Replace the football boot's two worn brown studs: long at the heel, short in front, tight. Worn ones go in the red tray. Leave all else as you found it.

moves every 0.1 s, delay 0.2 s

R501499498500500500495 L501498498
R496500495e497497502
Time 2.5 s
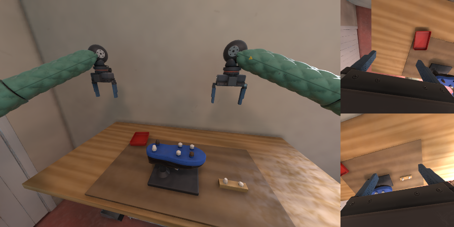C521 R564542385501600500597499477110e651539310 L405541415500600500597500477110e333540327

R488501491500500500488e497488500
R480502486e496478497
R475503484500500500492e494472495
R472504482e492468495
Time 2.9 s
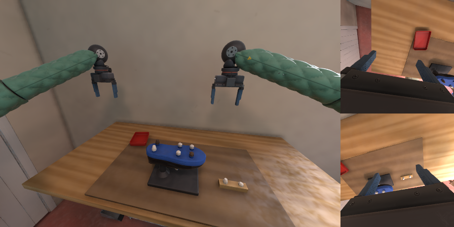C521 R561543383501600500597499477098e651536309 L405541415500600500597500477110e333541326

R469505480500500501490e490470498
R467505477 L501498499
R465507476500500501490
R462508475e483497515
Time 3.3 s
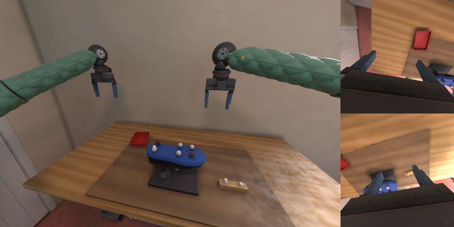C521 R548546376501600500597499477080e649523306 L405541415500600500597500477110e333540327

R461507474500500500490
R460506474
R462506475500500500492
R464506476e479497516
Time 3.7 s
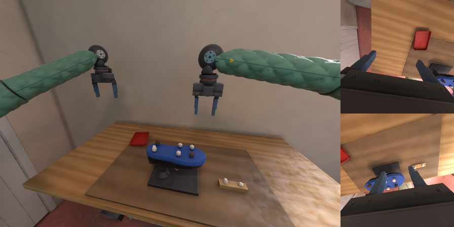C521 R532549366501600500597499477060e643519310 L405541415500600500597500477110e333540327

R466505477500500501493
R468505478
R472505481500500501495
R476505483e481498512
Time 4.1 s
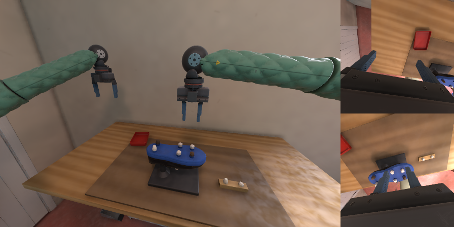C521 R516552356501600500597499477045e635516316 L406541415500600500597500477110e333540327

R479504485
R485502489
R494501494
hold
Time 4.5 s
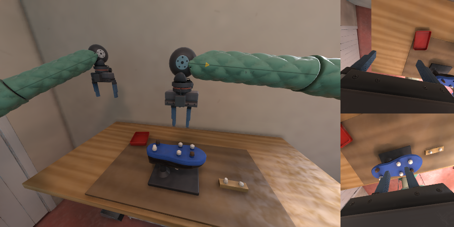C521 R506554350501600500597499477040e628513320 L406541415500600500597500477110e334540327

hold
hold
hold
R500498498
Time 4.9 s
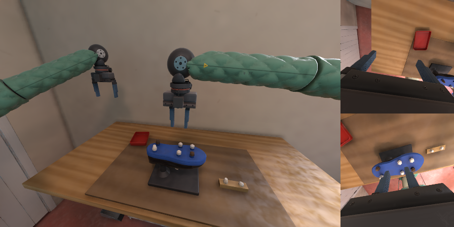C521 R505555350500600500597500477040e627513320 L406540415500600500597500477110e334540327

R501497497
hold
R501498498
hold
hold
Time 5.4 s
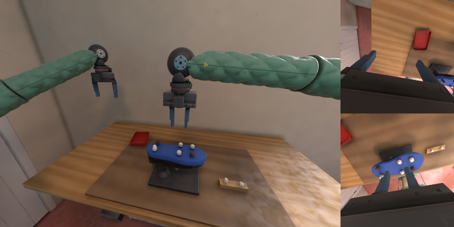C521 R505554349500600500597500477040e627513320 L406541415500600500597500477110e334540327

R489504500
R476510501
R465515503e467503522
R463516503
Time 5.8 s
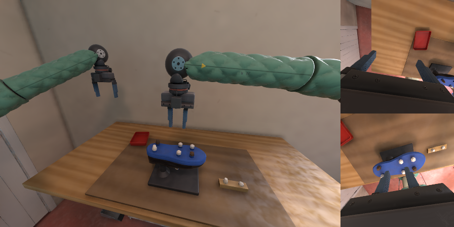C521 R502556350500600500597500477040e626513321 L406540415500600500597500477110e333540327

R466514502
R472512501
R484506500
R496501499
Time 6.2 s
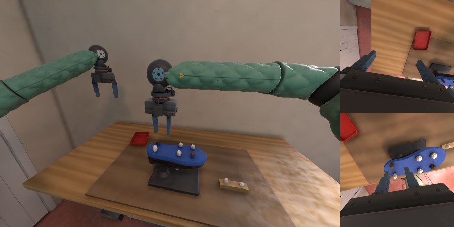C521 R487563351501600500597499477040e613514329 L406541415500600500597500477110e334540327

hold
hold
R500499499500500500503
R500501499
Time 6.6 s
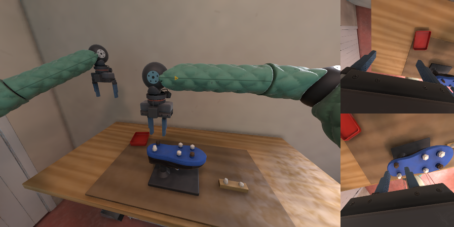C521 R485564351500600500597500477040e609515331 L406541415500600500597500477110e334540327

R500503499500499500497
R500504499
R500504499501499500492
R501504499
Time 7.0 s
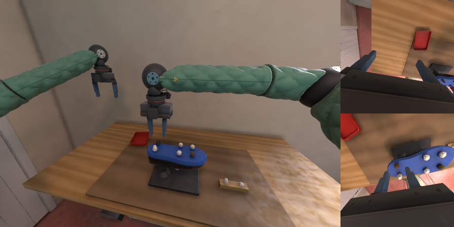C521 R485565352501600500597499477043e609515332 L406541415500600500597500477110e334540327

R501505499
R500505499
R500505499
R500504499500499500497e497504503
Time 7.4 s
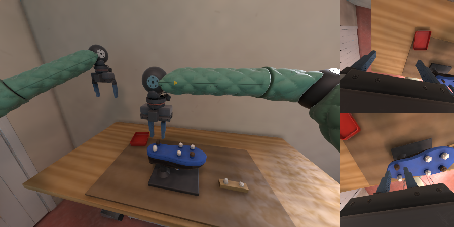C521 R484568352501600501598499478035e609517332 L406541415500600500597500477110e334540327

R501504499500499500507
R501504499
R501504499
R501504499500499500500
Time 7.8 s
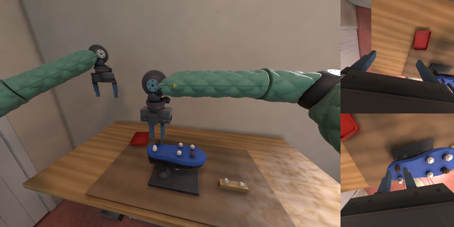C521 R484570352501600501598499479032e609517333 L406541415500600500597500477110e334540327

R500505499
R500505498500499500503
R501504498
R501504499500500501495
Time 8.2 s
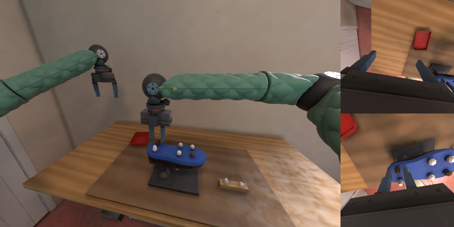C521 R484573352501600501598499480035e609519333 L406541415500600500597500477110e334540327

R501504499
hold
hold
hold
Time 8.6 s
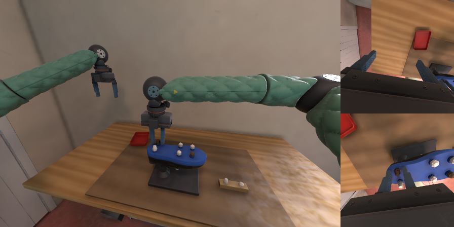C521 R484575352500600500598500480030e609520334 L406541415500600500597500477110e334540327

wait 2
R501498499500499500489
R501499500500499499479
hold
R501499499
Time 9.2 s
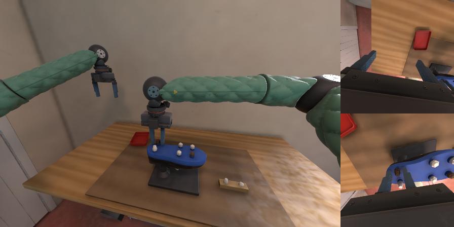C521 R484575352500600500598500481030e609521334 L406541415500600500597500477110e334540327

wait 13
R501498499
hold
hold
hold
hold
hold
hold
hold
hold
hold
hold
hold
hold
R501498499501496500500
R501498499501490500500
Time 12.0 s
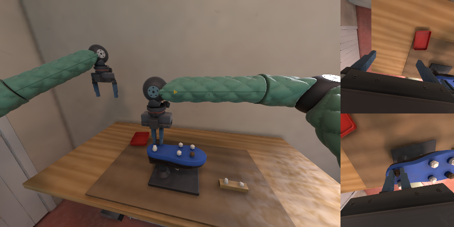C521 R484575352501600500598499481017e609521334 L406541415500600500597500477110e334540327

R501498498500486500500
R501498498500484500500
R501498498500484500500
R501498499500483500500
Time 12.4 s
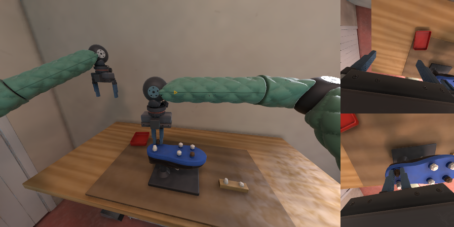C521 R485575352501600501600499492017e609522334 L406541415500600500597500477110e334540327

R500498499500484500500
R501498499500484500500
R501498499500484500500
R501498499500484500500
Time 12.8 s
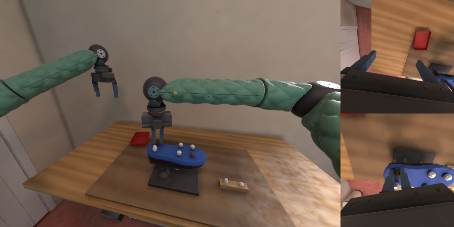C521 R484575352501600501599499516017e609526336 L406541415500600500597500477110e334540327

R501498499500484500500
R501498498500484500500
R501498498500484500500
R501498498500484500500
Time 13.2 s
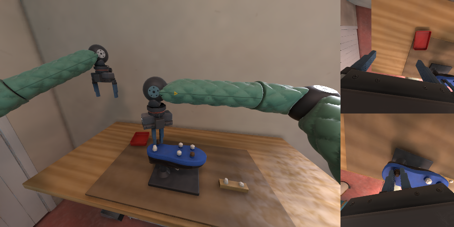C521 R484575352500600501592499538017e609529337 L406541415500600500597500477110e334540327

R500498499500485500500
R500498499500485500500
R500498499500484500500
R501498498500484500500
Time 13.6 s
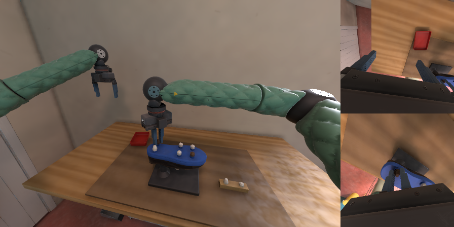C521 R484575352500600501581499559017e609532338 L406541415500600500597500477110e334540327

R501498498500488500500
R501498498500494500500
hold
hold
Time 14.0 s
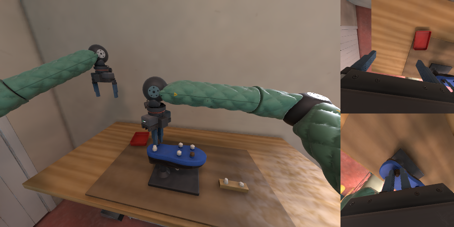C521 R484575352500600501567499574017e608534338 L406541415500600500597500477110e334540327

R501499498500500500515
R501499498500500500510
hold
hold
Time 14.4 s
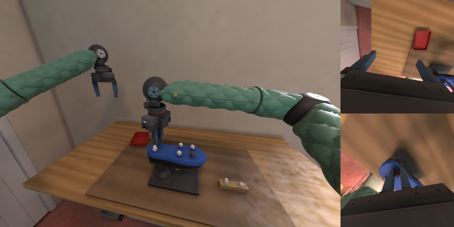C521 R484575352500600501566499575023e608535338 L406541415500600500597500477110e334540327

hold
hold
hold
R501498499
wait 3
R500499499500507500500
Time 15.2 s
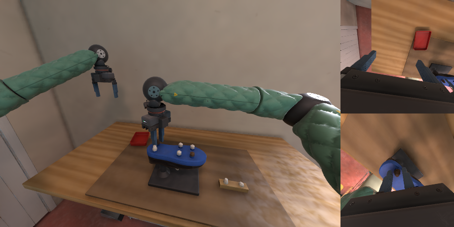C521 R484575352500600501566499575027e608535339 L406541415500600500597500477110e334540327

R500499499500519500500
R501498498500528500500
R501498498500531500500
R501498499501532500500
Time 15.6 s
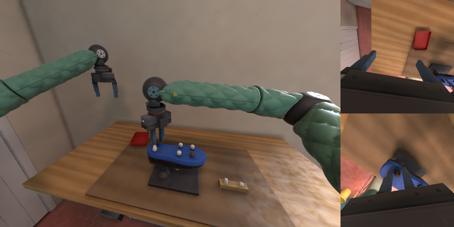C521 R484575352500600501578499563027e608534338 L406541415500600500597500477110e334540327

R501499499501532500500
R501498499500531501500
R501498499500531501500
R501499499500531500500
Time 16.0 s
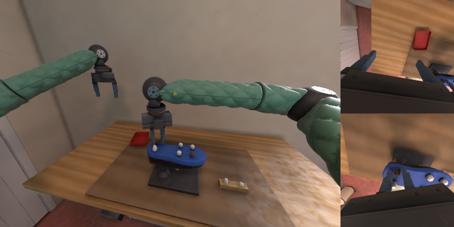C521 R484575352501600501598499520027e609529337 L406541415500600500597500477110e334540327

R500499498500531500500
R500498498500532500500
R501498498500532500500
R501499499501531500500
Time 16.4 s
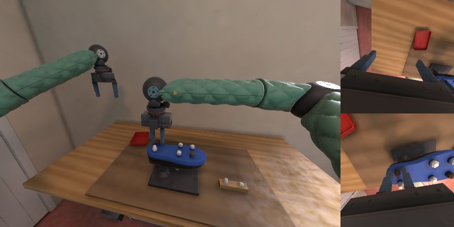C521 R484575352501600500597499474027e609525336 L406541415500600500597500477110e334540327

R501499499501531501500
R501498499500532501500
R501498498500532500500
R500498498500531500500
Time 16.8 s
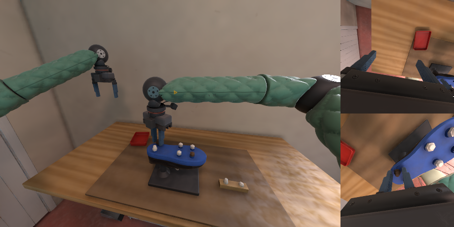C521 R485575352501600501575500433027e609521334 L406541415500600500597500477110e334540327

R500498498500531500500
R501499499500531500500
R501499499500531500500
R501498499501532501500
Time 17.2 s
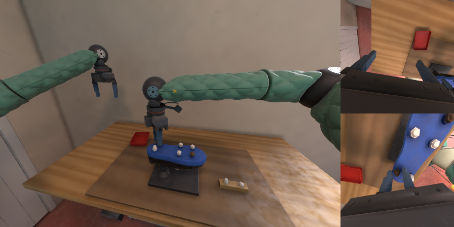C521 R485575352501600500537499407027e609516332 L406541415500600500597500477110e334540327

R501498499501532500500
R501499499500531500500
R500498499500531500500
R501499498500532501500
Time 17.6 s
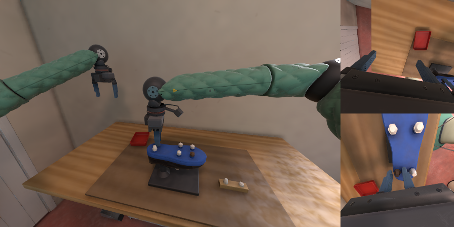C521 R484575352501600500491500400027e608510330 L406541415500600500597500477110e334540327

R501498498500532501500
R501498499500531500500
R500499499500524500500
R500499498501512500500
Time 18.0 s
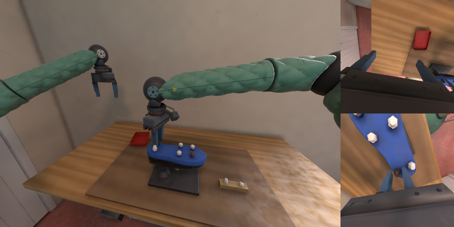C521 R484575352500600499447499415027e608505327 L406541415500600500597500477110e334540327

hold
R502498499500500500500
hold
hold
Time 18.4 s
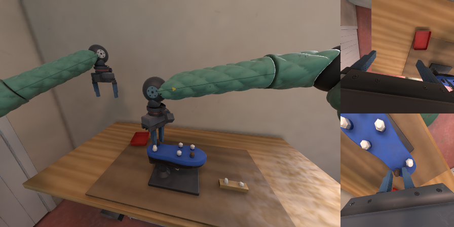C521 R484575352500600500434500425027e607502326 L406541415500600500597500477110e334540327

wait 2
R500499498500500500492
hold
R501499499
R501499499500500500492
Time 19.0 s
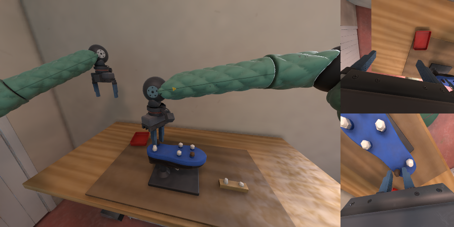C521 R484575352500600499434500425019e607502326 L406541415500600500597500477110e334540327

R501498499
hold
hold
R501498499501500500493
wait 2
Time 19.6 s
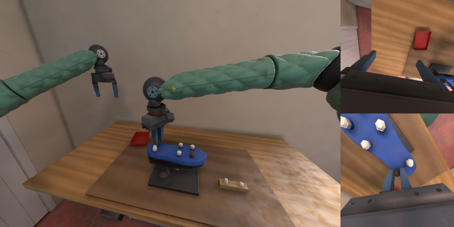C521 R484575352500600499434500425017e607502326 L406541415500600500597500477110e334540327

hold
hold
R501498499500500500500
hold
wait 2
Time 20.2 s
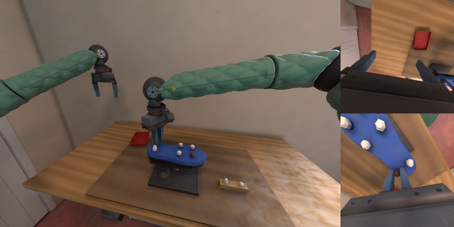C521 R484575352500600499434500425017e607502326 L406541415500600500597500477110e334540327

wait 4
R501498498
hold
hold
R501498498500491500500
R501498498500477500500
R501498499500467500500
R501498499500462500500
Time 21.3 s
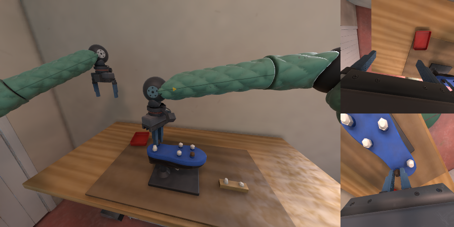C521 R484575352500600500441500419017e607503326 L406541415500600500597500477110e334540327

R501498499500461500500
R501498499500462500500
R500498499500463500500
R501498499500463500500
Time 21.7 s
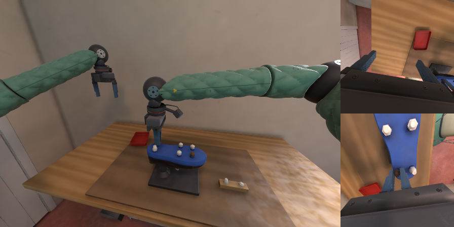C521 R485575352501600500492500400017e609511330 L406541415500600500597500477110e334540327

R501498499500462500500
R501498498500462500500
R501498498500462500500
R500498498500462500500
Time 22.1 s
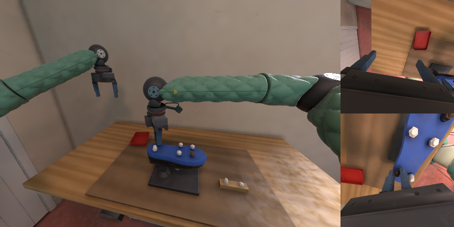C521 R485575352501600500545500411017e609520333 L406541415500600500597500477110e334540327

R500498498500462500500
R501498499500462500500
R501498499500462500500
R501498499500463500500
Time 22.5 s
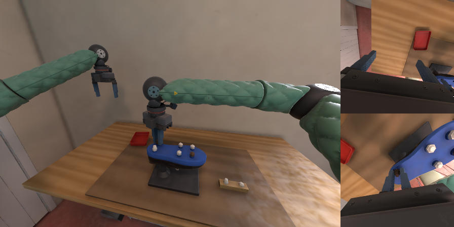C521 R485575352501600501585500448017e609527336 L406541415500600500597500477110e334540327

R501498499500462500500
R501498499500463500500
R501498499500463500500
R501498499500463500500
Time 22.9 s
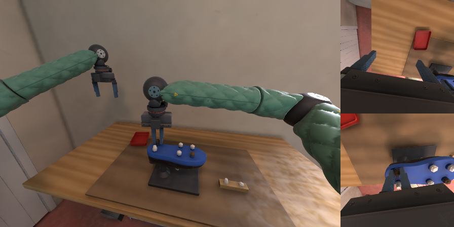C521 R484575352500600501600500500017e609534338 L406541415500600500597500477110e334540327

R501498499501462500500
R501498499501463500500
R501498499500462499500
R500498499500462499500
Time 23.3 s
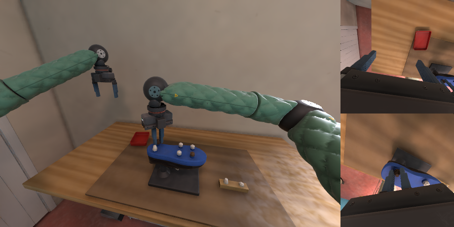C521 R484575352500600501585500553017e608541340 L406541415500600500597500477110e334540327

R500498499501471500500
R500498499501486500500
hold
R501498499500500500500
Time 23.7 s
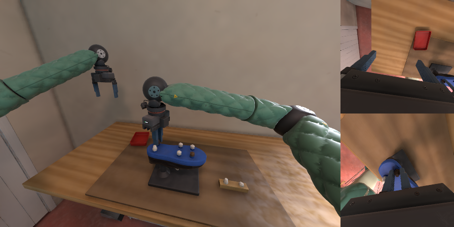C521 R484575352500600501552499585017e607546342 L406541415500600500597500477110e334540327

hold
hold
R501499499
hold
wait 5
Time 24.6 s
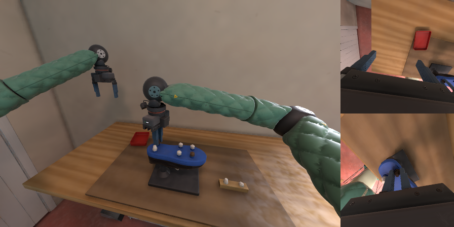C521 R484575352500600501552499586017e607547342 L406541415500600500597500477110e334540327

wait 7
R500499498
hold
hold
R501499499500500500514
R501499499500500500510
hold
hold
hold
R501498498
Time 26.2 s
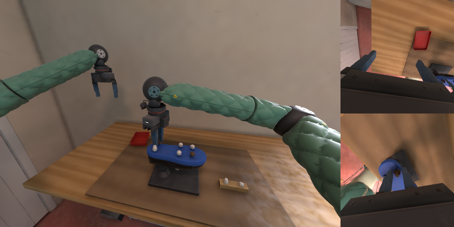C521 R484575352500600501552499586027e607546342 L406541415500600500597500477110e334540327

hold
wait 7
R500499499500507500500
R500499499500519500500
R501498499500529500500
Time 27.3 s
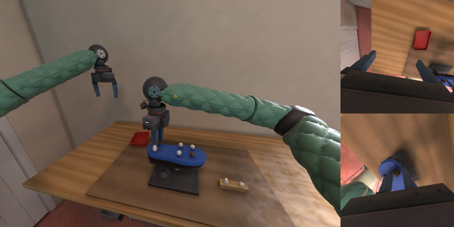C521 R484575352500600501552499586027e607546342 L406541415500600500597500477110e334540327

R501498498500531500500
R501498498501531501500
R501499498501532500500
R501499499500532500500
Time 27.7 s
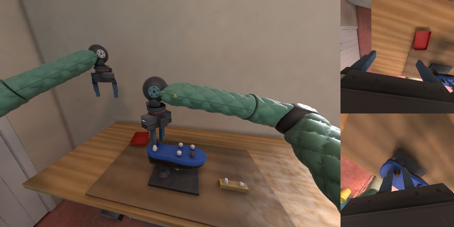C521 R484575352501600500578499562027e607544341 L406541415500600500597500477110e334540327

R500498499500531501500
R500498499500531501500
R501498498500531500500
R501499499500532500500
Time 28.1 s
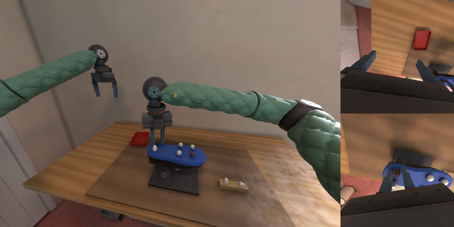C521 R484575352500600501598499520027e608540340 L406541415500600500597500477110e334540327

R501499499500532500500
R501499499500531500500
R501498499500532500500
R501498498501531501500
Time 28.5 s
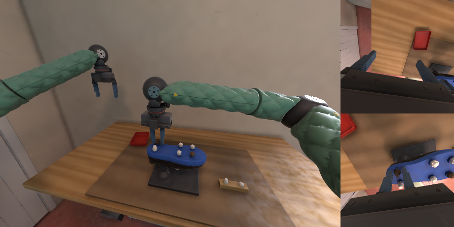C521 R484575352501600500597499474027e608536339 L406541415500600500597500477110e334540327

R501498498501532501500
R501498499500531500500
R500498499500532500500
R500499499500531500500
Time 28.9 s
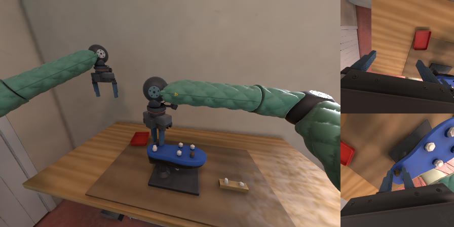C521 R485575352500600501575500434027e609532338 L406541415500600500597500477110e334540327

R501499499500532500500
R502498499500532500500
R501498498500531501500
R500499498501531501500
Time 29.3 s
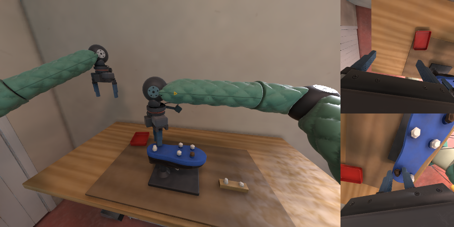C521 R484575352501600500537500407027e609528336 L406541415500600500597500477110e334540327

R501499499501532500500
R501498499500531500500
R500498499500531500500
R500498498500532500500
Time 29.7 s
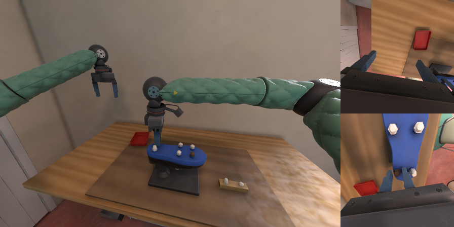C521 R485575352501600500491500400027e609523335 L406541415500600500597500477110e334540327

R501499498500525500500
hold
R501498499500503500500
hold
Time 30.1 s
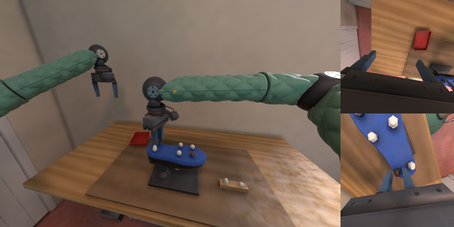C521 R484575352501600500450500413027e609518333 L406541415500600500597500477110e334540327

hold
hold
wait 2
R501499499501500501492
hold
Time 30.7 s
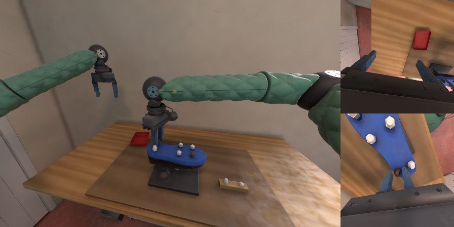C521 R484575352501600499448500415027e609518333 L406541415500600500597500477110e334540327

R501499499500500500500
R501498499500500500492
R501498499500500500500
R501498499
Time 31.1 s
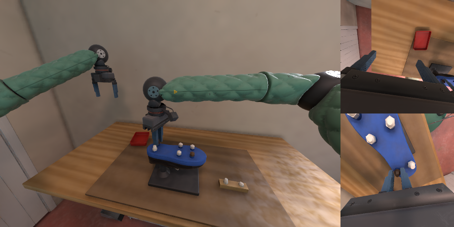C521 R484575352500600500448500415017e609518333 L406541415500600500597500477110e334540327

hold
R501498499500500500493
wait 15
R501498498500492500500
R501498498500479500500
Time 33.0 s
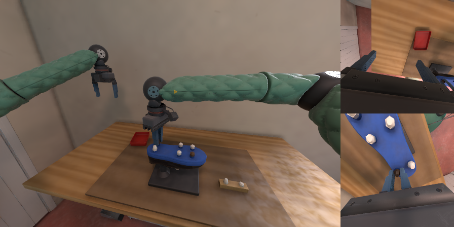C521 R484575352500600500448500415017e609518333 L406541415500600500597500477110e334540327

R501498498500469500500
R501498498500465500500
R500498499500466500500
R500498499500465500500
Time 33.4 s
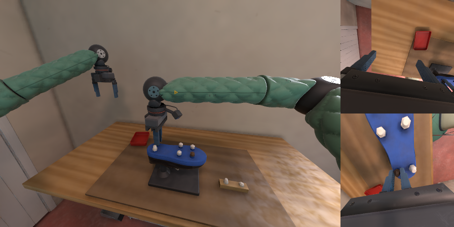C521 R485575352500600500478500402017e609522334 L406541415500600500597500477110e334540327

R501498499500465500500
R501498499500465500500
R501498499500465500500
R501498499500465500500
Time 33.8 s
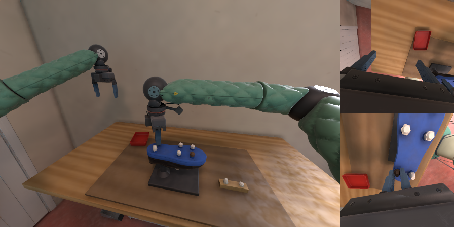C521 R485575352500600500529500404017e609529336 L406541415500600500597500477110e334540327

R501498499500465500500
R501498498500466499500
R501498498500465500500
R501498499500466500500
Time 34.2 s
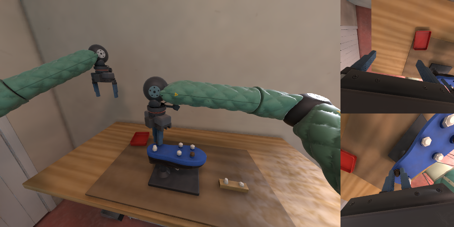C521 R485575352500600500573500431017e609535338 L406541415500600500597500477110e334540327

R501498499500466500500
R501498499500473499500
R501498499500487499500
R501498499500496500500
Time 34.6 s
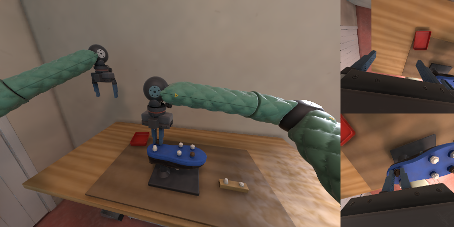C521 R485575352500600500597500474017e608541340 L406541415500600500597500477110e334540327

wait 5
R501497499
hold
R501499499500500500500
hold
hold
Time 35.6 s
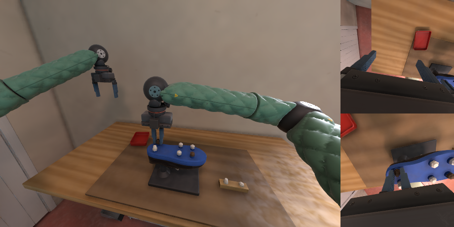C521 R485575352500600500598500481017e608542340 L406541415500600500597500477110e334540327

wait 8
R501499498
hold
hold
hold
R500499498
hold
hold
hold
R500499498500500500514
R500499498500500500510
hold
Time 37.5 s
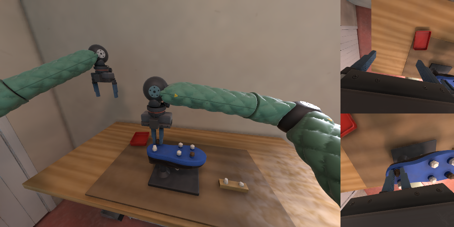C521 R484575352500600500598500481017e608542341 L406541415500600500597500477110e334540327

hold
R501498499
hold
hold
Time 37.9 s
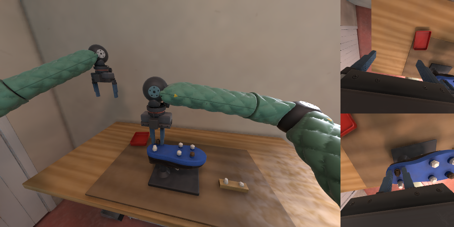C521 R484575352500600500598500481027e607542341 L406541415500600500597500477110e334540327

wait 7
R501499498500500500496
hold
hold
R500498499500500500496
hold
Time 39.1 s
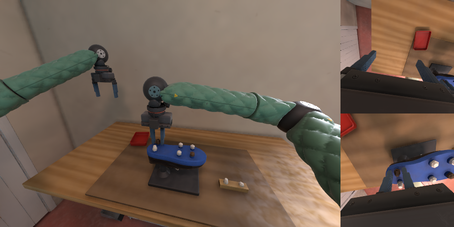C521 R484575352500600500598500481023e608542341 L406541415500600500597500477110e334540327

R501498499500500500496
hold
R500499499501500501496
hold
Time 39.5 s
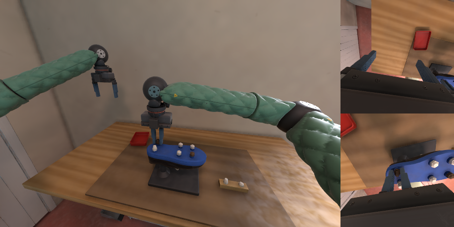C521 R484575352501600500598499481017e607542341 L406541415500600500597500477110e334540327

R501498499500500500496
hold
hold
hold
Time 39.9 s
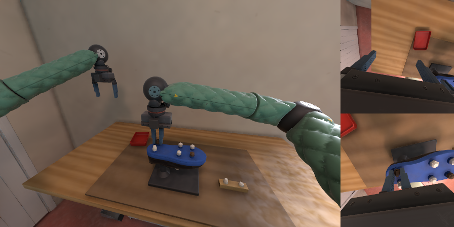C521 R484575352500600500598500481017e607542341 L406541415500600500597500477110e334540327

hold
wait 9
R501498498500498500500
R501498498500493500500
R501498498500487500500
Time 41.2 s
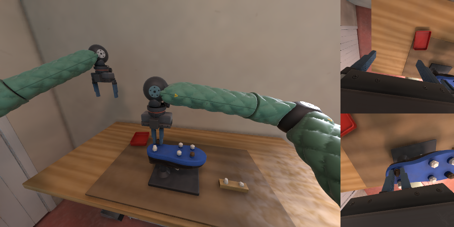C521 R484575352500600500598500482017e608542341 L406541415500600500597500477110e334540327

R500498498500485500500
R500498498500484500500
R500498499500484500500
R501498499500484500500
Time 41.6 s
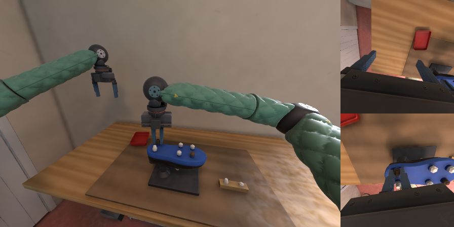C521 R484575352500600500600500500017e607544341 L406541415500600500597500477110e334540327

R501498499501484501500
R501498499501484501500
R501498499500484500500
R500498499500484500500
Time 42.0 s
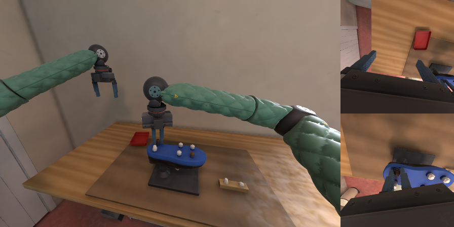C521 R484575352500600501597500523017e607546341 L406541415500600500597500477110e334540327

R500498499500484500500
R501498498500485500500
R501498498500485500500
R501498498500484501500
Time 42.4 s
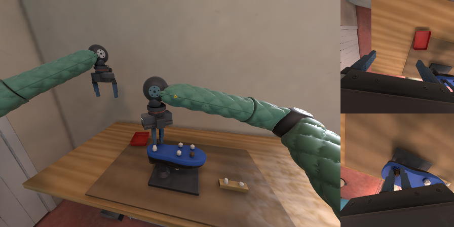C521 R484575352500600500589500545017e606548342 L406541415500600500597500477110e334540327

R501498498500484501500
R501498498500484500500
R501498498500484500500
R501498499500486500500
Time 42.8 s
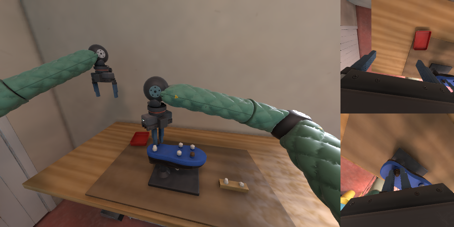C521 R484575352499600500577500564017e606551342 L406541415500600500597500477110e334540327

R501498499500492500500
hold
hold
R501499499500500500515
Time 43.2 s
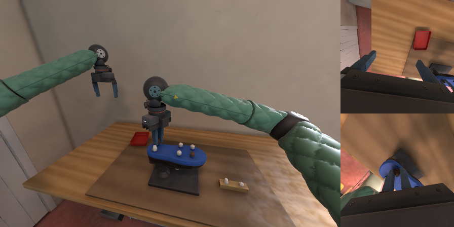C521 R484575352500600500565500576017e606552343 L406541415500600500597500477110e334540327

R501499499500500500511
hold
hold
hold
hold
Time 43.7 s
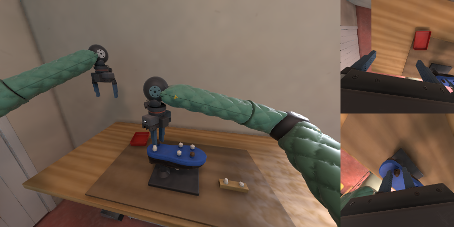C521 R484575352500600500565500576028e606552343 L406541415500600500597500477110e334540327

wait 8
R501498498500504500500
R501498498500515500500
R500498499500526500500
R500499499500531500500
R501499499500532500500
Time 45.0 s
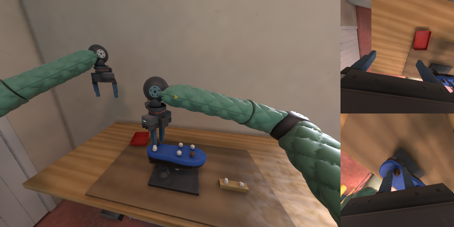C521 R484575352500600500572500569028e606552343 L406541415500600500597500477110e334540327

R501499498500532500500
R501498498500531500500
R501498498500531500500
R500498499500531500500
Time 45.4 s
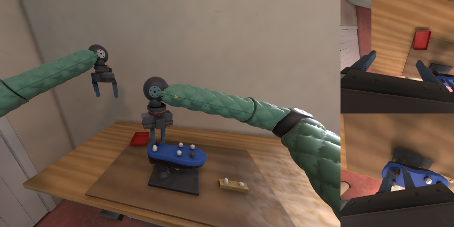C521 R484575352500600500596500529028e606548342 L406541415500600500597500477110e334540327

R500499499500531500500
R500499499500532500500
R501498499500532500500
R501498499500532500500
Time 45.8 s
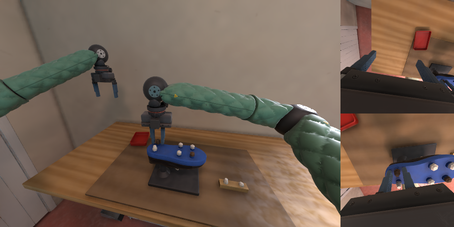C521 R484575352501600500599499484028e607545341 L406541415500600500597500477110e334540327

R501498498500531501500
R501499498500531501500
R501499498500531500500
R500498499500532500500
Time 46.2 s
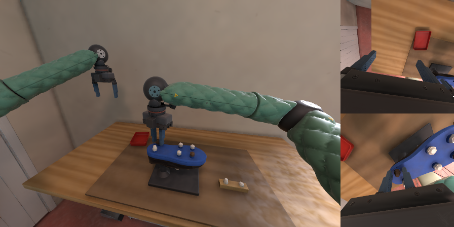C521 R485575352500600499581500441028e608541340 L406541415500600500597500477110e334540327

R500498499500532500500
R501499499500531500500
R501499499500532500500
R500498499500532500500
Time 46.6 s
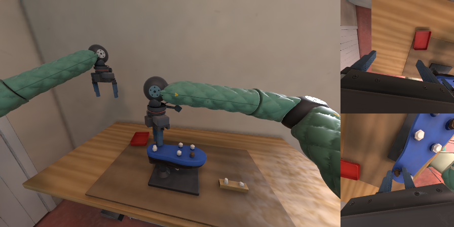C521 R484575352500600499546499411028e609537339 L406541415500600500597500477110e334540327

R500498499500532500500
R501498498500531500500
R502498498500531500500
R501498499500532500500
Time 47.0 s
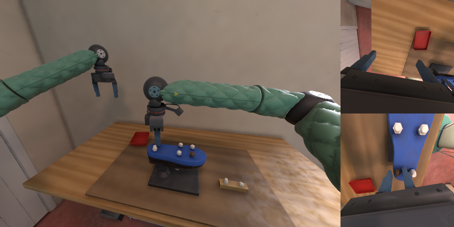C521 R484575352500600499501499400028e609532338 L406541415500600500597500477110e334540327

R501499499500532500500
R500499499500531500500
R500499498500527500500
R500498498500516500500
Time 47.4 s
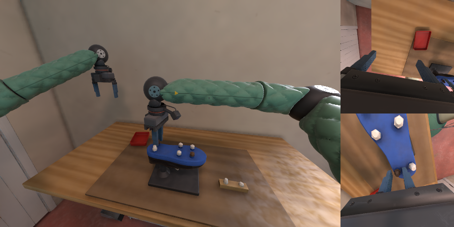C521 R484575352499600499456499410028e609528336 L406541415500600500597500477110e334540327

hold
hold
R501499499
hold
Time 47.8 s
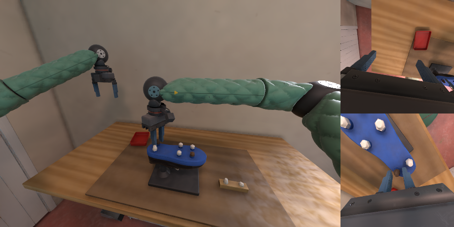C521 R484575352499600499434499425028e609525335 L406541415500600500597500477110e334540327

hold
hold
R501498499500500500496
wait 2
R501499498500500500496
hold
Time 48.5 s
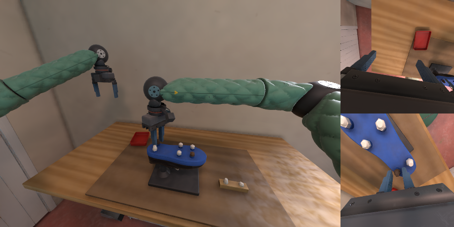C521 R484575352499600499434499425024e609525335 L406541415500600500597500477110e334540327

R501499499501500500496
hold
R501499499500500500496
hold
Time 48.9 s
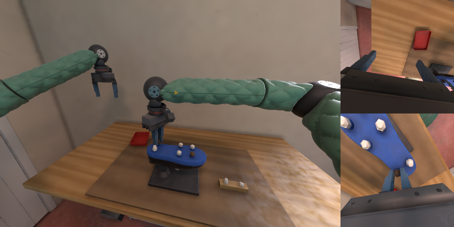C521 R484575352499600499434499425018e609525335 L406541415500600500597500477110e334540327

R501499499500500500496
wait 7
R501498499
hold
hold
hold
hold
hold
R501498498500495500500
R501498498501481500500
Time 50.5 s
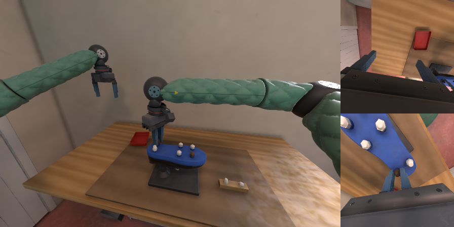C521 R484575352499600499434499425017e610525335 L406541415500600500597500477110e334540327

R501498498501469500500
R500498498500463500500
R500498499500463500500
R500498499500462501500
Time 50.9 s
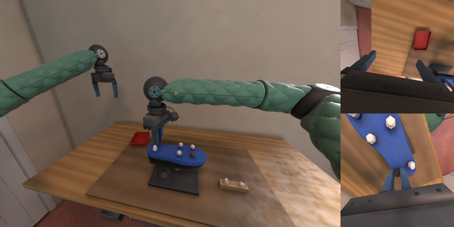C521 R485575351500600500455500411017e610528336 L406541415500600500597500477110e334540327

R501498499500462501500
R501498499500462500500
R501498498500462500500
R500498498500463501500
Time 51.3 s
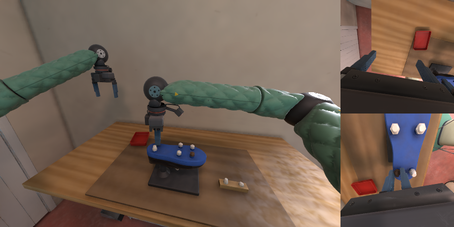C521 R485575352500600499508499400017e609535338 L406541415500600500597500477110e334540327

R501498498500463501500
R501498498500462500500
R501498498501462500500
R501498499500462500500
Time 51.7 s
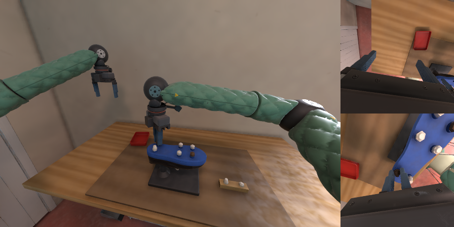C521 R485575352500600499559499420017e608541340 L406541415500600500597500477110e334540327

R500498499500463500500
R500498499500463500500
R500498499500462501500
R501498499500463501500
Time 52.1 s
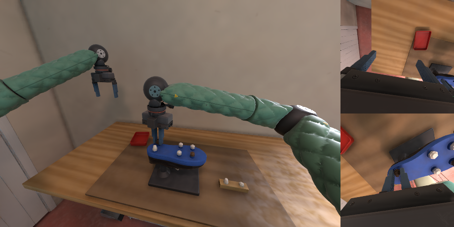C521 R485575352501600500593499463017e607546342 L406541415500600500597500477110e334540327

R501498499501463500500
R501498499501462500500
R501498499500463500500
R501498499500463501500
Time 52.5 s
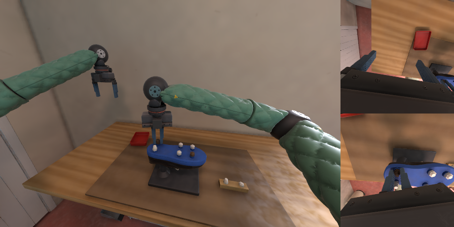C521 R484575352500600500599500517017e606551343 L406541415500600500597500477110e334540327

R501498498500462501500
R501498498500462500500
R501498498500467500500
R501498498500481500500
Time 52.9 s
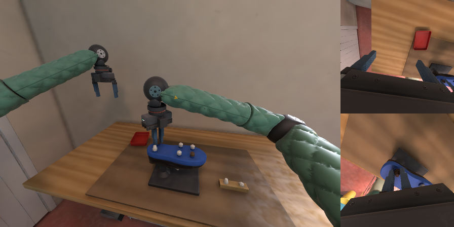C521 R484575352500600500575500566017e605556344 L406541415500600500597500477110e334540327

hold
hold
R501499499500500500500
R501498499
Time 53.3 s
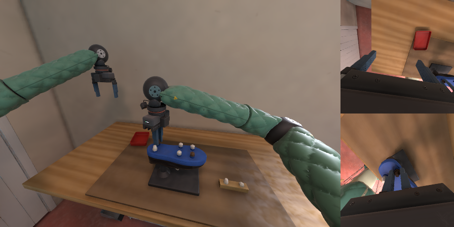C521 R484575352500600500551500586017e604558344 L406541415500600500597500477110e334540327

Re499496500
R501499499e497503501
hold
hold
hold
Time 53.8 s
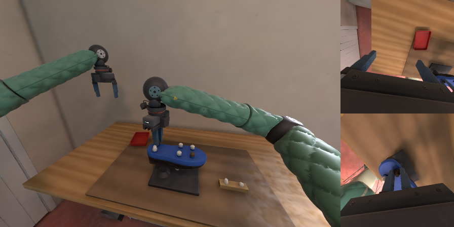C521 R484575352500600500551500586017e604558344 L406541415500600500597500477110e334540327

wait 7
R501499498
hold
hold
hold
hold
hold
R501499499500500500514
R501499499500500500511
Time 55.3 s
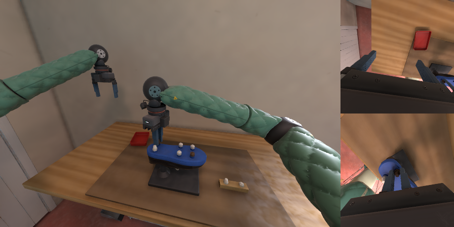C521 R484575352500600500551500586017e604558344 L406541415500600500597500477110e334540327

hold
hold
hold
R500498498
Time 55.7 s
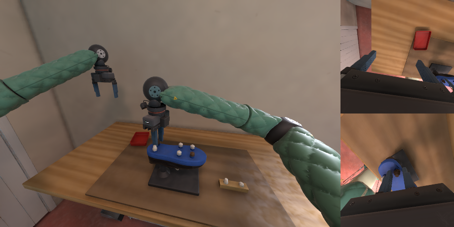C521 R484575352500600500551500586028e603558344 L406541415500600500597500477110e334540327

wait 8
R501499499500507500500
R501499499500519500500
R501498498500528500500
R501498498500531500500
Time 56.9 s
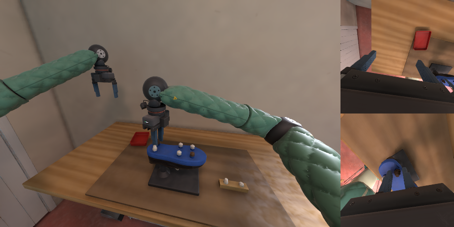C521 R484575352500600500554500584028e603558344 L406541415500600500597500477110e334540327

R501499499500532500500
R501499499500532500500
R500498498500532500500
R500498498500532500500
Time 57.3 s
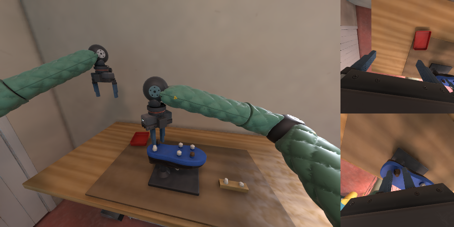C521 R484575352500600500585500553028e604555344 L406541415500600500597500477110e334540327

R501498499500531500500
R501499499500531500500
R501498499500532500500
R500498498500532500500
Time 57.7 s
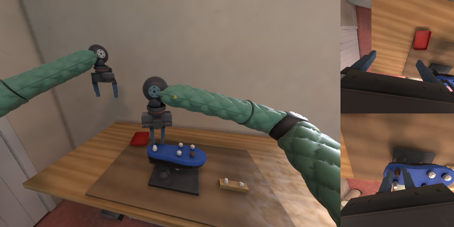C521 R484575352501600500600499510028e605552343 L406541415500600500597500477110e334540327

R500498498500531501500
R501499498500531501500
R502499499500532500500
R501499499500532500500
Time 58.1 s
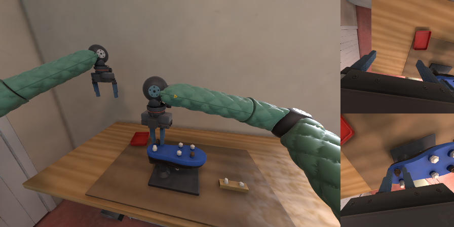C521 R484575352500600499593499464028e606549342 L406541415500600500597500477110e334540327

R500498499500531500500
R500498499500531500500
R501498499500532500500
R501499498500532500500
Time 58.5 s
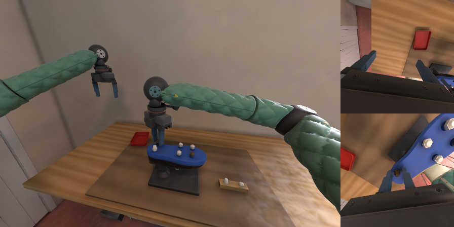C521 R485575352500600499567499426028e607545341 L406541415500600500597500477110e334540327

R501499498500531500500
R500498498500531500500
R501498499500531500500
R501498499500531500500
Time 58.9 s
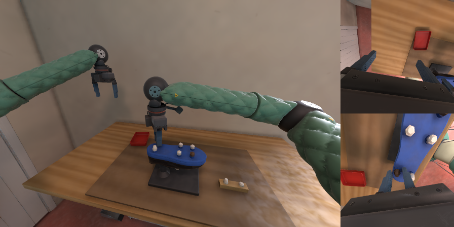C521 R485575352500600499526499404028e608541340 L406541415500600500597500477110e334540327

R501499499500532500500
R500499499500532500500
R500498499500532500500
R501498498500524500500
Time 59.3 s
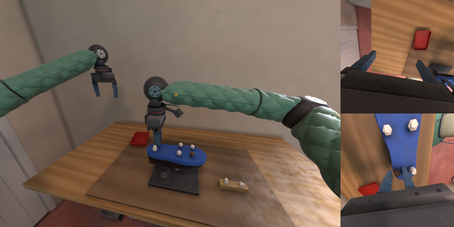C521 R484575352499600499481499402028e609537339 L406541415500600500597500477110e334540327

R501498498500512500500
R501499499
hold
hold
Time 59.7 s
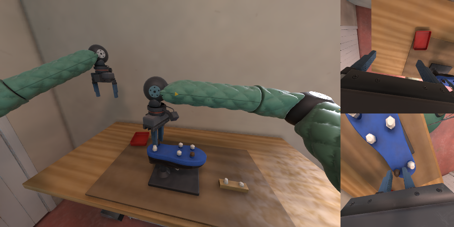C521 R484575351499600499449499414028e609533338 L406541415500600500597500477110e334540327

hold
R501498498
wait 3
R501499499500500500496
hold
hold
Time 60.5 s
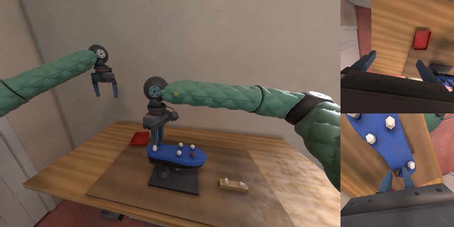C521 R484575351499600499449499414028e609533338 L406541415500600500597500477110e334540327

R501498499500500500496
R501498498500500500496
R501499498501500500496
R500499499501500500496
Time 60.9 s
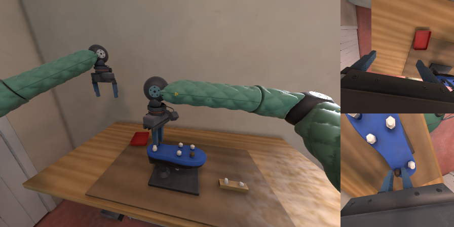C521 R484575352499600498449498414020e609533338 L406541415500600500597500477110e334540327

R500499499500500500496
hold
R501498499500500501496
hold
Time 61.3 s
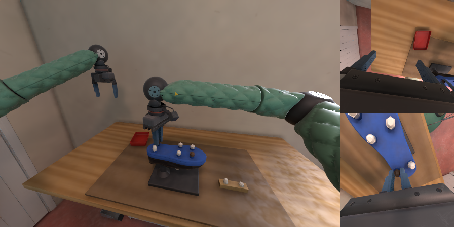C521 R484575352500600499449499414017e609533338 L406541415500600500597500477110e334540327

R501498499500500500505
hold
hold
hold
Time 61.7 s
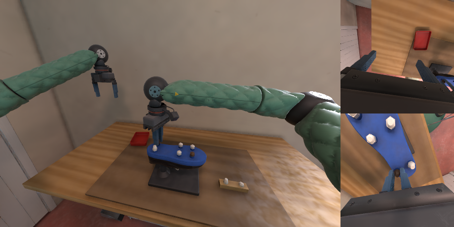C521 R485575352500600499449499414017e609533338 L406541415500600500597500477110e334540327

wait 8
R501498499500491500500
R501498499500475500500
R500498498500464501500
R500498498500460501500
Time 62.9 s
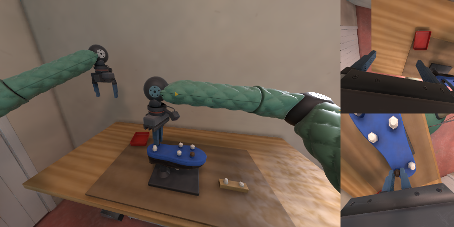C521 R485575352500600499458499409017e609534338 L406541415500600500597500477110e334540327

R500498498500459501500
R501498498500460500500
R501498498500459500500
R501498498500459500500
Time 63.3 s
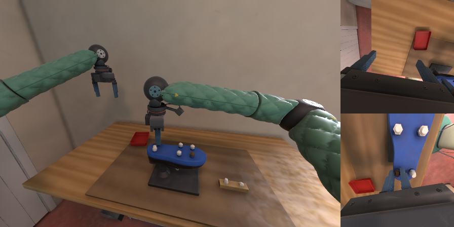C521 R485575352500600499514499401017e608540340 L406541415500600500597500477110e334540327

R501498498500459501500
R501498498500459500500
R501498499500459500500
R501498499500459500500
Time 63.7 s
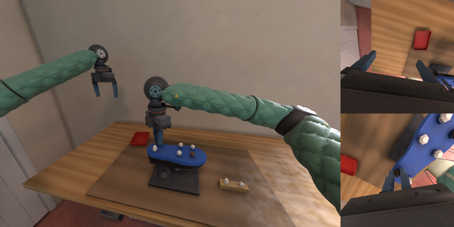C521 R485575352500600499567500426017e608546341 L406541415500600500597500477110e334540327

R501498499500459500500
R501498498500460500500
R501498498500459500500
R501498498500459500500
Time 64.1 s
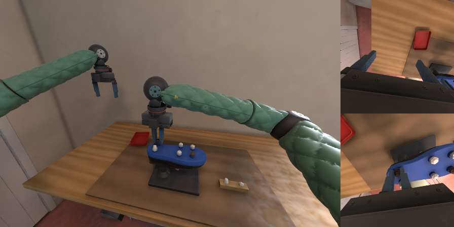C521 R485575352500600500597500477017e606552343 L406541415500600500597500477110e334540327

R500498499500460500500
R500498499500459500500
R500498499500459500500
R501498499500459500500
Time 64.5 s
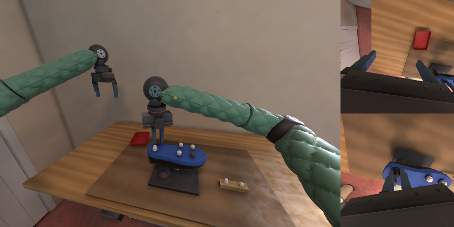C521 R484575352500600500593500536017e604556344 L406541415500600500597500477110e334540327

R501498499501459500500
R501498499501469501500
R501498499500484500500
R501498499500495500500
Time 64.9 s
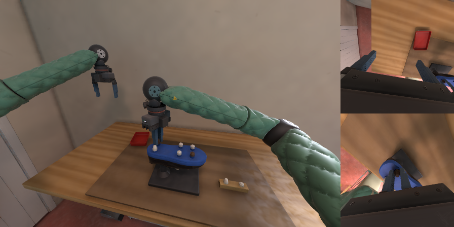C521 R484575352500600501558499582017e603560345 L406541415500600500597500477110e334540327

hold
hold
hold
Re499496500
Re501492499
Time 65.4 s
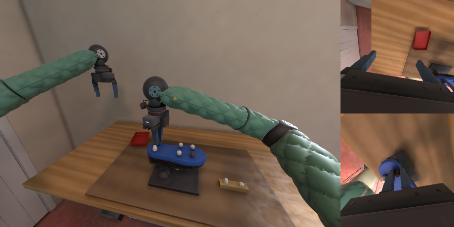C521 R484575352500600500550500586017e602562345 L406541415500600500597500477110e334540327

R501499499500500500500e497504501
hold
hold
hold
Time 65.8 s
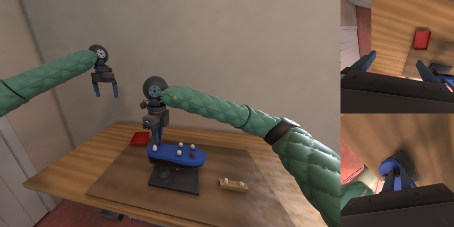C521 R484575352500600500550500587017e603560345 L406541415500600500597500477110e334540327

hold
hold
hold
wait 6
R501499498
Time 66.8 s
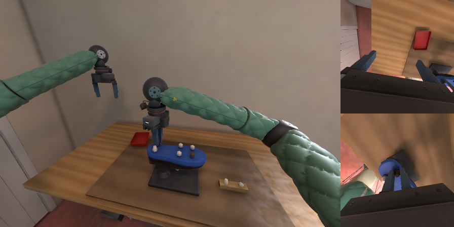C521 R484575352500600500550500586017e602562345 L406541415500600500597500477110e334540327

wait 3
R501499498500500500514
R501499498500500500511
hold
hold
R501498499
hold
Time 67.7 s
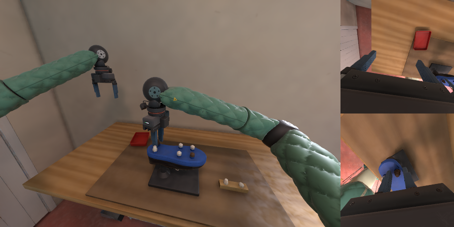C521 R484576352500600501550500586028e602562345 L406541415500600500597500477110e334540327

hold
hold
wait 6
R500499499500505500500
R500499499500517500500
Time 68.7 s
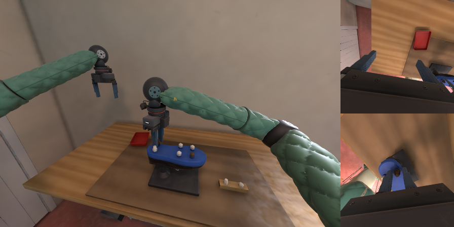C521 R484575352500600500550500586028e602561345 L406541415500600500597500477110e334540327

R501498498500527500500
R501498498500531500500
R501498498500532500500
R501498499500531500500
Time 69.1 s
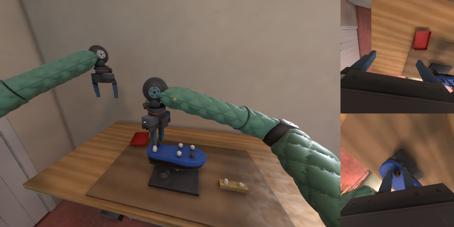C521 R484576352500600500568500574028e603560344 L406542415500600500597500477110e334540327

R501498499500531500500
R500499499500531500500
R500499498500531500500
R501499498500532500500
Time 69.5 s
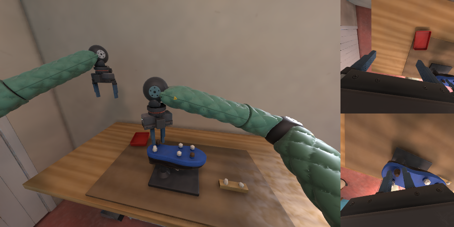C521 R484575352501600500594499535028e604557344 L406541415500600500597500477110e334540327

R501498498500532500500
R501498499500532500500
R501498499500531500500
R501499499500531500500
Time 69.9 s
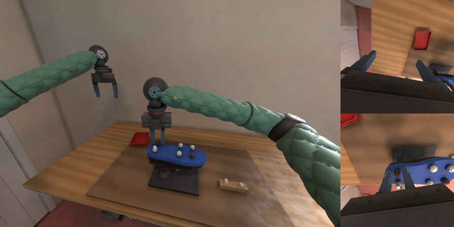C521 R484575352501600499599499490028e605554343 L406541415500600500597500477110e334540327

R500499498500531500500
R501498498501532500500
R501498499501532500500
R501499499500532501500
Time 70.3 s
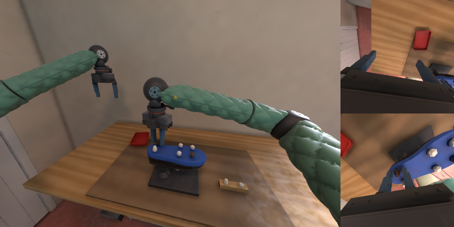C521 R484576352501600499584499446028e606551343 L406541415500600500597500477110e334540327

R501499499500532501500
R501498499500531500500
R500498498500531500500
R500498498500532500500
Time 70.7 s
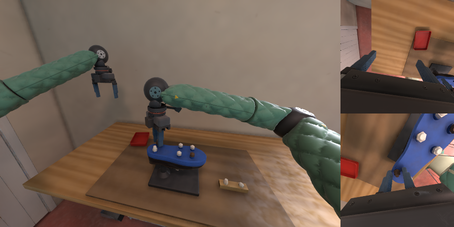C521 R485576352500600499551499414028e607547342 L406541415500600500597500477110e334540327

R501499499500531500500
R501498499500532500500
R501498499500531500500
R500498499500532500500
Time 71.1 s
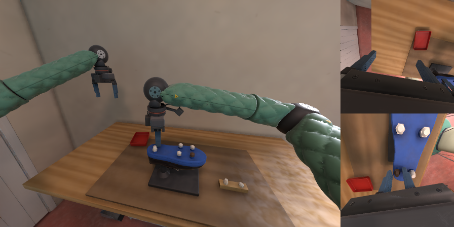C521 R485575352500600499507499400028e608543341 L406541415500600500597500477110e334540327

R501499499500532500500
R501499499500526500500
R501498499500514500500
hold
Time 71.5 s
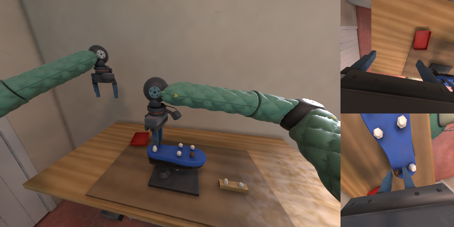C521 R484575352500600499461499408028e608539340 L406541415500600500597500477110e334540327

hold
R500499498500500501500
hold
hold
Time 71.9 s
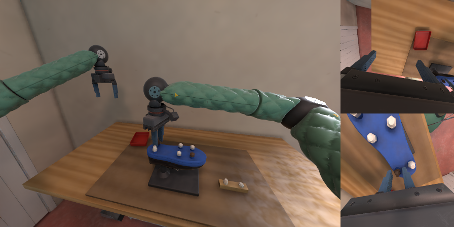C521 R484575352499600499450499413028e609538339 L406541415500600500597500477110e334540327

hold
R501499499500500500496
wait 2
R501498498500500500496
hold
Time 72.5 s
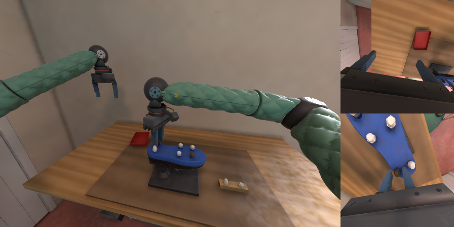C521 R484576352499600499450498414024e609538339 L406541415500600500597500477110e334540327

R501498499501500500496
hold
R500499499500500500496
hold
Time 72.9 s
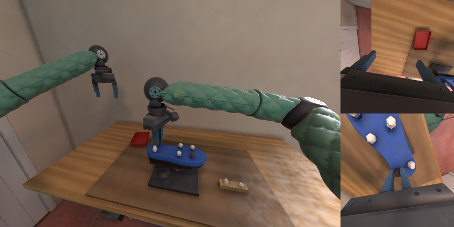C521 R484575352499600499450499414018e609538339 L406541415500600500597500477110e334540327

R500499499500500500496
R501499499
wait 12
R501498498500494500500
R501498498501479500500
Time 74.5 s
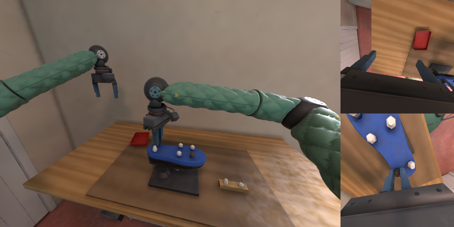C521 R484575352499600499450498414017e609538339 L406541415500600500597500477110e334540327

R501498498501465500500
R501498498500459500500
R501498498500459500500
R501498498500459500500
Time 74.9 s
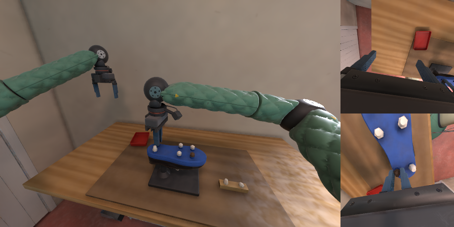C521 R485575352499600499475499403017e609541340 L406542415500600500597500477110e334540327

R501498499500460500500
R501498499500459500500
R501498499501460500500
R501498498501460500500
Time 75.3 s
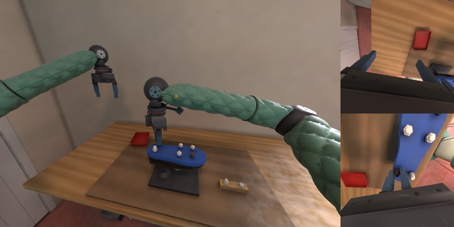C521 R485575352500600499535499406017e607547341 L406541415500600500597500477110e334540326

R501498498500459500500
R500498499500459500500
R500498499500458501500
R500498499500460501500
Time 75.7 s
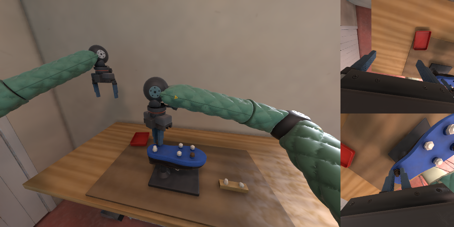C521 R485575352501600499581499441017e606552343 L406542415500600500597500477110e334540326

R501498499500460500500
R501498498501460500500
R501498498501459501500
R501498498500458501500
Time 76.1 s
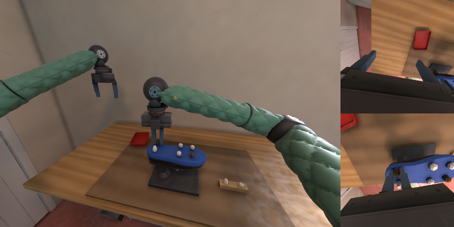C521 R484575352501600499600499497017e604556344 L406541415500600500597500477110e334540327

R501498498500459500500
R501498499500459500500
R501498499500460500500
R501498499500465500500
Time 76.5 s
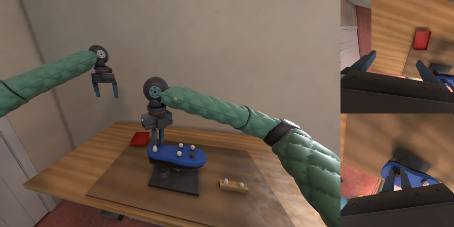C521 R484575352500600500584500555017e603561344 L406542415500600500597500477110e334540326

R501498499500481500500
hold
hold
R501499499500500500500
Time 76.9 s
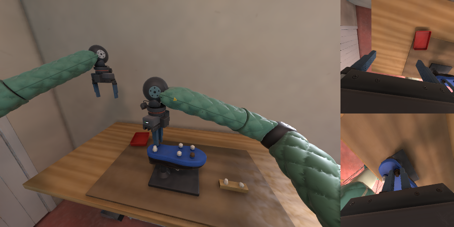C521 R484575352500600500551500586017e602563345 L406541415500600500597500477110e334540327

hold
R501498499e501495500
R501499499e498503501 Le502501504
hold
hold
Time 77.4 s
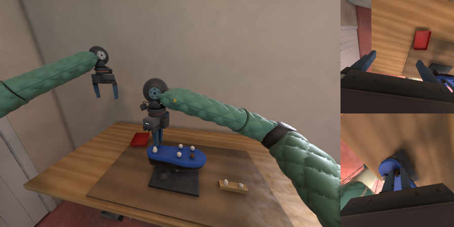C521 R484577352500600500550500587017e602565345 L406543415500600500597500477110e334542326

hold
hold
hold
hold
hold
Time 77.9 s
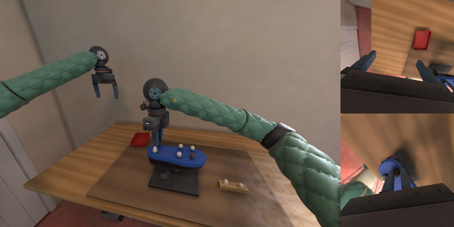C521 R484576352500600500550500586017e602564345 L406542415500600500597500477110e334541327

hold
hold
hold
hold
R501498498
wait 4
R501498498500500500515
R501498498500500500511
hold
hold
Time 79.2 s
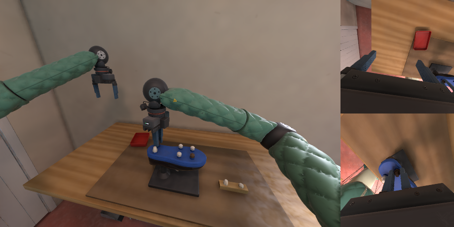C521 R484576352500600500550499586025e602564345 L406542415500600500597500477110e334541327

hold
hold
hold
hold
R501499499
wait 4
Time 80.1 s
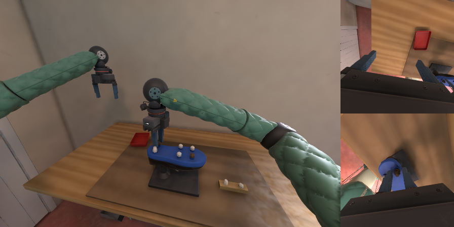C521 R484576352500600500550500586028e602564345 L406542415500600500597500477110e334541327

hold
R500498498500507500500
R500498498500519500500
R501499499500528500500
R501499499500532500500
R501499498500532500500
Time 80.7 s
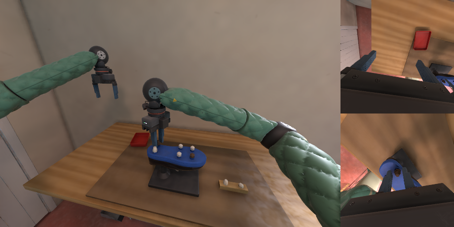C521 R484576352501600500565500576028e602564345 L406542415500600500597500477110e334541327

R501498498500532500500
R501499498500532500500
R500498499500531500500
R500498499500531500500
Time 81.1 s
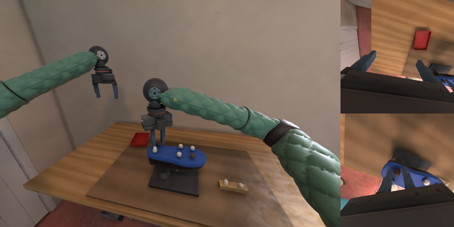C521 R484576352501600500592499538028e603561344 L406542415500600500597500477110e334541327

R501498499500532500500
R501499498500532500500
R501499498500531501500
R501499499500531501500
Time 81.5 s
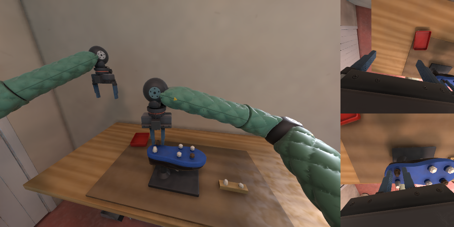C521 R485576352501600499600499493028e604558344 L406542415500600500597500477110e334541327

R501498499500531500500
R500498499500532500500
R500498499500531500500
R501499499500532500500
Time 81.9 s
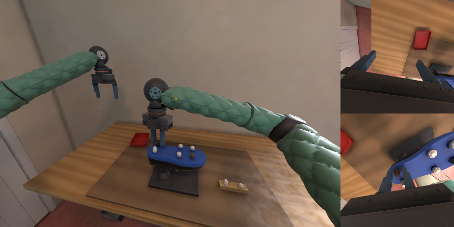C521 R485576352500600499586499449028e605555343 L406542415500600500597500477110e333541327

R501499499500531500500
R501498498500531500500
R501498498500532500500
R501499498500531500500
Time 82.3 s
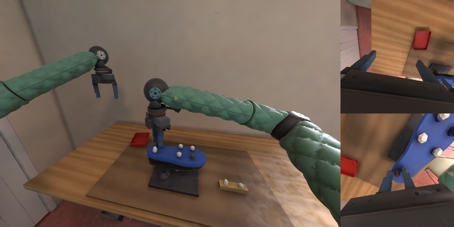C521 R485576352500600499554499416028e606552343 L406542415500600500597500477110e334541327

R501499499500531500500
R500498499500532500500
R500498499500532500500
R500498499500531500500
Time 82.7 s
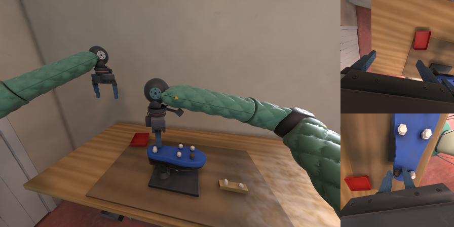C521 R485576352500600499510499401028e607548342 L406542415500600500597500477110e333541327

R501499499500531500500
R501499499500531500500
R500498498500525500500
R500498498
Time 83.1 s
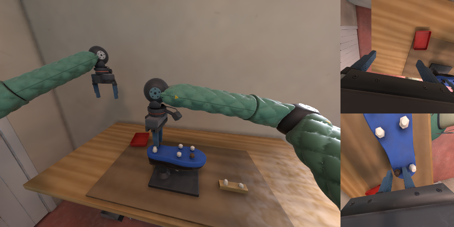C521 R484576352499600499465499406028e608544341 L406542415500600500597500477110e334541327

hold
R501499499500500500500
hold
hold
hold
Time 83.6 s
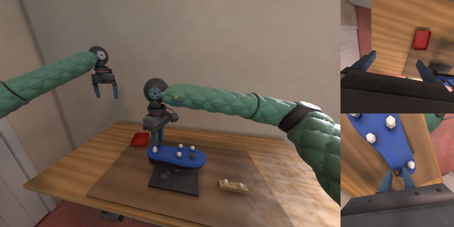C521 R484576352499600499450498414028e608542340 L406542415500600500597500477110e334541327

hold
R501499498501500501496
hold
R501498499500500500496
R501498499500500500496
R501499499500500500496
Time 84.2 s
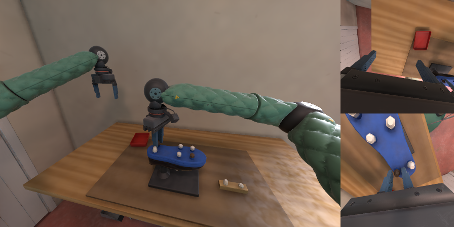C521 R484576351498600499450499414023e609542340 L406542415500600500597500477110e333541327

R501499499500500500496
R500498499500500500496
hold
R500498499500500500496
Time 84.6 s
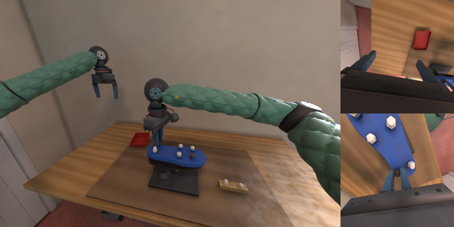C521 R484576352499600499450499414017e608542340 L406542415500600500597500477110e333541327

hold
R501498498500500500505
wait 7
R501498499
hold
hold
hold
hold
R501498499500491500500
R501498499501475500500
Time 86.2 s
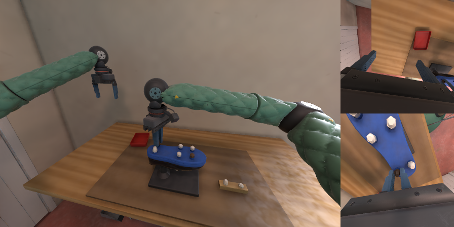C521 R484576352499600499450499413017e608542340 L406542415500600500597500477110e334541327

R500498499501464500500
R500498499500460500500
R500498499500459501500
R501498498500460501500
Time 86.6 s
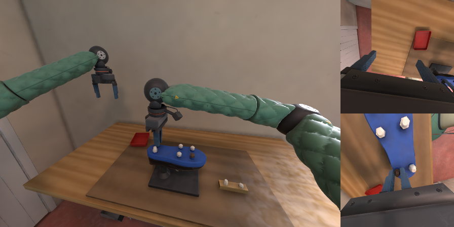C521 R485576352499600499478499402017e608545341 L406542415500600500597500477110e334541327

R501498498501460500500
R501498498501460500500
R501498498500459500500
R501498498500459501500
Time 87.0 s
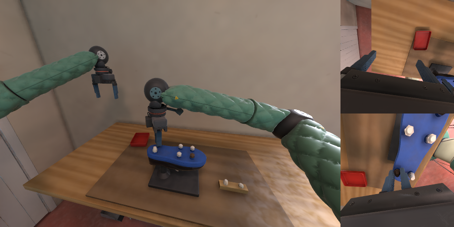C521 R485576352500600499537499407017e607550342 L406542415500600500597500477110e334541327

R501498499500459501500
R501498499500459500500
R501498499500459500500
R501498499501459500500
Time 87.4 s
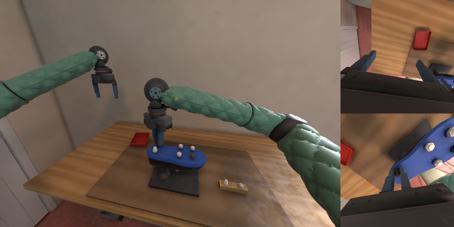C521 R485576352500600499583499444017e605555343 L406542415500600500597500477110e334541326

R501498499501459501500
R501498499500460500500
R501498498500459500500
R501498498500459500500
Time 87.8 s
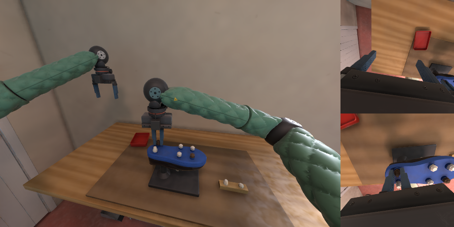C521 R485576352500600500600500500017e604559344 L406542415500600500597500477110e334541327

R501498498500458501500
R500498498500459500500
R500498499500460500500
R500498499500468500500
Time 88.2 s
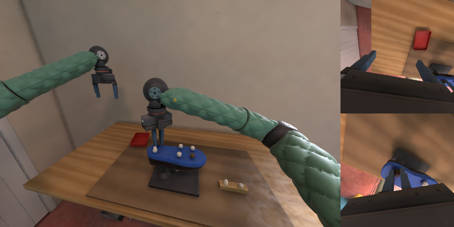C521 R484576352500600500582500557017e602563345 L406542415500600500597500477110e334541327

R501498499500484501500
hold
hold
hold
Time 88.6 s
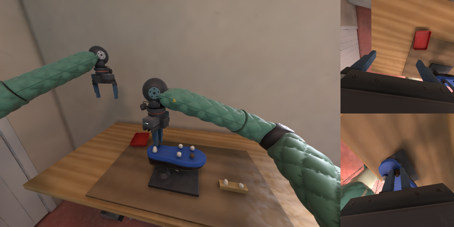C521 R484576352501600500551500586017e601565345 L406542415500600500597500477110e334541327

hold
Re501498500
Re503493499
Re498504501
hold
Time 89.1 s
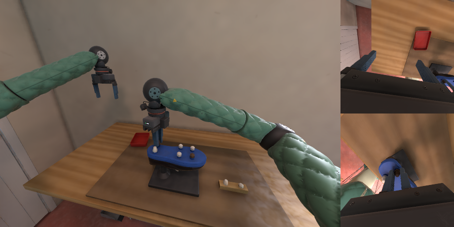C521 R484576352500600500550500586017e601565345 L406543415500600500597500477110e334541327

hold
hold
hold
hold
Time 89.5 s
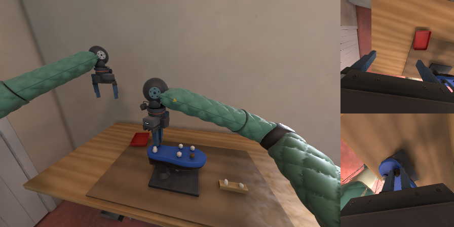C521 R484576352500600500550500586017e601565345 L406542415500600500597500477110e334541327

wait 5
R501499499
hold
hold
R501499498
hold
hold
hold
R501499498500500500515
R501499498500500500511
hold
hold
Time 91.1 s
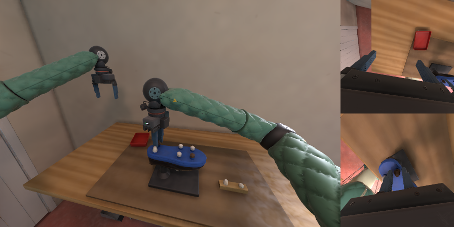C521 R484576352500600500550499586032e601565345 L406542415500600500597500477110e334541327

R500498499
hold
hold
hold
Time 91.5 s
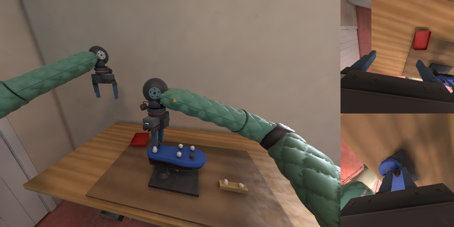C521 R484576352500600500550500586028e601565345 L406542415500600500597500477110e334541327

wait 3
Re500499500
Re502495500
Re502492499 Le503501504
Re502492499
Re502494499
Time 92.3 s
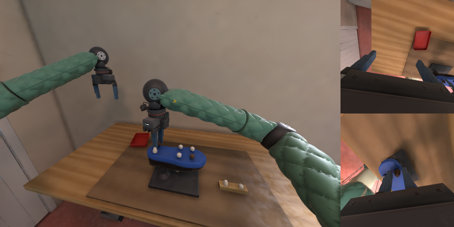C521 R484578352500600500550500586028e602565345 L406544415500600500597500477110e333542326

hold
Re499497500
hold
hold
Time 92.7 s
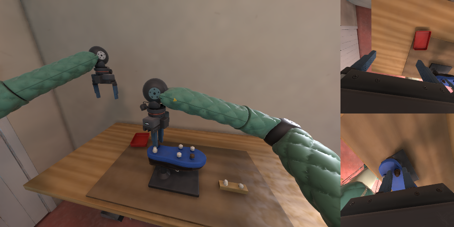C521 R484577352500600500550500586028e603560344 L406543415500600500597500477110e333541327

hold
R501498499500502500500
R501498499500513500500
R501498499500525500500
R501499498500530500500
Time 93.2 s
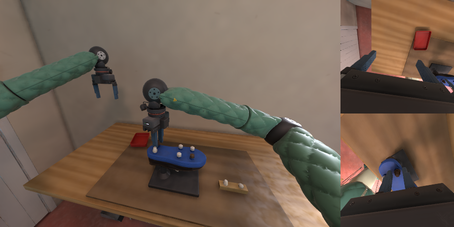C521 R484576352500600500551500586028e604559344 L406543415500600500597500477110e333541326

R501499498500531500500
R500498498500532500500
R500498499500531500500
R501498499500532500500
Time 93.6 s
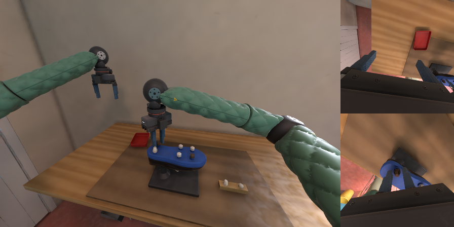C521 R484577352501600500581499559028e604556344 L406543415500600500597500477110e333541326

R501499498500532500500
R501499498500531500500
R501498499500531500500
R501498499500532500500
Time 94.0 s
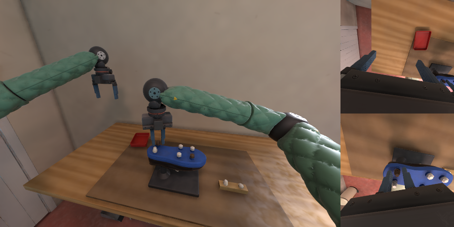C521 R484576352501600499599499516028e605553343 L406543415500600500597500477110e333541326

R501498499500532500500
R501499499500532500500
R501499499500531500500
R501498498501531500500
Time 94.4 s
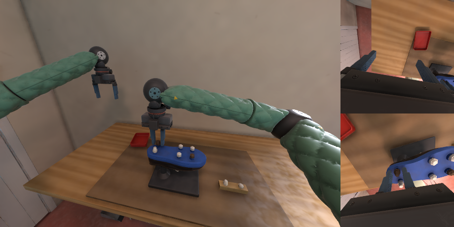C521 R485576352501600499595499470028e606550342 L406543415500600500597500477110e333541326

R500498498501532500500
R500498498500531501500
R500499499500532501500
R501499499500532500500
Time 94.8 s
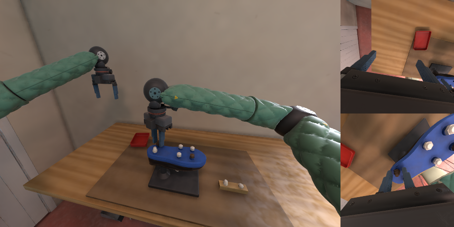C521 R485576352500600499572499431028e607546341 L406543415500600500597500477110e333541326

R500498499500531500500
R500498499500532500500
R501499499500532500500
R501499499500531500500
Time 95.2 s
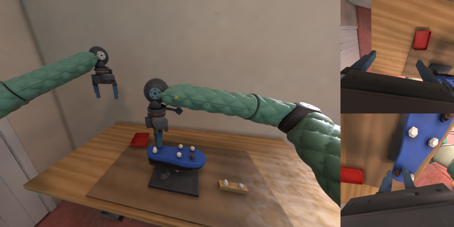C521 R484576352500600499533499406028e608542340 L406543415500600500597500477110e333541326

R501498499500531500500
R501498498500531500500
R501499498500531500500
R501498499500530500500
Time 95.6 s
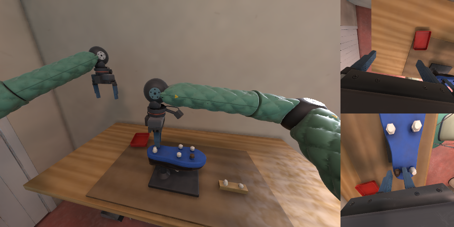C521 R484576352499600499487499401028e609538339 L406543415500600500597500477110e333541326

R501498499500519500500
hold
R501499498500501500500
hold
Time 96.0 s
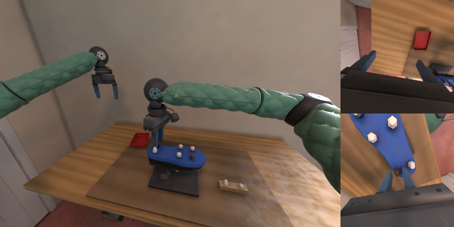C521 R484576352499600499450499413028e609535338 L406543415500600500597500477110e333541327

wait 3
R500499499500500501496
hold
R501499499500500500496
hold
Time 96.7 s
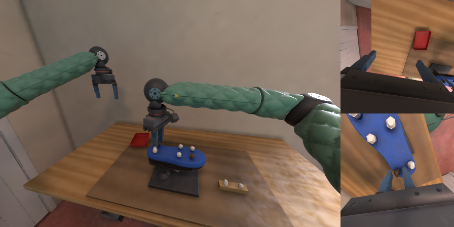C521 R484576352499600499449498414025e609535338 L406543415500600500597500477110e333541327

R501498499500500500496
hold
R501498499501500500496
hold
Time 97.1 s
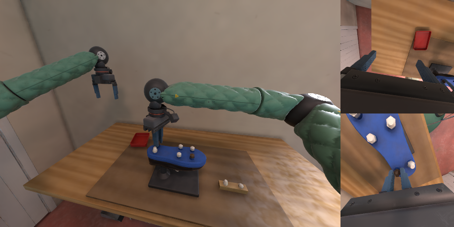C521 R484576352499600499449498414018e609535338 L406543415500600500597500477110e333541327

R501498499500500500496
hold
hold
hold
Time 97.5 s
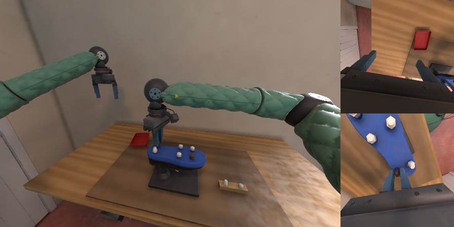C521 R484576352499600499450498414017e610535338 L406543415500600500597500477110e333541327

R500498498
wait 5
R501498499
hold
hold
hold
hold
R501498499500491500500
R501498498500475500500
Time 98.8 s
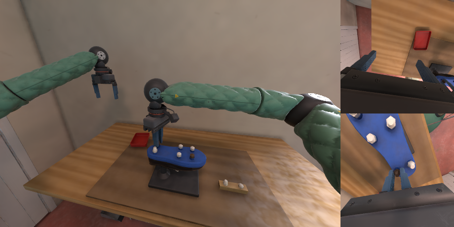C521 R484576352499600499450498414017e609535338 L406543415500600500597500477110e333541326

R501498498501464500500
R501498498501459501500
R501498499500459501500
R501498499500460500500
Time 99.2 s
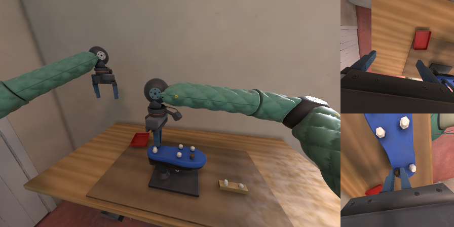C521 R485576352499600499478499402017e609538339 L406543415500600500597500477110e333541326

R501498499500460500500
R500498499500460500500
R500498499501459500500
R500498499501459500505
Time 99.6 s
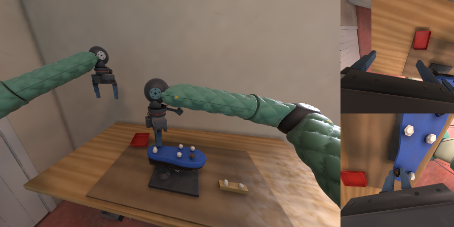C521 R485576352500600498537499407017e608544341 L406543415500600500597500477110e334541327

R501498498500459500500
R501498498500459500500
R501498498500459501500
R501498498500459501500
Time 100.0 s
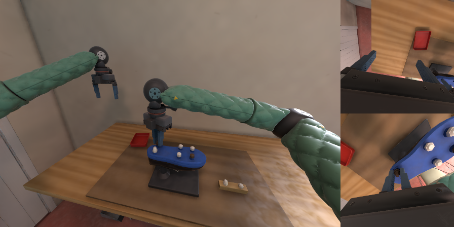C521 R485576352501600499583499444017e606550342 L406543415500600500597500477110e333541327

R501498498500460500500
R501498498500460500500
R501498499500459500500
R501498499500459500500
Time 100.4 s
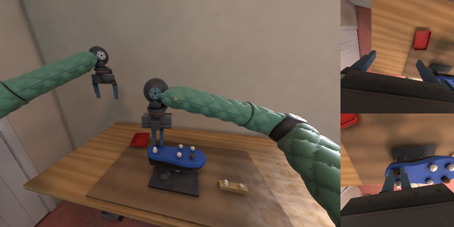C521 R485576352501600499600499500017e605555343 L406543415500600500597500477110e333541326

R501498499500460501500
R500498499501460501500
R500498499501460500500
R500498499500467500500
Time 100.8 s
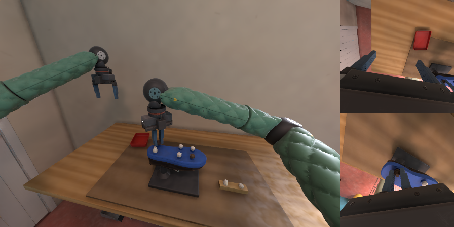C521 R484576352501600500582500557017e604559344 L406543415500600500597500477110e334541326

hold
R500498499500496501500
hold
hold
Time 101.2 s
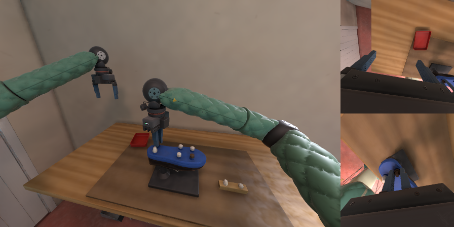C521 R484576352501600500551500586017e602562345 L406543415500600500597500477110e333541326

R501498499500500500500
Re499496500
Re502492499
Re503489498
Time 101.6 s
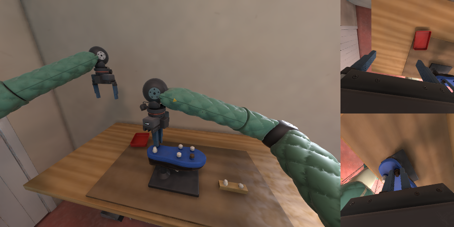C521 R484576352501600500550500587017e602562345 L406543415500600500597500477110e333541326

R501499499500500500500e498506501 Le503502504
hold
hold
hold
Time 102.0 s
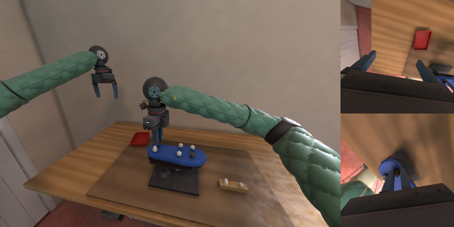C521 R484576352501600500549500587017e603559344 L406542415500600500597500477110e334541327

hold
R501499499500501500500
hold
hold
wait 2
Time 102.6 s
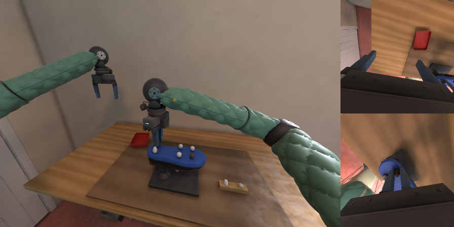C521 R484576352501600500550499587017e603560344 L406543415500600500597500477110e334541327

hold
hold
R501498498
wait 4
R501498498500500500515
R501498498500500500511
hold
R500499499
hold
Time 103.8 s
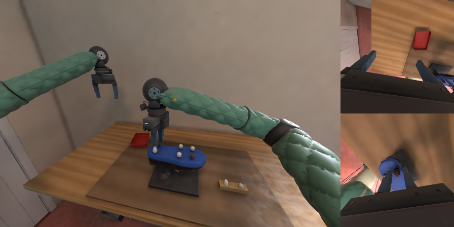C521 R484576352501600500550499587028e603560344 L406543415500600500597500477110e333541326

hold
hold
hold
hold
hold
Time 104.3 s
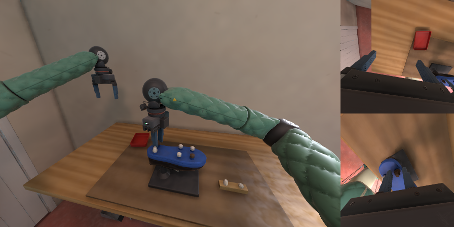C521 R484576352501600500550499587028e603560345 L406543415500600500597500477110e333541326

hold
R501498499500500500496
hold
R501499498500500501496
R501499498
R501499499500500500496
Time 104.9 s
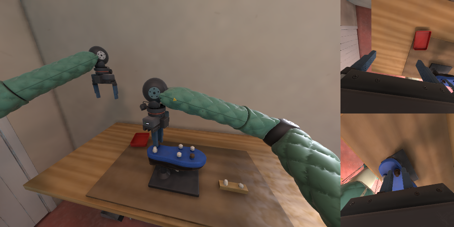C521 R484576352501600500550500587020e603560344 L406543415500600500597500477110e333541326

hold
R500498499500500500496
hold
R500498498501500500496
hold
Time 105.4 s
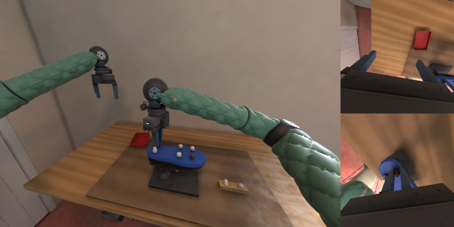C521 R484576352500600500550500587017e603561344 L406543415500600500597500477110e333541327

hold
hold
R501498499
hold
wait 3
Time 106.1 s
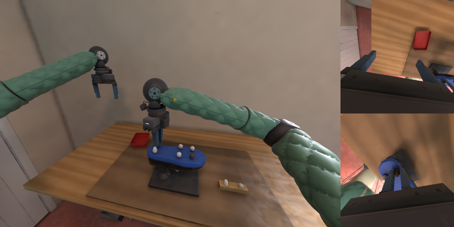C521 R484576352500600500550500587017e603560344 L406543415500600500597500477110e333541326

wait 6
R501499499500500500515
R501499499500500500511
hold
hold
hold
hold
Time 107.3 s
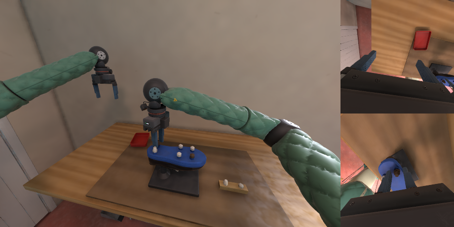C521 R484576352500600500550500587028e603561344 L406543415500600500597500477110e333541326

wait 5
R501498498500506500500
R501498498500518500500
R500498498501528500500
R500499499501531500500
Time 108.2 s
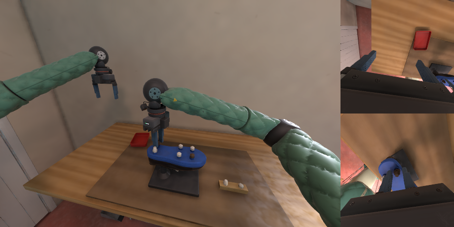C521 R484576352501600500553500585028e603560344 L406543415500600500597500477110e333541326

R501499499500532500500
R501499499500532500500
R501498499500531500500
R501498499500531500500
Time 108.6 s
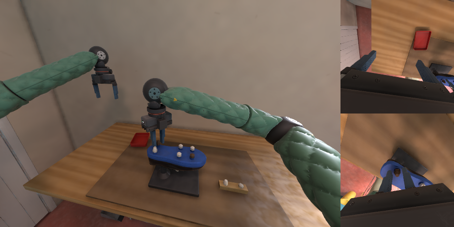C521 R484576352501600500584499555028e604558344 L406543415500600500597500477110e333541326

R501498499500532500500
R501499498501532500500
R501499498501531500500
R500499498500531500500
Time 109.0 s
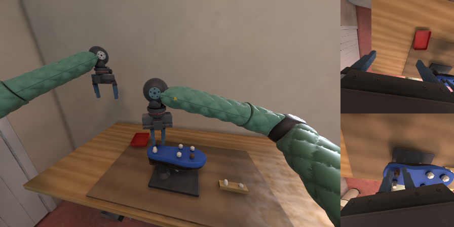C521 R485576352501600500599499512028e605554343 L406543415500600500597500477110e333541326

R500498499500532500500
R501498499500532500500
R501498499500531500500
R501499499501531500500
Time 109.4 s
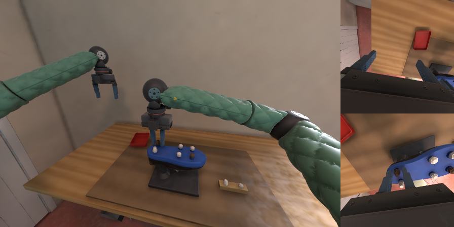C521 R485576352501600500594498466028e606551343 L406543415500600500597500477110e333541326

R501499498501531500500
R501498498500532500500
R501498498500531500500
R501498499500532500500
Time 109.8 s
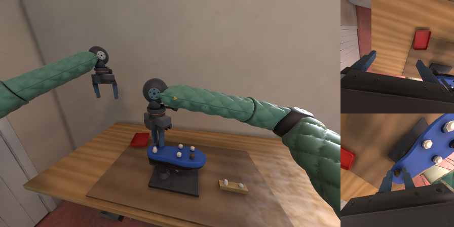C521 R485576352502600500569499427028e607547342 L406543415500600500597500477110e333541326

R500499499501531500500
R500499499501531500500
R500498498500532500500
R501498498500532500500
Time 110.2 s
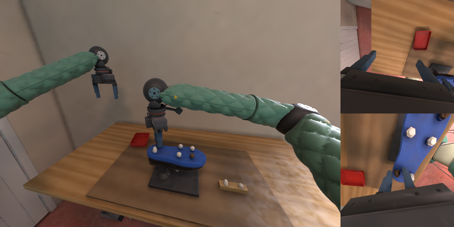C521 R485576352501600499529499404028e607544341 L406543415500600500597500477110e333541326

R501499499500531500500
R501499499501531500500
R501498499501532500500
R500498498500526500500
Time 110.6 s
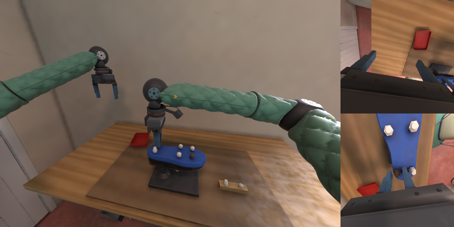C521 R485576352501600498483499401028e608540340 L406543415500600500597500477110e333541326

R500498499500513500500
hold
hold
R501499498
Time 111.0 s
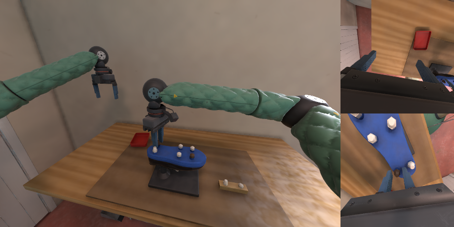C521 R484576352501600499450499413028e608536339 L406543415500600500597500477110e333541327

hold
hold
R501498499
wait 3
R501499499500500500496
hold
hold
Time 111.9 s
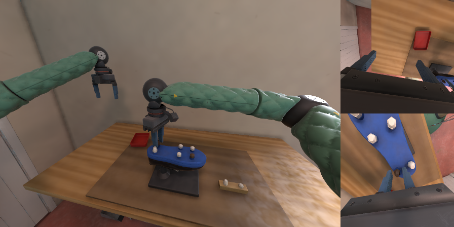C521 R485576352501600499450499413028e608536339 L406543415500600500597500477110e333541327

R501498498500500500496
hold
R501499498500500500496
R500499499
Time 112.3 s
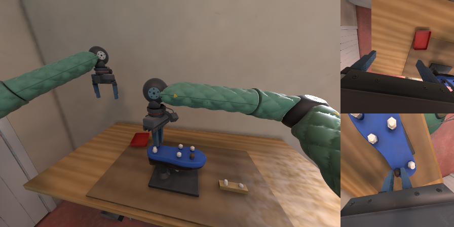C521 R485576352501600498450499413020e608536339 L406543415500600500597500477110e333541326

R501499499500500500496
hold
R501499499500500501496
hold
hold
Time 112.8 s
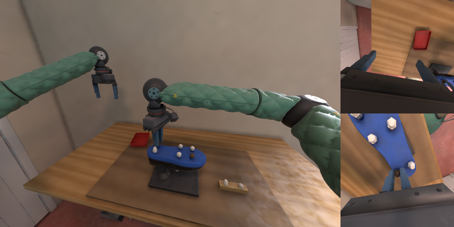C521 R485576352501600498450499413017e608536339 L406543415500600500597500477110e333541327

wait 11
R500499499501498500500
R500499499501491500500
R500499499500486500500
R501498498500485500500
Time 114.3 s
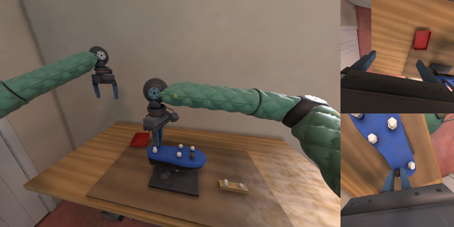C521 R485576352501600499453499412017e608537339 L406543415500600500597500477110e333541327

R501498498500484500500
R501498498500484500500
R500498498500484500500
R500498498500484501500 L501498498
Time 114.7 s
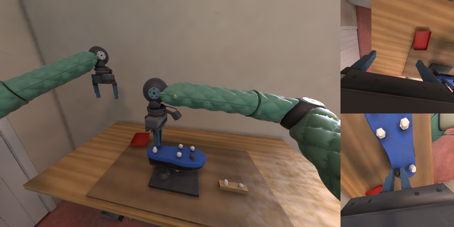C521 R485576351501600499474499403017e608539339 L406543415500600500597500477110e334541326

R500498498500484501500
R501498498500485500500
R501498499500484500500
R501498498499484500500
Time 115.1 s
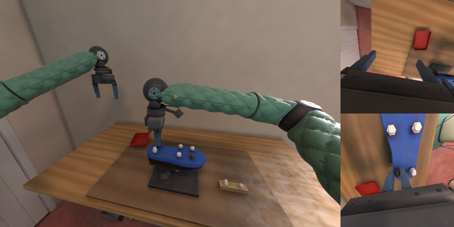C521 R485576352501600499497499400017e608541340 L406543415500600500597500477110e333541326

R501498499499484500500
R501498499500484500500
R501498498500485500500
R501498498500485500500
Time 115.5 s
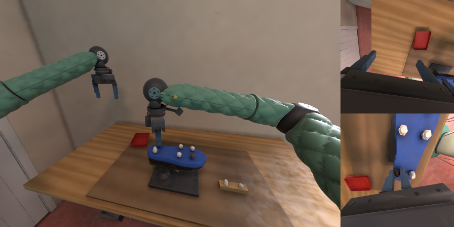C521 R485576352501600499520499402017e607543341 L406543415500600500597500477110e333541326

R500498499500484500500
R500498499499484500500
R500498499499487500500
hold
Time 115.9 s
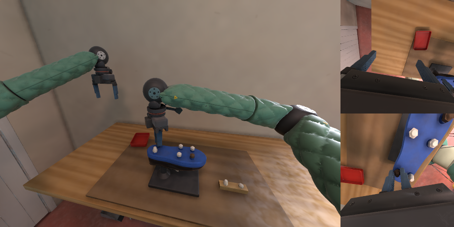C521 R485576352502600500542499409017e607545341 L406543415500600500597500477110e333541326

R500498499500498501500
R500498499500500501505
hold
hold
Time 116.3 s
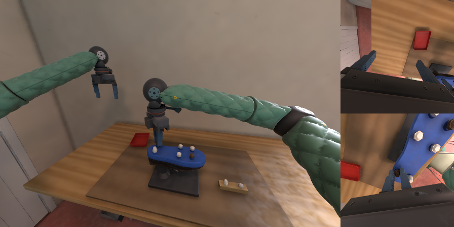C521 R485576352501600499550499414017e607547342 L406543415500600500597500477110e333541326

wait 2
R500498499500493500500
R501498498500479500500
R501498498500467500500
R501498498500463501500
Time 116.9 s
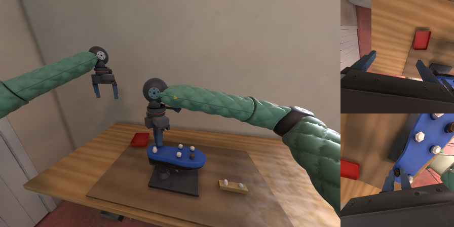C521 R485576352502600499557498418017e606547342 L406543415500600500597500477110e333541326

R501498498499463500500
R501498498499463500500
R501498499499461500500
R501498499500462500500
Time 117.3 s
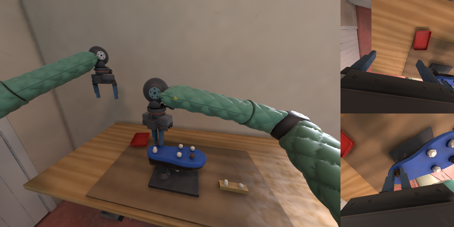C521 R485576352501600500591499458017e606552342 L406543415500600500597500477110e333541326

R501498499500463500500
R501498498500462500500
R501499498499461500500
R500499499500462500500
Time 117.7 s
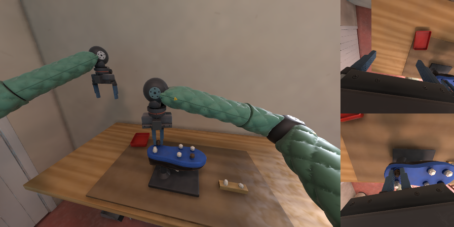C521 R485576352501600500599499513017e605556344 L406543415500600500597500477110e333541326

R500499499500463500500
R500499498500462500500
R500499498500462500500
R501499499500469500500
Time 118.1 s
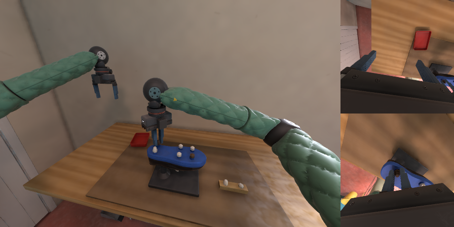C521 R484576352500600500577500564017e603560344 L406543415500600500597500477110e333541326

R501499499500484500500
hold
hold
R501499499500500500500
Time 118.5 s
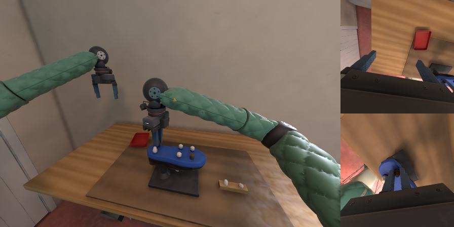C521 R484576352500600500550500587017e602563345 L406543415500600500597500477110e333541326

R501498499
Re501495500
Re502490499 Le503501504
Re497505501 L501498498
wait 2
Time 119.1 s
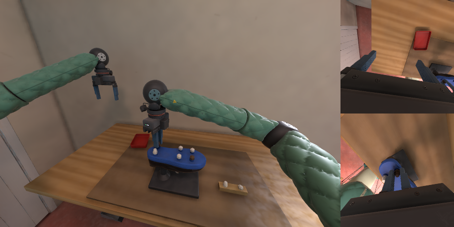C521 R484577352500600500550500587017e603562345 L406544415500600500597500477110e333542326

hold
hold
hold
hold
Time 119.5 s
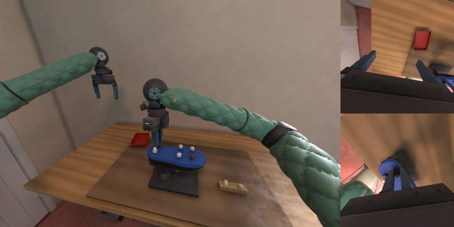C521 R484576352500600500550500587017e602563345 L406543415500600500597500477110e333541326

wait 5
R501499499
hold
hold
hold
hold
R501499499500500500515
R501499499500500500511
hold
hold
hold
hold
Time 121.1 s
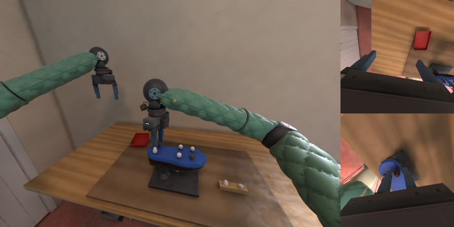C521 R484577353500600500550500587028e602563345 L406543415500600500597500477110e333541326

hold
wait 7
R501498498500504500500
R501498498500515500500
R501498498501526500500
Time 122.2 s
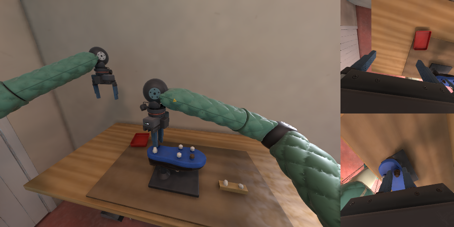C521 R484577352500600500550500587028e602563345 L406543415500600500597500477110e333541326

R501499498501531500500
R500499498500532500500
R500498499500532500500
R500498499500532500500
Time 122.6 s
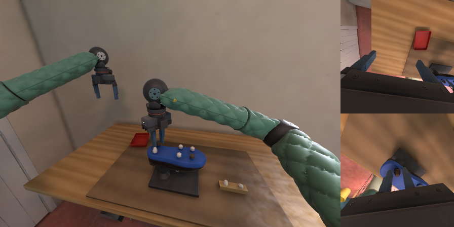C521 R484577352501600500578499562028e603561344 L406543415500600500597500477110e333541326

R501498499500532500500
R501499499500531500500
R501499499501532500500
R501499498501532500500
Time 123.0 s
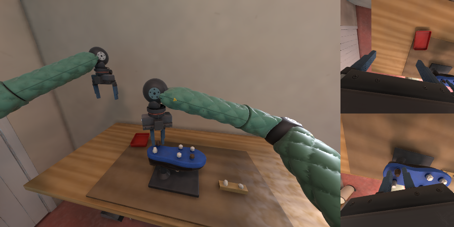C521 R484577352501600500598499521028e604558344 L406543415500600500597500477110e333541326

R501498498500531500500
R501498498500531500500
R501498498500532500500
R500499498501532500500
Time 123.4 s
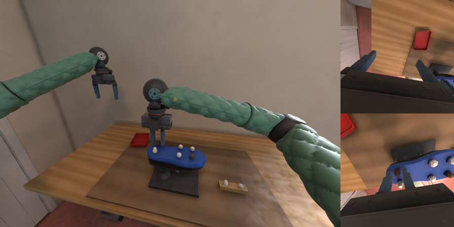C521 R485577352501600500597499475028e605555343 L406543415500600500597500477110e333541326

R500499499501531500500
R501498499500531500500
R502498499500532500500
R501499499500532500500
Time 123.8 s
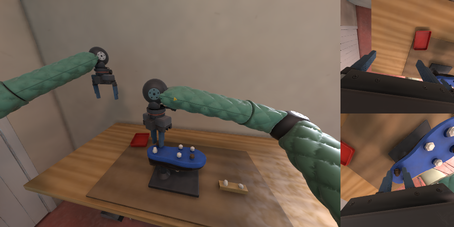C521 R484577352501600500575499434028e606552343 L406543415500600500597500477110e333541326

R501499499501531500500
R501498499501532500500
R501498499500532500500
R500498499500531500500
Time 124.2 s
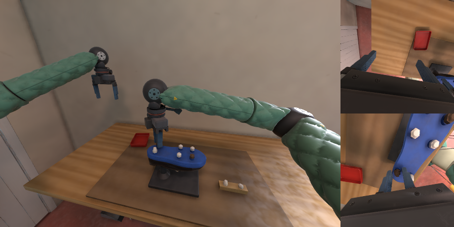C521 R485577352501600500537499407028e606548342 L406543415500600500597500477110e333541326

R500499499500531500500
R501498498501532500500
R501498498501532500500
R500498498500531500500
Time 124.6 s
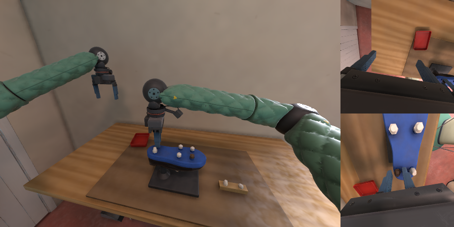C521 R485577352501600499491499400028e607544341 L406543415500600500597500477110e333541326

R500499499500527500500
R501499499500516500500
hold
hold
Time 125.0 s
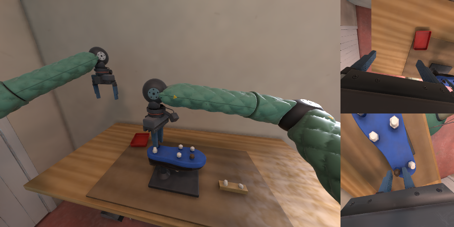C521 R484577352501600499452500412028e608540340 L406543415500600500597500477110e333541326

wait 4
R501498498501500500496
hold
hold
R500499499500500500496
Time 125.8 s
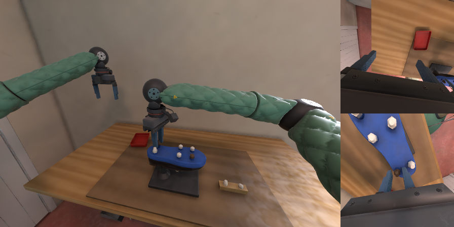C521 R484577352501600499451500413028e608540340 L406543415500600500597500477110e333541326

hold
R501499499500500500496
hold
R501498498500500500496
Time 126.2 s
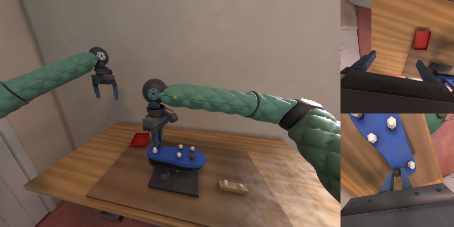C521 R484577352501600499451500413020e608540340 L406543415500600500597500477110e333541326

hold
R501499499500500500496
R501499499
hold
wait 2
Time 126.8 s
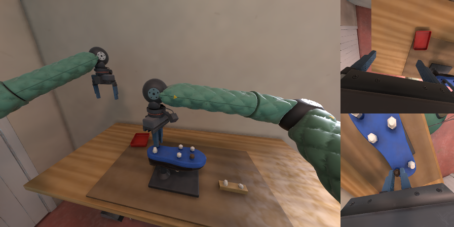C521 R485577352501600499451500413017e608540340 L406543415500600500597500477110e333541326

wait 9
R501498499500495500500
R501498499500480501500
R501499498500467501500
R501499498500461500500
R501499499500460500500
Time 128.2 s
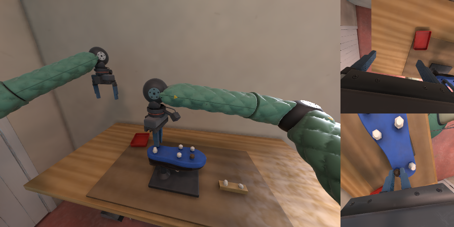C521 R485576352501600499468499405017e608541340 L406543415500600500597500477110e333541326

R501498499500459500500
R501499499500459500500
R500499499500460500500
R500499499500459500500
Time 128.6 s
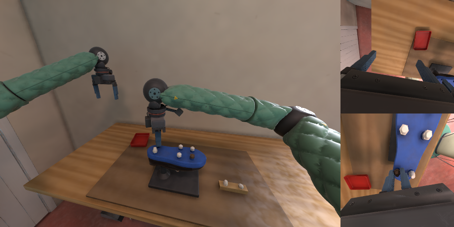C521 R485576352501600500527499404017e607547342 L406543415500600500597500477110e333541326

R501499499500459500500
R501499499500460500500
R501498499500459500500
R501498499500459500500
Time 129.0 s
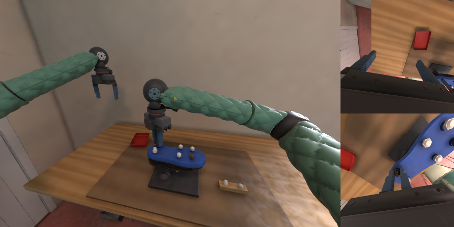C521 R485577352501600500576499435017e606552343 L406543415500600500597500477110e333541326

R501499499500459500500
R501499498500460500500
R500499498500459500500
R500499498500460500500
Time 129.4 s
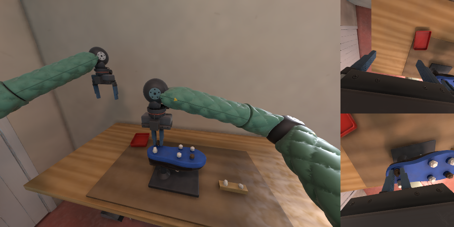C521 R485577352501600500599499490017e605557344 L406543415500600500597500477110e333541326

R501499499500460500500
R501498499500459500500
R501498498499458500500
R500498498499458500500
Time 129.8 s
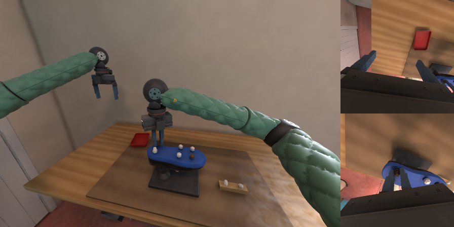C521 R484577352501600500588499547017e603561344 L406543415500600500597500477110e333541326

R501499499500464500500
R501499499500480501500
hold
hold
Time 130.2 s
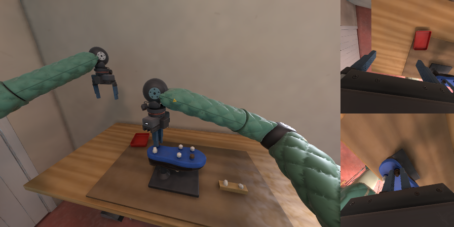C521 R484577352500600500551500586017e602564345 L406543415500600500597500477110e333541326

R501499499500500500500
R501498499
Re500496500
Re502491499 Le503501504
R501497498e502490499
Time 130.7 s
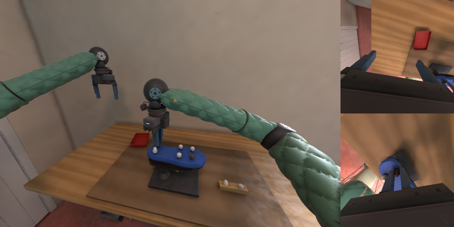C521 R484577352500600499549501587017e602565345 L406543415500600500597500477110e333541326

Re502493499
R501499499e498505501 L501498499
hold
hold
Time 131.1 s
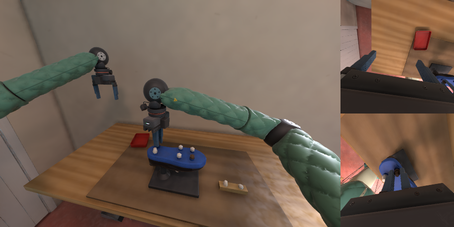C521 R484577352500600499549501587017e603560344 L406544415500600500597500477110e333541326

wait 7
R500499498
hold
hold
R501499499
hold
hold
hold
R501499499500500500515
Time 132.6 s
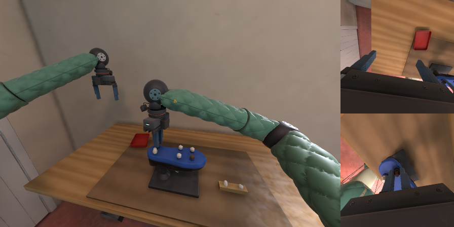C521 R484577352500600499549501587017e603563345 L406545415500600500597500477110e333542326

R501499499500500500511
hold
hold
hold
hold
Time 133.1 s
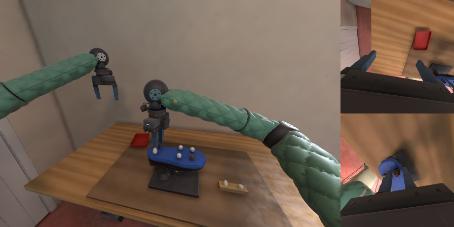C521 R484578352500600499549501587028e603563344 L406545415500600500597500477110e333542326

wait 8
Re500499500
R501498498e502494499
Le502501504
Re501492499
Re501491499 Le502498503
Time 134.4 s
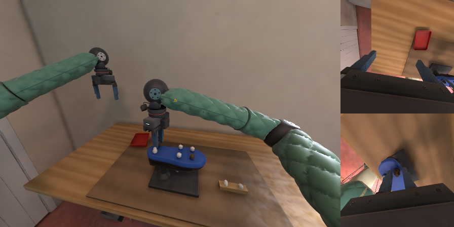C521 R484577352500600499549501587028e604560344 L406544415500600500597500477110e333541326

R501499499
R500495499
Re500501500
hold
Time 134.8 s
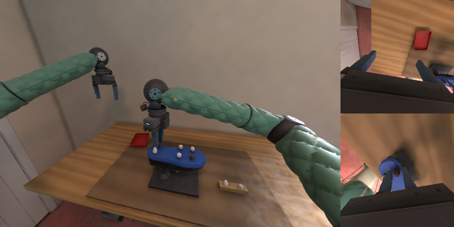C521 R484577352500600499549501587028e605556343 L406544415500600500597500477110e333541326

hold
R501498499500502500500
R501499498500513500500
R500499499501525500500
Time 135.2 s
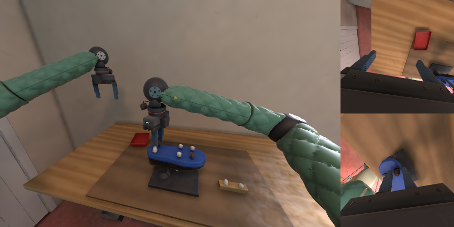C521 R484576352500600499549501587028e605554343 L406543415500600500597500477110e333541326

R500499499501530500500
R501499499500531500500
R501498499500532500500
R501498499500532500500
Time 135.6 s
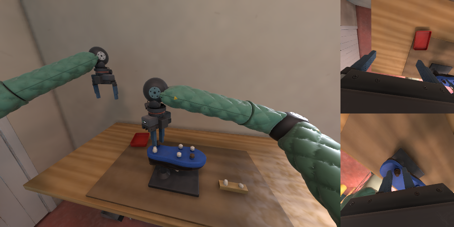C521 R484576352500600500573500569028e606552343 L406543415500600500597500477110e333541326

R501498498500531500500
R501499498500531500500
R500499498501532500500
R500498499501532500500
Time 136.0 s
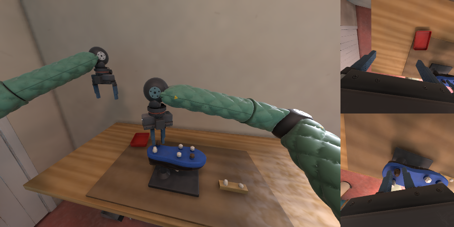C521 R484576352500600500596500529028e607549342 L406543415500600500597500477110e333541326

R500498499500532500500
R501499499500531500500
R501499499500531500500
R501498499501531500500
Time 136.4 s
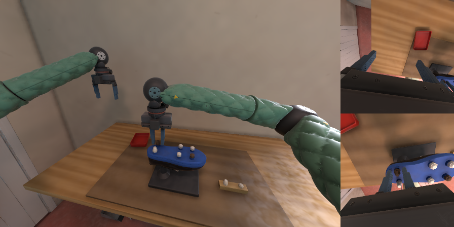C521 R484576352500600500598500482028e607545341 L406543415500600500597500477110e333541326

R500498498501531500500
R500498498500531500500
R501499499500531500500
R501498499500531500500
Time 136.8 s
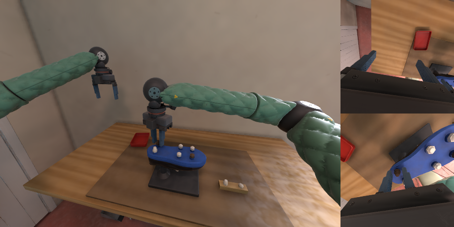C521 R484576352501600500580500440028e608541340 L406543415500600500597500477110e333541326

R501498498500532500500
R501498498501532500500
R501499499501532500500
R501499499500531500500
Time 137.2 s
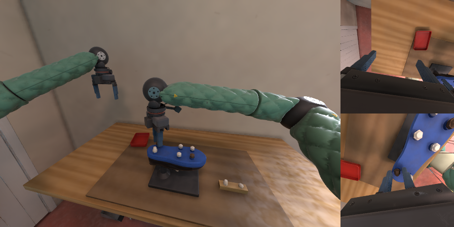C521 R485576352501600500545499411028e608537339 L406543415500600500597500477110e333541326

R501499499500531500500
R501498499501531500500
R501498499501531500500
R501498499500532500500
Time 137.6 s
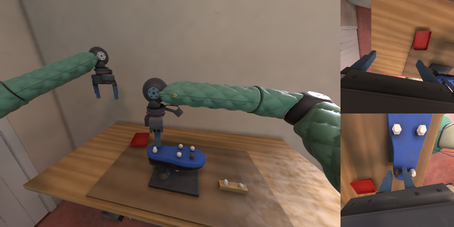C521 R485576352501600500499500400028e608533338 L406543415500600500597500477110e333541326

R500499499500529500500
R500499499500518500500
R501498498500507500500
R501498498
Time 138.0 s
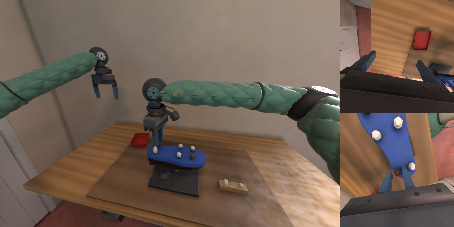C521 R484576352501600499456500410028e608528337 L406543415500600500597500477110e333541326

hold
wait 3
R501499498500500500496
hold
hold
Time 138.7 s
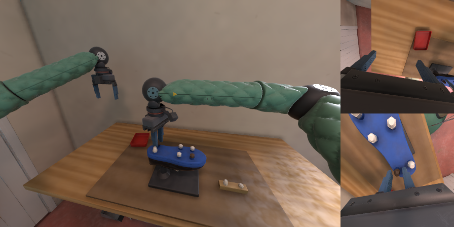C521 R484576352501600499450500413028e608528337 L406543415500600500597500477110e333541326

R501498499501500500496
hold
R500498499500500500496
hold
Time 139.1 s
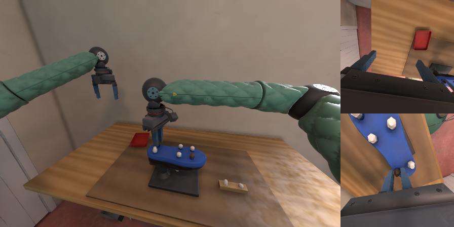C521 R484576352502600500450501413020e608528336 L406543415500600500597500477110e333541326

R501499499500500501496
hold
R501499498500500500496
hold
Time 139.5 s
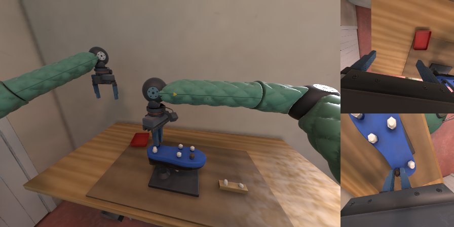C521 R484576352501600499450500413017e609528337 L406543415500600500597500477110e333541326

hold
hold
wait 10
R500499499500491500500
R500499499500475500500
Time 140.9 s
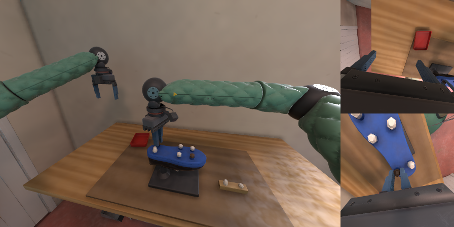C521 R484576352501600499450500413017e609528336 L406543415500600500597500477110e333541326

R501499499500463501500
R501499499500460501500
R501499498500459500500
R500499498500459500500
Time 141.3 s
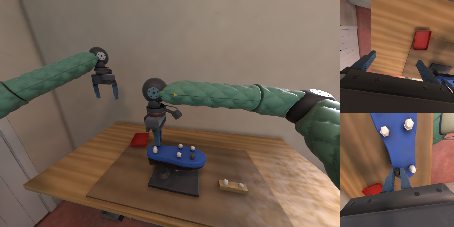C521 R485576352501600500486500401017e609531338 L406543415500600500597500477110e333541326

R500499499500459500500
R501499499500460500500
R500499498499460500500
R500498498499458500500
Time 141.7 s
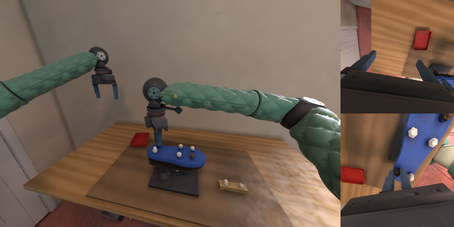C521 R485576352501600501544500410017e608538340 L406543415500600500597500477110e333541326

R500498499500459500500
R500499499500459501500
R500499498500459501500
R501499498500459500500
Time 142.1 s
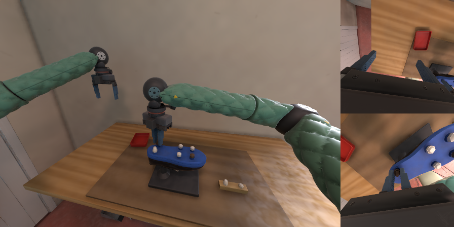C521 R484576352501600500587500451017e607545341 L406543415500600500597500477110e333541326

R501498498500459500500
R500499499499459500500
R500499499499459500500
R501498498500459500500
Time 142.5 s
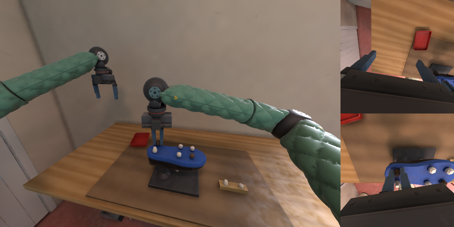C521 R484576352500600500600500509017e606550342 L406543415500600500597500477110e333541326

R501499498500460501500
R500499498500460500500
R500498498500459500500
R500498499500469500500
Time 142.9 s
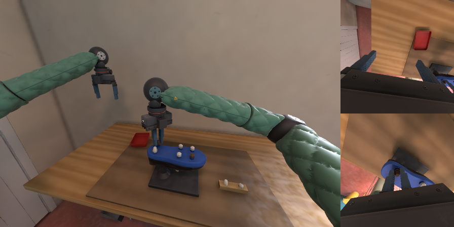C521 R484576352500600499577501564017e605556343 L406543415500600500597500477110e333541326

R501499498500484500500
R501499498
hold
hold
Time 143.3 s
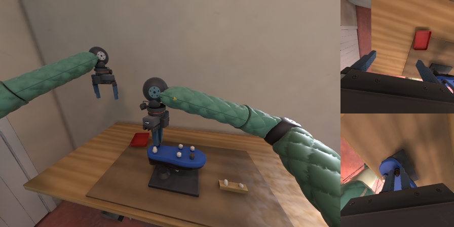C521 R484576352500600499549500587017e603559344 L406543415500600500597500477110e333541326

hold
Re499497500
Re501492499
R501497498e501491499
Re501493499
Re501492499
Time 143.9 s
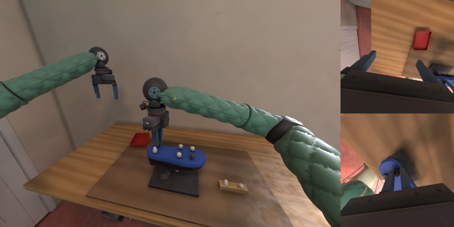C521 R484576352500600500550500587017e604556344 L406543415500600500597500477110e333541326

R501498499e501493499
R500497499500500500505e500493499
R500497499e500493499
R501497499e501492499
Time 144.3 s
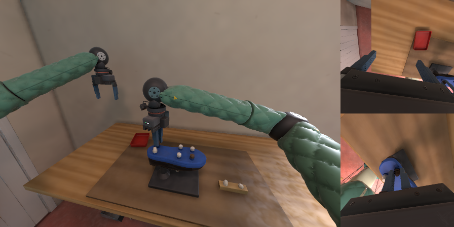C521 R484576352500600499549500587017e605552343 L406544415500600500597500477110e333541326

Re501492499
R501498498e501493499
hold
hold
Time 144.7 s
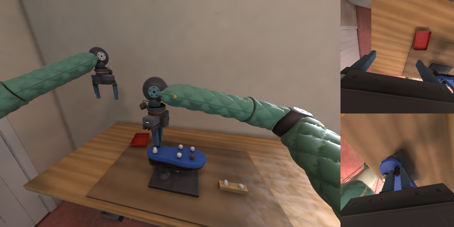C521 R484575352500600500549500587017e606547342 L406544415500600500597500477110e333541326

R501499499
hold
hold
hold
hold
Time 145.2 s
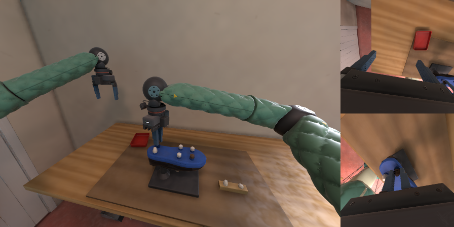C521 R484575352500600500550500587017e606546342 L406544415500600500597500477110e333541326

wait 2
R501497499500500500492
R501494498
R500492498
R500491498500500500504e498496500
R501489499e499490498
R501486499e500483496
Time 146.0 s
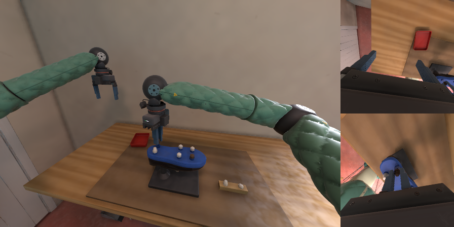C521 R484574352500600500550500587017e606545342 L406544415500600500597500477110e333541326

R498483503501503501500e499475495
R495482509501507501500
R491486517501510501500
R487494523501511501500
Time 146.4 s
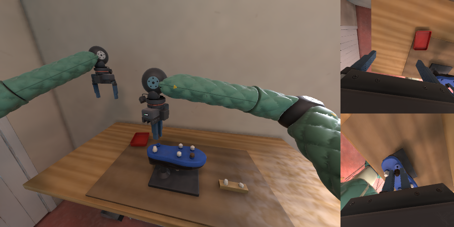C521 R484568353500600500551500586016e607536339 L406543415500600500597500477110e333541326

R485500529501513500500e480498507
R482503532500514500500
R480505533500515500500
R478507535501516500500
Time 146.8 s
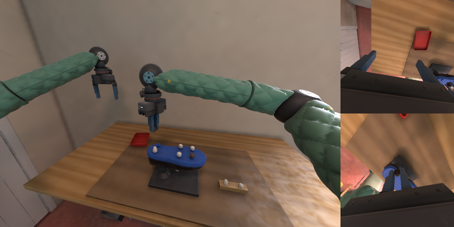C521 R478565363500600500564500577016e601532341 L406543415500600500597500477110e333541326

R478510537501517500500
R478511536501518500500
R477513538501518501500
R477513538501518501500
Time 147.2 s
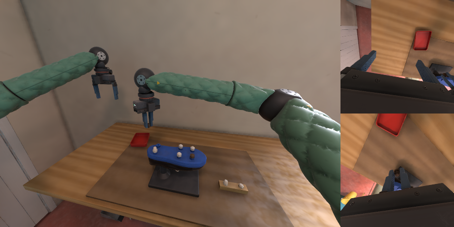C521 R470569378500600500580500560016e590532344 L406543415500600500597500477110e333541326

R479516536501517500500e464508508
R481519532501517500500
R482522529501516500500
R484524526501515500500
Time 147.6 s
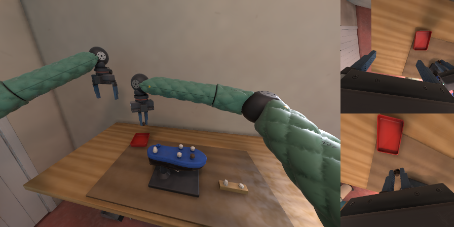C521 R460575394500600500593500537016e577534347 L406543415500600500597500477110e334541326

R487522522501513500500
R489522519501512501500
R491519516501511501500
R492516512500509500500
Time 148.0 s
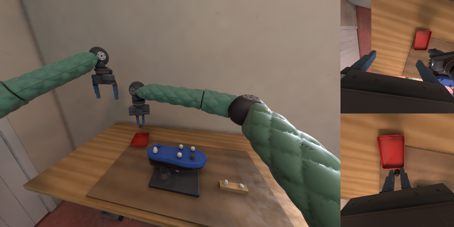C521 R453585406501600500599499516016e567539349 L406544415500600500597500477110e334541326

R496508506500505500500
R499502501
hold
hold
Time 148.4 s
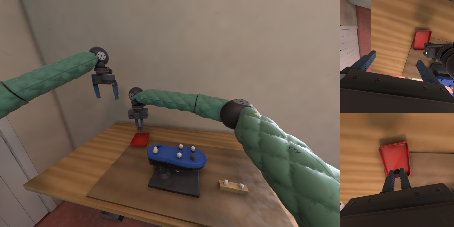C521 R450593411500600500600500503016e562542350 L406544415500600500597500477110e334541326

hold
R500506500
R500515500501501500500
R500521501
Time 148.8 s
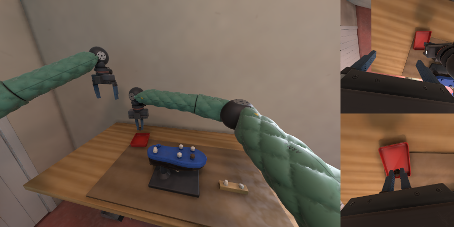C521 R450593412500600500600500503016e562543350 L406543415500600500597500477110e334541326

R500523501
R500522501
R500518500
R501509499
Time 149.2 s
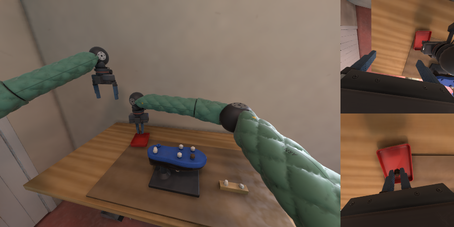C521 R450601412500600501600500503016e562547351 L406544415500600500597500477110e334541326

R501503499
hold
hold
hold
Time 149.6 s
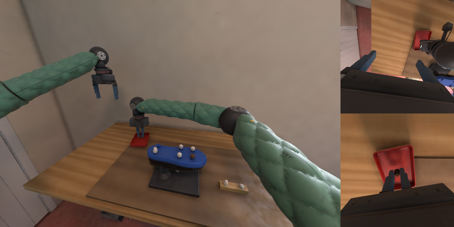C521 R450607413500600501600500503016e562550351 L406543415500600500597500477110e334541326

R501500498500500499500
R501501498
R501503498
R501504499
R501504499
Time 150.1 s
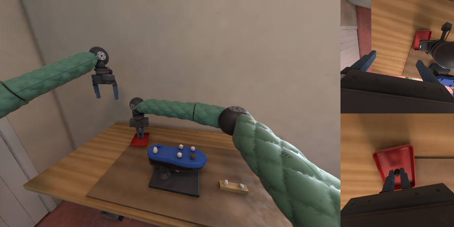C521 R450607413501600501600499503016e561550351 L406543415500600500597500477110e334541326

R501504499
R501504499
R502504499
R502503499
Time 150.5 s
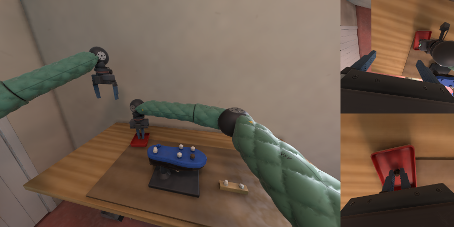C521 R450610413501600501600499503016e561551351 L406543415500600500597500477110e334541326

R501503499
R501498498
hold
hold
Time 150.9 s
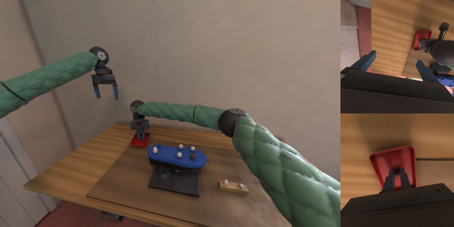C521 R450611413501600501600499503016e561552352 L406543415500600500597500477110e334541326

hold
R500498499
hold
R500498499500500500514
R501498499500500500512
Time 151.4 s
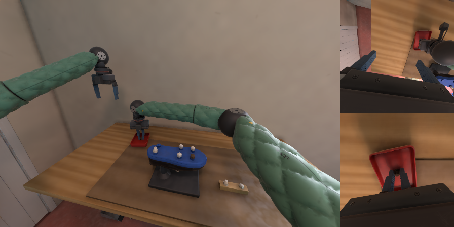C521 R450611413501600501600499503016e561552352 L406543415500600500597500477110e334541326

hold
hold
hold
hold
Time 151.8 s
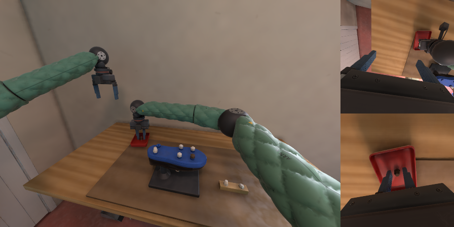C521 R450611413501600501600499503028e561552352 L406543415500600500597500477110e334541326

hold
R500494498
R501489498500500500505
R501482499
R501479499
R501484499500500500497
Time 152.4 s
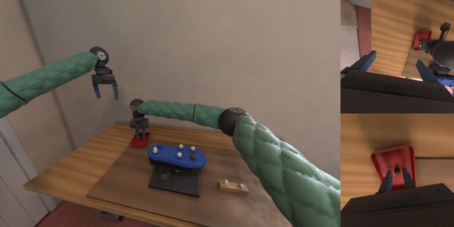C521 R450609413501600501600499503034e561551351 L406543415500600500597500477110e334541326

R501493498
hold
hold
hold
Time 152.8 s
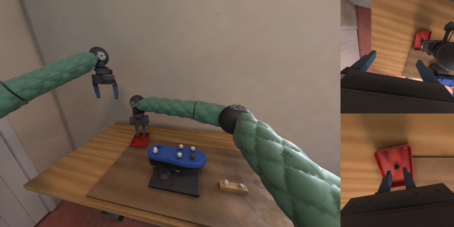C521 R450604413501600501600499503030e561548351 L406543415500600500597500477110e334541326

hold
R502489497500499501500
R504481496500497501500
R505476495500496501500
R506475494500496500500
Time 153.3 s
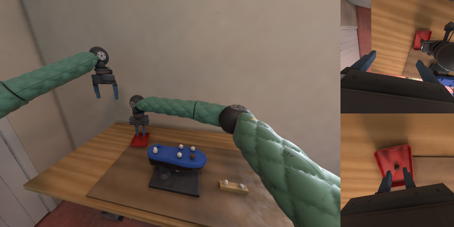C521 R450603412501600500600499503030e562548351 L406544415500600500597500477110e334541326

R509473492500496500500
R513474490500496500500
R520479488500496500500
R525482485500495500500
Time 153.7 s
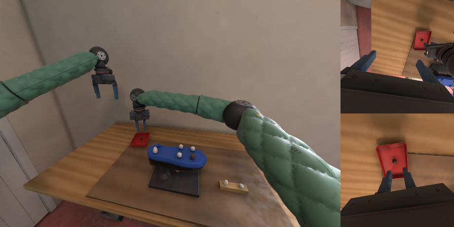C521 R453593410500600500600500509030e565543350 L406543415500600500597500477110e334541326

R530486484500495500500
R532489484500494500500
R535491484499494500500
R536492483499494500500
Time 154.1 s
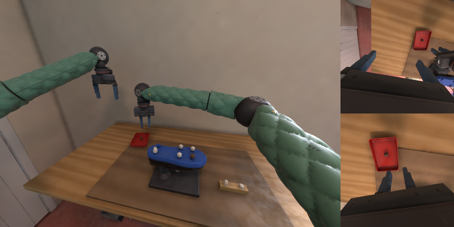C521 R462586405500600501599500516030e576539348 L406543415500600500597500477110e334541326

R538492483500494500500
R540491482500494500500
R542492482499493500500
R542493481499493500500e535502488
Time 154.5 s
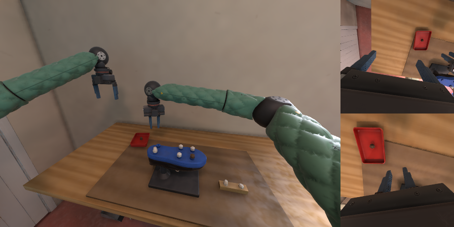C521 R477583399500600501597500525030e592539345 L406543415500600500597500477110e333541326

R543495481500493500500
R544495480500493500500
R544495479499493500500
R543496478499493499500
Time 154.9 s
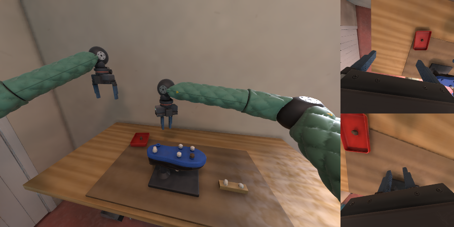C521 R494580391500600501594500534030e609538339 L406543415500600500597500477110e333541326

R541497477500493499500
R541497475500493500504e535505480
R540498473499493500500
R538499472499493500500
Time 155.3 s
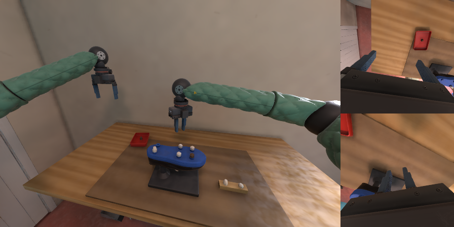C521 R512579382500600501590500544030e626540330 L406543415500600500597500477110e333541326

R537500471500493500500
R536500471500493500497e531507476
R534501470500493500500
R532501469499494500500
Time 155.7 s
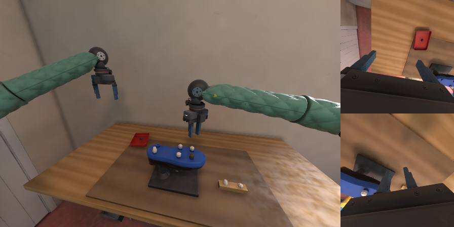C521 R528579371500600501585500553034e642542320 L406543415500600500597500477110e333541326

R531502469499494500500
R529502469500494500500e525506474
R525503470500494500500
R523504469500494499500
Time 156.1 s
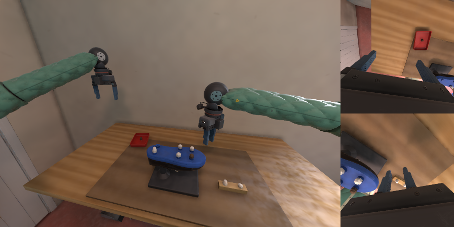C521 R541580359499600501579500561031e655545307 L405544415500600500597500477110e332541326

R518506469499495499500
R514507470499495500500
R508512473500495500500
R503517477500496500500
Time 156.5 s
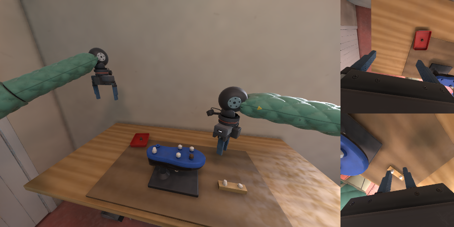C521 R550583346500600501574499567031e665547297 L405544415500600500597500477110e332542326

R500520482500496500500e504511496
R499521486500496500500
R499520488500496500500
R499517490499497500500
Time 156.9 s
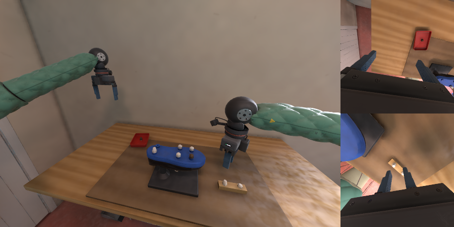C521 R552590337500600501569499572031e669551292 L405544416500600500597500477110e332542327

R500509494
R500503497
hold
hold
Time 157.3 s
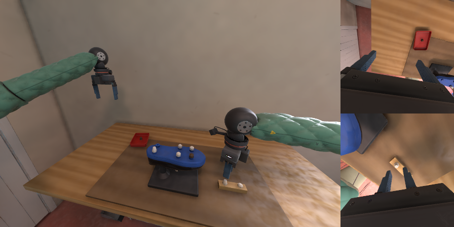C521 R551597333500600500566500575031e669555291 L405543415500600500597500477110e332541327

R501499499500500501503
R500501499
R500503498501500500500
R500504498501500500494
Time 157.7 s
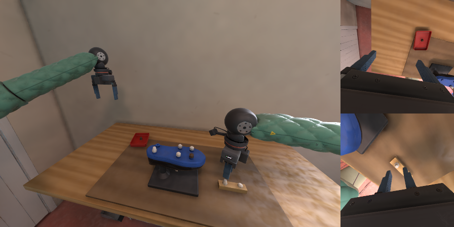C521 R551597333500600500566500575031e669555291 L405543415500600500597500477110e332541326

R500505499
R500505499
R500505499
R500505499
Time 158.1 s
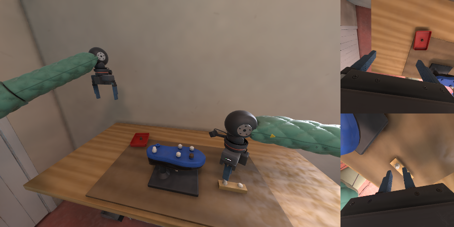C521 R551599333499600501566500575028e670556291 L405543415500600500597500477110e332541327

R501505498e499502501
R501504498
R501504499
R500504499
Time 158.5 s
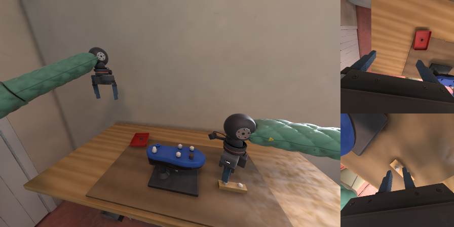C521 R551602333499600501566500575028e670557291 L405543415500600500597500477110e332541326

R501505499
R501505499500500500503
R501505499
R500505499
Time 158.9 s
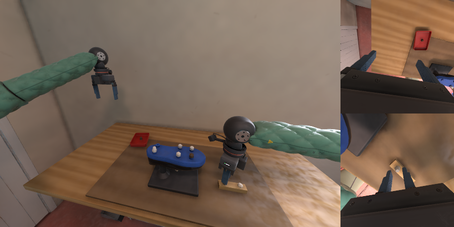C521 R551604333499600501566500575028e670558291 L405543415500600500597500477110e332541327

R500505499500500500497
R500504498
R500504498
R501505499
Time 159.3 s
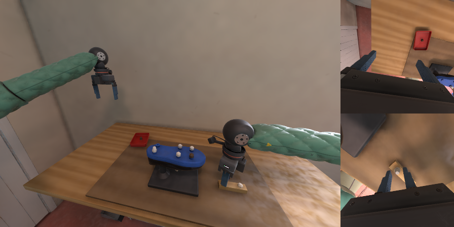C521 R551607333499600501566500575031e670560291 L405543415500600500597500477110e332541327

R501505499
R501503499
hold
hold
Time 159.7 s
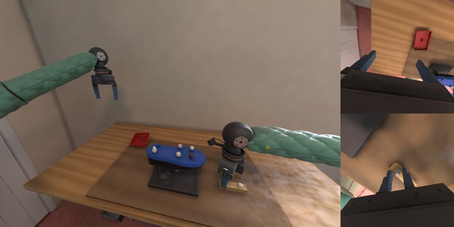C521 R551609333499600501566500575027e670561291 L405543415500600500597500477110e332541327

R500499498500500500482
hold
R501500499
hold
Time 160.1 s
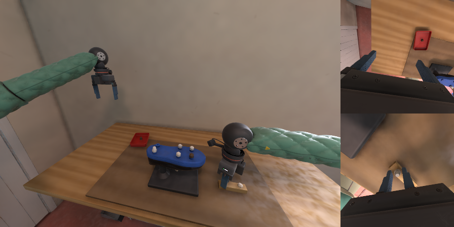C521 R551609333500600501566500575018e670561291 L405543415500600500597500477110e332541327

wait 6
R500498499
R500496499
R501494499
R501493499
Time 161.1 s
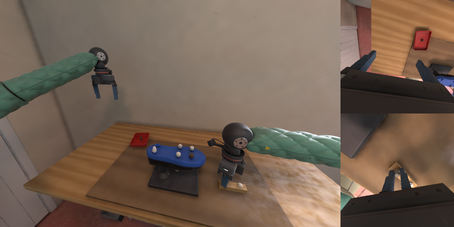C521 R551609333499600500566500575017e670561292 L405543416500600500597500477110e332541327

R500493499
R500493499
R501493499
R501493499
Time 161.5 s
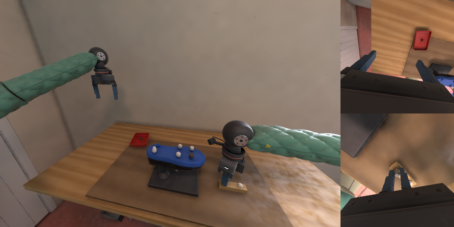C521 R551607333499600500566500575017e670560292 L405543415500600500597500477110e332541327

hold
hold
hold
R501491499
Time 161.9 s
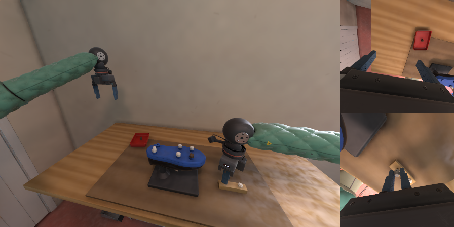C521 R551605333500600501566500575017e670559292 L405543415500600500597500477110e332541327

R501482499500500499500e498489503
R500476499
R499474499
R499472499
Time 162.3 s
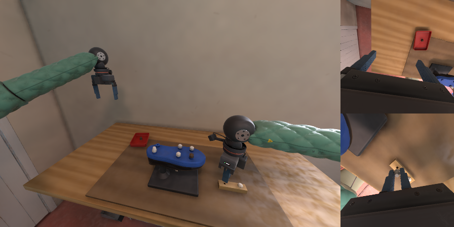C521 R551602333500600501566500575017e669557292 L405544415500600500597500477110e332541326

R499468499
R498465499e495482504
R496464500
R489464503
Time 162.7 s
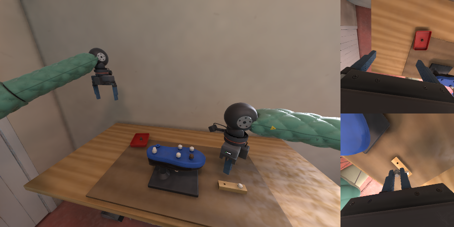C521 R550591333500600500566499575017e668552293 L405544415500600500597500477110e332542326

R482465505
R474468507e476480525
R470474508
R465482510
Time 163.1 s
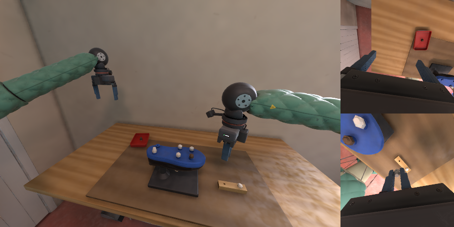C521 R545576335501600500566499575017e663543297 L405544416500600500597500477110e332542327

R461489510e466489534
R459495510
R459496510
R460498510e464496529
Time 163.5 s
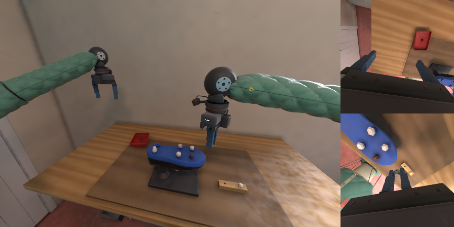C521 R531568339501600500566499575017e651534309 L405543415500600500597500477110e333541326

R461498510
R461498509
R461498509e463496526
R463499509
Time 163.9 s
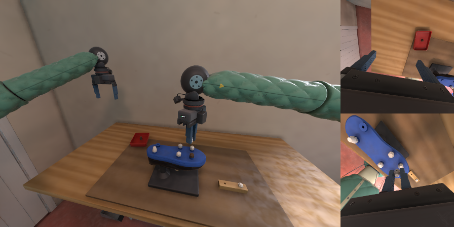C521 R514566344501600500566499575017e636530321 L405543415500600500597500477110e333541326

R466499508
R468501507
R469502507e469501516
R473505506
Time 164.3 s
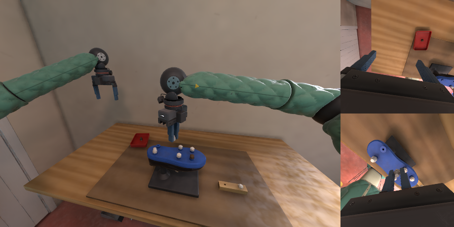C521 R498568348501600500566499575017e621529331 L406544415500600500597500477110e333542326

R478507504
R485510502
R491513500
R497510500
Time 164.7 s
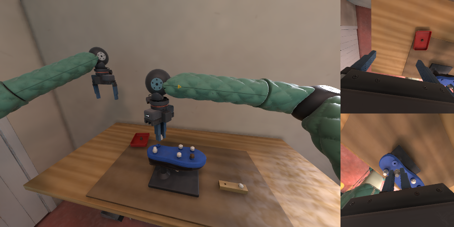C521 R486570351501600500566499575017e610528336 L406544415500600500597500477110e333541326

hold
hold
R501498498
hold
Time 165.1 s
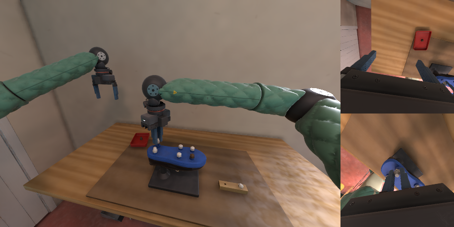C521 R484574352500600500566499575017e608531337 L406544415500600500597500477110e333541326

hold
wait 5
R502499499
R502500500501500500500
R502501500
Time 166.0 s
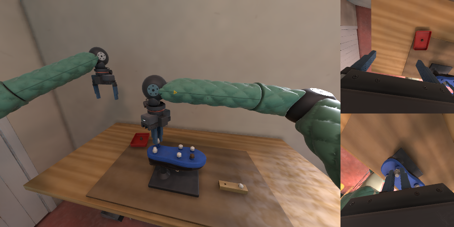C521 R484574352501600500566499575017e608531338 L406544415500600500597500477110e333541326

hold
R501500499
R501501499
R501501499
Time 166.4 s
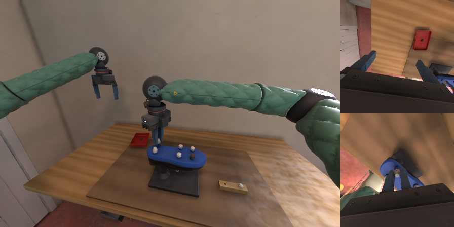C521 R484574352501600501566499575017e609531337 L406544415500600500597500477110e333541326

R501500499
R501500499
hold
R501500498
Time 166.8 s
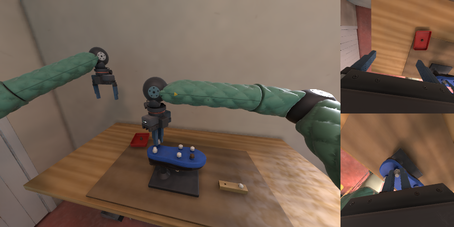C521 R484575352501600501566499575017e609531338 L406544415500600500597500477110e333541326

hold
R500500498
hold
R500500499
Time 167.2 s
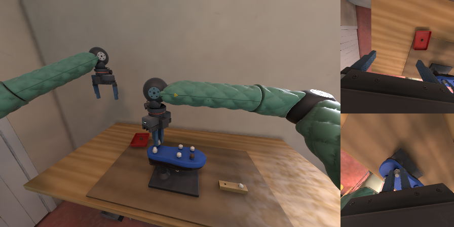C521 R485576352501600501566499575017e609532338 L406544415500600500597500477110e333541326

hold
R501500499
hold
R501500499
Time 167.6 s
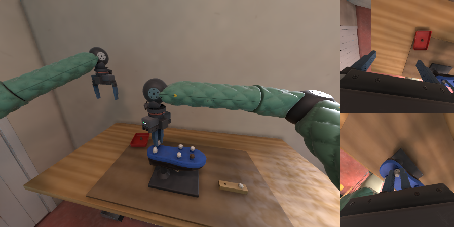C521 R484576352501600501566499575017e609532338 L406544415500600500597500477110e333541326

R501499499
hold
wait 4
R501499499501504500500
R501499499501511500500
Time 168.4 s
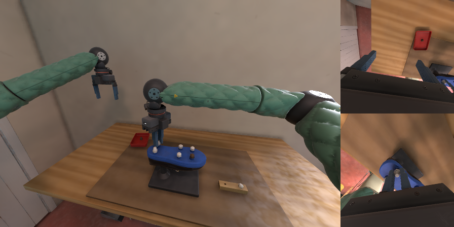C521 R484577352500600501566499575017e609533338 L406544415500600500597500477110e333541326

R501500499501517500500
R501500499501519499500
R501500499501520499500
R501500499500520500500
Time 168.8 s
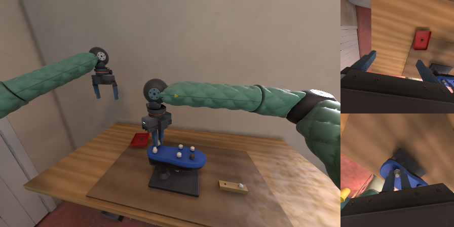C521 R484577352500600501576500565017e609532337 L406544415500600500597500477110e333541326

R501500499500520500500
R501500499501519499500
R501500499501519499500
R501500499500520500500
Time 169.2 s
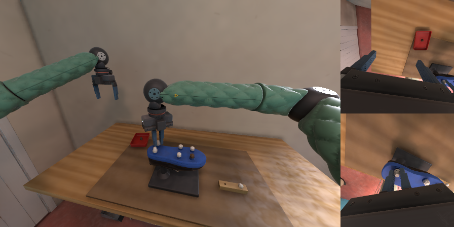C521 R484577352500600501592500540017e609529337 L406544415500600500597500477110e333541326

R501500499500520500500
R501500499500520499500
R501500499501520499500
R501501499501520500500
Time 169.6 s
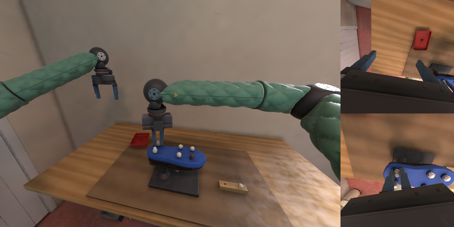C521 R484577352500600501599500513017e609527336 L406544415500600500597500477110e333541326

R501501499500519500500
R501500499500519499500
R501500499500520499500
R501500499500520500500
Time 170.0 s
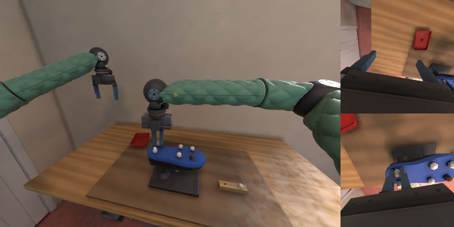C521 R484577352500600501599500484017e609524335 L406544415500600500597500477110e333541327

R501500499500520500500
R501500499500520499500
R501500499500520499500
R501500499500520500500
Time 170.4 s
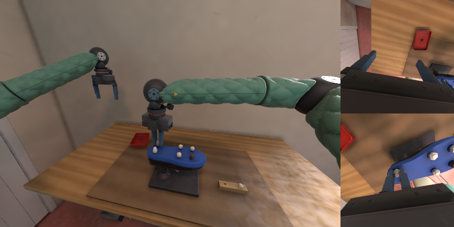C521 R485577352501600501590500457017e609521334 L406544415500600500597500477110e333541326

R501500499500520500500
R501500499500519500500
R501501499500519500500
R501500499500520500500
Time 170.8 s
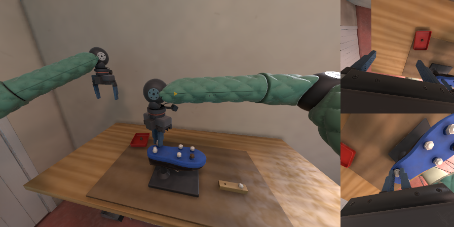C521 R485577352501600500574500433017e609518333 L406544415500600500597500477110e333541327

R501500499500520499500
R500500499500520499500
R500500499500519500500
R501500499500520500500
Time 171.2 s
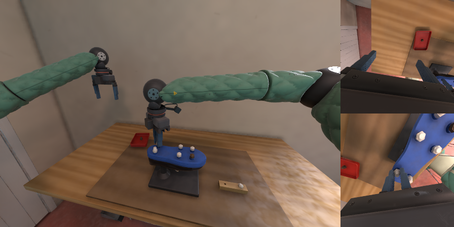C521 R485577352501600500552500414017e609515332 L406544415500600500597500477110e333541327

R501500499500520500500
R501500499500519500500
R501500500500520500500
R501500500500519500500
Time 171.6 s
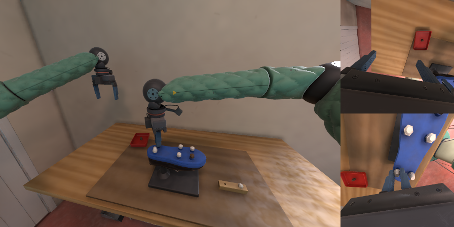C521 R484577352501600500525500403017e608512331 L406544415500600500597500477110e333541327

R501500500500519500500
R500500500501520500500
R500500500501520500500
R501501500500520500500
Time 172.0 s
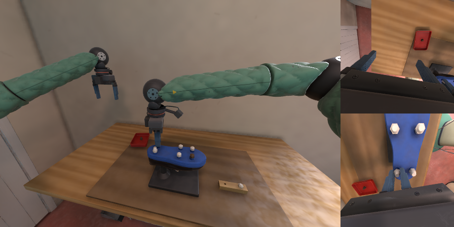C521 R485577352501600499497499400017e608509330 L406544415500600500597500477110e333541327

R501500500500520500500
R501500500501520500500
R501500500501519500500
R501500500500519501500
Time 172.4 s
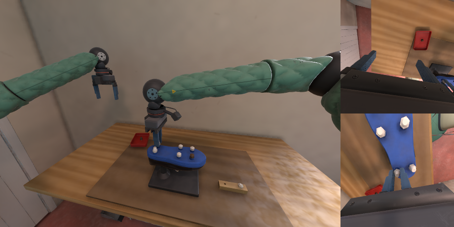C521 R484577352501600499468500405017e607505328 L406544415500600500597500477110e333541327

R501500500500520501500
R501500500501520500500
R501500500501520500500
R501500500501520500500
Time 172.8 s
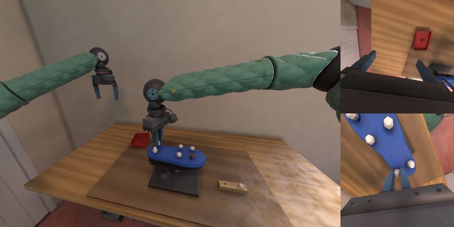C521 R484577352500600499443499418017e606502326 L406544415500600500597500477110e333541327

R501500500500520500500
R501501500500519500500
R501500500501519500500
R501500500501520500500
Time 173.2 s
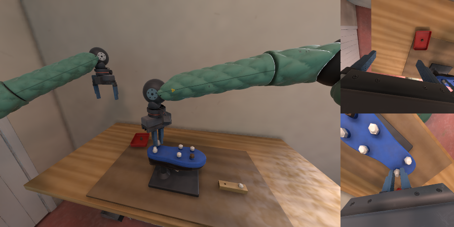C521 R484577352501600499421500438017e605498325 L406544415500600500597500477110e333541327

R501500500501519500500
R501500500501520500500
R501500500501519500500
R501501500501519500500
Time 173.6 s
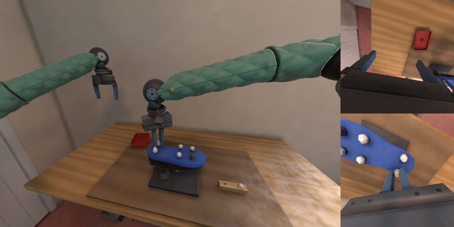C521 R484577352500600499407500463017e604494323 L406544415500600500597500477110e333541327

R501500500501520500500
R501500500501520500500
R501500500501520500500
R501501500501520500500
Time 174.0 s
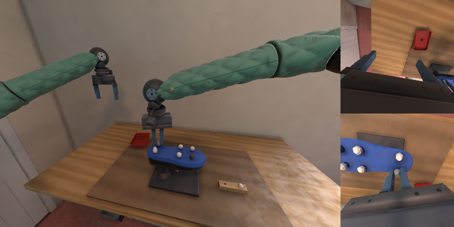C521 R484577352500600499400500491017e602490320 L406544415500600500597500477110e333541327

R501501500501516500500
R501501500501508500500
hold
hold
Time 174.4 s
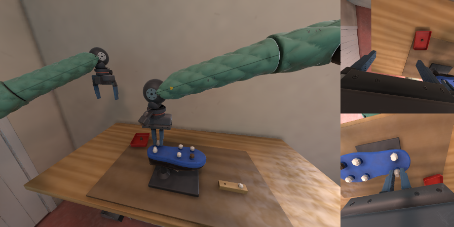C521 R484577352500600499402500518017e601486318 L406544415500600500597500477110e333541327

R501500499
R501499499
hold
R501498498
hold
R501498498500500500500
hold
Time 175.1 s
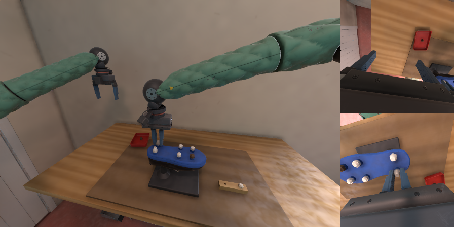C521 R484577352500600500402500520017e601485317 L406544415500600500597500477110e333541327

hold
hold
R501498498500500500505
hold
hold
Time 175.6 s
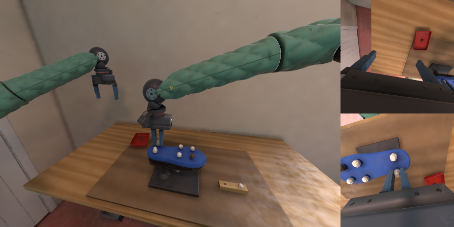C521 R484577352500600500402500520017e601485317 L406544415500600500597500477110e333541326

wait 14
R501498498500504500500
R501498498500510500500
R501498498500514500500
R501498498501516500500
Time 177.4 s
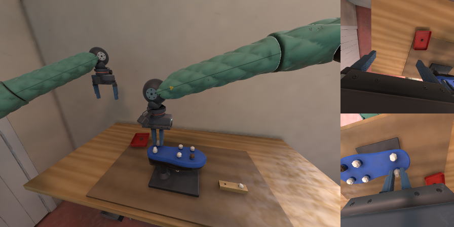C521 R484577352500600500402500522017e600485317 L406544415500600500597500477110e333541326

R501498498501516500500
R501498498500516500500
R501498498500516500500
R501498498500516500500
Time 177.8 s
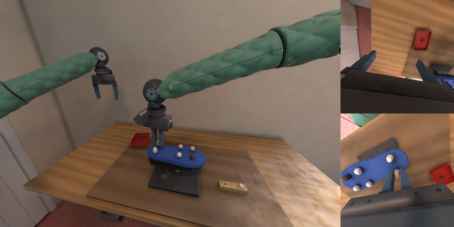C521 R484577352500600500409500542017e599482315 L406544415500600500597500477110e333541326

R501498498500516500500
R501498498500516500500
R501498498500516500500
R501498498500516500500
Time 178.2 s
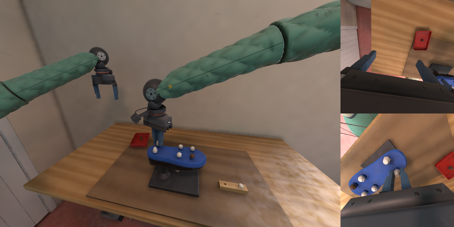C521 R484577352500600500421500562017e597478313 L406544415500600500597500477110e333541326

R500498498501516500500
R500498498501516500500
R500498498500516500500
R501498498500516500500
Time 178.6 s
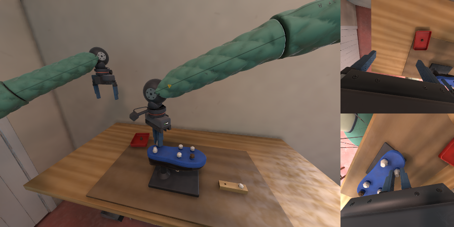C521 R484577352500600500438500578017e594474310 L406544415500600500597500477110e333541326

R501498498500516500500
R501498498500516500500
R500498498500512500500
R500498498501506500500
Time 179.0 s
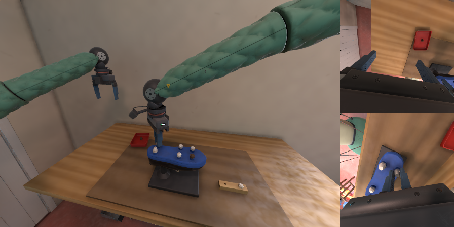C521 R484577352500600500458500591017e592470307 L406544415500600500597500477110e333541326

hold
hold
R501498498500503500500
R500498498500516500500
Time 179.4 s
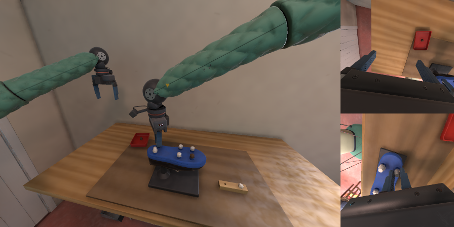C521 R484577352500600501468499595017e590468306 L406544415500600500597500477110e333541326

R500498498500531500500
R500498498501536500500
R500498498501528500500
R500498498500518500500
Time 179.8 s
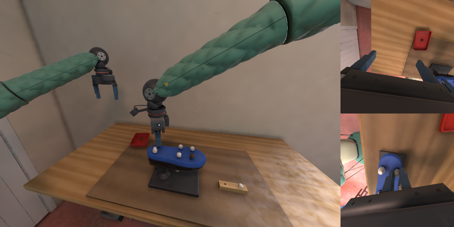C521 R484577352500600500491500600017e586465303 L406544415500600500597500477110e333541326

R500498498500513500500
R501498498500512500500
R501499498501511500500
R501499498500512500500
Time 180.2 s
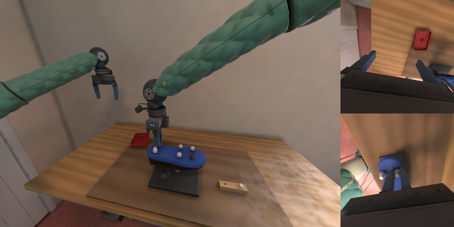C521 R484577352501600501523499597017e581460298 L406544415500600500597500477110e333541327

R501499498500512500500
R500498498500512500500
R500498497501512500500
R500498498501510500500
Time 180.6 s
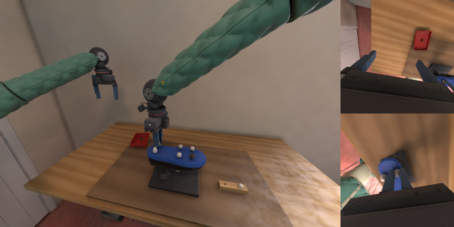C521 R484577352500600500539500592017e575455293 L406544415500600500597500477110e333541326

R500498498500506500500
hold
hold
R501499499500500500515
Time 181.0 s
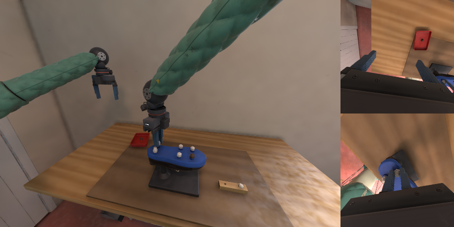C521 R485577353501600501552499585017e563448284 L406544415500600500597500477110e334541327

R501499499500500500511
hold
hold
hold
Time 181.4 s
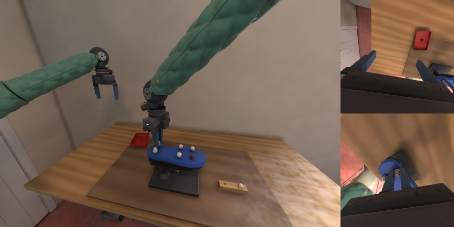C521 R484577353501600501552499585025e563448284 L406544415500600500597500477110e334541327

hold
hold
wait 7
R501498498500497500500
R501498498500486500500
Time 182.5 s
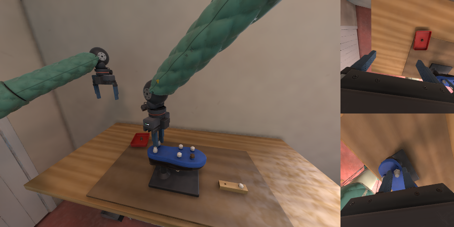C521 R485577353501600501552499585028e563448284 L406544415500600500597500477110e334541327

R501499499500475500500
R501499500500469500500
R501499499500468500500
R501499499500468500500
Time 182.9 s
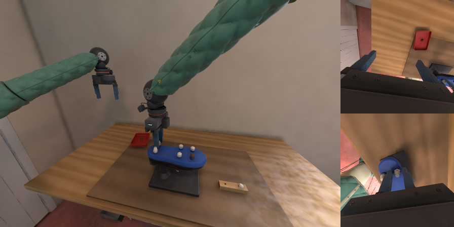C521 R485577353501600501530499595028e567450287 L406544416500600500597500477110e334541327

R500499498500468500500
R500498498500469500500
R500498498500469500500
R500499498500469500500
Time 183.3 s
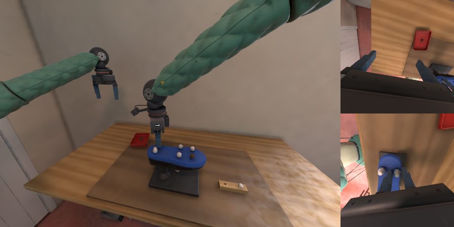C521 R484577352500600501483499598028e577456294 L406544415500600500597500477110e334541327

R501499499500469500500
R501499499500469500500
R501498499500469500500
R501499498500468500500
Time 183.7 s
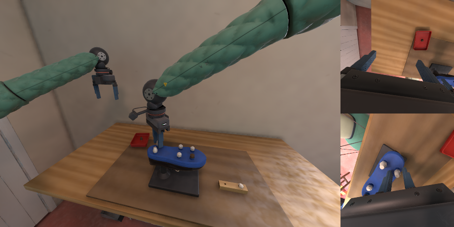C521 R484577352500600501441500581028e585463301 L406544415500600500597500477110e334541327

R501499499499468500500
R501499499499469500500
R500499499500469500500
R501499499500468500500
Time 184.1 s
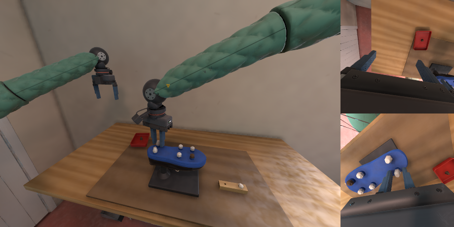C521 R484577352500600500411500545028e592471308 L406544415500600500597500477110e333541327

R501498498500468500500
R501499498500469500500
R500499498500469500500
R500499498500469500500
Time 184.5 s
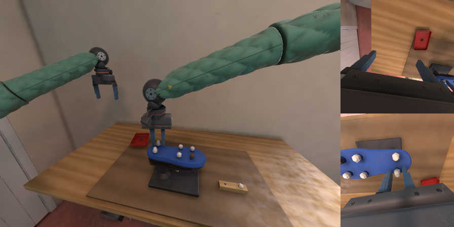C521 R484577352501600500400501500028e597479314 L406544415500600500597500477110e333541326

R501499499500469500500
R501499499499468500500
R501498499499469500500
R501499499500469500500
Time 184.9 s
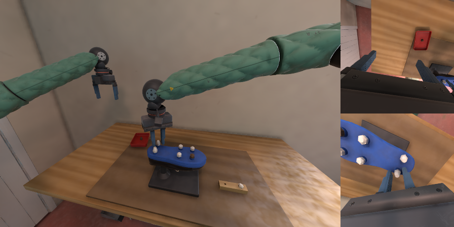C521 R484577352501600500410501456028e601488319 L406544415500600500597500477110e333541326

R501499499500469500500
R500499498500472500500
R500499498500483500500
hold
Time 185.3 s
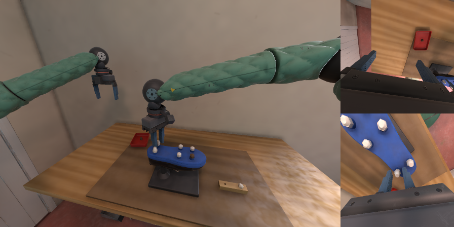C521 R485577352501600499440500420028e604496323 L406544415500600500597500477110e333541326

hold
hold
hold
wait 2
R501498499500500501496
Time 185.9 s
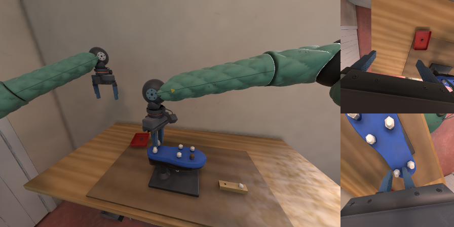C521 R484577352501600500448500415028e605499325 L406544415500600500597500477110e333541326

hold
R501499499500500500500
R501499499500500500496
hold
R501498498500500500496
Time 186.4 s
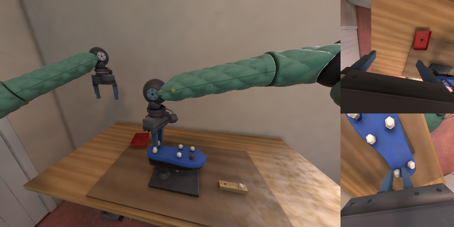C521 R484577352501600499448500415024e605499325 L406544415500600500597500477110e333541326

hold
R501498499500500500496
hold
R501498499500500500496
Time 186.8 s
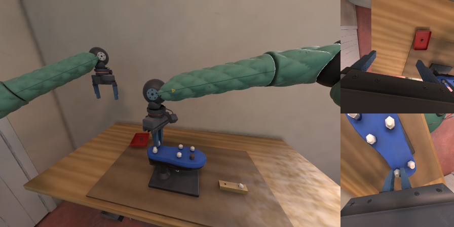C521 R485577352501600499448500415017e606499325 L406544415500600500597500477110e333541326

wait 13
R501498498500504500500
R501498498501518500500
R501498498501533500500
R501498498500540500500
R500498498500541500500
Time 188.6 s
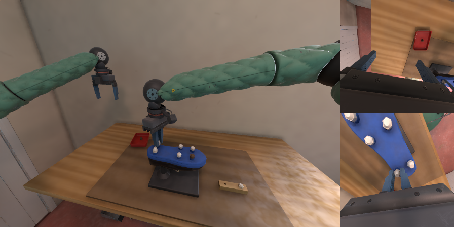C521 R484577352501600499439500421017e605497324 L406544415500600500597500477110e333541326

R500498498500541500500
R500498499501540500500
R500498499501540500500
R500498498501541500500
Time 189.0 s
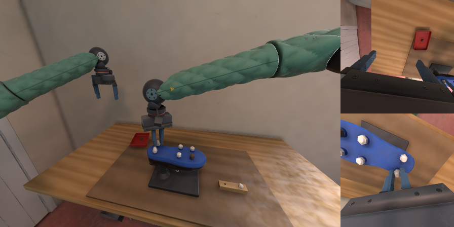C521 R484577352500600499405500469017e602489320 L406544415500600500597500477110e333541326

R500498498500540500500
R501498499500540500500
R501498499500541500500
R501498499501541500500
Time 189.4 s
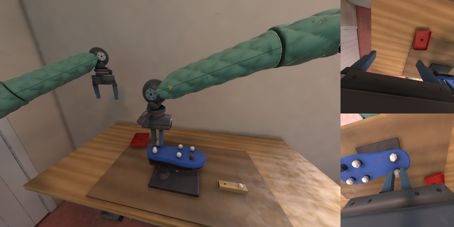C521 R484577352500600500404500527017e598480314 L406544415500600500597500477110e333541326

R501498498501541500500
R501498498501541500500
R501498498500540500500
R500498499500541500500
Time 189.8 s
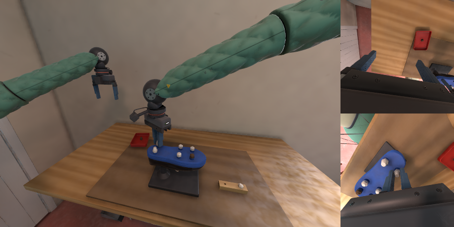C521 R484577352500600500436500577017e592471308 L406544415500600500597500477110e333541327

R500498499501540500500
R500498499501538499500
R501498499501529500500
R501498499500520500500
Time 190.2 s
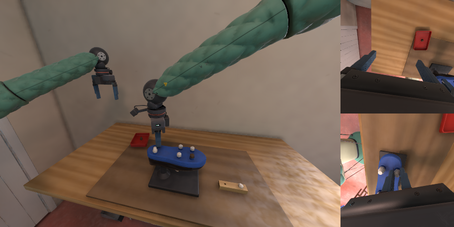C521 R484577352500600500490500599017e583462300 L406544415500600500597500477110e333541327

R501498499500515500500
R501498498500514500500
R501498498501514500500
R501498498501515500500
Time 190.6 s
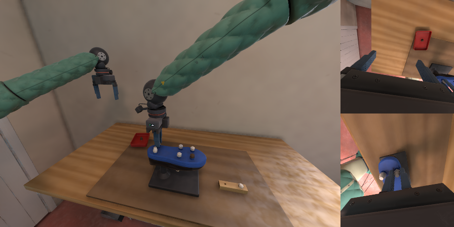C521 R484577353500600500525500597017e577456295 L406544415500600500597500477110e334541327

R501498498500514500500
R501498499500514500500
R501498499501510499500
R501498499501504499500
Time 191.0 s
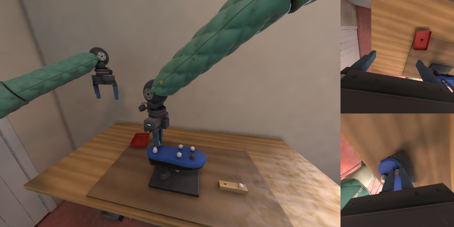C521 R484577352500600501544500590017e570452289 L406544415500600500597500477110e333541327

R501498499
hold
R501499499500500500515
R501499499500500500510
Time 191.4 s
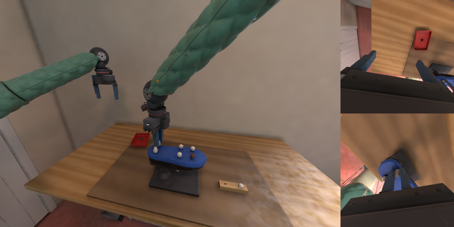C521 R485577353501600501552499585017e563448284 L406544416500600500597500477110e334541327

hold
hold
hold
hold
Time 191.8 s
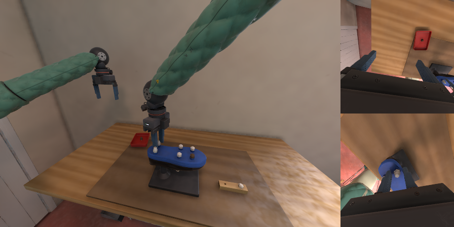C521 R484577353501600500553499585027e563448284 L406544415500600500597500477110e334541327

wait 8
R501498499500495500500
R501498498500483500500
R501499498500473500500
R502499499500470500500
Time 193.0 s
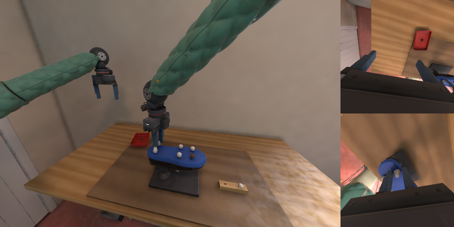C521 R485577353501600501550499586027e563448284 L406544415500600500597500477110e334541327

R501499499500469500500
R501498499500469500500
R500499498500469500500
R500499499500469500500
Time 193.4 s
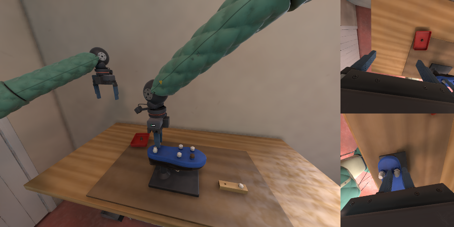C521 R484577353500600501510499599027e572453291 L406544415500600500597500477110e334541327

R500499499500468500500
R500498499500469500500
R501499498500468500500
R501499498500469500500
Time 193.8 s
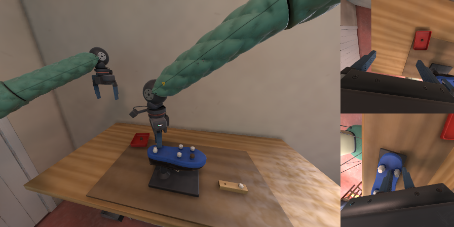C521 R484577352500600501465499594027e581459298 L406544415500600500597500477110e334541327

R501499498500469500500
R501499498500469500500
R501499499499469500500
R501498499499468500500
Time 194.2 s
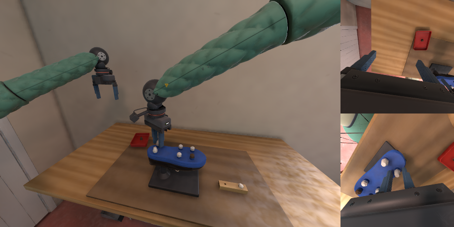C521 R484577352500600501426500567027e588467305 L406544415500600500597500477110e333541327

R500499499500468500500
R500499499500469500500
R501498498500469500500
R501498498500468501500
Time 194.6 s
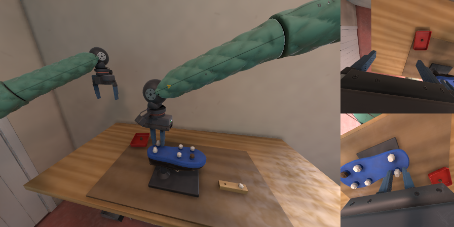C521 R484577352500600500404500527027e595475311 L406544415500600500597500477110e333541327

R501499498500468500500
R501499499500469500500
R500499499500469500500
R501499499499468500500
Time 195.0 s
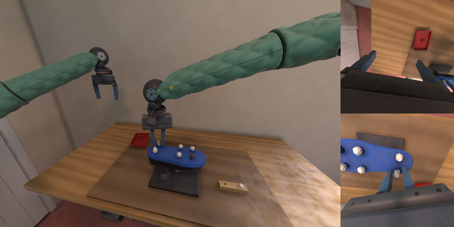C521 R484577352500600500402500481027e600484316 L406544415500600500597500477110e333541326

R500499499499469500500
R501499499500469500500
R500499498500468500500
R501499498500473500500
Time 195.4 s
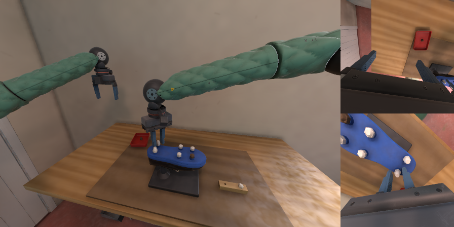C521 R484577352501600499421500439027e603492321 L406544415500600500597500477110e333541326

R501499499500485500500
hold
hold
hold
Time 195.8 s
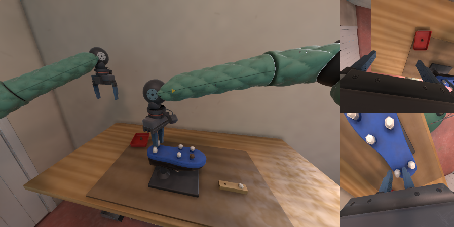C521 R485577352501600499447500415027e605499324 L406544415500600500597500477110e333541326

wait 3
R501498498500500500496
hold
hold
R501499499500500500496
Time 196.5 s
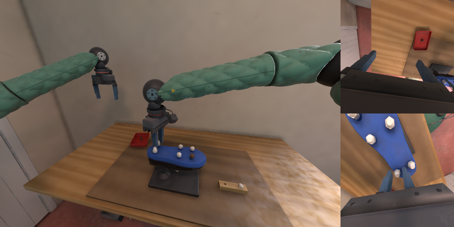C521 R485577352501600499448500415026e605499324 L406544415500600500597500477110e333541326

hold
R501499499500500500496
hold
R501499499500500501496
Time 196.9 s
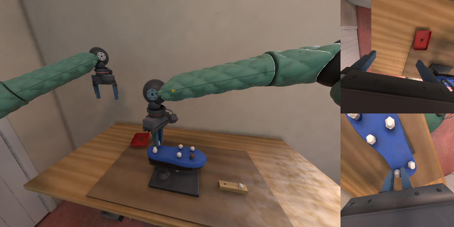C521 R485577352501600499448500415018e605499325 L406544415500600500597500477110e333541326

hold
R501499499501500500496
hold
hold
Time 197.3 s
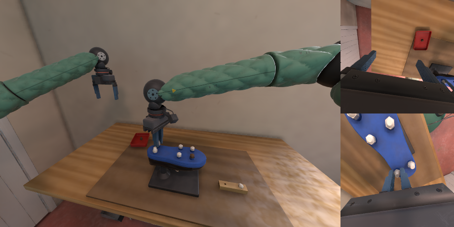C521 R485577352500600499447499415017e606499325 L406544415500600500597500477110e333541326

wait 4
R500498499500500500500
hold
hold
hold
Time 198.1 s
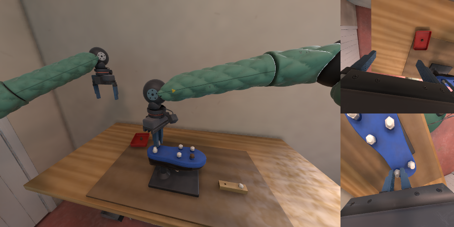C521 R485577352501600499447500415017e605499325 L406544415500600500597500477110e333541326

hold
R501498498
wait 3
R500498498500506500500
R500498498500521500500
R500498498500534500500
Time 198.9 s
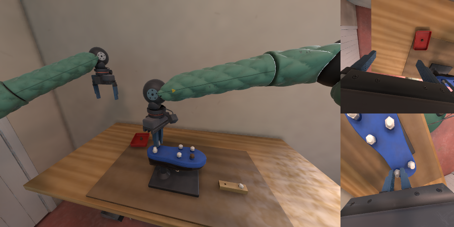C521 R485577352501600499447500415017e606499324 L406544415500600500597500477110e333541326

R501498499501540500500
R501498499501541500500
R501499499501541500500
R500498499501542500500
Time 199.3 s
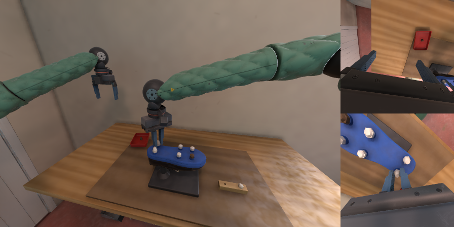C521 R484577352500600499413500450017e603493322 L406544415500600500597500477110e333541326

R500498499500541500500
R500498499500540500500
R501498499501541500500
R501498499501541500500
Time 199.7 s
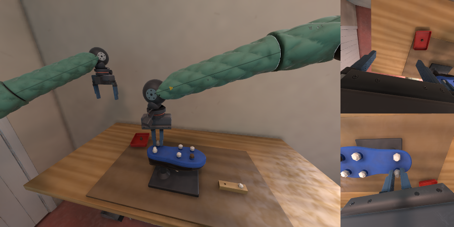C521 R484577352500600499400500508017e600484317 L406544415500600500597500477110e333541326

R501498499501541500500
R501498498501541499500
R501498498501540499500
R501498498500540500500
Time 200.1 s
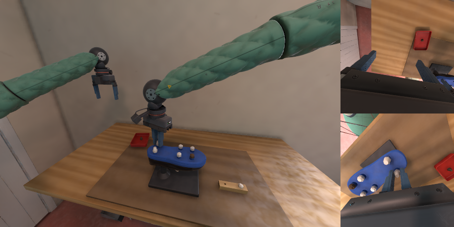C521 R484577352500600500423499563017e595475311 L406544415500600500597500477110e333541327

R501498499500541500500
R501498499500541500500
R501498499501541500500
R500498499501536500500
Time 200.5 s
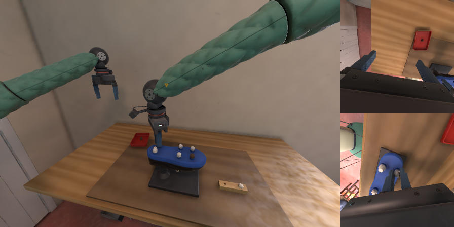C521 R484577352500600500472500596017e587466303 L406544415500600500597500477110e333541327

R500498498500527500500
R500498498500518500500
R501498499500515500500
R501498499500514500500
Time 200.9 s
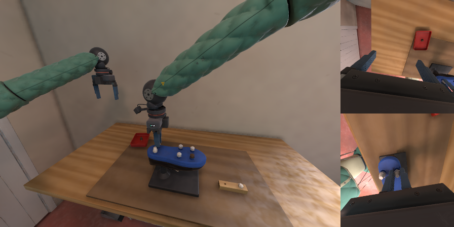C521 R484577353500600501518499598017e578457296 L406544415500600500597500477110e333541327

R501498499500514500500
R501498499501514500500
R501498499501515500500
R501498499501514500500
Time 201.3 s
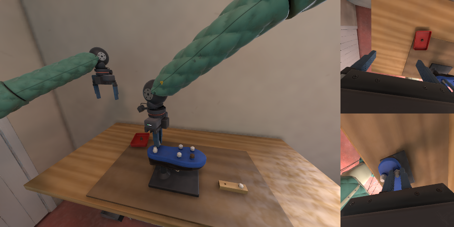C521 R484577353500600500538500592017e574455293 L406544415500600500597500477110e333541327

R501498499501509499500
hold
R502498499500500500500
hold
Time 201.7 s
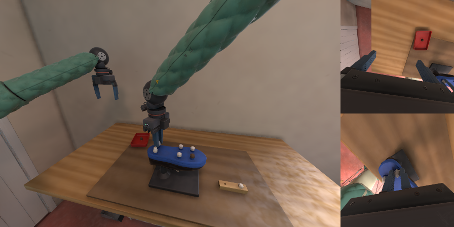C521 R485577353501600501553498585017e562448284 L406544415500600500597500477110e334541327

R501499499500500500514
R501499499500500499510
hold
hold
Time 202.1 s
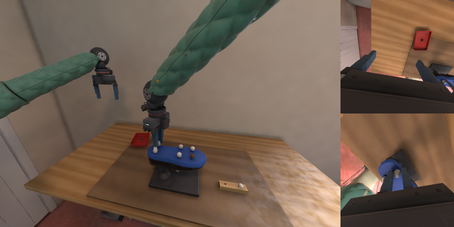C521 R484577353501600501553499585031e562448284 L406544415500600500597500477110e334541327

hold
hold
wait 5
R501498498501493501500
R501498498500481501500
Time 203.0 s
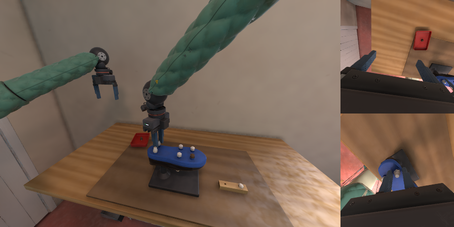C521 R484577353501600501553499585027e562448284 L406544415500600500597500477110e334541327

R502499498500472500500
R502499500500469500500
R500499499500468500500
R500498499500468500500
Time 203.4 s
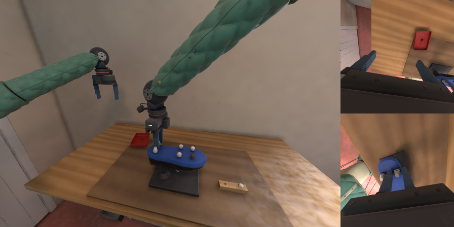C521 R485577353501600501526499597027e567450287 L406544416500600500597500477110e334541327

R500498498500469500500
R501498498500468500500
R501499499500469500500
R501499499500469500500
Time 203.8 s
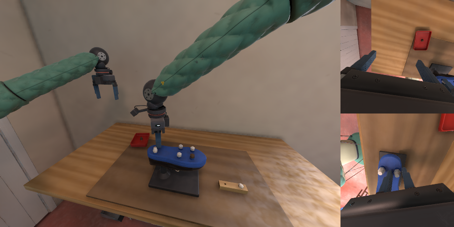C521 R484577352500600501479499598027e577456294 L406544415500600500597500477110e334541327

R500499499500469500500
R501499498500469500500
R501499498500469500500
R500499498500469500500
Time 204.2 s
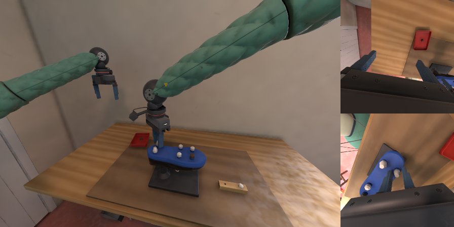C521 R484577352500600501437499578027e585463301 L406544415500600500597500477110e333541327

R500499499500469500500
R501498499500469500500
R501499499499468500500
R501499499499469500500
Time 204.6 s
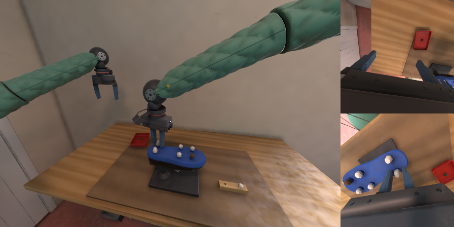C521 R484577352500600500409500542027e592471308 L406544415500600500597500477110e333541327

R501499499500469500500
R501498498500469500500
R501499498500468500500
R500499498500469500500
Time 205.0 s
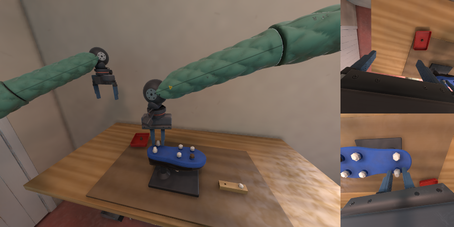C521 R484577352500600500400500496027e598480314 L406544415500600500597500477110e333541326

R500499499500469500500
R501499499500468500500
R501499498500469500500
R501499498500469500500
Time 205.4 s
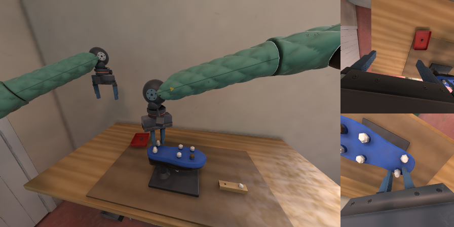C521 R484577352500600500412500452027e602488319 L406544415500600500597500477110e333541326

R500499498500469500500
R500498499500476500500
R501498499500488500500
hold
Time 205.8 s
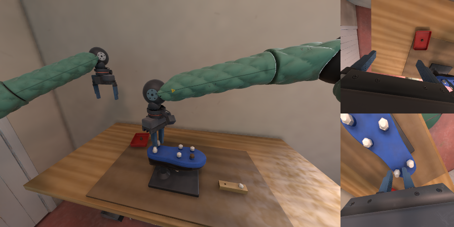C521 R484577352501600500443500418027e605497323 L406544415500600500597500477110e333541326

hold
hold
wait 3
R500499499500500500496
hold
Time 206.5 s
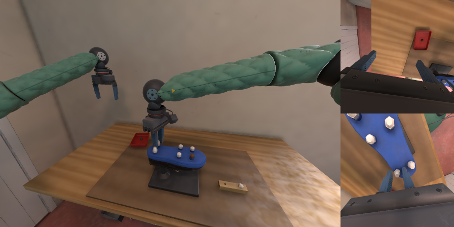C521 R484577352501600500448500415027e605498324 L406544415500600500597500477110e333541326

hold
R501499498500500500496
hold
R501498499500500500496
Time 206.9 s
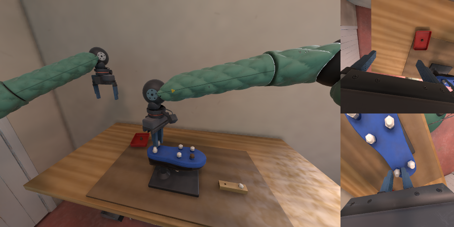C521 R484577352501600499448500415019e605498324 L406544415500600500597500477110e333541326

R501498499
R501498498500500500496
hold
R501498498500500500496
hold
hold
R501498499
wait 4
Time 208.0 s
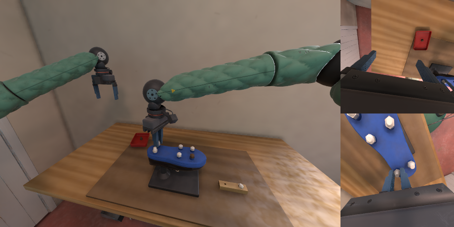C521 R484577352501600499448500415017e605499325 L406544415500600500597500477110e333541326

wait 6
R501498499500509500500
R501498499501525500500
R500498499501537500500
R500498498501541500500
R500498498501540500500
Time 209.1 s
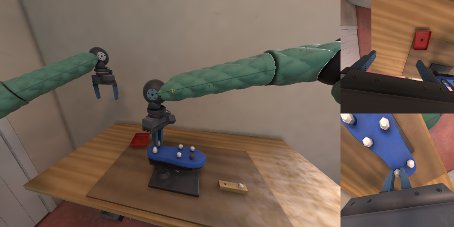C521 R484577352501600499435500424017e605497323 L406544415500600500597500477110e333541326

R501498499501540500500
R501498499500540500500
R501498499500541500500
R500498498501541500500
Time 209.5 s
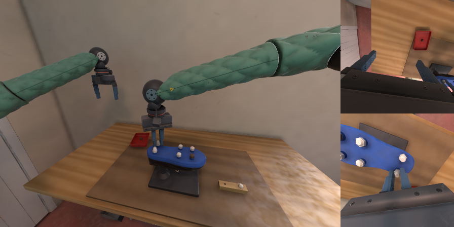C521 R484577352500600500403500474017e601488319 L406544415500600500597500477110e333541326

R500498498501541500500
R500498498501540500500
R501498498501540500500
R501498499500541500500
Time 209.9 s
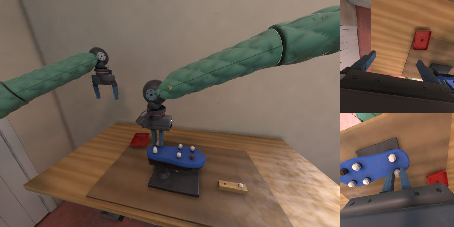C521 R484577352500600500406500534017e597479313 L406544415500600500597500477110e333541326

R501498499500541500500
R501498499501541500500
R501498499501541500500
R501498499500541500500
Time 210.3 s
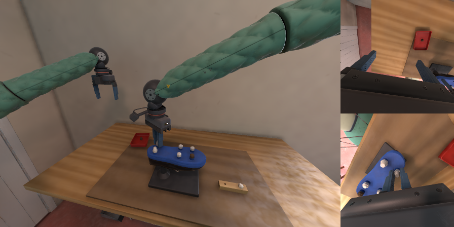C521 R484577352500600500441500581017e591470307 L406544415500600500597500477110e333541326

R501498498500541500500
R501498499501535499500
R501498499501525499500
R501498499500518500500
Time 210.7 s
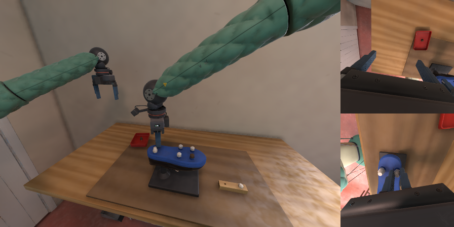C521 R484577352500600501496499600017e582460299 L406544415500600500597500477110e333541327

R501498499500515501500
R501498498501514500500
R501498498501514500500
R501498498500515500500
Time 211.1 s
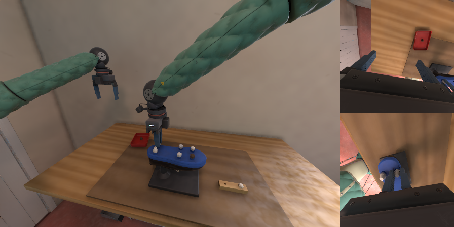C521 R484577353500600500527499596017e576456294 L406544415500600500597500477110e334541327

R500498499500515500500
R500498499501512499500
R500498499501507499500
hold
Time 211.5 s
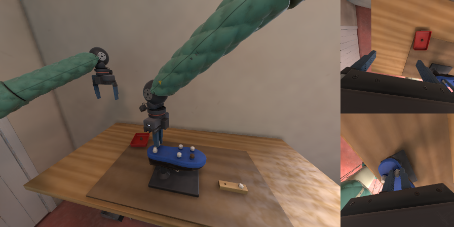C521 R484577352500600500548500588017e567450287 L406544415500600500597500477110e333541327

hold
hold
R501499499500500500515
R501499499500500500510
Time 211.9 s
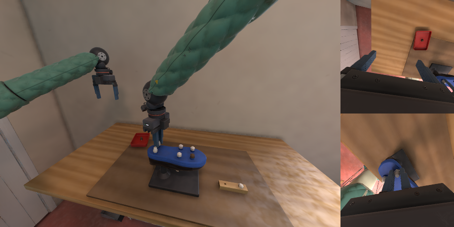C521 R484577353501600501553499585017e561447283 L406544416500600500597500477110e334541327

hold
hold
hold
hold
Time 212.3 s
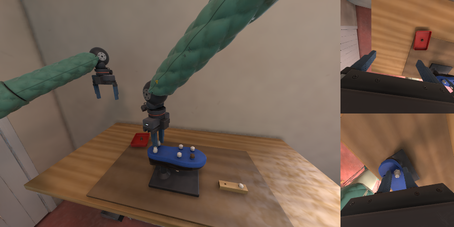C521 R484578353501600500553499585032e561448284 L406544415500600500597500477110e334541327

hold
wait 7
R501498498500495500500
R501498498500483500500
R501499499500473500500
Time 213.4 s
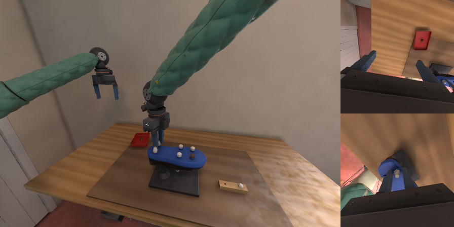C521 R485578353501600501553499585027e561448283 L406544415500600500597500477110e334541327

R501499499500470500500
R501499499500468500500
R501498499500468500500
R500499499500469500500
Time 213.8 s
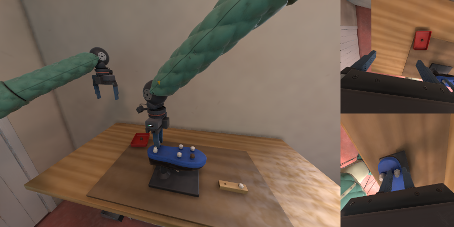C521 R484578353501600501523499597027e568451288 L406544416500600500597500477110e334541327

R500499498500468500500
R500499498500469500500
R501498499500468500500
R501498499500469500500
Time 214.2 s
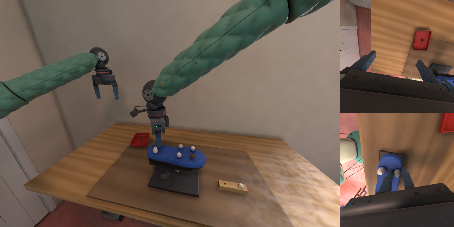C521 R484578352501600501476499597027e577457295 L406544415500600500597500477110e334541327

R501499499500469500500
R501499498500469500500
R501499499500469500500
R500499499500468500500
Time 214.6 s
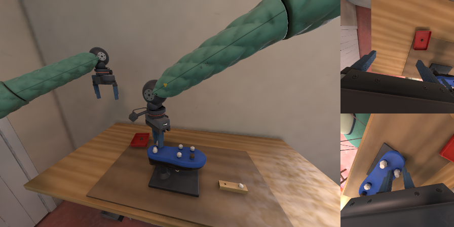C521 R484577352501600501435500576027e586464302 L406544415500600500597500477110e333541327

R500499499499468500500
R501499498499468500500
R501498498500469500500
R501498498500469501500
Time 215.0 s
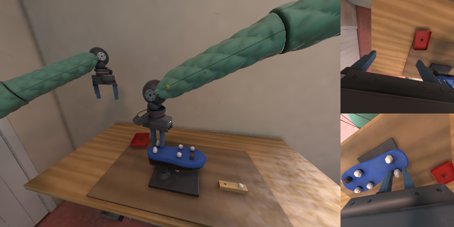C521 R484578352500600501408500539027e593473309 L406544415500600500597500477110e333541327

R501499499500469500500
R500499499500468500500
R500499499500468500500
R501499499500469500500
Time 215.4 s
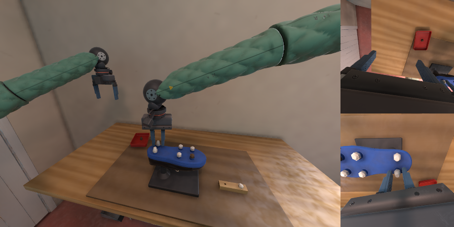C521 R484577352500600500400500494027e598481315 L406544415500600500597500477110e333541327

R501499499500469500500
R501499498500469500500
R501499498499469500500
R500498498499468500500
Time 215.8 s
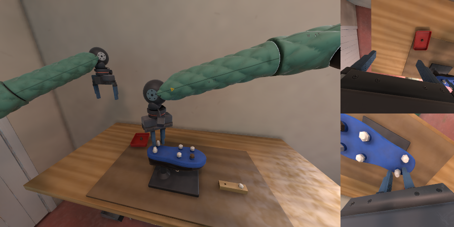C521 R484577352500600500414500449027e602489320 L406544415500600500597500477110e333541326

R500499499500473500500
R501499499500486500500
R501499498500496500500
R501498498
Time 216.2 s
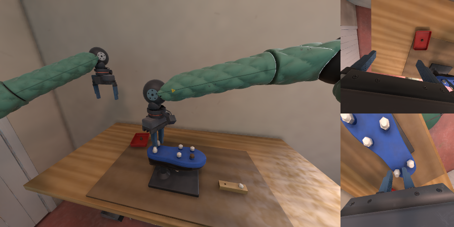C521 R484577352500600499444500417027e605497324 L406544415500600500597500477110e333541326

hold
hold
hold
hold
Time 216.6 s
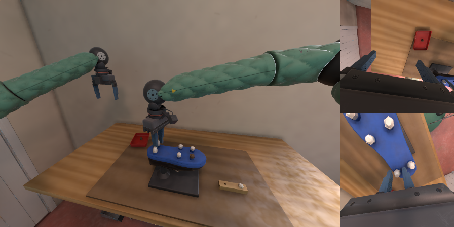C521 R485577352500600499447500415027e605498324 L406544415500600500597500477110e333541326

R501499499500500500496
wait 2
R500498498500500500496
hold
R501499499500500500496
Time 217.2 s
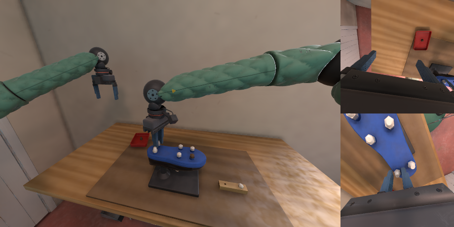C521 R485578352500600499447500415023e605498324 L406544415500600500597500477110e333541326

R501499499
R501499499501500500496
hold
R501499499500500500496
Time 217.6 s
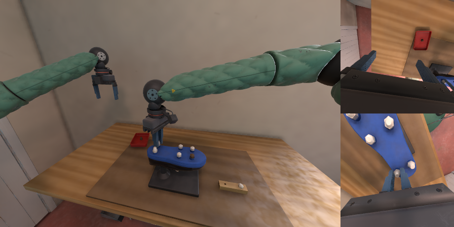C521 R484577352501600499447499415017e605498324 L406544415500600500597500477110e333541326

hold
hold
hold
hold
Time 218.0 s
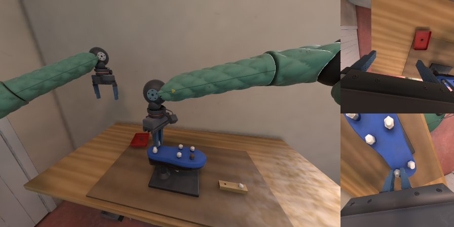C521 R484577352501600499447500415017e605498324 L406544415500600500597500477110e333541326

hold
R501499498
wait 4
R500498499
hold
hold
R501498499500501501500
R501498499501513501500
R501498499501529500500
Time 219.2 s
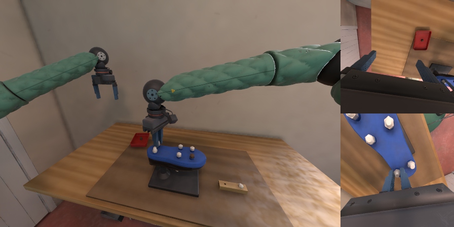C521 R484577352501600499447500415017e605498324 L406543415500600500597500477110e333541326

R500498499501539500500
R500498499500540500500
R501498499501541500500
R501498498501541500500
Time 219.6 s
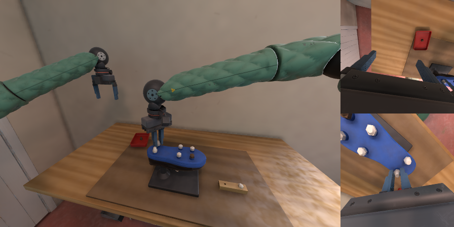C521 R484577352500600500416500445017e604494322 L406544415500600500597500477110e333541326

R501498498501541500500
R501498498500540500500
R501498499500540500500
R501498499500540499500
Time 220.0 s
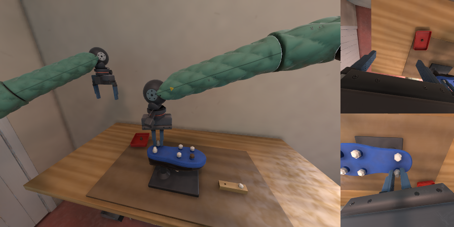C521 R484577352499600500400499502017e600485317 L406544415500600500597500477110e333541326

R501498499501541499500
R500498499501540500500
R501498498501540500500
R501498498500540500500
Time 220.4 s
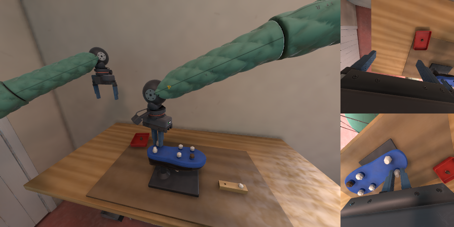C521 R484577352500600501419500558017e595475311 L406544415500600500597500477110e333541326

R501498498500541500500
R500498499501540500500
R500498499501541500500
R500498499500540500500
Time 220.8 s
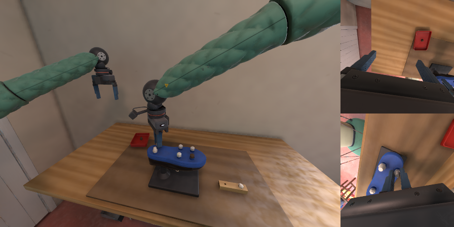C521 R484577352500600501465499594017e588466304 L406544415500600500597500477110e333541326

R500498498500532500500
R501498498501523500500
R501498498501517500500
R501498498500514500500
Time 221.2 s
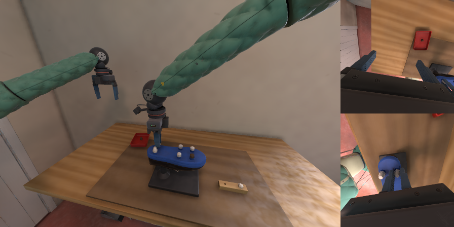C521 R484577352501600501516499599017e578458296 L406544415500600500597500477110e333541327

R501498498500514500500
R501498499500515500500
R501498499500515500500
R501498499500514500500
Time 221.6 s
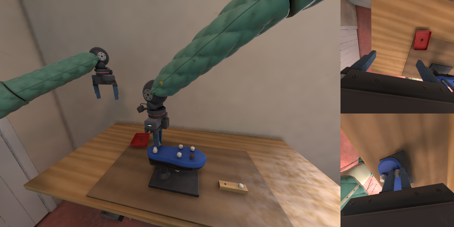C521 R484577352501600501537499593017e574454292 L406544415500600500597500477110e334541327

R501498499501511499500
hold
R501498499
hold
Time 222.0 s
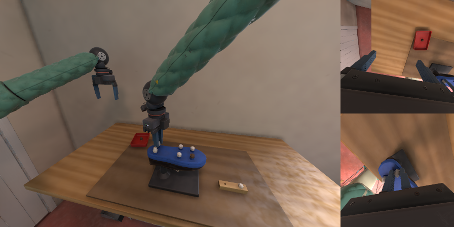C521 R484578353501600501553498584017e562448284 L406544415500600500597500477110e334541327

R501499499500500500514
R501499499500500500511
hold
hold
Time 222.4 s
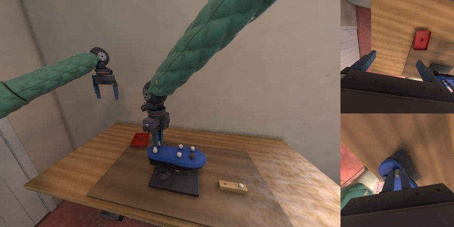C521 R484578353501600500554499584017e561447283 L406544415500600500597500477110e334541327

hold
hold
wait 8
R501498498501497500500
R501498498500486500500
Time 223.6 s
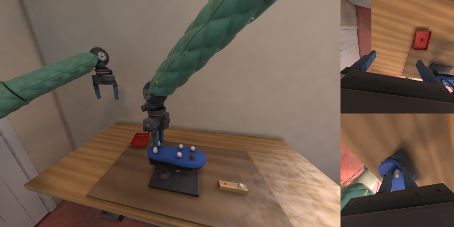C521 R484578353501600500554499584028e561447283 L406544415500600500597500477110e334541327

R501499499500475500500
R501499499500469500500
R501499499500469500500
R501499498500469500500
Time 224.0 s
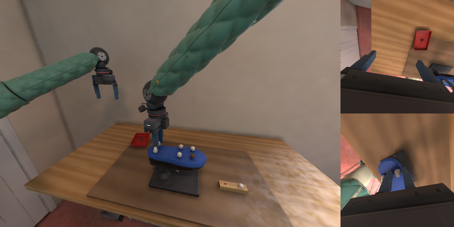C521 R485578353501600501536499593028e565449286 L406544415500600500597500477110e334541327

R500498499500468500500
R500498499500468500500
R500499499500469500500
R501499499500469500500
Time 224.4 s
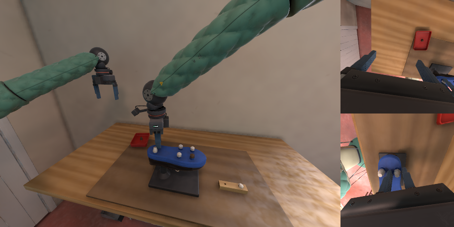C521 R484578352501600501490499600028e574455293 L406544415500600500597500477110e334541327

R501498499500469500500
R501499499500468500500
R501499498500469500500
R501499498500469500500
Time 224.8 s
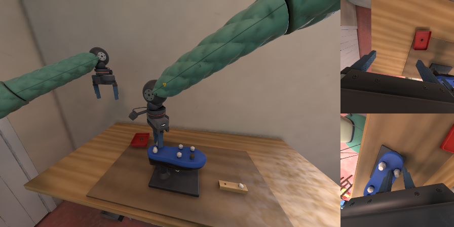C521 R484577352500600501447499585028e583462300 L406544415500600500597500477110e334541327

R500499498499469500500
R500499499499468500500
R501498499500468500500
R501498499500469500500
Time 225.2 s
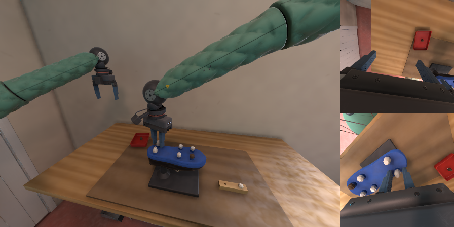C521 R484578352500600501415500552028e591470307 L406544415500600500597500477110e333541327

R501499498500469500500
R500499498500469500500
R500499498500469500500
R501499499500469500500
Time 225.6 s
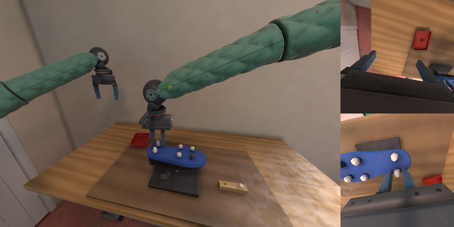C521 R484577352500600500400500508028e597478313 L406544415500600500597500477110e333541326

R501499499500468500500
R501499499500468500500
R501499499499468500500
R500498498499469500500
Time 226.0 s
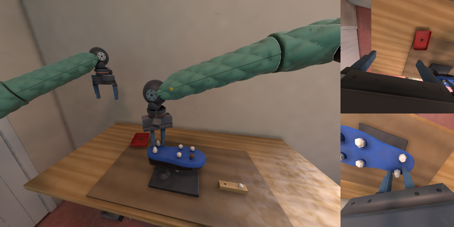C521 R484577352500600500407500463028e601486318 L406544415500600500597500477110e333541326

R500499498500469500500
R500499498500471500500
R501499499500482500500
hold
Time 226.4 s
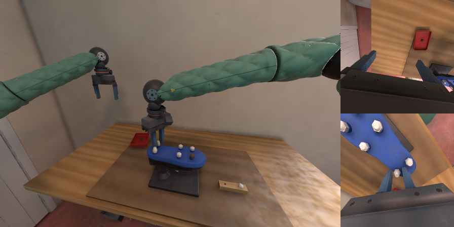C521 R484577352500600499434500425028e604495323 L406544415500600500597500477110e333541326

hold
hold
hold
hold
hold
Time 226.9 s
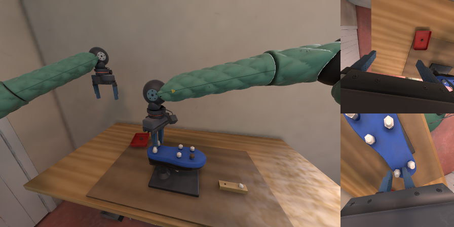C521 R484578352501600499447500415028e605498324 L406544415500600500597500477110e333541326

R501498499500500500496
hold
R501499498500500501496
R501499498
R501499499500500500496
hold
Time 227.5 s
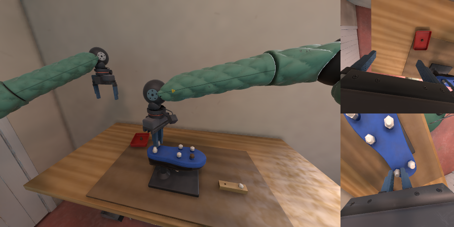C521 R484578352500600499447500415020e605498324 L406544415500600500597500477110e333541326

R500498499500500500496
hold
R501498499501500500496
hold
hold
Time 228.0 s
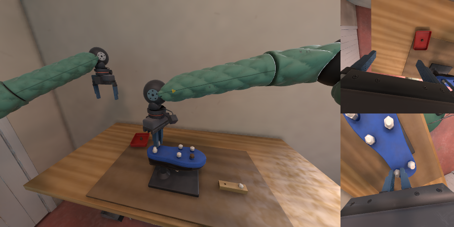C521 R484578352500600499447499415017e605498324 L406544415500600500597500477110e333541326

hold
hold
hold
R501498499500500500500
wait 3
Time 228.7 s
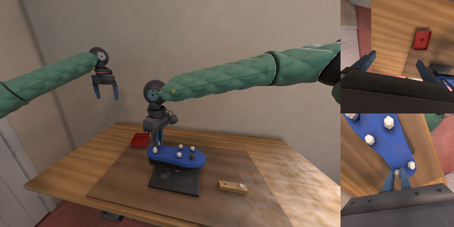C521 R485578352500600499447499415017e606498324 L406544415500600500597500477110e333541326

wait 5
R501498498500504500500
R500498498500518500500
R500498498501533500500
R500498498501540500500
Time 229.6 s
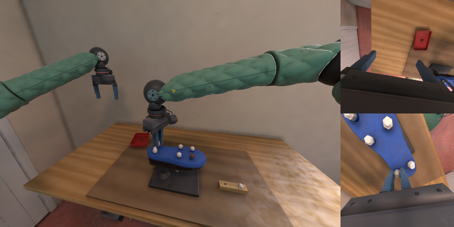C521 R484578352500600499442499418017e606498324 L406544415500600500597500477110e333541326

R501498498500540500500
R501498499500541500500
R500498499501540500500
R500498499501541500500
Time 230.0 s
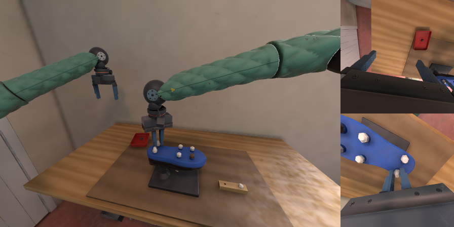C521 R484578352499600499407499462017e603490320 L406544415500600500597500477110e333541326

R500498499501541500500
R500498499500541500500
R501498499500540500500
R501498499501540500500
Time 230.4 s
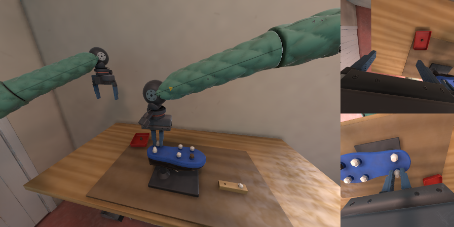C521 R484578352499600500402499522017e598481315 L406544415500600500597500477110e333541326

R501498499501541500500
R501498499500540499500
R500498499500541500500
R500498499501540500500
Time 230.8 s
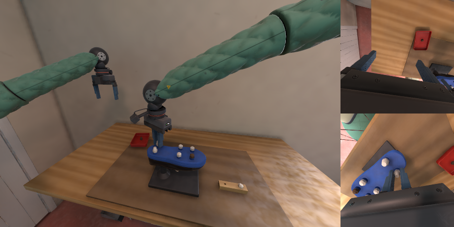C521 R484578352500600501432499573017e593472309 L406544415500600500597500477110e333541327

R501498498501541500500
R501498498501541500500
R501498498500538500500
R501498498500529500500
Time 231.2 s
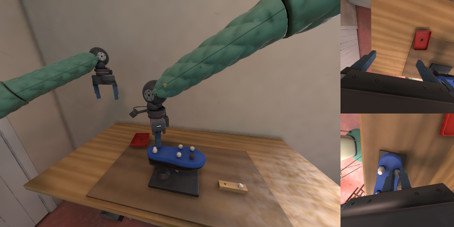C521 R484578352500600501484499599017e584462301 L406544415500600500597500477110e333541327

R501498498500520500500
R501498498500516500500
R501498498500514499500
R501498499500515499500
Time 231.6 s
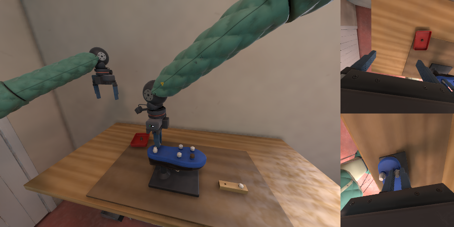C521 R484578352501600501524499597017e576456294 L406544415500600500597500477110e334541327

R501498499500515500500
R501498499501515500500
R501498499501513500500
R501498499501509499500
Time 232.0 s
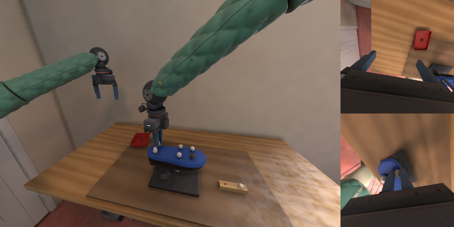C521 R484578353501600500545499590017e571452290 L406544415500600500597500477110e333541327

hold
R501498499500500500500
hold
R501498499500500500515e492502504
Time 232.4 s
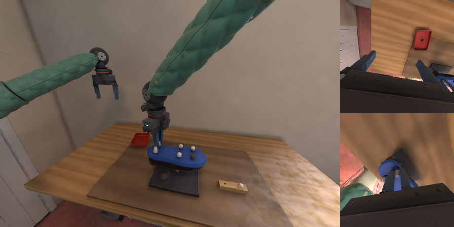C521 R485578353502600501554498584017e560447283 L406544416500600500597500477110e334541327

R501498499501500500511
hold
hold
hold
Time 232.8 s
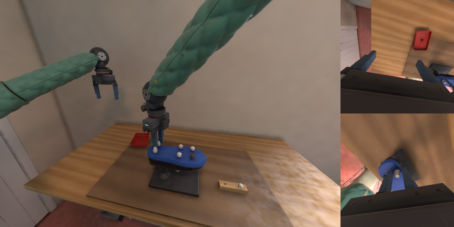C521 R484578353501600501554498584028e559447282 L406544415500600500597500477110e334541327

hold
hold
hold
hold
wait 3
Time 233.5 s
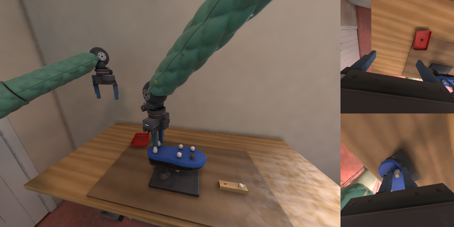C521 R484578353501600501554498584028e559446282 L406544415500600500597500477110e334541327

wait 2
R501497499500492500500
R501497498499482500500
R501498498499466500500
R501499499499453500500
R501498499499446500500
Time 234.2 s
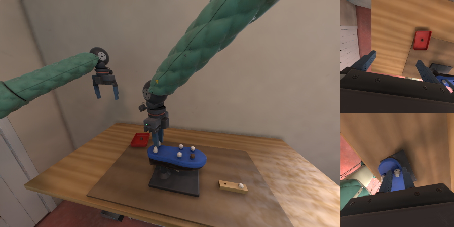C521 R485577353501600501538499593028e562448284 L406544416500600500597500477110e334541327

R501498499500446500500
R500499498500445500500
R500499498499445500500
R500499498499445500500
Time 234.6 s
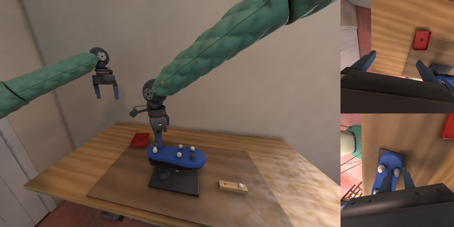C521 R484577352501600501461500592028e577457295 L406544415500600500597500477110e334541327

R501499499499445500500
R501499499499444500500
R501499499499445500500e518536528
R500499498499445500500
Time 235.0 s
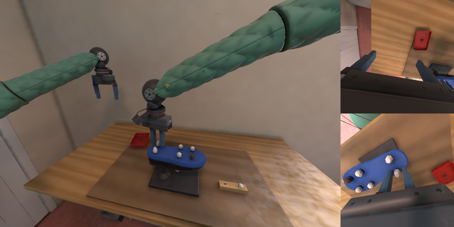C521 R484577352501600500406501535028e591470307 L406544415500600500597500477110e333541327

R500499498499444500500
R501499499499446500500e512535524
R501499499499446500500
R501498499500446500500
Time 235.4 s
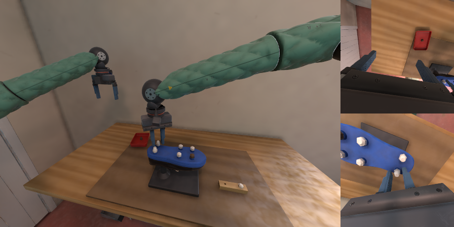C521 R484577352502600499410501456028e599484317 L406543415500600500597500477110e333541327

R501499498499445500500e507534519
R500499498499444500500
R500499499499445500500e504532517
R501499499499445500500
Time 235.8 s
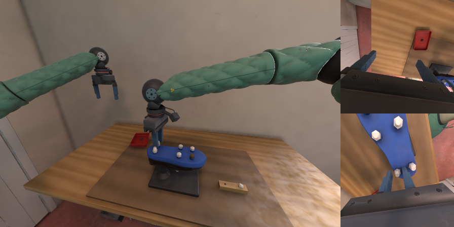C521 R485577352502600500470500405028e604497324 L406543415500600500597500477110e333541326

R501499499499445500500e503531516
R501499499499444500500
R500499498499445500500e500529513
R501499498499444500500
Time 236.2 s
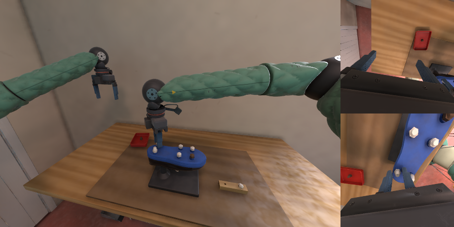C521 R485577352502600500547499412028e607509329 L406544415500600500597500477110e333541326

R501498498499444500500e499527512
R501499499499445500500
R500499499500449500500
R500499499500467500500
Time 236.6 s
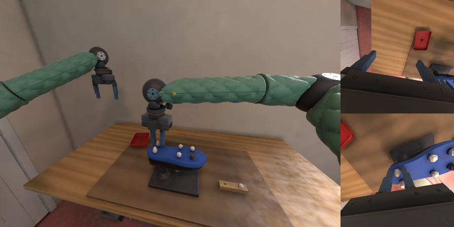C521 R485577352502600500597498474028e608520334 L406544415500600500597500477110e333542326

R500498498500488500500
R501499498
hold
R501499499500500500496
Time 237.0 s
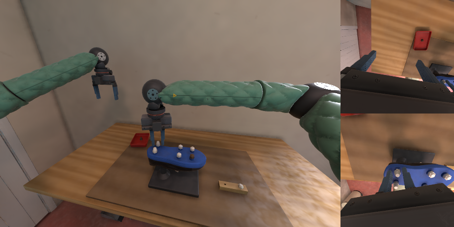C521 R484577352502600501599498513028e608526336 L406544415500600500597500477110e333541326

hold
hold
R501498499500500500496
hold
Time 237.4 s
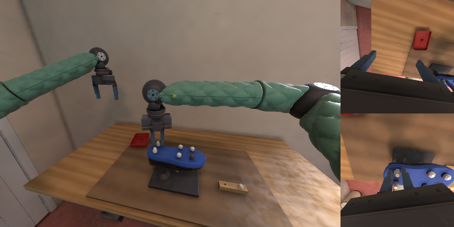C521 R484577352502600501599498514024e608526336 L406544415500600500597500477110e333541326

R501498498500500500496
hold
R501499498500500500496
hold
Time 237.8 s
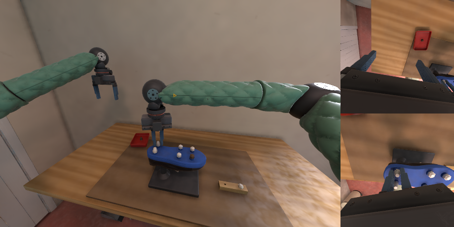C521 R484577352502600501599498514017e609526336 L406544415500600500597500477110e333541326

R501499498500500500496
hold
R500499499
hold
hold
R501499499
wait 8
R501499499500504500500
R501499499501510500500
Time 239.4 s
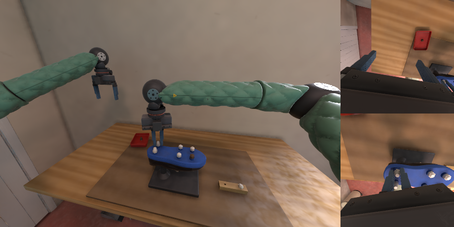C521 R484577353502600501599498514017e609527336 L406544415500600500597500477110e333541326

R501498499501514500500
R501498499500516500500
R501498499500516500500
R501498499501516500500
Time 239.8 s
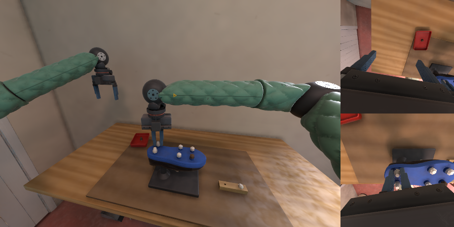C521 R484577353502600501600498498017e609525336 L406544415500600500597500477110e333541326

R501498499501516500500
R500499499501516500500
R500499499501516499500
R500498498500515500500
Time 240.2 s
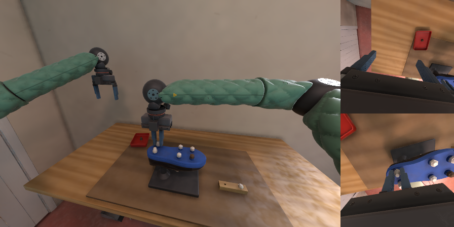C521 R485577352502600500597498475017e609523335 L406544415500600500597500477110e333541326

R501498498500515500500
R501498498500516500500
R500498498501516500500
R500498498501516500500
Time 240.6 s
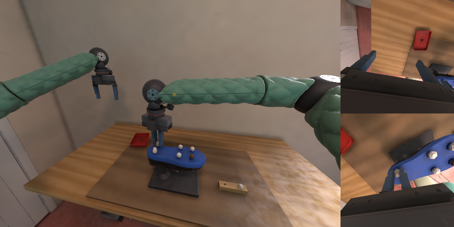C521 R485577352502600500589498454017e608521334 L406544415500600500597500477110e333541326

R500498498500515500500
R501498499500516500500
R501498499500516500500
R501498499500516500500
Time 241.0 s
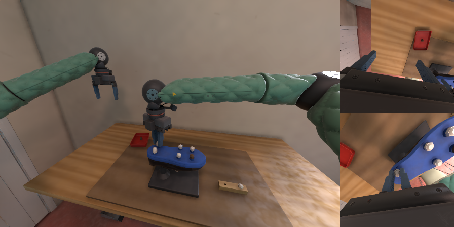C521 R485577352503600500576498435017e608518333 L406544415500600500597500477110e333541326

R501498499501512500500
hold
hold
R501498499500500500500
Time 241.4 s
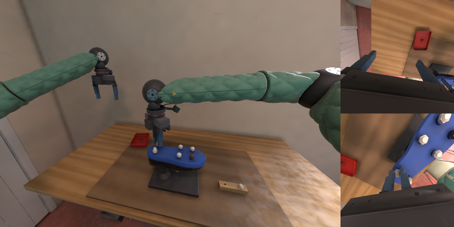C521 R485577352503600500561499421017e608516332 L406544415500600500597500477110e333541326

hold
R501498498500509500500
R501498498501524500500
R501498498501536500500
R501498498501539500500
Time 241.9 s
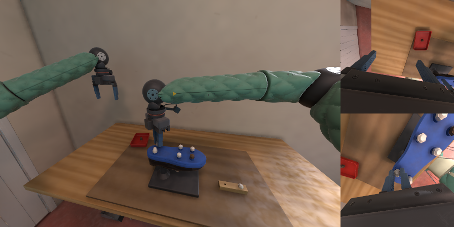C521 R485577352502600500553499415017e608516332 L406544415500600500597500477110e333541326

R501498498501539500500
R500498498501539500500
R500498499501540500500
R500498499501539500500
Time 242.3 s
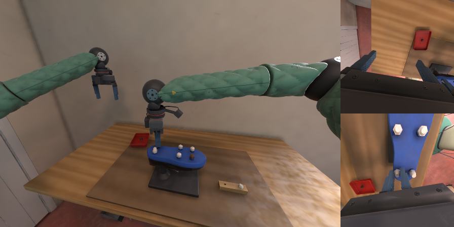C521 R485577352502600500499500400017e607510330 L406544415500600500597500477110e333541326

R500498499501539500500
R500498499501539500500
R500498498501540500500
R501498498502540500500
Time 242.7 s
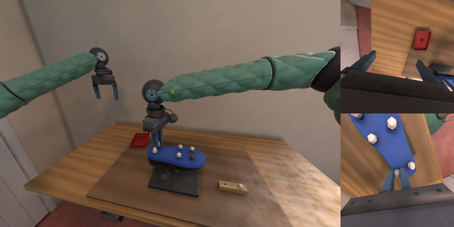C521 R484577352502600499445500417017e606503327 L406544415500600500597500477110e333541326

R501498498502539500500
R500498498501539500500
R500498498501539500500
R500498499501540500500
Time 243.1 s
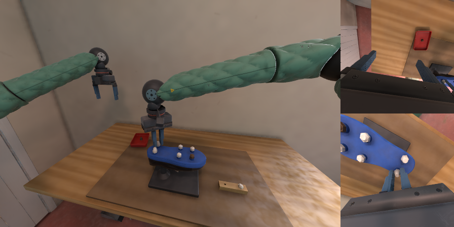C521 R484577351501600500408501461017e604495323 L406544415500600500597500477110e333541326

R501498499501540500500
R501498499501540500500
R501498499501540500500
R501498499500540500500
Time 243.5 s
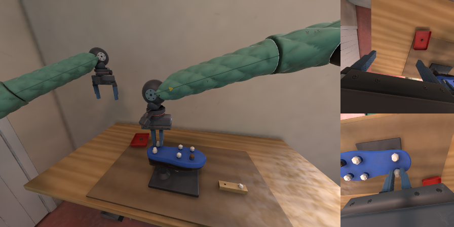C521 R484577352501600500402501518017e600487318 L406544415500600500597500477110e333541326

R501498499501540500505
R500498499501540500500
R500498499501539500500
R501498499501540500500
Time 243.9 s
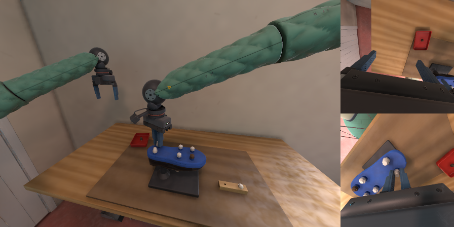C521 R484577352501600500427500569015e596478313 L406544415500600500597500477110e333541326

R501498499501537500500
R500498499500528500505
R501498499500521500500
R501498499500519500500
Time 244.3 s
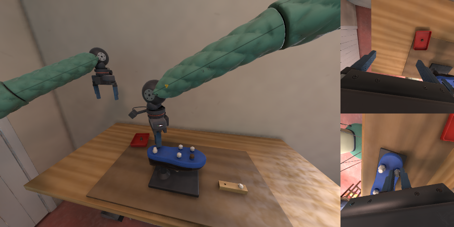C521 R484577352501600501473499596017e589469306 L406544415500600500597500477110e333541327

R502498499501519500500
R501498498501519500500
R500498498501517500500
R500498498500513500500
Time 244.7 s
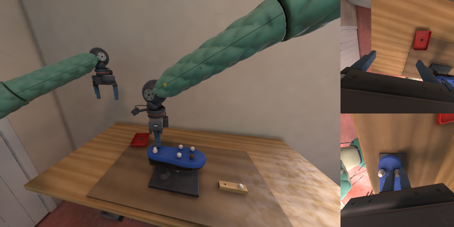C521 R484577352501600501501499600016e585464302 L406544415500600500597500477110e333541327

R501498498500510500505
R501498498500508500500
R501498499500508500500
R501498499500508500500
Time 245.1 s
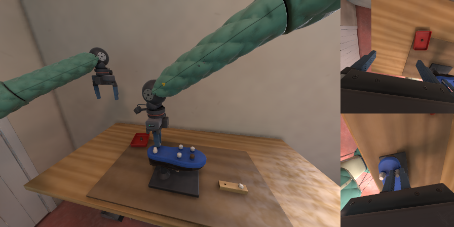C521 R484577352501600501519499598015e582461299 L406544415500600500597500477110e333541326

R501498499500508500500
R501498499500508500500
R501498499500508500500
R501498499501508500500
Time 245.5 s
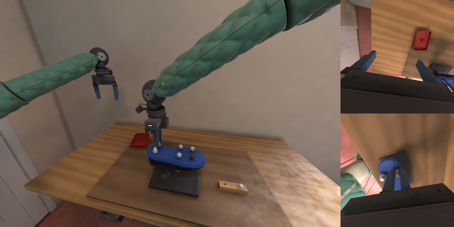C521 R484577353501600501530499596015e580459298 L406544415500600500597500477110e333541327

R501498499501509500500
R500498498501509500500
R500498498501508500500
R500498498500508500500
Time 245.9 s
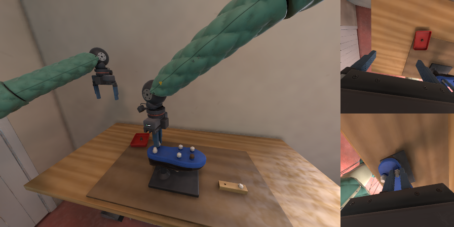C521 R484577353501600501540499592016e573454293 L406544415500600500597500477110e333541327

R501498498500509500505
R501498499500509500500
R501498499501506500500
hold
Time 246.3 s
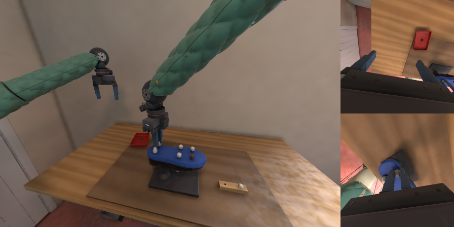C521 R484577353501600501550499586017e564449286 L406544415500600500597500477110e333541327

hold
hold
R501498498500501500500
hold
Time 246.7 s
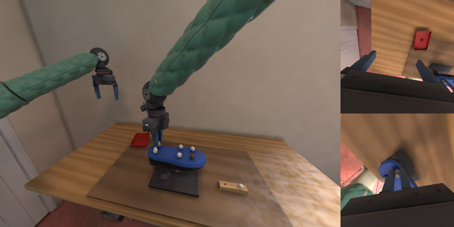C521 R484577353501600501553498585017e560447283 L406544415500600500597500477110e334541327

hold
R501499498500500500515
R501499498500500500511
hold
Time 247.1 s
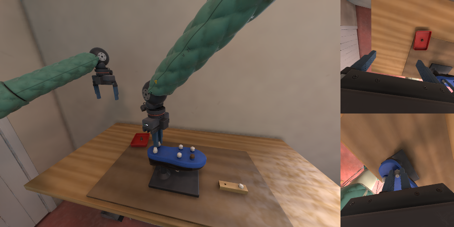C521 R484577353501600501553498585017e560447283 L406544415500600500597500477110e334541327

hold
hold
hold
R501498499
hold
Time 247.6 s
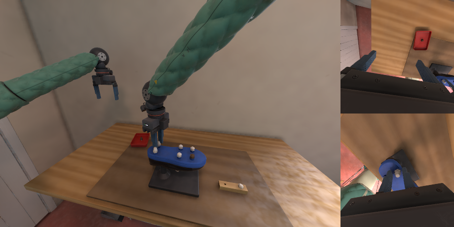C521 R484578353501600501553498585028e560447283 L406544415500600500597500477110e334541327

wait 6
R500499499500497500500
R501499499500488500500
R501499499500480500500
R501499498500477500500
R501498498500476500500
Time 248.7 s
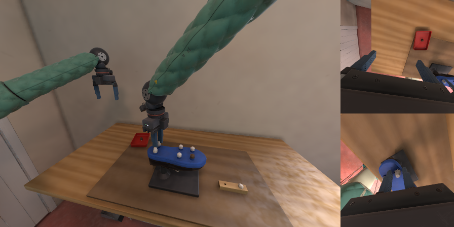C521 R484577353502600501547498588028e562448284 L406544415500600500597500477110e334541327

R501498498499476500500
R501499499499480500500
R501499499500488501500
hold
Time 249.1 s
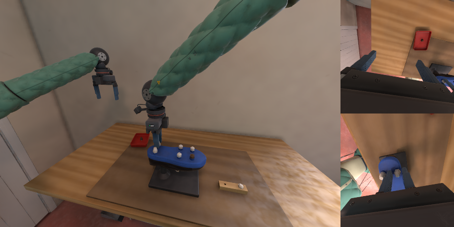C521 R484577352501600501514499599028e569452289 L406544415500600500597500477110e334541327

hold
hold
hold
hold
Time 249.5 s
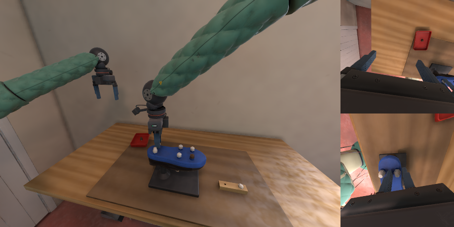C521 R484577352500600501504499600028e572453291 L406544415500600500597500477110e333541327

hold
hold
R501498498500500500473
hold
hold
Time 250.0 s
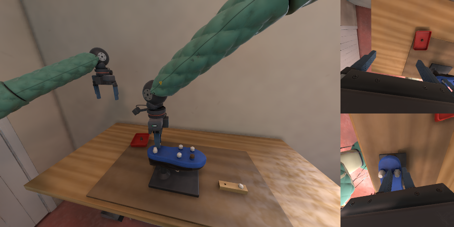C521 R484578352501600501504499600028e572453291 L406544415500600500597500477110e334541327

hold
hold
R501499499
hold
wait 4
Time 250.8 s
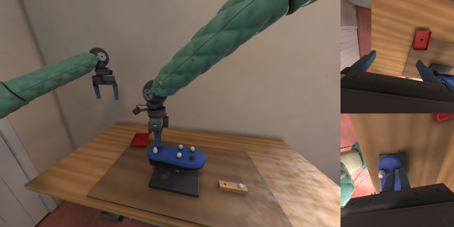C521 R484577353501600500504500600015e572453291 L406544415500600500597500477110e334541327

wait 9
R501498498500500500500
hold
hold
hold
R501499499500501500500
R501499498500505500500
R501498499500508500500
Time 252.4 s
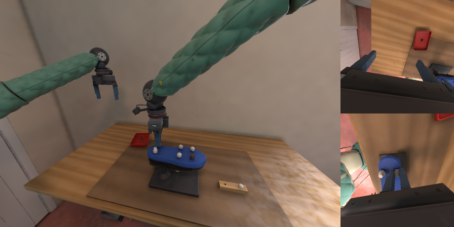C521 R484577352500600501504499600015e572453291 L406544415500600500597500477110e334541327

R501498499500509500500
R501498499501510500500
R500498499501510500500
R500498499500509500500
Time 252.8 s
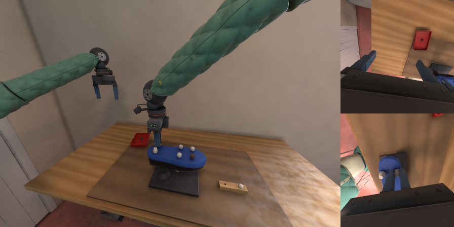C521 R484577352500600500514500599015e570452290 L406544415500600500597500477110e334541327

R501498499500509500500
R501498498500511500500
R501498498501511500500
R501498498501508500500
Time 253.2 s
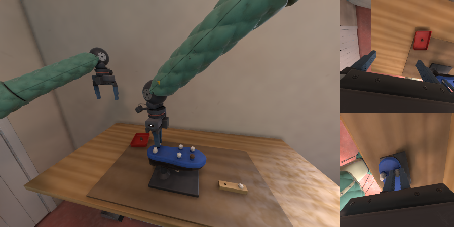C521 R484577353501600501526499597015e567450288 L406544415500600500597500477110e334541327

R501498498500506500500
R501498499500506500500
R500498499500505500500
R500498499500505500500
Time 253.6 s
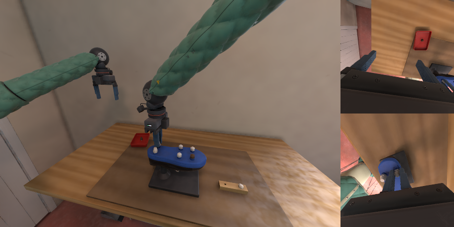C521 R484577353501600501535499594015e565449285 L406544415500600500597500477110e334541327

R500498499500505500500
R501498499501505500500
R501498499501505500500
R501499499500499500500
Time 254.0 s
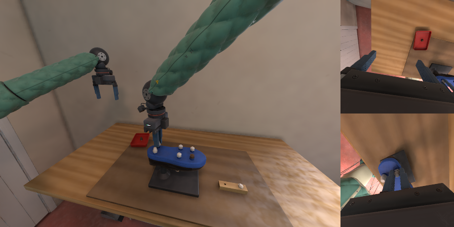C521 R484577353501600500540499592015e563449285 L406544415500600500597500477110e333541327

hold
hold
hold
hold
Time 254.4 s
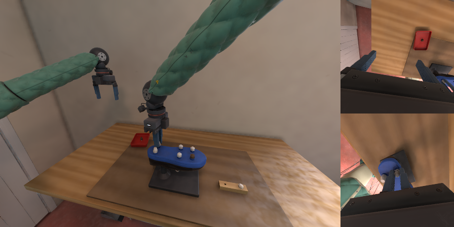C521 R484577353501600500540499592015e563449285 L406544415500600500597500477110e334541327

R501499498500501500515
R501499499500501500512
hold
hold
R500498498
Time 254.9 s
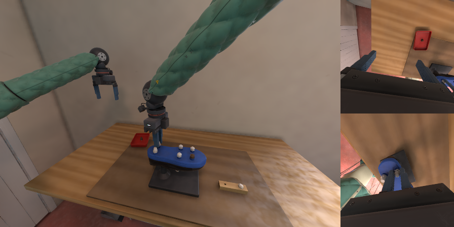C521 R484577353501600500540499592027e563449285 L406544415500600500597500477110e334541327

hold
hold
hold
hold
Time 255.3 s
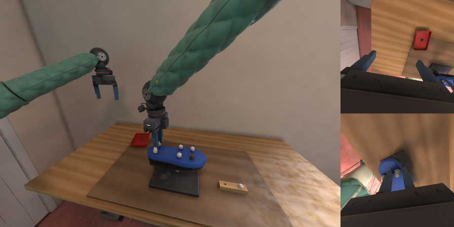C521 R484577353501600500540499591027e563448285 L406544415500600500597500477110e334541327

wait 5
R501495499500500500504
R501491499
R501487498
R501485498500499500497
R502487498500497501500
R502491498500494502500
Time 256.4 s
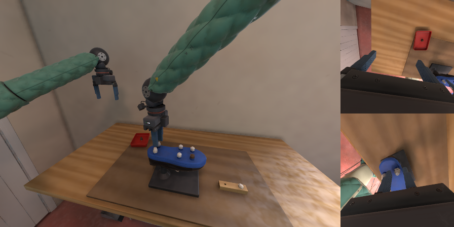C521 R484575353501600500540499591031e564448284 L406544415500600500597500477110e334541327

R503493498500491501500
R504493498500490501500
R505492497500489500500
R506493495500488500500
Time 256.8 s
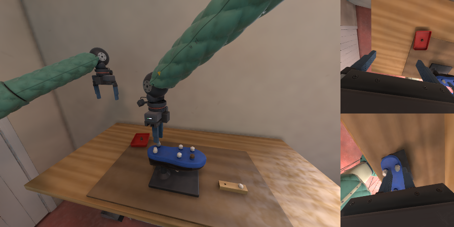C521 R485571352500600500533500594028e568448283 L406544416500600500597500477110e334541327

R508495494501487500500
R510498494501487500500
R511499494500486500500
R512498494500485500500
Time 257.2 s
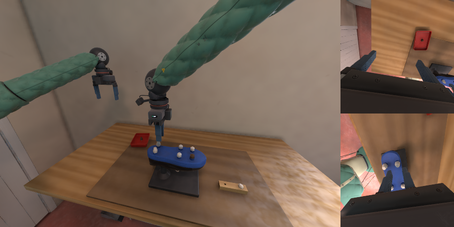C521 R487568351500600501516499599028e575449284 L406544415500600500597500477110e334541327

R512498493500484500500
R512498492500484500500
R512499492500484500500
R512499492500483500500
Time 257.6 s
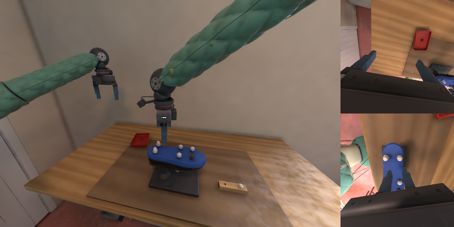C521 R491568349499600501494499600028e583451285 L406544415500600500597500477110e333541327

R512499492500482500500
R513498492500482500500
R514499492500482500500
R513499492500482500500
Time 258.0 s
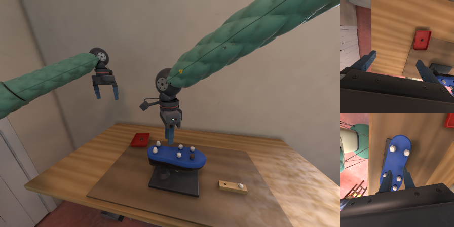C521 R496568346499600501469499595028e593454286 L406544415500600500597500477110e333541327

R513499492500482500500
R513499492500482500500
R513499491500482500500
R512498492500483500500
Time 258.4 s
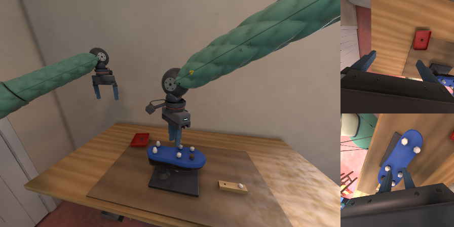C521 R501568343499600501445499584028e602459287 L406544415500600500597500477110e333541327

R513498492500483500500
R512499492500484500500
R512500493500484500500
R511501494500485500500
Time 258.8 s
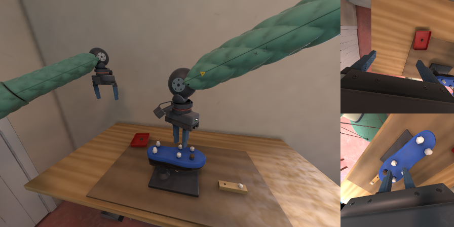C521 R506568340499600500425499567028e611463288 L406544415500600500597500477110e333541327

R510502494500486500500
R510503494500486500500
R509503494500487500500
R508503495500488500500
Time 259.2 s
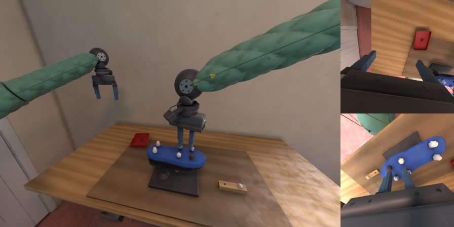C521 R511569338499600500413499548028e618468288 L406544415500600500597500477110e333541327

R508503495500488500500
R508503496500490500500
R506503496500491500500
R505502496500492500500
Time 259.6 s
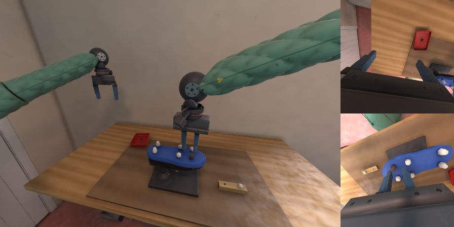C521 R514571336499600500405499531028e624472289 L406544415500600500597500477110e333541327

R503500497500495500500
R502499498
hold
hold
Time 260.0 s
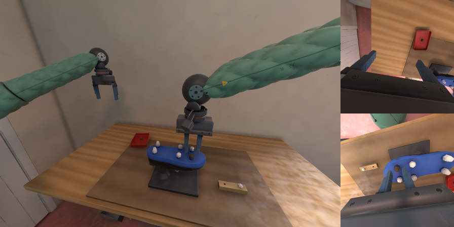C521 R516572335499600499402499521028e627475290 L406544415500600500597500477110e333542327

R501500498500500500503
R502502498
R502503498
R502504498
R501505498500500500496e495501506
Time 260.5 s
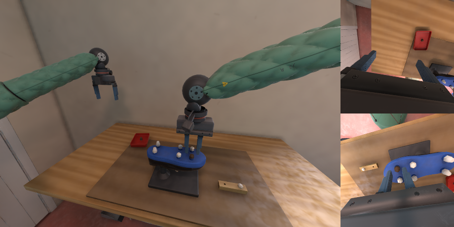C521 R516573335499600499402499520030e627475290 L406544415500600500597500477110e333541327

R501505498
R500504498
R501504499
R501503499
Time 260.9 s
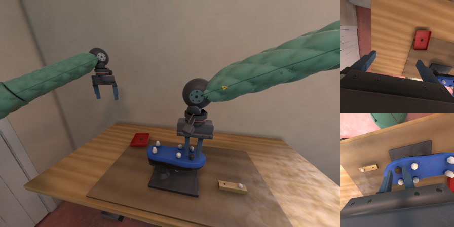C521 R516575334499600499402500520027e626475290 L406544415500600500597500477110e333541327

R501503499
hold
hold
hold
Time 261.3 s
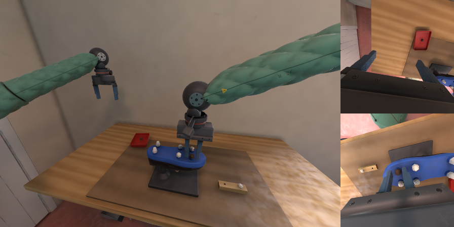C521 R516577334499600499402500520027e626476291 L406544415500600500597500477110e333541327

R501499499501500500491
R500500499
R500500499500500500500
hold
hold
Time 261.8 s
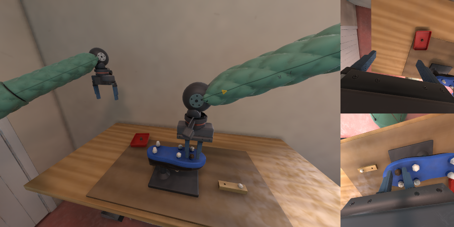C521 R516578335499600500402500520023e626476291 L406544415500600500597500477110e333542327

R502499499500500500491
R501499499
hold
hold
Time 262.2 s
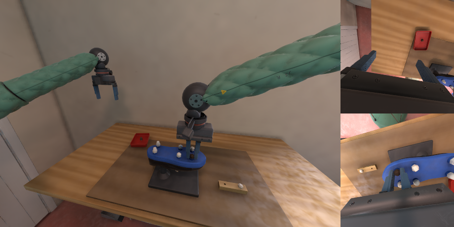C521 R516578335499600499402500520017e626476291 L406544415500600500597500477110e333541327

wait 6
R501499499500500500504
hold
hold
hold
hold
hold
R500499499
hold
hold
hold
hold
hold
R501499498
hold
hold
hold
hold
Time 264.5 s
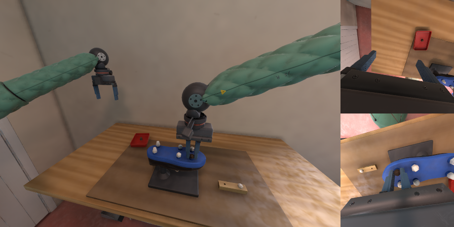C521 R516578334500600499402500520017e626476291 L406544415500600500597500477110e333541327

R500499498500497500500
R500499499500491500500
R500499499500486500500
R501499499500483501500
R501499499500483501500
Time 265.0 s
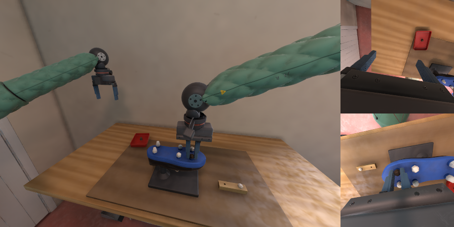C521 R516578335500600499401500512017e626476292 L406544415500600500597500477110e333541327

R501499499500484500500
R501499499500484500500
R501499498500484500500
R501499498500484500500
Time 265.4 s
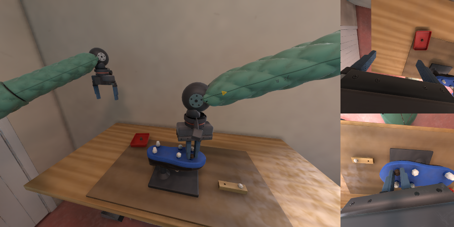C521 R516578335500600499401500489016e629481295 L406544415500600500597500477110e333541327

R501499498500484500504
R500498499500484500500
R500498499500484500500
R500498499500484501500
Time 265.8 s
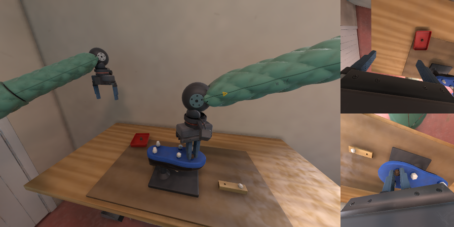C521 R516578334500600499406500466015e631485297 L406544415500600500597500477110e333541327

R501498499501484501500
R501498499501484500500
R501498499500484500500
R500498499500484500500
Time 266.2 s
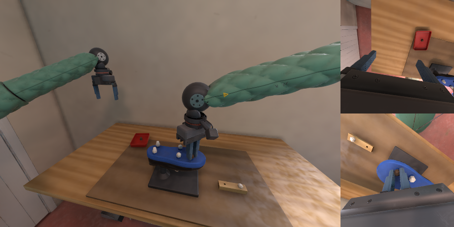C521 R516578334500600499416500445015e633489299 L406544415500600500597500477110e333541326

R501498499500484501500
R501499499500487500500
hold
hold
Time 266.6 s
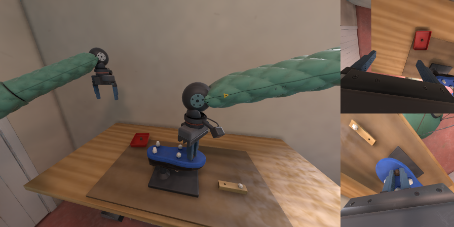C521 R516578334500600499431499428015e635493301 L406544415500600500597500477110e333541326

hold
R501499499500492501500
R501499499500477501500
R501499499500466500500
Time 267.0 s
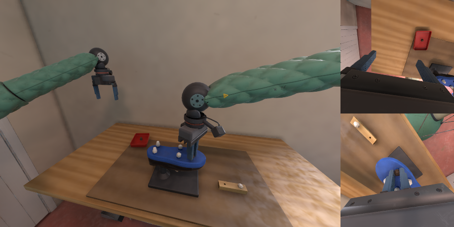C521 R517578334500600499434499425015e635494302 L406544415500600500597500477110e333542327

R501498499501462500500
R501498499501462500500
R501498499500463500500
R500498498500462500500
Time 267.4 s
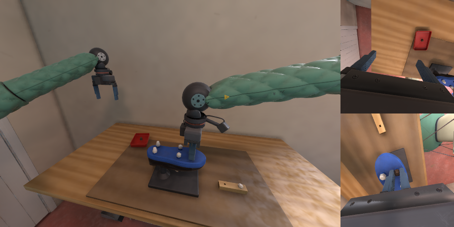C521 R517578334500600499476499403015e637502305 L406544415500600500597500477110e333541326

R500498498500462500500
R500498498500462500500
R501499499500463501500
R501499499500462501500
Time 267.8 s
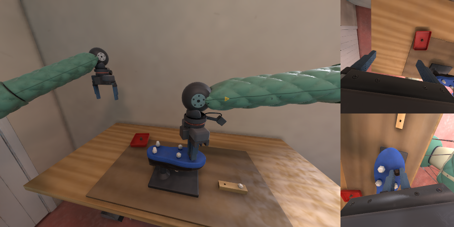C521 R517578334501600500531499405015e639510309 L406544415500600500597500477110e333541326

R501499499500462500500
R501498499500462500500
R501498499500463500500
R501498498500462500500
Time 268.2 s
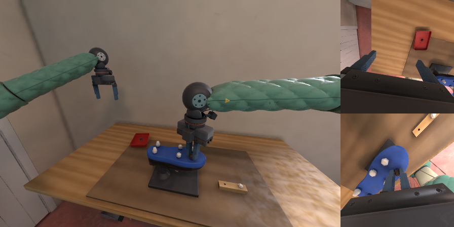C521 R517578335501600500576500435015e641519313 L406544415500600500597500477110e333541326

R501499498500462500500
R501499498500463500500
R501499498500463500500
R501498499500462500500
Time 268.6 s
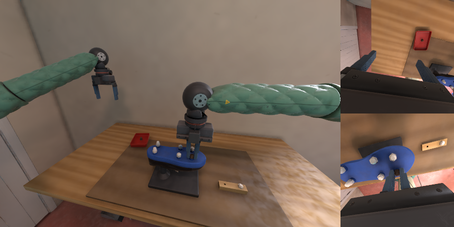C521 R517578335500600501599500485015e641527316 L406544415500600500597500477110e333541326

R501498499500462499500
R501498499500462499500
R500499499500463500500
R500499499500463500500
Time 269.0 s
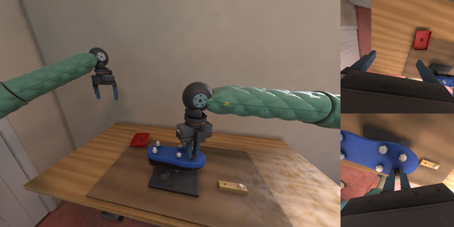C521 R516578335500600501592499540015e641535319 L406544415500600500597500477110e333541326

R500499499500462500500
R500499499500470500500
R501499499500486500500
hold
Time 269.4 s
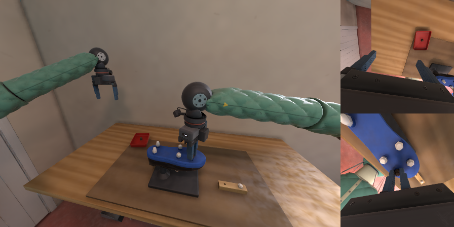C521 R516578335500600500559500581015e639543322 L406544415500600500597500477110e333541326

hold
hold
R501499499500500500500
R501498499
hold
R501499499
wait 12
R501499498
hold
hold
hold
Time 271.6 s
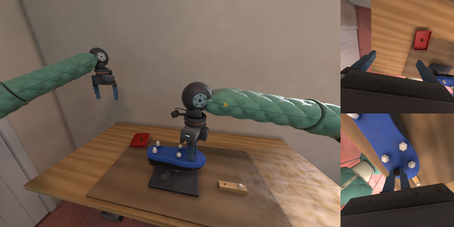C521 R516578335500600500553500585015e639544323 L406544415500600500597500477110e333541326

R501499498500500500514
R501499498500500500512
hold
hold
hold
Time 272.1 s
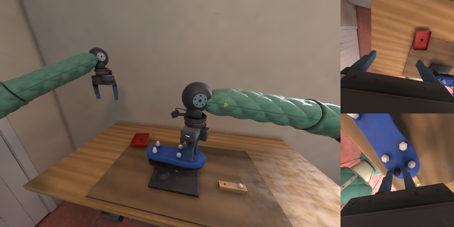C521 R516578335500600501553499585029e639544323 L406544415500600500597500477110e333541326

hold
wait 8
R501498499500506500500
R501498499500518500500
R500499499500527500500
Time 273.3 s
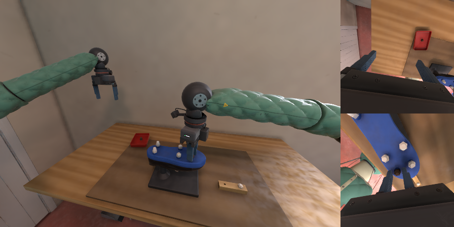C521 R516578335500600500553500585027e639544323 L406544415500600500597500477110e333541326

R500499499500531500500
R501498499501532500500
R501498498501532500500
R501499498500531500500
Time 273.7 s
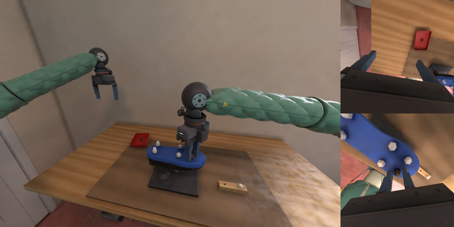C521 R516578335501600500582499558027e639542322 L406544415500600500597500477110e333541326

R501499499500531500500
R501498499500531501500
R500499499500531501500
R501499499500532500500
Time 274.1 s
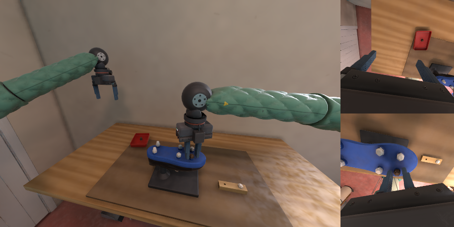C521 R516578335501600500599499515027e640538320 L406544415500600500597500477110e333541326

R501499499500532500500
R500498498500531500500
R500499498500531500500
R501499499500532500500
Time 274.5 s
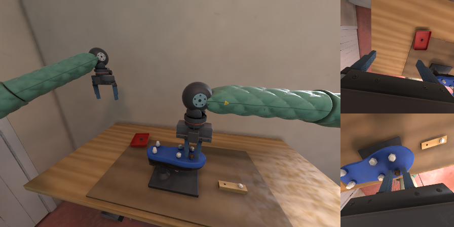C521 R517578335501600500595499469027e640534319 L406544415500600500597500477110e333541326

R501498499501532500500
R501498498501532500500
R500499498500532500500
R501499499500532500500
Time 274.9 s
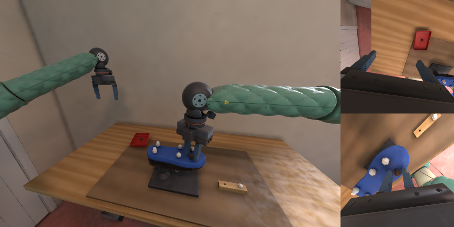C521 R516578335501600500571499429027e641530317 L406544415500600500597500477110e333542326

R501498499500531500500
R501498499500531501500
R501498499500532501500
R501499498500531500500
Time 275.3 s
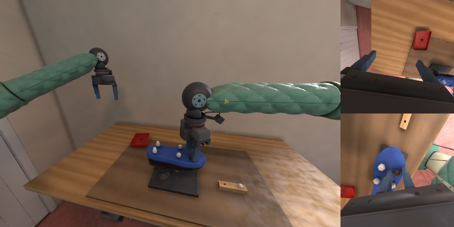C521 R517578335501600499531499405027e640526316 L406544415500600500597500477110e333541326

R500499498500531500500
R500499498501532500500
R501498499501532500500
R501499499500531500500
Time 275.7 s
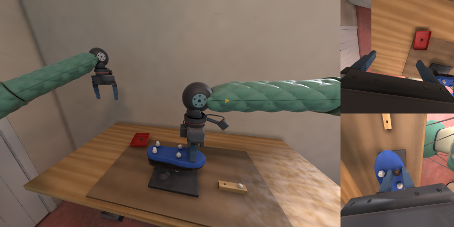C521 R516578334500600499485499401027e641522314 L406544415500600500597500477110e333541326

R501499499500526500500
hold
R501499499500504500500
hold
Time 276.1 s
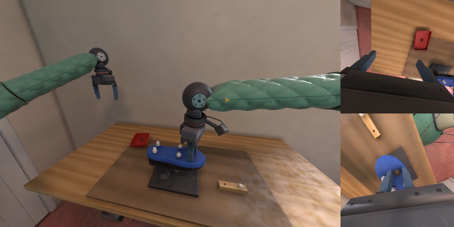C521 R516578334500600500448500415027e640517312 L406544415500600500597500477110e333541326

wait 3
R500498498
hold
hold
R501499499
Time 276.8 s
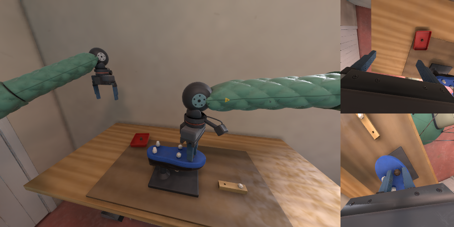C521 R516577334500600499447499415027e640517312 L406544415500600500597500477110e333542326

R501499499500500500494
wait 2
R501499498500500500494
hold
R501499498500500500495
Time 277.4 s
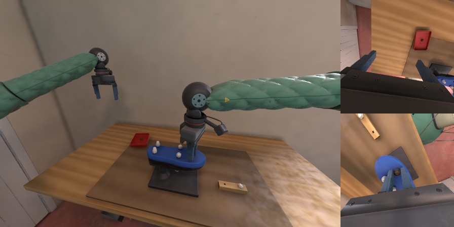C521 R516578334500600499447499415021e640517312 L406544415500600500597500477110e333541326

hold
R501499499500500500495
hold
R501499499500500500504
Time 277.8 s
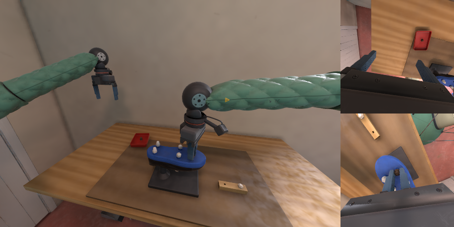C521 R516578334500600499447499415015e640517312 L406544415500600500597500477110e333541326

hold
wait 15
R501499499501492500500
R501499499501477500500
R501499499500464500500
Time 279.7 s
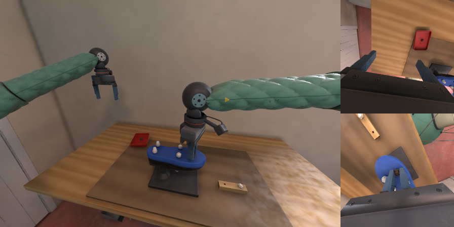C521 R516578335500600499448499415015e640517312 L406544415500600500597500477110e333541326

R500498499500459500500
R500498499500459500500
R500498498500459500500
R501498498500459501500
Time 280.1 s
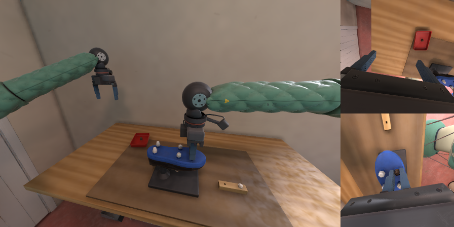C521 R517577335501600499496499400015e641523315 L406544415500600500597500477110e333541326

R501498498500460501500
R501498498500460500500
R501498498500459500500
R500498499500459500500
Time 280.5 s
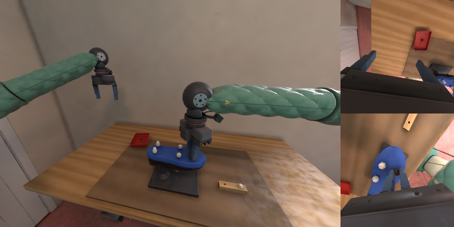C521 R517577334500600500553500415015e641532318 L406544415500600500597500477110e333541326

R501498499500459500500
R501498499500460500500
R501498498500459500500
R501498498500459500500
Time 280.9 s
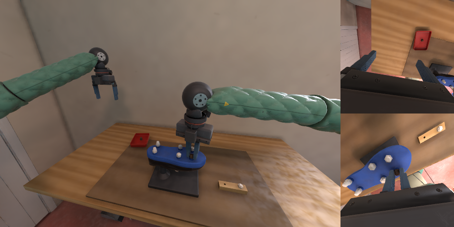C521 R517577335501600500592499460015e640539321 L406544415500600500597500477110e333541326

R501498498500459500500
R501498499500459500500
R501499499500460500500
R501498499500460500500
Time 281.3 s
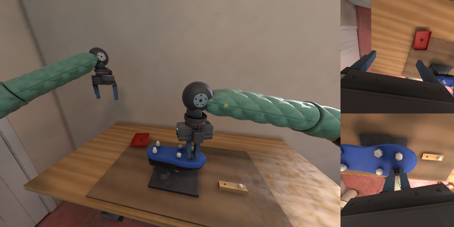C521 R516577335501600500598499519015e639547323 L406544415500600500597500477110e333541326

R501499499500459500500
R501499499500459500500
R501499499500466500500
R501499499500482500500
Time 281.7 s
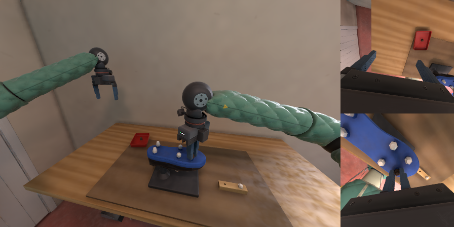C521 R516577335500600500571500570015e637554326 L406544415500600500597500477110e333541326

hold
hold
R501499499500500500500
hold
R501498499e501495499
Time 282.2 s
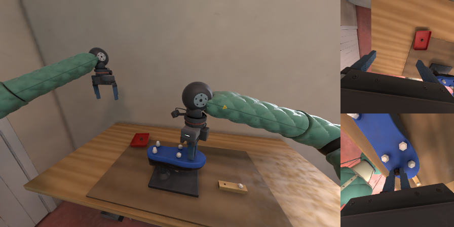C521 R516577335500600500553500585015e636558327 L406544415500600500597500477110e333541326

Re502491498
R501499499e498508502
hold
hold
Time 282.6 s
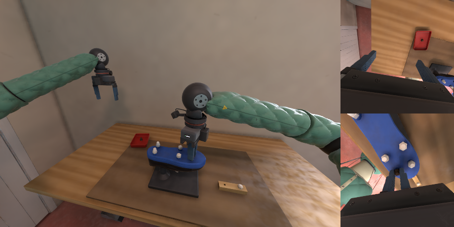C521 R516578335500600500553500585015e637556326 L406545415500600500597500477110e333542326

hold
hold
hold
hold
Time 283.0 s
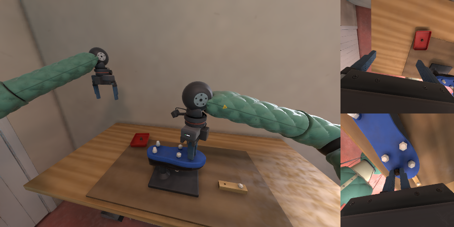C521 R516577335500600500553500585015e636558327 L406544415500600500597500477110e333541326

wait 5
R500499498
hold
hold
hold
hold
R501499498500500500515
R501499498500500500513
hold
hold
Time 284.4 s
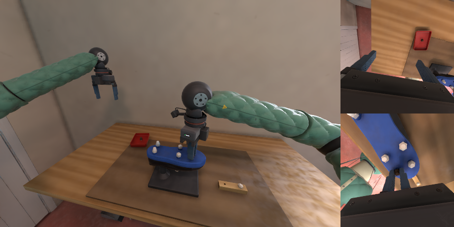C521 R516577335500600500553500585015e636558327 L405544415500600500597500477110e333541326

hold
hold
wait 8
R500498499500504500500
R500498499500515500500
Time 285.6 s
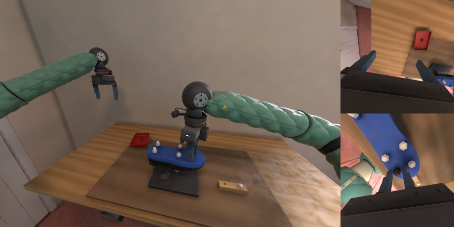C521 R516577335500600500553500585028e636558327 L406544415500600500597500477110e333541326

R501499499500526500500
R501499499500531500500
R500498499501532500500
R500498498501532500500
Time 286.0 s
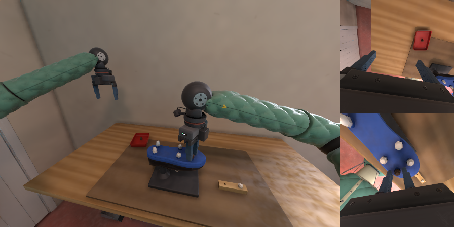C521 R516577335501600500569500573028e636556326 L406544415500600500597500477110e333541326

R501499498500531501500
R501499499500531501500
R501498499500532500500
R500498499500531500500
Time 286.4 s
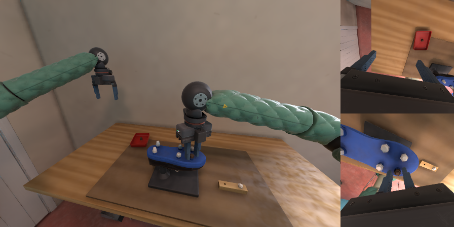C521 R516577335500600500594500534028e638553325 L406544415500600500597500477110e333541326

R500499499500531500500
R501499499500531500500
R501498499500531500500
R501499499500531500500
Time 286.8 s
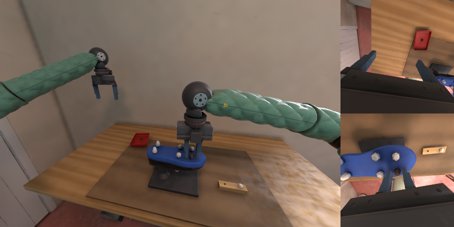C521 R516577335501600500599499488028e638549324 L406544415500600500597500477110e333541326

R501499498501531500500
R501498498501532500500
R500498498500532501500
R500499499500531501500
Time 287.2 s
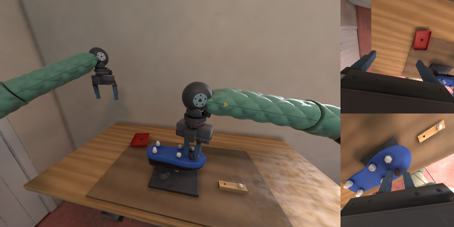C521 R517577335501600500583499445028e639545323 L406544415500600500597500477110e333541326

R501499499500531500500
R501498499500532500500
R501498499500532500500
R501499498500531500500
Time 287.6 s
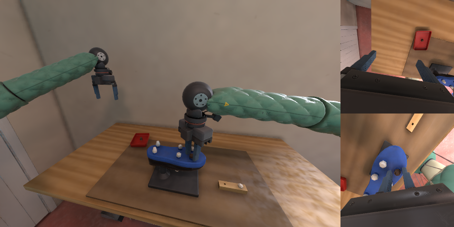C521 R517577335500600500550500413028e640541321 L406544415500600500597500477110e333541326

R501499498500531500500
R500499499501531500500
R500499499501532500500
R501498498500531500500
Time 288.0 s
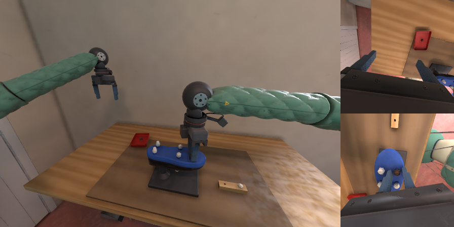C521 R517577334500600499506499400028e640537320 L406544415500600500597500477110e333541326

R501498499500531500500
R501499499500528500500
R501499499500517500500
hold
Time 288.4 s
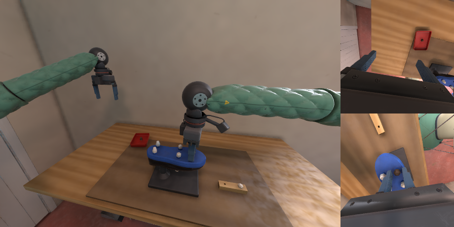C521 R516577334500600500461500408028e640532318 L406544415500600500597500477110e333541326

hold
R501499498
hold
hold
hold
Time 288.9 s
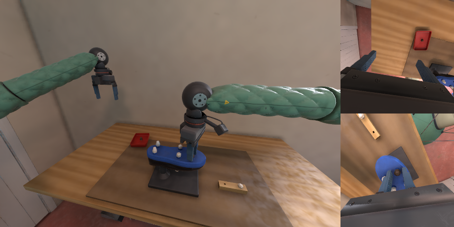C521 R516577334500600499447500415028e641531318 L406544415500600500597500477110e333541326

R501498499500500500494
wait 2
R500499498501500501494
hold
R501499499500500500495
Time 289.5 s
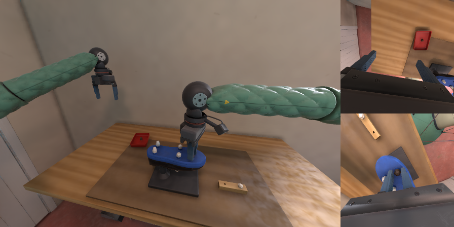C521 R517577334500600499447500415022e641531318 L406544415500600500597500477110e333541326

hold
R501499499500500500495
R501499499500500500504
hold
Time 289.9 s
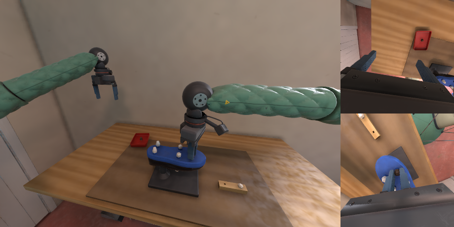C521 R516577334500600500447500415015e641531318 L405544415500600500597500477110e333541326

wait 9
R501499498
hold
hold
hold
hold
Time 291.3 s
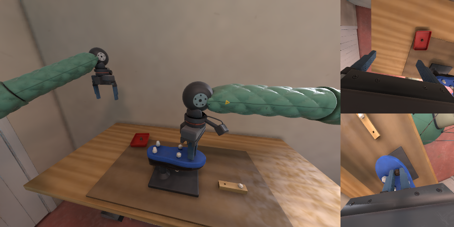C521 R517577334500600500447500415015e641531318 L406544415500600500597500477110e333541326

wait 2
R500499499500495500500
R500499499500480500500
R500499499500466500500
R501498499500460500500
R501498499500460500500
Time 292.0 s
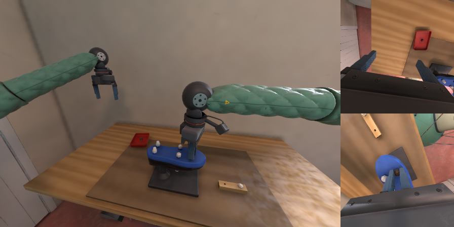C521 R516577334500600500458500409015e641532318 L406544415500600500597500477110e333541326

R501498499500459500500
R501498499500459500500
R501498498500460501500
R501498498500460501500
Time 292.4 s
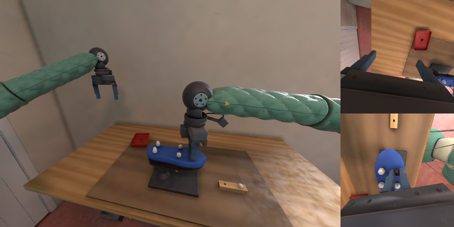C521 R517577334501600500516500401015e640540321 L406544415500600500597500477110e333541326

R501498498500460500500
R500498498500459499500
R500498499500459500500
R500498499500460500500
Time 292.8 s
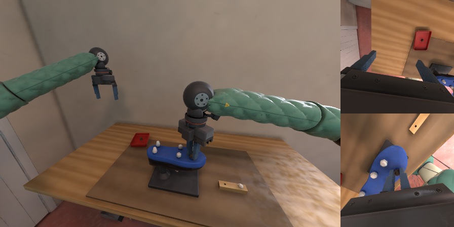C521 R517577335500600500569500427015e639547323 L406544415500600500597500477110e333541326

R501498499500460500500
R501499499500459500500
R501499499500460500500
R501498498500460500500
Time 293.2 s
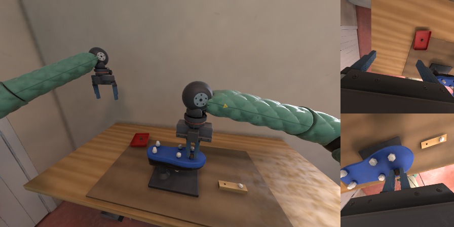C521 R517577335501600500598499479015e637554326 L406544415500600500597500477110e333541326

R501498498500460500500
R501498498500458500500
R500498499500459500500
R500498499500459500500
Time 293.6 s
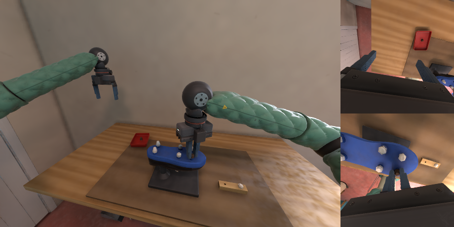C521 R516577335500600500593500537015e635561327 L406544415500600500597500477110e333541326

R500498499500464500500
R500499499500479500500
hold
hold
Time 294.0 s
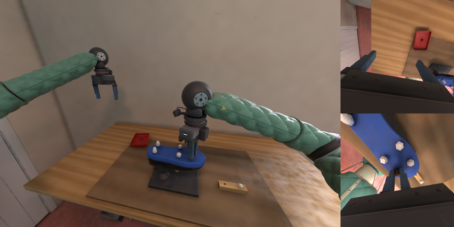C521 R516577335500600500557500582015e632567330 L406544415500600500597500477110e333541326

R501499499500500500500
hold
R501498499e501496499
Re503491498
R501499499e498505501
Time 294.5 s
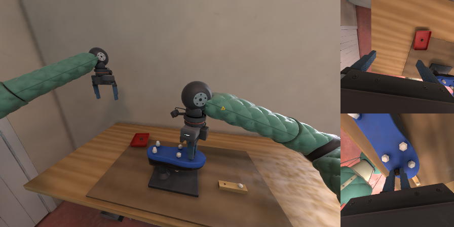C521 R516577335501600500552500585015e632568330 L405544415500600500597500477110e333541326

Le503500504
hold
hold
hold
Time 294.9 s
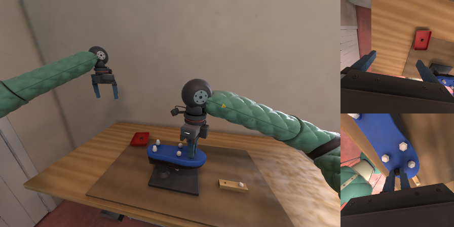C521 R516576335501600500552500585015e632566330 L405543415500600500597500477110e333541327

hold
hold
hold
hold
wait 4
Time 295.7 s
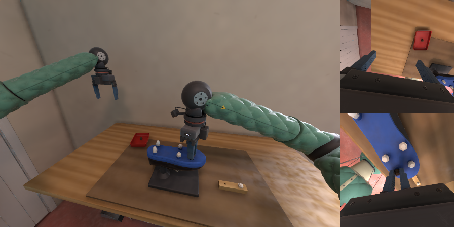C521 R516577335501600500552500585015e633567330 L406543415500600500597500477110e333541326

hold
R500499498
hold
hold
R501499499500500500515
R501499499500500500513
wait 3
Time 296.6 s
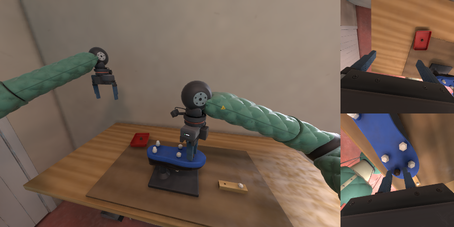C521 R516577335501600500552500585030e632566330 L406543415500600500597500477110e333541326

hold
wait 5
R501498498500506500500
R501498498500518500500
R500499498500528500500
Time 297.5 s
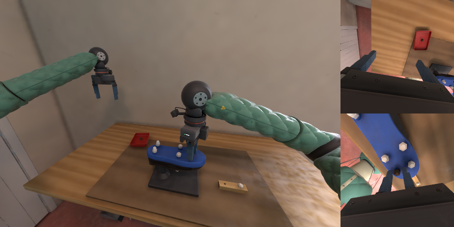C521 R516577335501600500552500585028e633567330 L406543415500600500597500477110e333541326

R500499498500531500500
R501499499500532500500
R501499499501532500500
R501498499501532500500
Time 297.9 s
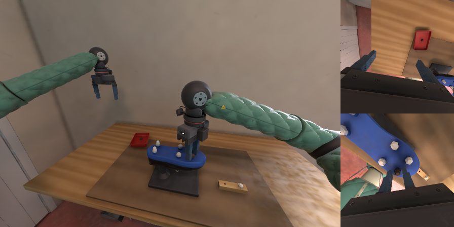C521 R516577335501600499578500563028e634564329 L406543415500600500597500477110e333541326

R501498498500531501500
R501499498500532501500
R501499499500532500500
R500498499500532500500
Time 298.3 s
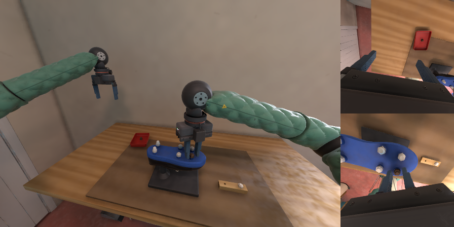C521 R516577335501600500598499521028e635560327 L406543415500600500597500477110e333541326

R500498499500531500500
R501499499500532500500
R501499499500532500500
R500499498500531500500
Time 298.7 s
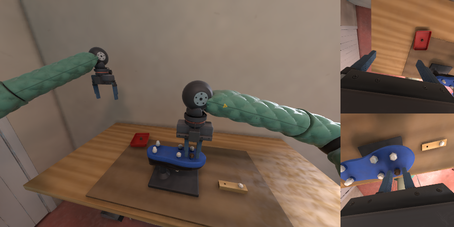C521 R516577335501600499597499475028e637556326 L406543415500600500597500477110e333541326

R500499498500532500500
R501498499501532500500
R501498499501531500500
R501499499500531501500
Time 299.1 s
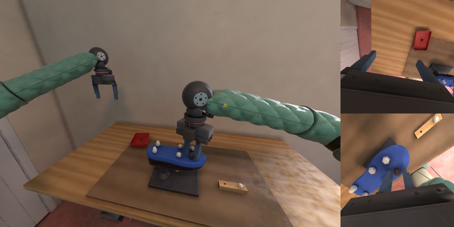C521 R517577335500600499575499433028e638552325 L406543415500600500597500477110e333541326

R501499499500531501500
R501498499500531500500
R500498499500531500500
R500499499500532500500
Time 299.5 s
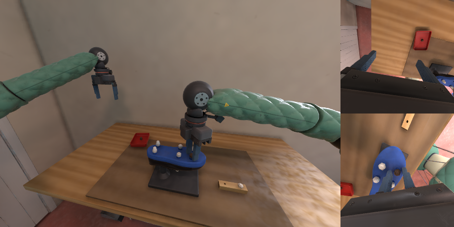C521 R517577335500600499537499407028e639548323 L406543415500600500597500477110e333541326

R500499498500532500500
R501498498501532500500
R501499499501531500500
R501499499500532500500
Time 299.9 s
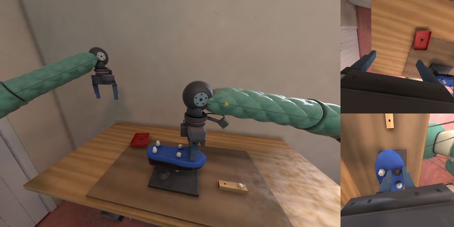C521 R516577335500600499491499400028e640544322 L405543415500600500597500477110e333541326

R500498499500526500500
R501498498500514500500
R501499498
hold
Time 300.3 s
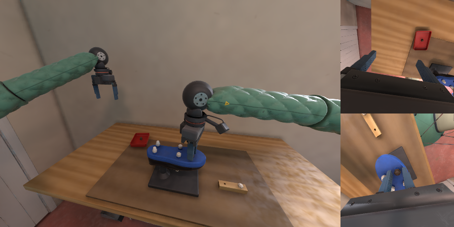C521 R516577335500600500450500413028e640539321 L406543415500600500597500477110e333541326

hold
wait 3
R500499499500500500494
hold
hold
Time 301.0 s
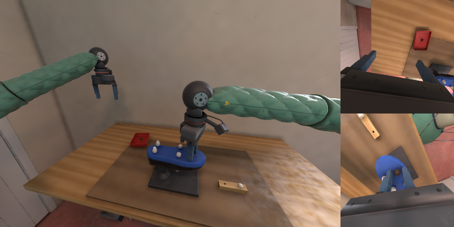C521 R516577334500600500447500415028e640539321 L406543415500600500597500477110e333541326

R501498498500500500494
hold
R501499498500500500495
hold
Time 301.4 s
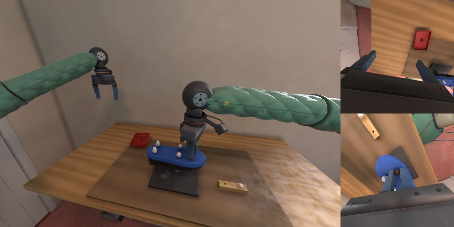C521 R516577334500600500447500415016e640539321 L406543415500600500597500477110e333541326

R501499499500500500495
R501499499500500501504
hold
R501499499501500500500
hold
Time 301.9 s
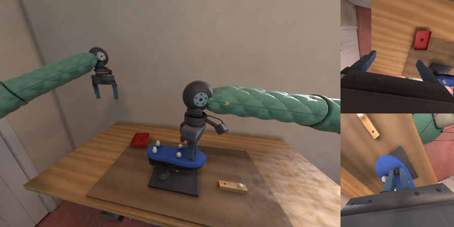C521 R516577334499600499447499415015e640539321 L406543415500600500597500477110e333541326

hold
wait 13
R501499498500492500500
R500499498500476500500
R500499498500465500500
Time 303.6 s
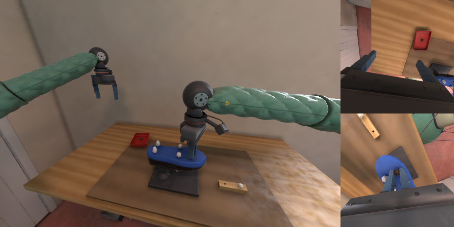C521 R516577335499600500447500415015e640539321 L406543415500600500597500477110e333541326

R500498498500460500500
R501498498500458500500
R501498498500458500500
R501498498500459500500
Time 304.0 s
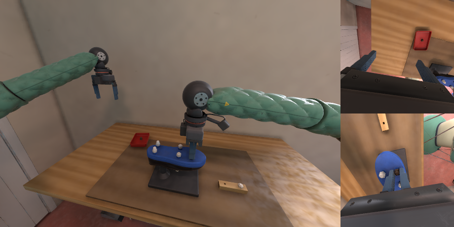C521 R516577334500600500488500401015e639544322 L406543415500600500597500477110e333541326

R501498499500460500500 L501498498
R501498499500459500500
R501498499500460500500
R501498499500459500500
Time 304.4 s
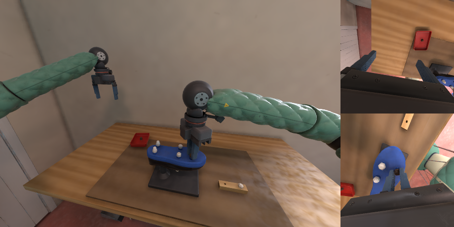C521 R517577334500600500547500412015e638552325 L406543415500600500597500477110e333541326

R501499498500460500500
R501499498500459500500
R501499498500459500500
R501498499500460500500
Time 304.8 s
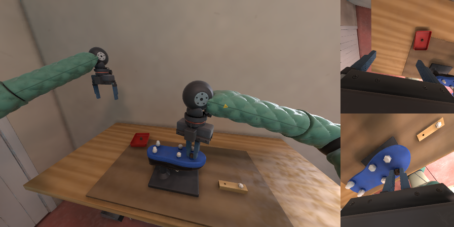C521 R517577335500600500588500453015e636558327 L406543415500600500597500477110e333541326

R501498499500459500500
R501498499500460500500
R501498499500460500500
R500498499500459500500
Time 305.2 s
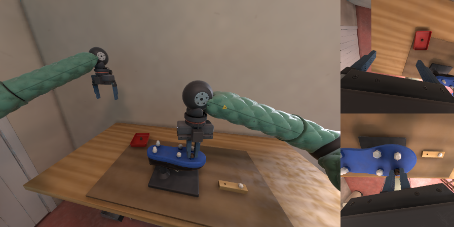C521 R517577335500600500599500512015e634565329 L406543415500600500597500477110e333541326

R500498499500459500500
R501498499500460500500
R501498498500467500500
R501499498500482500500
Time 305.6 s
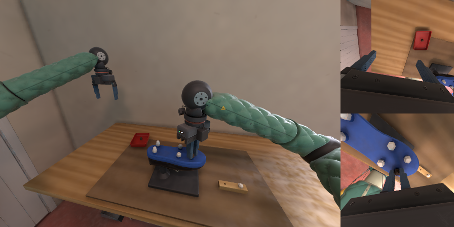C521 R516577335501600500575499566015e631571331 L406543415500600500597500477110e333541326

hold
hold
R501499498500500500500
Re501500499
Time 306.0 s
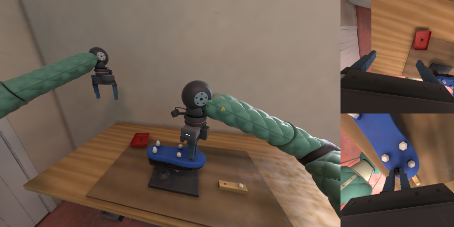C521 R516577335501600500552499585015e630574331 L406544415500600500597500477110e333541326

R501498498e501495499
R501499499e497505501
hold
hold
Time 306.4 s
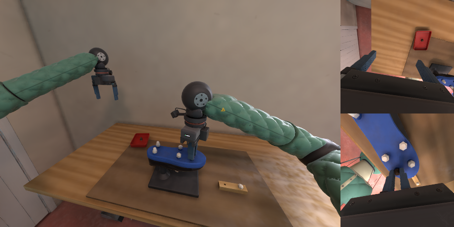C521 R516577335501600500552499585015e630572331 L406544415500600500597500477110e333541326

hold
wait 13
R501499499500500500514
R501499499500500500513
hold
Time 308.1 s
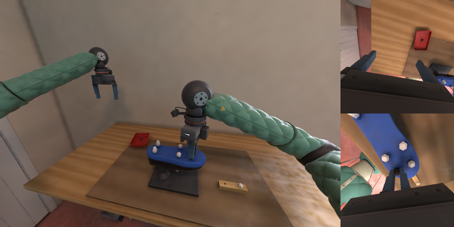C521 R516577335501600500552500585015e630574331 L406543415500600500597500477110e333541326

hold
hold
hold
hold
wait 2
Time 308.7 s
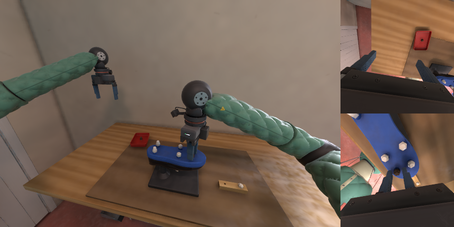C521 R516577335501600500552500585028e630574331 L406543415500600500597500477110e333541326

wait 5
R501499498500503500500
R500499498500514500500
R500498498500525500500
R500498499500531500500
R501499499500532500500
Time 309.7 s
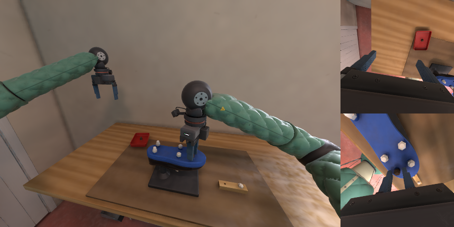C521 R516577335501600500559500581028e630573331 L406543415500600500597500477110e333541326

R501499498501531500500
R501498498501531500500
R500498499500532501500
R500499499500532501500
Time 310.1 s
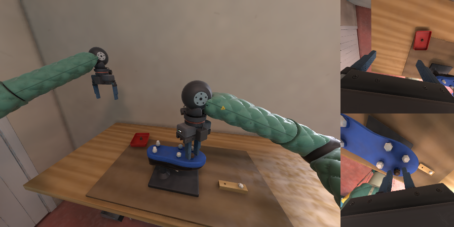C521 R517577335501600500589499546028e632569330 L406543415500600500597500477110e333541326

R501499499500531500500
R501498499500531500500
R501498499500531500500
R501499498500532500500
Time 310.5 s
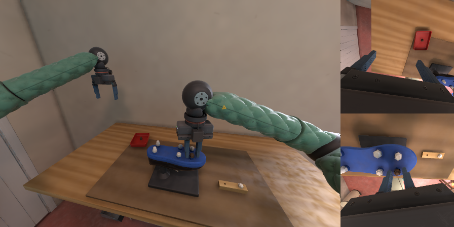C521 R517577335501600499600499501028e633566329 L406543415500600500597500477110e333541326

R500499498500532500500
R500499499500532501500
R500499499500531500500
R501499498500531500500
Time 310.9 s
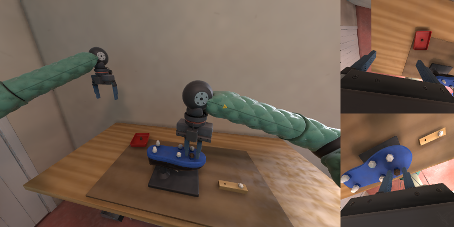C521 R517577335500600499590499456028e635561328 L406543415500600500597500477110e333541326

R500498498501531500500
R501498499501531500500
R501498499500532500500
R501499499500531501500
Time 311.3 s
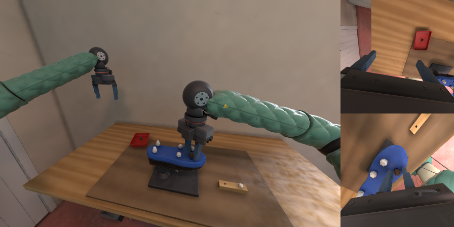C521 R516577335500600499561499421028e636558326 L405543415500600500597500477110e333541326

R500499499500532500500
R501499499500532500500
R500498499500531500500
R501498498501532500500
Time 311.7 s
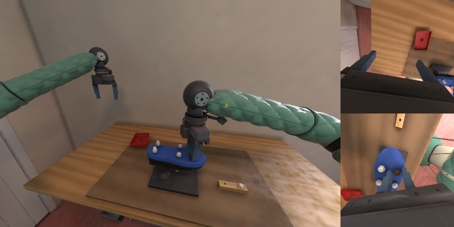C521 R517577335500600499518499402028e638553325 L405543415500600500597500477110e333541326

R501498498501532500500
R501499499500531500500
R501499499500529501500
R501499499500518501500
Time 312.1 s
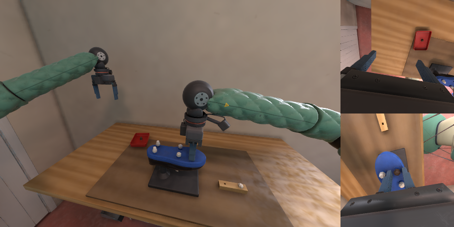C521 R516577334500600500473500404028e639549324 L405543415500600500597500477110e333541326

hold
hold
hold
hold
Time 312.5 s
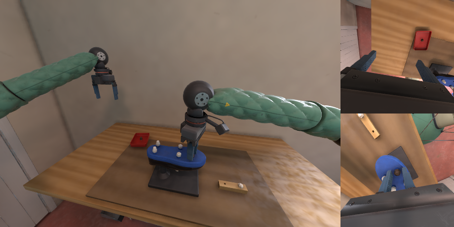C521 R516577334499600500448499415028e639547323 L405543415500600500597500477110e333541326

hold
hold
R500498498500500500494
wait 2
R501499499500500500494
hold
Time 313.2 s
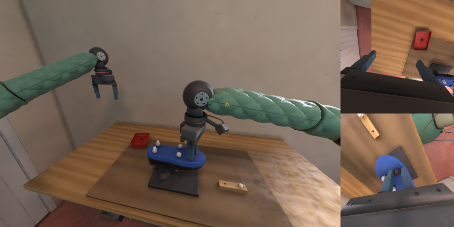C521 R516576334499600500448499415022e639546323 L405543415500600500597500477110e333541326

R501499498500500500495
hold
R501499498500500500495
R501499499500500500504
hold
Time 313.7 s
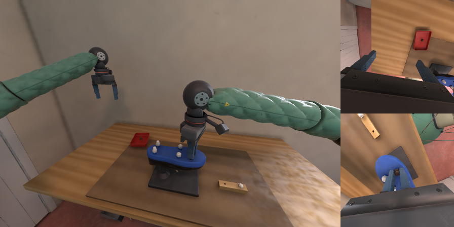C521 R516577334499600500448499415015e639546323 L405543415500600500597500477110e333541326

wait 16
R501499499501496500500
R500499499501482500500
R500499499500467500500
R500498498500460500500
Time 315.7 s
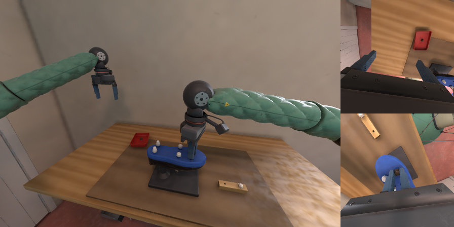C521 R516577334499600500450499414015e639547323 L406543415500600500597500477110e333541326

R501498498500460500500
R501498498500459500500
R501498498500459500500
R501498498500459500500
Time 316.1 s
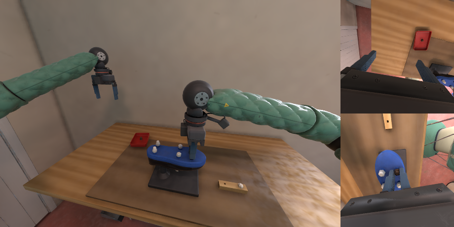C521 R516576334500600500499500400015e638553325 L406543415500600500597500477110e333541326

R501498498500459500500
R501498498500459500500
R501498499500459500500
R501498499500460500500
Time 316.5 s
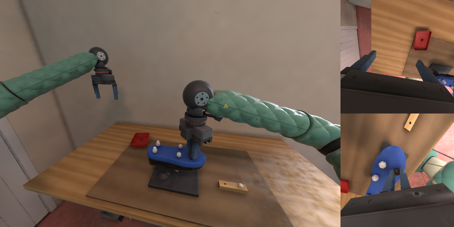C521 R517576334500600499556500417015e636559327 L406543415500600500597500477110e333541326

R501498499500460500500
R501498499500460500500
R501498499500459500500
R501498498500459500500
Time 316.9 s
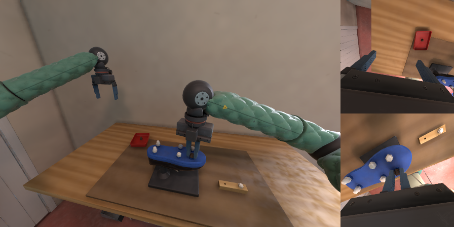C521 R517576335500600499593500463015e634566329 L406543415500600500597500477110e333541326

R501499498500460500500
R501499498500459500500
R501499499500459500500
R501499499500459500500
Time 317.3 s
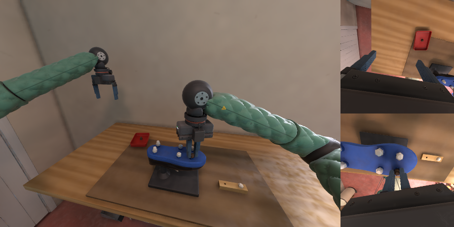C521 R517576335501600499598500522015e631572330 L406543415500600500597500477110e333541326

R501499499500460500500
R501499499500463500500
R501499498500477500500
hold
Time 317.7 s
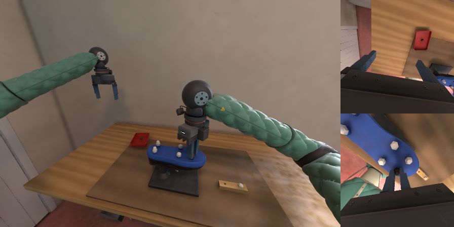C521 R516576335501600500569500573015e628577332 L406543415500600500597500477110e333541326

hold
R501499498500500500500
hold
R501498499e502499499
hold
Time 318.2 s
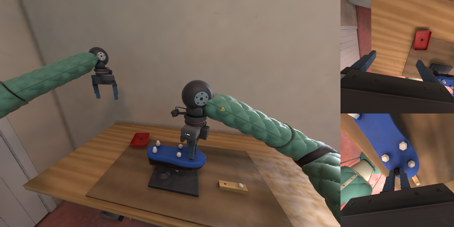C521 R516576335501600500552499585015e628576332 L406543415500600500597500477110e333541326

R501499499
hold
hold
hold
hold
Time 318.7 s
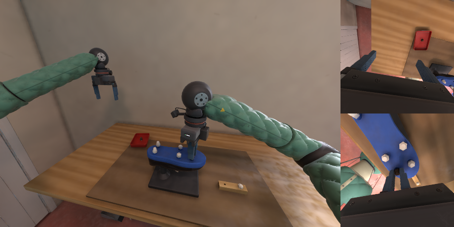C521 R516577335501600500552500585015e629576332 L406544415500600500597500477110e333541326

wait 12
R501499499500500500515
R501499499500500500513
hold
hold
hold
hold
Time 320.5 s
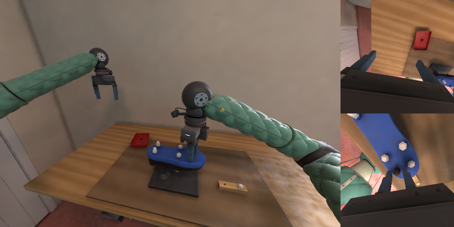C521 R516577335501600500552500585028e629576331 L406544415500600500597500477110e333541326

hold
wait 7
R500499498500506500500
R500499498500518500500
R501498498500528500500
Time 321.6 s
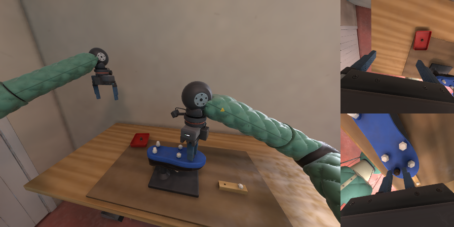C521 R516577335501600500553500585028e629576332 L406544415500600500597500477110e333541326

R501498499501531500500
R501498499501532500500
R500499499500532500500
R500499499500531501500
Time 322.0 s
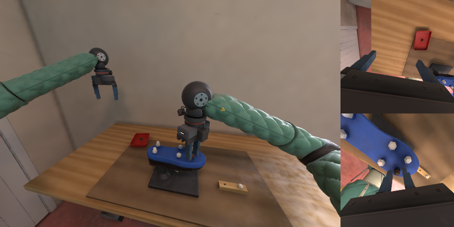C521 R516577335501600500582499558028e630573331 L406544415500600500597500477110e333541326

R501498498500532501500
R501498498500531500500
R501499498500531500500
R501499499500531500500
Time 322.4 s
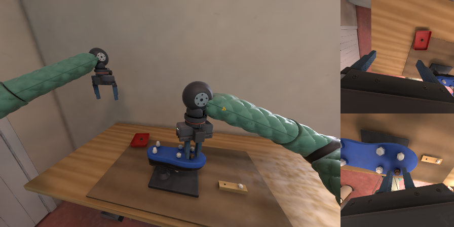C521 R517577335500600499599500515028e632570330 L406544415500600500597500477110e333541326

R501498499500532500500
R500498499500531500500
R500499498500532500500
R501499498500531500500
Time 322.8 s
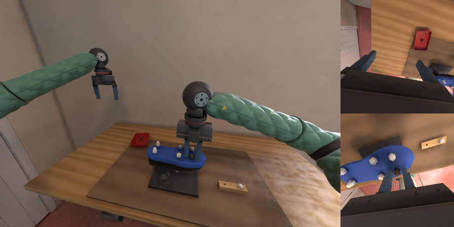C521 R517577335500600499595499469028e634566329 L406544415500600500597500477110e333541326

R501498499501532501500
R500498499501532501500
R500499499500532500500
R501499499500531500500
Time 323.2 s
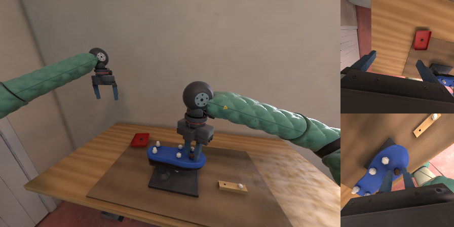C521 R517577335500600500571500429028e635562327 L406544415500600500597500477110e333541326

R501498499500531500500
R501498499500531500500
R501499499500531500500
R501499499500532500500
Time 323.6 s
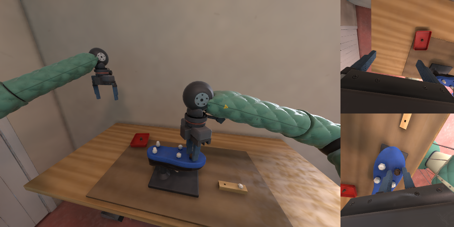C521 R517577335500600499532499405028e637558326 L405544415500600500597500477110e333541326

R501498498500531500500
R500499498500532500500
R500499498501531500500
R500498499501532500500
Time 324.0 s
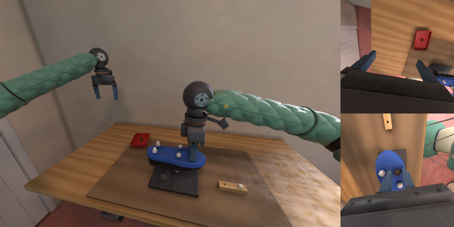C521 R517577334500600499486499401028e638553325 L405544415500600500597500477110e333541326

R501498499500525500500
R501499499500513500500
R501499499500504501500
hold
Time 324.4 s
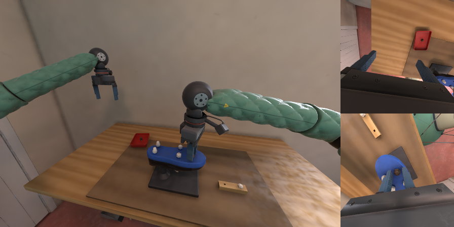C521 R516577334500600500449500414028e638549324 L405544415500600500597500477110e333541326

hold
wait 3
R501499499500500500494
hold
R501499498500500500494
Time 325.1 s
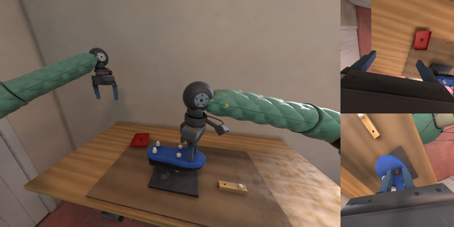C521 R516577334499600500448499415028e639549324 L405544415500600500597500477110e333541326

hold
R501498499501500500494
hold
hold
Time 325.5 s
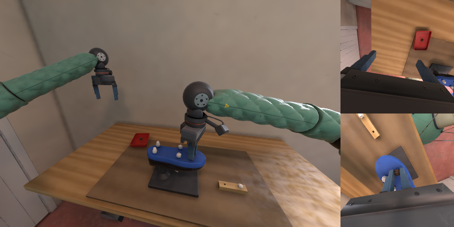C521 R516577334499600500448499415016e639549324 L405544415500600500597500477110e333541326

hold
R501498499500500500495
hold
hold
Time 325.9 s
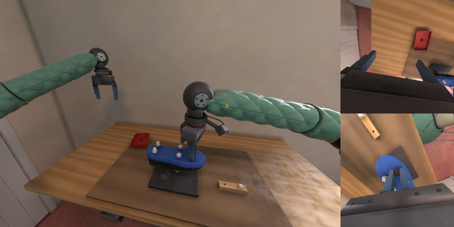C521 R517577334499600500448500415015e639549324 L405544415500600500597500477110e333541326

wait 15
R500498499500492500500
R500498499500477500500
R500498499500465500500
R501498498500460500500
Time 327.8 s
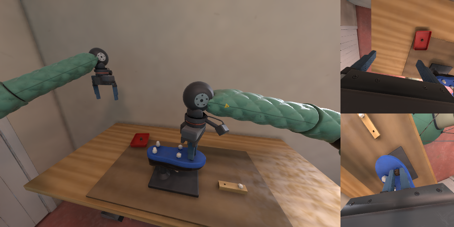C521 R517577334499600500451499413015e639550324 L406544415500600500597500477110e333541326

R501498498501458500500
R501498498500458500500
R501498498500459500500
R501498498500460500500
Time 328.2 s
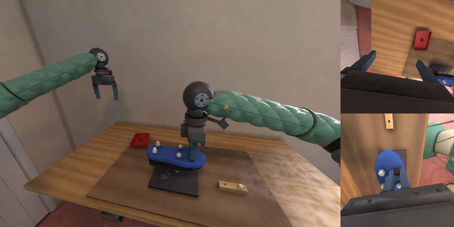C521 R517577334500600500504500400015e637556326 L405544415500600500597500477110e333541326

R501498498500459500500
R501498498499460500500
R500498499499459500500
R500498499500459500500
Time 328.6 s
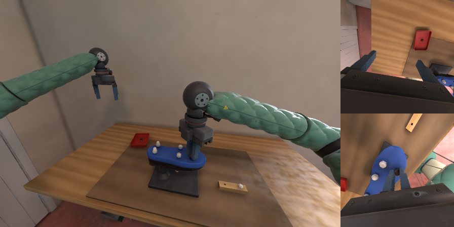C521 R517577335500600500560500420015e635562327 L406544415500600500597500477110e333541326

R500498498500459500500
R501498498500459501500
R501498498500459501500
R501498498500459500500
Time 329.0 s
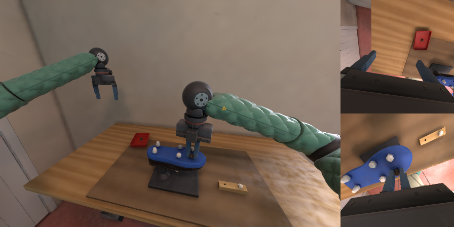C521 R517577335501600500594499467015e633568329 L406544415500600500597500477110e333541326

R501498498500459499500
R501498498500460500500
R501498499500459500500
R501498499500459500500
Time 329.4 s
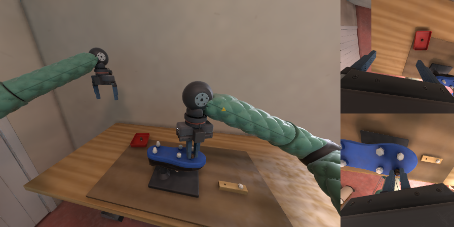C521 R517577335501600500596499526015e630574331 L406544415500600500597500477110e333541326

R501498499500460500500
R501499499500467500500
R501499499500482500500
hold
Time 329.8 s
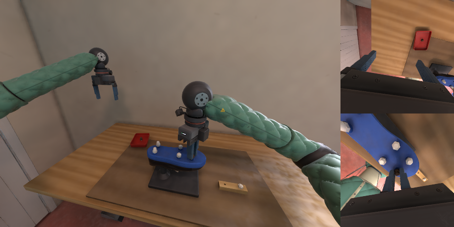C521 R516577335500600500565500576015e628578332 L406544415500600500597500477110e333541326

hold
R501499499500500500500
hold
R501498499e502497499
hold
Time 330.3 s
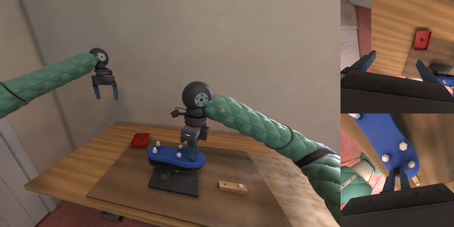C521 R516577335500600500552500586015e628578332 L406544415500600500597500477110e333541326

R501499499500500500500e499504500
hold
hold
hold
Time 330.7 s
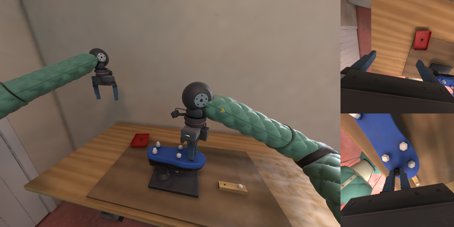C521 R516578335500600500551500586015e629578332 L406545415500600500597500477110e333542326

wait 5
R501499499501501500500
hold
hold
hold
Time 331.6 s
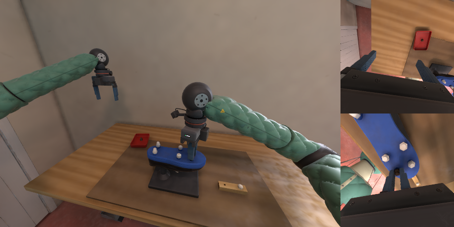C521 R516578335500600500552500586015e628578332 L406545415500600500597500477110e333542326

R501499498
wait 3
R501499498500500500515e502497499
R501499498500500500513
hold
hold
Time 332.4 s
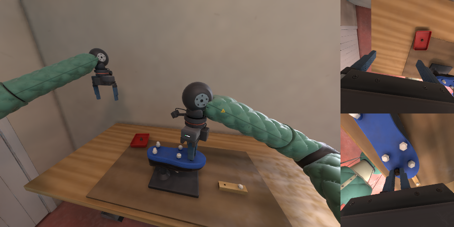C521 R516578335500600500552500586015e629577331 L406545415500600500597500477110e333542326

hold
hold
R500498499
hold
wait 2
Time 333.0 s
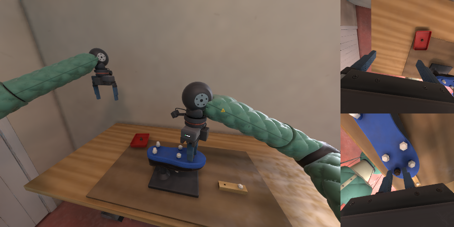C521 R516577335500600500552500586028e629576331 L406545415500600500597500477110e333542326

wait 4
R501499499500500500496
hold
hold
R501499498500500500496
hold
R500499498500500500496
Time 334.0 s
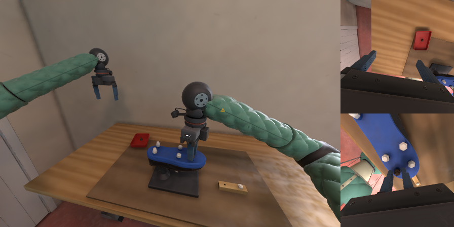C521 R516577335500600500552500586020e629576331 L406545415500600500597500477110e333542326

R500498499
R500498499500500500496
hold
R500499498500500500496
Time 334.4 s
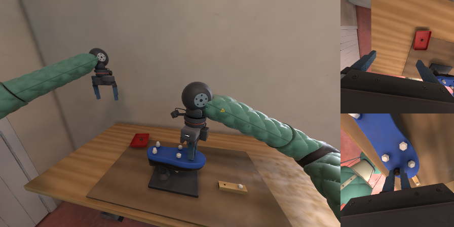C521 R516578335500600500552500586016e629576331 L406545415500600500597500477110e332542326

R500499498500500501505
hold
R501498499
hold
hold
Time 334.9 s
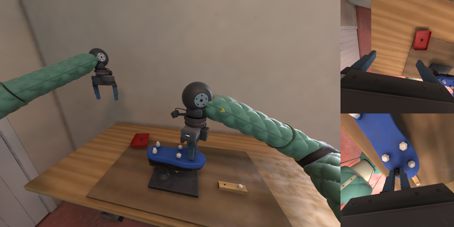C521 R516578335500600500552500586015e629576331 L405545415500600500597500477110e332542326

hold
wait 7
R501499499500500500514
R501499499500500500510
hold
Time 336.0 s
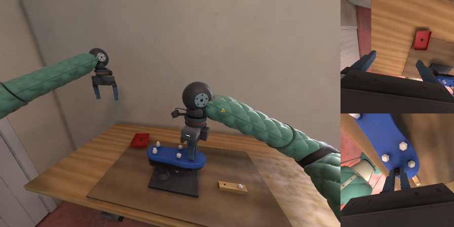C521 R516578335500600500552501586015e629576331 L406545415500600500597500477110e333542326

hold
hold
hold
hold
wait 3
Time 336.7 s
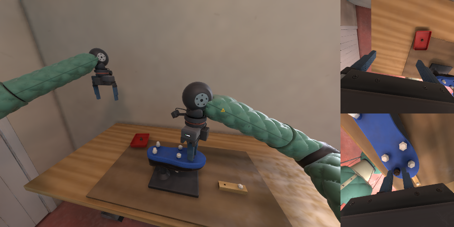C521 R516578335500600499552501586025e629576331 L406545415500600500597500477110e333542326

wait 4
R501498498500506500500
R500499498500518500500
R500499498500528500500
R501498499501531500500
R501498499501531500500
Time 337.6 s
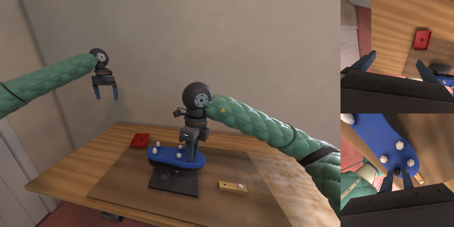C521 R516578335500600499566501575025e630575331 L406545415500600500597500477110e333542326

R500499499500532500500
R500499499500532500500
R501498499500531500500
R501498498500531500500
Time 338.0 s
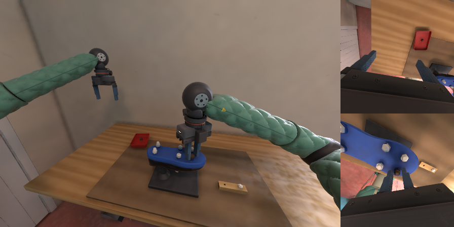C521 R516578335500600500593500538025e631572330 L406544415500600500597500477110e332542326

R501499498500532500500
R501499499500531500500
R501498499500532500500
R500498499500532500500
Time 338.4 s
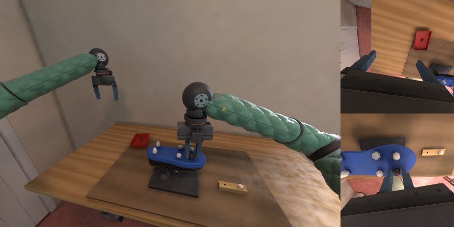C521 R517578335501600500600499493025e633568329 L406545415500600500597500477110e332542326

R500499498500532500500
R501499499501532500500
R501498499501531500500
R501498498500531500500
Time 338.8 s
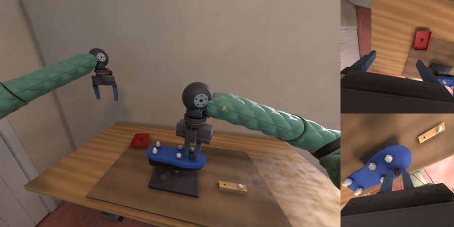C521 R517578335501600499586499448025e635564328 L406545415500600500597500477110e332542326

R500499498500531500500
R500499499500532500500
R501498499500532500500
R501499499500531500500
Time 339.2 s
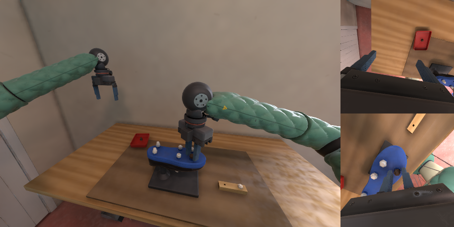C521 R517578335501600499554499416025e636560327 L406545415500600500597500477110e332542326

R501499499500532500500
R501498499500532500500
R501498498501531500500
R501499498500531499500
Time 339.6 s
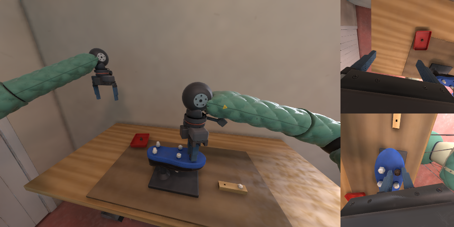C521 R517578335501600499510499400025e637555326 L406545415500600500597500477110e332542326

R500499498500532500500
R500498499500532500500
R501499499500526500500
R501499499500513500500
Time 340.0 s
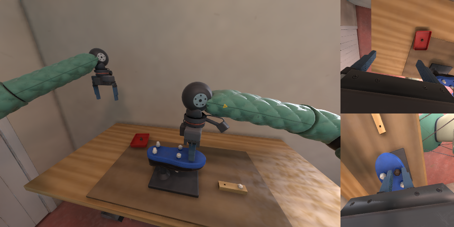C521 R516578334501600499464499407025e638551325 L405545415500600500597500477110e332542326

hold
hold
hold
hold
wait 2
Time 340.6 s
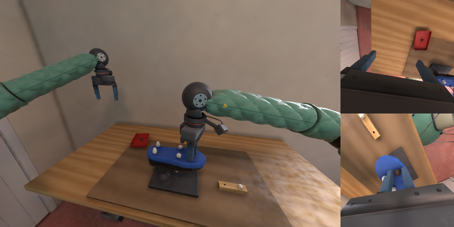C521 R517578334501600498448499414025e638549324 L405545415500600500597500477110e332542326

R501498499501500500496
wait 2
R501499499500500500496
hold
R501499499500500500496
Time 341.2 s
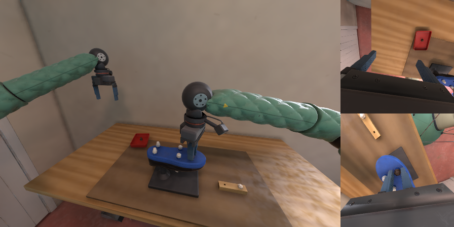C521 R517577334501600499448500414017e638549324 L405545415500600500597500477110e332542326

hold
R501499499500500500496
hold
R501499499500500500496
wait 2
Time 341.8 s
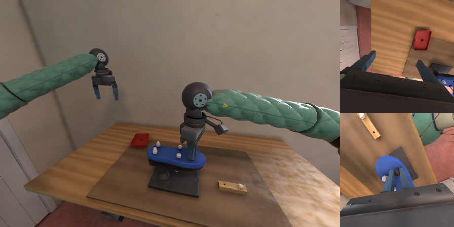C521 R517577334501600499448499414015e638549324 L406545415500600500597500477110e333542326

R500499498
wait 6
R501498499
hold
hold
hold
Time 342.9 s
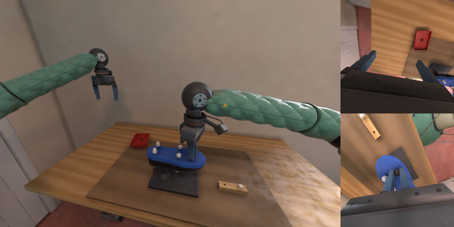C521 R516577334501600499448499414015e638548324 L405545415500600500597500477110e332542326

R501498499500497500500
R501498499500491500500
R501498499500486500500
R501499499501485500500
R501499498501484500500
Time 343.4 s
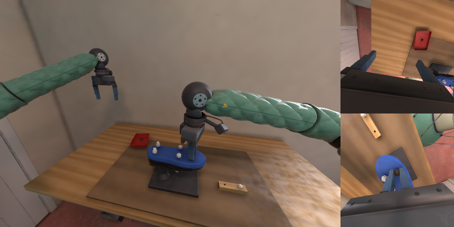C521 R517577334501600498453499412015e638549324 L406544415500600500597500477110e332542326

R501499498500484500500
R501499498499484500500
R500499498500484500500
R500498499500484500500
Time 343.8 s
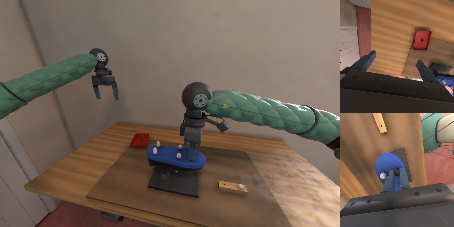C521 R517577334501600499475500403015e638552325 L406545415500600500597500477110e333542326

R500499499500484501500
R501499498500484501500
R501499498500485500500
R501499498500485500500
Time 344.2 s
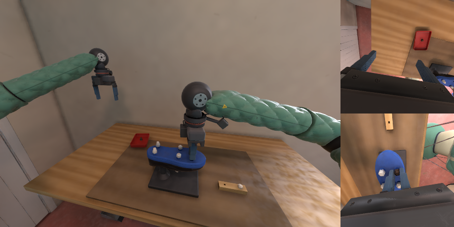C521 R517577334501600499498499400015e637554326 L406544415500600500597500477110e332542326

R500498499500484500500
R500498499500484500500
R500498499500485500500
R501498499500485501500
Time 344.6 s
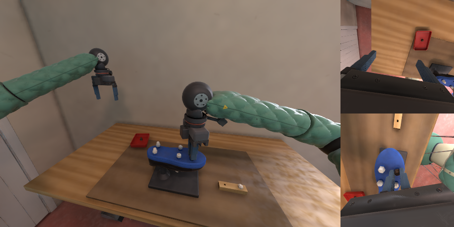C521 R517577334501600499521499402015e636557326 L406545415500600500597500477110e332542326

R501498499500484501500
R501498499500487500500
R501498499500493500500
hold
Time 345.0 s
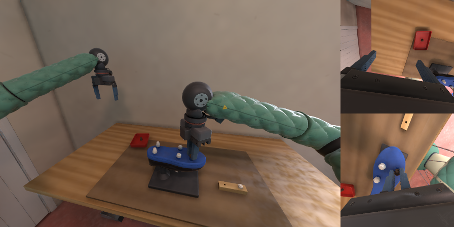C521 R517577335501600499543499410015e636560327 L405544415500600500597500477110e332542326

hold
R501498499500498500500
R501498499500486500500
R501498498500472500500
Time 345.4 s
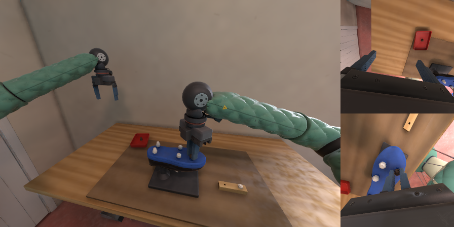C521 R517577335501600499548499412015e636560327 L406545415500600500597500477110e332542326

R501498498500464500500
R501498498500462500500
R500498498500463501500
R500498498500463500500
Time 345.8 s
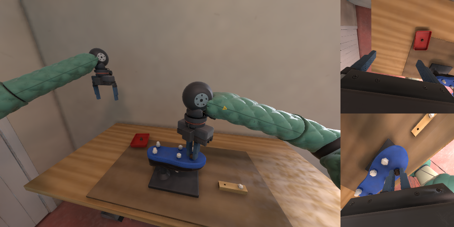C521 R517577335501600499575499434015e635564328 L406545415500600500597500477110e333542326

R500498498500462500500
R501498499500462500500
R501498499500462501500
R501498499500461501500
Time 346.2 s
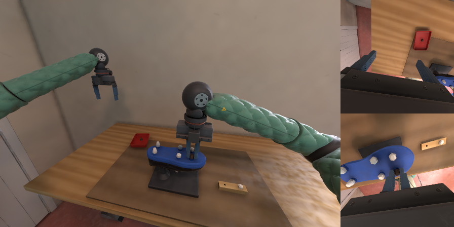C521 R517577335501600500599499484015e632569330 L406544415500600500597500477110e332542326

R501498499500462500500
R501498498500462500500
R501498498500461500500
R501498498500462500500
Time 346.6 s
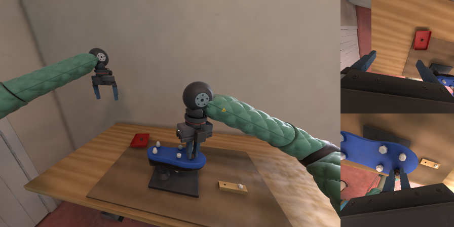C521 R517577335500600500593500538015e630575331 L406544415500600500597500477110e333542326

R501498498500464500500
R501498499500476500500
hold
hold
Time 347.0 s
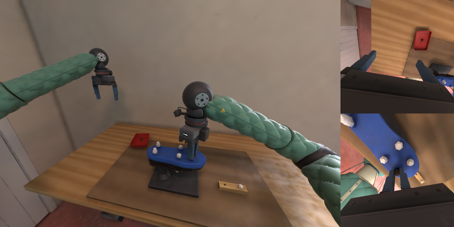C521 R516577335500600500558500581015e628578331 L406545415500600500597500477110e333542326

R501499499500500500500
hold
hold
R501499499500500500500
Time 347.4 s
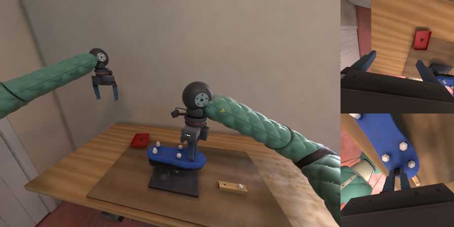C521 R516577335500600499551501586015e628578332 L406545415500600500597500477110e333542326

hold
R501498499e502497499
hold
R501499499500500500500
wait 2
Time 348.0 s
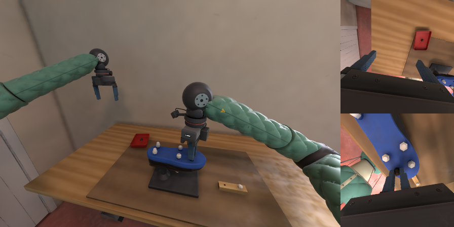C521 R516578335499600499551501586015e629578331 L406545415500600500597500477110e332542326

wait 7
R501499499501501500500
hold
hold
R501499498
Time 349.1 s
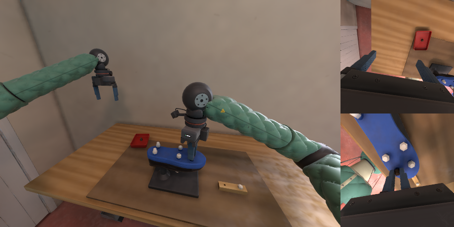C521 R516578335500600500551501586015e629578331 L406545415500600500597500477110e332542326

hold
hold
hold
R501499498500500500514
R501499498500500500510
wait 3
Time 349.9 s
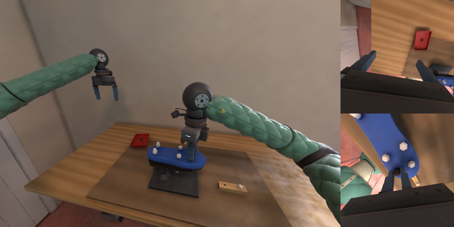C521 R516578335500600500551500586025e629578331 L406545415500600500597500477110e332542326

hold
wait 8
R501498499500506500500
R501498499500518500500
R500499499500527500500
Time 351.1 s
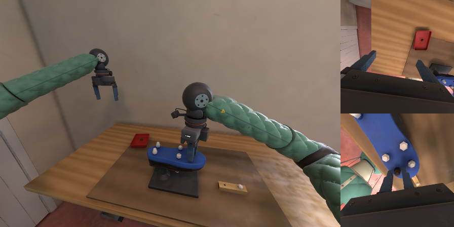C521 R516578335500600500552500585025e629578331 L406545415500600500597500477110e332542326

R500499499500531500500
R501498499501532500500
R501498499501531500500
R501499498500531500500
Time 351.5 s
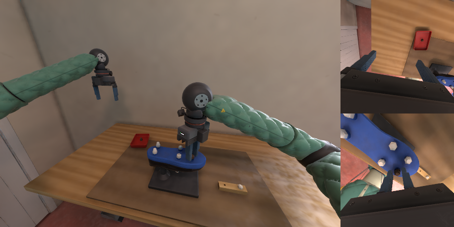C521 R516578335500600500581500559025e630575331 L406545415500600500597500477110e332542326

R501499498500532500500
R500498499500532500500
R500498499500531500500
R501499499500531500500
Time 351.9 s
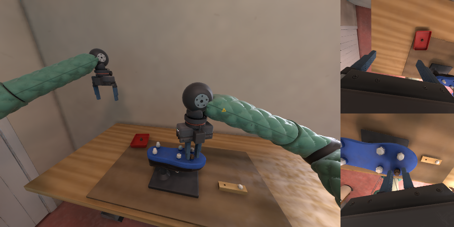C521 R517578335500600500599499516025e632571330 L406545415500600500597500477110e332542326

R501499498500531500500
R501498498500531500500
R501498499500531500500
R501499499500532500500
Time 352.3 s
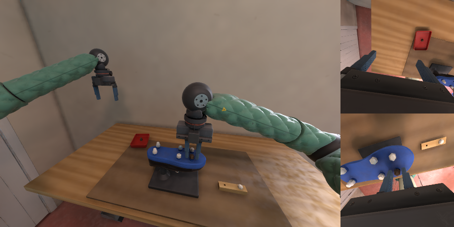C521 R517578335501600500595499470025e633567329 L406545415500600500597500477110e332542326

R501499499500532500500
R501498498501532500500
R500498498501531500500
R500499499500531500500
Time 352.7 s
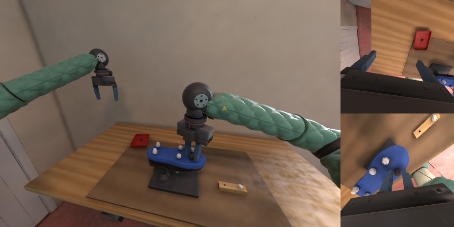C521 R517578335501600499572499431025e635563328 L406545415500600500597500477110e332542326

R501499499500532500500
R501499499500532500500
R501499499500532500500
R501499499500532500500
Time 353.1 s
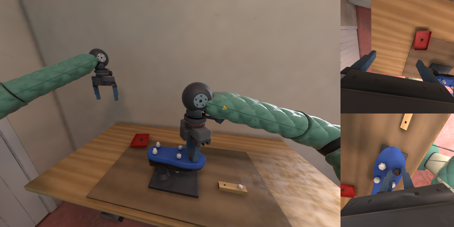C521 R517578335501600499533499406025e636559327 L406545415500600500597500477110e332542326

R501498499500532500500
R500498498500531500500
R500499498500531499500
R500499498500532499500
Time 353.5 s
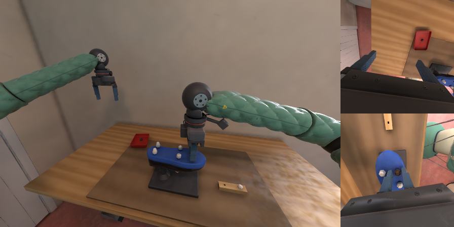C521 R517578335501600499487499401025e637555326 L406545415500600500597500477110e332542326

R500498499501526500500
R501498499501513500500
hold
R501499498
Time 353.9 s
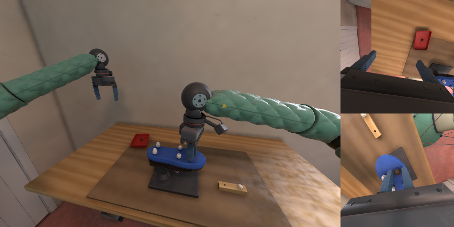C521 R516578334501600499450499414025e638550325 L405545415500600500597500477110e332542326

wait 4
R501498499500500500496
hold
R501499499500500501496
hold
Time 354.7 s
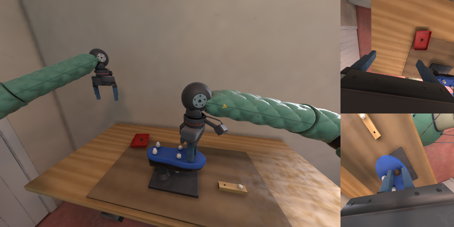C521 R517578334501600499449499414022e638550325 L406545415500600500597500477110e332542326

R501499498500500500496
hold
R500499499500500500496
hold
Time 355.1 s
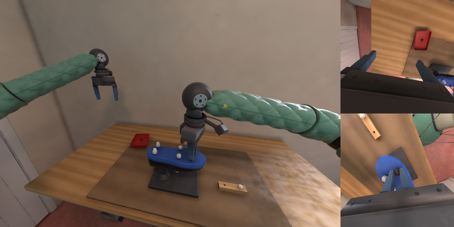C521 R517578334501600498449499414015e638550324 L406545415500600500597500477110e332542326

R501499499500500500496
hold
hold
hold
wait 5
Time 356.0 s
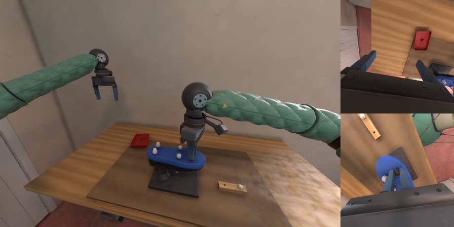C521 R517578334501600498449499414015e638550325 L406545415500600500597500477110e332542326

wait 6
R501499499500493500500
R501499499500477500500
R501498499500464500500
R500498499500460501500
R500498499500459501500
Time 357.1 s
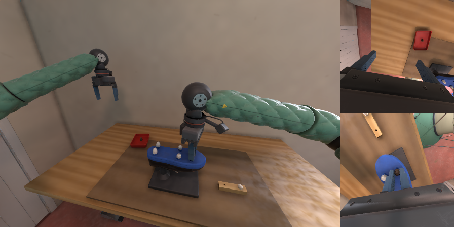C521 R517578334501600498462499408015e638552325 L406545415500600500597500477110e332542326

R500498498501460501500
R501498498501459501500
R501498498500460500500
R501498498499459500500
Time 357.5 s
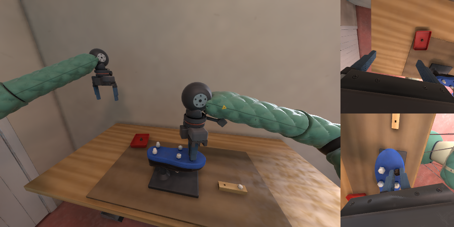C521 R517578335501600499520499402015e636558327 L406545415500600500597500477110e332542326

R500499498499459500500
R500499498500459501500
R500498498500459501500
R501498499499459500500
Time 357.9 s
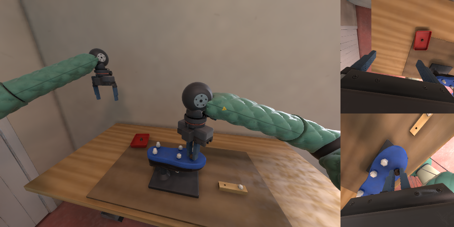C521 R517578335502600500572499431015e634564328 L406545415500600500597500477110e332542326

R501498499499459500500
R501498499500460501500
R501498499500459501500
R501498499500459500500
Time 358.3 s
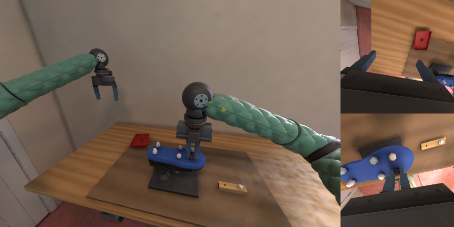C521 R517578335501600500599499483015e632571330 L406545415500600500597500477110e332542326

R501498499500460500500
R501498498500460500500
R500499498500459500500
R500500498500458500500
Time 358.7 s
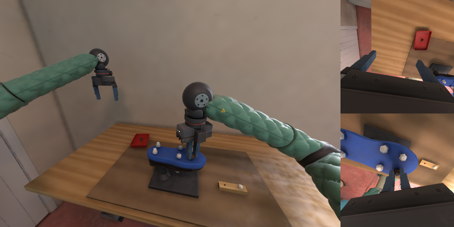C521 R517578335500600500591500541015e630576331 L406545415500600500597500477110e333542326

R500499499500466500500
R501498498500483500500
hold
hold
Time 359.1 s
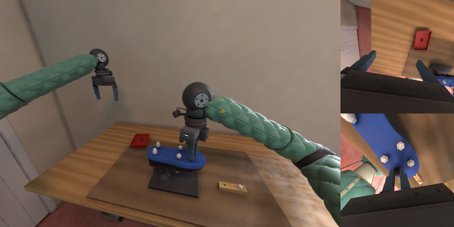C521 R516578335500600500555500583015e628579332 L406545415500600500597500477110e332542326

R501499499500500500500
hold
R501498499e502497499
R501497498
R501499499
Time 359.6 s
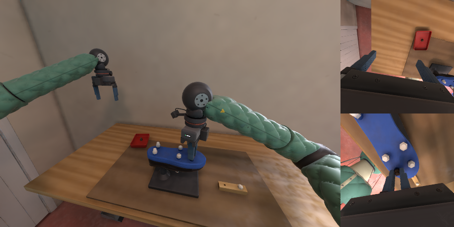C521 R516578335500600500551500586015e628579332 L406545415500600500597500477110e332542326

R501500499
hold
hold
hold
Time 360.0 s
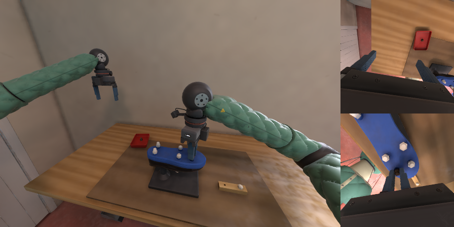C521 R516578335500600500551500586015e629577331 L406545415500600500597500477110e332542326

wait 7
R501499498
hold
hold
hold
hold
R501499499500500500514
R501499499500500500510
hold
hold
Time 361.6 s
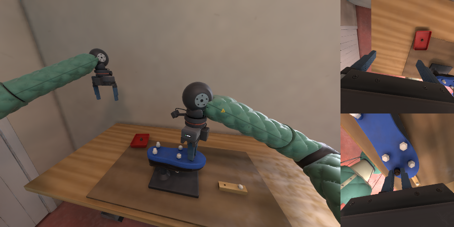C521 R516578335500600500551500586028e629577331 L406545415500600500597500477110e332542326

hold
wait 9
R501498498500503500500
R500498498500514500500
R500499498500526500500
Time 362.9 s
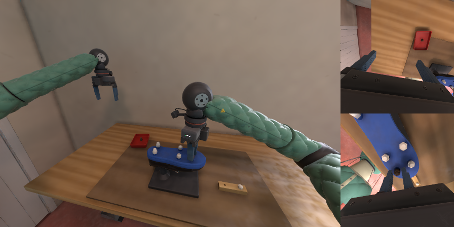C521 R516578335500600500551500586025e629577331 L406545415500600500597500477110e332542326

R501499499501531500500
R501498499501531500500
R501498499500531500500
R501499499500531500500
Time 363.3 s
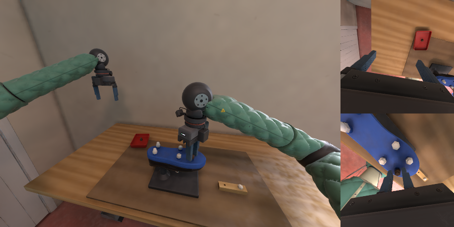C521 R516578335500600500575500566025e630575331 L406545415500600500597500477110e332542326

R500499499500532500500
R500498498500531500500
R500498499500532500500
R501499499500531500500
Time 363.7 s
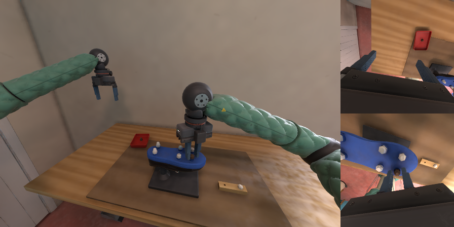C521 R517578335501600500597499526025e632571330 L406545415500600500597500477110e332542326

R501499499500532500500
R501498499500532500500
R501498498501531500500
R501499498501531500500
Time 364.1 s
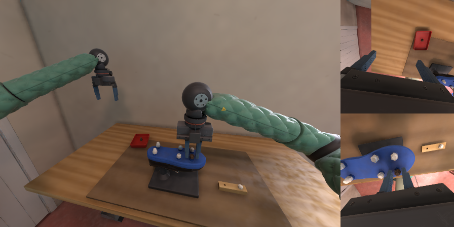C521 R517578335501600500598499479025e633567329 L406545415500600500597500477110e332542326

R501499498500531500500
R500498499500532500500
R500498499500532500500
R501499499500532500500
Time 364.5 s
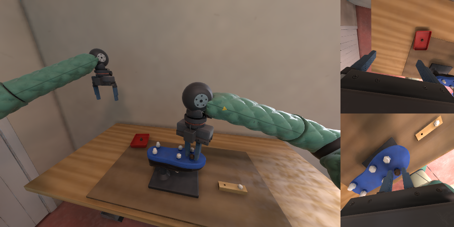C521 R517578335501600500578499438025e635563328 L406545415500600500597500477110e332542326

R501499498500531500500
R501498498500531500500
R501499499500531500500
R501499499500531500500
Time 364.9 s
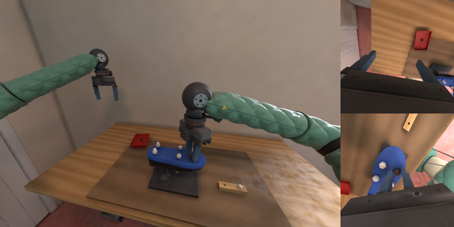C521 R517578335501600499542499409025e636559327 L406545415500600500597500477110e332542326

R500498499501532500500
R500498498501532500500
R501499498500532500500
R501499499500532500500
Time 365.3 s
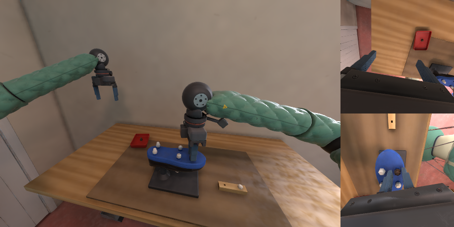C521 R517578335501600499497499400025e637554326 L406545415500600500597500477110e332542326

R501498499500528500500
R501499498500516500500
hold
R500499499500501500500
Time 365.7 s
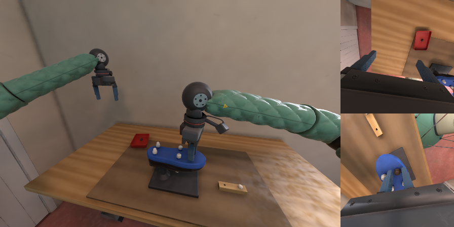C521 R517578334500600499453499412025e638550324 L406545415500600500597500477110e332542326

hold
hold
hold
hold
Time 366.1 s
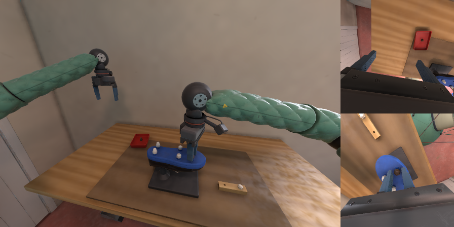C521 R516578334501600498449499414025e638550324 L406545415500600500597500477110e332542326

R501498499500500500496
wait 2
R501499498501500500496
hold
R501499499500500500496
hold
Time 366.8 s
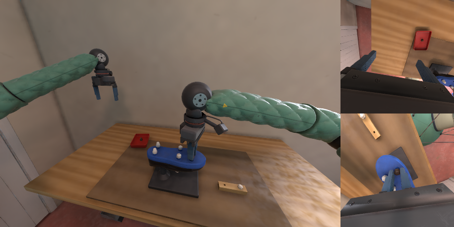C521 R517578334501600499449499414018e638550324 L405545415500600500597500477110e332542326

R500499499500500500496
hold
R501499499500500500496
hold
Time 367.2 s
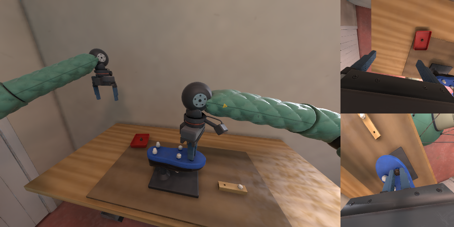C521 R516578335501600498449499414015e638550324 L405545415500600500597500477110e332542326

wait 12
R500499498500496500500
R500499498500481500500
R501499499500467500500
R501499499500460501500
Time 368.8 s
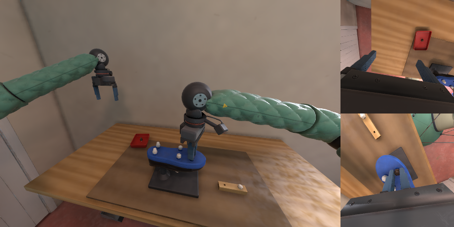C521 R517578335501600498451499413015e638550325 L406545415500600500597500477110e332542326

R500499498500460501500
R501499498500459500500
R500498499500459500500
R500499499500459501500
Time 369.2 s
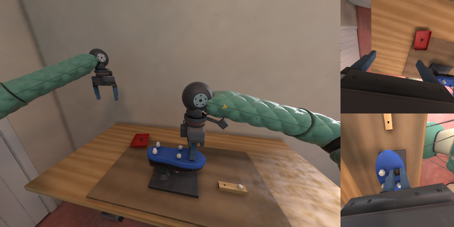C521 R517578335501600499501499400015e637556326 L406545415500600500597500477110e332542326

R501499499500460501500
R501499499500459500500
R501499498500460500500
R500499498500459500500
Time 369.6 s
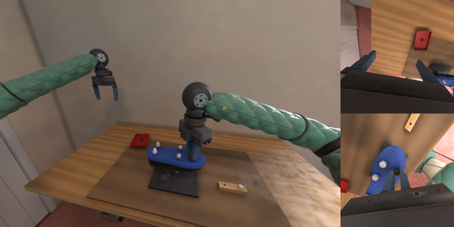C521 R517578335501600499558499418015e635562328 L405545415500600500597500477110e332542326

R501499498500459501500
R501498499500460501500
R501499499500459500500
R500499498500460500500
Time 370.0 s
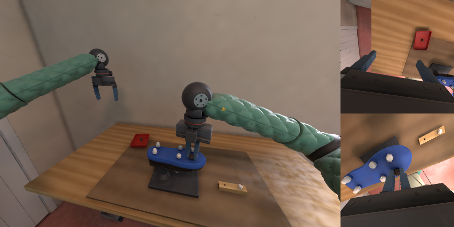C521 R517578335501600500593499464015e633568329 L406545415500600500597500477110e332542326

R500499498500459500500
R501499499500459500500
R501499499500459501500
R501499498500459501500
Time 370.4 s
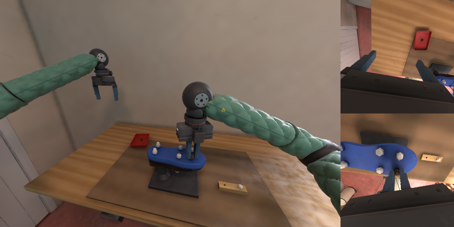C521 R516578335501600500597500523015e630574331 L406545415500600500597500477110e332542326

R501499498500460500500
R500498499500463500500
R501498499500478500500
R501499498
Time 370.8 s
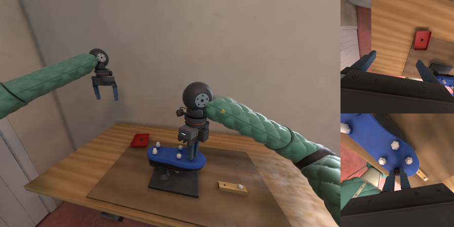C521 R516578335500600500567500574015e628579332 L406545415500600500597500477110e332542326

R501499498501499500500
hold
hold
hold
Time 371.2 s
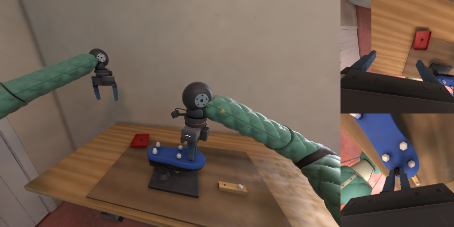C521 R516578335500600500551500586015e628579332 L406545415500600500597500477110e332542326

hold
R501498499e502497499
hold
R501497498e504493498
Re504491498
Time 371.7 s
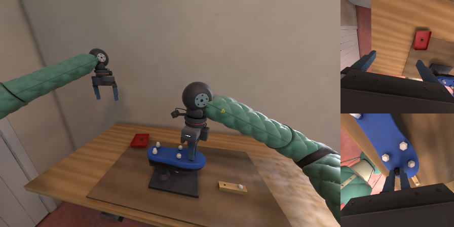C521 R516577335500600500551500586015e629577331 L406545415500600500597500477110e332542326

Re504491498
R500498499e504493498
R501499499e498505501 L501498499e503500504
R501500498 L501499498
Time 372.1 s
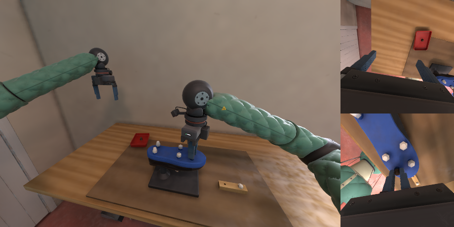C521 R516576335500600500551500586015e631572331 L406544415500600500597500477110e333542326

hold
hold
hold
hold
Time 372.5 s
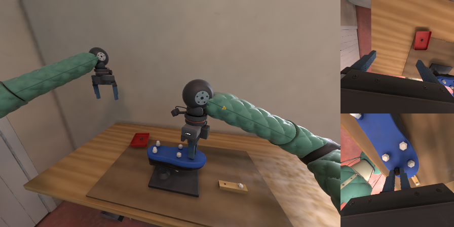C521 R516576335500600500551500586015e630572331 L406544415500600500597500477110e333541326

hold
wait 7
R500500499
hold
hold
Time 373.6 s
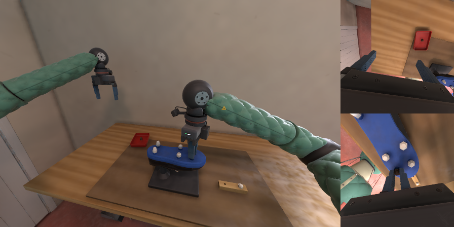C521 R516576335500600500551500586015e630573331 L406544415500600500597500477110e333541326

R501499499500500500515
R501499499500500500510
hold
hold
hold
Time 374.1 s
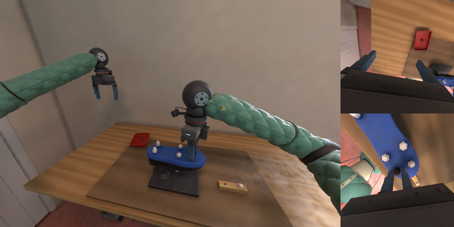C521 R516577335500600500551500586026e630573331 L406544415500600500597500477110e333541326

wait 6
R500498498500503500500
R500498498500514500500
R501499499500525500500
R501499499500531500500
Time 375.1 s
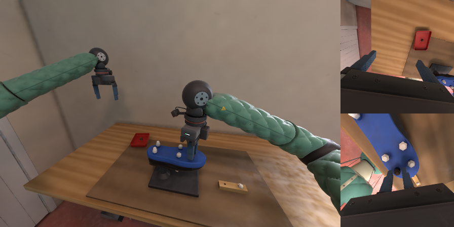C521 R516576335500600500554500584025e630573331 L406544415500600500597500477110e333541326

R501499498501532500500
R500498498501532500500
R501498499500532500500
R501499499500532500500
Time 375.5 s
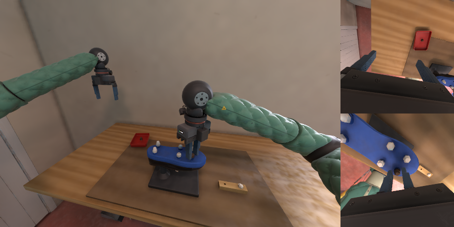C521 R516577335500600501585499553025e632569330 L406544415500600500597500477110e333541326

R501499499500532500500
R501498499500532500500
R501498499500532500500
R501499498500531500500
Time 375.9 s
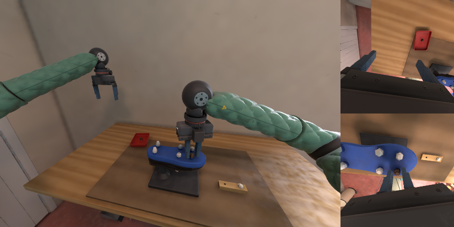C521 R517577335501600500600499508025e633565329 L406544415500600500597500477110e333541326

R501499498500531500500
R500499499500532500500
R500499499500532500500
R501498499500532500500
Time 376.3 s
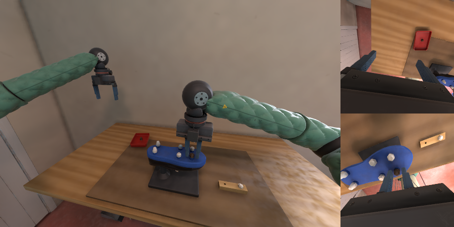C521 R517577335501600499593499463025e635561328 L406544415500600500597500477110e333541326

R501498499501532500500
R501499498501531500500
R501499498500531500500
R501498499500531500500
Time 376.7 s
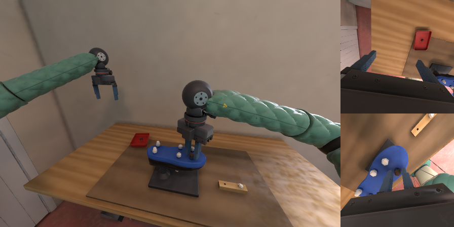C521 R517577335501600499566499425025e636557327 L406544415500600500597500477110e333541326

R500498499500532500500
R500499499500531500500
R500499499500532500500
R500498499500532500500
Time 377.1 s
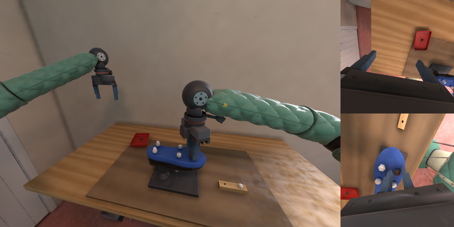C521 R517577335501600499525498403025e637553325 L406544415500600500597500477110e333541326

R501498498500531500500
R501499498500532499500
R501499498501531500500
R501498499501528500500
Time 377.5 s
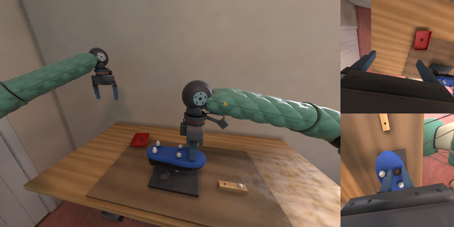C521 R517577335501600498479498402025e638549324 L406544415500600500597500477110e333541326

R501498499500517500500
hold
hold
R501499498500500500500
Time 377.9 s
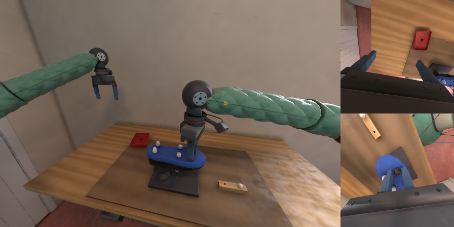C521 R516576335500600498449499414025e639545323 L406544415500600500597500477110e333541326

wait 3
R500499499500500500496
hold
hold
R501498499501500500496
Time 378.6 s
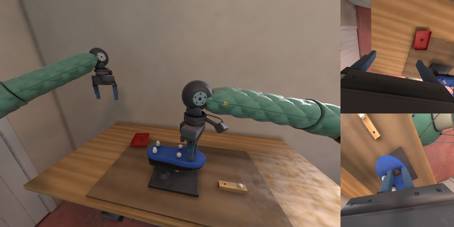C521 R516577334501600498449498414022e639545323 L406544415500600500597500477110e332541326

hold
R501499498500500500496
hold
R501499499500500500496
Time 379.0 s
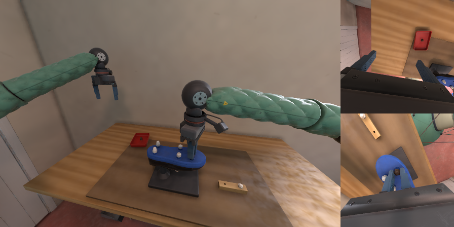C521 R516576334501600499449499414015e639544323 L406544415500600500597500477110e333541326

hold
R501499499500500500496
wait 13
R501499498500496501500
R501499498500482501500
R500499499500467500500
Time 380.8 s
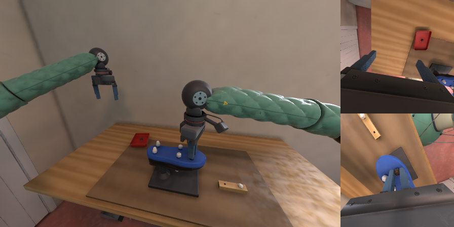C521 R517576334501600498449499414015e639545323 L406544415500600500597500477110e333541326

R500499499500461500500
R500499499500460500500
R501499498500460500500
R501499498500459501500
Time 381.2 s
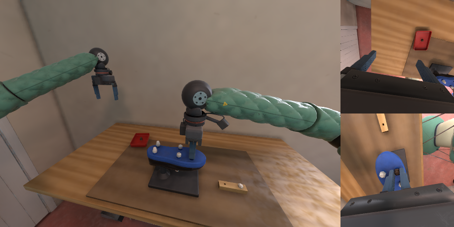C521 R517576335501600498486498401015e638549325 L406544415500600500597500477110e333541326

R501499499500458501500
R501499499500459500500
R501499499500459500500
R501499498500459500500
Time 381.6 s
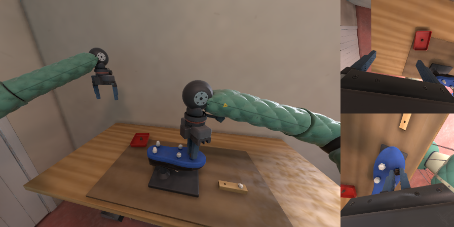C521 R517576335501600499544499410015e636556326 L406544415500600500597500477110e333541326

R501499498500459500500
R501499499500459500500
R501499499500459500500
R501499499500459500500
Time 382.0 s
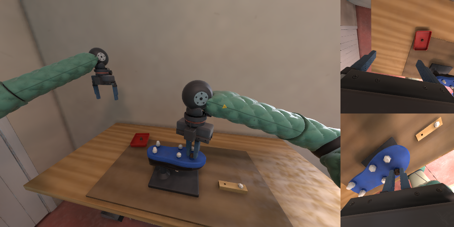C521 R517576335501600499587499451015e634563328 L406544415500600500597500477110e333541326

R500499499500459501500
R500499499500460501500
R501499498500460500500
R501499498500460500500
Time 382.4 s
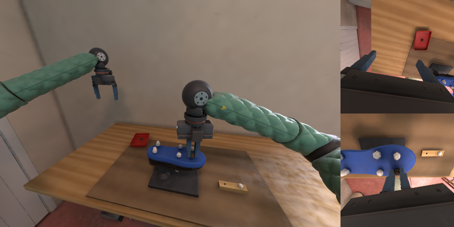C521 R517576335501600500600499509015e632569330 L406544415500600500597500477110e333541326

R500499499500459500500
R500499499500459500500
R501499499500463500500
R501499498500478500500
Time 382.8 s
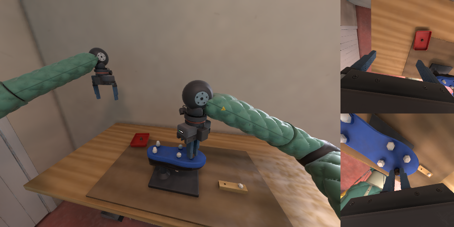C521 R516576335500600500577500563015e629575331 L406544415500600500597500477110e333541326

R501499498500492500500
hold
hold
hold
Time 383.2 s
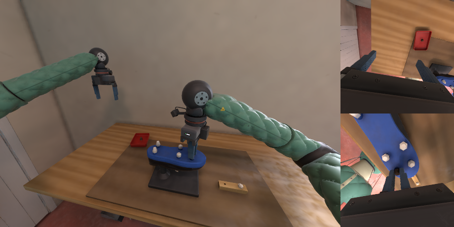C521 R516576335500600500551500586015e628577332 L406544415500600500597500477110e333541326

hold
R501498499e502497499
Re504493498
R501497498e504492498
R501497498e504492498
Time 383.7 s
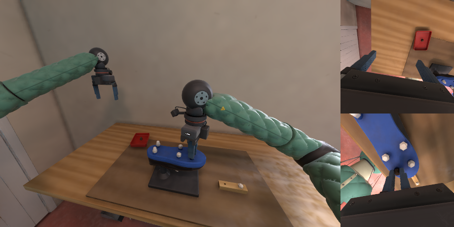C521 R516576335501600500551500586015e629576332 L406544415500600500597500477110e333541326

Re504493498
Re498507501
hold
R500500499
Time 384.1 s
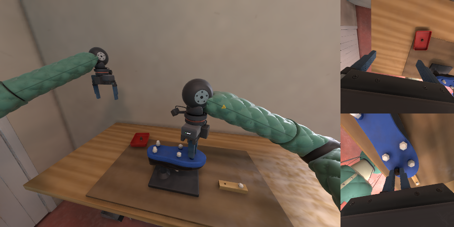C521 R517575335501600500551500586015e631571331 L406544415500600500597500477110e333541326

hold
hold
hold
hold
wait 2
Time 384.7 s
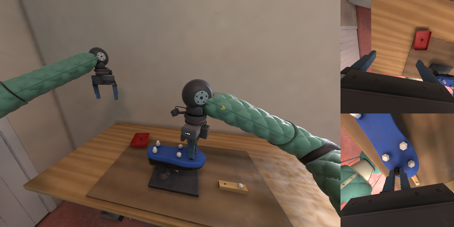C521 R516576335500600500551500586015e630573331 L406544415500600500597500477110e333541326

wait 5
R501499498
hold
hold
R501499499500500500514
R501499499500500500510
hold
hold
hold
hold
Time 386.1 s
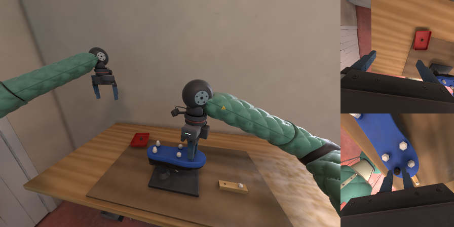C521 R516576335500600500551500586025e630573331 L406544415500600500597500477110e333541326

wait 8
R501498498500506500500
R500498498500518500500
R500499499500528500500
R500499499500531500500
R501499498500532500500
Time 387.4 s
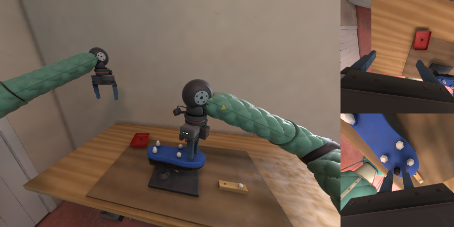C521 R516576335501600500565500576025e630572331 L406544415500600500597500477110e333541326

R501498498501531500500
R501498499501531500500
R501499499500531500500
R501499499500531500500
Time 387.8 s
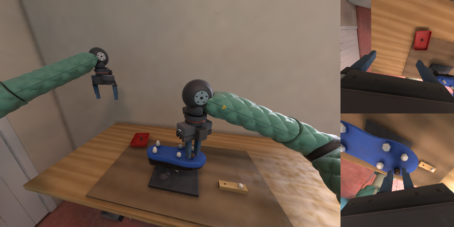C521 R517576335501600500592499539025e632568330 L406544415500600500597500477110e333541326

R500498499500531500500
R500498499500532500500
R501499499500531500500
R501499499500532500500
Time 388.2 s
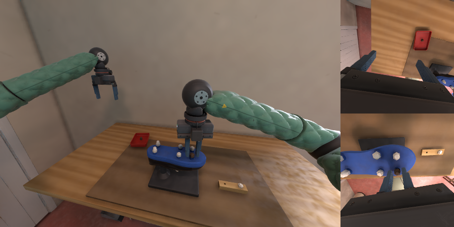C521 R517576335501600499600499493025e634564329 L406544415500600500597500477110e333541326

R500499498500532500500
R500499498500532500500
R501498498500531500500
R501498499501531500500
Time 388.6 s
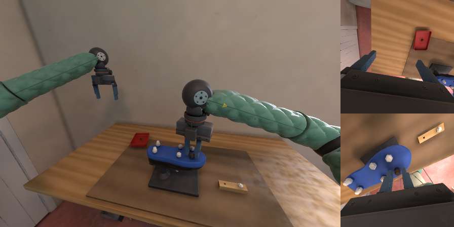C521 R517576335501600499586499449025e635560328 L406544415500600500597500477110e333541326

R501499499501531500500
R501499499500532500500
R501498499500531500500
R500498499500531500500
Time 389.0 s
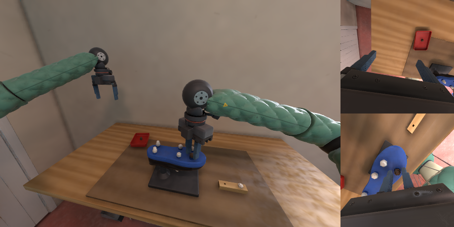C521 R517576335501600499554499416025e637556326 L406544415500600500597500477110e333541326

R500499498500531500500
R501499498500532500500
R501498499500532500500
R501498499500532500500
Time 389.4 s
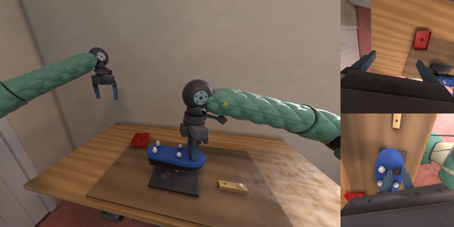C521 R517576335500600498511498401025e638552325 L406544415500600500597500477110e333541326

R501499498500531499500
R500499498501531500500
R500499499501526500500
R501498499500514500500
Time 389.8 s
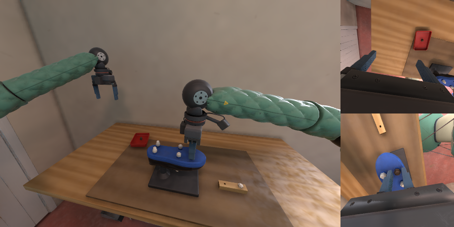C521 R517576334500600498465498406025e639547324 L406544415500600500597500477110e333541326

hold
hold
hold
hold
hold
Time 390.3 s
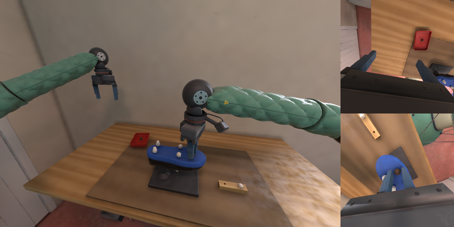C521 R516576334500600498449499414025e639545323 L406544415500600500597500477110e333541326

hold
R501499499500500500496
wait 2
R501499498500500500496
hold
R501499499501500500496
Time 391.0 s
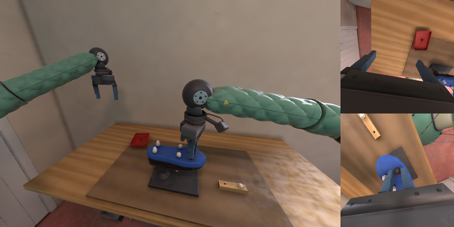C521 R517576335500600498449499414021e639545323 L406544415500600500597500477110e333541326

hold
R500499499500500500496
hold
R501499499500500500496
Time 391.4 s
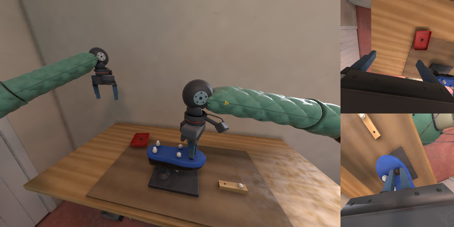C521 R517576335500600499449499414015e639545323 L406544415500600500597500477110e333541326

hold
hold
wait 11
R501498499500492500500
R501498499500477500500
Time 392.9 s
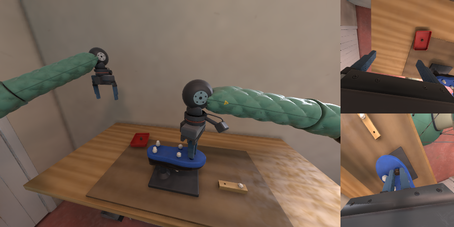C521 R517576335500600498449499414015e639545323 L406544415500600500597500477110e333541326

R500499499500465501500
R500499499500459501500
R501499499500459500500
R501499498501460500500
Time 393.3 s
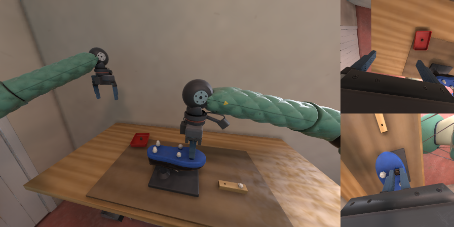C521 R517576335500600498483498401015e638548324 L406544415500600500597500477110e333541326

R500499498501460501500
R500499498500460500500
R501499499500460500500
R501499499500459500500
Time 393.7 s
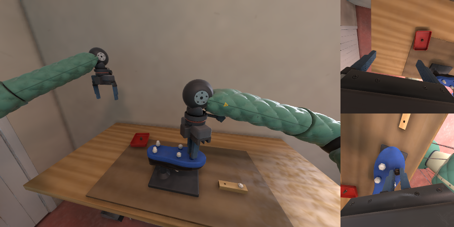C521 R517576335500600499542499409015e637555326 L406544415500600500597500477110e333541326

R501499498500460500500
R501499498500460500500
R500499499500460500500
R501499499500460500500
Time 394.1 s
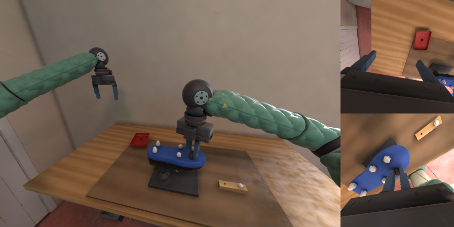C521 R517576335501600499586499448015e635562328 L406544415500600500597500477110e333541326

R501498498500459500500
R501498498500459500500
R501499499500459500500
R501499499499459500500
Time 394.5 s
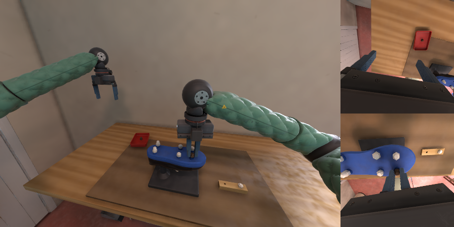C521 R517576335501600500600499505015e632568330 L406544415500600500597500477110e333541326

R501499498500459500500
R501499498500459500500
R501499499500459500500
R501499499500467500500
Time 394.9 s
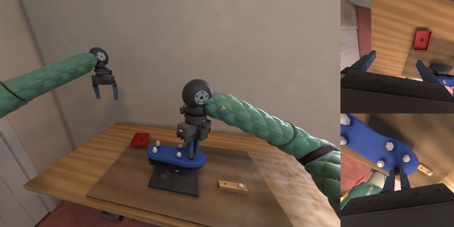C521 R517576335501600500579500561015e629574331 L406544415500600500597500477110e333541326

R501498498500482500500
hold
hold
hold
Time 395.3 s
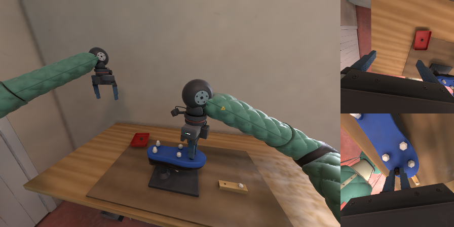C521 R516576335501600500551500586015e628576332 L406544415500600500597500477110e333541326

R501499499500500500500
R501498499e502499499
hold
Re502494499
Re500503500
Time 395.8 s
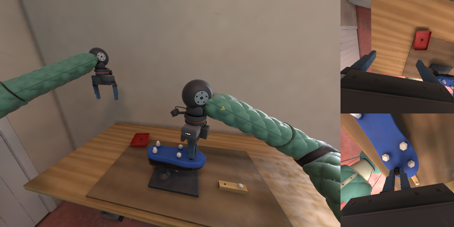C521 R516576335500600500551500586015e629576332 L406544415500600500597500477110e333542326

hold
hold
L501499498
hold
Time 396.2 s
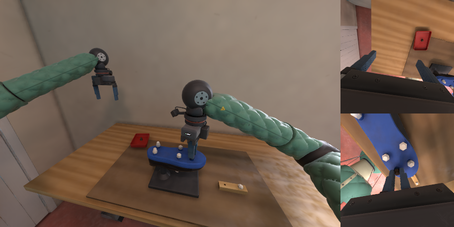C521 R516577335501600500551500586015e629575331 L406545415500600500597500477110e333541326

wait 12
R501499498500500500515
R501499498500500500510
hold
hold
hold
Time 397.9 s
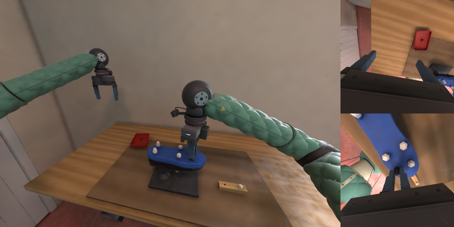C521 R516577335501600500551500586023e629575331 L406545415500600500597500477110e333541326

hold
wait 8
R500501499501506500503e506487497
R499503499501514500500e512475494 Le503501504
R500501499500531500500
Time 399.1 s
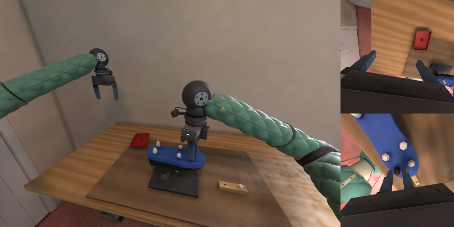C521 R516577335501600500551500586025e629575331 L406544415500600500597500477110e332541326

R500498499500547500500e507482496
R501500499501555500500
R500498499501556500500
R500499499500557500500e507484495
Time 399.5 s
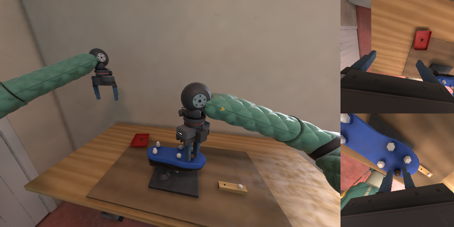C521 R516578335501600500587499549028e633566329 L406545415500600500597500477110e332542326

R501498499500558500500
R501498499501558500500
R501497498501557500500
R501499498501557500500
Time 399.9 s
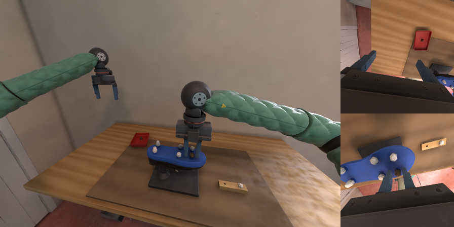C521 R516577335502600499595498468028e636556327 L406544415500600500597500477110e333541326

R501499498501556500500e503482495
R500499499500556500500
R501498499500557500500
R501499499501558500500e503482494
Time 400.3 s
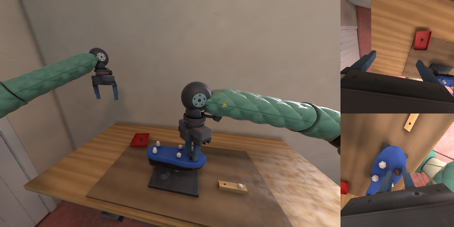C521 R516578335502600499541498409028e638549324 L406545415500600500597500477110e332542326

R501498499501557500500
R501498498500557500500
R500499498500556500500e500481494
R500498499501556499500
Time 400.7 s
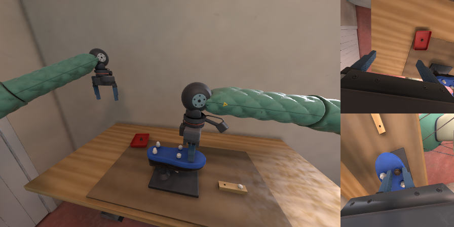C521 R516578335501600498459499409028e640540321 L406545415500600500597500477110e332541326

R501498499501557499500
R501498499501558500500
R501499498501557500500e499480493
R501499498500556500500
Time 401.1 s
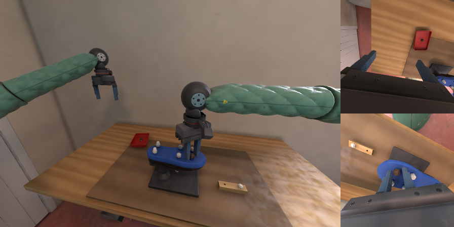C521 R516577335501600499405500469028e640530318 L406544415500600500597500477110e332541326

R500498499500553500500
R501498499500534500500
hold
R501500499500502500500
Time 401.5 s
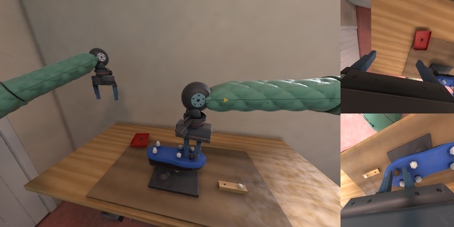C521 R516577335500600499410500544028e640521314 L406544415500600500597500477110e332541326

hold
R501499499500500500490
R501498498500502500500
R502498498500504500483
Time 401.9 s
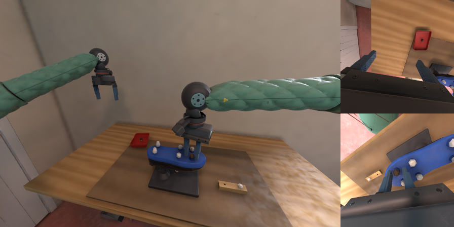C521 R516578335500600499413500549028e640520314 L406544415500600500597500477110e332541326

R501498498500506500500
R501499498500506500500
R501499498
hold
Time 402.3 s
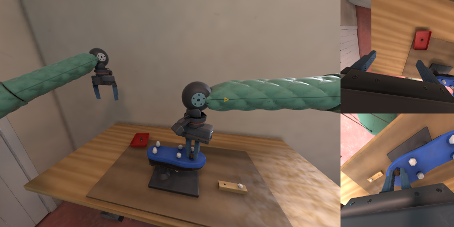C521 R516577335500600499416501554017e640519313 L406544415500600500597500477110e332541326

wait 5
R501498498
R501497498
R501497498
R501497498
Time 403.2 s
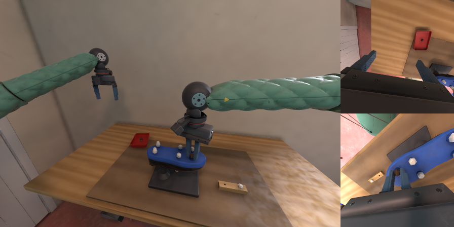C521 R516577334500600499417500556017e640519313 L406544415500600500597500477110e332541326

hold
hold
hold
R501496499
R501494499
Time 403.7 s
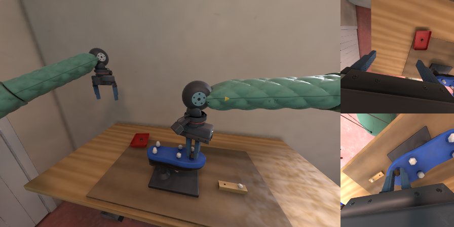C521 R516577334500600499417501556017e640518313 L406544415500600500597500477110e332541326

R500491499
R500490499
R501488499e497494500
R501487499
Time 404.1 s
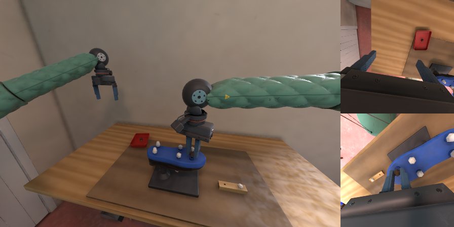C521 R516575334500600499417501556017e640518313 L406544415500600500597500477110e332541326

R499485505501499500500
R497484512501497500500
R494487519501496500500
R491492522500496500500
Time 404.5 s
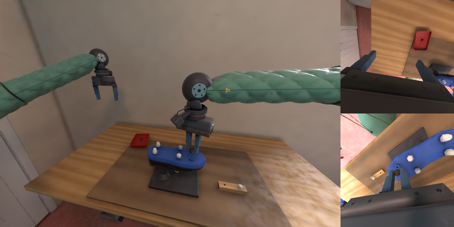C521 R516570336500600499417500555017e639515312 L406545415500600500597500477110e332541326

R487496526500496500500
R485498527501496501500
R481500528501495501500
R479501529501494500500
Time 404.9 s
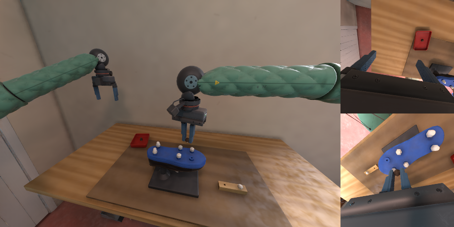C521 R512567345500600499413501550017e634515316 L406545415500600500597500477110e332541326

R476501531500494500500
R473501532500494500500
R472502532501493500500
R470502532501493500500
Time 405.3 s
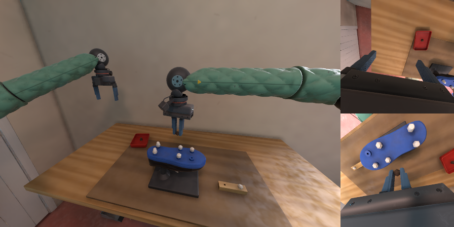C521 R503567358500600499410500543017e624517324 L406545415500600500597500477110e332541326

R467502533501493501500
R466503532501493501500
R465506530501493500500
R464509529501493500500
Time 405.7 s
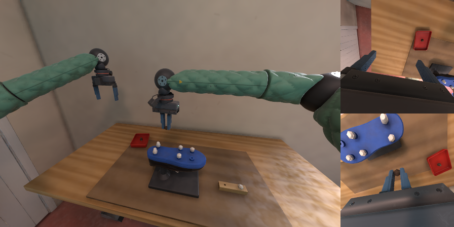C521 R490569372500600499406500534017e610519333 L406545415500600500597500477110e333541326

R463512529501493500500
R465513527501493501500
R465515525501493501500
R466518524501493501500
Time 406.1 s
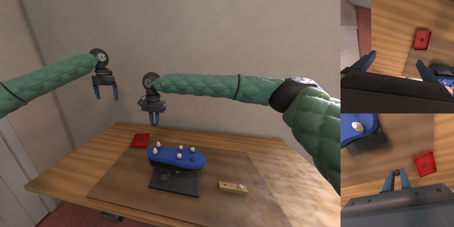C521 R475573386500600499403501524017e593523340 L406545415500600500597500477110e333541326

R468520522501494500500
R470523521501494500500
R475526518501494500500
R480529515501494501500
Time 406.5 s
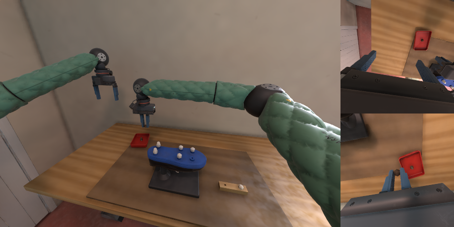C521 R461581397500600499401500514017e577529346 L406545415500600500597500477110e333541325

R486530511500494501500
R491529508500495500500
R494530503500495500500
R498527499501496500500
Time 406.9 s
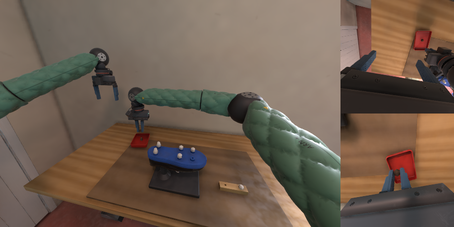C521 R452593404500600499400500505017e567537349 L406545415500600500597500477110e333541325

R501524499501497501500
R501521499500497500500
R501511499500498500500
R500503498
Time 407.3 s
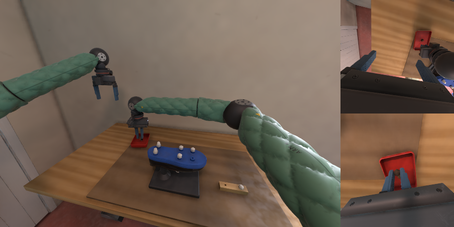C521 R450606405500600499400500499017e565543350 L406545415500600500597500477110e333541325

hold
R501498498
hold
hold
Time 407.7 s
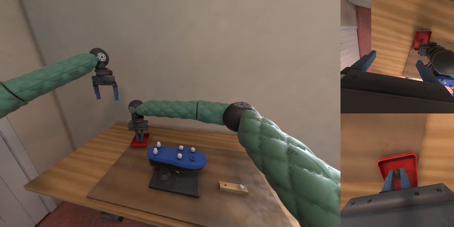C521 R450609405500600499400500497017e565545351 L406545415500600500597500477110e333541325

R501499499
R501501499
R500503499
R500503499
R501503498
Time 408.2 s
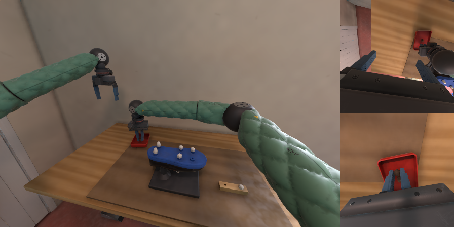C521 R450609405500600499400500497017e565545351 L406545415500600500597500477110e333541325

R501502498
R501502499
R500501499
R500501499
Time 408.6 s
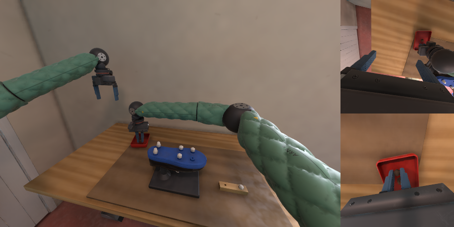C521 R450611405500600499400500497017e565546351 L406545415500600500597500477110e333541325

R501501499
R501501499
hold
R500499498
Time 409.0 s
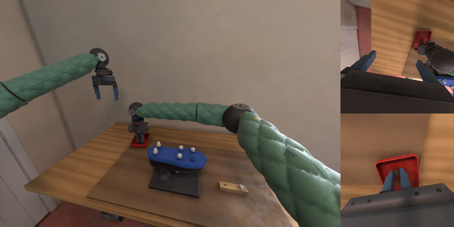C521 R450613405500600499400500497017e564547351 L406545415500600500597500477110e333541325

hold
R501499499
hold
hold
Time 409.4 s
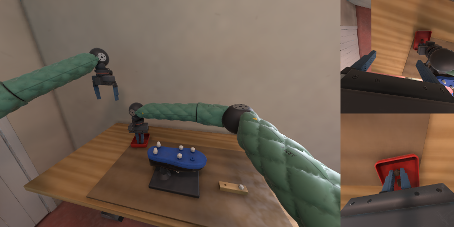C521 R450613405500600499400500497017e564547351 L406545415500600500597500477110e333541325

R501499498500500500515
R501499498500500500512
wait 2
R500498499
hold
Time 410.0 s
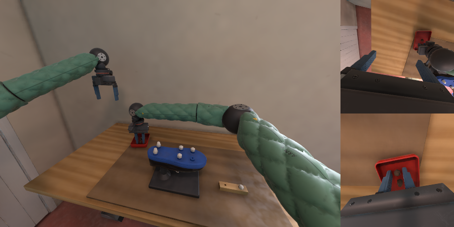C521 R450613405500600499400500497029e564548351 L406545415500600500597500477110e333541325

hold
R501498499
R501495499500500500505
R501491499
R500485499501500500497
R501478498
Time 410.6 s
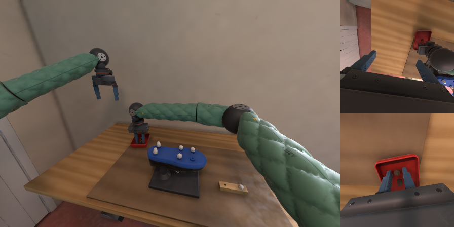C521 R450613405500600499400500497034e564547351 L406545415500600500597500477110e333541325

R501479498
R501488498
R501496499
hold
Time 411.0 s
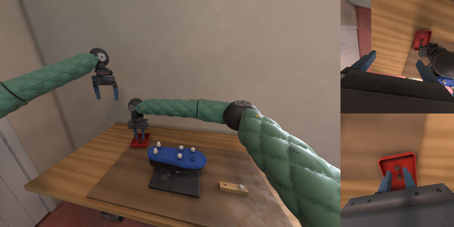C521 R450606405500600500400500497031e565543350 L406545415500600500597500477110e333541325

hold
hold
hold
R501492498500497501500
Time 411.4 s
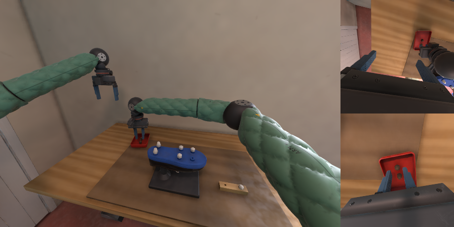C521 R450605405500600499400500497031e565543350 L406545415500600500597500477110e333541325

R502485498500493501500
R503481498500492501500
R504480498500491500500
R504480498500491500500
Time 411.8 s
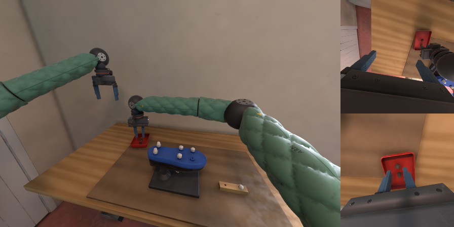C521 R450602405499600499400499491031e565542350 L406545415500600500597500477110e333541325

R505479497500490500500
R508479497500489500500
R512479496500489500500
R517481495500489500500
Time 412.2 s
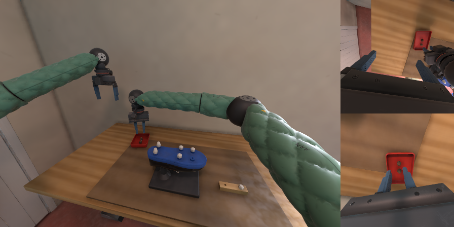C521 R452594404499600499403499477031e567539349 L406545415500600500597500477110e333541325

R521485493500488500500
R524489491500487500500
R526490491500487500500
R527491490499486500500
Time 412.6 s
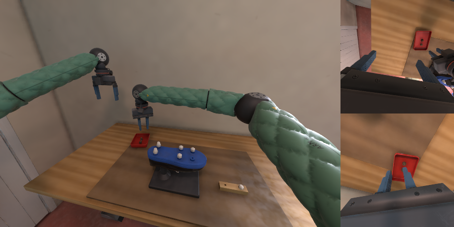C521 R459587402499600499408499461031e573536348 L406545415500600500597500477110e333541326

R528492490499485500503
R529493490500485500500
R529493490500485500500
R531493489500485500496
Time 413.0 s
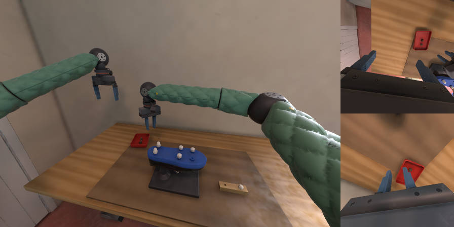C521 R470584398500600499418499442034e585535346 L406545415500600500597500477110e333541325

R531494489500485500500e524503493
R532494489500484500500
R533495488499483500500
R534495487499483500500
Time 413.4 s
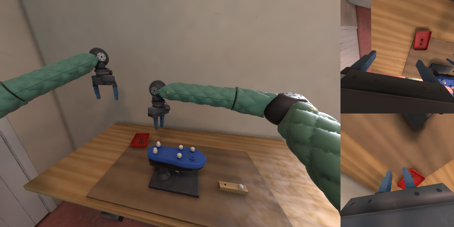C521 R483581394500600499433499426030e597534343 L406544415500600500597500477110e333541326

R534496487500483500500
R535496487500483500500
R535497486500483500500
R535497486500482500500
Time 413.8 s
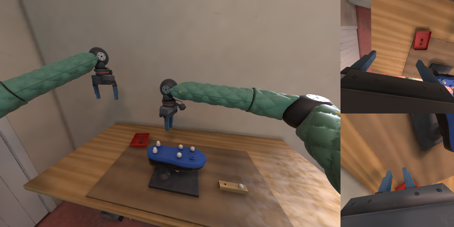C521 R497580390500600499454499411030e610536338 L406544415500600500597500477110e333541326

R534497486500482500500
R534498485500482500500
R534499484500482500500
R534499484499482500500e526507485
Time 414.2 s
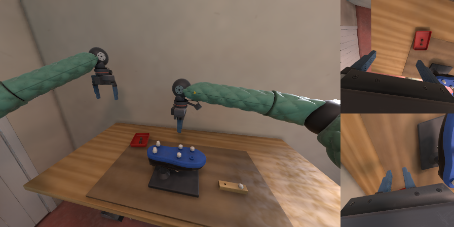C521 R512579384500600499479499402030e624539332 L406544415500600500597500477110e333541326

R534499483499483499500
R534499481500482499500
R533500480500482500500
R532500480500483500500
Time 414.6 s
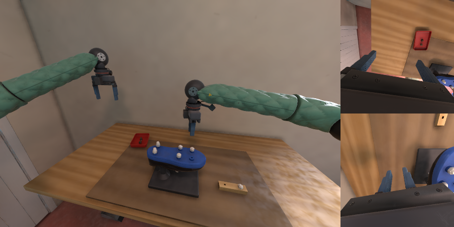C521 R526580377501600499505499400030e636541324 L406544415500600500597500477110e332541326

R531500479500483500500
R530499479500483500500
R530500478499482500500
R529501478499483500500e522508479
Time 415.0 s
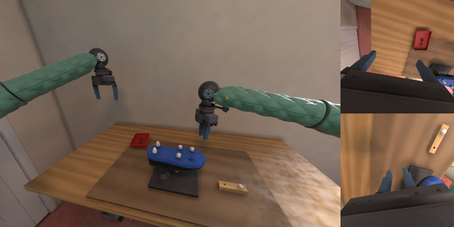C521 R539580369500600500531500405030e648545314 L405544415500600500597500477110e332541326

R528501478500483500500
R527501477500483500500
R526502477500484500503
R524502477500485500500
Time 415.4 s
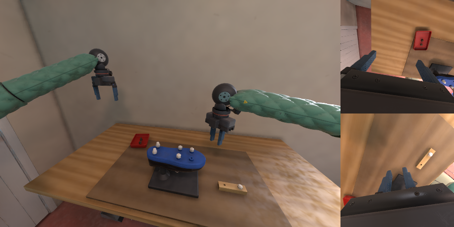C521 R551582361500600500554500416030e659548304 L405545415500600500597500477110e332541326

R522503477500485500500
R520503475499485500500
R517503475499486500496
R514504474500486500500e512506481
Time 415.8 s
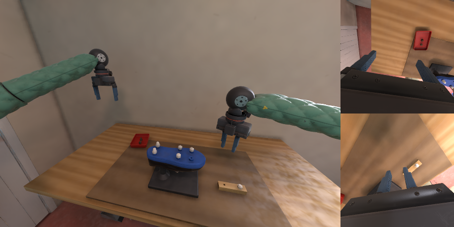C521 R560583351500600500572500430033e668552293 L405545415500600500597500477110e332542326

R511505473500486500500
R507506473500487500500
R503508475500488500500
R501510478500488500500
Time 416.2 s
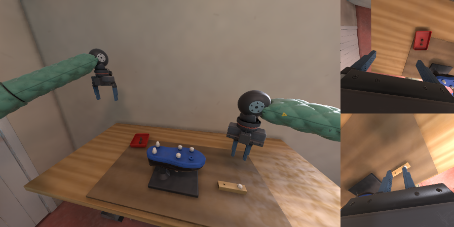C521 R565585341500600500584500446029e674554284 L405545415500600500597500477110e332541326

R500512480500488500500
R500514484500489500500
R500515488500491500500
R500516493499491500500e501507499
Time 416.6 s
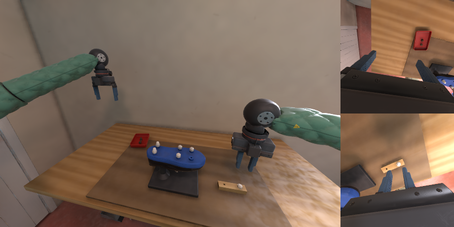C521 R565590332500600500593500462029e677557279 L405545416500600500597500477110e332541326

R500517497500491500500
R501516499500491500500
R501514499500492500500
R500508499
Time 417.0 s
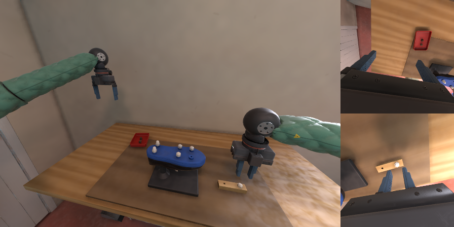C521 R565597330501600500597499475029e677559278 L405544416500600500597500477110e332541326

R500502499
hold
hold
R501501499500500500503
R500503499
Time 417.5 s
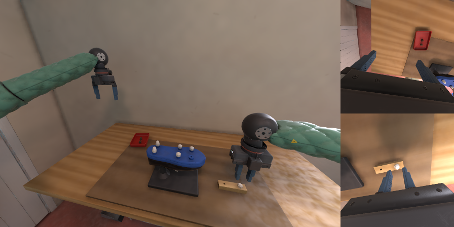C521 R565600330501600500598499480029e678562278 L405544416500600500597500477110e332541326

R500505498
R500505498500500500495
R500505499
R500505499
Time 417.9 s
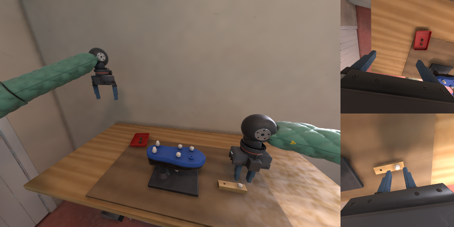C521 R565601330501600500598499480032e678563278 L405544416500600500597500477110e332541326

R501505499
R501505498
R501505498
R501504499
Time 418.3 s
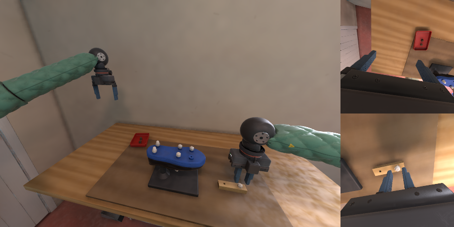C521 R565604330501600500598499480027e678564278 L405544416500600500597500477110e332541326

R501504499
R500504499
R500505499
R501505499
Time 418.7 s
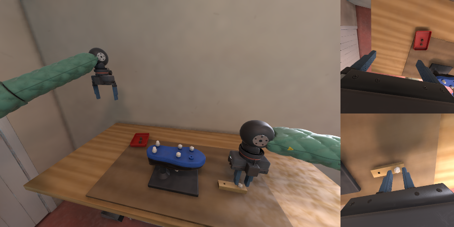C521 R565606330501600500598499480027e678565277 L405544416500600500597500477110e332541326

R501505499
R500504499
R500503499
hold
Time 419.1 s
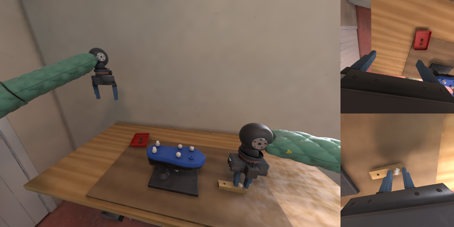C521 R565609330501600500598499480027e678567277 L405544416500600500597500477110e332541326

R501500498
hold
hold
R501499499501500501483
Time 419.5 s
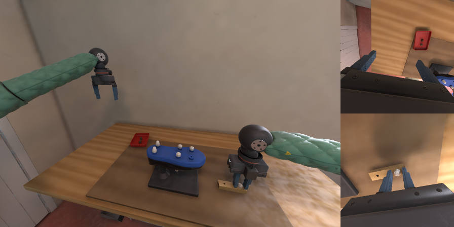C521 R565610330501600500598499480027e678567277 L405544416500600500597500477110e332541326

R501498500
hold
hold
hold
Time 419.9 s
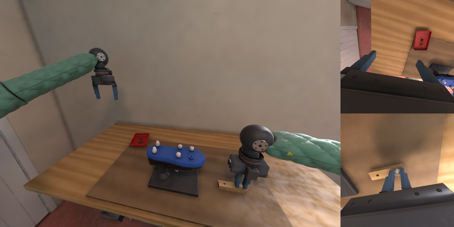C521 R565610330500600501598500480017e678568277 L405544416500600500597500477110e332541326

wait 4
R500498499
R500495499
R500493499
R501493499
R501493499
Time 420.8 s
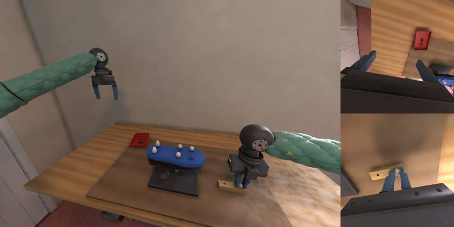C521 R565609330500600500598500480017e678567277 L405544416500600500597500477110e332541326

R501493498
hold
hold
hold
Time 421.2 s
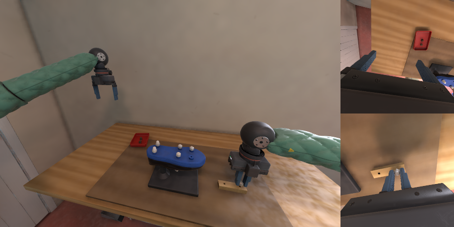C521 R565607330500600501598500480017e678566277 L405544416500600500597500477110e332541326

hold
R500489499500500499500
R500479499e497488506
R500472499
R499469498
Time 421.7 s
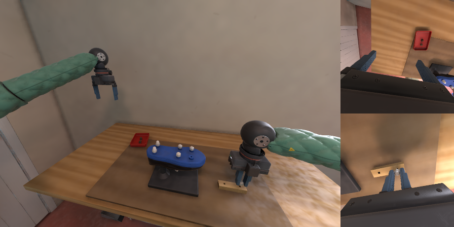C521 R565605330500600500598500480017e678565277 L405544416500600500597500477110e332541326

R497466497
R495461498
R489461500e489480517
R481463501
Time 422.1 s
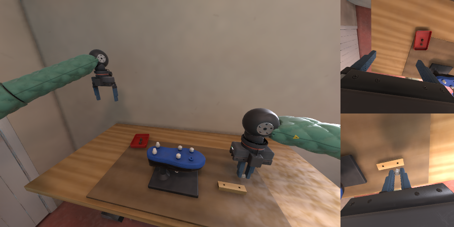C521 R564594330501600501598499480017e677560279 L405545416500600500597500477110e332542326

R472466502
R465469503e473479537
R461477504
R458482503
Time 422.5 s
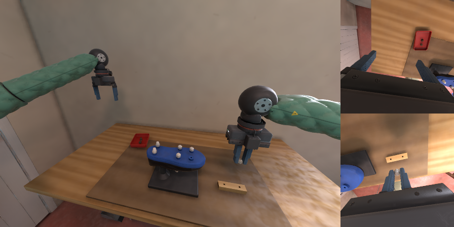C521 R556578331501600501598499480017e671550288 L405545416500600500597500477110e332541326

R457488503e465487540
R458493502
R460496502
R462498502e467494531
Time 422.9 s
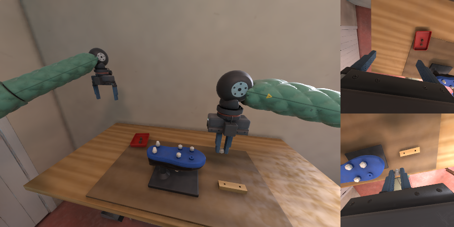C521 R539570333501600500598499480017e658541304 L405544415500600500597500477110e332541326

R466501503
R472504503
R481511501
R490515500
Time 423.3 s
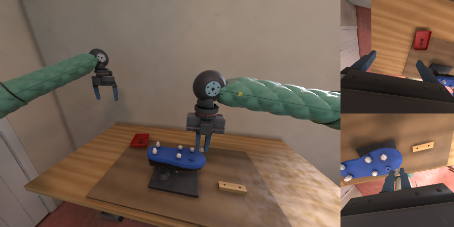C521 R523570334501600500598499480017e644538317 L405545415500600500597500477110e332541326

R497511499
R500503498500500500500
hold
hold
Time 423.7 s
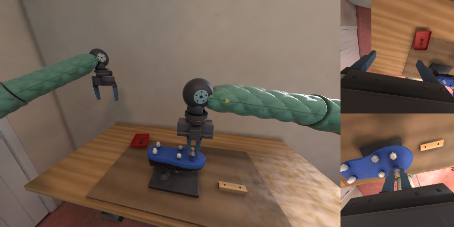C521 R517575335501600500598499480017e640540321 L406545415500600500597500477110e332541326

hold
hold
R501499499
R500500499
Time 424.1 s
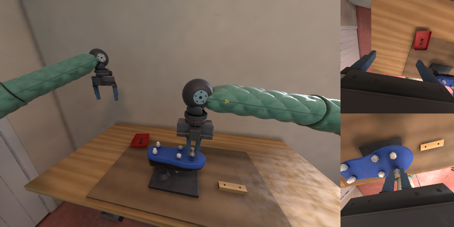C521 R517575335501600500598499480017e640540321 L406545415500600500597500477110e332541326

R499501498
hold
R500501498
hold
R501501499
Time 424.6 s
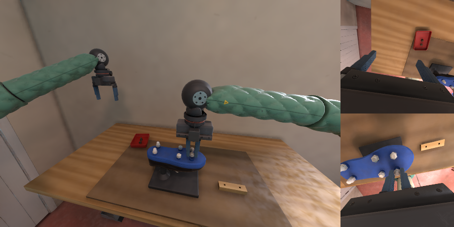C521 R516576335501600500598499480017e639541322 L406545415500600500597500477110e332541326

R501500499
R501501498
hold
R500500499
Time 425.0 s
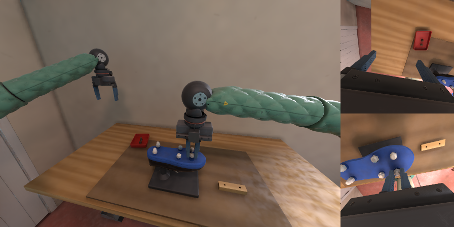C521 R516577335501600500598499480017e639541322 L406545415500600500597500477110e332541326

R500500499e499501500
hold
hold
hold
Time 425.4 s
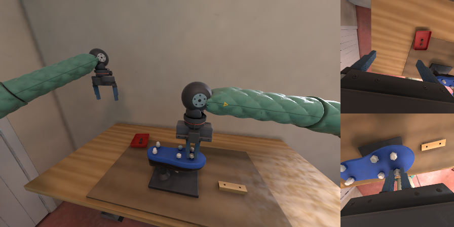C521 R516577335501600500598499480017e639540322 L406544415500600500597500477110e332541326

hold
hold
hold
hold
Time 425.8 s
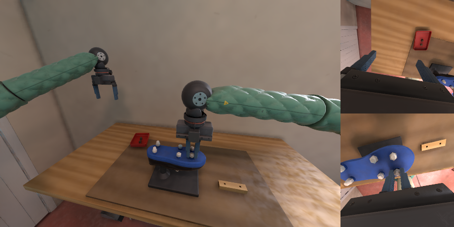C521 R516577335501600500598499480017e639540321 L405544415500600500597500477110e332541326

R501499499500501500500
R501499499500507500500
R500500499500515500500
R500500499500519500500
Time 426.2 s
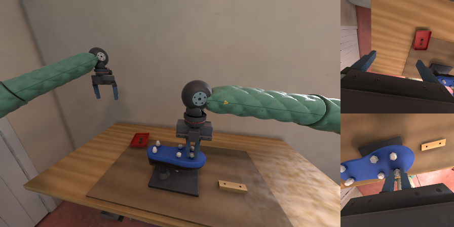C521 R516576335501600500598499478017e639539321 L405544415500600500597500477110e333541326

R500500499501519500500
R501500499501519500500
R501500499500520501500
R500500499500519500500
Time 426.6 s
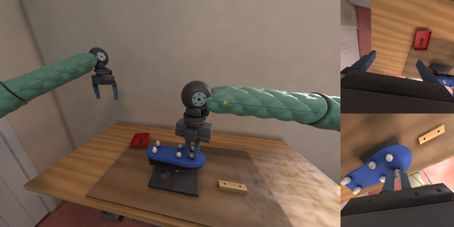C521 R516577335502600500588498453017e639537321 L405544415500600500597500477110e332541326

R500500499500519500500
R500500499501520500500
R500501499501520500500
R500500499500520500500
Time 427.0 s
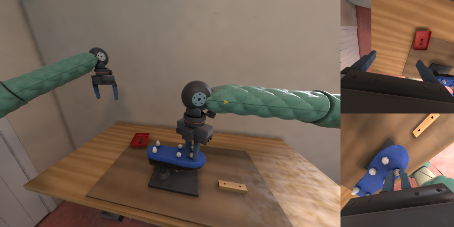C521 R516577335501600499572499430017e640535320 L405544415500600500597500477110e333541326

R500500499500520500500
R500500499500520500500
R500500499501520500500
R500500499501520500500
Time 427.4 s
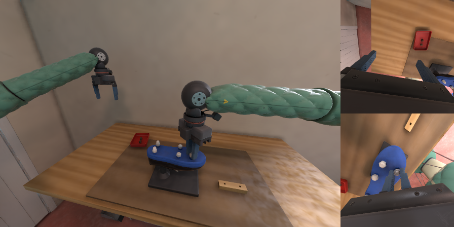C521 R516577335501600499549499413017e640532319 L405544415500600500597500477110e332541326

R500500499500519500500
R500500499500520500500
R500500499500520500500
R500500499501520500500
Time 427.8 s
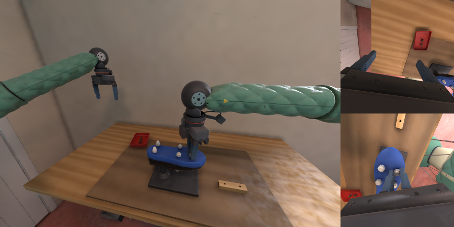C521 R516577335501600499522499402017e640530318 L405544415500600500597500477110e332541326

R500501499501519500500
R500500499500519500500
R500500499500520501500
R501500499500520500500
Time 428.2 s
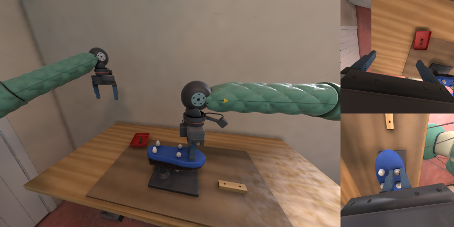C521 R516577335501600499493499400017e640527317 L405544415500600500597500477110e332541326

R501500499501520500500
R501500499501520500500
R500500499501520500500
R501500499500519500500
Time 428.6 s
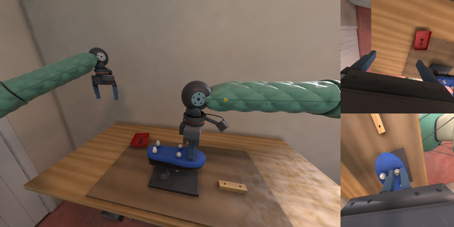C521 R516577335501600499465499406017e640524316 L405544415500600500597500477110e333541326

R501501499500519500500
R501500499501520500500
R501500499501520499500
R501500499500520499500
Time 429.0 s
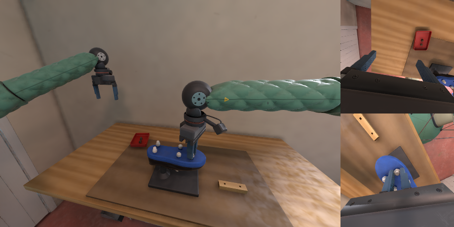C521 R516577335500600499440499420017e640522315 L405544415500600500597500477110e333541326

R501500499500520500500
R501501499500519500500
R501500499501520500500
R501500499501520499500
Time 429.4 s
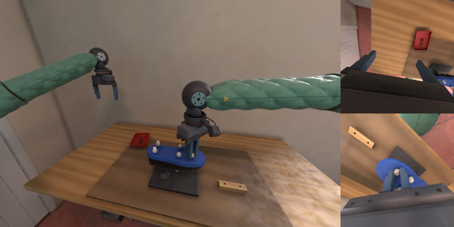C521 R516577335500600499419499441017e640519313 L405544415500600500597500477110e333541326

R501500499500520500500
R501500499500520500500
R501500498500520500500
R501500498500519499500
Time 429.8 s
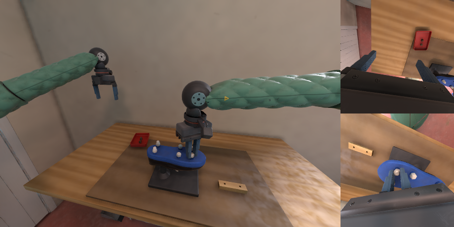C521 R516577335499600499406499467017e640516312 L405544415500600500597500477110e333541326

R501500498500519499500
R501500498500519499500
R501500498500520500500
R501500498500520500500
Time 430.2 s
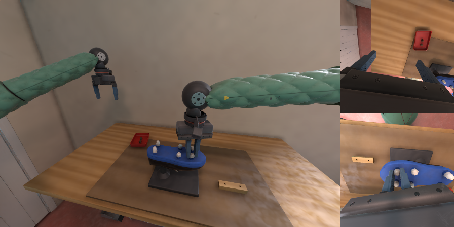C521 R516577335500600499400500494017e639513311 L406544415500600500597500477110e333541326

R501500498500520500500
R500500498500519499500
R500500498500519499500
R500500498500519500500
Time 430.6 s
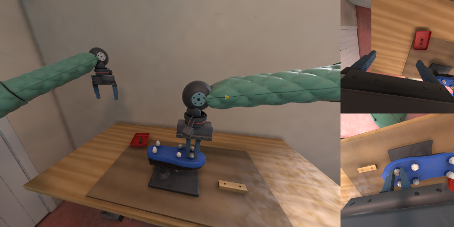C521 R516577335499600500403499523017e639510309 L405544415500600500597500477110e333541326

R501500498500520500500
R501500498500520500500
R500501498500520500500
R500500498500519500500
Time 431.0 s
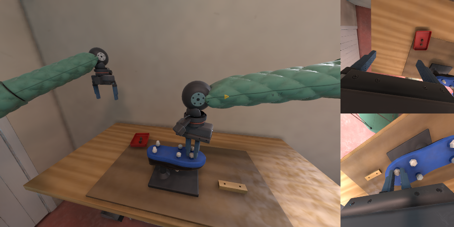C521 R516577335500600500414500550017e638506308 L405544415500600500597500477110e332541326

R500500498500520500500
R500500498499519500500
R500500498500519500500
R500500498500519500500
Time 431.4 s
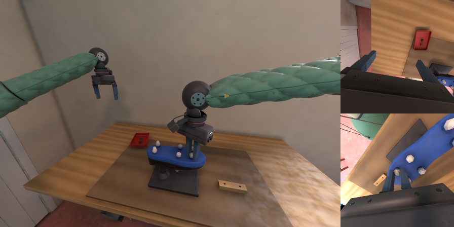C521 R516577335500600500431500573017e637502306 L405544415500600500597500477110e332541326

R500500498500520500500
R500500498500520500500
R500501498500519500500
R500501498499512500500
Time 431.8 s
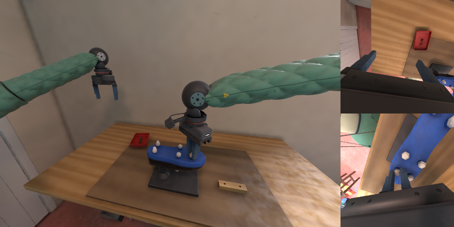C521 R516577335500600500455500589017e636499304 L405544415500600500597500477110e332541326

hold
R500500499500501500500
hold
hold
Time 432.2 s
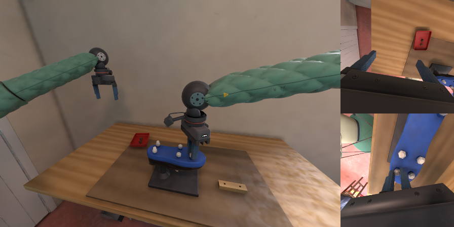C521 R516577335500600500468500595017e636497303 L405544415500600500597500477110e333541326

hold
R500499499
hold
hold
hold
hold
hold
R501497498
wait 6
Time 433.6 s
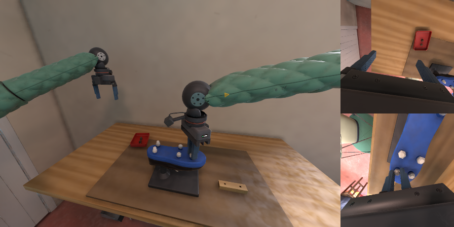C521 R516577335500600501468499595017e636496303 L406544415500600500597500477110e333541326

R501499499500500500500
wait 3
R501499498500500500515
R501499498500500500510
hold
hold
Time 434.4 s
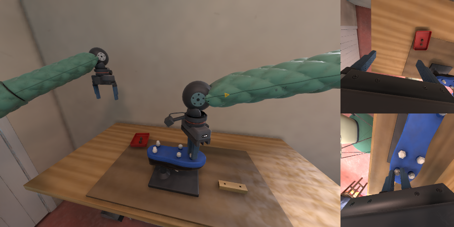C521 R516577335500600501468499595025e636497303 L406544415500600500597500477110e333541326

R500498499500497500500
R500497499500490500500
R500497498500478500500
R501498498499463500500
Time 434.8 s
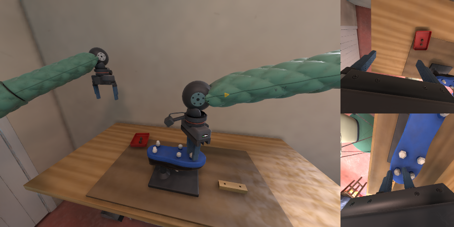C521 R516577335500600500465499594027e636497303 L406544415500600500597500477110e333541326

R501499498499451500500
R501499499500446500500e504528515
R501499499500446501500
R500499498500445500500
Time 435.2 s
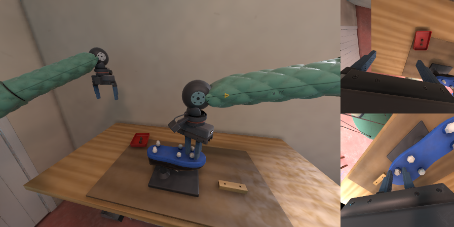C521 R516576335500600499420500560027e638504307 L406544415500600500597500477110e333541326

R500499498500446500500e501526514
R501499499500447500500
R501499499500446500500
R501499499500446500500e500526513
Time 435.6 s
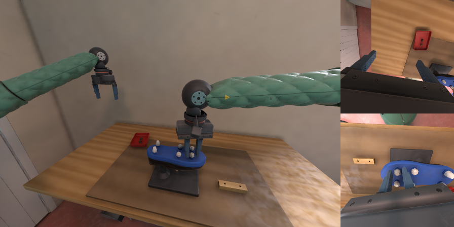C521 R516576334500600499401500484027e640514311 L406543415500600500597500477110e333541326

R501499499500445500500
R500499499499445500500
R500500498499446500500e498526511
R501499499500447501500
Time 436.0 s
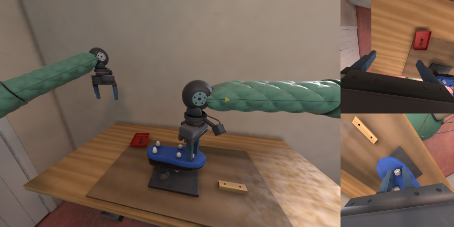C521 R517576334501600499443500418027e640524315 L406544415500600500597500477110e333541326

R501499499500445501500e499524509
R501499499500446500500
R500499498500446500500
R500499498500445500500e496524509
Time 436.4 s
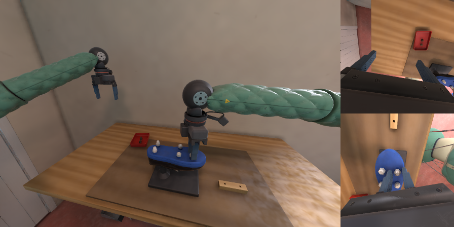C521 R517576335501600499517499401027e640534319 L406544415500600500597500477110e333541326

R501498499500446500500
R501499499500445500500
R501499498500446500500e495523508
R500499498500445500500
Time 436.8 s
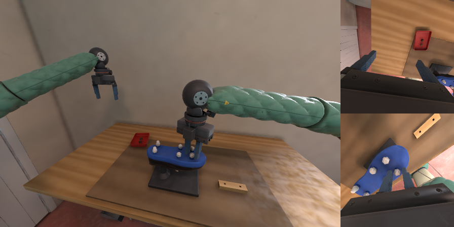C521 R517576335501600500582499443027e640542322 L406544415500600500597500477110e333541326

R501499499500446500500
R501499499500447500500e494521507
R501499499500446500500
R500499498500446499500
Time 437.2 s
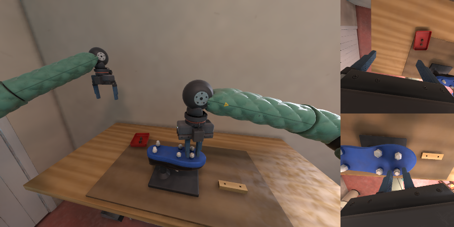C521 R517576335500600501598500519027e638551325 L406544415500600500597500477110e333541326

R500500498500455500500
R501499499500475500500
hold
hold
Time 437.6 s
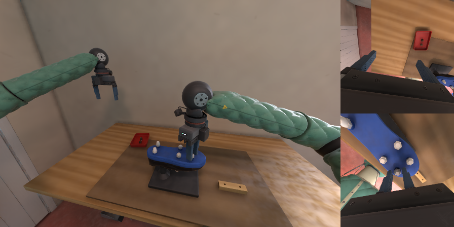C521 R516577335500600500563500578027e636560327 L406544415500600500597500477110e333541326

R501498498500500500483
hold
R500499499
hold
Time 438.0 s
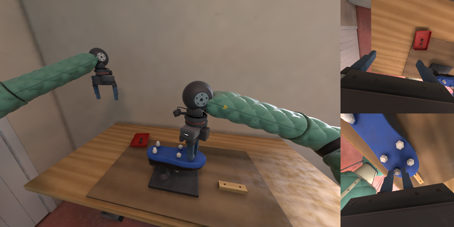C521 R517577335500600500560500580017e635560327 L406544415500600500597500477110e332541326

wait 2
R500499499500516500500e503495498
R500499499500533500500
R500499499501539500500
R501499499501541500500
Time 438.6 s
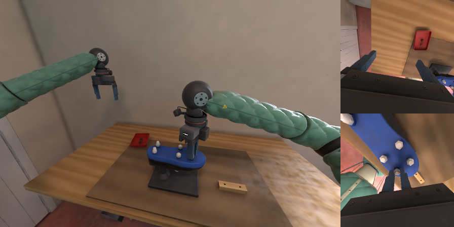C521 R516576335500600500567500574017e636558327 L405544415500600500597500477110e332541326

R501499499501540500500
R501499500500540500500e502488497
R501499500500540500500
R501499500501540500500
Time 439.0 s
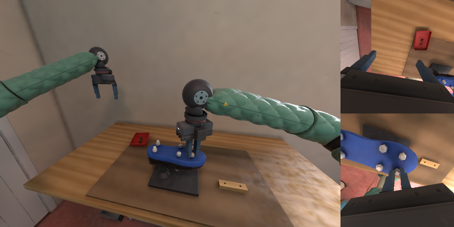C521 R517576335501600500597499525017e637552326 L406543415500600500597500477110e333541326

R501499500501540499500
R502499500501540499500e502486496
R502499500501540500500
R502499500501540500500
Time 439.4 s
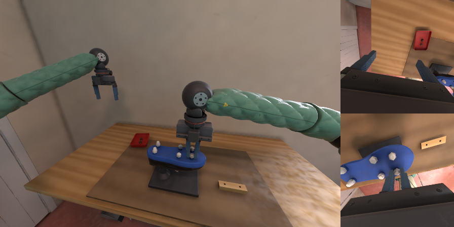C521 R517577335501600500595499468017e638548324 L406544415500600500597500477110e333541326

R502499499500540499500e501485496
R502499499500541499500
R503499499501541499500
R503499499501541499500
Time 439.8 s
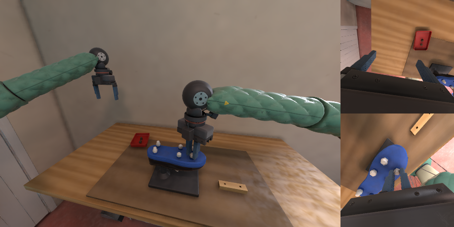C521 R517576335501600499562499422017e640541322 L406544415500600500597500477110e333541326

R503499499500541499500e499485496
R503499499500541499500
R503499498500541499500
R503499498500540499500
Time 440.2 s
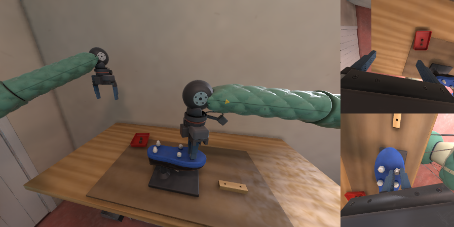C521 R517576335500600499509499400017e641534319 L406544415500600500597500477110e333541326

R503499498500540499500e498484496
R503499498500540499500
R502499497499540499500
R502499497499540499500
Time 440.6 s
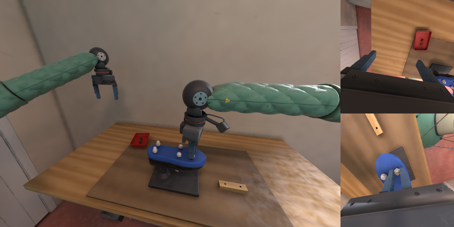C521 R516576334500600500452500412017e641527316 L406544415500600500597500477110e333541326

R502499497499541500500e497484495
R502499497500540500500
R502498497500541500500
R502498497499540500500
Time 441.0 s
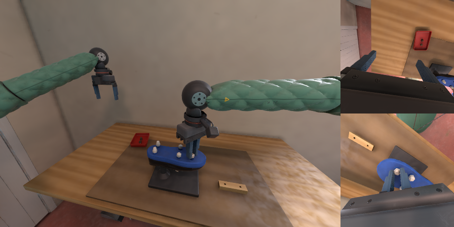C521 R516577334500600499412500452017e640520313 L406544415500600500597500477110e333541326

R502498497499540500500
R501498497500541500500e495483494
R501498497500541500500
R501498497500540500500
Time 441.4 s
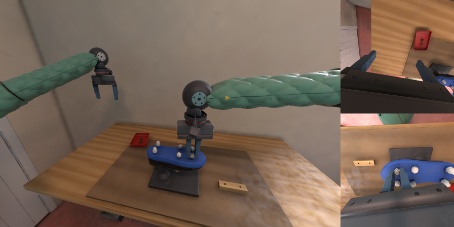C521 R516577335500600499400500508017e640514310 L406544415500600500597500477110e333541326

R501498497500539500500
R501498497500541500500e493483495
R500498497500541500500
R500498497500538500500
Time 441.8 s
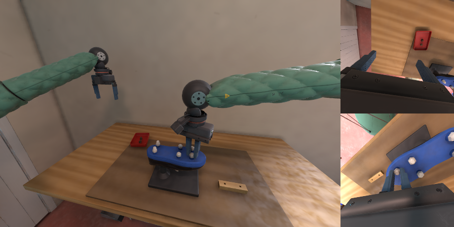C521 R516576335500600500422500562017e638505307 L406543415500600500597500477110e333541326

R500498498500523500500
R500498498500509500500
hold
hold
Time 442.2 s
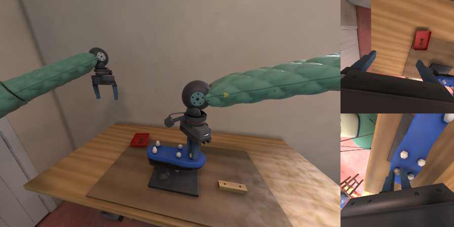C521 R516576335500600500460500592017e636499304 L405544415500600500597500477110e332541326

R500498498500500501515
R500498498500500501510
hold
hold
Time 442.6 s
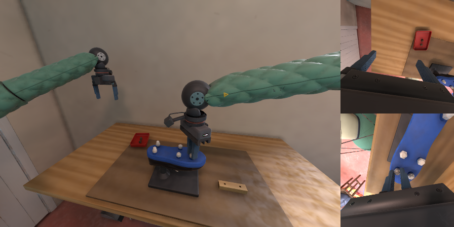C521 R516577335500600500462501592017e636499304 L406544415500600500597500477110e333541326

R501499499501499500500
R501499499501492500500
R501499499500483500500
R501500498499467500500e502518510
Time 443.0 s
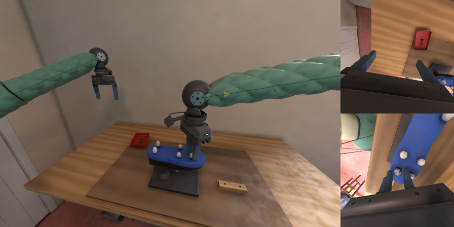C521 R516576335500600500461500592027e636499304 L406544415500600500597500477110e333541326

R501499498500454500500
R501499499500447501500
R501499499500446501500e504528516
R501500499500446500500
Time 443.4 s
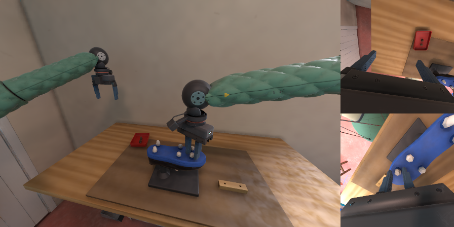C521 R516576335500600500426500567027e638504306 L406543415500600500597500477110e333541326

R500499498500446500500
R500499498500446500500
R501498499500447500500e500525511
R501499499500447500500
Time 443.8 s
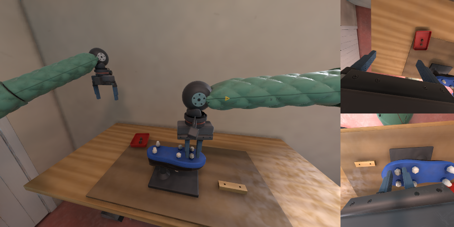C521 R516577334500600499400500494027e640516312 L405544415500600500597500477110e332541326

R501499499500446500500
R501499499500446500500e499525511
R500499499499446500500
R500499498499447500500
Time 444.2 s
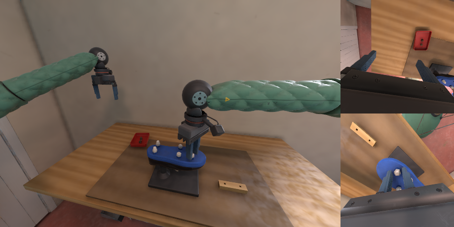C521 R517576334501600499434500425027e641525316 L406544415500600500597500477110e333541326

R500499499500447500500e498523510
R501499499500447501500
R501499498500447500500
R501499498500447500500e496523509
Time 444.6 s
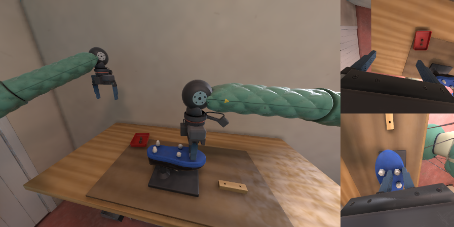C521 R517576335501600499508499400027e640534319 L406544415500600500597500477110e333541326

R500499499500447500500
R500499499500446500500
R501499498500447500500e494522508
R501499498499446500500
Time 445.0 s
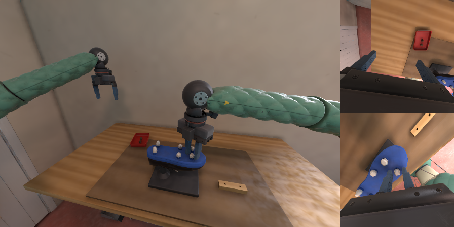C521 R517576335501600500576499435027e639543322 L406544415500600500597500477110e333541326

R501499499500446500500
R501499499500445500500e494522507
R500499499500445500500
R500499498500446500500
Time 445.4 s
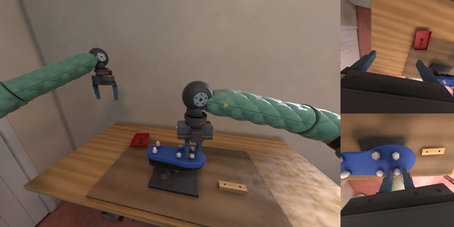C521 R517577335501600500600499507027e638552325 L406544415500600500597500477110e332541326

R500499498500450500500e494521506
R501499499500468500500
hold
hold
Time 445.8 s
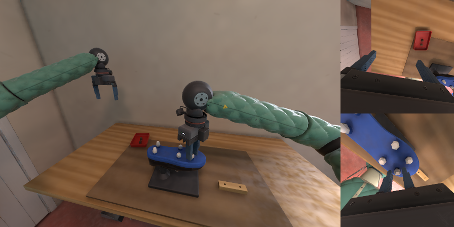C521 R516577335500600501567499574027e636559327 L406544415500600500597500477110e333541326

R501499498500500500482
hold
hold
hold
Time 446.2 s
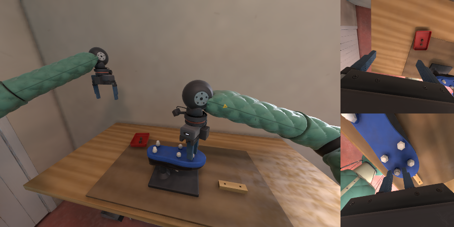C521 R516576335500600500558500582027e635560328 L406544415500600500597500477110e333541326

hold
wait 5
R500499498500516500500
R500499498500533500500
R500499499500539500500e502487497
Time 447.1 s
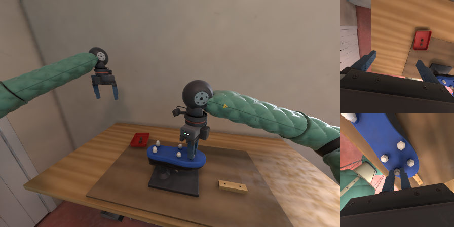C521 R516576335500600500560500580017e635560327 L406544415500600500597500477110e333541326

R500499499500539500500
R500499499501539500500
R500499499501539500500
R500499499500540500500
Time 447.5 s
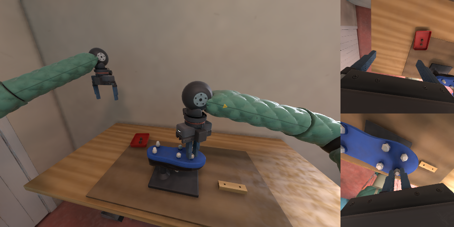C521 R516577335501600500593499536017e637555326 L405544415500600500597500477110e332541326

R500499499500540500500e502487496
R500499499500540500500
R501499499501539500500
R501499499501540500500
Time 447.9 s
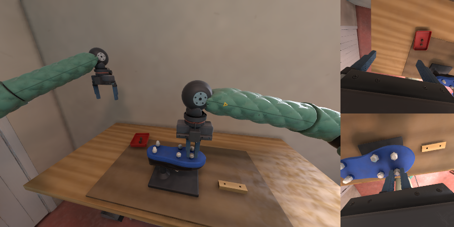C521 R516576335501600500598499478017e638548324 L405543415500600500597500477110e332541326

R501499499500540500500e501487496
R501499499500540500500
R501499499500539499500
R501499499500539499500
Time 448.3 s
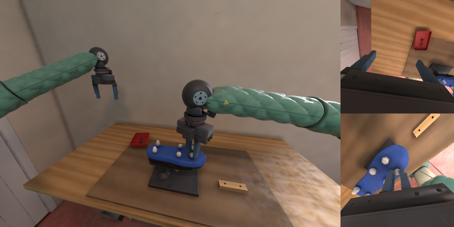C521 R517576335501600499569499428017e639542322 L405543415500600500597500477110e333541326

R501499499500539500500e500487497
R501499499501540500500
R501499498501539499500
R501499498500539499500
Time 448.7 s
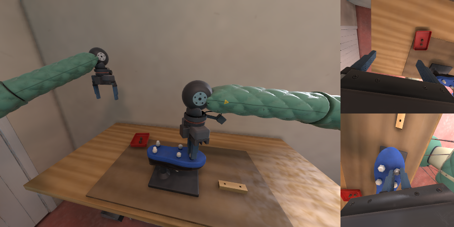C521 R516577335500600499518499402017e640537320 L406544415500600500597500477110e333541326

R501499498500540500500e499486495
R501499498500540500500
R501499498500540500500
R501499498500539500500
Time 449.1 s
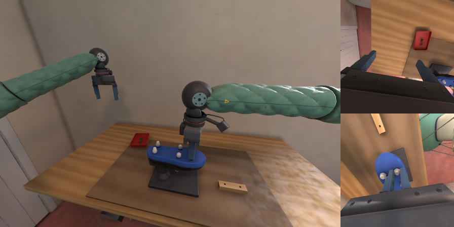C521 R516577334500600499461500408017e640530318 L406544415500600500597500477110e332541326

R501499498500539500500e498486496
R501499498500539500500
R501499498500540500500
R501499498500539500500
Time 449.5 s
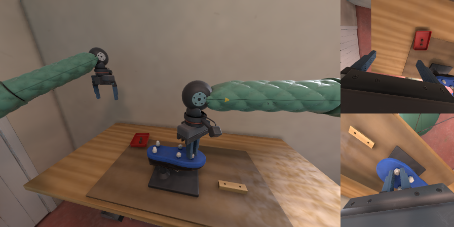C521 R516577334500600499417500444017e640523315 L406544415500600500597500477110e332541326

R501498498499540500500e496485495
R501498498500540500500
R501498498500539500500
R501498498500539500500
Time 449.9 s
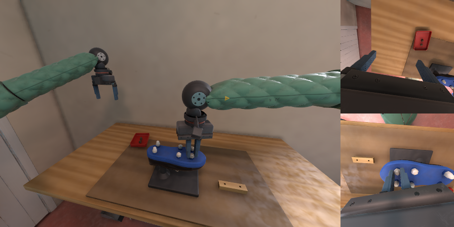C521 R516576335500600499400500499017e640516312 L406544415500600500597500477110e332541326

R501498498500540500500e494484495
R500498498500539500500
R500498498500540500500
R500498498500539500500
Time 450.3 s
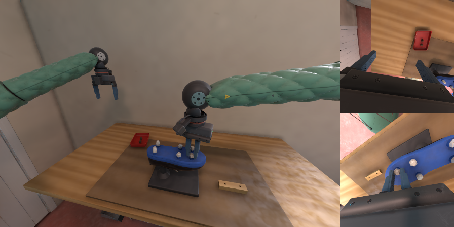C521 R516576335500600500416500554017e639508308 L406544415500600500597500477110e333541326

R500498498500537500500e493484495
R500498498500523500500
hold
hold
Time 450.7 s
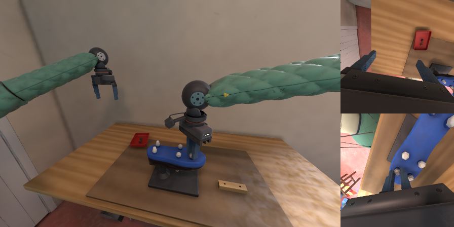C521 R516577335500600500456500590017e637500305 L405544415500600500597500477110e332541326

hold
R501499499500500500500
hold
hold
hold
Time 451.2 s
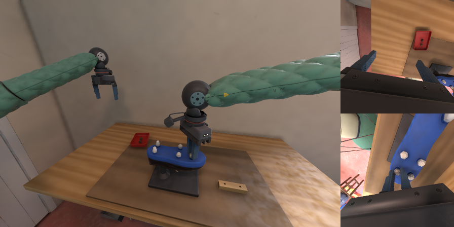C521 R516577335500600500459500591017e636499304 L406544415500600500597500477110e333541326

R501499499500500500515
R501499499500500500511
hold
hold
R500499498501497500500
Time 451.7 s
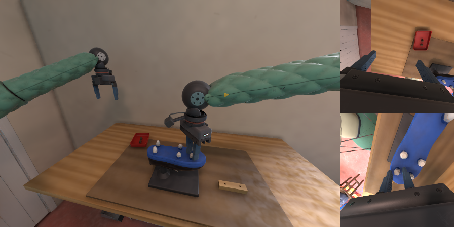C521 R516577335500600500459500591028e637499304 L406544415500600500597500477110e333541326

R500499498501489500500
R500499498500478500500
R500499498499463500500
R500499499499452501500
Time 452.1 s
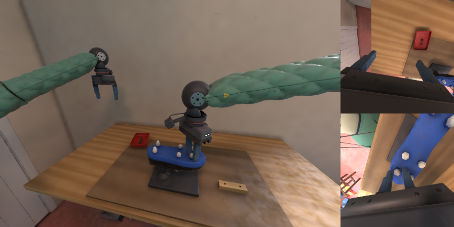C521 R516577335500600500449500586028e637500305 L406544415500600500597500477110e333541326

R501499499500446501500e504528514
R501499499500447500500
R501498498500446500500
R500499498500447500500e502527513
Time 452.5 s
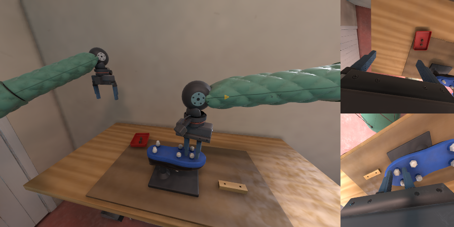C521 R516577334500600499405500533028e639509309 L406544415500600500597500477110e333541326

R501499498500446501500
R501499499500446500500
R501499499500447500500e500524512
R500499499500446500500
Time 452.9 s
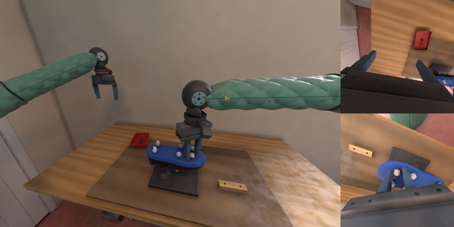C521 R516576334500600499410500457028e640519313 L406543415500600500597500477110e333541326

R500499498500446500500
R501500498500445500500e498526510
R501499499499446500500
R501499499499446500500
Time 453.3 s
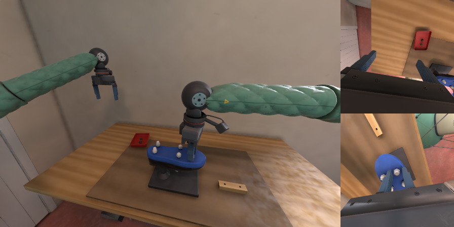C521 R516577334501600499467500406028e640529317 L405544415500600500597500477110e332541326

R500499499500447500500e497523509
R500499498500446500500
R500498498500446500500
R501499499499445500500e497523508
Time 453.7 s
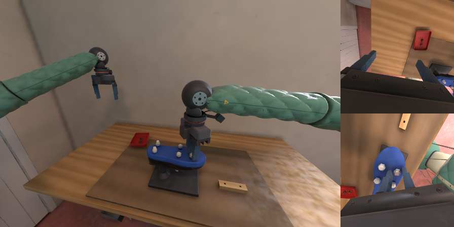C521 R517576335501600500543499410028e640537320 L406543415500600500597500477110e333541326

R501499499499447500500
R501499498500447500500
R501499498500446500500e495523508
R501499498500446500500
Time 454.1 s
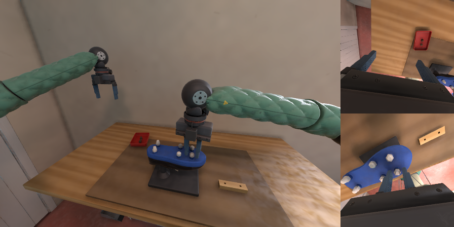C521 R516576335501600500595499468028e638545323 L406543415500600500597500477110e333541326

R500499499500446500500
R500499499500447500500e494522507
R501498499499447500500
R501499499500454500500
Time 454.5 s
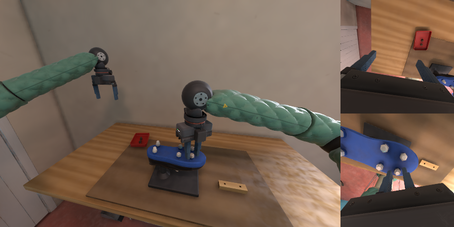C521 R516577335501600501589499545028e636555326 L406544415500600500597500477110e333541326

R501500499500474500500
R501498499500492500500
hold
R500499498500500500482
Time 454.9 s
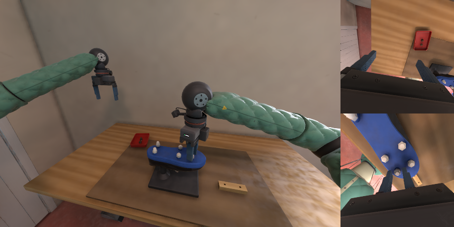C521 R516577335500600500555499583028e635562328 L406544415500600500597500477110e332541326

hold
hold
hold
hold
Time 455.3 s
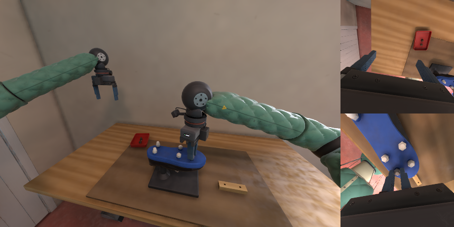C521 R516577335500600500555500584017e635562328 L406544415500600500597500477110e332541326

hold
R501499498500517500500e502495498
R501499498501533500500
R501499499501539500500
R501499499500539500500
R501499499500541500500e502488497
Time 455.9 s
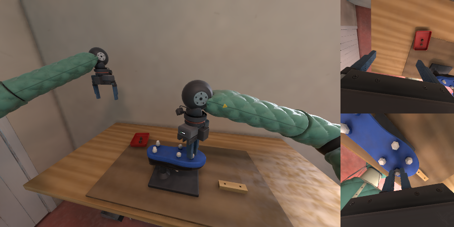C521 R516576335501600501577499564017e636558327 L405544415500600500597500477110e333541326

R501499499500540500500
R501499499501540500500
R501499499501540499500e502487497
R501499499500540499500
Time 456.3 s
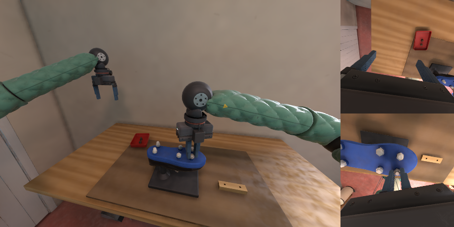C521 R516577335500600500599500511017e637553326 L406544415500600500597500477110e332541326

R501499498500539500500
R501499498501539500500e502488496
R501499498500539500500
R501499498500540499500
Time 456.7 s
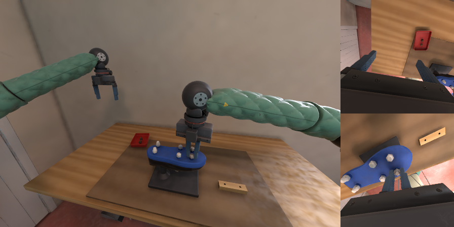C521 R517577335501600500589499454017e639547324 L406544415500600500597500477110e333541326

R501499498500540499500
R500499498500540500500e500486496
R500499498500539500500
R500499498500540500500
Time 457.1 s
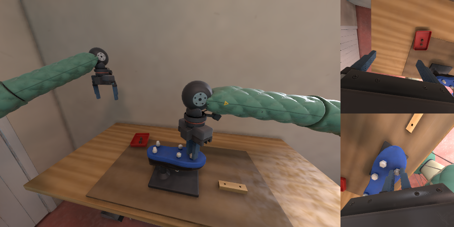C521 R517577335501600500549499413017e639541322 L406544415500600500597500477110e333541326

R500499498500540500500
R501499498500540500500e500487496
R501499498500539500500
R501499498500540500500
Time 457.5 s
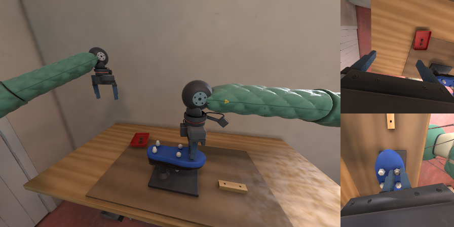C521 R516576334501600500494500400017e640534319 L405543415500600500597500477110e332541326

R501499498500540500500
R500499498500540500500e498486496
R501499498500539500500
R501499498499539500500
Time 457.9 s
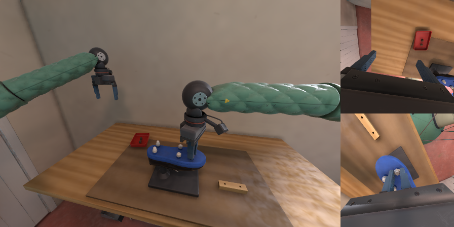C521 R516577334500600500439500421017e641527317 L405544415500600500597500477110e333541326

R501499498499540500500e497486496
R501499498500539500500
R500499498500539500500
R501499498500539500500
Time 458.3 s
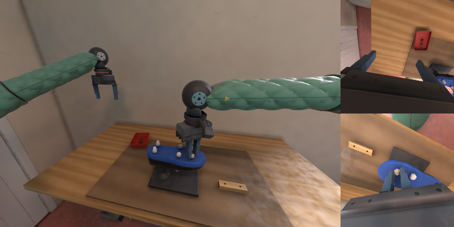C521 R516576334500600499405500467017e640520314 L406544415500600500597500477110e333541326

R500499498500539500500e496485496
R500499498500539500500
R500499498500540500500
R500499498500540500500
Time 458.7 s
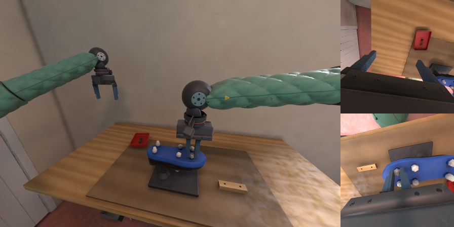C521 R516577334500600500403500524017e639513311 L405544415500600500597500477110e332541326

R500499498500539500500e495484494
R500499498500539500500
R500499498500536500500
R500499498500524500500
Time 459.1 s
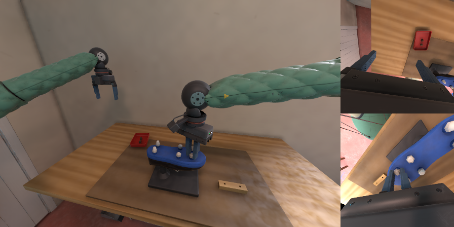C521 R516576335500600500432500573017e638505307 L405544415500600500597500477110e332541326

hold
hold
R500499498500500501500
hold
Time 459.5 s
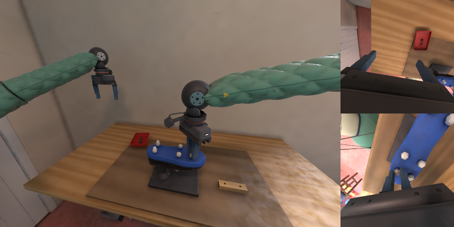C521 R516576335500600500455500589017e636500305 L405543415500600500597500477110e333541326

hold
R500499498500499500514
R500499498500499500510
hold
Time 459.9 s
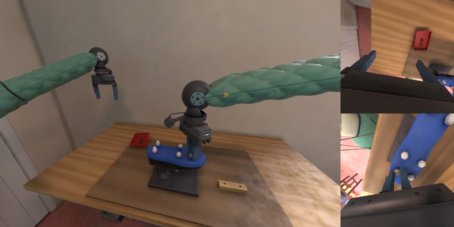C521 R516576335500600500456500590017e637500305 L405543415500600500597500477110e333541326

hold
R501499499500498500500
R501499499500492500500
R501499499500483500500
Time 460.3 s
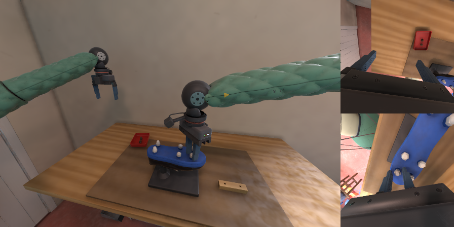C521 R516576335500600500455500589027e637500305 L406543415500600500597500477110e333541326

R501499499500468500500
R501499499500454501500e503523513
R501499499500447501500
R501499499500447500500
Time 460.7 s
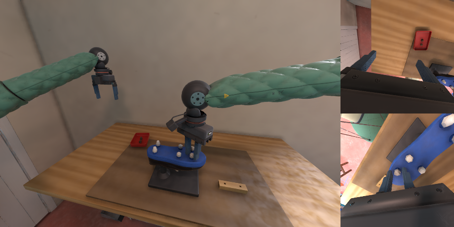C521 R516577335500600500427500568027e638504307 L406543415500600500597500477110e333541326

R501499498500447500500
R500499499500447500500e501526513
R500499499500447500500
R501499498500447500500
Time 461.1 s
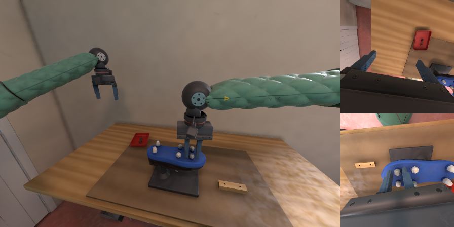C521 R516577334500600499400500496027e640515311 L406544415500600500597500477110e333541326

R501499498500446500500e501526511
R501499499500446501500
R501499499500446500500
R501499499500446500500e498524511
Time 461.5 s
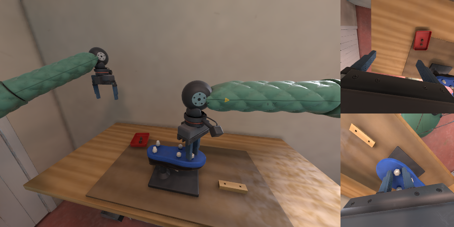C521 R516576334501600499432500427027e640524315 L406543415500600500597500477110e333541326

R500499499499447500500
R501499498499447500500
R501500498500446500500e497524509
R500499499500446500500
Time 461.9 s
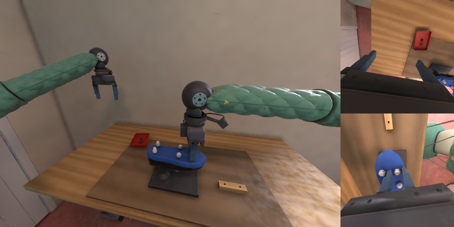C521 R517577335501600499504499400027e640533319 L406544415500600500597500477110e333541326

R500498499500447500500
R500499499500446500500e496523508
R501499498500446500500
R501499498499446500500
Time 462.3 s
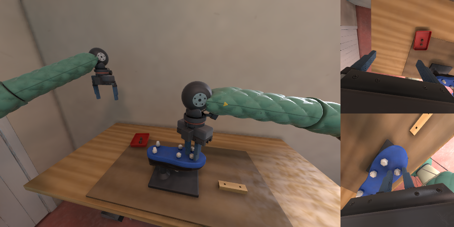C521 R517577335501600500573499432027e639543322 L406544415500600500597500477110e333541326

R501498499499447500500e496522507
R500499499500447500500
R500499498500446500500
R500499498500446500500e494522507
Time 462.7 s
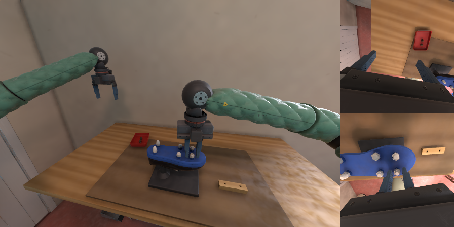C521 R517576335501600500600499504027e638550325 L406543415500600500597500477110e333541326

R501499499500447500500
R501499499500450500500
R501499499500468500500e497513503
R501499499500487500500 Le503500504
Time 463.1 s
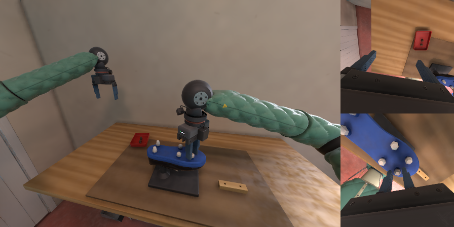C521 R516576335501600501568499573027e636558327 L406543415500600500597500477110e333541326

hold
R500498498500500500483
hold
hold
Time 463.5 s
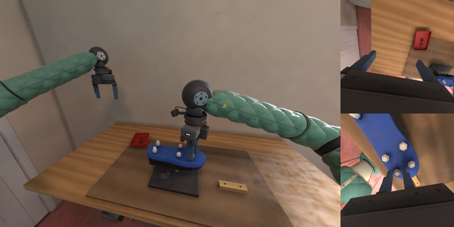C521 R516576335500600500552499586027e635560328 L406543415500600500597500477110e333541326

hold
hold
hold
R501499499e502499499
R501500499e503495498
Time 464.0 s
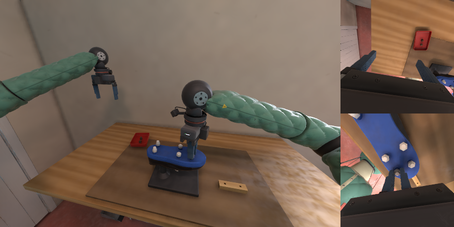C521 R516576335500600500552500586017e635560328 L406543415500600500597500477110e333541326

hold
hold
hold
hold
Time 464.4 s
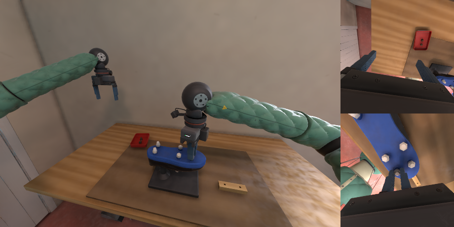C521 R516578335500600500552500585017e636559327 L406544415500600500597500477110e332541326

R501500499500500500505
hold
R501499498
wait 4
R501499499
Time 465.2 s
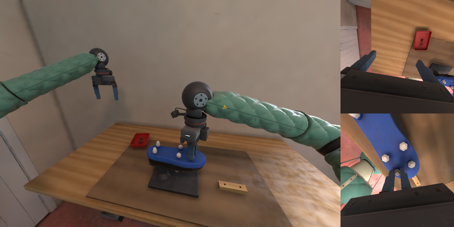C521 R516577335500600500552500586017e636559327 L406544415500600500597500477110e333541326

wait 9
R501498499501504500500
R501498499501510500500
R501498499500514500500
R501498499500516500500
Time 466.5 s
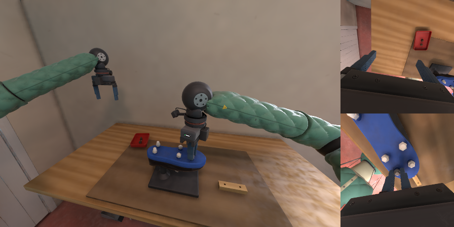C521 R516577335500600500555500583017e636559327 L406544415500600500597500477110e333541326

R500498498501516500500
R500498498501516499500
R500498498500516500500
R501498499500516500500
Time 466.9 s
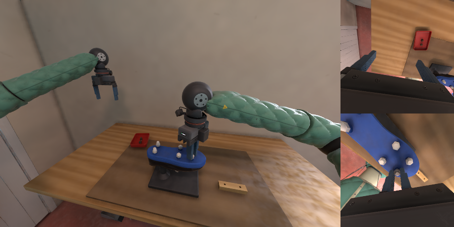C521 R516577335500600501573499569017e636557326 L406544415500600500597500477110e332541326

R501498499500516500500
R501498499500516500500
R500498498501515500500
R500498498501516500500
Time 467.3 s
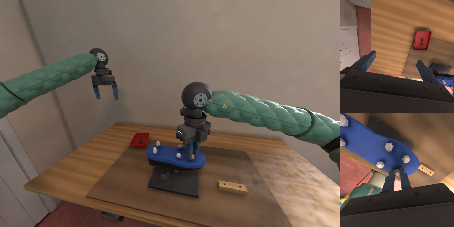C521 R516577335501600500587500550017e637555326 L406544415500600500597500477110e332541326

R500498498500516500500
R501498499500515500500
R501498499500515500500
R501498499500516500500
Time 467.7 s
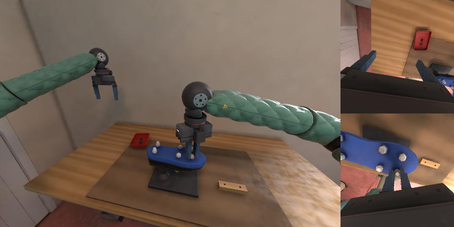C521 R516577335501600500596499528017e637553325 L405544415500600500597500477110e332541326

R501498499500516500500
R501498499500515500500
R501498499501512499500
R501498499501506499500
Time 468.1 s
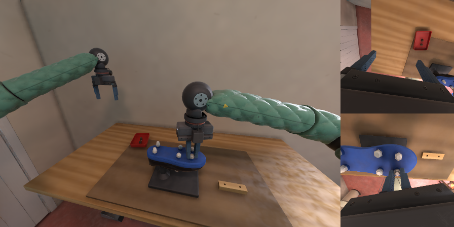C521 R516577335500600500600500506017e638551325 L406544415500600500597500477110e332541326

hold
hold
R501498499500503500500
R501498499500516500500
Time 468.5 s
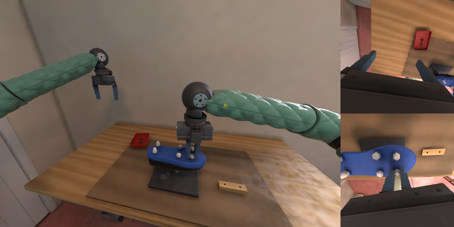C521 R517577335501600500600499498017e638550325 L406544415500600500597500477110e332541326

R501498499500531500500
R500498498501538500500
R500498498501539499500
R500498498500539500500
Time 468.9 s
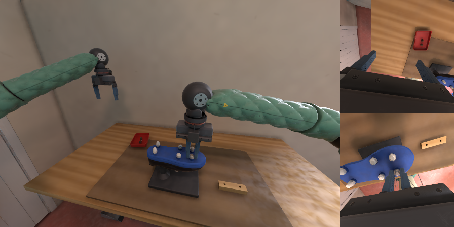C521 R517577335501600500595499468017e638548324 L406544415500600500597500477110e332541326

R501498499500539500500
R501498499500539500500
R501498499500540500500
R501498498500540500500
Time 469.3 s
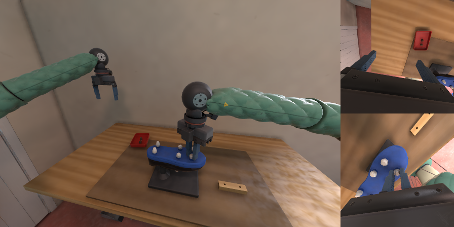C521 R517577335501600500562499421017e639543322 L405544415500600500597500477110e332541326

R500498498500540500500
R500498498500539499500
R500498498500539500500
R500498498500540500500
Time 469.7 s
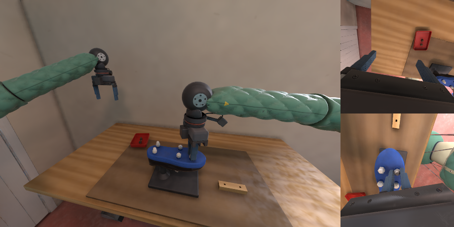C521 R517577334501600499508499400017e640538320 L405544415500600500597500477110e332541326

R501498498500540500500
R501498499500539500500
R501498499500540500500
R501498499500540500500
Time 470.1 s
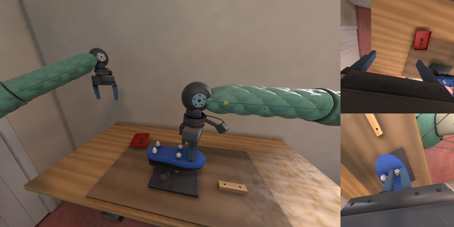C521 R516577334501600499452500412017e640532319 L405544415500600500597500477110e332541326

R501498499500539500500
R501498499501539500500
R501498499501540500500
R501498499500539500500
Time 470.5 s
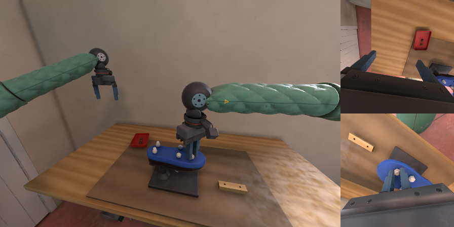C521 R516577334500600499412500453017e640527317 L406544415500600500597500477110e332541326

R501498498500539500500
R501498498501539500500
R501498498501539500500
R501498499500539500500
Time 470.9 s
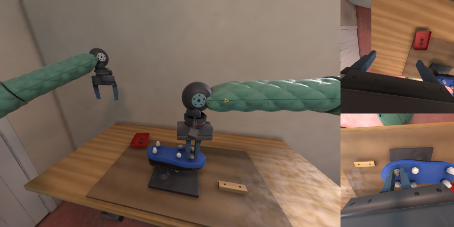C521 R516577334500600499400500509017e640521314 L406544415500600500597500477110e332541326

R500498499500540500500
R500498499500539500500
R501498499501540500500
R501498499501540500500
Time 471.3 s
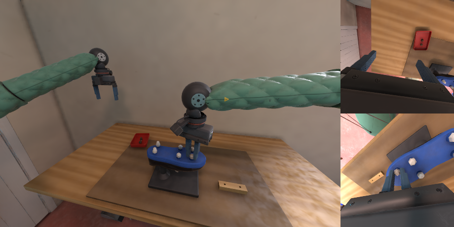C521 R516578335500600499422500562017e639515312 L406544415500600500597500477110e332541326

R501498499501537500500
R501498499500523500500
hold
R501498498500502500500
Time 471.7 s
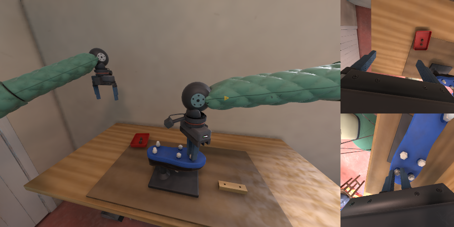C521 R516578335500600500465500594017e639508309 L406544415500600500597500477110e332541326

hold
hold
R501499498500500500515
R501499498500500500511
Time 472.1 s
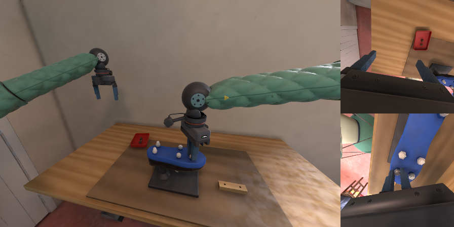C521 R516578335500600500468500595017e638507308 L406544415500600500597500477110e333541326

hold
hold
hold
hold
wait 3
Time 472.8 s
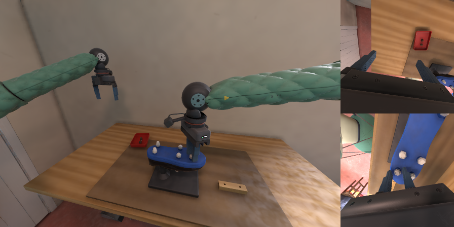C521 R516578335500600500468500595028e638507308 L406544415500600500597500477110e332541326

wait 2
R500498499500493500500
R500498499500481500500
R501499499500472500500
R501499499500469500500
R501499499500468501500
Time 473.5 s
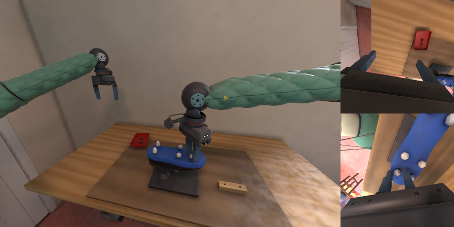C521 R516577335500600499452501587028e639509309 L406544415500600500597500477110e333541326

R501499499500468501500
R501499499500468500500
R500499499500469500500
R500499499500469500500
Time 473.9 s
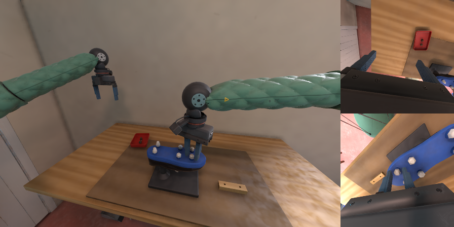C521 R516578335500600499417500556028e640516312 L406544415500600500597500477110e332541326

R501499498500469500500
R501499498500469500500
R500499498500468500500
R501499499500468500500
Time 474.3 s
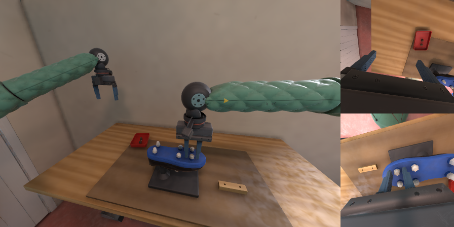C521 R516578334500600499401500514028e640522315 L406544415500600500597500477110e332541326

R501498499500468501500
R501499499500469500500
R501499498500469500500
R501499498500469500500
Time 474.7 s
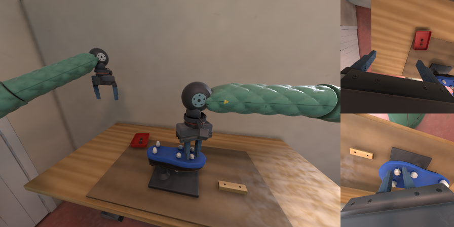C521 R516577334500600499406500467028e640528317 L406544415500600500597500477110e332541326

R501499499500468500500
R500499499500468500500
R500499499500469500500
R500498499500468501500
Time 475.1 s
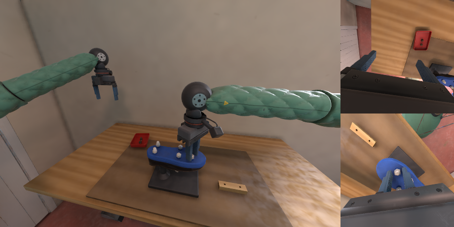C521 R516578334501600499430500428028e640534319 L406544415500600500597500477110e332541326

R501499498500469501500
R501499498500469500500
R501499498500469500500
R500499499500469500500
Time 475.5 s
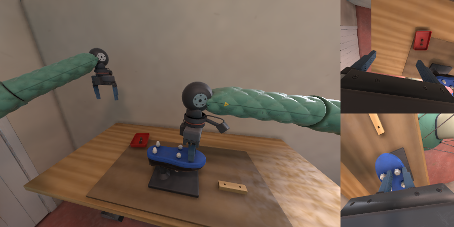C521 R517577334501600500470500405028e640540321 L406544415500600500597500477110e332541326

R501499499500469500500
R500499499500468500500
R501498499500475500500
R501499499500488500500
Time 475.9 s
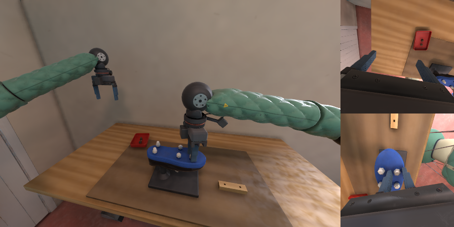C521 R517578334501600500516500401028e639546323 L406544415500600500597500477110e332541326

hold
hold
hold
hold
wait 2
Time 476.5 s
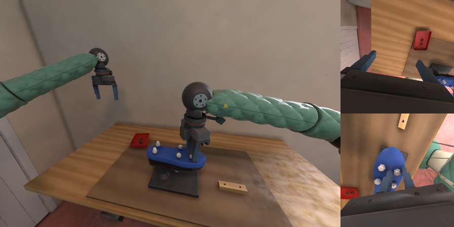C521 R517578335501600500532499405028e638548324 L406544415500600500597500477110e332541326

R501499499500500500496
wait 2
R500498498500500500496
hold
R501499499500500500496
R501499499
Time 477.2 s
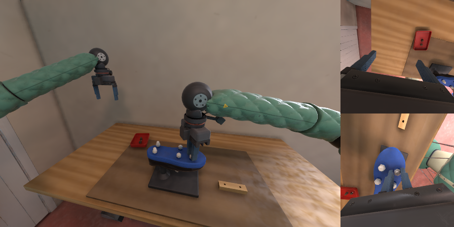C521 R517578335501600500532499405020e638548324 L406544415500600500597500477110e332541326

R501499499500500500496
hold
R501499499500500500496
hold
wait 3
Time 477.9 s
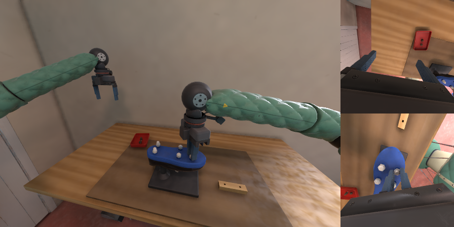C521 R517577335501600499532499405017e638548324 L406544415500600500597500477110e333541326

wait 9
R501499498501509500500
R501499498501525500500
R501499499500536500500
R501499499500541500500
R500498498500541500500
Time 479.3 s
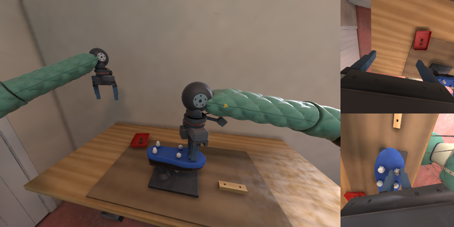C521 R516577334501600500509500400017e639547323 L406544415500600500597500477110e332541326

R500498499500541500505
R501498499500540500500
R501498498501541500505
R500499498501542500505
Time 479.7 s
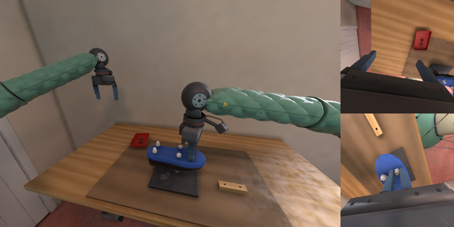C521 R516578334501600499452499412016e639541322 L406544415500600500597500477110e332541326

R500498498500542500505
R501498498500542500505
R501498498500541500500
R501498499500542500500
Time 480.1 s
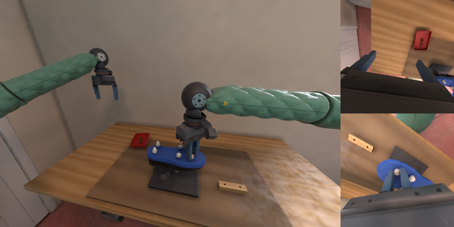C521 R516578334500600499411500454017e640536320 L406544415500600500597500477110e332541326

R500499499500541500500
R501499499501541500505
R501499499501541500505
R501498499500541500505
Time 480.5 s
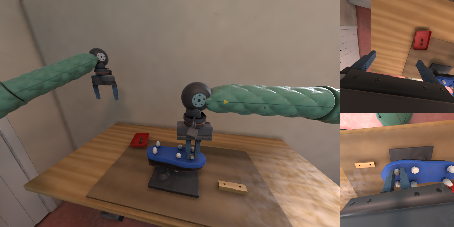C521 R516578334500600499401500512017e640530318 L405544415500600500597500477110e332541326

R501498499500542500500
R501498498500536500500
R500498498500524499500
R500498499500516499500
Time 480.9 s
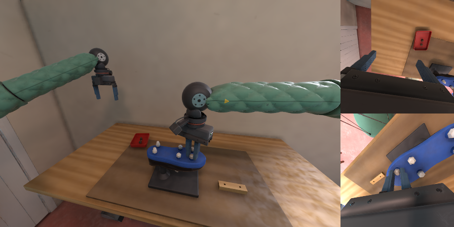C521 R516578335499600499425500566017e640524315 L405544415500600500597500477110e332541326

R501498499500514500500
R501498499501513501505
R501498499501514500500
R501498498500514500500
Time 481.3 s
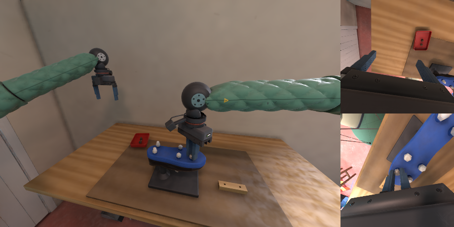C521 R516578335500600499444500583015e640520314 L406544415500600500597500477110e332541326

R501498498500514500500
R501499498500514500500
R501499499500511500500
R501499499500506500505
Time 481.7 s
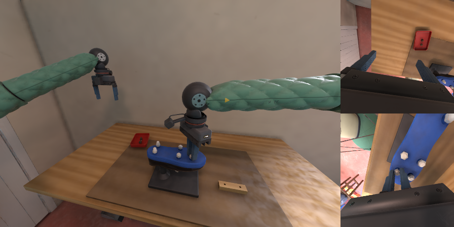C521 R516578335499600500461500592016e640518313 L406544415500600500597500477110e332541326

hold
hold
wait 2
R501499499500500500515
R501499499500500500511
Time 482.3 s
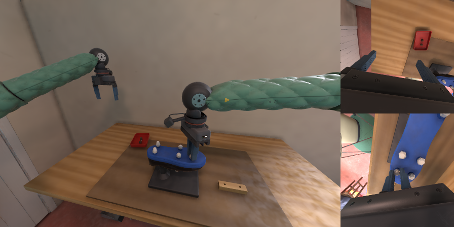C521 R516578335499600500467500594016e640517313 L406544415500600500597500477110e333541326

hold
hold
hold
hold
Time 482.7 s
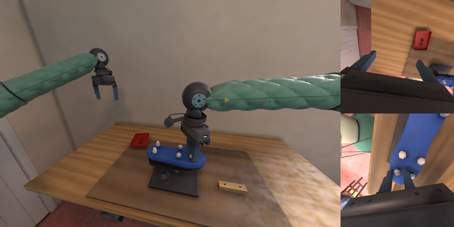C521 R516578335499600500467500594027e640518313 L406544415500600500597500477110e332541326

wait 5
R500499498500493500500
R500499498500481500500
R501499499500471500500
R501498499500469501500
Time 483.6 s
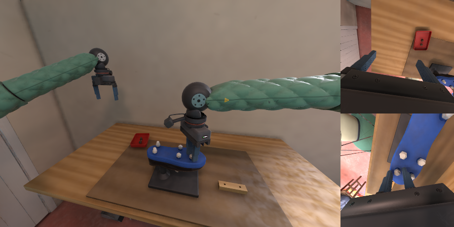C521 R516578335500600500460500592027e640518313 L406544415500600500597500477110e332541326

R501499498500468500500
R500499498500468500500
R500499498500475500500
R501498499500488500500
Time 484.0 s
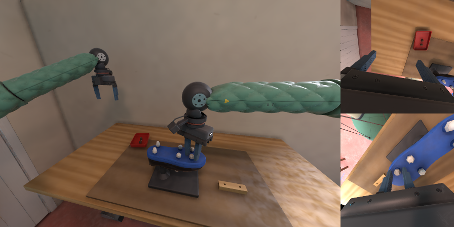C521 R516578334500600499424500565027e640524315 L406544415500600500597500477110e332541326

hold
hold
hold
hold
hold
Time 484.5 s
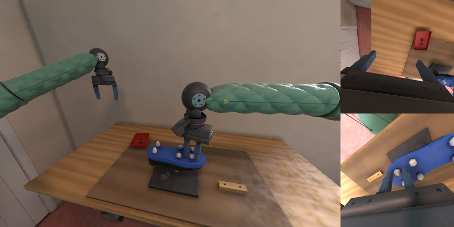C521 R516578334500600499414500551027e640526316 L406544415500600500597500477110e332541326

hold
R501499498500500501473
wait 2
R501499499
hold
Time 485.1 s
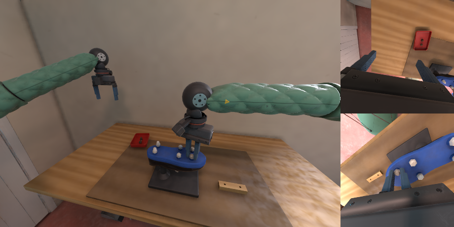C521 R516578334499600499414500551017e641527316 L406544415500600500597500477110e333541326

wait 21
R500499499501502500500
R500499499501506500500
R500499499500510500500
R501499498500511500500
R501499498500511500500
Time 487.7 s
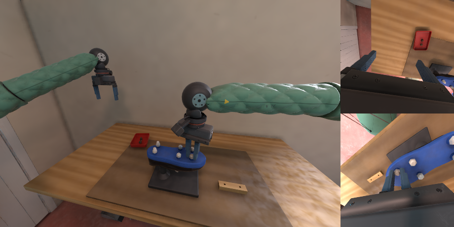C521 R516578334499600499416500554017e640526316 L406544415500600500597500477110e332541326

R501499498500512500500
R501498499500512500500
R501498499500511500500
R501498499500510500500
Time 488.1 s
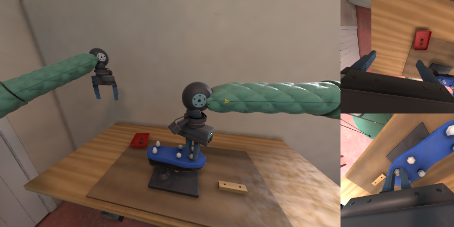C521 R516578334499600499426500567016e641525315 L406544415500600500597500477110e332541326

R500498499500511500500
R500498498500511500500
R500498498501510500500
R501498499501510500500
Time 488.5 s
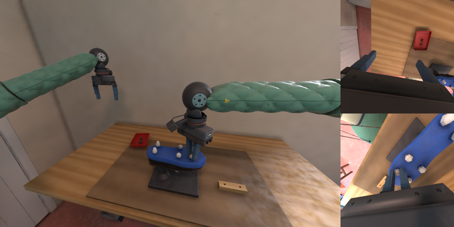C521 R516578334499600499437500578015e640523315 L406544415500600500597500477110e332541326

R501498499500511500500
R501498499500512500500
R501498499500511500500
R501499499500508500500
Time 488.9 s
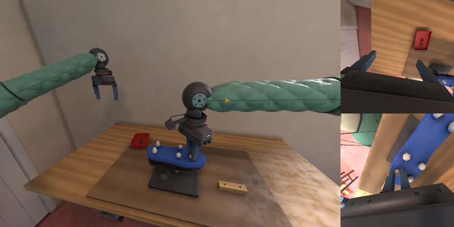C521 R516578335499600500449500586015e640521314 L405544415500600500597500477110e332541326

R501499498500506500500
R501499498500506500500
R501499499500506500500
R501499499500505500500
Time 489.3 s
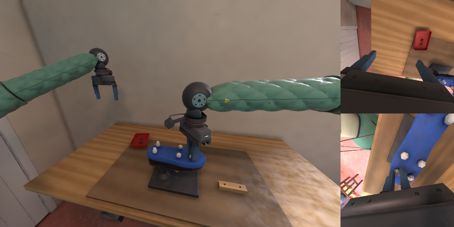C521 R516578335499600500458500591015e640520314 L406544415500600500597500477110e332541326

R501499499500505500500
R501499499500505500500
R501499499500505500500
R501499499500505499500
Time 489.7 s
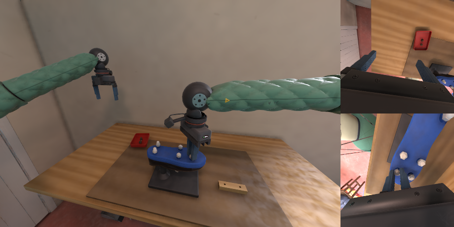C521 R516578335499600500463500593015e641520313 L406544415500600500597500477110e332541326

hold
hold
R501499499500501500514e500521510
R501499499500501500512e500537516
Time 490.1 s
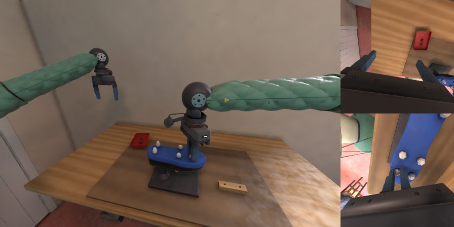C521 R516578335500600500467500594015e640519313 L406544415500600500597500477110e333541326

hold
R500499498
R500498498501501500500
hold
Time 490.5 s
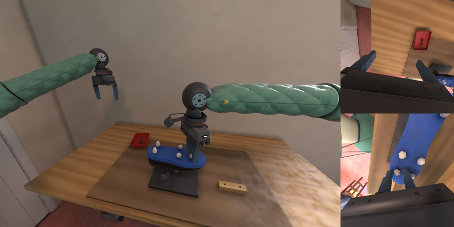C521 R516578335499600499467500594027e640528316 L406544415500600500597500477110e332541326

hold
R501499499
hold
hold
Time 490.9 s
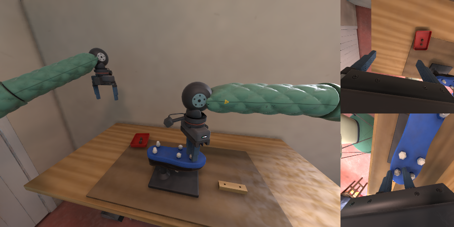C521 R516577335500600500468500595027e641527317 L405544415500600500597500477110e332541326

hold
R500494498500500500504
R500490498
R501486499
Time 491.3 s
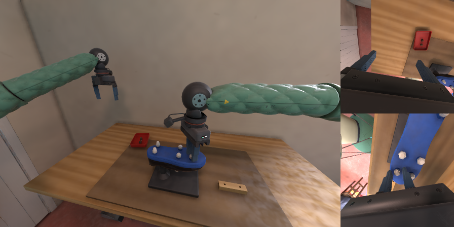C521 R516578335499600500468500595027e640527317 L406544415500600500597500477110e332541326

R501484499
R501484499500496500500
R501485499500493500506
R502485499500490500500
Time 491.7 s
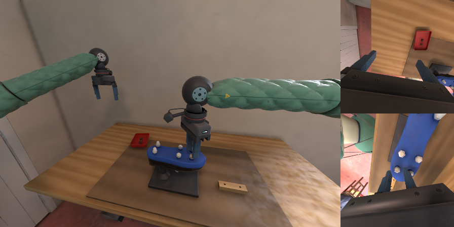C521 R516573335500600500468500595031e640525316 L406544415500600500597500477110e332541326

R504483500500489500506
R505481500500487501500
R506480501500486501505
R510479501500485500500
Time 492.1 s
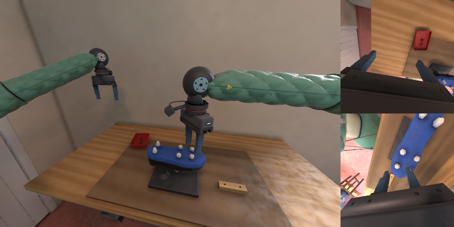C521 R516566335500600500456500590043e640524315 L406544415500600500597500477110e332541326

R513479502500484500507
R516480502501484500500
R518482503501483500506
R520484503500482500500
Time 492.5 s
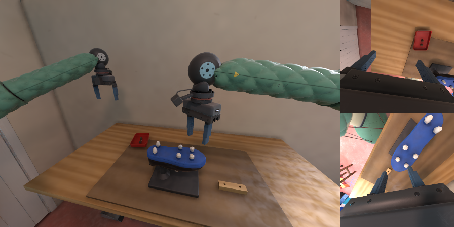C521 R520558336499600500437500578055e643524313 L406544415500600500597500477110e332541326

R521487504500483500506e511502490
R522488504500484500500e512499488
R522489503500484500505e512497486
R522491503500484500500
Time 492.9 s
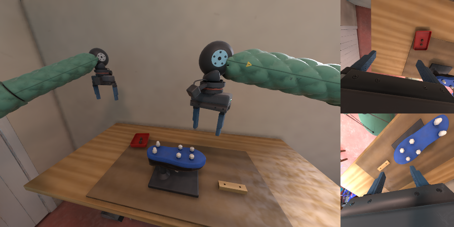C521 R528552338499600500419499559067e648525309 L405544415500600500597500477110e332541326

R521493503500485500505e511500487
R519495503500487500500
R518495502501489500503e509497489
R515496501501490500500
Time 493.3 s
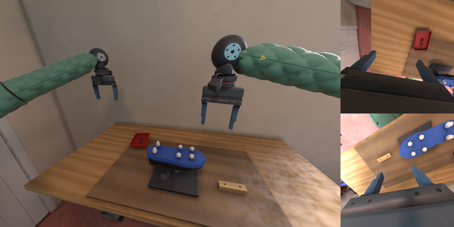C521 R537548340499600499408499539077e653524302 L405544415500600500597500477110e332541326

R513496501500491500500
hold
R503498500
hold
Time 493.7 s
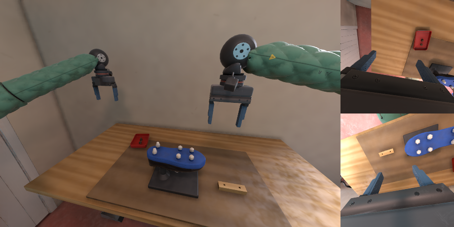C521 R543548341499600499403499525080e657525298 L405545415500600500597500477110e332541326

hold
R501499498
hold
hold
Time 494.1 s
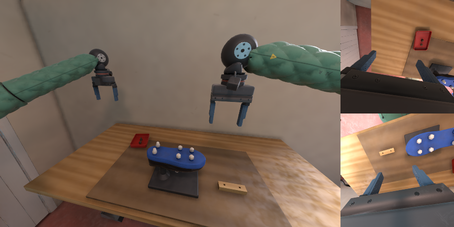C521 R544548341499600499403499523080e658525297 L405545415500600500597500477110e332541326

hold
hold
hold
hold
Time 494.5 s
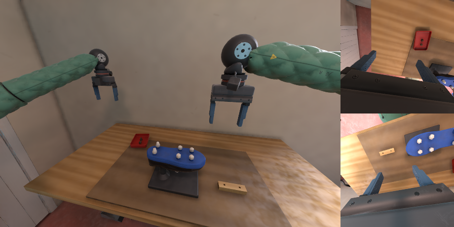C521 R544548341499600499403499524080e658525297 L405545415500600500597500477110e332541326

hold
hold
hold
hold
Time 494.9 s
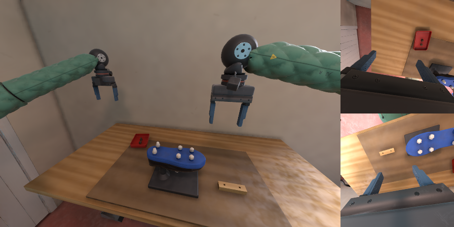C521 R544548341499600499403499524080e658525297 L405545415500600500597500477110e332541326

done
